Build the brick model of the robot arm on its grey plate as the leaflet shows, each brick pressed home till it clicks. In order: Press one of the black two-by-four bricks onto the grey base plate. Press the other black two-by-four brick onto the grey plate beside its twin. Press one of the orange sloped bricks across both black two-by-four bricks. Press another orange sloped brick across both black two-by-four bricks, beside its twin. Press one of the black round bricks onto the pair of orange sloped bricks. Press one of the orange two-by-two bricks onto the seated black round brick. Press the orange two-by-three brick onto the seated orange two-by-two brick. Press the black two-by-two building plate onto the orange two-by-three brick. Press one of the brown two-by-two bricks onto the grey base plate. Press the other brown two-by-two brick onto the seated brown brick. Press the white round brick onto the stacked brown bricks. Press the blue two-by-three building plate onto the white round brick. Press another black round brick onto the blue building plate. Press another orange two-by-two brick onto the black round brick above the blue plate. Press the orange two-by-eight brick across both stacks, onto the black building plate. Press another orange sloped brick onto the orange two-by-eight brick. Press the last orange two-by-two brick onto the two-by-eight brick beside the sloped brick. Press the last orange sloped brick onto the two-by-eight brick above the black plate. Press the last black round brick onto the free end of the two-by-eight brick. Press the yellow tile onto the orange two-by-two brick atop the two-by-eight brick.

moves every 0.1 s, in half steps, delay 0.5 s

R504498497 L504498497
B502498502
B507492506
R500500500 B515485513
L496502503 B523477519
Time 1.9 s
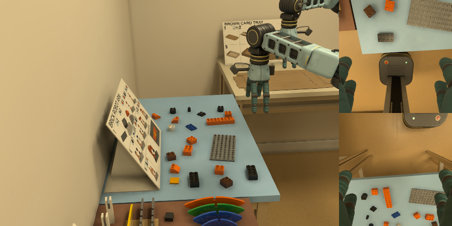C527 R610617591500600500496500400112t519434631i519566631m481566631r481434631e677566629 L565626513500600500504500600112t519566631i519434631m481434631r481566631e612583453

B530470525
B535465530
B540461534
B544457536
B547454539
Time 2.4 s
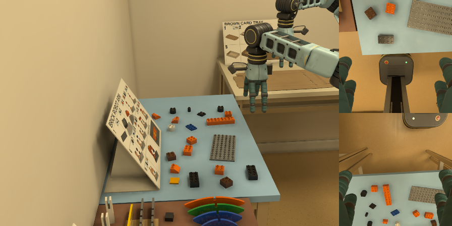C527 R605616593500600500499500400112t519434631i519566631m481566631r481434631e671566632 L562625513500600500501500600112t519566631i519434631m481434631r481566631e610583455

B548453540
B548453540
B546455539
B544457537
B540461533
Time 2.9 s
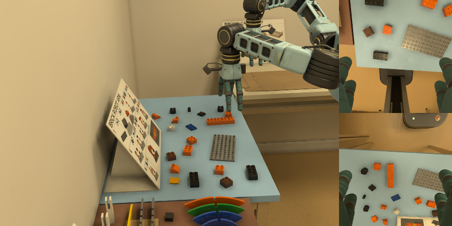C527 R570617603500600500513500401112t519434631i519566631m481566631r481434631e629566651 L538626518500600500487500599112t519566631i519434631m481434631r481566631e594583467

L506498497 B535466529
B529471525
B522477519
B514485512
B507493506
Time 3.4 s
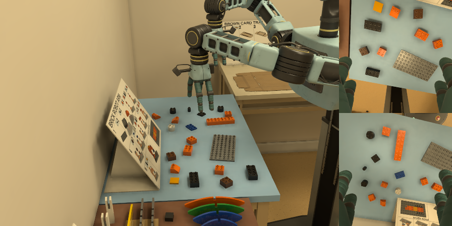C527 R536617608500600500525500403112t519434631i519566631m481566631r481434631e593566662 L516626520500600500475500597112t519566631i519434631m481434631r481566631e580583475

hold
hold
hold
hold
hold
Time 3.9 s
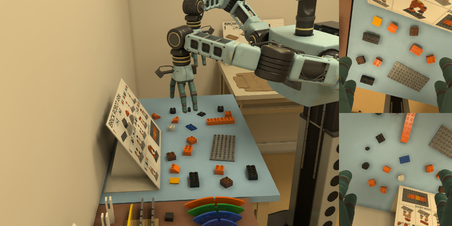C527 R517617609500600500532500405112t519434631i519566631m481566631r481434631e566566668 L503626519501600500468500595112t519566631i519434631m481434631r481566631e569583480

hold
hold
hold
L526514493500488500500t500492500i500508500m500508500r500492500
L548534487500472500500t500495502i500504502m500505502r500495502
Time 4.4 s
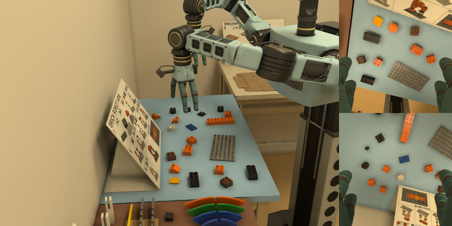C527 R517617609500600500532500405112t519434631i519566631m481566631r481434631e566566668 L504626519500600500467500595112t519566631i519434631m481434631r481566631e569583480

L580560477500456500500t500490503i500516504m500516504r500484504
L605576469500446500500t500496499i500504499m500504499r500496499
L620588466501440498500t500499498i500501498m500501498r500499498
L626590467503438499500t500501497i500497497m500497497r500503497
L626592467501438498500t500498499i500501499m500501499r500499499
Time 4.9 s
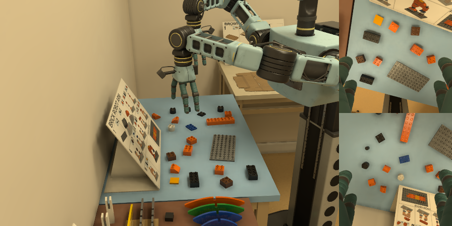C527 R518617609500600500533500405112t519434631i519566631m481566631r481434631e566566668 L506627519500600500464500593109t519562631i519437631m481437631r481563631e569583479

L625592469502438496500t500490502i500513502m500513502r500487502
L623594468502438496500t500498500i500503500m500502500r500498500
L621594469502438496500
L611590470501438498500e567532454
L595584475501440498500i500497499
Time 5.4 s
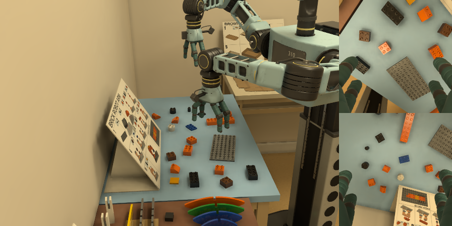C527 R518617608500600500533500405112t519434631i519566631m481566631r481434631e566566668 L529645512498600500428499569100t519558631i519442631m481442631r481558631e581588458

L568570482501448498500
L546556490499458497500
L523534494499474497500
L510516498
hold
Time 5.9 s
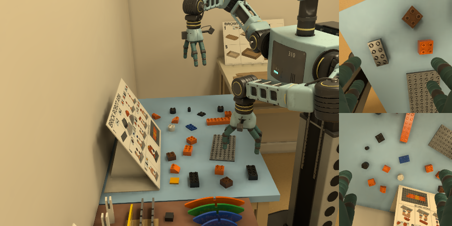C527 R518617608500600500532500405112t519434631i519566631m481566631r481434631e566566668 L555666505499600500404499527093t519555631i519446631m481446631r481554631e597596444

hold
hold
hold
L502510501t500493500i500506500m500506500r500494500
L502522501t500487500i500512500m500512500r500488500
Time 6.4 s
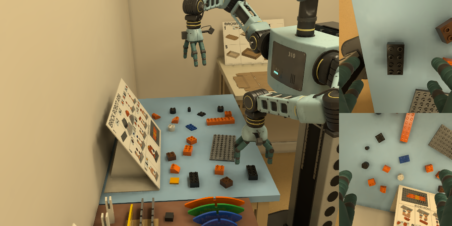C527 R518617608500600500532500405112t519434631i519566631m481566631r481434631e566566667 L562676503500600500400500503094t519555631i519445631m481445631r481555631e602601441

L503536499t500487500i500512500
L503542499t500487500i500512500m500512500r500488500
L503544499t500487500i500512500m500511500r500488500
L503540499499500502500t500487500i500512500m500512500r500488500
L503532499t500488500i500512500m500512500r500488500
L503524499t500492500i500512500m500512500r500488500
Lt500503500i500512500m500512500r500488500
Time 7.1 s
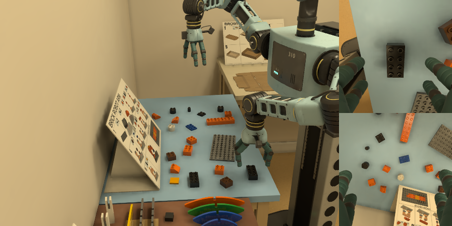C527 R518617608500600500532500405112t519434631i519566631m481566631r481434631e566566668 L562680503500600500400500503072t519543631i519455631m481455631r481545631e601604441

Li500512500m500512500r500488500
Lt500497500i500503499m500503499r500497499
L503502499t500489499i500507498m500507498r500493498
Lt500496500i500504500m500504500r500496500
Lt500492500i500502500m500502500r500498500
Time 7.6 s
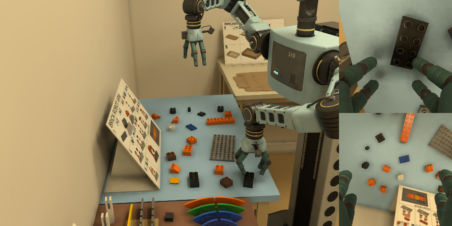C527 R518617609500600500532500405112t519434631i519566631m481566631r481434631e566566668 L562687503499600499400499504042t519529631i519471631m481471631r481529631e600606442

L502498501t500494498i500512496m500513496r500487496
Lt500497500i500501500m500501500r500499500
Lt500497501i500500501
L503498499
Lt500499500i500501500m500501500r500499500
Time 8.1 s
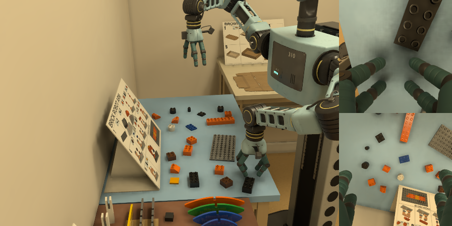C527 R518617608500600500532500405112t519434631i519566631m481566631r481434631e566566667 L562689503500600500400500503028t519524630i519480630m481480630r481520630e600607442

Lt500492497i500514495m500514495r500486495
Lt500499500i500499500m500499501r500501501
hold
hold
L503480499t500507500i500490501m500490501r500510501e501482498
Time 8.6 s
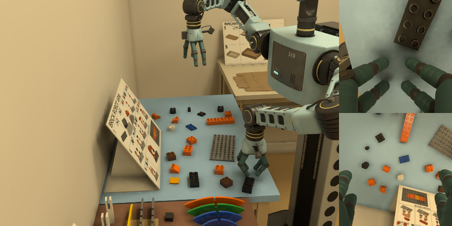C527 R518617608500600500532500405112t519434631i519566631m481566631r481434631e566566668 L562689503500600500400500503020t519520631i519483631m481483630r481517630e600607442

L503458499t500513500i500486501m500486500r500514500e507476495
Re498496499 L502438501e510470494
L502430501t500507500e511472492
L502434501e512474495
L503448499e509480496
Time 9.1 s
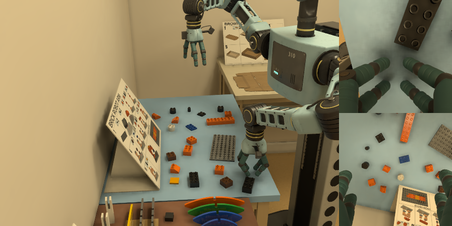C527 R518617608500600500532500405112t519434631i519566631m481566631r481434631e566566668 L563688503500600500400500503018t519518631i519483630m481483631r481517631e600606442

L503470499e502488501
hold
hold
hold
L486498459500518500500t500506500i500494500m500494500r500506500
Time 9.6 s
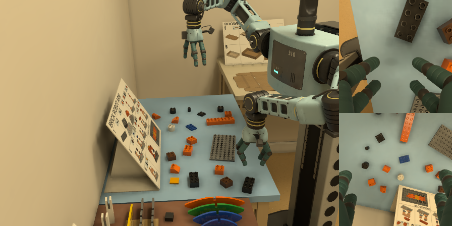C527 R518617608500600500532500405112t519434631i519566631m481566631r481434631e566566668 L563676503499600500400499503043t519530631i519471631m481471631r481529631e603601441

L471500419500538500500t500518500i500482500m500482500r500518500
L467514401501550498500t500525500i500475500m500476500r500525500
L473526413500550500500
L485524447500534500500
Lt500503500
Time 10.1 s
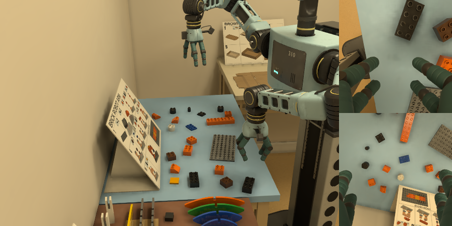C527 R518617608500600500532500405112t519434631i519566631m481566631r481434631e566566668 L563672503500600500400500504043t519530631i519470631m481470631r481530631e604599440

L500502496
hold
Lm500499500
L502500501t500494500i500505500m500506500r500494500
L502510501t500488500i500511500m500512500r500488500
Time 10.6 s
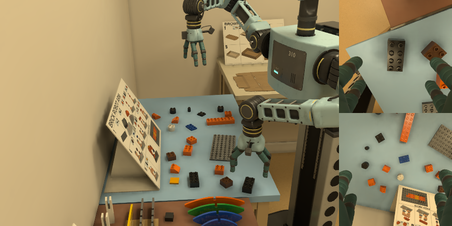C527 R518617608500600500532500405112t519434631i519566631m481566631r481434631e566566668 L556676486500600501406500534091t519554631i519447632m481447631r481553631e612600437

L502522501499502502500t500488500i500511500m500512500r500488500
L502534501t500488500i500511500m500512500r500488500
L502542501t500488500i500511500m500512500r500488500
L502544501t500488500i500511500m500512500r500488500
L502542501t500488500i500511500m500512500r500488500
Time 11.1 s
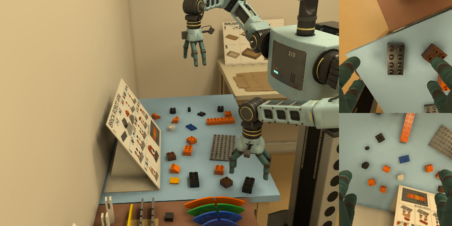C527 R518617608500600500533500405112t519434631i519566631m481566631r481434631e566566668 L556676485500600500407500536092t519554631i519446631m481446631r481554631e612601437

L503532499t500488500i500512500m500512500r500488500
L503524499t500488500i500512500m500512500r500488500
Lt500494500i500513500m500512500r500488500
Lt500494500i500508500m500505500r500495500
L502500501i500506500m500505500r500495500
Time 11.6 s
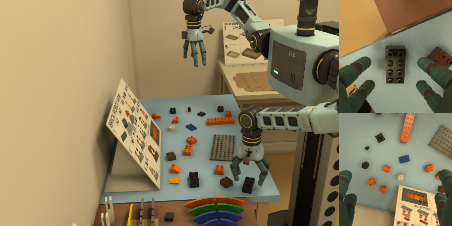C527 R518617608500600500532500405112t519434631i519566631m481566631r481434631e566566668 L556684486500600500407500537057t519535631i519461631m481464631r481537631e610603438

Lt500492497i500511496m500511496r500488496
Lt500484493i500523490m500523490r500476490
Lt500480491i500530486m500530486r500470486
Lm500529487r500472487
L502496501t500481492i500531486m500531485r500470486
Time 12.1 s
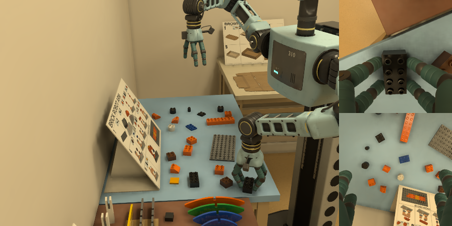C527 R518617608500600500532500405112t519434631i519566631m481566631r481434631e566566668 L556689486500600500407500537029t519522631i519476632m481478632r481523632e609605438

L503480499i500532485m500531484r500470485e500488500
L500462504e501478498
L493448526500496500500
L483446554500494500500
L469456588500492500500
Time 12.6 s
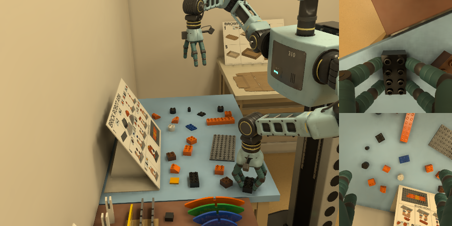C527 R518617608500600500532500405112t519434631i519566631m481566631r481434631e566566668 L556689486500600500407500537025t519519630i519477631m481479631r481521631e609605438

L459470612500490500500
L456484626500490500500
L456492630500488500500e390502580
L456498630502488501500e394504589
L457502629502488501500
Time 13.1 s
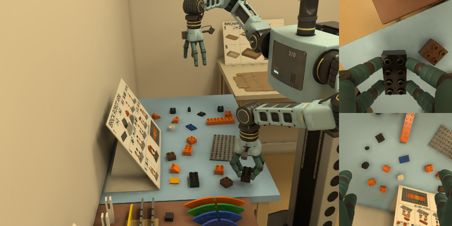C527 R518616608500600500532500405112t519434631i519566631m481566631r481434631e566566668 L554680491499600500406500534025t519519630i519478631m481479631r481521631e607602439

L460508619502488501500
L465516604502488501500
L474526575502490501500
L485532546504492502500
L493524521
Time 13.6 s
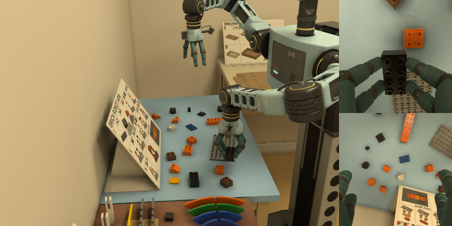C527 R518617608500600500532500405112t519434631i519566631m481566631r481434631e566566668 L544677520500600499403500526025t519519630i519478631m481479631r481521631e583601454

hold
hold
hold
hold
L501510498500506500500
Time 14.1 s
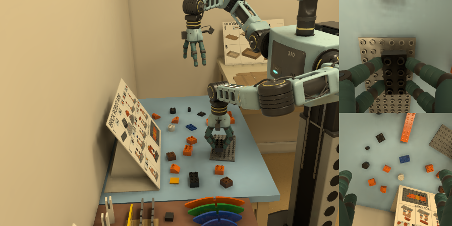C527 R518617609500600500532500405112t519434631i519566631m481566631r481434631e566566668 L537682539501600500402501518025t519519630i519478631m481479631r481521631e569607473

L502518496500510500500
L502522496
L504516497
L503510499500502500500
L504504502
L500502500
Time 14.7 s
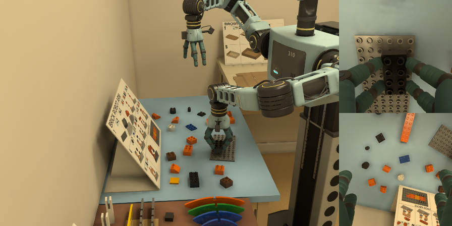C527 R518617609500600500532500405112t519434631i519566631m481566631r481434631e566566668 L537683539500600500402500519025t519519630i519478631m481479631r481521631e569607473

hold
L500500496
L503502495
L505502496
L505502498
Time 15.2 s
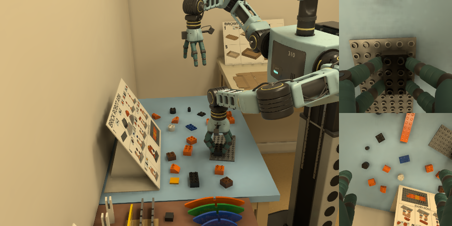C527 R518617609500600500532500405112t519434631i519566631m481566631r481434631e566566668 L537686539501600500403501523025t519519630i519478631m481479631r481521631e569609474

L504502500
L504502502
L504504502
L503506499
L504514497
L504524497
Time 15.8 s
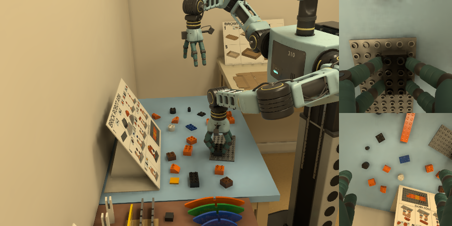C527 R518617609500600500532500405112t519434631i519566631m481566631r481434631e566566668 L537686539501600500403501523025t519519630i519478631m481479631r481521631e569609473

L504528497
L503528499500500500500
hold
L503522499
R498500499 L501512498
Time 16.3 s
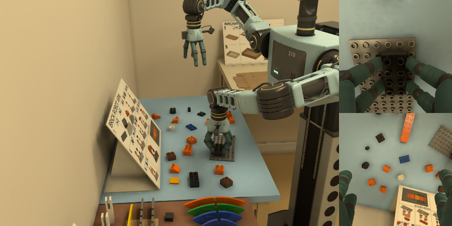C527 R518617609500600500533500405112t519434631i519566631m481566631r481434631e566566668 L537687539500600500403500523025t519519630i519478631m481479631r481521630e569609474

L503500499
L503500499
L503500499
hold
hold
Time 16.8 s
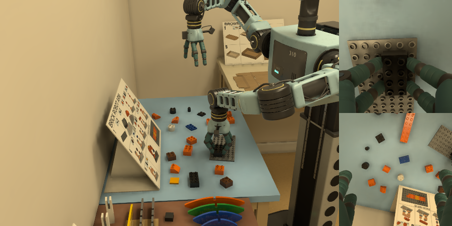C527 R518617609500600500533500405112t519434631i519566631m481566631r481434631e566566667 L537688539500600500403500523025t519519630i519478631m481480630r481521630e569610474

hold
L503498499t500485494i500524490m500524490r500476490
Lt500495499i500508498m500508498r500492498
L503496499t500501500i500499500m500499500r500501500
L503490499500502500500t500503500i500497500m500497500r500503500
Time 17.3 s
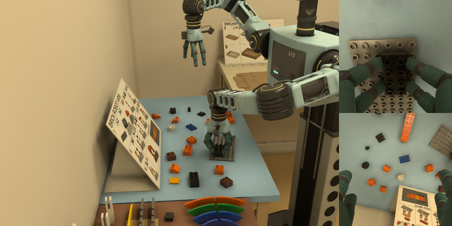C527 R518617609500600500532500405112t519434631i519566631m481566631r481434631e566566668 L537687539500600500403500522025t519519630i519478631m481480630r481521630e569609474

L502478496500516500500t500505500i500495500m500496500r500505500
L499464493500534500500t500519500i500483500m500483500r500518500
L487452468500556500500t500524501i500477500m500477500r500524500
L473448440500570500500i500482500m500480500r500519500
L457454407500578500500t500510500
L448464384500580500500
L440472373500580500500i500499500r500501500
L440480373500580500500
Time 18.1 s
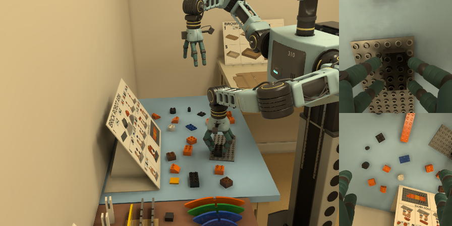C527 R518617609500600500532500405112t519434631i519566631m481566631r481434631e566566668 L536683538501600500406501535047t519531631i519468631m481470631r481531631e570606472

L444490380499580502500
L452498393499580502500
L464510418499570502500
L475520444499556502500
L488518471499534502500
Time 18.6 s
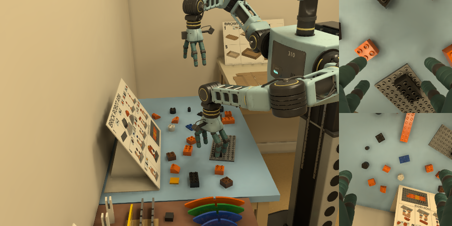C527 R518617608500600500532500405112t519434631i519566631m481566631r481434631e566566668 L525674516501600500444500583076t519546631i519454631m481454631r481546631e577602461

hold
hold
hold
L503510499
L503522499
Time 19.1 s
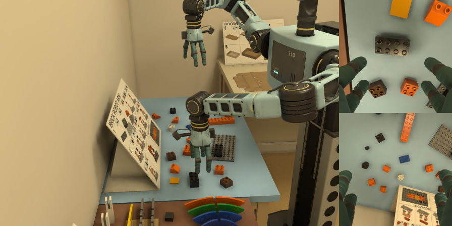C527 R518617608500600500532500405112t519434631i519566631m481566631r481434631e566566668 L516676496501600500494500600076t519546631i519454631m481454631r481546631e580604458

L504536500
L504542502
L504544502
L503540499
L503532499
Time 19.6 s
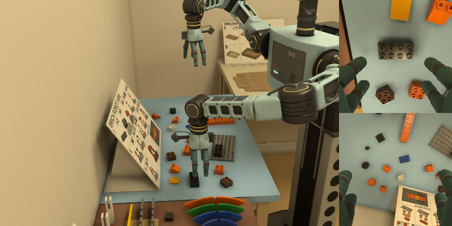C527 R518617609500600500533500405112t519434631i519566631m481566631r481434631e566566668 L515677495500600500497500600076t519546631i519454631m481454631r481546631e580604458

L503522499
L503512499
hold
L503500499
hold
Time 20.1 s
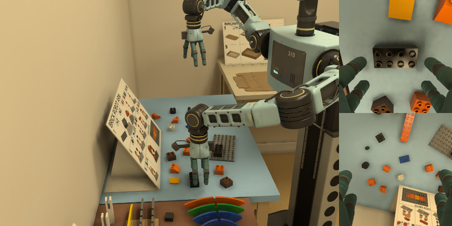C527 R518617609500600500532500405112t519434631i519566631m481566631r481434631e566566668 L515686496500600500497500600076t519546631i519454631m481454631r481546631e579608459

hold
Lt500488500i500512500m500513500r500487500
hold
Lt500488500i500512500m500513500r500488500
Lt500496500i500502500m500512500r500488500
Lt500501500i500499500m500512500r500488500
Lm500512500r500488500
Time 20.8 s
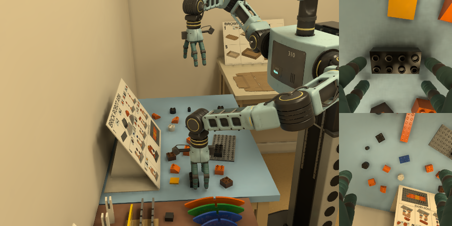C527 R518617609500600500532500405112t519434631i519566631m481566631r481434631e566566668 L515689496500600500497500600076t519546631i519454631m481454631r481546631e579610459

Lt500499500
Lt500490499i500513499m500509497r500491497
Lt500481496i500527495m500518492r500482492
Lt500476495i500537491m500525488r500475488
L503490499i500536490e497488501
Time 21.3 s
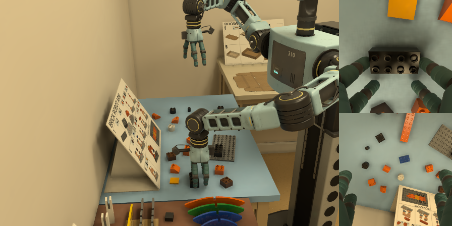C527 R518617609500600500532500405112t519434631i519566631m481566631r481434631e566566668 L515689496500600500497500600062t519537631i519460631m481473631r481527631e579610459

L503472499t500475494i500540489m500514494r500485494
L510454510i500540488r500490496
L525444529500504500500
L546446554500508500500i500539489r500490495
L564456575500510500500
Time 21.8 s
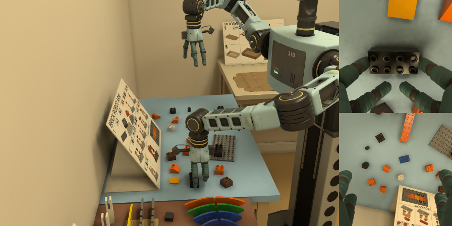C527 R518617609500600500532500405112t519434631i519566631m481566631r481434631e566566668 L515689496500600500497500600057t519534631i519461631m481491625r481509625e579610459

L577470590500512500500
L584482599500512500500
L586488602501512498500
L586494602501512498500
L582500598501512498500
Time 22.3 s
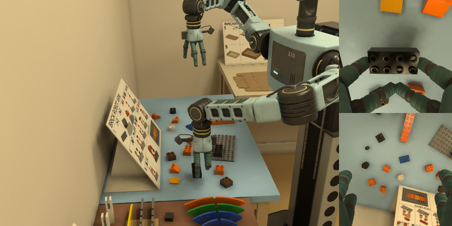C527 R518617609500600500532500405112t519434631i519566631m481566631r481434631e566566668 L520679502499600500500500600057t519534631i519461631m481494625r481506625e580603457

L575508589501514498500
L562518571501512498500
L544526548501510498500
L526524527503508499500
L512516511
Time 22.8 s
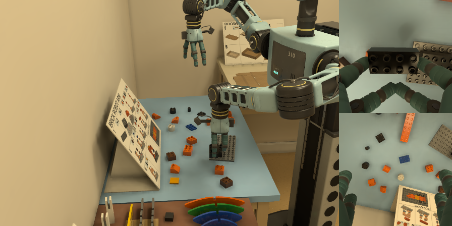C527 R518617609500600500532500405112t519434631i519566631m481566631r481434631e566566668 L539675524499600499509501600057t519534631i519461631m481494625r481506625e576602461

hold
hold
hold
L503498499
L504500500
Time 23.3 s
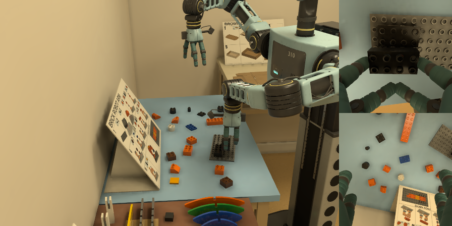C527 R518617609500600500532500405112t519434631i519566631m481566631r481434631e566566668 L549680537499600499518501598057t519534631i519461631m481494625r481506625e573605467

L506504501497502501500
L506512501
L504518500
L503520499498500499500
L503522499
L503520499
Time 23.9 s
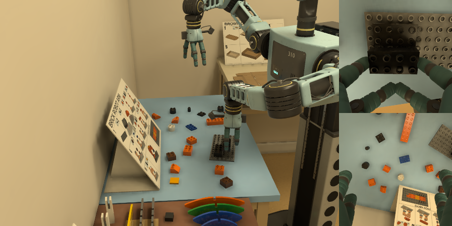C527 R518617609500600500532500405112t519434631i519566631m481566631r481434631e566566668 L549680537499600500518500598057t519534631i519461631m481494625r481506625e572605467

L503516499
L503510499
L505506498
L504502500
L502500501
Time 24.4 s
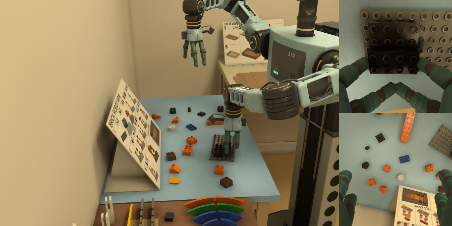C527 R518617609500600500532500405112t519434631i519566631m481566631r481434631e566566668 L550685537500600498519502598057t519534631i519461631m481494625r481506625e572607469

L499500502
L498500499
L499500497
L501502494
L505502496
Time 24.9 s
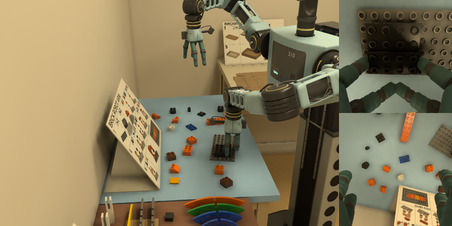C527 R518617609500600500532500405112t519434631i519566631m481566631r481434631e566566668 L550687537500600498519502598057t519534631i519461631m481494625r481506625e572608469

L506502497
L507502499
L503504499
L502510501
L500518500
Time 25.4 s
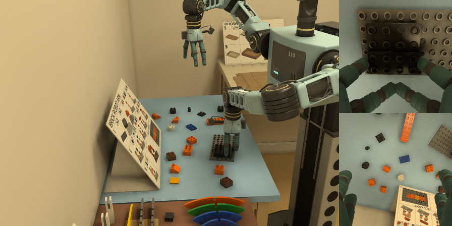C527 R518617609500600500532500405112t519434631i519566631m481566631r481434631e566566668 L549687537500600498519502598057t519534631i519461631m481494625r481506625e572608469

L503524499
L501526498
L501524498
hold
L502514496
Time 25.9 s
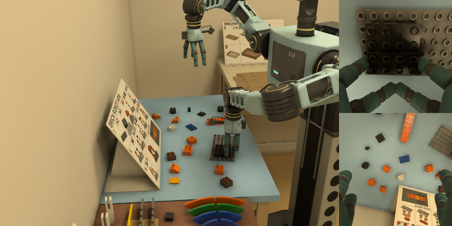C527 R518617609500600500533500405112t519434631i519566631m481566631r481434631e566566668 L550687537499600498519502598057t519533630i519460631m481494625r481506625e572608469

L502502496
L502496496
hold
hold
hold
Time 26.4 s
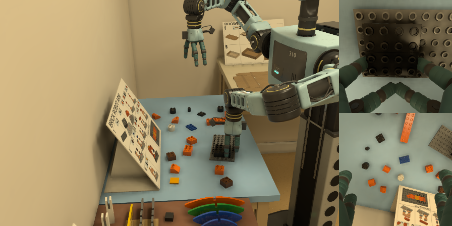C527 R518617609500600500532500405112t519434631i519566631m481566631r481434631e566566667 L550688538498600498519502598057t519532630i519459631m481494625r481506625e572609469

hold
hold
hold
hold
hold
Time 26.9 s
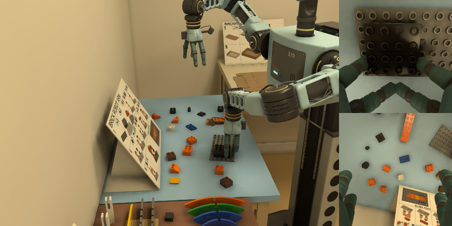C527 R517617609500600500532500405112t519434631i519566631m481566631r481434631e566566667 L549688537500600498519502598057t519533630i519459631m481494625r481506625e572609469

hold
Lt500488498i500521497m500505497r500494497
L503498499t500501500i500501500m500501500r500501500
L503496499t500502500i500498500m500498500r500502500
L503492499t500504500i500496500m500496500r500504500
L501480498t500510500i500490500m500482503r500518503e500486500
L497466496t500517500i500483499m500467505r500533505e501474494
L476454485t500511501i500489500m500467505r500532505
L447450472t500503501i500497500m500475503r500524503
L416454458i500506500m500486501r500513501
L395464447503500499500i500509500r500507500
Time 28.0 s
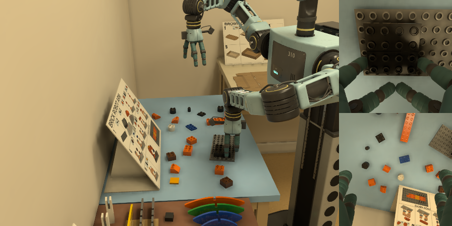C527 R518617609500600500533500405112t519434631i519566631m481566631r481434631e566566668 L550686537500600498519502598066t519538630i519455631m481489626r481511626e572608469

L384474441t500499500i500508500
L381480439502502501500m500498500
L378484440
L380488441
L389496444
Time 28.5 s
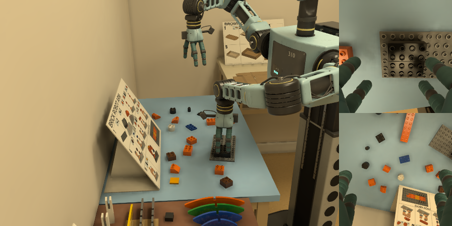C527 R518617609500600500532500405112t519434631i519566631m481566631r481434631e566566668 L539677532500600498519502598083t519547631i519447631m481457631r481543631e572603467

L402502450501500503500
L428514462
L451520474
L476518485
hold
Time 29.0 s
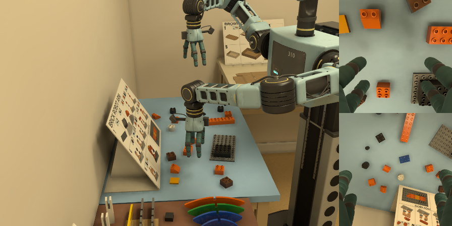C527 R518617609500600500532500405112t519434631i519566631m481566631r481434631e566566668 L511673519501600500520500598076t519546631i519454631m481454631r481545631e570603471

hold
hold
hold
L503510499t500489500i500512500m500512500r500487500
L503522499499502502500
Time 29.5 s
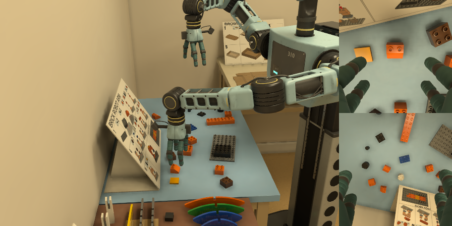C527 R518617609500600500532500405112t519434631i519566631m481566631r481434631e566566668 L497676512501600501520499598076t519546631i519454631m481454631r481545631e566607481

L504536500t500489500i500512500m500512500r500488500
L504542500t500499500i500502500m500501500r500498500
L503544499t500493499i500510499m500510499r500490499
L503540499t500495500i500505500m500505500r500496500
L503530499t500493499i500510499m500511499r500490499
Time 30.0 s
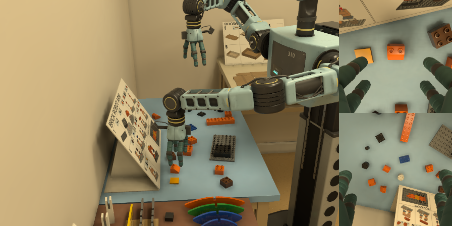C527 R518617609500600500532500405112t519434631i519566631m481566631r481434631e566566668 L497677512500600500520500598067t519541631i519458631m481458631r481541631e566607481

L503522499t500485496i500522494m500522494r500478494
L503512499t500499500i500499500m500499500r500501500
Lt500503501i500495501r500506501
Lt500507502i500489502
Li500494501
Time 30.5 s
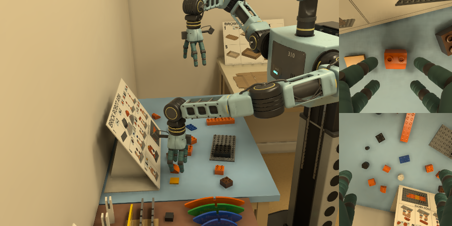C527 R518617609500600500532500405112t519434631i519566631m481566631r481434631e566566668 L497687512500600500520500598045t519531631i519470631m481470631r481529631e566612483

Lt500501500i500498500
hold
hold
hold
L503496499
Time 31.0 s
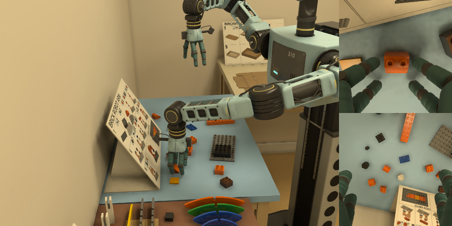C527 R518617609500600500532500405112t519434631i519566631m481566631r481434631e566566668 L497689512500600500520500598044t519530631i519470631m481471631r481529631e566614484

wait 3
Lt500494500i500506500m500506500r500494500
Lt500488500i500512500m500512500r500488500
Lt500488500
Lt500489500i500512500m500512500r500489500
Lt500497498i500506498m500505498r500495498
L504500497t500489495i500518493m500514494r500486494
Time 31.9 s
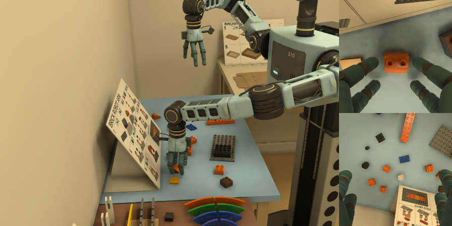C527 R518617609500600500532500405112t519434631i519566631m481566631r481434631e566566668 L497689512500600500520500598044t519530631i519470631m481470631r481530631e566613484

Lt500482491i500530485m500523487r500477487
Lt500480492i500531485m500523488r500477488
L504496500t500478491i500533484m500517491r500482491
L504482500r500485492
L506466501499496502500
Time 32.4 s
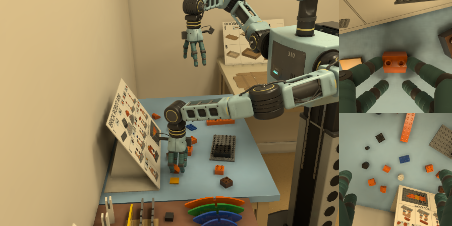C527 R518617609500600500532500405112t519434631i519566631m481566631r481434631e566566668 L497688512500600500520500598027t519521632i519477632m481484631r481517631e566613484

L518450509500482500500
L534444520500464500500
L556448539502444501500
L576460554503430499500
L589470563503422499500
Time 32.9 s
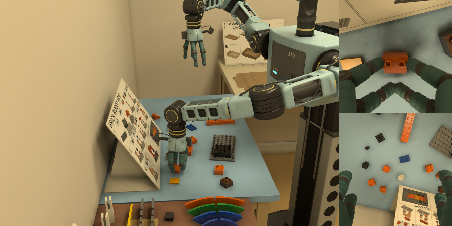C527 R518617609500600500532500405112t519434631i519566631m481566631r481434631e566566668 L497688512500600500521500598025t519520630i519479631m481494626r481505626e566613483

L593478568501418498500e507474483
L595484568501418498500
L595488568502418496500
L595494568502418496500
L593496568502418496500
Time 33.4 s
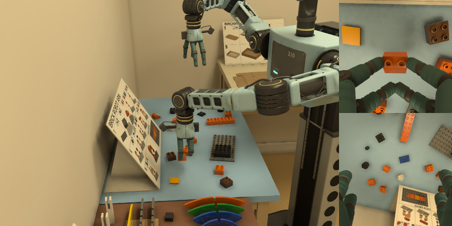C527 R518617609500600500532500405112t519434631i519566631m481566631r481434631e566566668 L508677520498600500484500599025t519520630i519479631m481494626r481505626e569605474

L587502562501418498500
L577510555503420499500
L558520540503430499500
L537526524501444498500
L519520512501466498500
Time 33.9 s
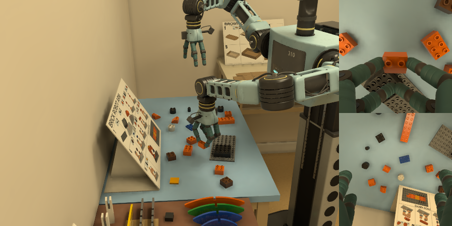C527 R518617609500600500533500405112t519434631i519566631m481566631r481434631e566566668 L526674534499600500433499574025t519520630i519479631m481494626r481505626e569601473

L509510505501484498500
hold
hold
hold
L501508494499502497500
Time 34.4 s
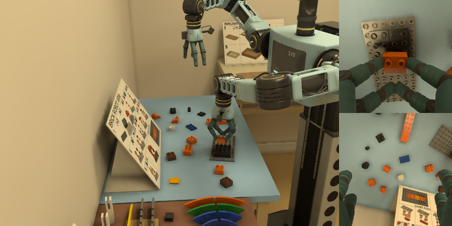C527 R518617609500600500533500405112t519434631i519566631m481566631r481434631e566566668 L541677545499600500403499525025t519520630i519479631m481494626r481505626e568603476

L501518494498502495500
L501522494
L502516496499500497500
L503508499
L504504502
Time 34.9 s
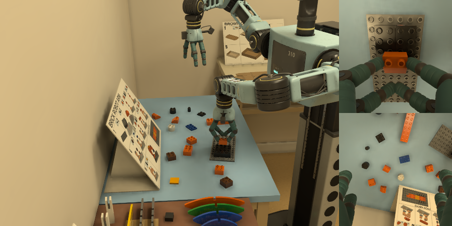C527 R518617609500600500533500405112t519434631i519566631m481566631r481434631e566566668 L542678546500600500402500519025t519520630i519479631m481494626r481505626e568604476

L502502501
L499500497
L500500496
L501502494
L505502496
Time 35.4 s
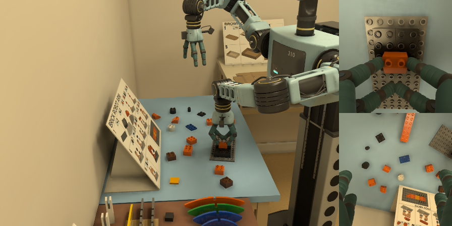C527 R518617609500600500532500405112t519434631i519566631m481566631r481434631e566566668 L542682545503600499402503519025t519520630i519479631m481494626r481505626e567606477

L507502499t500479492i500533483
L506502501
L503502504
L502504501
L501506498
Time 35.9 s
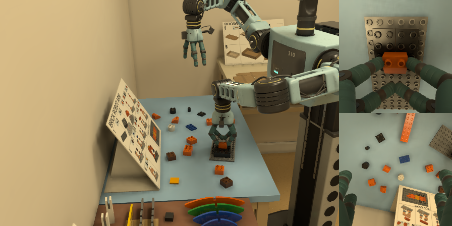C527 R518617609500600500532500405112t519434631i519566631m481566631r481434631e566566668 L542682545503600499402503519025t519520630i519479631m481494626r481505626e568606477

L501512498
L501516498
L503518499
L503516499
L501516498
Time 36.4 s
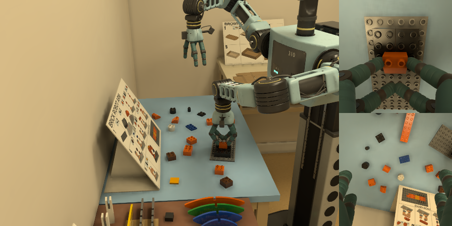C527 R518617609500600500533500405112t519434631i519566631m481566631r481434631e566566668 L542682545502600499402503519025t519520630i519479631m481494626r481505626e567606477

L502514496i500532485
L502506496
L502500496
L502498496
hold
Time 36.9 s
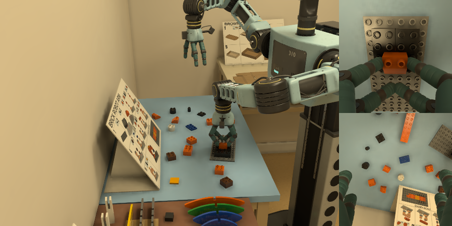C527 R518617609500600500532500405112t519434631i519566631m481566631r481434631e566566668 L542683545502600498402502519025t519520630i519479630m481494626r481505626e567606477

L503500499
hold
hold
Lt500484494i500526490m500511494r500489494
L503498499t500494498i500509497m500504498r500496498
L503496499t500501500i500499500m500499500r500501500
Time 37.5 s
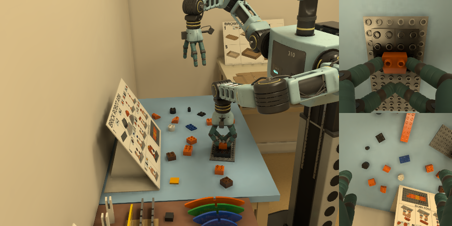C527 R517617609500600500532500405112t519434631i519566631m481566631r481434631e566566668 L542683545503600499402503519025t519519630i519478631m481494626r481505626e568606477

L503488499t500503500i500497500m500497500r500503500
L503456499501500503500t500505500i500496500m500495500r500505500
L504422497t500511500i500491500m500484503r500517503
L504398497503500504500t500508501i500493500m500482504r500519504
L503396499501500503500t500505501i500497500m500483504r500517504
L503426499501500503500m500489503r500511503
L503462499
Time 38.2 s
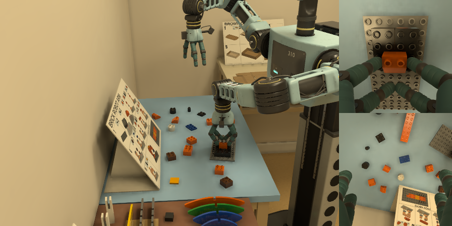C527 R518617609500600500532500405112t519434631i519566631m481566631r481434631e566566668 L542681545503600499402503519030t519522630i519475631m481492626r481507626e568606477

Lm500496501
Lr500502500
hold
B499501501
B495507509
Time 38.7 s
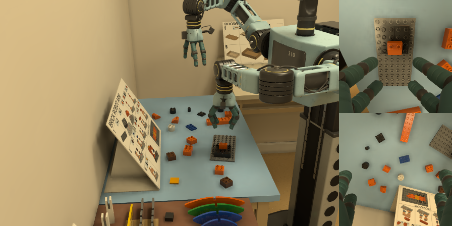C527 R518617609500600500533500405112t519434631i519566631m481566631r481434631e566566668 L542662545499600500402499519045t519530631i519470631m481473631r481527630e569597474

B487517523
B477528538
B468537549
B464543556
B463544559
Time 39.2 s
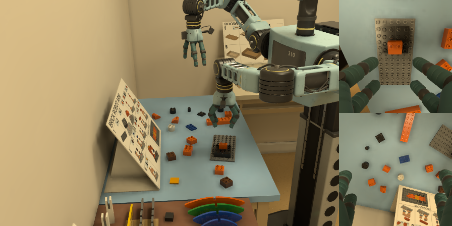C527 R518617608500600500533500406112t519434631i519566631m481566631r481434631e566566667 L542662545500600500402500519044t519530631i519470631m481470631r481530631e569596474

B465541555
B471534547
B480525534
B489513518
hold
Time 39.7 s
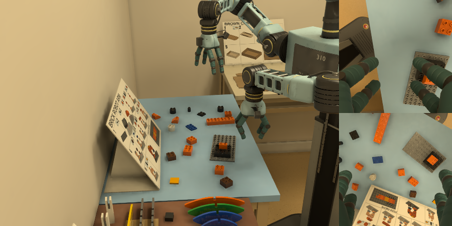C527 R536616573500600500550500413112t519434631i519566631m481566631r481434631e572566641 L572661515499600500400499500044t519530631i519470631m481470631r481530631e612596451

hold
hold
hold
hold
L508498498
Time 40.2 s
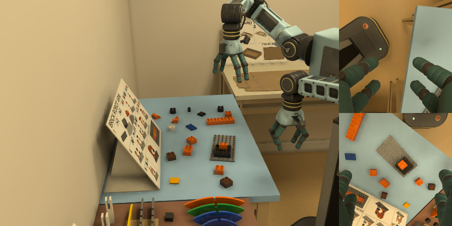C527 R549616556500600500559500419112t519434631i519566631m481566631r481434631e576566627 L590661502499600501401499489044t519530631i519470631m481470631r481530631e636596443

hold
hold
R487514516499506502500t500507500i500493500m500493500r500507500
R472528531499514502500t500506501i500496501m500496501r500504501
R451550553498522504500t500510503i500485504m500485504r500515504
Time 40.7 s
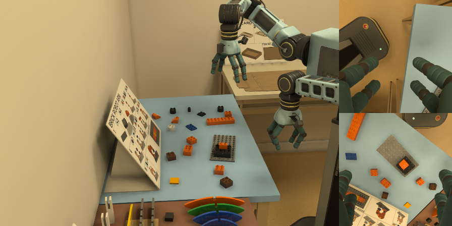C527 R547617557500600500559500419112t519434631i519566631m481566631r481434631e576566628 L589661503500600500401500489044t519530631i519470631m481470631r481530631e636596443

R436566570497528505500t500504499i500496499m500496499r500504499
R426576581499532506500t500502499i500498499m500498499r500502499
R422580583499532506500
R422580583501532507500t500501500i500499499m500499499r500501499
R423580581501532507500t500509501i500488502m500487502r500512502
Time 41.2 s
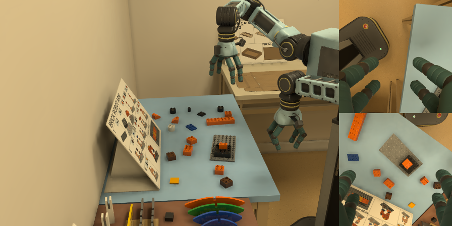C527 R542621562499600499553499415104t519441632i519560632m481560632r481440632e576571631 L589662503500600500401500489044t519530631i519470631m481470631r481530631e636596443

R424578584502532508500t500502500i500498500m500498500r500502500
R423578586502532510500t500507500i500489501m500490501r500511501
R420578587502532510500t500497499i500504498m500504498r500496498
R420578587500532509500
R421580585501532507500i500506499r500494499
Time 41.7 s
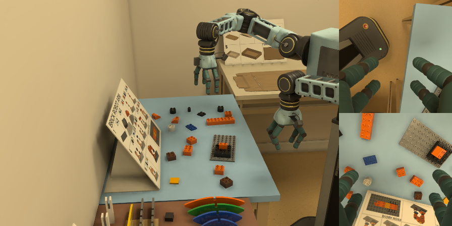C527 R524639580496600497531498405094t519445632i519555632m481555632r481445632e577584639 L589662503500600500401500489044t519530631i519470631m481470631r481530631e636596443

R423580581502534508500
R431578574502534508500t500499500
R442574562502532508500m500501500
R460564546502528508500
R475552530502522508500
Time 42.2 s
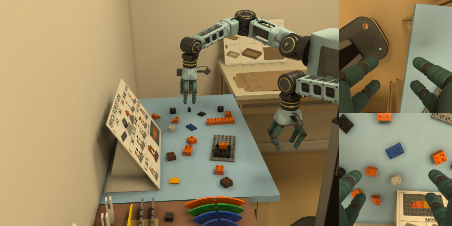C527 R505658599491600498507499400092t519446631i519554631m481554631r481446631e575589639 L589662503500600500401500489044t519530631i519470631m481470631r481530631e636596443

R490532515503514506500
hold
hold
hold
hold
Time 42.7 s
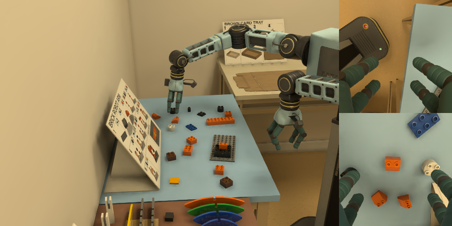C527 R493673611488599501485499401094t519445631i519555631m481555631r481445631e571601637 L589662503500600500401500489044t519530631i519470631m481470631r481530631e636596443

hold
R504496500
R504494500
hold
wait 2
R501508498t500506500i500495500m500493500r500505500
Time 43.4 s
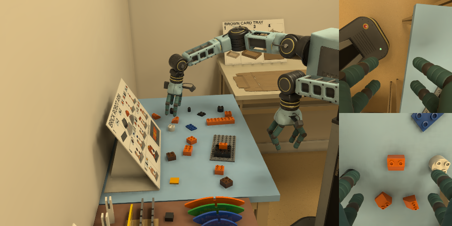C527 R492676613486599503481500402094t519445631i519555631m481555631r481445631e571604636 L589662503500600500401500489044t519530631i519470631m481470631r481530631e636596443

R498520499t500512500i500489500m500487500r500511500
R496534500499500502500t500512500i500489500m500487500r500511500
R496542500t500512500i500489500m500487500r500511500
R498542499t500512500i500489500m500488500r500511500
R500538500t500512500i500489500m500488500r500511500
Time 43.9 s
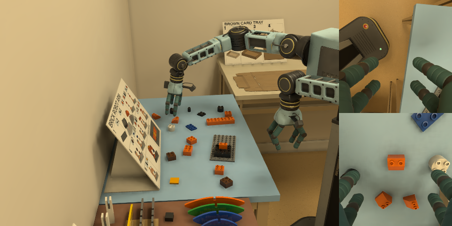C527 R492675613486599503481500402094t519445631i519555631m481555631r481445631e571603636 L589662503500600500401500489044t519530631i519470631m481470631r481530631e636596443

R503530499t500512500i500489500m500488500r500511500
R504522500t500512500i500488500m500488500r500512500
R504512500t500512500i500488500m500488500r500512500
Rt500512500i500488500m500488500r500512500
Ri500487500m500488500r500513500
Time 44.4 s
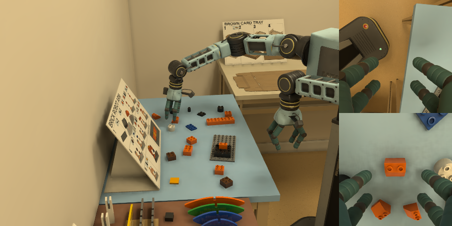C527 R491684613485599503481500402062t519463631i519540631m481538631r481459631e570609635 L589662503500600500401500489044t519530631i519470631m481470631r481530631e636596443

Rt500506500i500488500m500495500r500512500
Rt500500499i500500499m500495500r500506499
Rt500504499i500495498m500499500
Rt500512496i500483494m500487495r500511495
Rt500519492i500470488m500477489r500522489
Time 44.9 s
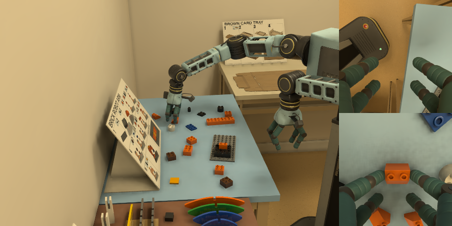C527 R491688613485599503481500402029t519480632i519525632m481521631r481476632e570612634 L589662503500600500401500489044t519530631i519470631m481470631r481530631e636596443

Rt500523489i500463482m500471483r500528484
R503494499m500480488r500521488
R503478499i500463482r500518490
R505460496t500521491
R517444477500488500500
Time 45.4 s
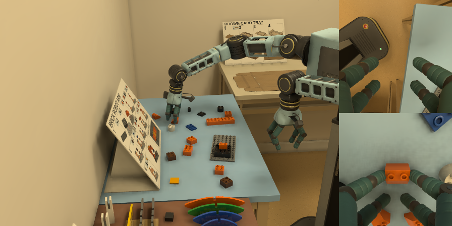C527 R491688613485599503481500402027t519482631i519524632m481512629r481488629e570612634 L589662503500600500401500489044t519530631i519470631m481470631r481530631e636596443

R532440452500474500500
R551448421500458500500
R565460399498448499500
R573472387499440497500
R575480384499438497500
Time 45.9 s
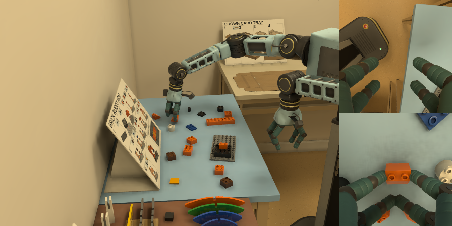C527 R491682611485599503483500401025t519483631i519524632m481505626r481494627e570609635 L589662503500600500401500489044t519530631i519470631m481470631r481530631e636596443

R574486381498438499500
R574486381498438499500
R573486380498438499500
R573486380498438499500
R573486380498438499500
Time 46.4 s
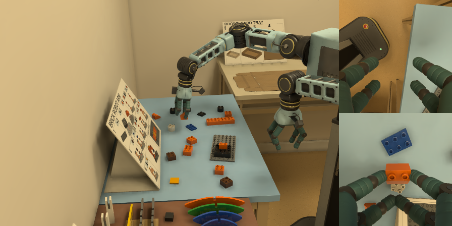C527 R503674592485599498517500401025t519483631i519524632m481505626r481494627e572600637 L589662503500600500401500489044t519530631i519470631m481470631r481530631e636596443

R573488380498438499500
R573488380500438500500
R572492382500438500500
R568498389500440500500
R560506403498442499500
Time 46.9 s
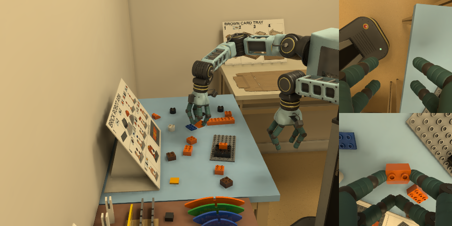C527 R520671562488599490565500424025t519483631i519524632m481505626r481494627e568614632 L589662503500600500401500489044t519530631i519470631m481470631r481530631e636596443

R546518430498448499500
R531526455498458499500
R516522479500474500500
hold
hold
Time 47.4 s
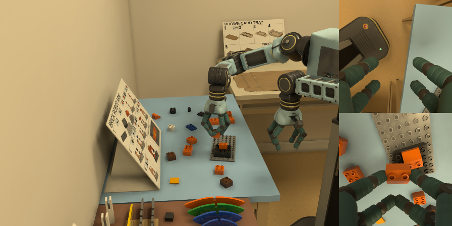C527 R534670539494599487591500458025t519483631i519524632m481505626r481494627e563628619 L589662503500600500401500489044t519530631i519470631m481470631r481530631e636596443

R503498499
hold
R503498499498500499500
R503502499497498496500
R500508500497496494500
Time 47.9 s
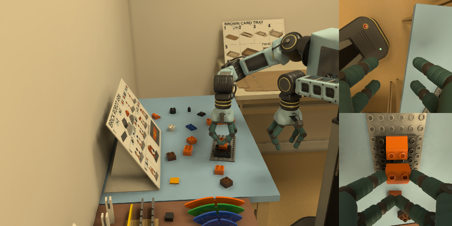C527 R539674531498599486598500481025t519483631i519524632m481505626r481494627e561633611 L589662503500600500401500489044t519530631i519470631m481470631r481530631e636596443

R500516500
R502520501
R503522499
R503522499
R504518500
R504514502
R503508499
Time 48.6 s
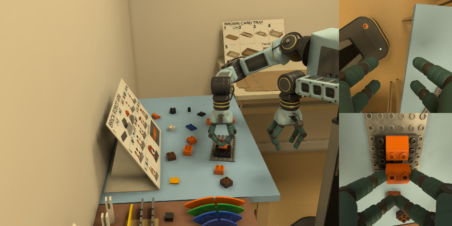C527 R539676531501599484599496483025t519483631i519524632m481505626r481494627e562633611 L589662503500600500401500489044t519530631i519470631m481470631r481530631e636596443

R502504496
R504500497
R506500501
R505502503
R502502505
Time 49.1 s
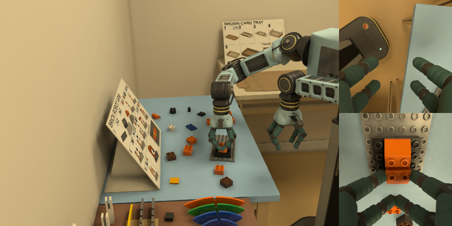C527 R539681531501599484599496483025t519483631i519524632m481505626r481494627e563635612 L589662503500600500401500489044t519530631i519470631m481470631r481530631e636596443

R501502503
R497502501
R499502497
R502502496
hold
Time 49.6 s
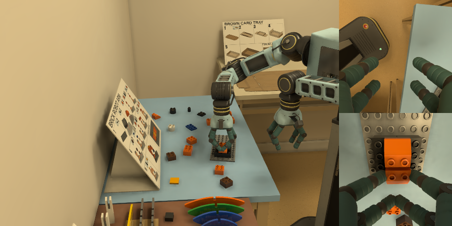C527 R539681531501599484599496483025t519483631i519524632m481505626r481494627e563635612 L589662503500600500401500489044t519530631i519470631m481470631r481530631e636596443

R504504500
R504510500
R504516500
R504518500
R504516497
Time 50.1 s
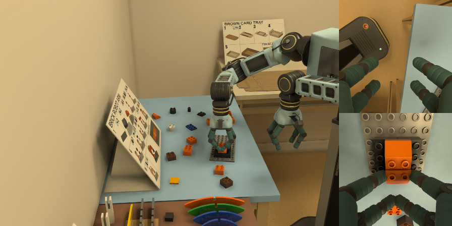C527 R539681531501599484599496483025t519483631i519524632m481505626r481494627e563635611 L589662503500600500401500489044t519530631i519470631m481470631r481530631e636596443

hold
hold
R504506500
R504500502
R504498502
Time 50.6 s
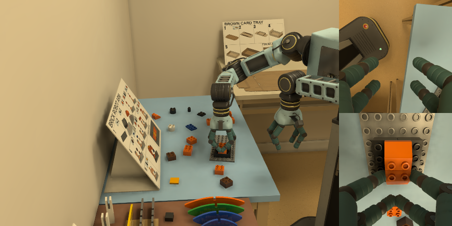C527 R539682531501599484599497483025t519483631i519524632m481505626r481494627e563635612 L589662503500600500401500489044t519530631i519470631m481470631r481530631e636596443

hold
hold
Rt500517494i500472489m500487493r500514493
R503496499t500506498i500490497m500495498r500505498
R503494499t500499500i500501500m500501500r500499500
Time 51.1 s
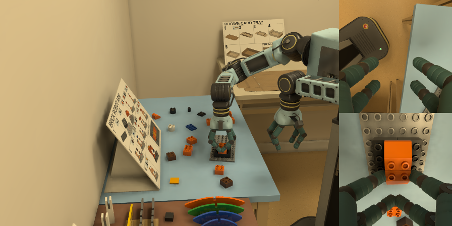C527 R539682531501599484599496483025t519483631i519524632m481505626r481494627e563635612 L589662503500600500401500489044t519530631i519470631m481470631r481530631e636597443

R503490499500498500500t500497500i500503500m500503500r500497500
R502478501500490500500t500495500i500504500m500505500r500495500
R499464506503478499500t500483500i500516499m500522503r500478503
R488456532504464500500t500472500i500526499m500536504r500465504
R476454562504454500500t500469500i500530499m500542504r500459504
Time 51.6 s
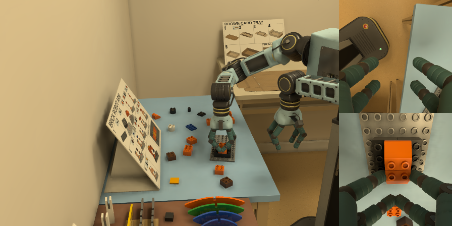C527 R539682531501599484599496483027t519482631i519525632m481505627r481494627e563635612 L589662503500600500401500489044t519530631i519470631m481470631r481530631e636596443

R463464596504448502500i500518499m500532501r500469501
R455476619504446502500
R449488631505446503500m500509499r500491499
R448494633505448503500
R448498633505448503500
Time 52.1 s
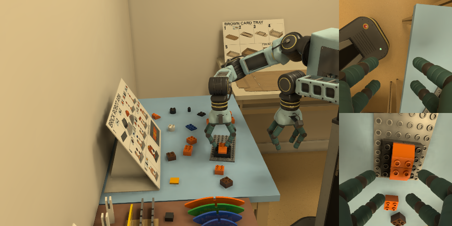C527 R537674536504599486600497503076t519455632i519547632m481535632r481464632e562630615 L589662503500600500401500489044t519530631i519470631m481470631r481530631e636596443

R448498633504446505500
R448498633504446505500
R448498636504446505500
R449498634504446505500
R449498634503446506500
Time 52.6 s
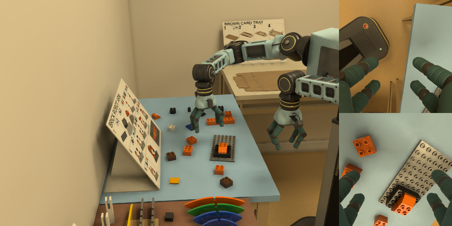C527 R526672562507599490592498539094t519445631i519555631m481554631r481446631e566617628 L589662503500600500401500489044t519530631i519470631m481470631r481530631e636596443

R448498633503446506500
R449498634503446506500
R449498634503446506500
R450502632503446506500
R455506623501448507500
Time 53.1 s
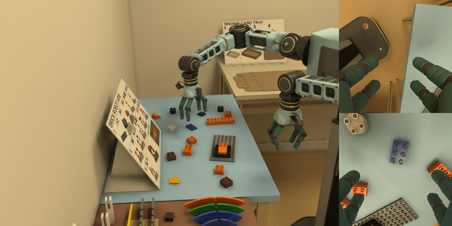C527 R514672592507600496567499574095t519445631i519555631m481555631r481445631e571601637 L589662503500600500401500489044t519530631i519470631m481470631r481530631e636596443

R461514608501448507500
R471522580502454505500
R484528552503462504500
R493522526503478504500
hold
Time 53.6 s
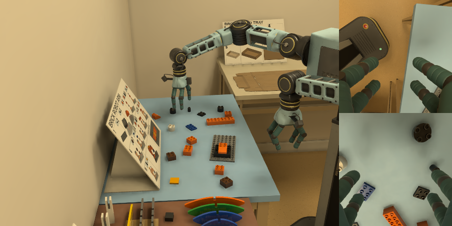C527 R501672623504600499531500595095t519445631i519555631m481555631r481445631e573597638 L589662503500600500401500489044t519530631i519470631m481470631r481530631e636596443

hold
hold
hold
hold
hold
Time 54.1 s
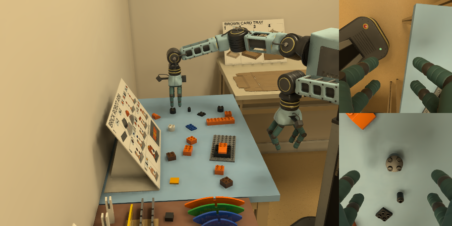C527 R496677638501600499503501600095t519445631i519555631m481555631r481445631e571605636 L589662503500600500401500489044t519530631i519470631m481470631r481530631e636596443

R504508497500498500500t500512500i500487500m500488500r500511500
R505518496
R505530496t500512500i500488500m500488500r500511500
R505538496t500512500i500488500m500489500r500511500
R504540497t500512500i500488500m500488500r500511500
R504538497t500512500i500488500m500488500r500511500
R504528500t500512500i500488500m500488500r500511500
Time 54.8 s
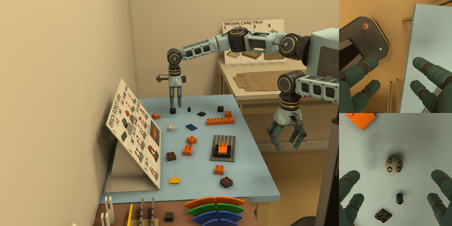C527 R495677637500600500503500600091t519447631i519554631m481553631r481446631e571605636 L589662503500600500401500489044t519530631i519470631m481470631r481530631e636596443

R504520500t500512500i500488500m500488500r500512500
Rt500512500i500488500m500488500r500512500
Rt500512500i500488500m500487500r500513500
Rt500505500i500489500m500489500r500513500
Rt500504498i500493498m500494498r500506498
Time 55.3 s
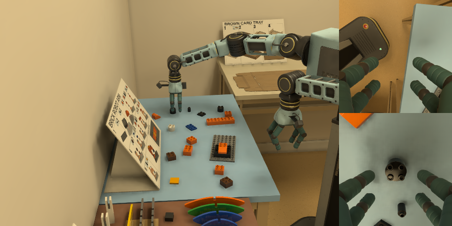C527 R496686637501600499502501600052t519467631i519535631m481535631r481463631e570610634 L589662503500600500401500489044t519530631i519470631m481470631r481530631e636596443

Rt500512494i500480492m500486493r500515493
R503500499t500520491i500470485m500477487r500523487
Rt500521490i500468484m500477487r500523487
Rt500523491i500466484m500483491r500517491
R505494498r500514493
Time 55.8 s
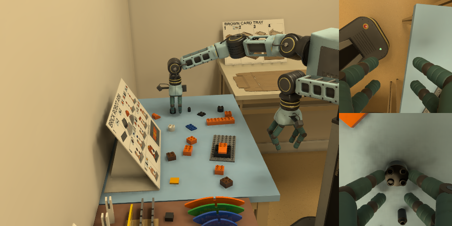C527 R496688637500600500502500600028t519480632i519524632m481518631r481480632e569611634 L589662503500600500401500489044t519530631i519470631m481470631r481530631e636596443

R505478498t500522491m500486493
R507458495500498500500
R518440471501490503500
R532436440499476502500
R552446406500462500500
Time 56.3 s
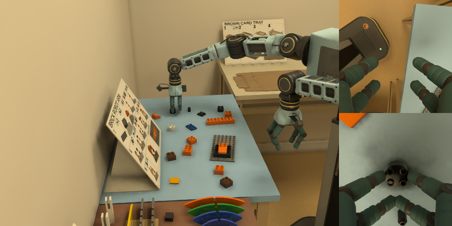C527 R495689637501600500502500600025t519481630i519522631m481505625r481494625e569612634 L589662503500600500401500489044t519530631i519470631m481470631r481530631e636596443

R565460381499452497500
R570474367499448497500
R570480363498446499500e511482506
R570482363498446499500e502498501
R571484361498446499500e496520500
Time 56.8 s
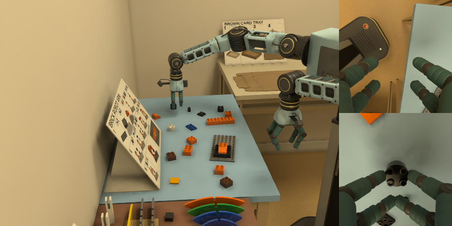C527 R499679630499600500493500600025t519481630i519522631m481505626r481494626e573598638 L589662503500600500401500489044t519530631i519470631m481470631r481530631e636596443

R571484361498444499500
R571484361498444499500
R570484363498444499500
R570484363498446499500
R569486362498446499500
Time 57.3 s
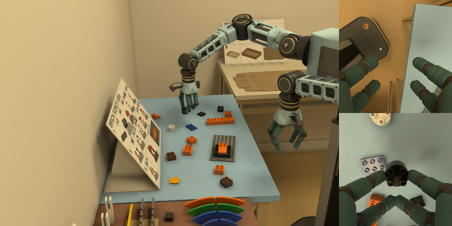C527 R512674603499600501458499591025t519481630i519522631m481505626r481494626e575591639 L589662503500600500401500489044t519530631i519470631m481470631r481530631e636596443

R568488364498446499500
R563496373498446499500
R558504386500446500500
R545518415500452500500
R529526445500462500500
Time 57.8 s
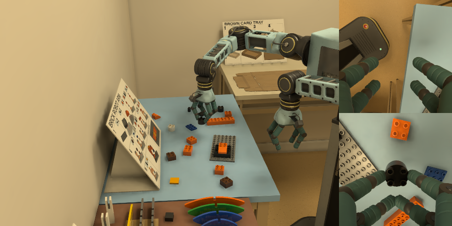C527 R528670573499600501423499564025t519481630i519522631m481505626r481494626e570606635 L589662503500600500401500489044t519530631i519470631m481470631r481530631e636596443

R516522474498478499500
hold
hold
R503498499499500502500
hold
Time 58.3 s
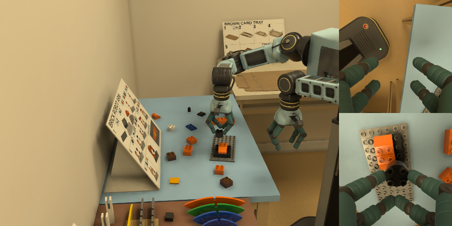C527 R540671546500600501404499528025t519481630i519522631m481505626r481494626e562628617 L589662503500600500401500489044t519530631i519470631m481470631r481530631e636596443

hold
R504506497501500503500t500521492i500466483m500486492
R504512497500498504500
R504516497
R503514499
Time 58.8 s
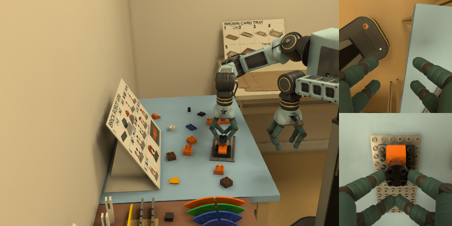C527 R542674542500600500402499518025t519481630i519522631m481505626r481494626e562630615 L589662503500600500401500489044t519530631i519470631m481470631r481530631e636596443

R504508502
R503502504
R502500501
R501500498
R500500496
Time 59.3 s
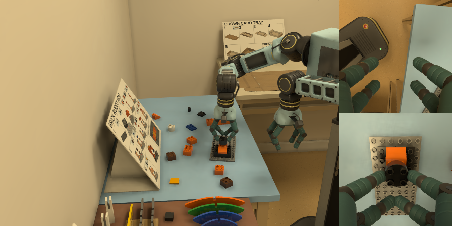C527 R542676542498600500402498517025t519481631i519522631m481505626r481494626e562631615 L589662503500600500401500489044t519530631i519470631m481470631r481530631e636596443

R503500495
R505500498
hold
R505500503
R504500505
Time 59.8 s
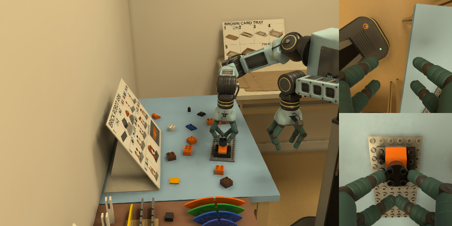C527 R542677542497600500402497517025t519481631i519522631m481505626r481494626e562631616 L589662503500600500401500489044t519530631i519470631m481470631r481530631e636596443

R503502504
R500504500
R501510498
R501516498
R501518498
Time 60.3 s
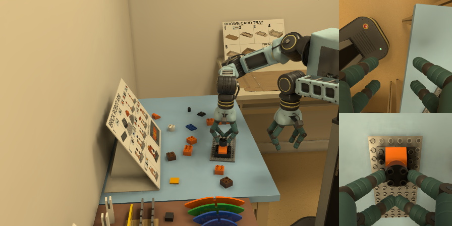C527 R542677542497600500402497517025t519481631i519522631m481505626r481494626e562631615 L589662503500600500401500489044t519530631i519470631m481470631r481530631e636596443

R500516500
R500514500
hold
R501506498t500522491i500467484
R500498500
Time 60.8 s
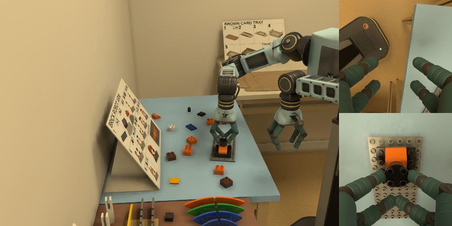C527 R542677542497600500402497517025t518481631i519522631m481505626r481494626e563631616 L589661503500600500401500489044t519530631i519470631m481470631r481530631e636596443

R501498498
hold
hold
R504500500502500501500
hold
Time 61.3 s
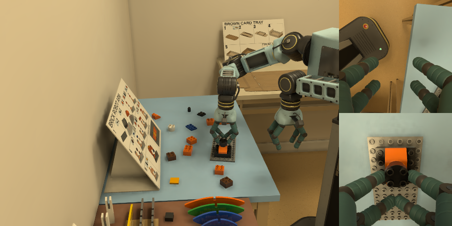C527 R542678542497600499402497517025t518481631i519522631m481505626r481494626e563631616 L589662503500600500401500489044t519530631i519470631m481470631r481530631e636597443

Rt500517493i500474489m500489494r500511494
R502498501t500506498i500491497m500496498r500504498
R502496501t500499500i500501500m500501500r500499500
R502494501t500496500i500503500m500503500r500497500
R503490499500502500500t500495500i500504500m500505500r500495500
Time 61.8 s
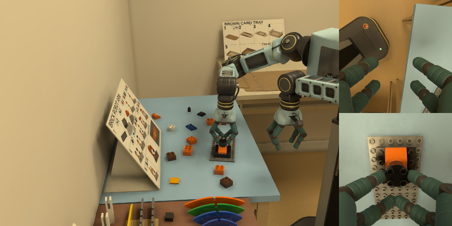C527 R542677542497600500402497517025t518481631i519522631m481505626r481494626e563631615 L589662503500600500401500489044t519530631i519470631m481470631r481530631e636596443

R503478499500512500500t500482500i500516500m500523504r500478504
R498464504500526500500t500472500i500527499m500537505r500465505
R476456524500540500500t500471500i500529499m500542504r500459504
R450460548500550500500i500519500m500531502
R420476573501556498500i500509500m500518500r500482500
R406494588501558498500m500509499
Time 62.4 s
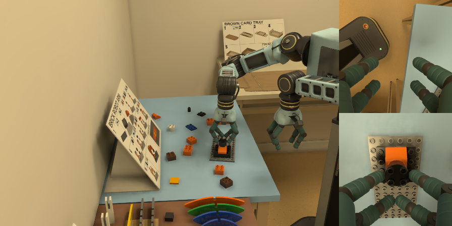C527 R542676542497600501402497518034t518477631i519527631m481509626r481490626e562631615 L589662503500600500401500489044t519530631i519470631m481470631r481530631e636596443

R403510589500558500500r500496500
R414520581499556502500
R437530559499550502500m500501500
R462532538500540500500
R483524520502524501500
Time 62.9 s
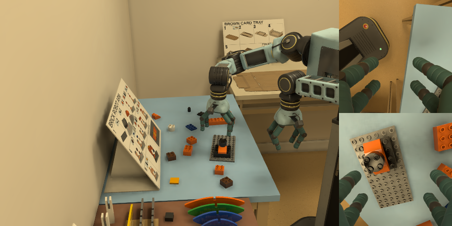C527 R534669549498600501412498547093t518446631i519555631m481551632r481449631e562626619 L589662503500600500401500489044t519530631i519470631m481470631r481530631e636596443

hold
hold
R503500499
hold
R503500499t500507500i500495500m500494500r500505500
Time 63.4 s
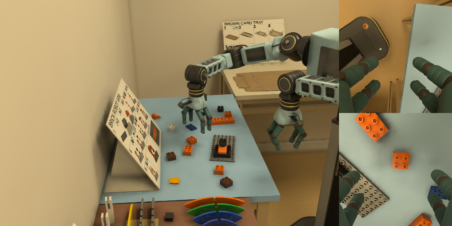C527 R516675566501600500440500580094t518446631i519555631m481555631r481446631e564622625 L589662503500600500401500489044t519530631i519470631m481470631r481530631e636596443

R503508499t500513500i500489500m500488500r500511500
R504520497497500501500t500513500i500489500m500488500
R502534496t500513500i500489500m500488500r500511500
R501542498t500513500i500489500m500488500r500511500
R501544498t500512500i500489500m500488500r500511500
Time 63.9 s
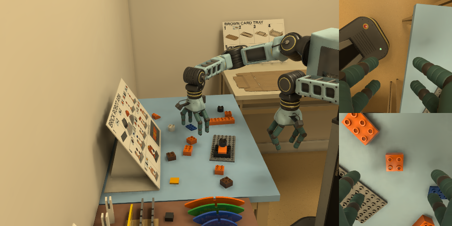C527 R515676566500600501442499581094t518446631i519555631m481555631r481446631e564622625 L589662503500600500401500489044t519530631i519470631m481470631r481530631e636596443

R503540499t500512500i500489500m500488500r500511500
R503532499t500512500i500488500m500488500r500511500
R503522499t500512500i500488500m500488500r500512500
Rt500512500i500488500m500488500r500513500
R504504500t500505500i500487499m500488500r500513499
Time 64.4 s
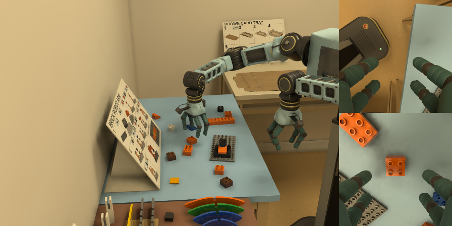C527 R515682566500600500441500581059t518465631i519541631m481539631r481460632e565625624 L589662503500600500401500489044t519530631i519470631m481470631r481530631e636596443

Rt501500500i500496499m500495500r500507499
Rt500507497i500486495m500490496r500510496
Rt500516493i500475490m500481491r500519491
Rt500522490i500468485m500474486r500526486
Rm500480489r500520489
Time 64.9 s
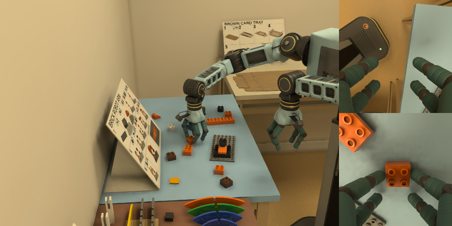C527 R515688566500600500442500581030t518481631i519526632m481524631r481474632e565626623 L589662503500600500401500489044t519530631i519470631m481470631r481530631e636596443

R503494499t500522490i500466485m500486492r500514492
R503480499r500514493
R504462497t500522491
R513442489500488500500
R528430477500476500500
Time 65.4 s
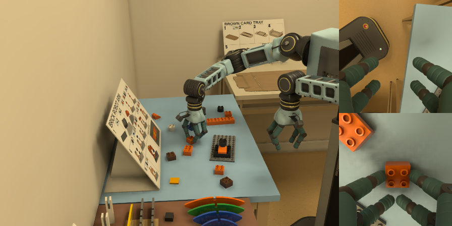C527 R515689566500600500441500581026t519482630i519524631m481505626r481494625e565626624 L589662503500600500401500489044t519530631i519470631m481470631r481530631e636596443

R550428456500460500500e493498492
R569432442500450500500
R582440430501444498500
R585448425501442498500
R582460426501442498500
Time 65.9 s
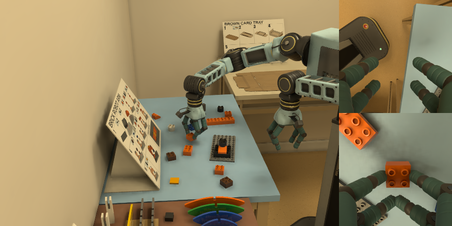C527 R516681565499600500438500579025t519483630i519524631m481505625r481494626e565624624 L589662503500600500401500489044t519530631i519470631m481470631r481530631e636596443

R576474434499442497500
R558496449499450497500e485506469
R540512467499460497500e490500481
R522514484501476498500
R510508494
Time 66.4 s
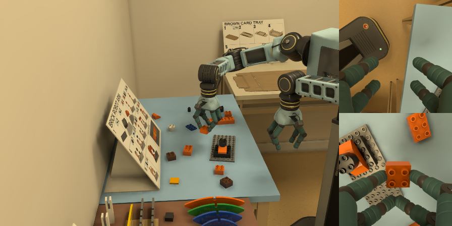C527 R530669552499600500415499553025t519483630i519524631m481505625r481494626e563625621 L589662503500600500401500489044t519530631i519470631m481470631r481530631e636596443

hold
hold
hold
R507508499498498504500
R510518498499496506500
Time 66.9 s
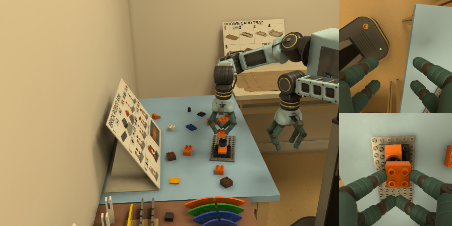C527 R541668542500600500402500519025t519483630i519524631m481505625r481494626e560627615 L589662503500600500401500489044t519530631i519470631m481470631r481530631e636596443

R510522498
R507516499
R504508500
R503502504
R502500501
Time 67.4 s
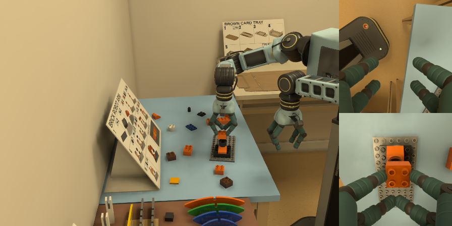C527 R542670542499600500402499518025t519483630i519524631m481505625r481494626e560627615 L589662503500600500401500489044t519530631i519470631m481470631r481530631e636596443

R500500500
R502500496i501465484
R503500495
R506500497
R507500499
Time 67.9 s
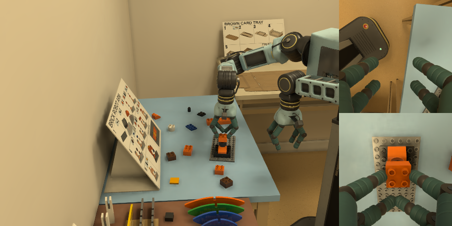C527 R542672542498600500401498517025t519483630i519524631m481505625r481494626e561628616 L589662503500600500401500489044t519530631i519470631m481470631r481530631e636596443

R505500503
R503502504
Ri501465484
R500504500i501465484
R500510500i501465484
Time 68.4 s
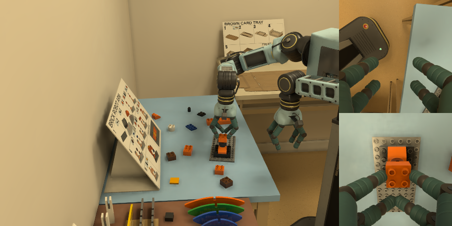C527 R542672541498600500401498517025t519483630i519524631m481505625r481494626e561628615 L589662503500600500401500489044t519530631i519470631m481470631r481530631e636596443

R500516500i501465484
R502518501i501465484
R500518500i501465484
Ri501465484
Ri502465484
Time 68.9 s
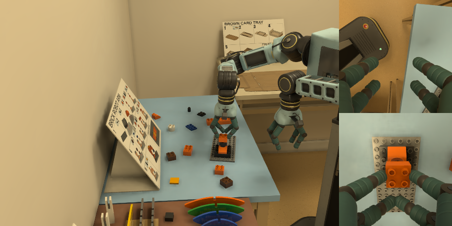C527 R543672542498600499401498517025t519483630i519524631m481505625r481494626e561628616 L589662503500600500401500489044t519530631i519470631m481470631r481530631e636596443

R500506500
R502498501
hold
hold
hold
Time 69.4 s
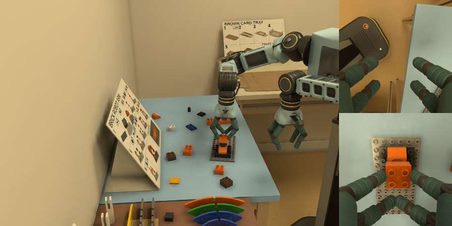C527 R543673542497600499401497517025t519483630i519524631m481505625r481494626e561628616 L590662503500600500401500489044t519530631i519470631m481470631r481530631e636596443

hold
R503498499t500511496i500482494m500493496r500507496
Rt500499500i500499500m500501500r500501500
R503494499t500498500i500502500m500502500r500498500
R502492501t500496500i500504500m500504500r500496500
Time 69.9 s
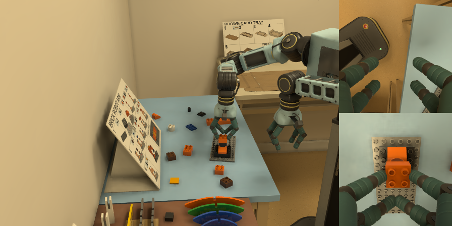C527 R542673542498600499401498517025t519483630i519524631m481505625r481494626e561628616 L589662503500600500401500489044t519530631i519470631m481470631r481530631e636597443

R503492499t500490500i500510499m500514502r500485502
R503490499500502500500t500475500i500523499m500529505r500471505
R503480499502514501500t500468500i500531499m500541505r500459505
R500470500503532499500t500474500i500523500m500536503r500464503
R494462506505552498500i500511500e490492488
R487462511505566498500m500512500r500488500e488480493
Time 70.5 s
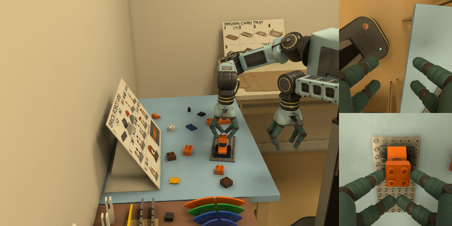C527 R542672542498600500401498517032t519479631i519527631m481509626r481492626e561628616 L589662503500600500401500489044t519530631i519470631m481470631r481530631e636596443

R479468518506574497500r500494500e487466500
R472476523506576497500m500503500r500497500e491470504
R467484528505576496500
R464492529505576496500
R464496529505576496500
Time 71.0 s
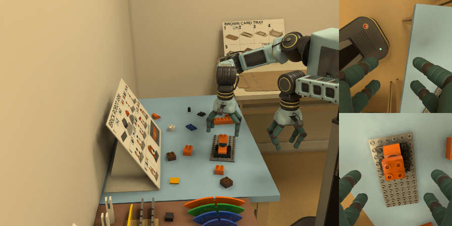C527 R541666543499600502410498543094t519446631i519555631m481552631r481448631e559626614 L589662503500600500401500489044t519530631i519470631m481470631r481530631e636596443

R463498528503576495500
R460498524503574495500
R458498519501574494500
R456498511501576494500
R455498503500576496500
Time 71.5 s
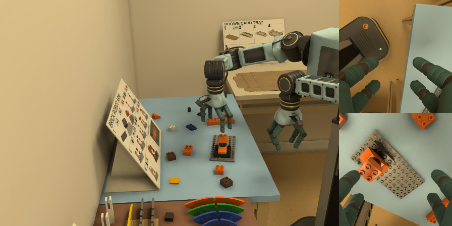C527 R533663549506600505451498587094t519446631i519555631m481555631r481445631e558621616 L589662503500600500401500489044t519530631i519470631m481470631r481530631e636596443

R455498494500576496500
R458498485498574495500
R461498479497576496500
R464500474497576496500
R466502471496576498500
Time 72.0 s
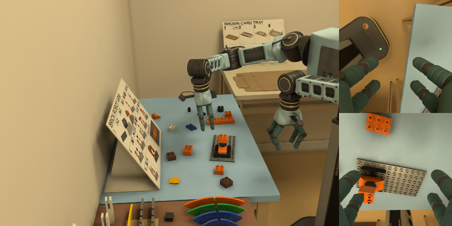C527 R523662552513599500509499600094t519446631i519555631m481555631r481445631e558621615 L589662503500600500401500489044t519530631i519470631m481470631r481530631e636596443

R468506471495574497500
R471514473494574499500
R475522475494576499500
R480530478494576499500
R484536483494576499500
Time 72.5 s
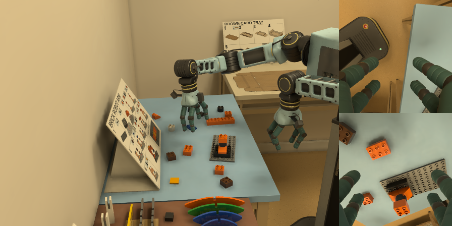C527 R514663548515598490564498577094t519446631i519555631m481555631r481445631e556623609 L589662503500600500401500489044t519530631i519470631m481470631r481530631e636596443

R491538491493576501500
R497534496492574502500
R501528498492566502500
R503520499495552502500
R503512499497532501500
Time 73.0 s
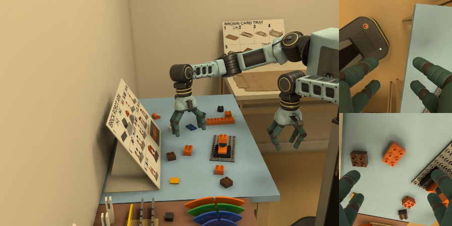C527 R507668542507597479596499528094t519446631i519555631m481555631r481445631e557626607 L589662503500600500401500489044t519530631i519470631m481470631r481530631e636596443

hold
hold
hold
R502508492t500506500i500495500m500495500r500505500
R501520485497500501500t500512500i500489500m500489500r500511500
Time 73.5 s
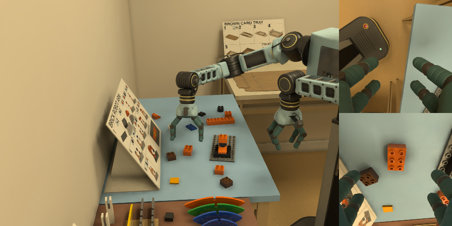C527 R506674541495596474599500483094t519446631i519555631m481555631r481445631e560629612 L589662503500600500401500489044t519530631i519470631m481470631r481530631e636596443

R500532482t500512500i500489500m500489500r500511500
R499540484t500512500i500489500m500489500r500511500
R501542489t500512500i500489500m500489500r500511500
R503540495t500512500i500489500m500489500r500511500
R503530499t500512500i500489500m500489500r500511500
R504520500t500512500i500488500m500488500r500512500
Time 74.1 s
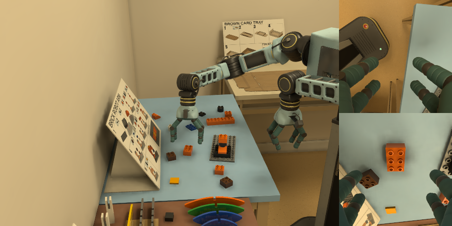C527 R506677539494596473598500480080t519453631i519549631m481549631r481451631e560630611 L589662503500600500401500489044t519530631i519470631m481470631r481530631e636596443

R503510499t500512500i500488500m500488500r500512500
Rt500512500i500488500m500488500r500513500
Rt500507500i500487499m500487499r500513499
Rt500502500i500491500m500488500r500511500
Rt500507497i500487496m500490496r500510496
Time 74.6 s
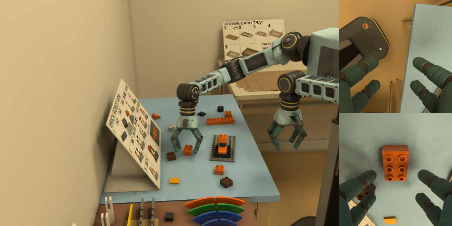C527 R505686538494596473598500480051t519469631i519536631m481536631r481464632e561633609 L589662503500600500401500489044t519530631i519470631m481470631r481530631e636596443

Rt500516493i500476490m500482491r500518491
Rt500523489i500468484m500476485r500525485
R504494500m500480489r500520489
R504480500t500522491i500466484
R507462499m500486493r500514493
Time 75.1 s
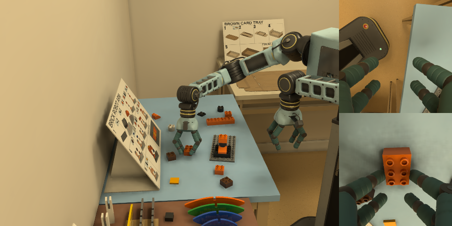C527 R506687538494596473598500480028t519480632i519524632m481519631r481482631e561633609 L589662503500600500401500489044t519530631i519470631m481470631r481530631e636596443

R518440496e497492505
R537426495
R563420493
R585422489501498498500
R601426488
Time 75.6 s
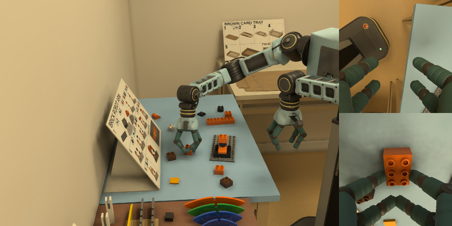C527 R506685538494596473598500480025t519483630i519524632m481505625r481495625e561633610 L589662503500600500401500489044t519530631i519470631m481470631r481530631e636596443

R609434487
R607446486501496498500
R599462489
R575488490
R553508494
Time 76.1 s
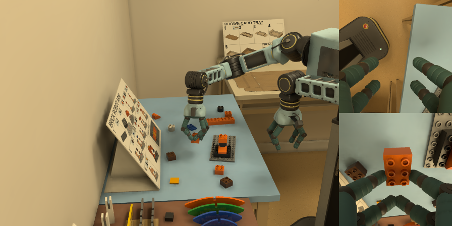C527 R515671536493596472598501480025t519482630i519524632m481506626r481495626e561629614 L589662503500600500401500489044t519530631i519470631m481470631r481530631e636596443

R529512497
hold
hold
hold
R498510499500500496500
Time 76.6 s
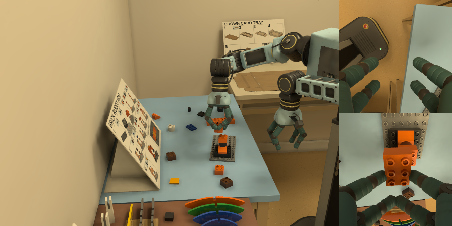C527 R537660534494596473598501482025t519483630i519524632m481506626r481495626e562626619 L589662503500600500401500489044t519530631i519470631m481470631r481530631e636596443

R496518498499500493500
R496522498
R500516500
R504508502
hold
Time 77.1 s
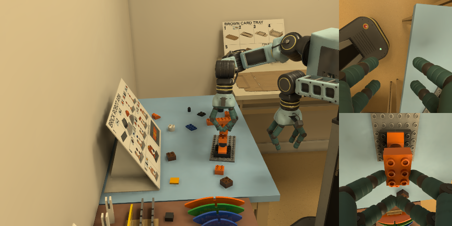C527 R540662533495596473598500482025t519483630i519524632m481506626r481495626e563627620 L589662503500600500401500489044t519530631i519470631m481470631r481530631e636596443

R502500501
R498500499i500465483
R499500497
R503500495
R506500497
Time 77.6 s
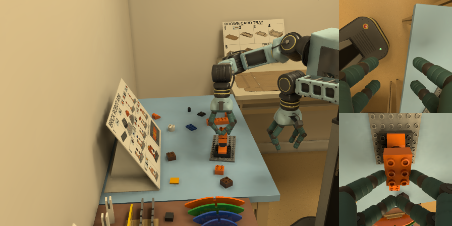C527 R539666533498596473598497482025t519483630i519524632m481506626r481495626e563628620 L589662503500600500401500489044t519530631i519470631m481470631r481530631e636596443

R509502500
R505502503
R503502504
hold
R502506501
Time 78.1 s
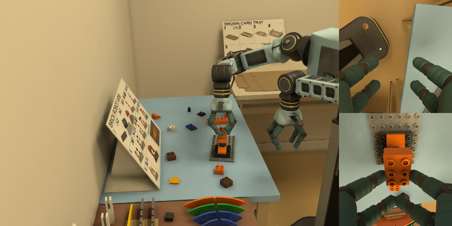C527 R539666533498596473598497482025t519483630i519524632m481506626r481495626e563628619 L589662503500600500401500489044t519530631i519470631m481470631r481530631e636596443

R501510498
R502516496
R502518496
R501516498
hold
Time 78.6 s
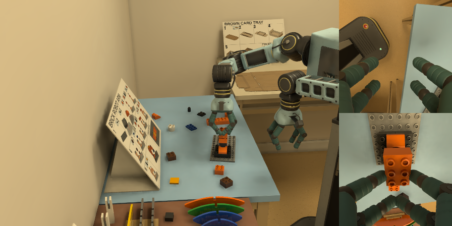C527 R539666533498596473598497482025t519483630i519524632m481506626r481495626e563628620 L589662503500600500401500489044t519530631i519470631m481470631r481530631e636596443

hold
R501506498
R502500501
R502498501
hold
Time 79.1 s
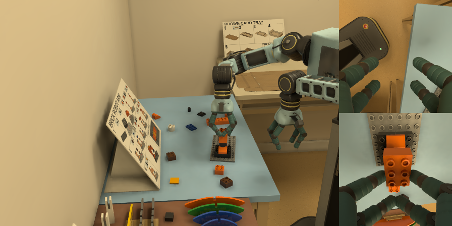C527 R539667533498596473598497482025t519483630i519524631m481506626r481495626e563628619 L589662503500600500401500489044t519530631i519470631m481470631r481530631e636596443

hold
Rt500516493i500473489m500489494r500511494
R503498499t500506498i500490497m500496498r500504498
R503494499t500499500i500501500m500501500r500499500
R503490499t500497500i500503500m500503500r500497500
R503476499t500495500i500505500m500505500r500495500
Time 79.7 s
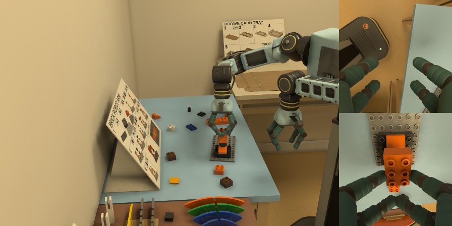C527 R539667533498596473598497482025t519483630i519524631m481506626r481495626e563628620 L589662503500600500401500489044t519530631i519470631m481470631r481530631e636596443

R502460501t500488500i500510499m500516503r500483503
R504446502t500490500i500507499m500518504r500481504
R503444499t500493501i500501500m500517504r500483504
R503460499m500511503r500489503
hold
Ri500498500m500504501
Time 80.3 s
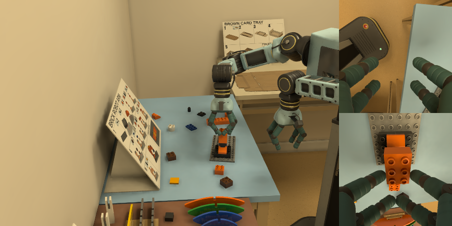C527 R539665533498596473598497482032t519479630i519527632m481508626r481492626e563628620 L589662503500600500401500489044t519530631i519470631m481470631r481530631e636596443

Rr500498500
hold
hold
hold
hold
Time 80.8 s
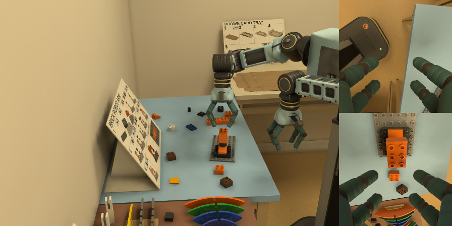C527 R539656533498596473598497482045t519470631i519531631m481529631r481471631e561626618 L589662503500600500401500489044t519530631i519470631m481470631r481530631e636596443

hold
R503500499
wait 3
Rt500499501i500501501m500502501r500498501
Rt500490502i500510502m500511502r500489502
Rt500478502i500523502m500524502r500476502
Rt500469500i500531500m500531500r500469500
Rt500476498i500528498m500528498r500472498
Rt500484497
hold
hold
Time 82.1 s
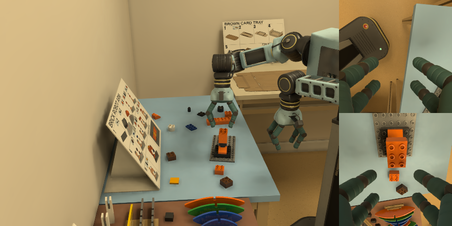C527 R539656533498596473598497482062t519461633i519538633m481538633r481462633e561626618 L589662503500600500401500489044t519530631i519470631m481470631r481530631e636596443

hold
R500504525500506500500t500512500i500489500m500488500r500512500
R495510552500510500500m500488500
R490518592500516500500t500512500i500489500m500489500r500512500
R486524617502518501500t500511499i500490499m500490499r500510499
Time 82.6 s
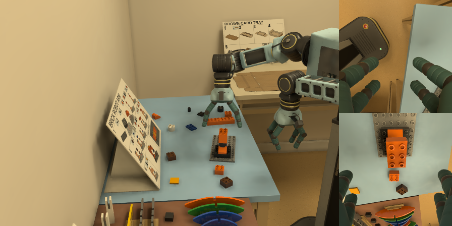C527 R539656533498596473598497482112t519435631i519565631m481566631r481434631e561626618 L589662503500600500401500489044t519530631i519470631m481470631r481530631e636596443

R485526630502520501500t500511497i500490500m500490500r500511500e565280582
R485526635502520501500t500512492i500489497m500489497r500511495e571280545
R481524639502524501500t500516485i500489491m500489490r500512489
R477524642502526501500t500515484i500487486m500486486r500515484
R479526643502524501500t500512487i500485483m500485483r500515484
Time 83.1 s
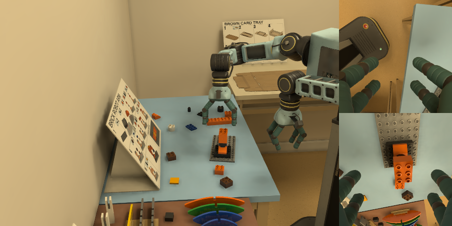C527 R537659544496596473597497475092t519447631i519555632m481554632r481446631e565619627 L589662503500600500401500489044t519530631i519470631m481470631r481530631e636596443

R480526641504522502500t500504494i500487486m500487486r500511488
R481528639504522502500t500502497i500495494m500495494r500505494
R482528637504522500500i500496496m500497496r500503497
R484530637504522500500t500502499i500498500m500498500
R483532634504522500500t500505498i500492497m500492497r500507498
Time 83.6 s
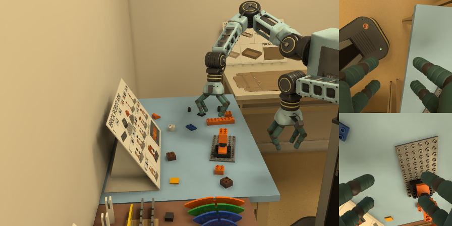C527 R532666578491596475590497457048t519471614i519535620m481534620r481467618e584575640 L589662503500600500401500489044t519530631i519470631m481470631r481530631e636596443

R485534623504522500500t500502499i500498499m500498499r500502499
R486536608504522500500t500499501i500500499m500501499r500499500
R492538579504520500500t500497501m500503500r500497500
R496536550502516501500
R500526525
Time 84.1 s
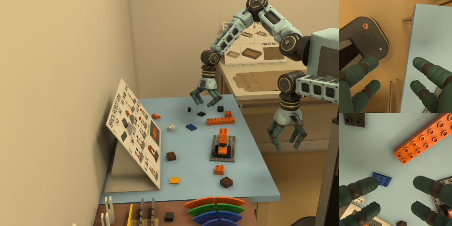C527 R528672606487597478583498444038t519474611i519527613m481527612r481473612e591572642 L589662503500600500401500489044t519530631i519470631m481470631r481530631e636596443

R502512508502504501500
hold
hold
hold
hold
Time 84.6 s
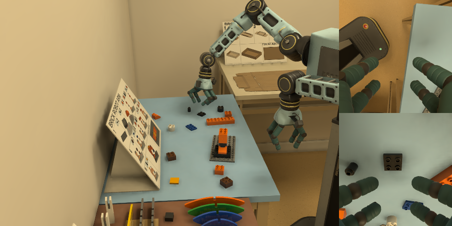C527 R525681626483597481573499432037t519473611i519526611m481526611r481474611e592576644 L589662503500600500401500489044t519530631i519470631m481470631r481530631e636596443

R495508493
R490520488
R488534485
R490542485
R494542490
R498538495
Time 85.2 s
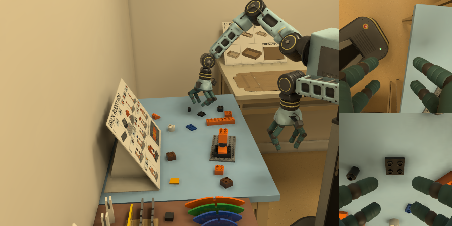C527 R525682627483597482573500431037t519473611i519526611m481526611r481473611e591577644 L589662503500600500401500489044t519530631i519470631m481470631r481530631e636596443

R503530499
R503522499
hold
hold
hold
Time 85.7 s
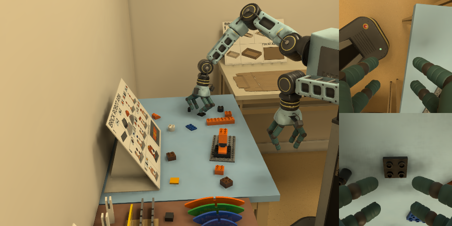C527 R522690624483597482573499431037t519473611i519526611m481526611r481473611e585583643 L589662503500600500401500489044t519530631i519470631m481470631r481530631e636596443

Rt500510498i500491498m500490498r500510498
hold
hold
Rt500501499i500499499m500494499r500506499
Rt500502498i500496497m500497498r500502498
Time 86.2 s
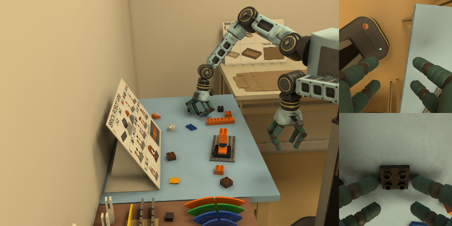C527 R522694624483597482573500431037t519473611i519526611m481526611r481473611e584585643 L589662503500600500401500489044t519530631i519470631m481470631r481530631e636596443

Rt500503498i500494496m500496497r500503497
Ri500494497r500503498
Rt500503499
Ri500495498m500498499r500502499
Rt500504498i500494497m500498499r500502499
Rt500505498i500493497m500497499r500503499
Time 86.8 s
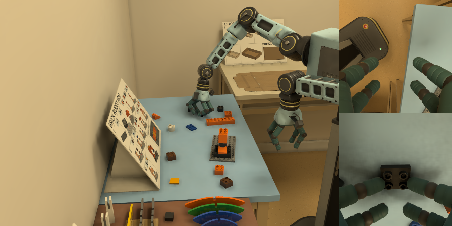C527 R522694624483597482573500431021t519482608i519519608m481515608r481484608e584585643 L589662503500600500401500489044t519530631i519470631m481470631r481530631e636596443

hold
Rt500506498i500491496m500497499r500503499
R503498499
R503492499t500507496i500489494m500497498r500503498
R503484499
R505468496500496500500t500509495i500487492m500497498r500504498e515490506
R506454489500492500500t500506497i500491495m500501501r500499501
R510444473500488500500
R514444448500484500500i500490494m500501501r500498501
R519448422500482500500t500507496i500489493m500499500r500501500
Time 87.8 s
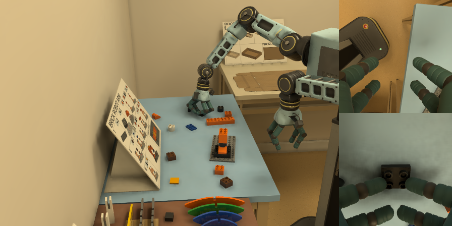C527 R522693624483597482573500431020t519483609i519519609m481509605r481491605e584584643 L589662503500600500401500489044t519530631i519470631m481470631r481530631e636596443

R522452399500480500500t500508496i500487493m500498499r500502499
R525456384498480499500t500508495i500486492m500497498r500503498
R529460377498480499500t500509495i500485491m500497498r500503498
R530464375498480499500
R530466375498480499500i500486491e476516494
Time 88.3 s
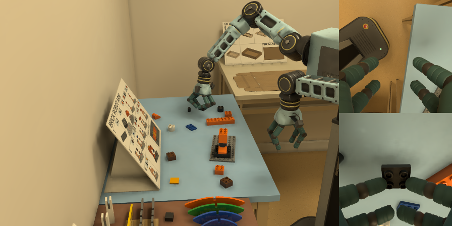C527 R524682616485597481579500438020t519483609i519519609m481509605r481491605e588578643 L589662503500600500401500489044t519530631i519470631m481470631r481530631e636596443

R530466375497480501500t500508495m500499500r500501500
R529464377497480501500i500487491m500500501r500500501
R530464375498480499500t500507496i500487492
R528466375498480499500i500488492m500501500r500499500
R528468375498480499500
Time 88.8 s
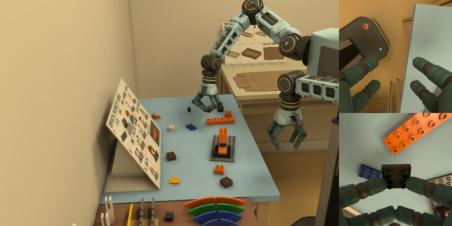C527 R530673589488597479587500451020t519483609i519519610m481506604r481493604e585575640 L589662503500600500401500489044t519530631i519470631m481470631r481530631e636596443

R529470377499480502500m500501500
R526474383499480502500e443698441
R524482391497482501500e450674415
R522496407500482500500m500499500
R519512431500484500500
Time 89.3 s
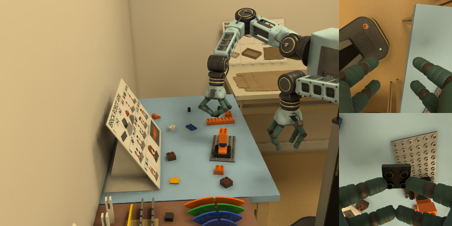C527 R535666563492597478593500464020t519483609i519519610m481507605r481492605e577585639 L589662503500600500401500489044t519530631i519470631m481470631r481530631e636596443

R513518459499488502500t500506497m500500501r500499501
Rt500504498i500492495m500503502r500497502
Ri500493495m500504502r500496502
R504500500t500503498m500504502
Rt500504498i500492495
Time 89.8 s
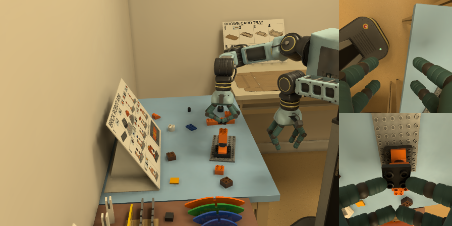C527 R540663538495597477598500480020t519483609i519519610m481507605r481492605e564625623 L589662503500600500401500489044t519530631i519470631m481470631r481530631e636596443

Rm500501500
R501500498i500491495m500499499r500501500
R498504495499500497500
R497508494t500505497
R498510495
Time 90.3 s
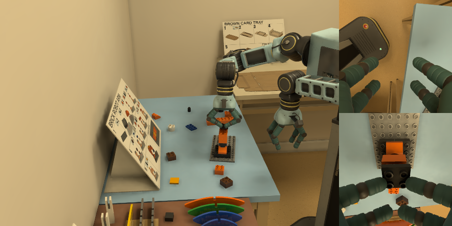C527 R541665536495597476598500482020t519483609i519519610m481511607r481489606e564626621 L589662503500600500401500489044t519530631i519470631m481470631r481530631e636596443

R500510500
R503506504
hold
R502502501t500506497i500491494m500499499r500501499
R499500497t500505497i500492495m500500501
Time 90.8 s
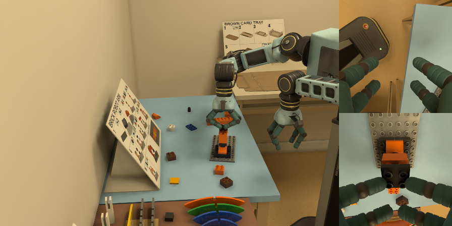C527 R540666535497597475598499482020t519482610i519518610m481510606r481489606e564627621 L589662503500600500401500489044t519530631i519470631m481470631r481530631e636596443

R503500495i500491495m500499500
Rt500506496i500490493m500499499r500501499
R507500499t500505497i500491494m500500499r500500501
Rt500506497i500490494m500499499r500501500
R504500505t500507496i500489493m500498499r500502499
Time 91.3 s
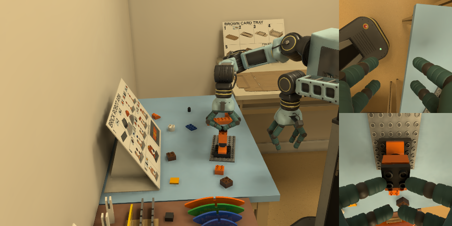C527 R540667535497597475598499482020t519483610i519518610m481510606r481490606e564627621 L589662503500600500401500489044t519530631i519470631m481470631r481530631e636596443

R503502504t500508495i500488492m500497498r500503498
R502504501t500509495i500486491m500496498r500504497
R501508498t500510494i500486490
R502514496
R502516496t500509495i500486491r500501500
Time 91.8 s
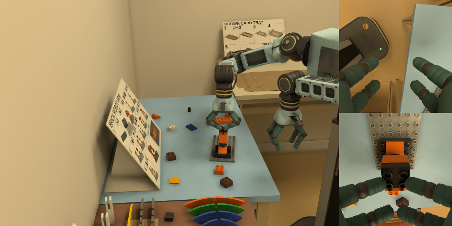C527 R540667535497597475598499482020t519482610i519518609m481509605r481490606e564628620 L589662503500600500401500489044t519530631i519470631m481470631r481530631e636596443

R502516496
R502516496
R502514496498500499500
R502510496t500509495i500487492m500499499r500501499
R501502498
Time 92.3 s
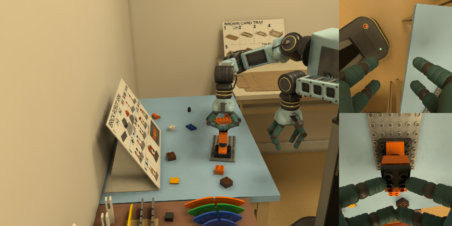C527 R540668535497597476598499482020t519483609i519519609m481506604r481493604e564628621 L589662503500600500401500489044t519530631i519470631m481470631r481530631e636596443

R503498499
R503498499i500486492m500498499r500502499
hold
hold
R503498499t500505497i500492496m500499499r500501499
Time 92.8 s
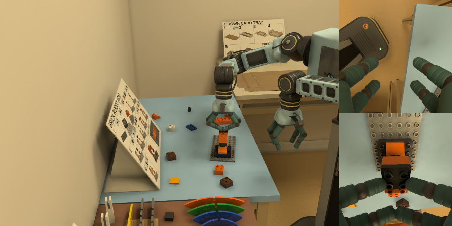C527 R540668535497597476598499482020t519483608i519519609m481506604r481493604e564628620 L589662503500600500401500489044t519530631i519470631m481470631r481530631e636597443

R503496499t500500499i500500499m500501500r500499500
R503494499t500498500i500503500m500502500r500498500
R500486500t500495500i500505500m500504500r500496500
R479460505t500491502i500508503m500514503r500486503
R451436510i500506502m500516505r500484505
R412438517t500495502m500515506r500486506
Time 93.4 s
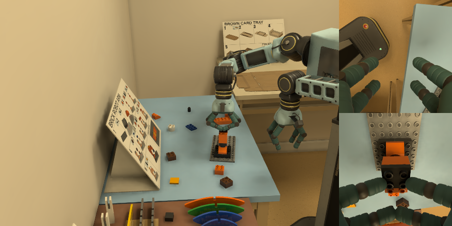C527 R540668535497597475598498482020t519483609i519519609m481506604r481493604e564628621 L589662503500600500401500489044t519530631i519470631m481470631r481530631e636596443

R391458522r500491504
R416482517m500505503
R459492510m500503501r500497501
hold
hold
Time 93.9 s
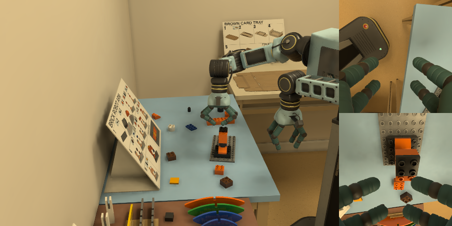C527 R532659537497597475598498482036t519474610i519526611m481521608r481479608e562626619 L589662503500600500401500489044t519530631i519470631m481470631r481530631e636596443

hold
hold
Rt500495506i500505506m500505506r500495506
R503500499t500483516i500518516m500517516r500482516
Rt500470520i500531520m500531520r500469520
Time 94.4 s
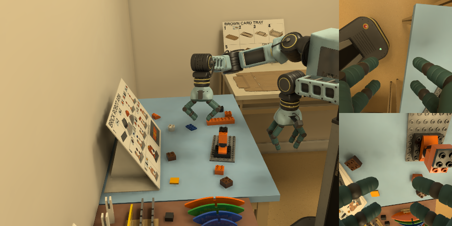C527 R521656539497597475598498482037t519474611i519526611m481526611r481474611e560625616 L589662503500600500401500489044t519530631i519470631m481470631r481530631e636596443

Rt500467514i500531516m500531516r500469516
Rr500479508
Rt500488500i500514501m500514501r500486501
hold
hold
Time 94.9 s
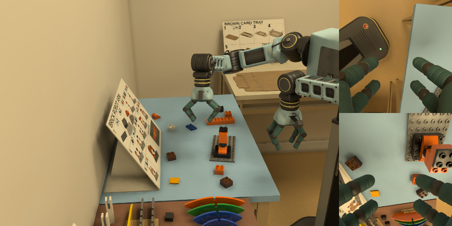C527 R521657539497597475598498482056t519463622i519535621m481535620r481465620e560625616 L589662503500600500401500489044t519530631i519470631m481470631r481530631e636596443

R480510491504490500500t500506500i500495500m500495500r500504500
R451524481512478499500t500509501i500493501r500507501
R415542468518466500500t500506502i500490503m500490503r500510503
R390554460523458503500t500503499i500498499m500497499r500503499
R388562459524454506500t500503499i500499499m500497499r500502499
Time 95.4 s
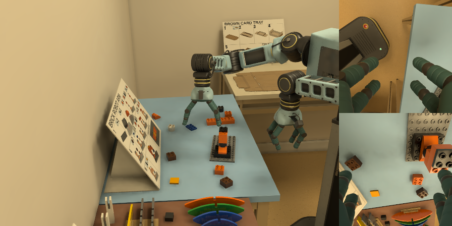C527 R521657539497597475598498482112t519434631i519565632m481565631r481435631e560625616 L589662503500600500401500489044t519530631i519470631m481470631r481530631e636596443

R402560462525454509500t500501499m500500498
R431554472522458509500t500503500i500498499m500498499r500503499
R455544483519466510500t500502500i500497499
R479528493511480508500t500506501i500492502m500491502r500509502
Rt500515501i500479502m500477502r500522502
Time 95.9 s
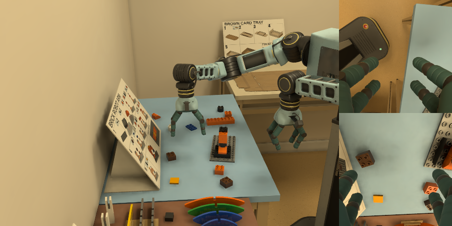C527 R504665534503599486600498504100t519442632i519558633m481557632r481443632e555627600 L589662503500600500401500489044t519530631i519470631m481470631r481530631e636596443

Rt500499500i500500499m500501500r500499500
Rt500496499i500504498
R503498499i500510498m500512498
hold
Rt500505500i500495500m500496499r500504499
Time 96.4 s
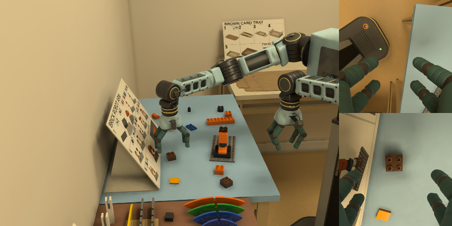C527 R491676529501600500596499530091t519447632i519554632m481553632r481448632e551622577 L589662503500600500401500489044t519530631i519470631m481470631r481530631e636596443

R504508500t500512500i500489500m500489500r500511500
R504520500499498502500i500489500m500489500
R504532500t500511500i500489500m500488500r500511500
R504540500t500511500i500489500m500489500r500511500
R504542500t500512500i500489500m500489500r500511500
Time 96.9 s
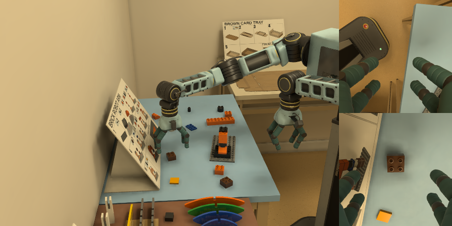C527 R491676529500600500595500530092t519446631i519554631m481554631r481446631e552622577 L589662503500600500401500489044t519530631i519470631m481470631r481530631e636596443

R504540502t500512500i500489500m500488500r500511500
R503530499t500512500i500488500m500488500r500512500
R503520499t500512500i500488500m500488500r500512500
R504510500t500513500i500487500m500488500r500513500
Rt500511500i500487500m500487500r500513500
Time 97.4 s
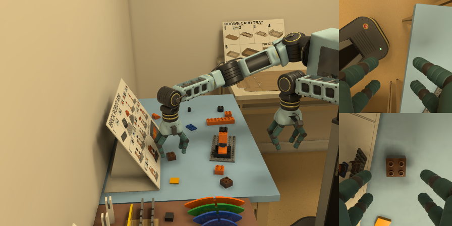C527 R491682529500600500595500531061t519462631i519539631m481539631r481461631e552624576 L589662503500600500401500489044t519530631i519470631m481470631r481530631e636596443

Rt500501499i500498499m500495499r500505499
Rt500508496i500487495m500490496r500510496
Rt500516493i500475489m500481491r500519491
Rt500522490i500467484m500474486r500527486
Rm500479489r500521489
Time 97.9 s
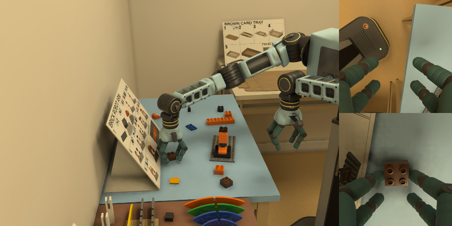C527 R491688529500600500595500531028t519480632i519524632m481523631r481477632e553626575 L589662503500600500401500489044t519530631i519470631m481470631r481530631e636596443

Rt500523491i500466484r500515492
Rt500522491
hold
R504496502
hold
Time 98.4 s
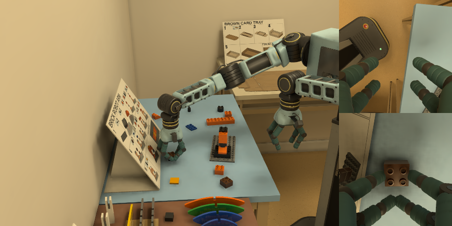C527 R491688529500600500595501531025t519481630i519523631m481505625r481494626e553626575 L589662503500600500401500489044t519530631i519470631m481470631r481530631e636596443

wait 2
R506476501
R506456506
R514442533500504500500
R523442569500510500500
R533456608500518500500
R542472631501522498500
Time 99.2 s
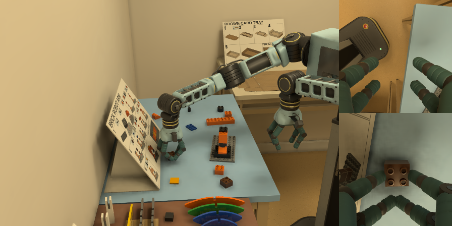C527 R491688529500600500595501531025t519481630i519523631m481505625r481495626e553626575 L589662503500600500401500489044t519530631i519470631m481470631r481530631e636596443

R558488639501524498500
R574494630501524498500
R603496595501526498500
R628496557500526496500
R646498510500526496500
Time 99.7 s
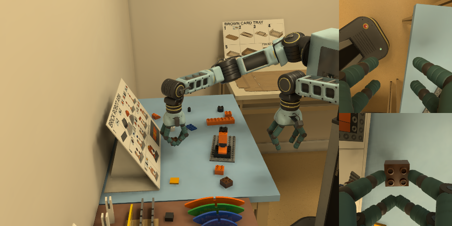C527 R496677546498600500598502522025t519482630i519523631m481505625r481495626e554626598 L589662503500600500401500489044t519530631i519470631m481470631r481530631e636596443

R648502477500524496500
R637508459500524496500
R620516457500524496500
R589528468500522496500
R560534480500518496500
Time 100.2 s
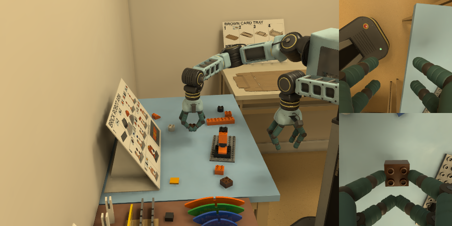C527 R516676565497600500600503504025t519482630i519523631m481505625r481495626e563620623 L589662503500600500401500489044t519530631i519470631m481470631r481530631e636596443

R531526489
R514512494498504499500
R505502498
hold
hold
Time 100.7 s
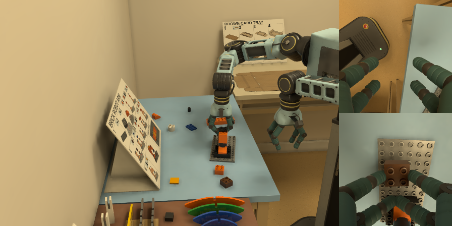C527 R543681557499600501599501485025t519482630i519523631m481505625r481495626e566618629 L589662503500600500401500489044t519530631i519470631m481470631r481530631e636596443

hold
hold
hold
R501500498
hold
hold
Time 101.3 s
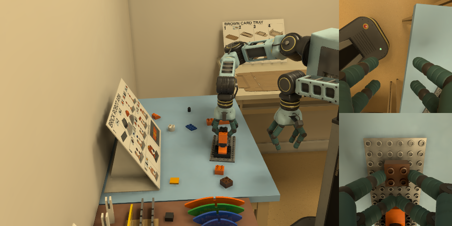C527 R544682556500600500599501483025t519482630i519523631m481505625r481495626e567619629 L589662503500600500401500489044t519530631i519470631m481470631r481530631e636596443

hold
R500508500499500497500
R499516497498502495500
R499518497
R501514498
R502508501
R503504504
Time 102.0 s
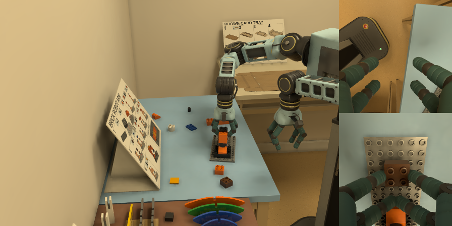C527 R544683556500600500599500483025t519482630i519523631m481505625r481495626e566619629 L589662503500600500401500489044t519530631i519470631m481470631r481530631e636596443

R501500503
R500500500
R500500496
R503500495
R506500497
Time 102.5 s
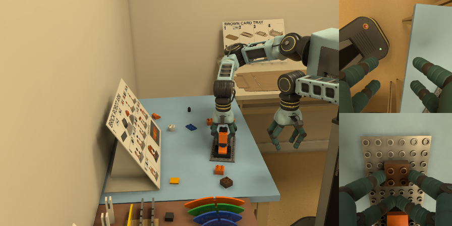C527 R543686556502600499598498482025t519482630i519523631m481505625r481495626e566621628 L589662503500600500401500489044t519530631i519470631m481470631r481530631e636596443

R507500499
R505500503
R503500504
R501502503t500521492i500465483
R502504501
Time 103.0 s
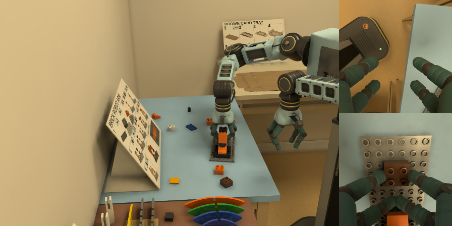C527 R543686556502600500598498482025t519481630i519523631m481505625r481495626e566621628 L589662503500600500401500489044t519530631i519470631m481470631r481530631e636596443

R501510498
R501516498
R502518501
R502516501
hold
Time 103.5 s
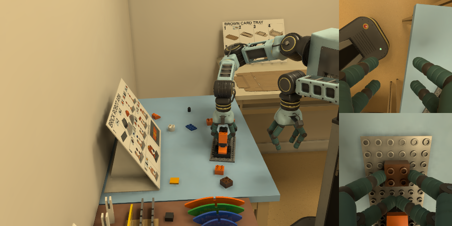C527 R544686556502600500598498482025t519481630i519523631m481505625r481495626e566621628 L589662503500600500401500489044t519530631i519470631m481470631r481530631e636596443

Rt500522491i500466484
R500506500
R502498501
hold
hold
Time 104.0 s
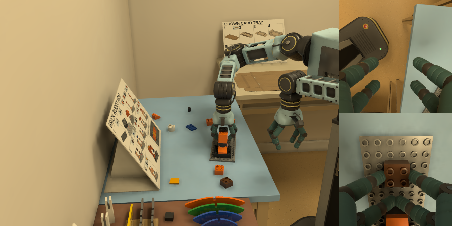C527 R544687556502600500598498482025t519481630i519522631m481505625r481495626e566621627 L590662503500600500401500489044t519530631i519470631m481470631r481530631e636596443

hold
R502498501t500517493i500473489m500489494r500511494
Rt500506498i500491497m500496498r500504498
R501494498t500499500i500501500m500501500r500499500
R503490499t500497500i500503500m500503500r500497500
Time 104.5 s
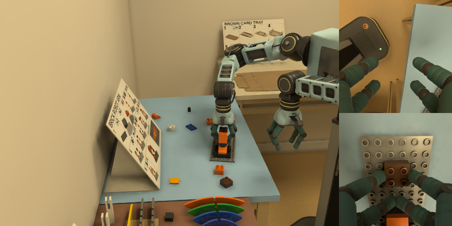C527 R544687556502600500598498482025t519482630i519523631m481505625r481495626e566621628 L589662503500600500401500489044t519530631i519470631m481470631r481530631e636597443

R503478499t500495500i500504500m500505500r500495500
R503466495500498500500t500482500i500516500m500522504r500477504
R503456470500492500500t500471500i500527499m500536505r500464505
R501450439500482500500t500470501i500529500m500541505r500459505
R499456404500474500500t500480500i500518499m500531502r500469501
R497466381500466500500m500519500
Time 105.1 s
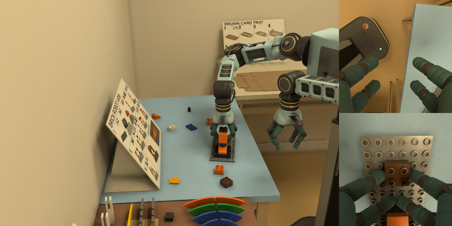C527 R543686556502600500598498482031t519479630i519526631m481508626r481492626e566621628 L589662503500600500401500489044t519530631i519470631m481470631r481530631e636596443

R498476368501462503500r500491499
R500482364500460504500i500501500
R501484365498462504500
R501486365498462504500e479492369
R499488366498462504500
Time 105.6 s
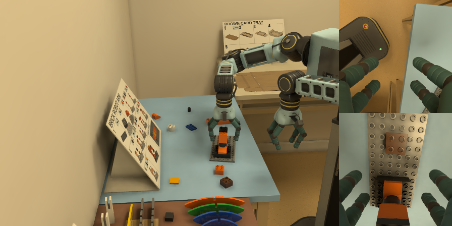C527 R543677544502600500600497494092t519446631i519554631m481549632r481451632e563626620 L589662503500600500401500489044t519530631i519470631m481470631r481530631e636596443

R496492367498460504500
R498498375496462503500
R500504389496462503500
R500514419496468503500
R499520445495474504500
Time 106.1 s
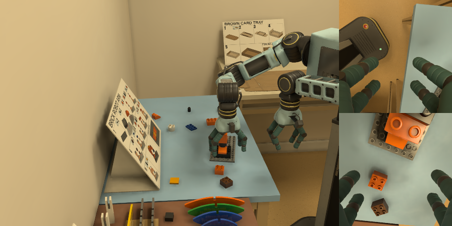C527 R542673513502600501597498524094t519445631i519555631m481555631r481445631e556633590 L589662503500600500401500489044t519530631i519470631m481470631r481530631e636596443

R499518472496484503500
hold
hold
R501500503499500502500
hold
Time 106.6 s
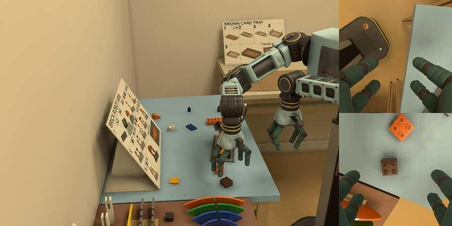C527 R541674489501600501586498551094t519445631i519555631m481555631r481445631e557628564 L589662503500600500401500489044t519530631i519470631m481470631r481530631e636596443

R502502501t500506500i500494500m500495500r500506500
R502510501t500512500i500488500m500489500r500512500
R502522501t500512500i500488500m500489500r500512500
R501534503499500502500t500512500i500488500m500489500r500512500
R501542503t500512500i500488500m500489500r500512500
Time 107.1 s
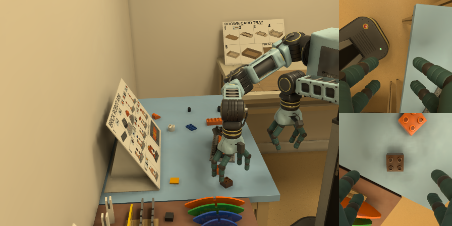C527 R541676486500600500584500555094t519445631i519555631m481555631r481445631e558628561 L589662503500600500401500489044t519530631i519470631m481470631r481530631e636596443

R501544503t500512500i500488500m500489500r500512500
R502540501t500512500i500488500m500489500r500512500
R502532501t500512500i500488500m500488500r500512500
R502524501t500512500i500488500m500488500r500512500
Rt500512500i500488500m500487500r500512500
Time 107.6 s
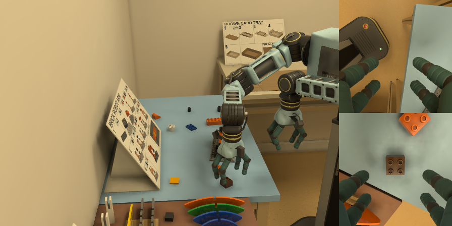C527 R541680486500600500584500555067t519459631i519542631m481543631r481458631e558629561 L589662503500600500401500489044t519530631i519470631m481470631r481530631e636596443

R502504501i500487500m500487500r500513500
Rt500501500i500499500m500489500r500506500
Rt500499499m500494499r500506499
Rt500507498i500490497m500494498r500506498
Rt500516495i500477492m500484493r500517493
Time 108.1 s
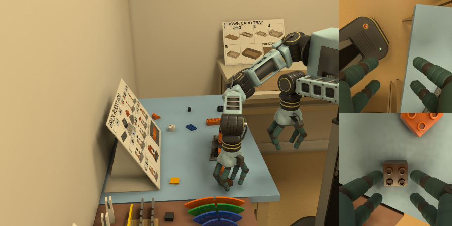C527 R541688486500600500584501555032t519477631i519526631m481527632r481475631e560632561 L589662503500600500401500489044t519530631i519470631m481470631r481530631e636596443

Rt500523491i500467485m500475486r500526486
Rt500523490i500464483m500475486r500525486
Rt500523490i500464482m500482489
R504498502
hold
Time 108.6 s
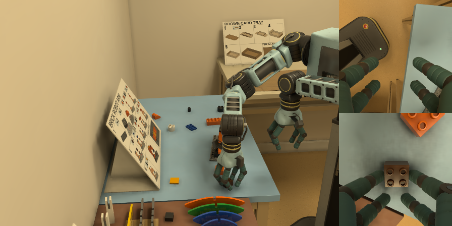C527 R541689486499600499584501555028t519480631i519523632m481514630r481486630e560632561 L589662503500600500401500489044t519530631i519470631m481470631r481530631e636596443

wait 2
R502478501
R501454503500502500500
R501422503500506500500
R501398507500514500500
R496376520500520500500
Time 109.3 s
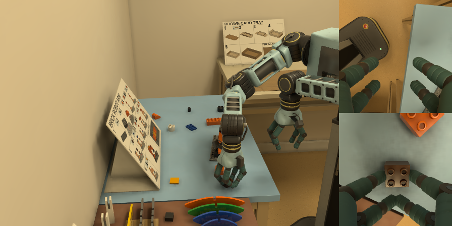C527 R541689486499600499584501555025t519482631i519523632m481506627r481495627e560632561 L589662503500600500401500489044t519530631i519470631m481470631r481530631e636596443

R487370541503526499500e470444527
R474388575503528499500e459430560
R464416606501528498500e459436594
R460452631501530498500e470458620
R466478645502530496500
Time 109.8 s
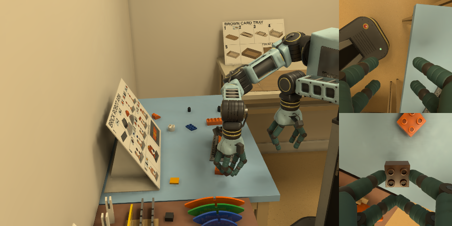C527 R540671488499600499587502549025t519482631i519523632m481506627r481495627e557626563 L589662503500600500401500489044t519530631i519470631m481470631r481530631e636596443

R483494652502530496500
R503498653502530496500
R529500651503530499500
R548506645503530499500
R557532632504528497500
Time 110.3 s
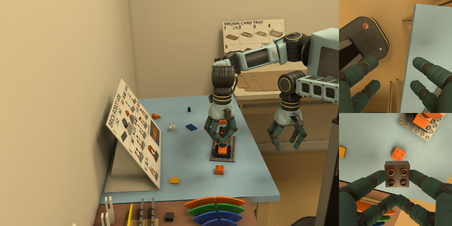C527 R533654507498600499595502530025t519482631i519523632m481506627r481495627e550616578 L589662503500600500401500489044t519530631i519470631m481470631r481530631e636596443

R556560616502528496500
R544588584502530496500
R530600554502530496500
R516590525502526496500
R508570511501520498500
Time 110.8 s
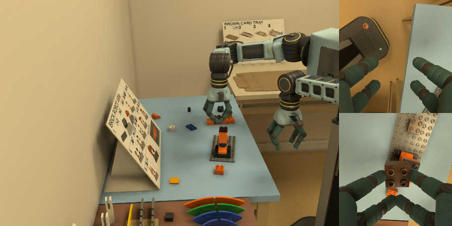C527 R537655541498600499600502507025t519482631i519523632m481506627r481495627e554613612 L589662503500600500401500489044t519530631i519470631m481470631r481530631e636596443

R505540503
hold
R504502500 L504498500
hold
hold
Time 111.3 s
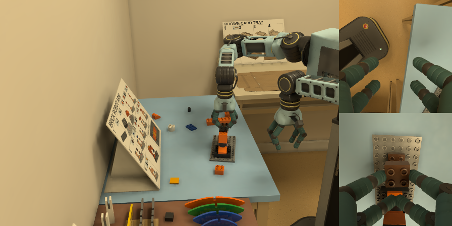C527 R544674556500600500599500486025t519482631i519523632m481506627r481495627e564610629 L589662503500600500401500489044t519530631i519470631m481470631r481530631e636597443

hold
hold
hold
R504498497
hold
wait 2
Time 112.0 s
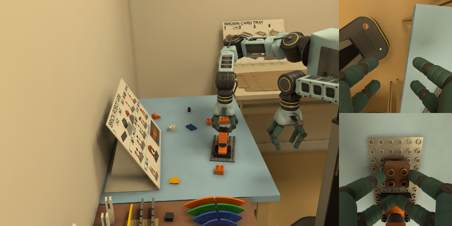C527 R544678556500600500598500483025t519482631i519523632m481506627r481495627e565611629 L589662503500600500401500489044t519530631i519470631m481470631r481530631e636596443

R499508502500502500500
R496518503499502497500
R497520501
R500516500
R502508501
hold
R502500501
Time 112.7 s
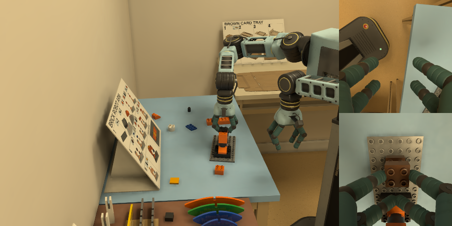C527 R544679556500600500598500482025t519482631i519523632m481506627r481495627e564612629 L589662503500600500401500489044t519530631i519470631m481470631r481530631e636596443

R500500500
R502500496
hold
R506500497
R507500499
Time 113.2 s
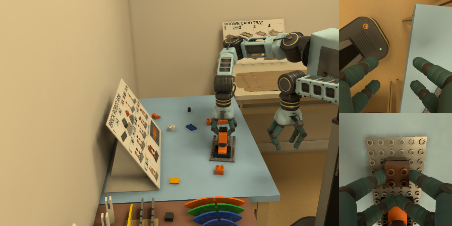C527 R543681556501600500598499482025t518482631i519523632m481506627r481495627e564612628 L589662503500600500401500489044t519530631i519470631m481470631r481530631e636596443

R505500503
R503500504
R501502503
R500504500
R501510498
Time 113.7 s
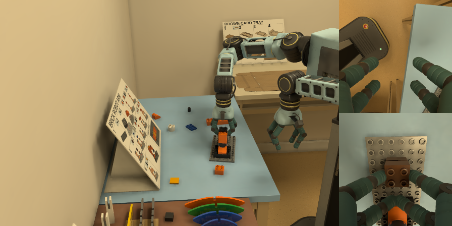C527 R543682556501600500598499482025t519482631i519523632m481506627r481495627e564613628 L589662503500600500401500489044t519530631i519470631m481470631r481530631e636596443

R501516498
R502518501
R502516501t500521492
hold
Rt500522491i500464483
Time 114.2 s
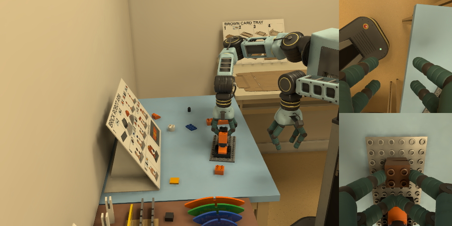C527 R544682556501600500598499482025t519482631i519523632m481506627r481495627e564613628 L589661503500600500401500489044t519530631i519470631m481470631r481530631e636596443

R500506500
R500498500
hold
hold
R503500499
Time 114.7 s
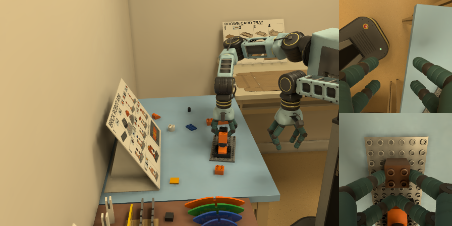C527 R544683556501600500598499482025t519482631i519523631m481506627r481495627e564613628 L590662503500600500401500489044t519530631i519470631m481470631r481530631e636597443

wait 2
R503498499t500517493i500472488m500486492r500514492
R503496499t500506498i500490497m500495498r500505498
R503494499t500499500i500501500m500501500r500499500
R503490499499498502500t500497500i500503500m500503500r500497500
R502478501499492502500t500495500i500505500m500505500r500495500
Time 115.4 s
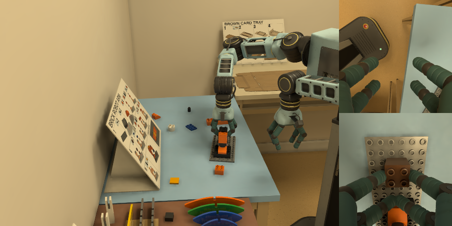C527 R543682556501600500598499482025t519482631i519523632m481506627r481495627e564613628 L589661503500600500401500489044t519530631i519470631m481470631r481530631e636596443

R498466504500486500500t500483500i500516499m500522503r500478503
R475456518500478500500t500472500i500526499m500535504r500464504
R446454535500472500500t500469500i500529499m500541504r500458504
R416462553502468501500i500518499m500531501r500468501
R396474565501466503500t500490500
R385486572501466503500t500497500i500502500m500509499
R381492575499466502500
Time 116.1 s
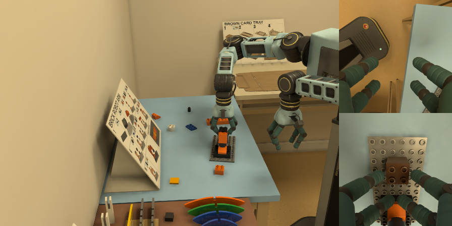C527 R543679556501600500599499486038t519475631i519530632m481512628r481489628e565612629 L589661503500600500401500489044t519530631i519470631m481470631r481530631e636596443

R381496575501468503500r500498500
R385500572501468503500
R392504567501468503500
R405510560500468504500
R430520547502472505500
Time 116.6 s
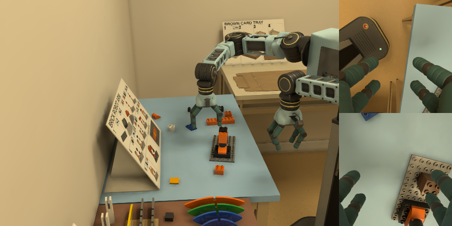C527 R524672568501600500599499510094t519445631i519555631m481553631r481447631e566608631 L589662503500600500401500489044t519530631i519470631m481470631r481530631e636596443

R455524530502476505500
R478520516
hold
hold
hold
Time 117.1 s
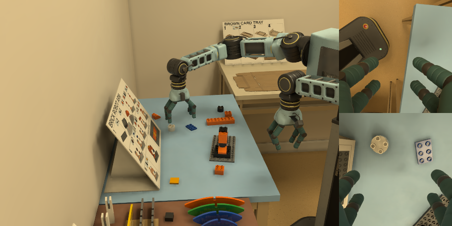C527 R496673585502600499593499538095t519445631i519555631m481555631r481445631e561612624 L589662503500600500401500489044t519530631i519470631m481470631r481530631e636596443

R503498499
R503500499t500505500i500495500m500495500r500506500
R503508499t500511500i500489500m500488500r500512500
R503520499500498500500t500511500i500489500r500512500
R501532498t500511500i500489500m500489500r500512500
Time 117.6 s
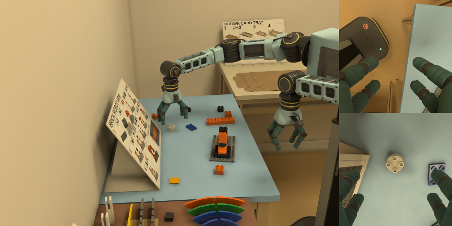C527 R492676588500600499589500545095t519445631i519555631m481555631r481445631e560613623 L589662503500600500401500489044t519530631i519470631m481470631r481530631e636596443

R501540498t500511500i500489500m500489500r500512500
R503542499502500501500t500511500i500489500m500489500r500512500
R504538502t500512500i500489500m500488500r500512500
R503530499t500512500i500488500m500488500r500512500
R503520499t500512500i500488500m500488500r500512500
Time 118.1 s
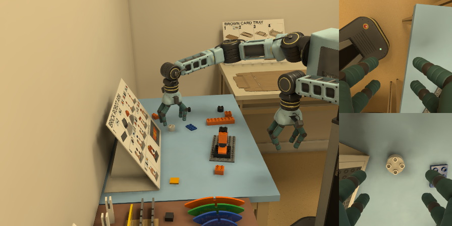C527 R492679588500600500589500546073t519456631i519545631m481544631r481456631e560615622 L589662503500600500401500489044t519530631i519470631m481470631r481530631e636596443

R503510499t500513500i500488500m500488500r500512500
Rt500512500i500487500m500487500r500513500
Rt500506500i500488500m500494500r500506500
Rt500500499i500500499m500494499r500506499
Rt500507498i500491497m500494498r500506498
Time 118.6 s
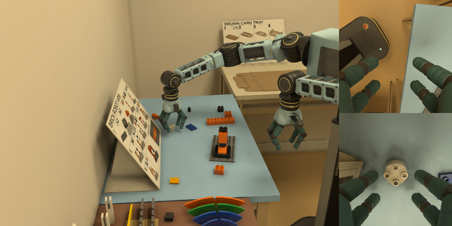C527 R491688588500600500589500546040t519474631i519529631m481528631r481473631e560617620 L589662503500600500401500489044t519530631i519470631m481470631r481530631e636596443

Rt500516494i500479492m500482493r500517493
Rt500523490i500467485m500473486r500526486
R503496499t500524489i500464482m500474485r500525485
R504482500m500482489r500519489
R505468498500498500500
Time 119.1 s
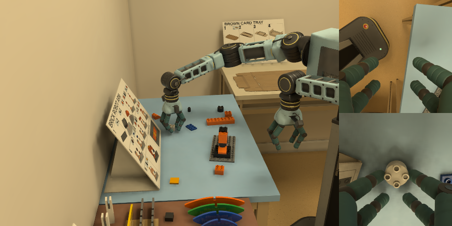C527 R492688588500600500589500546029t519479632i519524632m481517631r481484631e560617620 L589662503500600500401500489044t519530631i519470631m481470631r481530631e636596443

R517450493500484500500
R534442486500468500500
R560444477500448500500
R580452468498436499500
R596464460498428499500
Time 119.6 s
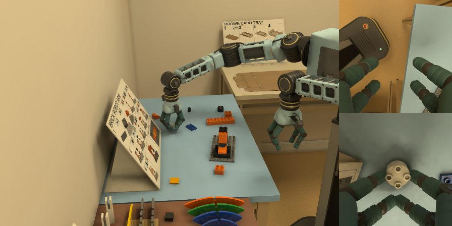C527 R492687588500600500589500546025t519483631i519524632m481505627r481495626e560617620 L589662503500600500401500489044t519530631i519470631m481470631r481530631e636596443

R601472459499424497500
R604476458499424497500
R604480458499424497500
R602480457499424497500
R603482455499424497500
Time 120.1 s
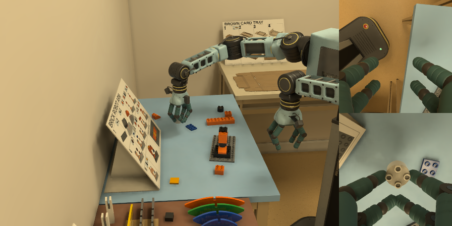C527 R504675582498600500565501576025t519483631i519524632m481505627r481495627e565610630 L589662503500600500401500489044t519530631i519470631m481470631r481530631e636596443

R605484456499424497500
R604488458499424497500
R596496460501424498500
R584506465501426498500
R561516474499436497500
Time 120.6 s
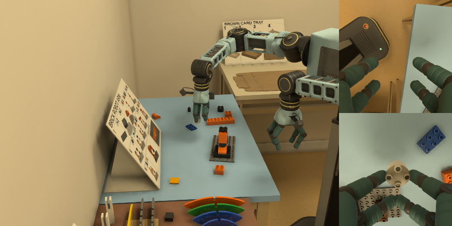C527 R525671574498600500517500599025t519483631i519524632m481505627r481495627e569605635 L589662503500600500401500489044t519530631i519470631m481470631r481530631e636596443

R542522481499448497500t500522491r500518489
R523518492499468497500
hold
hold
hold
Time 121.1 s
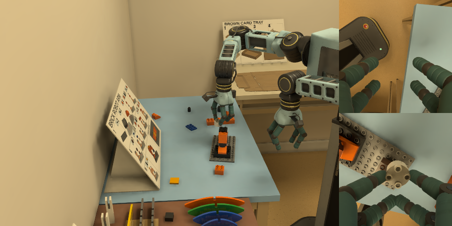C527 R545670565499600500459500591025t519483631i519524632m481505627r481495627e571603636 L589662503500600500401500489044t519530631i519470631m481470631r481530631e636596443

R505508496504500502500
R505516491505500503500
R504520493505500503500
R504516497
hold
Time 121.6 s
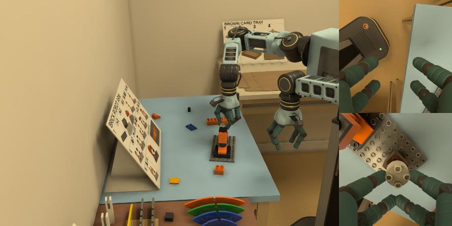C527 R549673563500600499443501582025t519483631i519524632m481505627r481495627e570604636 L589662503500600500401500489044t519530631i519470631m481470631r481530631e636596443

R505502503
R502500501
hold
R500500496
R503500495
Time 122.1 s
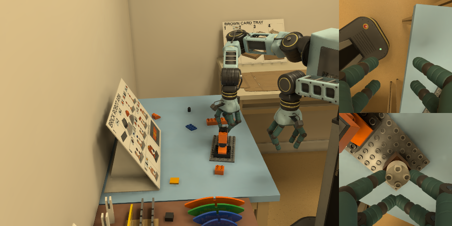C527 R549676562499600502443498582025t519483631i519524632m481505627r481495627e569607634 L589662503500600500401500489044t519530631i519470631m481470631r481530631e636596443

R505500496
R507500499
R505500503
R502500505
R501502503
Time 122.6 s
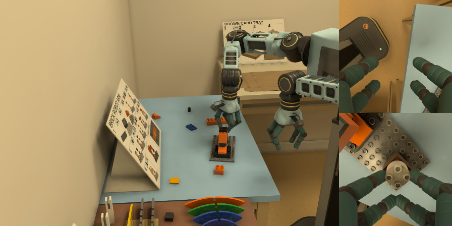C527 R549677562499600502443498582025t519483631i519524632m481505627r481495627e569607634 L589662503500600500401500489044t519530631i519470631m481470631r481530631e636596443

R500504500
R501510498
R501516498
R503518499
R503516499
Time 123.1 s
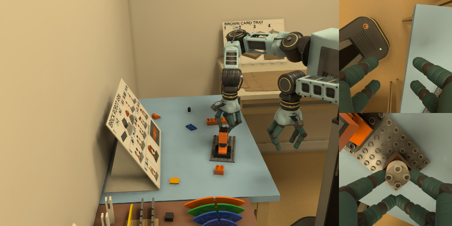C527 R549677563499600502443498582025t519482631i519523632m481505627r481495627e569607634 L589662503500600500401500489044t519530631i519470631m481470631r481530631e636596443

hold
hold
R500506500501500498500
R500498500
R502498501
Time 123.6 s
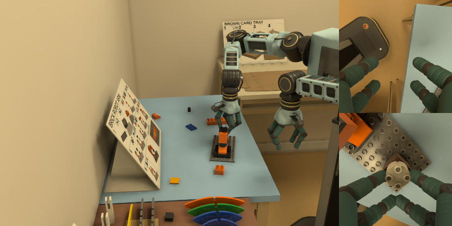C527 R549678562498600502443497582025t518483631i519524631m481505627r481495627e569607634 L589661503500600500401500489044t519530631i519470631m481470631r481530631e636596443

R502498501
hold
hold
R503498499t500512496i500481494m500491495r500509495
R503496499t499500500i500499500m500501500r500501500
R503494499t500498500i500502500m500502500r500498500
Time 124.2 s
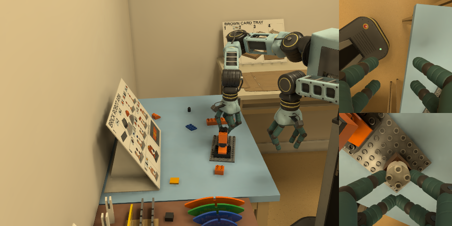C527 R549678562498600502443498582025t518483631i519524631m481505627r481495627e569607634 L589662503500600500401500489044t519530631i519470631m481470631r481530631e636597443

R502488501t500496500i500504500m500504500r500496500
R493462510t500490500i500509499m500514502r500484502
R480438521t500487500i500512499m500518503r500481503
R456438545t500490499i500506499m500517503r500482503
R441458559t500497500i500499500m500512502r500488502
R452478547i500495500m500507501r500493501
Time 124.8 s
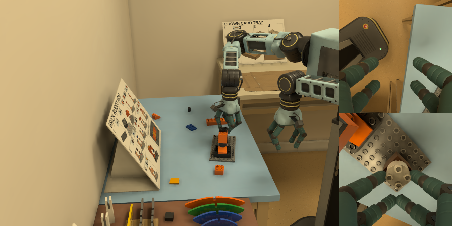C527 R549677562499600502443498582029t518481631i519526632m481508627r481494627e569607634 L589662503500600500401500489044t519530631i519470631m481470631r481530631e636596443

R476492524m500504501r500496501
Ri500497500
hold
R504498500m500501500r500499500
Rm500501500r500499500
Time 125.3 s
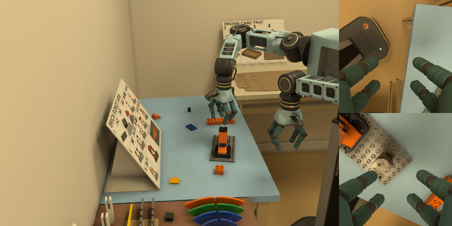C527 R541667571499600502443498582049t518469631i519534631m481527630r481474630e574600639 L589661503500600500401500489044t519530631i519470631m481470631r481530631e636596443

Rt500495501i500505501m500506501r500494501
Rt500483503i500516503m500517503r500483503
Rt500473502i500528502m500529502r500471502
Rt500473499i500531499m500531499r500469499
Rt500479497i500523497m500523497r500477497
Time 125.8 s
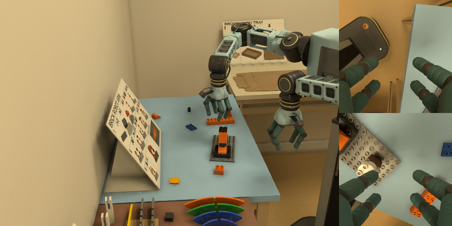C527 R539666572499600502443498582045t518470631i519531631m481529631r481471631e574599639 L589662503500600500401500489044t519530631i519470631m481470631r481530631e636596443

Rr500487497
hold
hold
R494502506501516498500t500505500i500494500m500494500r500506500
R484506514502532496500t500512500i500488500m500488500r500512500
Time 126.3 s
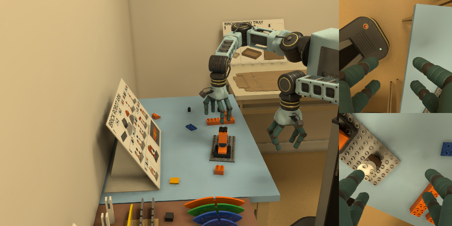C527 R539666572499600502443498582091t518446634i519553634m481553634r481447634e574599639 L589662503500600500401500489044t519530631i519470631m481470631r481530631e636596443

R471510525504550493500i500488500m500488500
R462514534503562490500t500511500i500489500m500489500r500511500
R457516538503568490500t500511500i500489500m500489500r500511500
R454516539500570491500t500511496i500489496m500489496r500511497
R453516541500570491500t500511490i500489491m500489491r500511492
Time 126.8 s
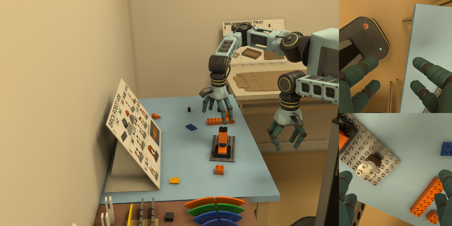C527 R538667573499600502447498585110t518437631i519563631m481563631r481437631e573600638 L589662503500600500401500489044t519530631i519470631m481470631r481530631e636596443

R455518542500570491500t500515483i500486485m500486485r500513486
R456520540498570490500t500515484i500485483m500485483r500516483
R456520540498570492500t501511488i500487486m500487486r500513485
R456522540495572493500t501500500i500497498m500498498r500503498
R459524539495572493500t500506497i500490496m500490496r500509496
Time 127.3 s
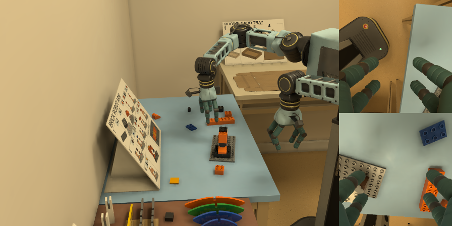C527 R530670580508600502488499599077t518454631i519547631m481547631r481453631e572601638 L589662503500600500401500489044t519530631i519470631m481470631r481530631e636596443

R463526535495570493500t500502499i500497499m500497499r500503499
R471526530494568494500t500509495i500489494m500488494r500511494
R480524521493560496500t500509494i500486491m500486491r500515491
R489520512495548497500t500500499i500501499m500501499r500499499
R497512505496530498500t500495501i500507501m500507501r500494500
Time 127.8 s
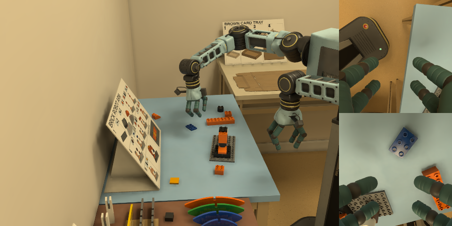C527 R518675590516598492548500587043t519471614i519529614m481530614r481470615e571603636 L589662503500600500401500489044t519530631i519470631m481470631r481530631e636596443

Rt500493503
Ri500506502r500494501
hold
hold
R507508495501498503500
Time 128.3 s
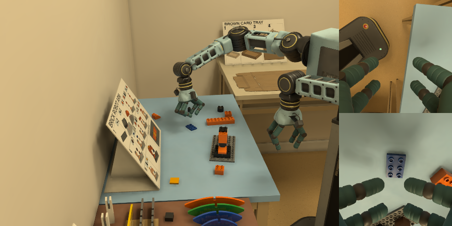C527 R512681595514597480583500556023t519479609i519518608m481518608r481482609e571604636 L589662503500600500401500489044t519530631i519470631m481470631r481530631e636596443

R511520488
R513534484
R512542486
R509544491
R506540497
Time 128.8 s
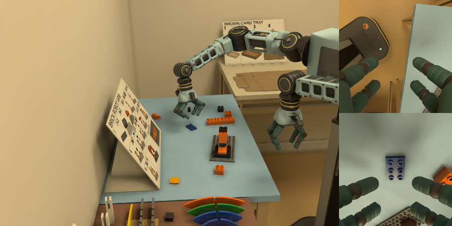C527 R512682595513597479585500553036t519474611i519526611m481526611r481474611e571604637 L589662503500600500401500489044t519530631i519470631m481470631r481530631e636596443

R503530499
R503520499
R503510499
hold
hold
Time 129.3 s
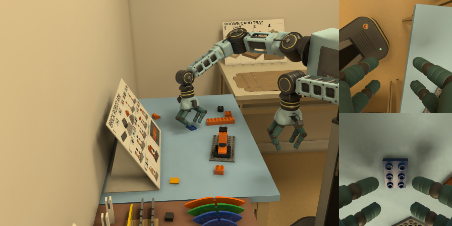C527 R514691592513597479584500554037t519474611i519526611m481526611r481474611e570607635 L589662503500600500401500489044t519530631i519470631m481470631r481530631e636596443

Rt500504498i500496498m500496498r500504498
Rt500510498i500490498m500490498r500510498
Rm500490499r500510499
Rt500505499i500494499m500494499r500506499
Rt500499500i500501500m500495500r500505500
Rt500502499i500496498m500498499r500502499
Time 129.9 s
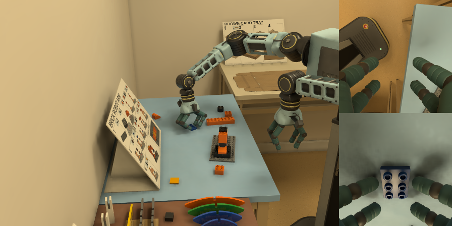C527 R514694592513597480584500554036t519474611i519526611m481526610r481474611e570608635 L589662503500600500401500489044t519530631i519470631m481470631r481530631e636596443

Rt500503499i500495497m500496498r500504498
hold
Rt500503499i500495498r500503498
Rt500504498i500494497m500498498
Rt500505498m500497498r500503498
Ri500493497
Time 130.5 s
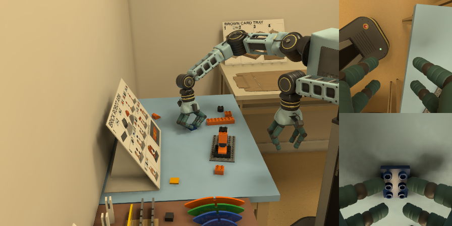C527 R514694592513597480584500554020t519482609i519518609m481515608r481485608e570608635 L589662503500600500401500489044t519530631i519470631m481470631r481530631e636596443

Rt500506497i500492496m500497499r500503498
hold
R502496501t500507497i500490495m500497499r500503499
R504488502
R504478500t500508496i500488494m500497499r500503499
R506464497499508502500t500507496i500489494m500499500r500501500
R510452490499516502500t500505497i500491495m500501501r500498501
R522446475500526500500m500502501
R536446458498532499500m500503501
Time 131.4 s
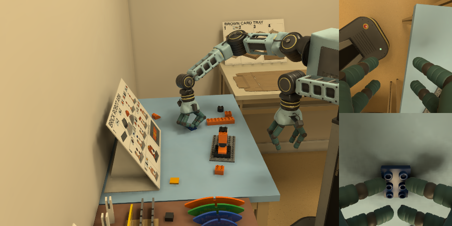C527 R514693592513597480584500554020t519483609i519519609m481509605r481491605e570608635 L589662503500600500401500489044t519530631i519470631m481470631r481530631e636597443

R552448440498536499500i500490494m500501500
R563450427498538499500t500506496i500489493m500499499r500501499
R570456419499538497500t500507496i500487492m500497498r500503499
R573460414499538497500t500508495i500486491m500496497r500505497
R574466412498538499500t500509494i500485490m500496497
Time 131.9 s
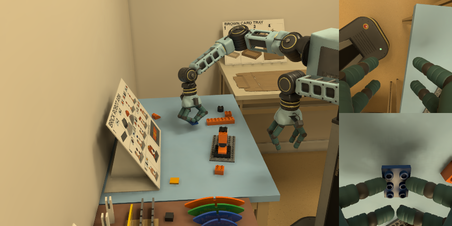C527 R516685590510597478590501544020t519483609i519519610m481509605r481490605e572603637 L589662503500600500401500489044t519530631i519470631m481470631r481530631e636596443

R572470411498538499500
R569480417498538499500m500498499
R562488426498538499500t500508495i500486491m500499500r500501500
R547504446498532499500
R532516465498526499500
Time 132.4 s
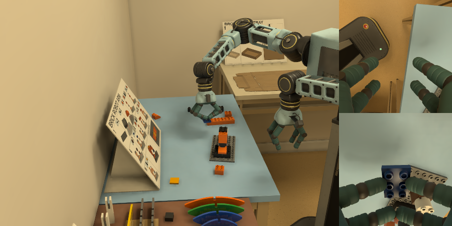C527 R530675573503597476599501516020t519483609i519519610m481507604r481493604e576596640 L589662503500600500401500489044t519530631i519470631m481470631r481530631e636596443

R518516483498516499500i500487491r500501500
Rt500507496i500488493m500501501r500499501
R504500497t500504498i500492495m500504503r500496503
Ri500493496m500505503r500495503
hold
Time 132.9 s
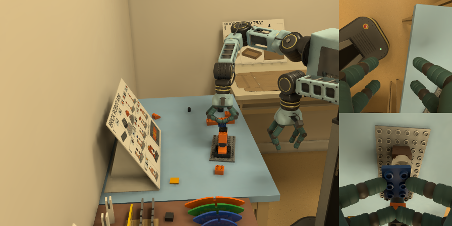C527 R543673556496597476599501486020t519483609i519519610m481507604r481493604e573600638 L589662503500600500401500489044t519530631i519470631m481470631r481530631e636596443

R502500501i500492496m500502501r500498501
R500504500502498496500i500492495
R499510502504498493500i500491495m500499499r500501499
R500514500504498493500t500505498
R502514501
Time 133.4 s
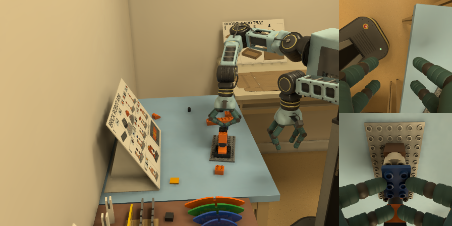C527 R544674555495597476598501482020t519483609i519519610m481510606r481490606e573601638 L589662503500600500401500489044t519530631i519470631m481470631r481530631e636596443

hold
R503502504t500505497
R502500501t500506496i500490494m500499499r500501499
R500500500t500505497i500491495m500499500
R500500496t500506496i500490493m500498499
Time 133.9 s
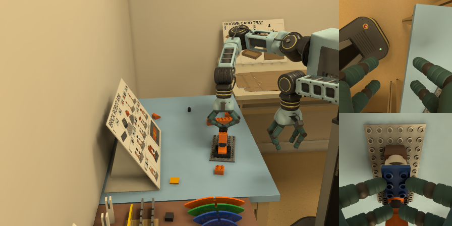C527 R543676555499597477599497483020t519483610i519518610m481511606r481489606e571603637 L589662503500600500401500489044t519530631i519470631m481470631r481530631e636596443

R503502495t500507496i500489493m500498499r500502499
R505502496i500488491m500497498r500503498
R507502499t500508495i500487491m500497498r500504498
R505502503t500509494i500486490m500497498
Rt500509495i500486491
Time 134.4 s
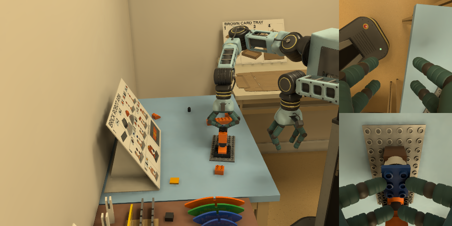C527 R543677555499597478599497484020t519483610i519519610m481510606r481490606e571603637 L589662503500600500401500489044t519530631i519470631m481470631r481530631e636596443

Rm500499500
R502506501
R501512498t500508495i500487492r500500499
R501516498
R501518498500500500500i500488492m500500499r500499500
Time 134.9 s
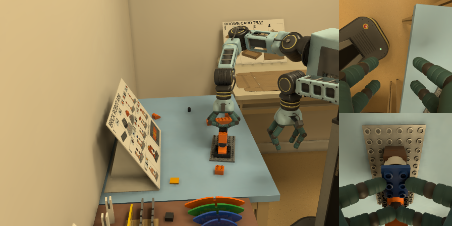C527 R544677555499597478599497483020t519483610i519518609m481507604r481493604e571604636 L589662503500600500401500489044t519530631i519470631m481470631r481530631e636596443

R502516496
Rt500508496i500486491m500499499r500502499
Rt500510495i500485491m500497498r500503498
R503506499t500510495i500483491m500496498r500504498
R502500501t500511494i500483490r500504497
R502498501
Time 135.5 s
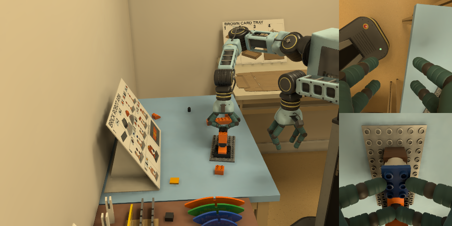C527 R543678555499598478599497483020t519483608i519519609m481507604r481492604e571605636 L589661503500600500401500489044t519530631i519470631m481470631r481530631e636596443

Rr500503498
hold
Rt500509494i500484490m500498499r500502499
Rt500509495i500485491m500499500r500501500
Rt500507497i500488494
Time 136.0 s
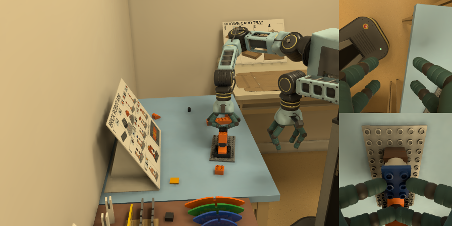C527 R543678555499598478599497483020t519483608i519519609m481506603r481494603e571605636 L589662503500600500401500489044t519530631i519470631m481470631r481530631e636597443

R503498499t500502499i500496498m500500499r500500499
R503496499t500499500i500501500m500501499r500499499
R503494499t500497500i500504500m500503500r500497500
R503488504t500494500i500506500m500505500r500495500
R505460525t500491502i500509503m500516505r500485505
R506436553i500505502m500516506r500484506
R508438592m500514506r500486506e574404544
R507458615
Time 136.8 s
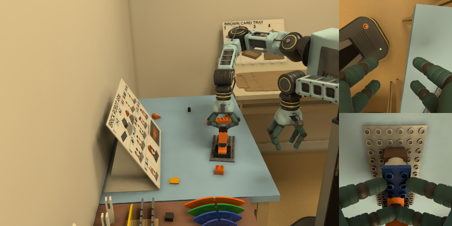C527 R543678555499598478599497483020t519483609i519519609m481507604r481493604e571604636 L589662503500600500401500489044t519530631i519470631m481470631r481530631e636596443

R507480590m500504502r500496502
R505492546r500498501
hold
Rm500501500r500499500
hold
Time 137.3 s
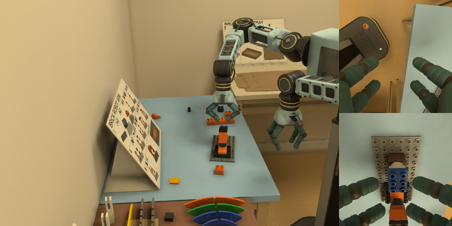C527 R544669563499597478599498484037t519474611i519527611m481522609r481478609e578593641 L589662503500600500401500489044t519530631i519470631m481470631r481530631e636596443

hold
hold
R504498502
R504500502
hold
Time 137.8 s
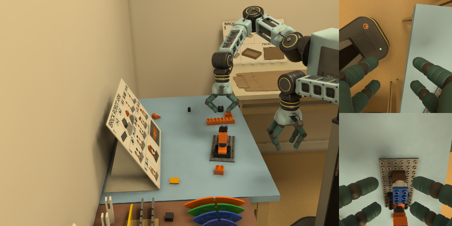C527 R544667575499597477599497484037t519474611i519527611m481526611r481474611e587584645 L589662503500600500401500489044t519530631i519470631m481470631r481530631e636597443

hold
hold
Rm500501501
Rt500495507i500505506m500505507r500495507
Rt500483516i500517516m500517516r500483516
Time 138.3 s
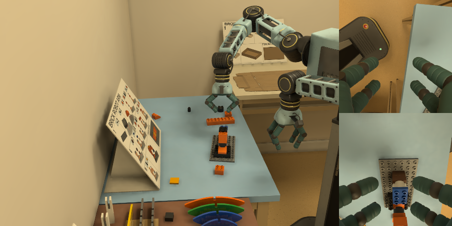C527 R544667575499597478599497483037t519474611i519527611m481526611r481474611e587584645 L589662503500600500401500489044t519530631i519470631m481470631r481530631e636596443

Rt500470519i500531519m500531519r500469519
Rt500467513i500531515m500531515r500469515
Rt500477506i500521508m500521508r500479508
Ri500514501m500514501r500486501
Rt500496500
Rr500495499
R503498504500502500500t500505500i500496500m500496500r500505500
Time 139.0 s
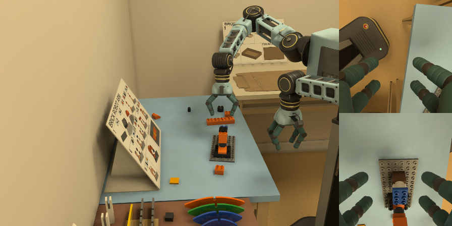C527 R544667575499597478599497483079t519452629i519547628m481546628r481454628e587584645 L589662503500600500401500489044t519530631i519470631m481470631r481530631e636596443

R504500522502516501500t500511500i500490500m500490500r500505500
R505500546504534500500i500493500m500495500
R506502578510554498500t500504500m500496500r500505500
R507504603511566497500t500501500i500497500m500497500r500505500
R505506618511574497500t500502500i500496501m500495501r500505501
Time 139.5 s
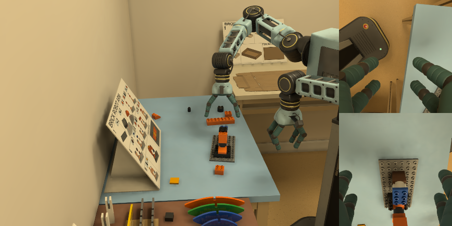C527 R544667575499597478599497483112t519434631i519565631m481565631r481435631e587584645 L589662503500600500401500489044t519530631i519470631m481470631r481530631e636596443

R504506624510578494500t500510501i500485502m500485502r500514503
R504506624510578494500t500503501i500495501m500496501r500505501e546466495
R504506624511578492500t500508501i500486501m500487501r500515501e536476496
R504508624509578491500t500495499i500506498m500506498r500494498
R503510622507578490500i500507498r500493498
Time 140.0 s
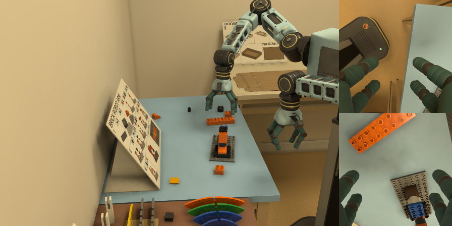C527 R545668590493598484587498450097t519444631i519557631m481557632r481443631e595577645 L589662503500600500401500489044t519530631i519470631m481470631r481530631e636596443

R504516613506578489500
R504520599506574489500
R504524574506566489500
R502526547505552491500
R501520523503532495500
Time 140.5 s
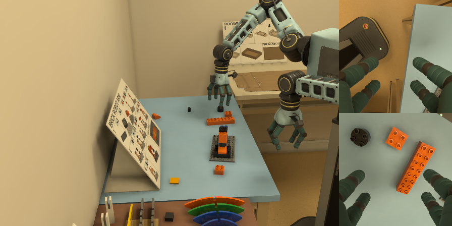C527 R545670619493600495542498409082t519450632i519547633m481548633r481452633e606569644 L589662503500600500401500489044t519530631i519470631m481470631r481530631e636596443

hold
hold
hold
hold
R503498499
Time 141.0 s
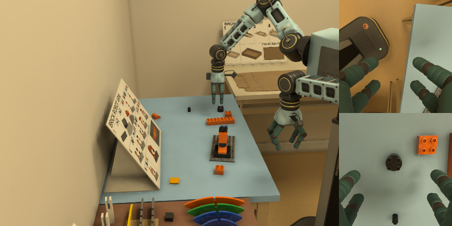C527 R546676638500600500490500401093t519445631i519555631m481554631r481445631e603569644 L589662503500600500401500489044t519530631i519470631m481470631r481530631e636597443

hold
R502498496
hold
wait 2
R502510501t500506500i500494500m500494500r500506500
R502522501t500512500i500488500m500488500r500512500e492516507
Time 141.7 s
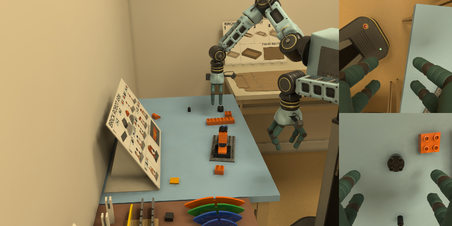C527 R546676638500600500488500401093t519445631i519555631m481554631r481445631e602569644 L589662503500600500401500489044t519530631i519470631m481470631r481530631e636596443

R504534502i500488500m500488500r500512500
R504540500t500511500i500488500m500488500r500512500
R503542499t500512500i500488500m500488500r500512500
R503540499t500512500i500488500m500488500r500512500
R503532499t500512500i500488500m500488500r500512500
R503522499t500512500i500488500m500488500r500512500
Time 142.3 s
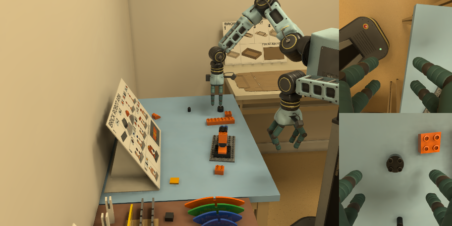C527 R545678638500600500488500401084t519450631i519550631m481550631r481449631e601570644 L589662503500600500401500489044t519530631i519470631m481470631r481530631e636596443

R503512499t500512500i500488500m500488500r500512500
Rt500513500i500488500m500488500r500512500
Rt500506500i500488500m500488500r500512500
R503498499499500502500t500501499i500498499m500499499r500502499
Rt500508496i500486495m500490496r500510496
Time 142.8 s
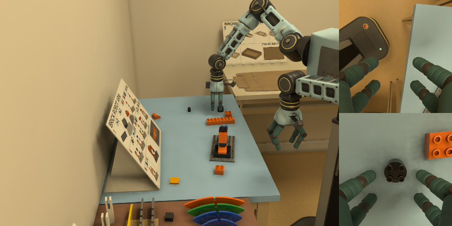C527 R545687638500600500488500401046t519470631i519532631m481532631r481468631e596575645 L589662503500600500401500489044t519530631i519470631m481470631r481530631e636596443

Rt500517492i500475489m500480490r500520490
Rt500522490i500468484m500473486r500527486
R503494499t500521491m500479489r500520489
R503478499t500521492i500467484m500486493r500514493
R503460495500498500500
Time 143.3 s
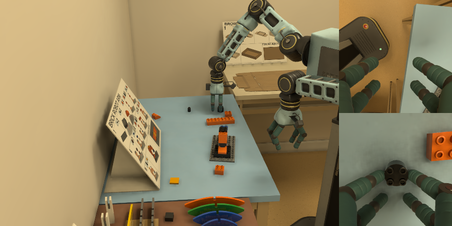C527 R545689638500600500488500401029t519479632i519523632m481519631r481481631e595575645 L589662503500600500401500489044t519530631i519470631m481470631r481530631e636596443

R502444474500486500500
R501436446500472500500
R500440410500456500500e514484496
R500448385500444500500
R500458368500436500500
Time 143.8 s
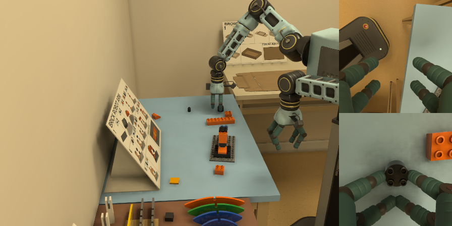C527 R545688638499600500488500401025t519481630i519522631m481505625r481494625e596575645 L589662503500600500401500489044t519530631i519470631m481470631r481530631e636596443

R500466364499432497500
R501472362499432497500
R501472362498432499500
R501472362497432501500
R499472361497432501500
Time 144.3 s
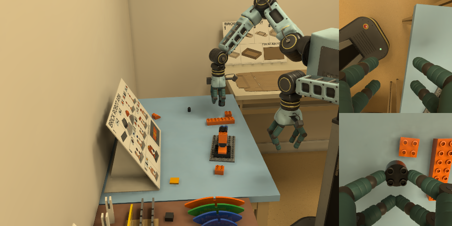C527 R545675624499600500512500401025t519481630i519522631m481505626r481494626e600570644 L589662503500600500401500489044t519530631i519470631m481470631r481530631e636596443

R499474361498434499500
R501476362498434499500
R500484371498434499500
R499494386497436501500
R500512414499444502500e446622440
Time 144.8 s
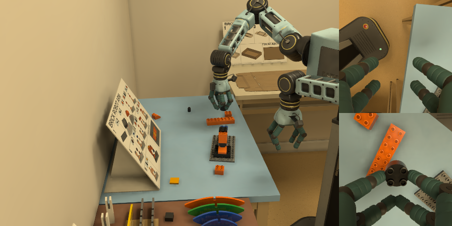C527 R544667590500600501565500424025t519481630i519522631m481505626r481494626e586579642 L589662503500600500401500489044t519530631i519470631m481470631r481530631e636596443

R503522443499454502500
R504520471499472502500
hold
R504502497
hold
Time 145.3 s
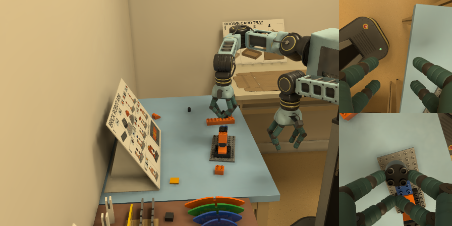C527 R543663564501600500593500462025t519481630i519522631m481505626r481494626e570605635 L589662503500600500401500489044t519530631i519470631m481470631r481530631e636596443

hold
R501508498502498496500
R501518498501498494500
R501522498i500466483m500486492
R503516499
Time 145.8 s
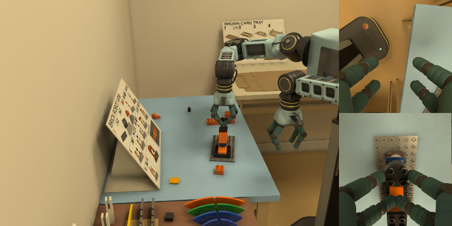C527 R543667556500600500598500482025t519481630i519522631m481505626r481494626e566615629 L589661503500600500401500489044t519530631i519470631m481470631r481530631e636597443

R504508502
hold
R502500501
R498500499
R500500496
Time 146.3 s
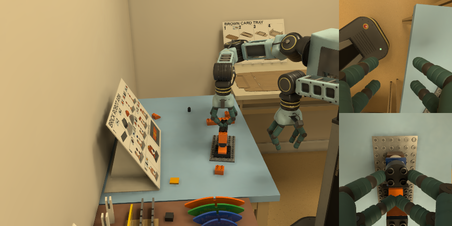C527 R543669556503600500599497483025t519481630i519522631m481505626r481494626e565616628 L589662503500600500401500489044t519530631i519470631m481470631r481530631e636597443

R503500495
R506500497
R507500499
R505500503
R503502504
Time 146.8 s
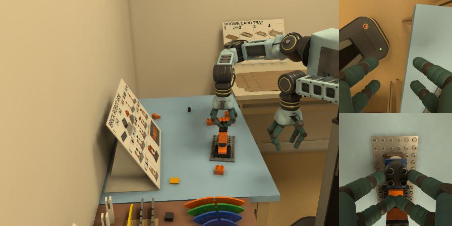C527 R543670556503600500599497483025t519481630i519522631m481505626r481494626e565616628 L589662503500600500401500489044t519530631i519470631m481470631r481530631e636597443

hold
R500506500
R500510500
R502516501
R502518501
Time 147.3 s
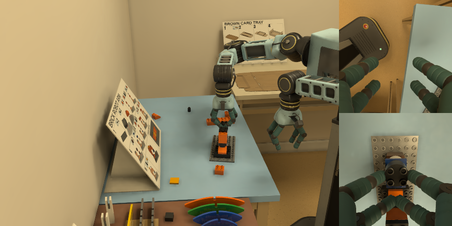C527 R543671556503600500599497483025t519481630i519522631m481505626r481494626e565617628 L589662503500600500401500489044t519530631i519470631m481470631r481530631e636597443

R502516501
R502516501
R502514501
R500506500t500522491i500467485
R500500500
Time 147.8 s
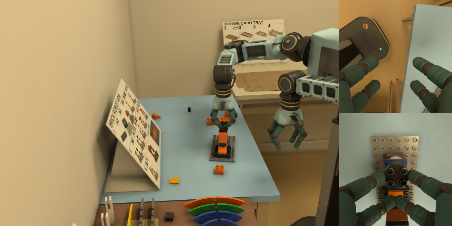C527 R543672556503600501598497483025t519481630i519522631m481505626r481494626e565617628 L589661503500600500401500489044t519530631i519470631m481470631r481530631e636597443

R502498501
hold
hold
hold
R503498499t500511496i500482494m500493496r500507496
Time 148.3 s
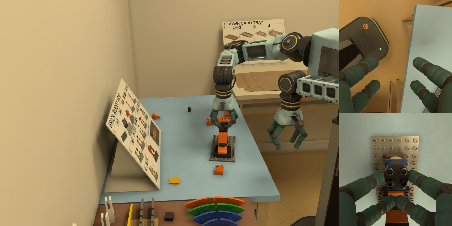C527 R543672556503600501599498483025t519481630i519522631m481505626r481494626e565617628 L590662503500600500401500489044t519530631i519470631m481470631r481530631e636597443

Rt500501500i500501500m500499500r500499500
R503496499t500498500i500502500m500502500r500498500
R503490499500502500500t500496500i500504500m500504500r500496500
R504476502500514500500t500489500i500509499m500516502r500485502
R504464509500530500500t500475500i500523499m500530504r500471504
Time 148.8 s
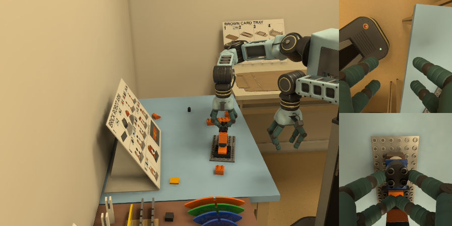C527 R543671556503600501599497483026t519481630i519523631m481506626r481494626e565617628 L589662503500600500401500489044t519530631i519470631m481470631r481530631e636597443

R508460540499550502500t500467501i500531500m500542505r500459505
R514466580499564502500t500475500i500523500m500536503r500465503
R519482619502570501500r500476501
R523500641502572501500i500504499m500512499
R524512651500574500500t500499500
R523516653500576500500e613374517
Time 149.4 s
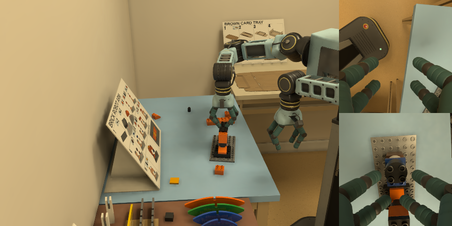C527 R543668556503600500597497475047t519470631i519533631m481518628r481481628e565615629 L589662503500600500401500489044t519530631i519470631m481470631r481530631e636597443

R522520654500574500500e603412507
R523522653502574501500e587440503
R523526641504574502500
R521530622504572500500
R517534593503562499500
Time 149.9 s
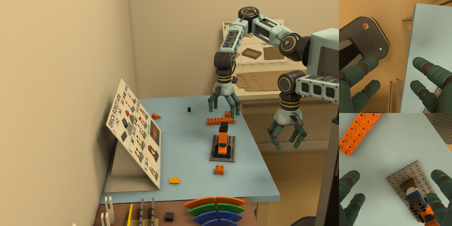C527 R547666585501600499567498425094t519445631i519555631m481554631r481446631e589575642 L589661503500600500401500489044t519530631i519470631m481470631r481530631e636597443

R511534560503548499500
R506524531503530499500
hold
R504502502
hold
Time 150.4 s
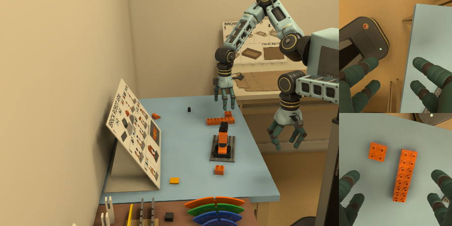C527 R552672616500600498515498401094t519445631i519555631m481555631r481446631e603566642 L589661503500600500401500489044t519530631i519470631m481470631r481530631e636596443

hold
R504508497502498501500t500512500i500487500m500488500r500511500
R504520497
R504534497t500512500i500488500m500488500r500511500
R503540499501500503500t500512500i500488500m500488500r500510500
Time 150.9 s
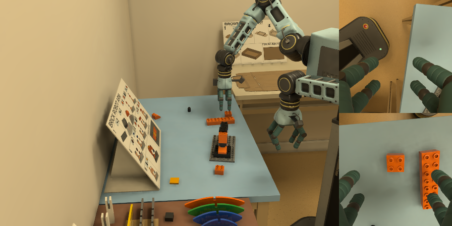C527 R553676622500600499496499400094t519445631i519555631m481555631r481446631e602566642 L589662503500600500401500489044t519530631i519470631m481470631r481530631e636596443

R503542499t500512500i500488500m500488500r500511500
R504538500t500512500i500488500m500488500r500511500
R504528500t500512500i500488500m500488500r500511500
R503520499t500512500i500488500m500488500r500512500
R503510499t500512500i500488500m500488500r500512500
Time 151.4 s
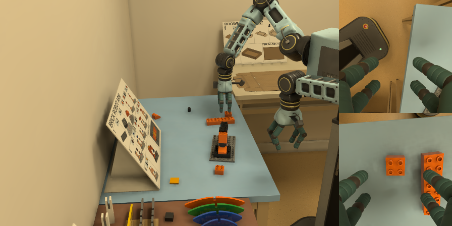C527 R553681622500600500497500400070t519457631i519543631m481543631r481456632e599567642 L589662503500600500401500489044t519530631i519470631m481470631r481530631e636596443

Rt500512500i500488500m500488500r500513500
Rt500505500i500489500m500489500r500513499
Rt500504498i500493498m500495498r500506498
Rt500512494i500480492m500486493r500515493
Rt500520490i500470485m500477487r500523487
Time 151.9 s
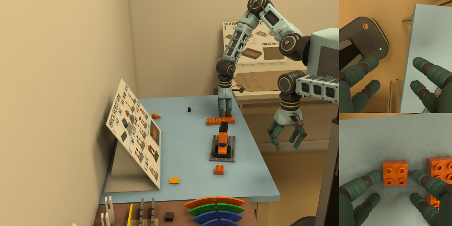C527 R553688622499600500497500400035t519476631i519527631m481527631r481471632e594571642 L589662503500600500401500489044t519530631i519470631m481470631r481530631e636596443

Rt500521490i500468484m500477487r500523487
R503496499t500522491i500467483m500483491r500517491
R503480499i500466483m500486493r500514493
R502460496500498500500
R499440477500484500500e532480499
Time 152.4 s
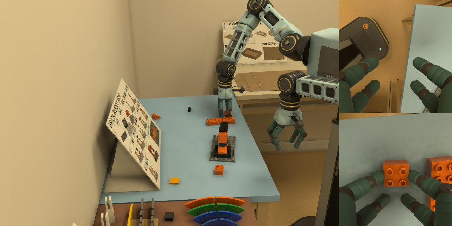C527 R553688622499600500497500400026t519480631i519522631m481512628r481488628e593571642 L589662503500600500401500489044t519530631i519470631m481470631r481530631e636596443

R497430451500468500500
R492432417501450498500
R487438391501436498500
R484448376499428497500
R484452372498426499500
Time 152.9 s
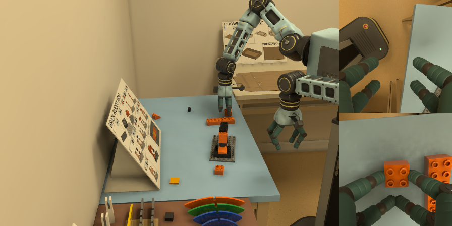C527 R553684621499600500498500400025t519481630i519522631m481505625r481494626e595569642 L589662503500600500401500489044t519530631i519470631m481470631r481530631e636596443

R485456370498426499500
R486456368498426499500
R487458366498426499500
R486462368497426501500
R485470374497426501500
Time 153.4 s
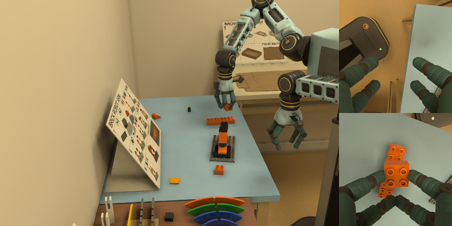C527 R550670600500600501541501409025t519481630i519522631m481505626r481494626e596568642 L589662503500600500401500489044t519530631i519470631m481470631r481530631e636597443

R487482389497428501500e415688439
R491500414498438499500
R497514442499450502500
R502516467499468502500
hold
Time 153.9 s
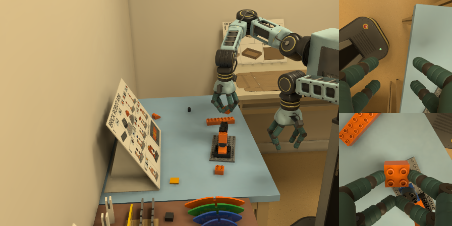C527 R545660568500600501587500451025t519481630i519522631m481505626r481494626e574595638 L589662503500600500401500489044t519530631i519470631m481470631r481530631e636596443

hold
hold
R502510501499500497500
R500518500498502492500
R500520500
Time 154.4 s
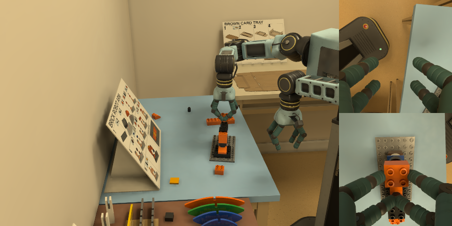C527 R544662556501600500598499483025t519481630i519522631m481505626r481494626e566615629 L589662503500600500401500489044t519530631i519470631m481470631r481530631e636596443

R502516501
R504508502
R504502502
R502500501
R498502499t500521492
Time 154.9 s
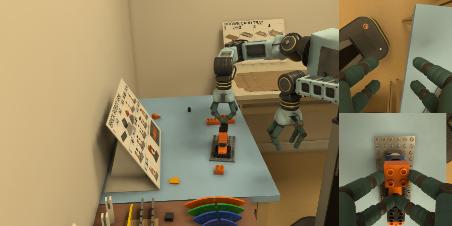C527 R544664556503600499598497483025t519481630i519522631m481505626r481494626e566616629 L589662503500600500401500489044t519530631i519470631m481470631r481530631e636597443

R499502497
R502502496
R505502498
R507502499
R506502501
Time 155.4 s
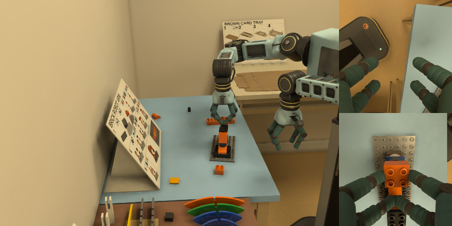C527 R544666556504600499598496483025t519481630i519522631m481505626r481494626e566616629 L589662503500600500401500489044t519530631i519470631m481470631r481530631e636597443

R504502502
hold
R503506499
R503512499
R503518499
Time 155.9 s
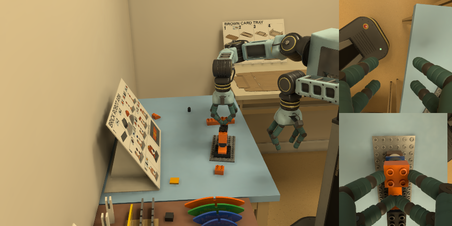C527 R544666556504600499598496483025t519481630i519522631m481505626r481494626e566617629 L589662503500600500401500489044t519530631i519470631m481470631r481530631e636597443

R503520499
R503516499
R503516499
R503514499
R503508499
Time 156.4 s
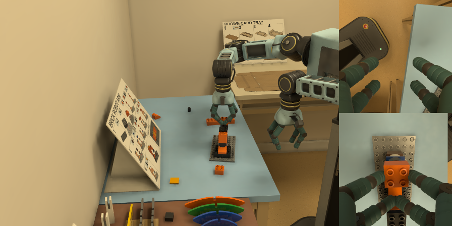C527 R544666556504600499598496483025t519481630i519522631m481505626r481494626e566617629 L589661503500600500401500489044t519530631i519470631m481470631r481530631e636597443

R503500499
R503500499
R503500499
hold
hold
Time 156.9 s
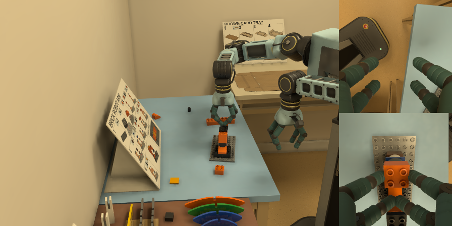C527 R544667556504600500598496483025t519481630i519522631m481505626r481494626e566617629 L589662503500600500401500489044t519530631i519470631m481470631r481530631e636597443

R503500499t500511496i500482494m500493496r500507496
R503498499t500501500i500501500m500499500r500499500
R503496499t500498500i500502500m500502500r500498500
R503492499t500496500i500504500m500504500r500496500
R504480500t500489500i500509499m500516502r500485502
R503466506500502500500t500476500i500523499m500531505r500470504
R505456534500516500500t500467501i500531500m500542506r500459505
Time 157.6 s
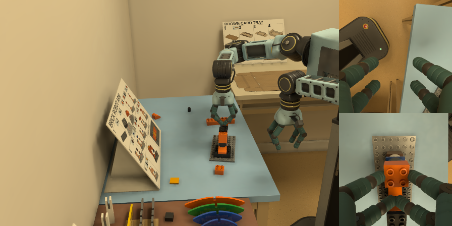C527 R544666556504600499598496483025t519481630i519522631m481505626r481494626e566617629 L589661503500600500401500489044t519530631i519470631m481470631r481530631e636597443

R508454566500534500500t500475500i500523500m500536503r500465503
R513464600500554500500t500487500
R517476622502568501500m500512499e605290553
R516490635502578501500r500495499e623320533
R516502637502582501500
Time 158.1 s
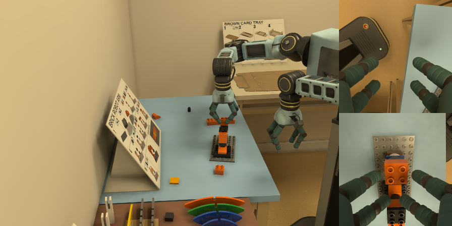C527 R544663556504600499598496482047t519470631i519532631m481518628r481481628e566616629 L589662503500600500401500489044t519530631i519470631m481470631r481530631e636597443

R513524634502582501500r500498500
R513544625502580501500
R511566599504580500500
R509578568504578500500
R506576535504568500500
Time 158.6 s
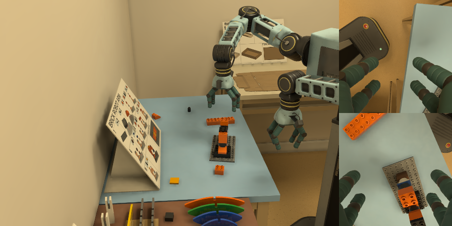C527 R546657578502600498583497445094t518445631i519555631m481554631r481447631e583579641 L589661503500600500401500489044t519530631i519470631m481470631r481530631e636596443

R506562514504554500500
R505536503502532501500
hold
hold
hold
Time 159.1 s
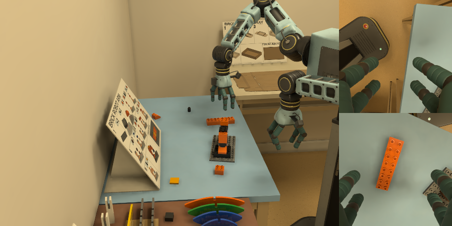C527 R548668603501600498534498406094t518445631i519555631m481555631r481445631e597567641 L589661503500600500401500489044t519530631i519470631m481470631r481530631e636597443

R503500499
Rt500506500i500494500m500495500r500506500
R503510499502500501500t500512500i500488500m500489500r500512500
R503520499i500488500m500489500
R502532501502502501500t500511500i500488500m500489500r500511500
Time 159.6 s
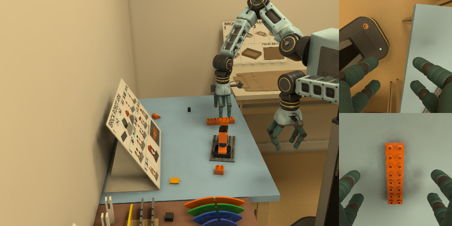C527 R548677605500600499509499400094t518445631i519555631m481555631r481445631e592569640 L589661503500600500401500489044t519530631i519470631m481470631r481530631e636597443

R502538501t500512500i500488500m500489500r500511500
R503540499t500512500i500488500m500489500r500512500
R504538500502500501500t500512500i500488500m500489500r500512500
R504530502t500512500i500488500m500488500r500512500
R504520500t500512500i500488500m500488500r500512500
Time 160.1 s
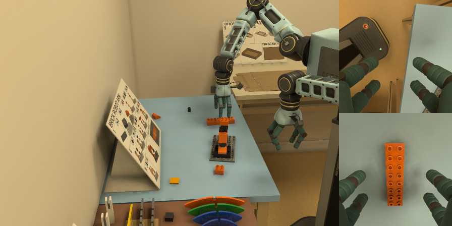C527 R548679605500600500509500400073t519456631i519545631m481546631r481455631e590571640 L589662503500600500401500489044t519530631i519470631m481470631r481530631e636597443

R503510499t500508500i500488500m500487500r500512500
Rt500506500i500494500m500492500r500506500
Rt500501500i500499500m500494500r500506500
Rt500505498i500493498m500494498r500506498
Rt500513495i500480493m500481493r500518493
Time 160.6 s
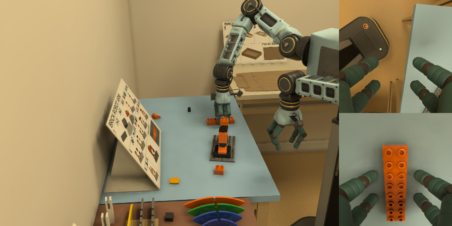C527 R548688605500600500509500400039t519473631i519529631m481531632r481470631e585576640 L589662503500600500401500489044t519530631i519470631m481470631r481530631e636597443

Rt500520492i500470487m500471487r500528487
Rt500521491i500468485m500469485r500530486
R503494499t500521491i500467484m500468484r500530485
R503476499
R500456496500498500500e521480502
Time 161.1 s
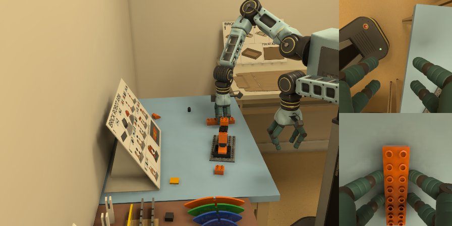C527 R548689605500600500509500400027t519480631i519523631m481522632r481479631e585576640 L589662503500600500401500489044t519530631i519470631m481470631r481530631e636597443

R486434479500484500500e522484505
R466420457500466500500
R442418431500446500500
R427424407498430499500
R429430386498422499500
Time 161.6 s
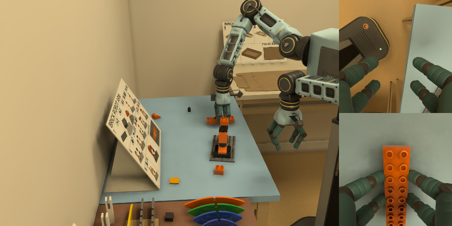C527 R548686605500600501509501400025t519481630i519522631m481521631r481480631e585575640 L589662503500600500401500489044t519530631i519470631m481470631r481530631e636597443

R446432372498420499500
R475434364499420502500
R501436362499420502500
R521444371499420502500e426676422
R531460383499422502500
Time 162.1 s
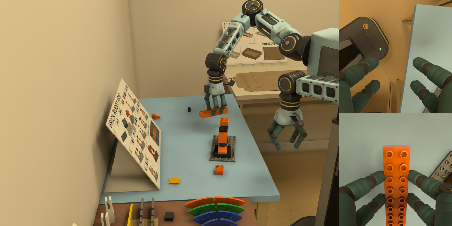C527 R537670592500600500543500410025t519481630i519522631m481521631r481480631e585577641 L589662503500600500401500489044t519530631i519470631m481470631r481530631e636596443

R528486409499430502500e454576424
R522510437500444500500e473540449
R512516468500466500500e486514475
hold
hold
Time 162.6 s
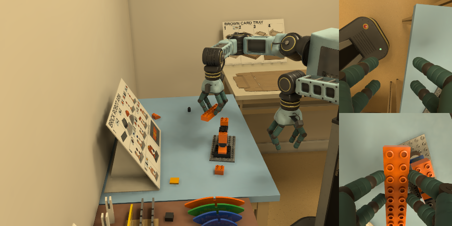C527 R535655560500600500591500458025t519481630i519522631m481521631r481480630e565615629 L589662503500600500401500489044t519530631i519470631m481470631r481530631e636596443

hold
hold
R516500495498498499500
R529502493499496497500
R535506494
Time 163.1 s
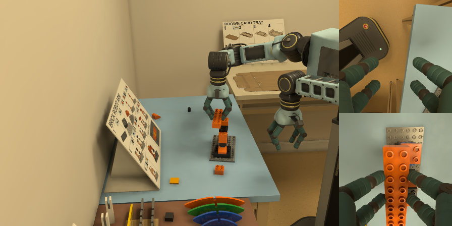C527 R537657552500600500598500482025t519481630i519522631m481521631r481480630e562619622 L589662503500600500401500489044t519530631i519470631m481470631r481530631e636596443

R532508495
R522510496498500499500
R511510497
R504510500
R502510501
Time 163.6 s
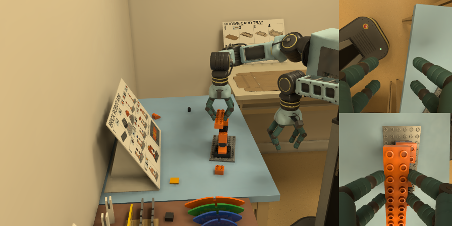C527 R540658551501600500599499484025t519481630i519522631m481521631r481480630e562620622 L589662503500600500401500489044t519530631i519470631m481470631r481530631e636596443

R504508502
R504502502
R502500501
R501500498
R500500496
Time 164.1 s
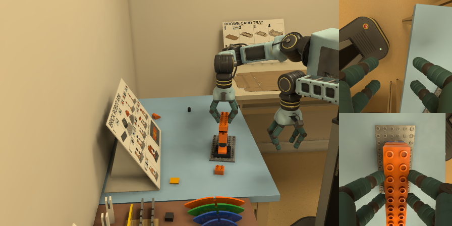C527 R543660551501600499599498484025t519481630i519522631m481521631r481480630e562620623 L589662503500600500401500489044t519530631i519470631m481470631r481530631e636596443

R503500495
R506500497
R507500499
R505500503t500520492i500467483r500529486
R502500505
R503502504
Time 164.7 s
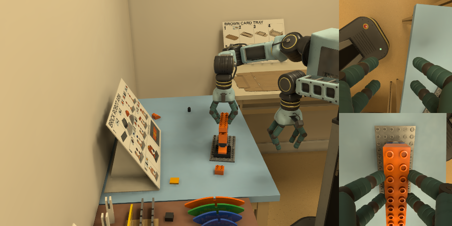C527 R543661551502600499599498484025t519481630i519522631m481521631r481480630e562620623 L589661503500600500401500489044t519530631i519470631m481470631r481530631e636596443

R502506501
R501514498
R501522498
R501526498
R501528498i500468485r500530486
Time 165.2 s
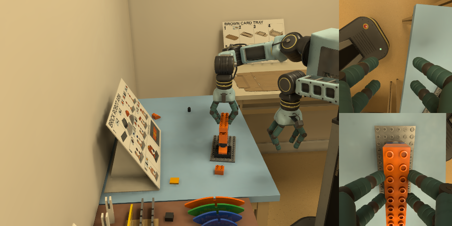C527 R543661551501600499599498484025t519481630i519522631m481521631r481480630e563620624 L589662503500600500401500489044t519530631i519470631m481470631r481530631e636596443

hold
R501520498
R501510498
R501500498
R501498498
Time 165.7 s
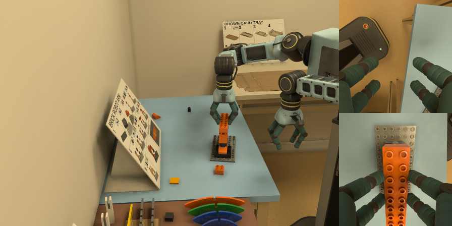C527 R543662551501600499599499484025t519481630i519522631m481521631r481480630e563620624 L590661503500600500401500489044t519530631i519470631m481470631r481530631e636597443

R503498499500500500500
hold
hold
Rt500516494i500475490m500476490r500523490 L514492478
R503496499t500505499i500491498m500491498r500508498 L526486451
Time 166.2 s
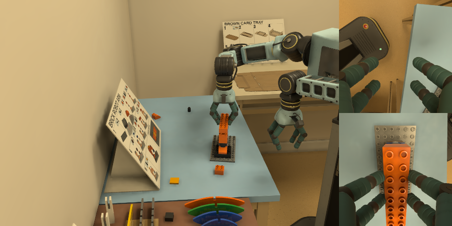C527 R543662551501600499599499484025t519481630i519522631m481521631r481480630e563620623 L589662503500600500401500489044t519530631i519470631m481470631r481530631e636597443

R503494499t500499500i500501500m500501500r500499500 L540476415
R503488499t500497500i500503500m500503500r500497500 L552470389
R504470500t500495500i500505500m500505500r500495500 L559466375
R503450506t500491500i500507499m500507499r500492500 L562464370
R507444524i500505499 L562462370
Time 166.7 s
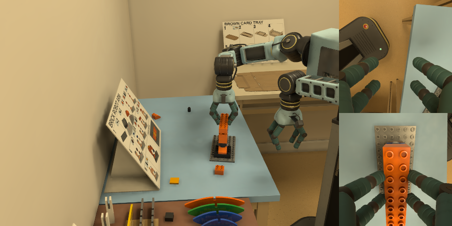C527 R543662551501600499599499484025t519481630i519522631m481521631r481480631e563620623 L590661502500600500401500489044t519530631i519470631m481470631r481530631e637596442

R507450538i500503500m500504500 L559464371
R507470533m500501500 L557466381
R504486518 L552470394
L540476415e569494494
L529482436
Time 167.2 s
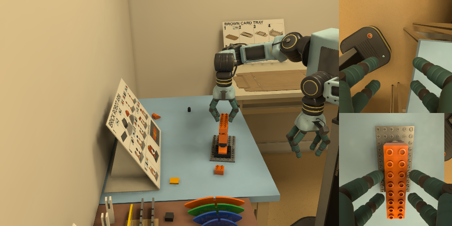C527 R543657551501600499599499484036t519475631i519527631m481527631r481475631e562619623 L600655478499600501401499489044t519530631i519470631m481470631r481530631e658594427

R502500501 L518490462
hold
hold
hold
hold
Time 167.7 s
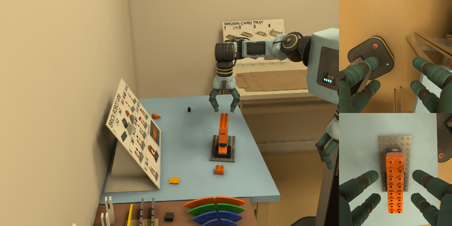C527 R544650556501600499599499484044t519470631i519530631m481530631r481470631e564613628 L612647453499600501401499489044t519530631i519470631m481470631r481530631e682594421

hold
hold
L502500501
R501500503
hold
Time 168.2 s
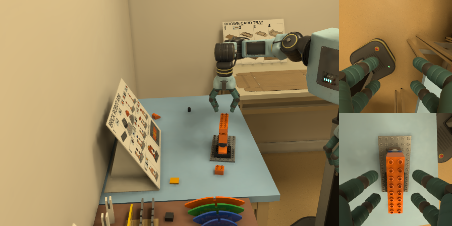C527 R544651556501600499599498484044t519470631i519530631m481530631r481470631e564613628 L614646448500600500401500489044t519530631i519470631m481470631r481530631e686593421

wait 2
L502500501
B502493494
B506481484
B511467473
B514456463
B516448456
B517443453
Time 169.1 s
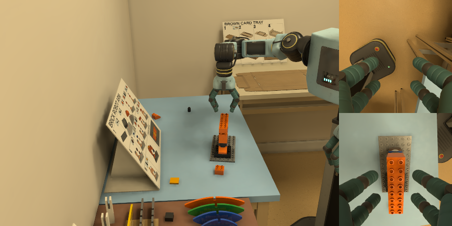C527 R544651556501600499599499484044t519470631i519530631m481530631r481470631e564613629 L613646448500600500401500490044t519530631i519470631m481470631r481530631e684593422

B518441452
B517444453
L504498500 B515450458
B512459465
B509470475
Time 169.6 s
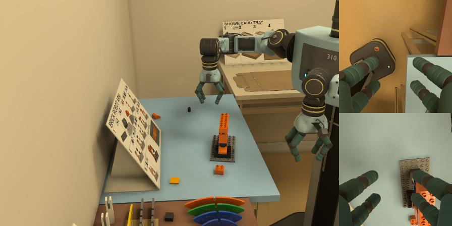C527 R529651581501600499596498473045t519470631i519530631m481530631r481470631e559613651 L587647466500600500400500500044t519530631i519470631m481470631r481530631e655593432

B505484487
hold
hold
hold
hold
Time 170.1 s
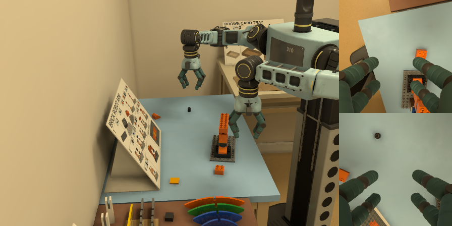C527 R514651623501600498591498458045t519470631i519530631m481530631r481470631e554613686 L552646500500600500401500517044t519530631i519470631m481470631r481530631e615593454

R498502508
hold
hold
hold
R480508496496508503500t500494501i500506500m500506500r500493500
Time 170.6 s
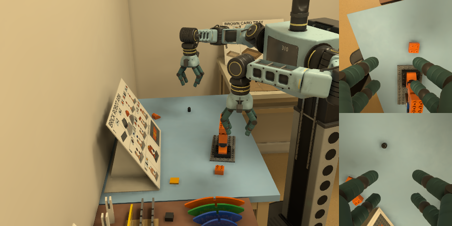C527 R514650627501600499590499456045t519470631i519530631m481530631r481470631e554613690 L549647503500600501402499519044t519530631i519470631m481470631r481530631e610594457

R448522495493516505500t500482501i500518500m500518500r500481500
R411540493488526510500t500476500i500524500m500524500r500476500
R383552490485532512500m500520500r500480500
R368558489484536514500
R366560488484538517500
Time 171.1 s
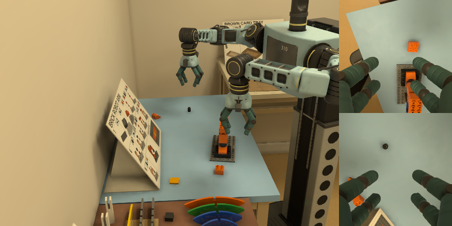C527 R513651628501600499590499456045t519470631i519530631m481530631r481470631e554613690 L548646504500600500402500519044t519530631i519470631m481470631r481530631e609593457

R379562488486538518500t500499500
R395560489487538520500
R424556494490534519500i500501500
R450548496492528516500
R477530497496516512500
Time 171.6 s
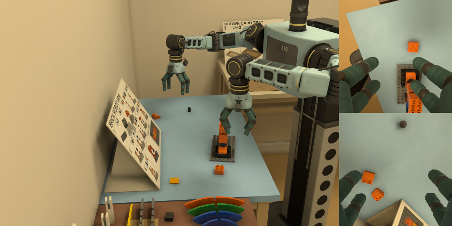C527 R489661626494599489578498437092t519445631i519553631m481553631r481446631e547623682 L548646504500600500402500519044t519530631i519470631m481470631r481530631e609593457

R492512498
hold
hold
R497510496t500507500i500494500m500494500r500506500
R490522493t500513500i500488500m500488500r500512500
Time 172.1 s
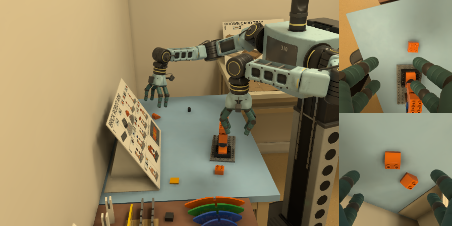C527 R470673624480597484560499420094t519445631i519555631m481555631r481445631e544629676 L548646504500600500402500519044t519530631i519470631m481470631r481530631e609593457

R487536491
R487544491499502502500t500512500i500489500m500489500r500511500
R492544494499502502500t500512500i500489500m500489500r500511500
R499542497t500512500i500488500m500488500r500512500
R503532499t500512500i500488500m500488500r500512500
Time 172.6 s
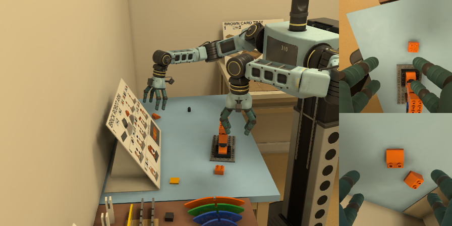C527 R469675624477596484559500419093t519446631i519554631m481554631r481446631e544630676 L548646504500600500402500519044t519530631i519470631m481470631r481530631e609593457

R502522501t500512500i500488500m500488500r500512500
R502512501t500512500i500488500m500488500r500512500
Rt500512500i500488500m500488500r500512500
Rt500507500i500487500m500487500r500513500
Rt500501500i500497500m500498500r500505500
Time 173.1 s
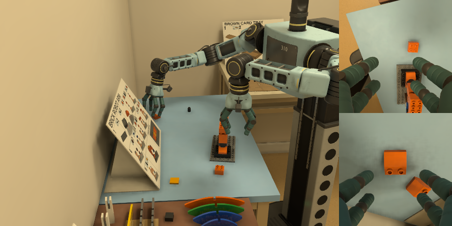C527 R466684622477596484558500419056t519466631i519538631m481537631r481462631e543633672 L548646504500600500402500519044t519530631i519470631m481470631r481530631e609593457

Rt500508497i500486495m500490496r500510496
Rt500516493i500475489m500481490r500519490
Rt500522490i500467484m500472485r500526485
R503494499i500468485m500479489r500520489
R503478499t500522490i500466483m500485492r500515492
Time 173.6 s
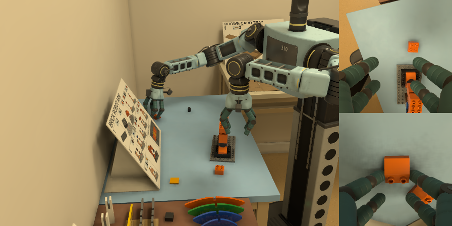C527 R466687622477596484558500419028t519480632i519524632m481521631r481479631e544634672 L548646504500600500402500519044t519530631i519470631m481470631r481530631e609593457

R505458496t500522491r500514493
R520440483500494500500
R539430464500488500500
R563432441500482500500
R582438421501476498500
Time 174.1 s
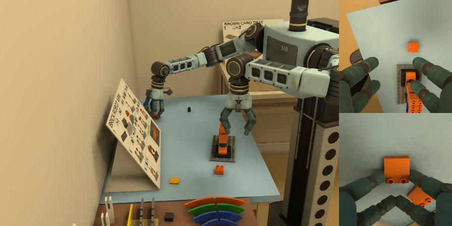C527 R466687622477596484558500419025t519482630i519523631m481505625r481494625e544634672 L548646504500600500402500519044t519530631i519470631m481470631r481530631e609593457

R595448410499474497500
R600454406499472497500
R601458404499472497500
R601458404499472497500
R601458404499472497500
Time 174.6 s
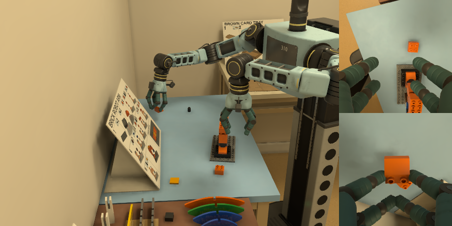C527 R474674614477596482564501423025t519482630i519523631m481505626r481494626e544631674 L548646504500600500402500519044t519530631i519470631m481470631r481530631e609593457

R602458405499472497500
R602458405499472497500
R601458404498472499500
R602460402500472500500e461490420
R602460402500472500500e455468422
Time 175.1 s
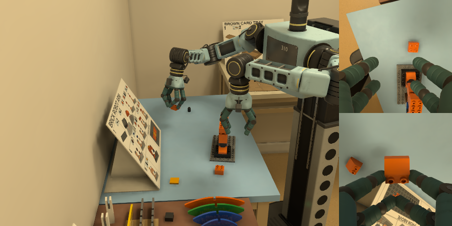C527 R495664593482596478579501438025t519482630i519523631m481505626r481495626e540633668 L548646504500600500402500519044t519530631i519470631m481470631r481530631e609593457

R601460404499472497500e453448418
R599462407499472497500e461454411
R593470414499472497500e471458410
R586482423499474497500e480462417
R565500442498476499500
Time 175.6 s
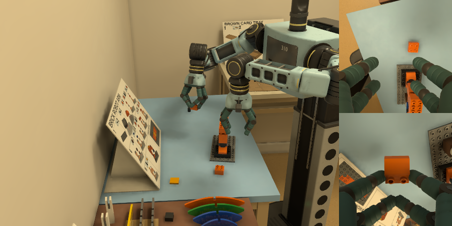C527 R516655573487596475589501454025t519482630i519523631m481505626r481495626e535634656 L548646504500600500402500519044t519530631i519470631m481470631r481530631e609593457

R545516463498482499500
R524516481498488499500
hold
hold
R502500501
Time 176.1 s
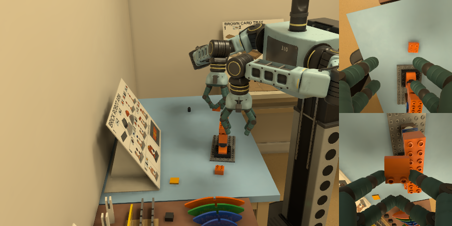C527 R538648551493596474597500475025t519482630i519523631m481505626r481495626e526623634 L548646504500600500402500519044t519530631i519470631m481470631r481530631e609593457

hold
hold
R501502503496498498500
R498506504495498497500
hold
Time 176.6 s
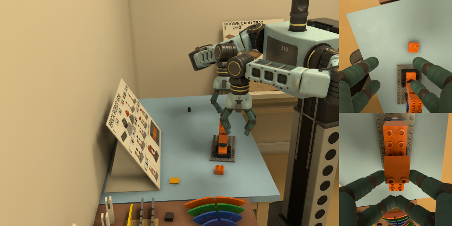C527 R542651547495596473598500482025t519482630i519523631m481505626r481495626e526624632 L548647504500600500402500519044t519530631i519470631m481470631r481530631e609593457

R500504504
R502508501
R502514501
R502516501
R501514503
R502510505
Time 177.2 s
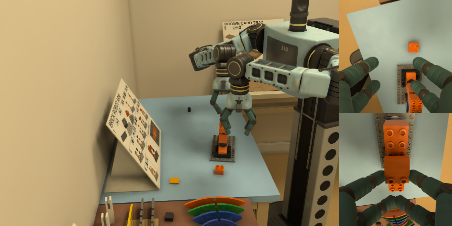C527 R542652547497596471599498483025t519482630i519523631m481505626r481495626e527625633 L548646504500600500402500519044t519530631i519470631m481470631r481530631e609593457

hold
hold
R499500502
R500500500
R502500496
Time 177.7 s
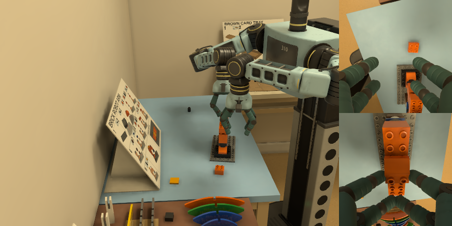C527 R542654547497596471599498483025t519482630i519523631m481505626r481495626e527626634 L548647504500600500402500519044t519530631i519470631m481470631r481530631e609593457

R505502498
R506502501
R503502506
R501502507
R500502504
R499506502
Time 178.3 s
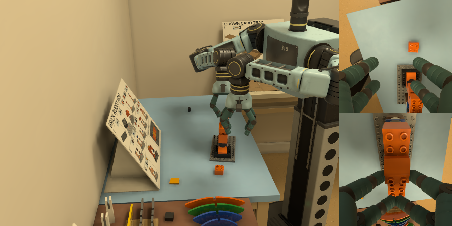C527 R542655547497596471599498483025t519482630i519523631m481505626r481495626e527626634 L548646504500600500402500519044t519530631i519470631m481470631r481530631e609593457

R500510500
R500516500
R500518500
R500516500
hold
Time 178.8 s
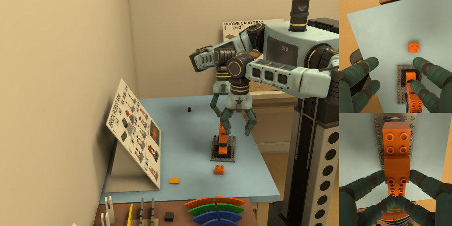C527 R542655547497596471599498483025t518482630i519523631m481505626r481495626e527626634 L548646504500600500402500519044t519530631i519470631m481470631r481530631e609593457

hold
R500506500
R501500503
R501498503
hold
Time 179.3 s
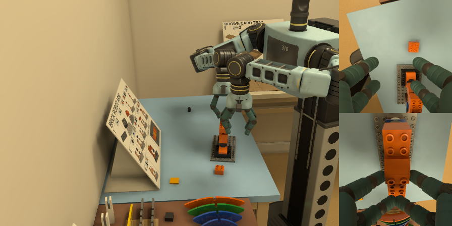C527 R542656547497596471599498483025t518482630i519523631m481505626r481495626e527627634 L549646504500600500402500519044t519530631i519470631m481470631r481530631e609593457

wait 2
Rt500513495i500478492m500491495r500509495 L498508504500516500500t500509500i500490500m500490500r500510500
R502498501t500502499i500496499m500498499r500502499 L493520505500536500500t500521500i500479500m500478500r500522500
R502496501t500498500i500502500m500502500r500498500 L486536509500558500500t500524500i500476500m500476500r500524500
R502490501t500496500i500504500m500504500r500496500 L484546509500572500500
R501478503503500499500t500492500i500507500m500512502r500488502 L481552510499580502500
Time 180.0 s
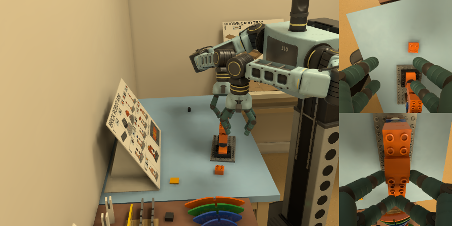C527 R542656547497596471599498483025t518482630i519523631m481505626r481495626e527627634 L548646504500600500402500519044t519530631i519470631m481470631r481530631e609593457

R500464509t500489501i500510500m500517504r500483504 L483554511499582502500
R493452535507500499500t500492501i500506500m500518504r500483504 L483556511499582502500
R486446565509500500500t500496500i500500499m500514503r500487503e487460545 L484556509499582502500e476514510
R476452601510500498500i500497500r500491502e492450579 L483556511499582502500
R470460625510500498500m500505501e503456610 L484554509499582502500
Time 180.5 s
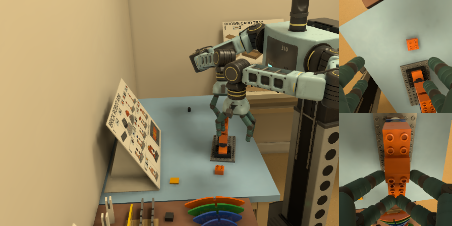C527 R542655547497596471599498483031t518479630i519526631m481508626r481492626e527627634 L546652505500600501412500548088t519553631i519449631m481449632r481551631e607596458

R465470638511500497500 L485550510499582502500
R465476642513498498500 L489546508499580502500
R466480641513498498500r500499500 L494536506500570500500
R468480641514500499500 L497526501502556501500
R468480641514500499500 L500516500502534501500
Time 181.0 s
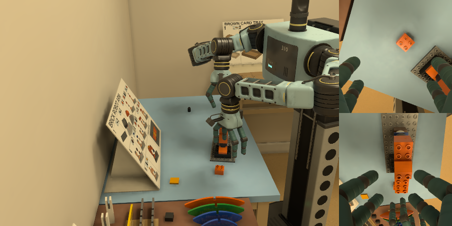C527 R540645557497597475599499483046t518470631i519531631m481527630r481473630e525620640 L542665506500600500459500591094t519555631i519445631m481445631r481554631e601600460

R466480641512500499500
R465482642512500499500
R465482642513500498500
R467480643514500499500
R467480639514500499500
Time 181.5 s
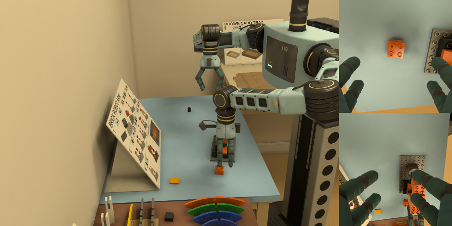C527 R532640588498598482599499483044t518470631i519530631m481529631r481471631e533613669 L539675508501600500516500599094t519555631i519445631m481445631r481554631e598603462

R470480629512500499500
R473484615512500499500
R480486593512500499500
R486490569
R492494541
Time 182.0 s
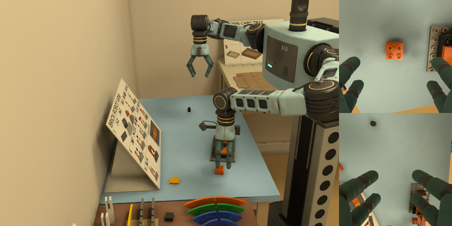C527 R524636620499600490599499483044t518470631i519530631m481529631r481470631e554604692 L539676508500600500522500597094t519555631i519445631m481445631r481554631e598604462

R498496517504500500500
R503498504
hold
hold
L503510499t500489500i500512500m500511500r500488500
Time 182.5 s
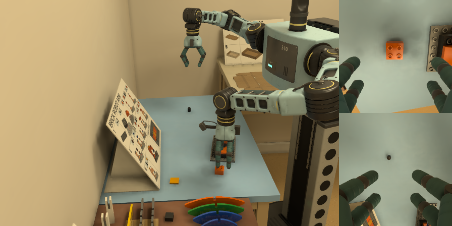C527 R517632645500600498599499484044t518470631i519530631m481529631r481470631e570595699 L539676508500600500522500597094t519555631i519445631m481445631r481554631e598604462

L504522497499500502500
L504536497t500489500i500512500m500511500r500488500
L504542497t500489500i500512500m500511500r500488500
L504544497t500489500i500512500m500511500r500488500
L504542497t500489500i500512500m500511500r500488500
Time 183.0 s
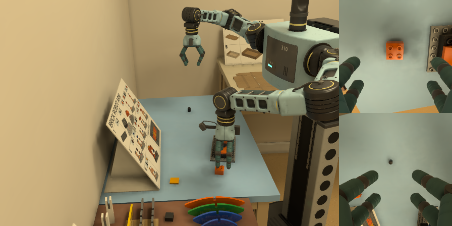C527 R517632647500600500599500484044t518470631i519530631m481529631r481470631e570595699 L539676508500600500522500597094t519555631i519445631m481445631r481554631e598604462

L503532499t500488500i500512500m500511500r500488500
L503522499t500488500i500512500m500512500r500488500
L503512499t500488500i500512500m500512500r500488500
Lt500487500i500512500m500513500r500488500
Lt500494500i500511500m500513500r500489500
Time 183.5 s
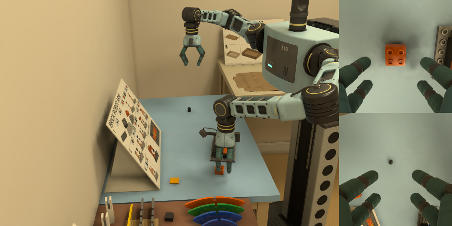C527 R517632647500600500599500484044t518470631i519530631m481529631r481470631e570595699 L539684508500600500522500597061t519539631i519462631m481460631r481538631e597607462

Lt500500499i500500499m500506500r500495500
Li500500499m500506500r500496500
Lt500488496i500515495m500511495r500490496
Lt500480493i500527489m500522489r500479489
Lt500475490i500535483m500528483r500472483
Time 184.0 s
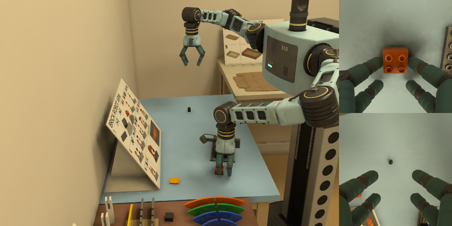C527 R517632647500600500599500484044t518470631i519530631m481529631r481470631e570595699 L539689507500600500522500597029t519522632i519477631m481476632r481522631e597609463

Li500535483m500521487r500479487
L502496501t500478491m500517490r500482490
L502482501r500483490
L502462501500504500500
L503436499500516500500
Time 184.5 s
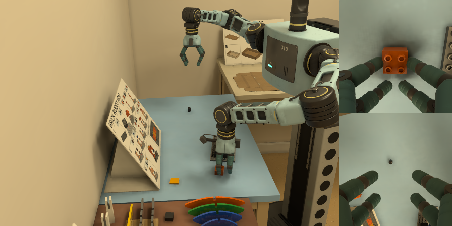C527 R517632646500600500599500484044t518470631i519530631m481529631r481470631e570595699 L539689507500600500522500597026t519520631i519478631m481492628r481508628e597609463

L503414499498532499500
L502394501500552500500e506454494
L501382503501568498500e503450499
L502376510501576498500e502446501
L503376524499578497500e492454507
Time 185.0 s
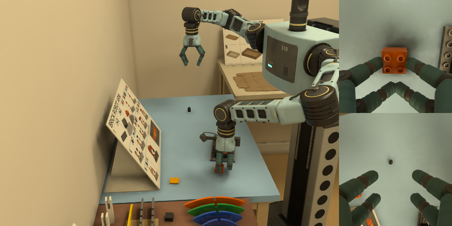C527 R517632647500600500599500484044t518470631i519530631m481529631r481470631e570595699 L539686508499600500523500597025t519519631i519478631m481495626r481505626e597608462

L504386548499578497500e475456518
L507404572499578497500
L508438597501578498500
R502500501 L510468614501578498500
L510496614501578498500
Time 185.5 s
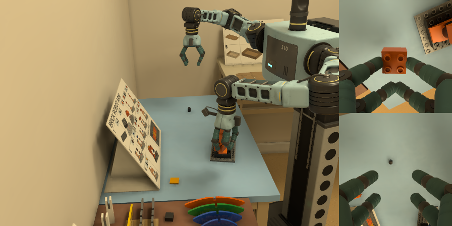C527 R517632646500600500599500484044t518470631i519530631m481529631r481470631e570595699 L539663508499600500559500581025t519519631i519478631m481495626r481505626e599598461

L510514600501576498500
L507528572500568500500
L507534542502554501500
L506526519502532501500
hold
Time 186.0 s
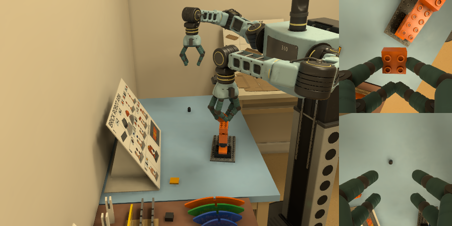C527 R517632647500600500599500484044t518470631i519530631m481529631r481470631e570595699 L540644525500600499595500532025t519519631i519478631m481495626r481505626e590591467

hold
hold
L505502496503500504500
L506508492503500506500
L507516490503500506500
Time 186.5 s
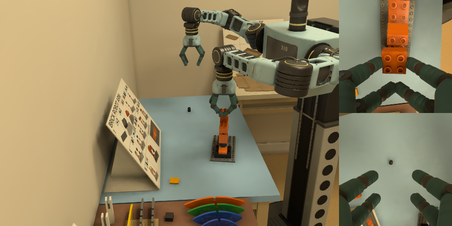C527 R517632647500600500599500484044t518470631i519530631m481529631r481470631e570595699 L541649540500600499599500484025t519519631i519478631m481495626r481505626e581593475

L506520494
L504522497
L503520499
L503518499
L503514499e500498500
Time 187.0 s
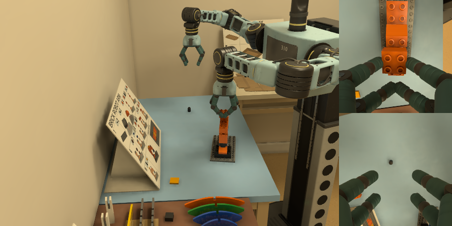C527 R517632647500600499599500483044t518470631i519530631m481529631r481470631e570595699 L542650540498600500599502483025t519519631i519478631m481495626r481505626e582594473

L504510497
hold
hold
L505502498
L504500502
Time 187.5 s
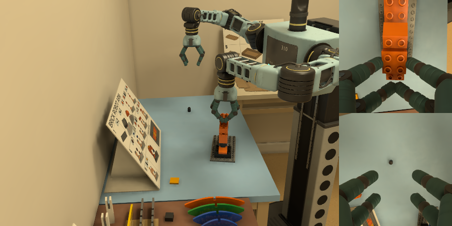C527 R517632647500600499599500484044t518470631i519530631m481529631r481470631e570595699 L542655540497600501599503483025t519519631i519478631m481495626r481505626e582596473

L503502504
L499502502
L498502499
L500502496
L503502495
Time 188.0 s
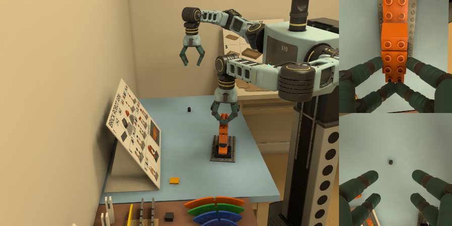C527 R517632647500600499599500484044t518470631i519530631m481529631r481470631e570596699 L542656540497600501599503483025t519519631i519478631m481495626r481505626e583595473

hold
L503506499
L503512499
L503516499
L503518499
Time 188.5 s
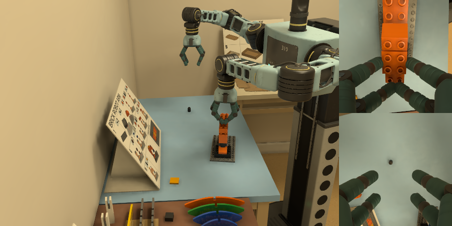C527 R517632647500600499599500484044t518470631i519530631m481529631r481470631e570596699 L542656540497600501599503483025t519519631i519478631m481495626r481505626e582595473

L503516499
L503516499
L503514499
L503506499
L503500499
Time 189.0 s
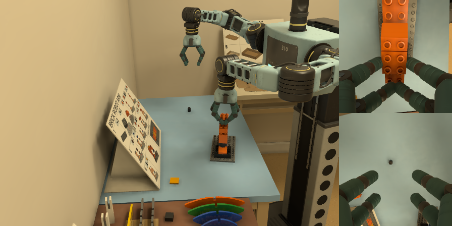C527 R517632647500600500599500484044t518470631i519530631m481529631r481470631e570596699 L542657540497600501599503483025t519519630i519478631m481495626r481505626e582596473

L503498499
L503500499
hold
hold
L503500499t500488496i500519493m500509495r500491495
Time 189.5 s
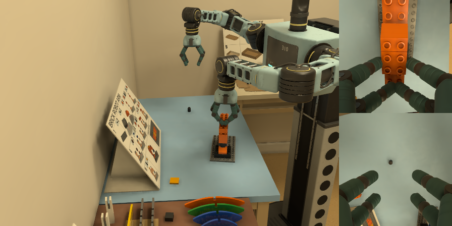C527 R517632647500600500599500484044t518470631i519530631m481529631r481470631e570596699 L542657540497600502599504483025t519519630i519478631m481495626r481505626e583596473

L503498499t500501500i500501500m500499500r500499500
L503496499t500502500i500498500m500498500r500502500
L503492499t500504500i500496500m500496500r500504500
L503482499t500510500i500490499m500485502r500516502
L505470496t500512500i500490499m500482503r500519503
L507454479t500507500i500495499m500483503r500518503
L510440460t500502500i500501500m500488502r500512502
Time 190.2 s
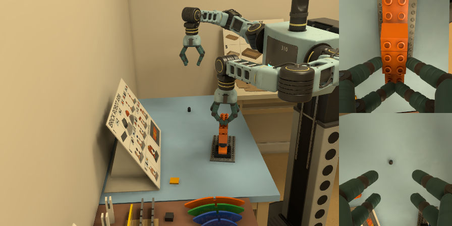C527 R517632647500600500599500484044t518470631i519530631m481529631r481470631e570596699 L542657540497600501599503483028t519520631i519476631m481493627r481506627e582596473

L513434432499500497500
L518436410m500496501r500504501
L523442397
L523448392497500496500m500498501
L522454399
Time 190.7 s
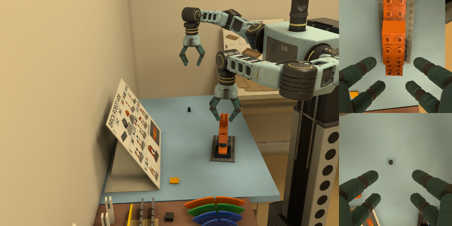C527 R517632647500600499599500484044t518470631i519530631m481529631r481470631e570596699 L542649537497600501599503483047t519531631i519468631m481475630r481526630e585593471

L518460410e559492475
L515470429
L510478447497500496500
L508488468
hold
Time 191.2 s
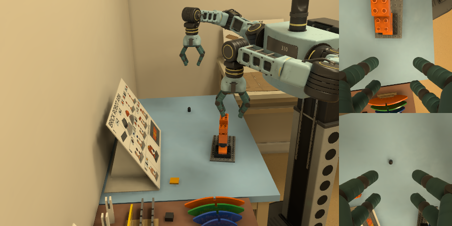C527 R517632647500600499599500484044t518470631i519530631m481529631r481470631e570596699 L546637517498600501599502483044t519531631i519470631m481470631r481529631e598591463

hold
L503498499
hold
B500501500
B503508500
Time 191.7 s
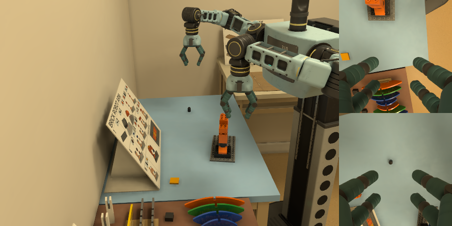C527 R517632647500600500599500484044t518470631i519530631m481529631r481470631e570595699 L548632504500600500599500483044t519531631i519470631m481470631r481529631e608590458

B507522500
B511536500
B514547500
B516552500
B517552499
B515546499
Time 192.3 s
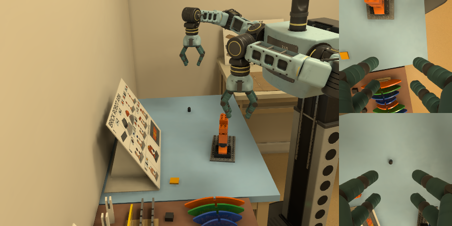C527 R517632645500600499599500483044t518470631i519530631m481529631r481470631e570595695 L549631503500600499599500483044t519531631i519470631m481470631r481529631e608590454

B511536500
B506521500
hold
hold
hold
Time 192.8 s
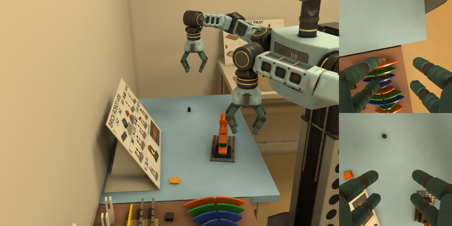C527 R518632616500600500599500483044t518470631i519530631m481529631r481470631e571595667 L549632474500600500599500483044t519531631i519470631m481470631r481529631e609590427

hold
hold
hold
hold
hold
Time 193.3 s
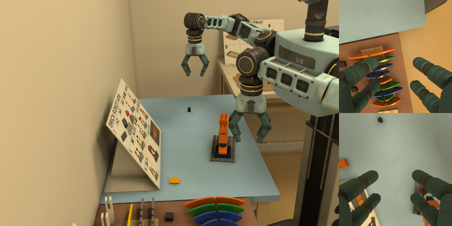C527 R519632609500600500599500483044t518470631i519530631m481529631r481470631e572595662 L550631467500600500599500483044t519531631i519470631m481470631r481529631e609590421

hold
hold
hold
R495504497500484500500t500496500i500504500m500504500r500496500
R485510499500466500500t500484500i500516500m500516500r500484500
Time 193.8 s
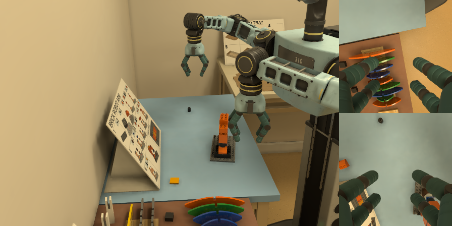C527 R518632609500600500599500483044t518470631i519530631m481529631r481470631e571595662 L550631467500600500599500483044t519531631i519470631m481470631r481529631e609590421

R472520501497446501500t500476500i500525500m500525500r500475500
R463528501497434501500
R459532501496426500500t500488500
R457532500497424501500
R457530500497422501500
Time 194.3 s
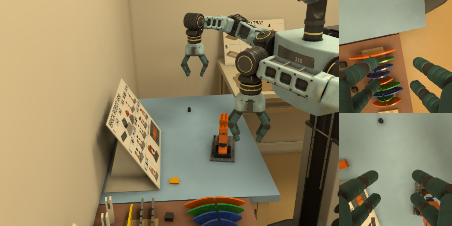C527 R518632609500600500599499489047t518468631i519531631m481531631r481469631e570596662 L550631467500600500599500483044t519531631i519470631m481470631r481529631e609590421

R458530498497422501500
R457530500498422499500
R455532499498422499500
R455532499498424499500
R456532497498424499500
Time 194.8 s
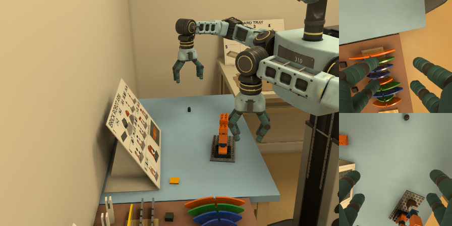C527 R509639610502600497591499541094t518445631i519554631m481554631r481446631e564600659 L549631467500600500599500483044t519531631i519470631m481470631r481529631e609590421

R457532500498422499500
R457532500498422499500
R457530500498422499500
R458530498500424500500
R456530497501422498500
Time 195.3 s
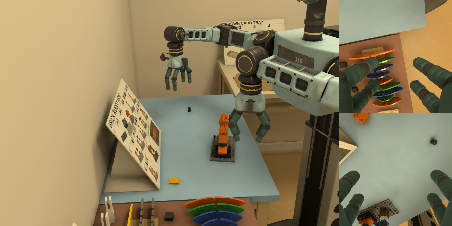C527 R499646610506600497556499583094t518445631i519555631m481555631r481445631e557605656 L549631467500600500599500483044t519531631i519470631m481470631r481529631e609590421

R456532497501422498500
R456530497501422498500
R458532498502422501500
R458532498502422501500
R458532498502424501500
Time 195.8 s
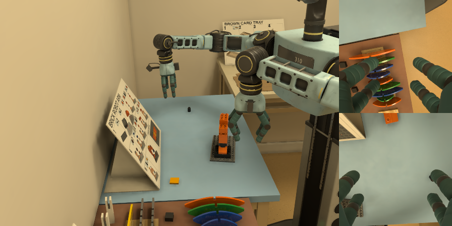C527 R489653610509600500498500600094t518445631i519555631m481555631r481445631e549611649 L549631467500600500599500483044t519531631i519470631m481470631r481529631e609590421

R458532498503424499500
R460532499504422500500
R460536499504422500500
R462536500504422502500
R469534499502422501500
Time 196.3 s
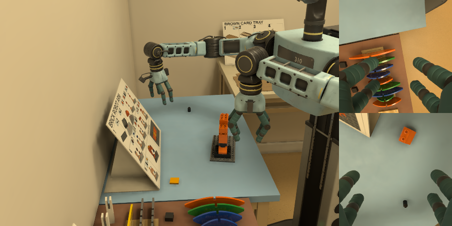C527 R479661609509599506441501581094t518445631i519555631m481555631r481445631e542615641 L549631467500600500599500483044t519531631i519470631m481470631r481529631e609590421

R475532500504424502500
R484528501504434502500
R491522500504448502500
R498512499502468501500
hold
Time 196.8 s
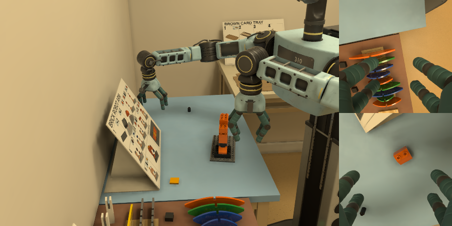C527 R468670609504599513404501527094t518445631i519555631m481555631r481445631e536617633 L549631467500600500599500483044t519531631i519470631m481470631r481529631e609590421

R503500499499496502500
hold
hold
R502508505t500506500i500495500m500493500r500506500
R502520510t500512500i500489500m500487500r500512500
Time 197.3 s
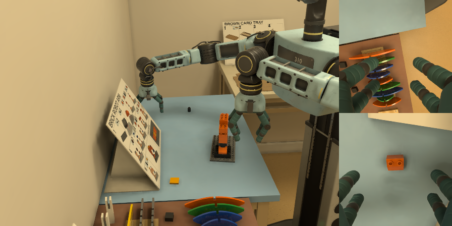C527 R465675609498599515401501486094t518445631i519555631m481555631r481445631e536618632 L549631467500600500599500483044t519531631i519470631m481470631r481529631e609590421

R501534512t500512500i500489500r500512500
R502542510t500512500i500489500m500488500r500512500
R502542505t500512500i500489500m500488500r500512500
R501538503t500512500i500489500m500488500r500512500
R503530499t500512500i500489500m500488500r500512500
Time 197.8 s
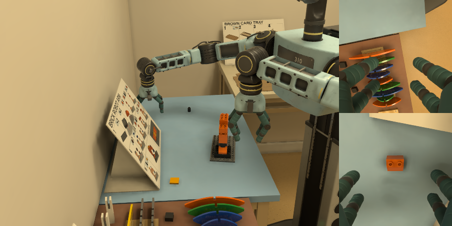C527 R464676610497599515401500484093t518446631i519554631m481554631r481446631e536618633 L549631467500600500599500483044t519531631i519470631m481470631r481529631e609590421

R503522499t500512500i500488500m500488500r500512500
Rt500512500i500488500m500488500r500512500
R502504501t500512500i500487500m500488500r500512500
Rt500511500i500487500m500488500r500512500
Rt500503500i500492500m500495500r500505500
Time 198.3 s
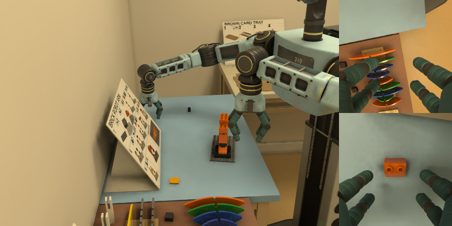C527 R464685611498599515401500484058t518465631i519538631m481536631r481463631e536621632 L549631467500600500599500483044t519531631i519470631m481470631r481529631e609590421

R503498499t500499499i500500499m500495500r500505500
Rt500507498i500490497m500495498r500506498
Rt500516495i500478492m500483493r500517493
Rt500523491i500467486m500474486r500527486
Rt500523489i500464482m500475485r500525485
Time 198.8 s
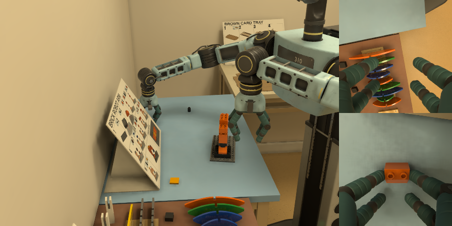C527 R464688611497599515401500484028t518480632i519524632m481519631r481480631e536622631 L549631467500600500599500483044t519531631i519470631m481470631r481529631e609590421

R502496501t500523489i500463482m500481489r500519489
R502482501t500522490
R504466500500502500500m500482490r500518490
R518446496500516500500
R534436491500534500500
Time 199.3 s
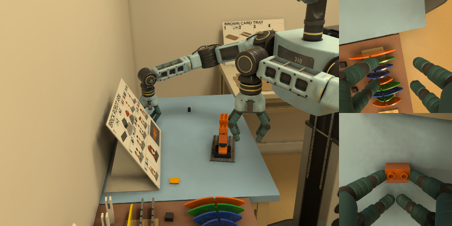C527 R464688611497599515401500484026t518482631i519524632m481506627r481494627e536622631 L549631467500600500599500483044t519531631i519470631m481470631r481529631e609590421

R560432484498554499500
R581436480498568499500
R595444475499574497500
R602450475499578497500
R604454474499578497500
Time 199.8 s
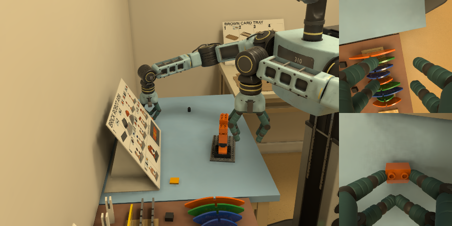C527 R466681611498599515401500490025t518483631i519524632m481505627r481494627e537619634 L549631467500600500599500483044t519531631i519470631m481470631r481529631e609590421

R606456475500580496500
R607456473500580496500
R605458472500580496500
R605458468499578497500
R601456463499578497500
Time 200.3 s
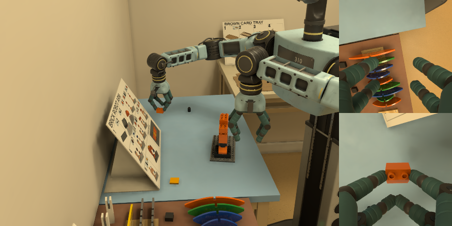C527 R482669607504599514407499536025t518483631i519524632m481505627r481494627e543616642 L550631467500600500599500483044t519531631i519470631m481470631r481529631e609590421

R596454451497578496500
R589452443497580496500
R579452431497580496500
R571452422500578496500e475504482
R558454411500578496500e458508469
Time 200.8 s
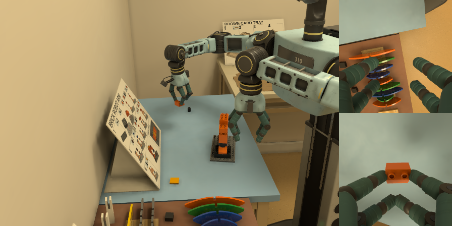C527 R508659599511599508449499586025t518483631i519524632m481505627r481494627e553610653 L549631467500600500599500483044t519531631i519470631m481470631r481529631e609590421

R549454404499578497500e446514456
R540456399499578497500
R534456398498578499500
R530458396498578499500e435504427
R530460396498578499500e438488417
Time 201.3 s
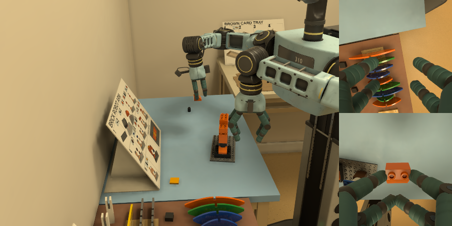C527 R524649587514599500502500600025t518483631i519524632m481505627r481494627e553608653 L550631467500600500599500483044t519531631i519470631m481470631r481529631e609590421

R529464393498578499500e440482412
R529472393498578499500e448472411
R528494395498578499500e457472418
R526518403498578499500
R521546425497578501500
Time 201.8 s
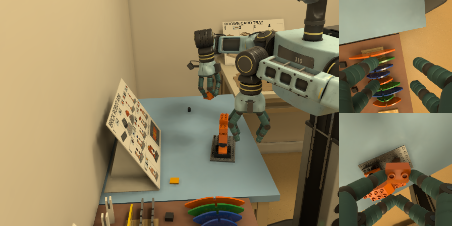C527 R533638562511599491564500577025t518483631i519524632m481505627r481494627e536610636 L549631467500600500599500483044t519531631i519470631m481470631r481529631e609590421

R516566452497576501500
R509566478497566501500
R506552492497554501500
R503530499497534501500
R502514501
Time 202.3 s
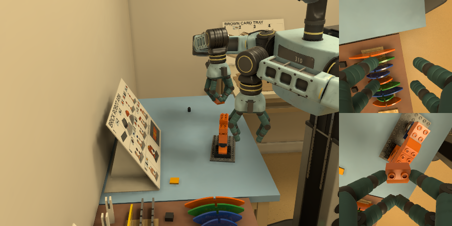C527 R538636540505599487595499532025t518483631i519524632m481505627r481494627e528606620 L549631467500600500599500483044t519531631i519470631m481470631r481529631e609590421

hold
hold
hold
R499502502500498496500
R496508503499496493500
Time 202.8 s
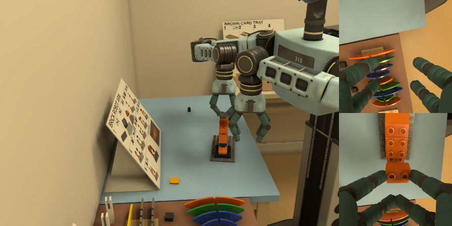C527 R540648534497599485599500484025t518483631i519524632m481505627r481494627e527610615 L550631467500600500599500483044t519531631i519470631m481470631r481529631e609590421

R495516502
R497522501
R502524501
R504522502
R504518502
R502514501
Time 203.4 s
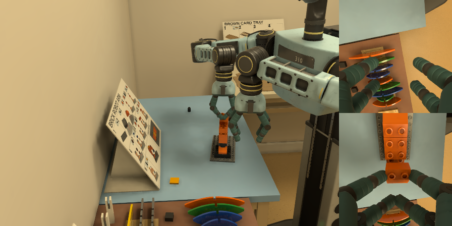C527 R540649534500599485599497484025t518483631i519524632m481505627r481494627e527611616 L550631467500600500599500483044t519531631i519470631m481470631r481529631e609590421

hold
R501504498
R502502501
R505502503
R503502506
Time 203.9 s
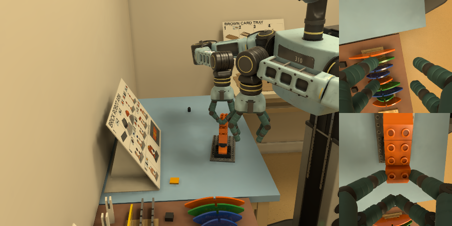C527 R539654534501599485599497485025t518483631i519524632m481505627r481494627e528613616 L550631467500600500599500483044t519531631i519470631m481470631r481529631e609590421

hold
R498502504
hold
R498500499t500521491i500463481m500482489r500518489
R502502496
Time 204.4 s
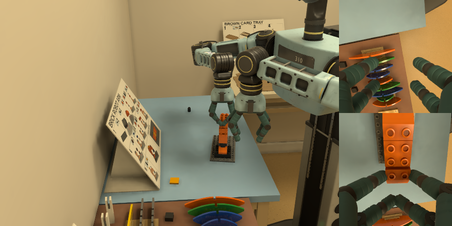C527 R540655533501599485599497485025t518483631i519524632m481505627r481494627e528613616 L550631467500600500599500483044t519531631i519470631m481470631r481529631e609590421

R503502499
R504506502
R503510504
R504516502
R502518501
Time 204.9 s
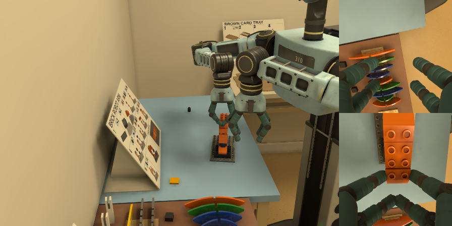C527 R539655534501599485599497485025t518483631i519524632m481505627r481494627e528614617 L550631467500600500599500483044t519531631i519470631m481470631r481529631e609590421

R502518501
hold
Rt500523490i500464483
R501506503
R503498504
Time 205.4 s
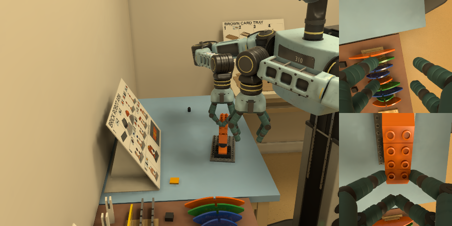C527 R539656533501599485599497485025t518483631i519523632m481505627r481494627e528614617 L550631467500600500599500483044t519531631i519470631m481470631r481529631e609590421

R503498504
hold
hold
R503498504t500517493i500471489m500486492r500514492
Rt500506499i500490498m500495498r500505498
R502494501t500499500i500501500m500501500r500499500
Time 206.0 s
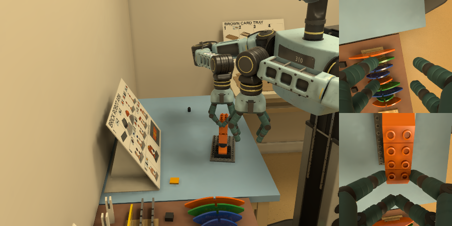C527 R539656534501599485599497485025t518483630i519524631m481505627r481494627e528614616 L549632467500600500599500483044t519531631i519470631m481470631r481529631e609590421

R502490501t500497500i500503500m500503500r500497500
R501478503500494500500t500495499i500505499m500505500r500495500
R496464507497486501500t500487500i500511499m500518502r500482502
R471462530497478501500t500489500i500508499m500519503r500481503
R442470558497474501500t500493501i500502500m500517503r500483503
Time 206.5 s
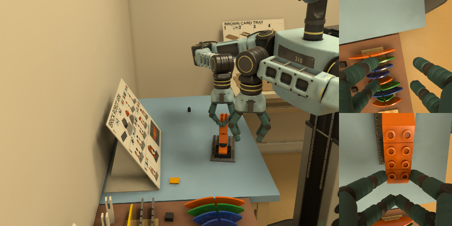C527 R539656534501599485599497485027t518482631i519525632m481505627r481494627e528614617 L550631467500600500599500483044t519531631i519470631m481470631r481529631e609590421

R416490587497472501500i500497500m500511502r500490502
R401508601495470502500
R393522608495470502500i500497500
R392526610496468503500m500502500r500498500
R397530613497468501500
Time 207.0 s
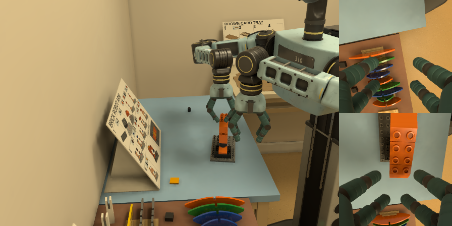C527 R538651535502599484600497492046t518471631i519534631m481519629r481481629e528612619 L550631467500600500599500483044t519531631i519470631m481470631r481529631e609590421

R407532620497470501500
R424532630496470503500
R444534640496470503500
R471534648498470504500
R496532652497470501500
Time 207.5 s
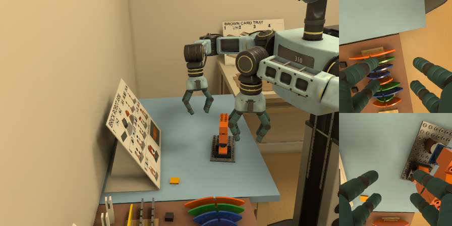C527 R516652557506598481599497515045t518470631i519531631m481529631r481471631e538610638 L550631467500600500599500483044t519531631i519470631m481470631r481529631e609590421

R520530651497470501500
R534530649498470499500
R540530646498468499500
R544532643498468499500e565470532
R541534632498468499500e552480521
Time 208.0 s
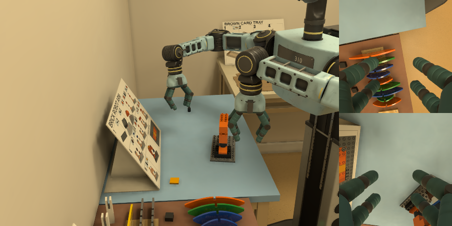C527 R500660587510597479592499539045t518470631i519530631m481530631r481470631e550608651 L549631467500600500599500483044t519531631i519470631m481470631r481529631e609590421

R536536616498470499500
R525538586498474499500
R517536557499480497500
R510524528501486498500
R506512510
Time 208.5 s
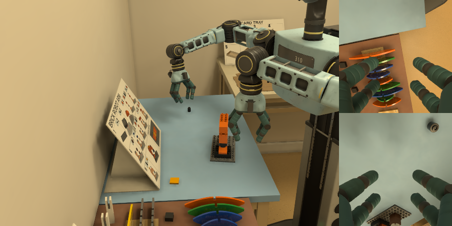C527 R506667620515597479580500560045t518470631i519530631m481530631r481470631e567600661 L550631467500600500599500483044t519531631i519470631m481470631r481529631e609590421

hold
hold
hold
hold
hold
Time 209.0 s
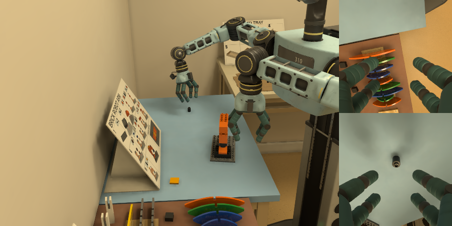C527 R511675639521596481568500574045t518470631i519530631m481530631r481470631e572599663 L549631467500600500599500483044t519531631i519470631m481470631r481529631e609590421

R502496496
hold
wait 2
R508510493t500506500i500494500m500495500r500505500
R514522487
R517534484t500506500
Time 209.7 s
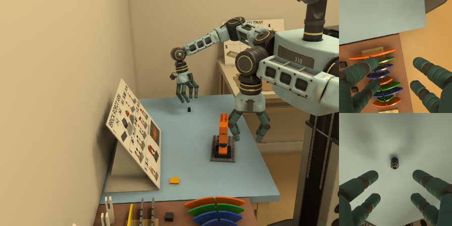C527 R512676639521596481567500574045t518470631i519530631m481530631r481470631e572599663 L549631467500600500599500483044t519531631i519470631m481470631r481529631e609590421

R516540486500502500500t500502500i500498500m500499500r500501500
R512542490t500506498i500491497m500492498r500508498
R507538495t500501500i500498500m500497500r500503500
R504532497t500505499i500493499m500494499r500506499
R503522499t500498501i500502501m500501501r500499501
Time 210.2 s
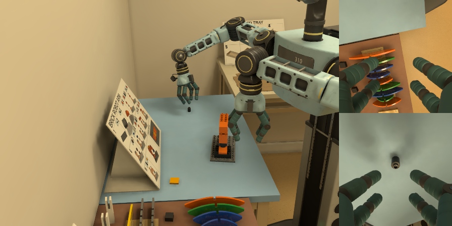C527 R513679637521596482567500574035t518475631i519526631m481526631r481474631e572599663 L549631467500600500599500483044t519531631i519470631m481470631r481529631e609590421

R503512499499500502500
hold
hold
hold
hold
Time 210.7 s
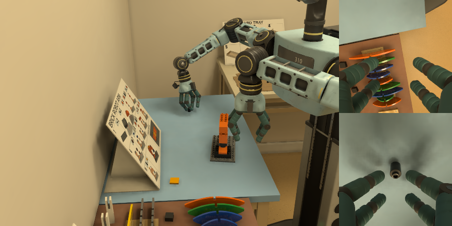C527 R514687636521596481567500574025t518479631i519520631m481521630r481479630e570600662 L549631467500600500599500483044t519531631i519470631m481470631r481529631e609590421

Rt500506500i500495500m500495500r500505500
hold
Rt500506500i500495500m500495500r500505500
Rt500506500i500495500m500495500r500505500
Rt500506500i500495500m500495500r500505500
Rt500506500i500495500m500495500r500505500
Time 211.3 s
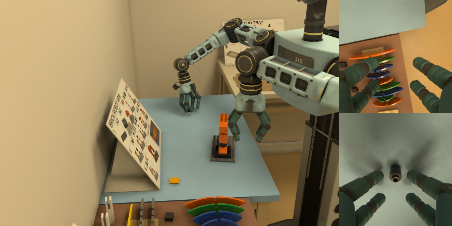C527 R514688636520596481567501574030t518477631i519523631m481523631r481477631e570600662 L549631467500600500599500483044t519531631i519470631m481470631r481529631e609590421

Ri500495500m500495500r500505500
Rt500502499i500498499m500499499r500501499
Rt500509495i500486494m500489495r500511495
Rt500516492i500476488m500480489r500520489
Rt500518491i500473486m500477488r500523488
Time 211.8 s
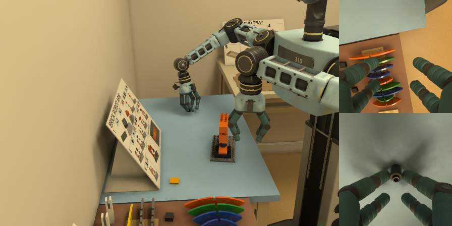C527 R514688636520596481567501574014t518486632i519516631m481515631r481485631e570600662 L549631467500600500599500483044t519531631i519470631m481470631r481529631e609590421

Rt500519490i500470483m500480488r500520488
Rt500519490i500469482m500480488r500520488
hold
R501488498
R501468498
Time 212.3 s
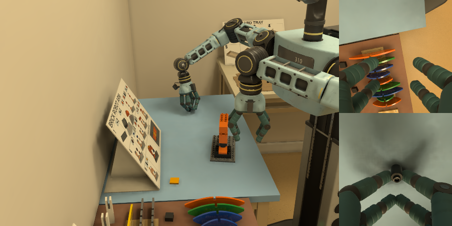C527 R514688636520596481567501574010t518489630i519515631m481506627r481494628e570600662 L549631467500600500599500483044t519531631i519470631m481470631r481529631e609590421

R507448488500492500500
R518430466500480500500
R533424438500466500500
R546426409500454500500
R555434391501446498500
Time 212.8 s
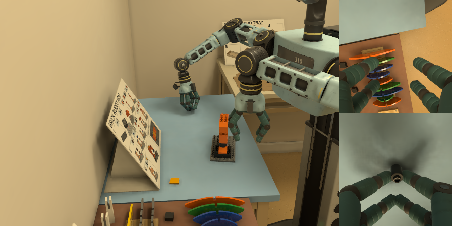C527 R514687636520596481567501574009t518489630i519514631m481505627r481495627e570600662 L549631467500600500599500483044t519531631i519470631m481470631r481529631e609590421

R561440381501440498500
R562444379499438497500
R563446377499440497500
R563448377499440497500
R563448377499440497500
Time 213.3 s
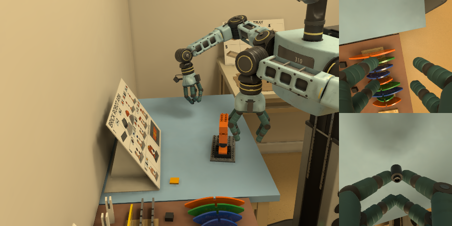C527 R520672624523596486550501587009t518489630i519514631m481505627r481495627e574597663 L550631467500600500599500483044t519531631i519470631m481470631r481529631e609590421

R565448378498440499500e399540442
R566448376498440499500
R563454382498438499500
R559466389499438497500
R549484408499444497500e412514397
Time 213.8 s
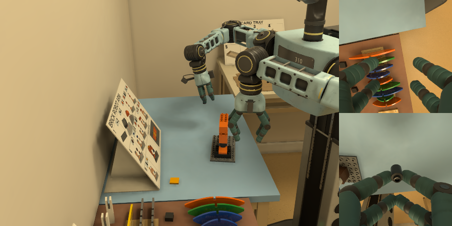C527 R535658595527596501500499600009t518489630i519514631m481505627r481495627e562603658 L549631467500600500599500483044t519531631i519470631m481470631r481529631e609590421

R538504432500454500500e438500415
R523512460498468499500t501518491i500468481r500520487e466490448
R514510482498482499500
hold
hold
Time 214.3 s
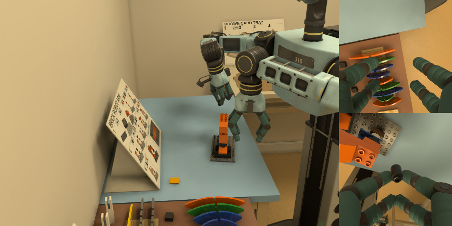C527 R547650571525596512458499591009t518489630i519514631m481505627r481495627e542610642 L549631467500600500599500483044t519531631i519470631m481470631r481529631e609590421

hold
hold
hold
R502500501
R501500503
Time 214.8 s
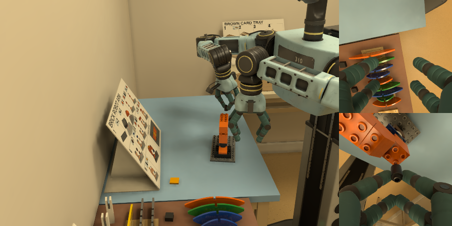C527 R551651564522596517442499581009t519489630i519514631m481505627r481495627e533609631 L550631467500600500599500483044t519531631i519470631m481470631r481529631e609590421

hold
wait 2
R505510498506500501500
R506518497512500504500e486498475
R506520497510500503500e488494476
R503516499506500501500e493490487
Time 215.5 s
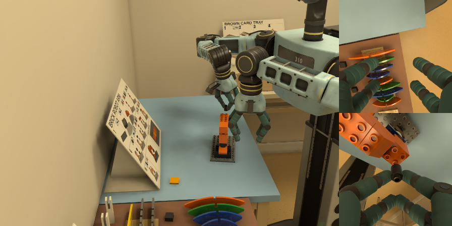C527 R550651565522596516442500581009t519489630i519514631m481505627r481495627e533609631 L550631467500600500599500483044t519531631i519470631m481470631r481529631e609590421

R503508504e499492502
R502502505
R500500504
R496500498
R498500495
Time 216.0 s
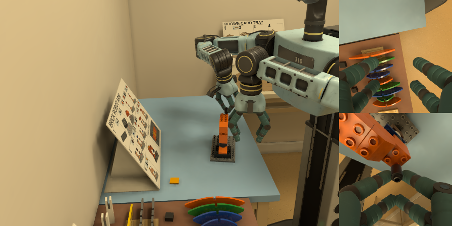C527 R551655564521595522442494581009t519489630i519514631m481505627r481495627e532609628 L549631467500600500599500483044t519531631i519470631m481470631r481529631e609590421

R503500495
R507500499t499518492i501468480
R508500502
R506500506
R501500507
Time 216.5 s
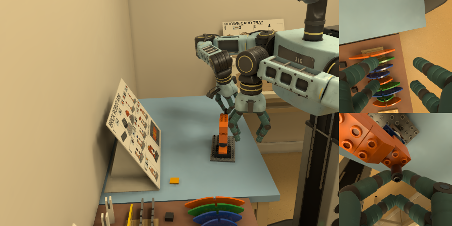C527 R551655564522595522442494581009t519489630i519514631m481505627r481495627e532608628 L550631467500600500599500483044t519531631i519470631m481470631r481529631e609590421

R497500505
R496500500
R499500497
R503500495
R505500498t501519491i501469482r500520488
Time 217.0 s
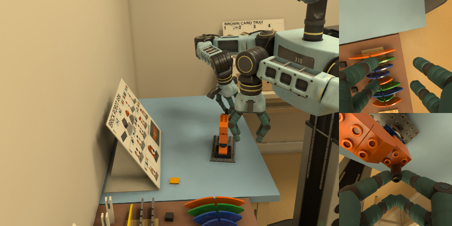C527 R551655564522595522442494581009t518489631i519513630m481505627r481495627e531608628 L550631467500600500599500483044t519531631i519470631m481470631r481529631e609590421

R506500501
R504500505
R502500505
R501502503
R500504500
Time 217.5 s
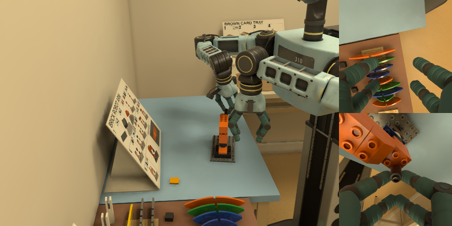C527 R551655564522595522442494581009t518488631i519513630m481505627r481495627e531608627 L549631467500600500599500483044t519531631i519470631m481470631r481529631e609590421

R502506501
R502508501
R502508501
R502506501
hold
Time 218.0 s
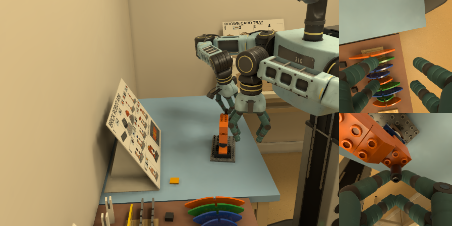C527 R551655564521595522442494581009t519488631i519513630m481505627r481495627e532608628 L550631467500600500599500483044t519531631i519470631m481470631r481529631e609590421

hold
R502502501
R502500501i501469482
Ri501469482
Rt500519491i501469482
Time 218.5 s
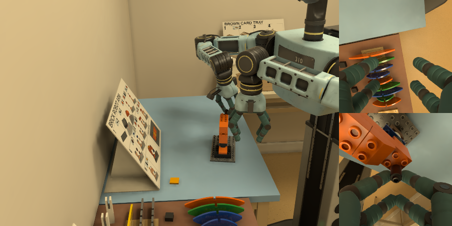C527 R551656564521595522442494581009t518488631i519513630m481505627r481495627e532609628 L550631467500600500599500483044t519531631i519470631m481470631r481529631e609590421

Ri501469482
Ri501469482
Ri501469482
Ri501469482
R500504500496500495500i501469482
R499506502492500494500i501469482
R499508502i501469482
R501510503497500496500i501469482
Ri501469482
Ri501469482
R500502500i501469481
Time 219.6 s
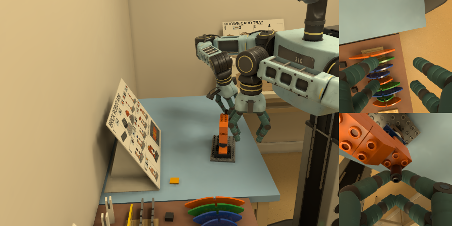C527 R551656564523595520442497581009t518488631i519513630m481505627r481495627e532609629 L550631467500600500599500483044t519531631i519470631m481470631r481529631e609590421

R500498500i501469481
Ri501469481
Ri501469482
Ri501469482
Ri501469482
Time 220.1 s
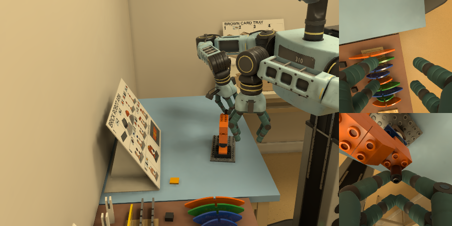C527 R551656564524595518442499581009t518489631i519513630m481505627r481495627e533609630 L550631467500600500599500483044t519531631i519470631m481470631r481529631e609590421

Ri501469481
Rt500514493i501476487m500485491r500516491
R502498501t500505498i500491496m500495497r500506497
Rt500499500i500501500m500501500r500499500
R502494501t500497500i500503500m500503500r500497500
R502490501t500495500i500505500m500504500r500495500
R502480501t500490500i500510500m500511502r500488502
R498468504499502502500i500508500m500513502r500487502
R479450514495506504500i500504501m500512503r500489503
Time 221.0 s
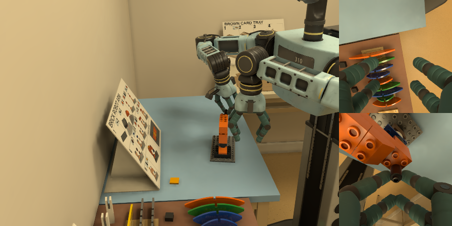C527 R550656564525595519442499581011t518488631i519514630m481506628r481494628e533609630 L549631467500600500599500483044t519531631i519470631m481470631r481529631e609590421

R457438529494514508500t500498500r500493502
R430436547491522513500r500496501
R412440560491528518500m500502501
R399448567490530519500
R396454567491530522500m500501500r500499500
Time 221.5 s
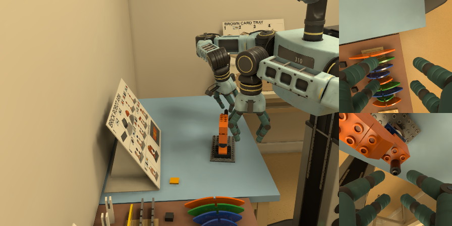C527 R549650565524596517443499582031t518477631i519524631m481518630r481481630e533607631 L549631467500600500599500483044t519531631i519470631m481470631r481529631e609590421

R401460563492532523500m500501500
R414464556494532524500
R431470545496528520500
R450478535498522517500
R472488519499512511500
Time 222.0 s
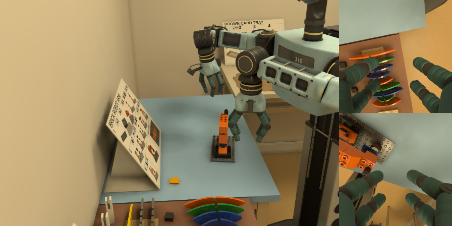C527 R529638577514599505461501592030t518477631i519523631m481522631r481478631e543601645 L550631467500600500599500483044t519531631i519470631m481470631r481529631e609590421

R488494510
hold
hold
hold
R503500499 Lt500501501i500498501m500498501r500503501
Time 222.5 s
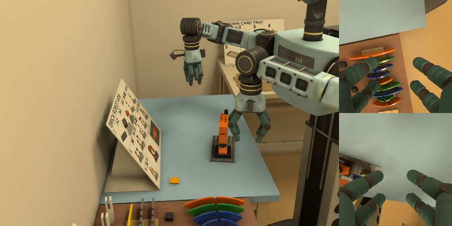C527 R514632586502600500479500598030t518477631i519523631m481523631r481477631e549600650 L549631467500600500599500483044t519531631i519470631m481470631r481529631e609590421

Lt500510502i500489502m500490502r500511502
Lt500523502i500477502m500477502r500524502
Lt500531500i500469500m500469500r500531500
Li500472498m500472498r500528498
Lt500515497
Lt500507498
Lt500503499
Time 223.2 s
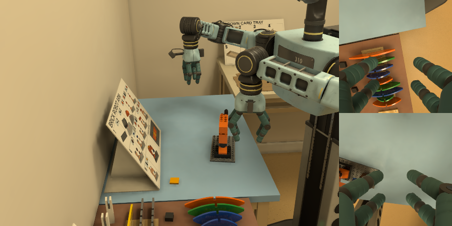C527 R513631587500600500480500598030t518477631i519523631m481523631r481477631e549600650 L549631467500600500599500483054t519535632i519465632m481465633r481535632e609590421

hold
L499502502500492500500t500487501i500512500m500511500r500488500
L493506505500476500500t500487500i500512500
L484514509497456501500t500488500i500511500m500511500r500488500
L475520514496438500500t500490499i500510499m500509499r500489499
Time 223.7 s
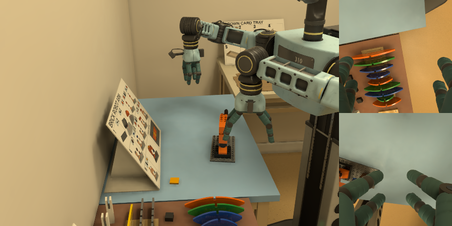C527 R513631587500600500480500598030t518477631i519523631m481523631r481477631e549600650 L549631467500600500599500483112t519565631i519435631m481435632r481565631e609590421

L470524518496426500500t500489496i500511499m500510499r500489499
L467526519496422500500t500488492i500511496m500510498r500489494
L466526518496422500500t500484485i500512489m500511492r500487488
L466528518496422500500t500485484i500517483m500514486r500483483e462496521
L467528519497422501500t500488487i500515484m500516483r500486485
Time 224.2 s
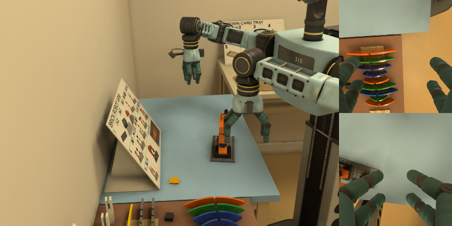C527 R513631587500600500480500598030t518477631i519523631m481523631r481477631e549600650 L547634469501600498600499506088t519551631i519447631m481446632r481552631e606590422

L467526519497422501500t500495495i500511488m500513486r500490489
L466526518498422499500t500498497i500504494m500504494r500496495
L466526518496420498500i500502497m500503495r500498497
L466526518499420497500t500498499i500502500m500502500r500498500
L466526518499422497500t500495497i500507497m500509496r500493497
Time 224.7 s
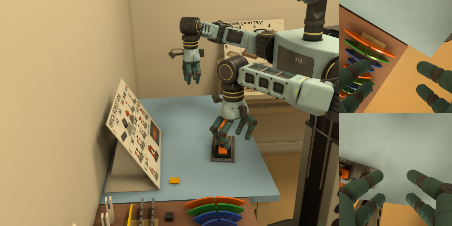C527 R513632587500600500480500598030t518477631i519523631m481523631r481477631e549600650 L539639472504600496581499558049t519531615i519465620m481462623r481534619e598590426

L467528516499422497500t500501500i500501499m500502498r500500499
L467528516499422497500t500501500e471504525
L468526517499422497500m500497500r500503501
L467526519501422498500
L466526518501422498500
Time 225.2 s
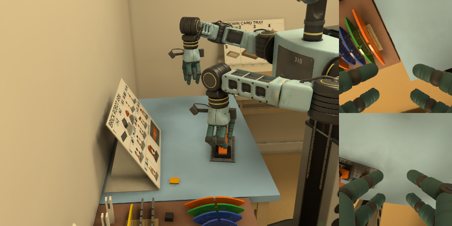C527 R513632587500600500480500598030t518477631i519523631m481523631r481477631e549600650 L531645477508600498531499595037t519526611i519473612m481472613r481526612e589591432

L467526516501420498500
L467526516501420498500
L468528517503422499500
L467528516503422499500
L467526516503422499500
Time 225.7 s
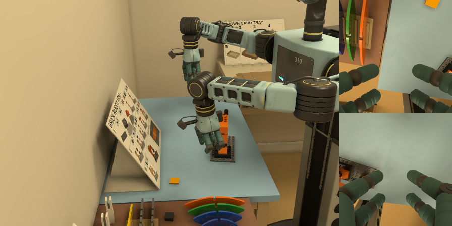C527 R513632587500600500480500598030t518477631i519523631m481523631r481477631e549600650 L523652481511599504470500596036t519526611i519474610m481474611r481526611e582593438

L468526517503422499500
L468526517504422500500
L468526517504420502500
L469526515504420502500
L469526515504422502500
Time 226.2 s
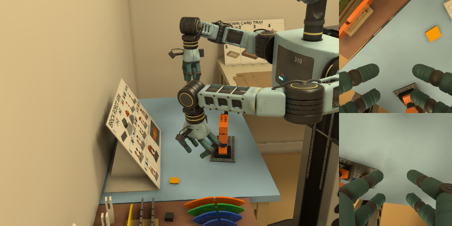C527 R513632587500600500480500598030t518477631i519523631m481523631r481477631e549600650 L513659485509599512416500555036t519526611i519474611m481473611r481526611e577597443

L468528517504422502500e488506519
L468528517504422502500
L468528517505420503500
L471528516504420505500
L471530516504420505500
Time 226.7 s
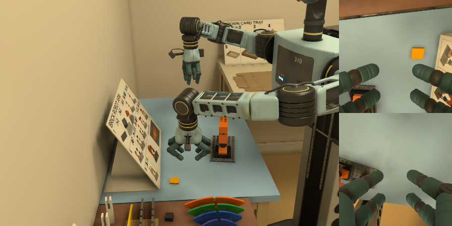C527 R513632587500600500480500598030t518477631i519523631m481523631r481477631e549600650 L505665490500599517400500496036t519526611i519474611m481473611r481526611e574600447

L471530516503422504500
L472532515503422504500
L474532515502422505500
L479530514502420505500
L485526510502426505500
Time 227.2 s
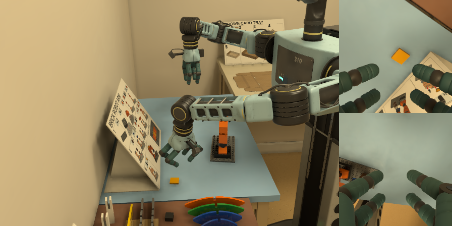C527 R513632587500600500480500598030t518477631i519523631m481523631r481477631e549600650 L497672494487598516422500438036t519526611i519474611m481473611r481526611e571602451

L493522505502438505500
L499516502501458503500
L502508501501478503500
hold
hold
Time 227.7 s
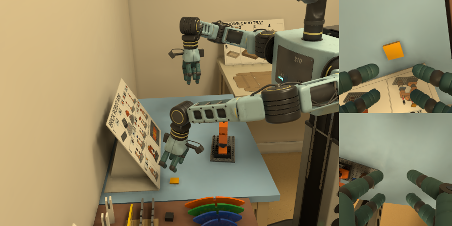C527 R513632587500600500480500598030t518477631i519523631m481523631r481477631e549600650 L491679497478597508467500406036t519526611i519474611m481473611r481526611e568603457

L504498497
L504498497500500500500
L501504498
L494514499
L489528499
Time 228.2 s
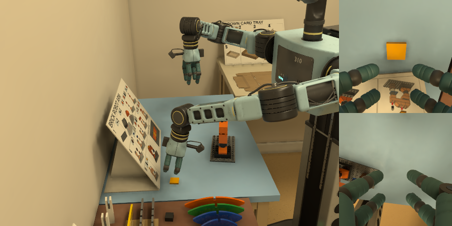C527 R513632587500600500480500598030t518477631i519523631m481523631r481477631e549600650 L490682497475597502491500400036t519526611i519474611m481473611r481526611e567604460

L487538500
L491544500
L496542498
L501534498
L503526499
L503516499
hold
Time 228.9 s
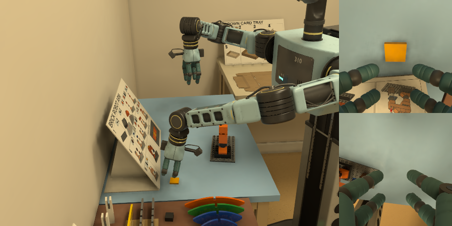C527 R513632587500600500480500598030t518477631i519523631m481523631r481477631e549600650 L488686497476597503491500400036t519526611i519474611m481473611r481526611e566607462

hold
hold
Lt500489499i500510499m500510498r500491498
hold
hold
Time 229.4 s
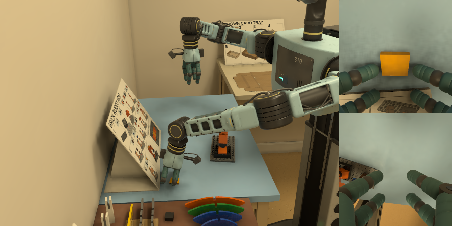C527 R513632587500600500480500598030t518477631i519523631m481523631r481477631e549600650 L488694497476597502491500400036t519526610i519474611m481473611r481526611e566612466

Lt500501499i500500499m500506499r500494499
Lt500498498i500502498m500501499r500499499
Lt500496497i500507496m500504497r500496497
Lt500495498i500507497
hold
Li500505498
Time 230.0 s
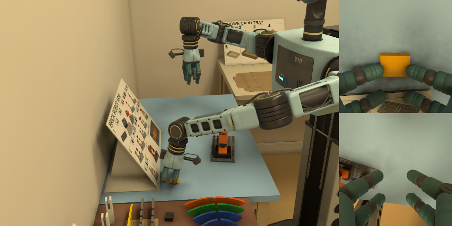C527 R513632587500600500480500598030t518477631i519523631m481523631r481477631e549600650 L488694497475597502491500400023t519518610i519480611m481482609r481518610e566612466

Lt500495498i500506497m500502499r500498499
Lr500498499
Li500507496m500502499r500497499
Lt500494497i500508496m500502499r500497499
L504500500i500509495m500503499r500497499
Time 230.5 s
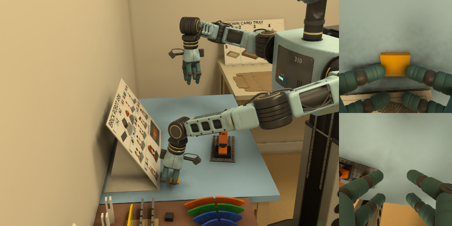C527 R513632587500600500480500598030t518477631i519523631m481523631r481477631e549600650 L487694497476597502491500400020t519518609i519481609m481487606r481514607e566612466

L504494500t500493497i500510495m500503499r500497499
L503488499t500492496i500511494m500503498r500497498
L503478499500504500500i500512493m500503498
L504466500500512500500t500493496i500511494m500501500r500499500
L508456506500524500500t500494497i500509495m500498502r500502502
L513450518500532500500t500495497
L520446535500538500500r500502501
L526446553500542500500t500494497i500511494m500500499r500500499
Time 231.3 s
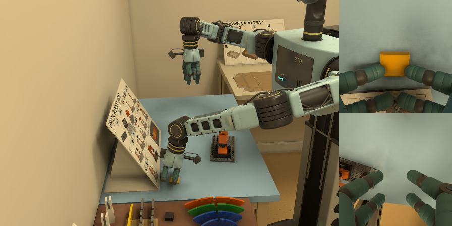C527 R513632587500600500480500598030t518477631i519523631m481523631r481477631e549600650 L488693497475597502491500400020t519517609i519481610m481491605r481509605e566612465

L533450563500544500500t500493496i500512493m500502498r500498498
L535454571500544500500t500492495i500513492m500503498r500497498
L536456573500542500500i500514491m500504498r500496498e493476512
L539460572501542498500t500491494i500515490m500504498r500497498e496476516
L541462572501542498500t500492495i500513492m500501500r500499500
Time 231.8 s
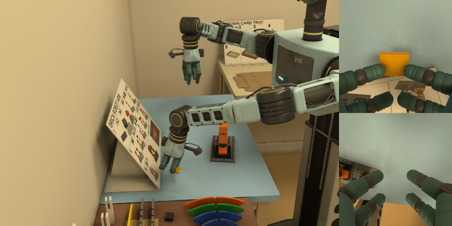C527 R513632587500600500480500598030t518477631i519523631m481523631r481477631e549600650 L490683502476597507470500405020t519517609i519481610m481490606r481510606e567607462

L547462570501542498500
L550460567500542500500
L555460563500542500500
L559460559500542500500
L564462554501542498500
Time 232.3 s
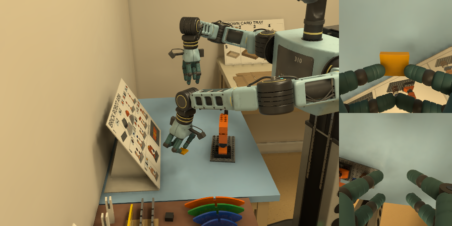C527 R513632587500600500480500598030t518477631i519523631m481523631r481477631e549600650 L497673518480597514440499420020t519517609i519481610m481493604r481507604e566600463

L567462549501544498500
L570462544501544498500
L574462539501542498500i500512492m500499500r500501500
L576462536501542498500
L580464533501542498500
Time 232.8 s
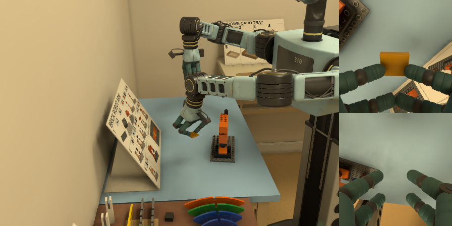C527 R513632587500600500480500598030t518477631i519523631m481523631r481477631e549600650 L509664533486597520417499444020t519517609i519481610m481493604r481507604e566596465

L582466534501542498500t500493496
L578474532501542498500i500513492
L573482529500544500500m500501500r500499500
L560496523500540500500t500492495
L542510515501534498500
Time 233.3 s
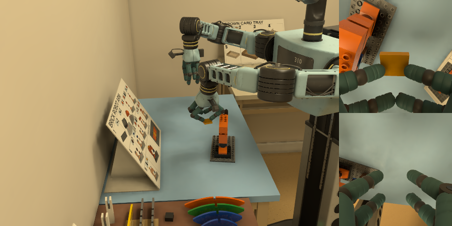C527 R513632587500600500480500598030t518477631i519523631m481523631r481477631e549600650 L525655543493597523403499475020t519517609i519481610m481492604r481508604e566592464

L524516506499524497500t500494497i500510494m500498501r500502501
Lt500496498i500507496m500495503r500505503
hold
L503500499
Li500508495m500499500r500501500
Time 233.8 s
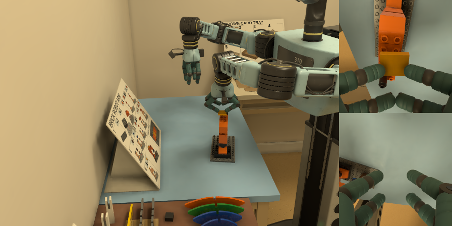C527 R513632587500600500480500598030t518477631i519523631m481523631r481477631e549600650 L541651550501597524400499507020t519517609i519481610m481492604r481508604e566590465

Lt500495497i500509495m500501499
L501502498r500499499
L500508496497498501500
L500514496496496500500
L501514498
L503510499
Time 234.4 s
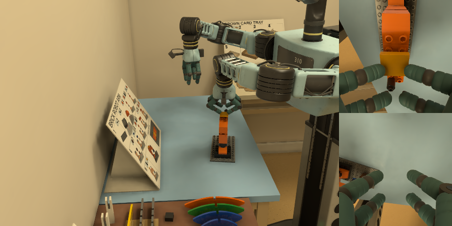C527 R513632587500600500480500598030t518477631i519523631m481523631r481477631e549600650 L543653551504597524401500515020t519517609i519481610m481488607r481512607e566592466

L504506502
L503502499
L501502498t500494497i500510494m500501499r500498499
L500502496t500493496i500512493m500503498r500497498
L501502494t500492495i500513491m500504497r500496497
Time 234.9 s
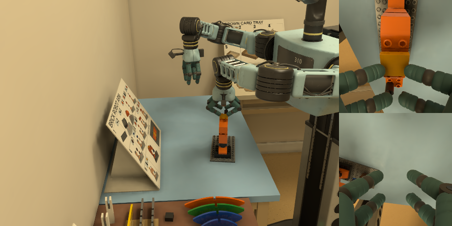C527 R513632587500600500480500598030t518477631i519523631m481523631r481477631e549600650 L542656550504598522401501514020t519517609i519481610m481489606r481511606e566592467

L503504495i500514490m500504497r500496497
L506504497t500491495i500515490m500504498r500496498
L507502499t500490494
L504502502m500501500r500499500
Lt500491495i500514491
L502504501
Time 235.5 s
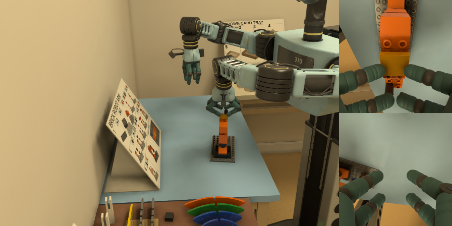C527 R513632587500600500480500598030t518477631i519523631m481523631r481477631e549600650 L542656550504598522401501514020t519517609i519481610m481492604r481508604e566592466

L503508499t500492495i500513491m500499500r500501500
L503514499i500513492
L503518499
L502518501
L502516501t500491495m500501499r500499499
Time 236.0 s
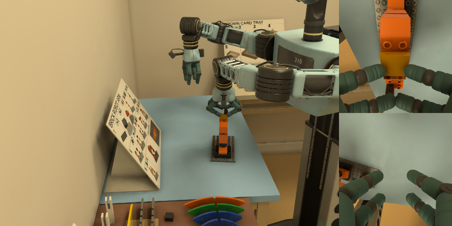C527 R513631587500600500480500598030t518477631i519523631m481523631r481477631e549600650 L542656550504598522401501514020t519517609i519481609m481493604r481507604e565592467

Lt500490495i500515492m500503499r500497499
L503510499t500489494i500516491m500504498r500496498
L503504499
L504500497
hold
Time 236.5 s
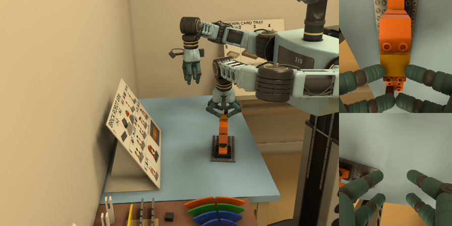C527 R514631587500600500480500598030t518477631i519523631m481523631r481477631e549600650 L542657550503598521401501514020t519517608i519481608m481492604r481508604e565593467

L504500497
Lt500490494i500515491m500501499r500499499
Lt500491495
Li500514492m500499500r500501500
Lt500495497i500508496m500501500r500499500
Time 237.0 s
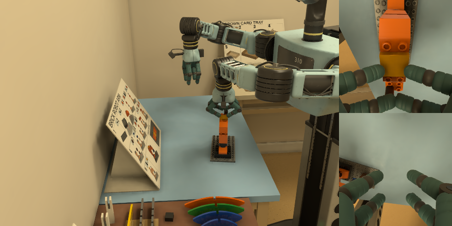C527 R513632587500600500480500598030t518477631i519523631m481523631r481477631e549600650 L542657550504598521401501514020t519517609i519481609m481494603r481506603e565593467

L503498499t500500499i500499500m500501500r500499500
L503496499t500502500i500498500m500499500r500501500
L503494499t500505500i500495500m500496500r500504500
L503470499495500502500t500509502i500492503m500486503r500514503
L503428499483500502500t500508502m500484505r500516505
L503388499472500506500i500496502m500485506r500515506
L504366502468500505500i500499500
L505386503472500506500m500494503
L506432501483500502500r500503501
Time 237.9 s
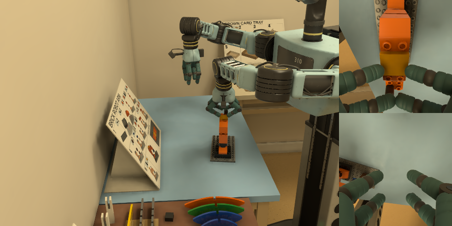C527 R513632587500600500480500598030t518477631i519523631m481523631r481477631e549600650 L542656550504598522401501514025t519520609i519478609m481491604r481509604e566592467

hold
hold
hold
L503498499
hold
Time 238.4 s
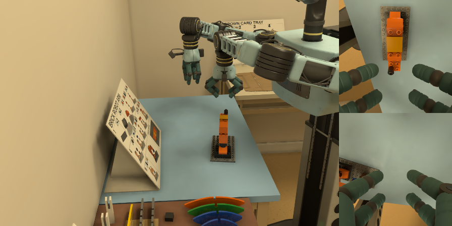C527 R513632587500600500480500598030t518477631i519523631m481523631r481477631e549600650 L542633550500600503401500513037t519526611i519474611m481475610r481525610e567577476

hold
hold
hold
hold
hold
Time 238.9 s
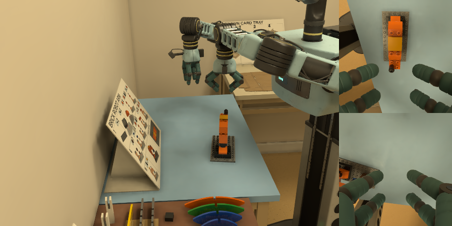C527 R513632587500600500480500598030t518477631i519523631m481523631r481477631e549600650 L542632550500600501401500513036t519526611i519474611m481474611r481526610e567577477

hold
hold
hold
hold
hold
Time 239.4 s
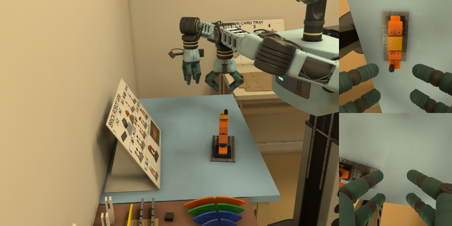C527 R513632587500600500480500598030t518477631i519523631m481523631r481477631e549600650 L542632550500600501401500513036t519526611i519474611m481474611r481526610e567577477

hold
hold
hold
hold
hold
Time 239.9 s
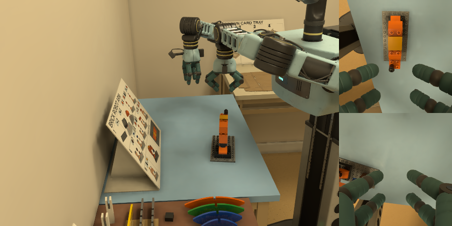C527 R513632587500600500480500598030t518477631i519523631m481523631r481477631e549600650 L542632550500600501401500513036t519526611i519474611m481474611r481526610e567577477

done
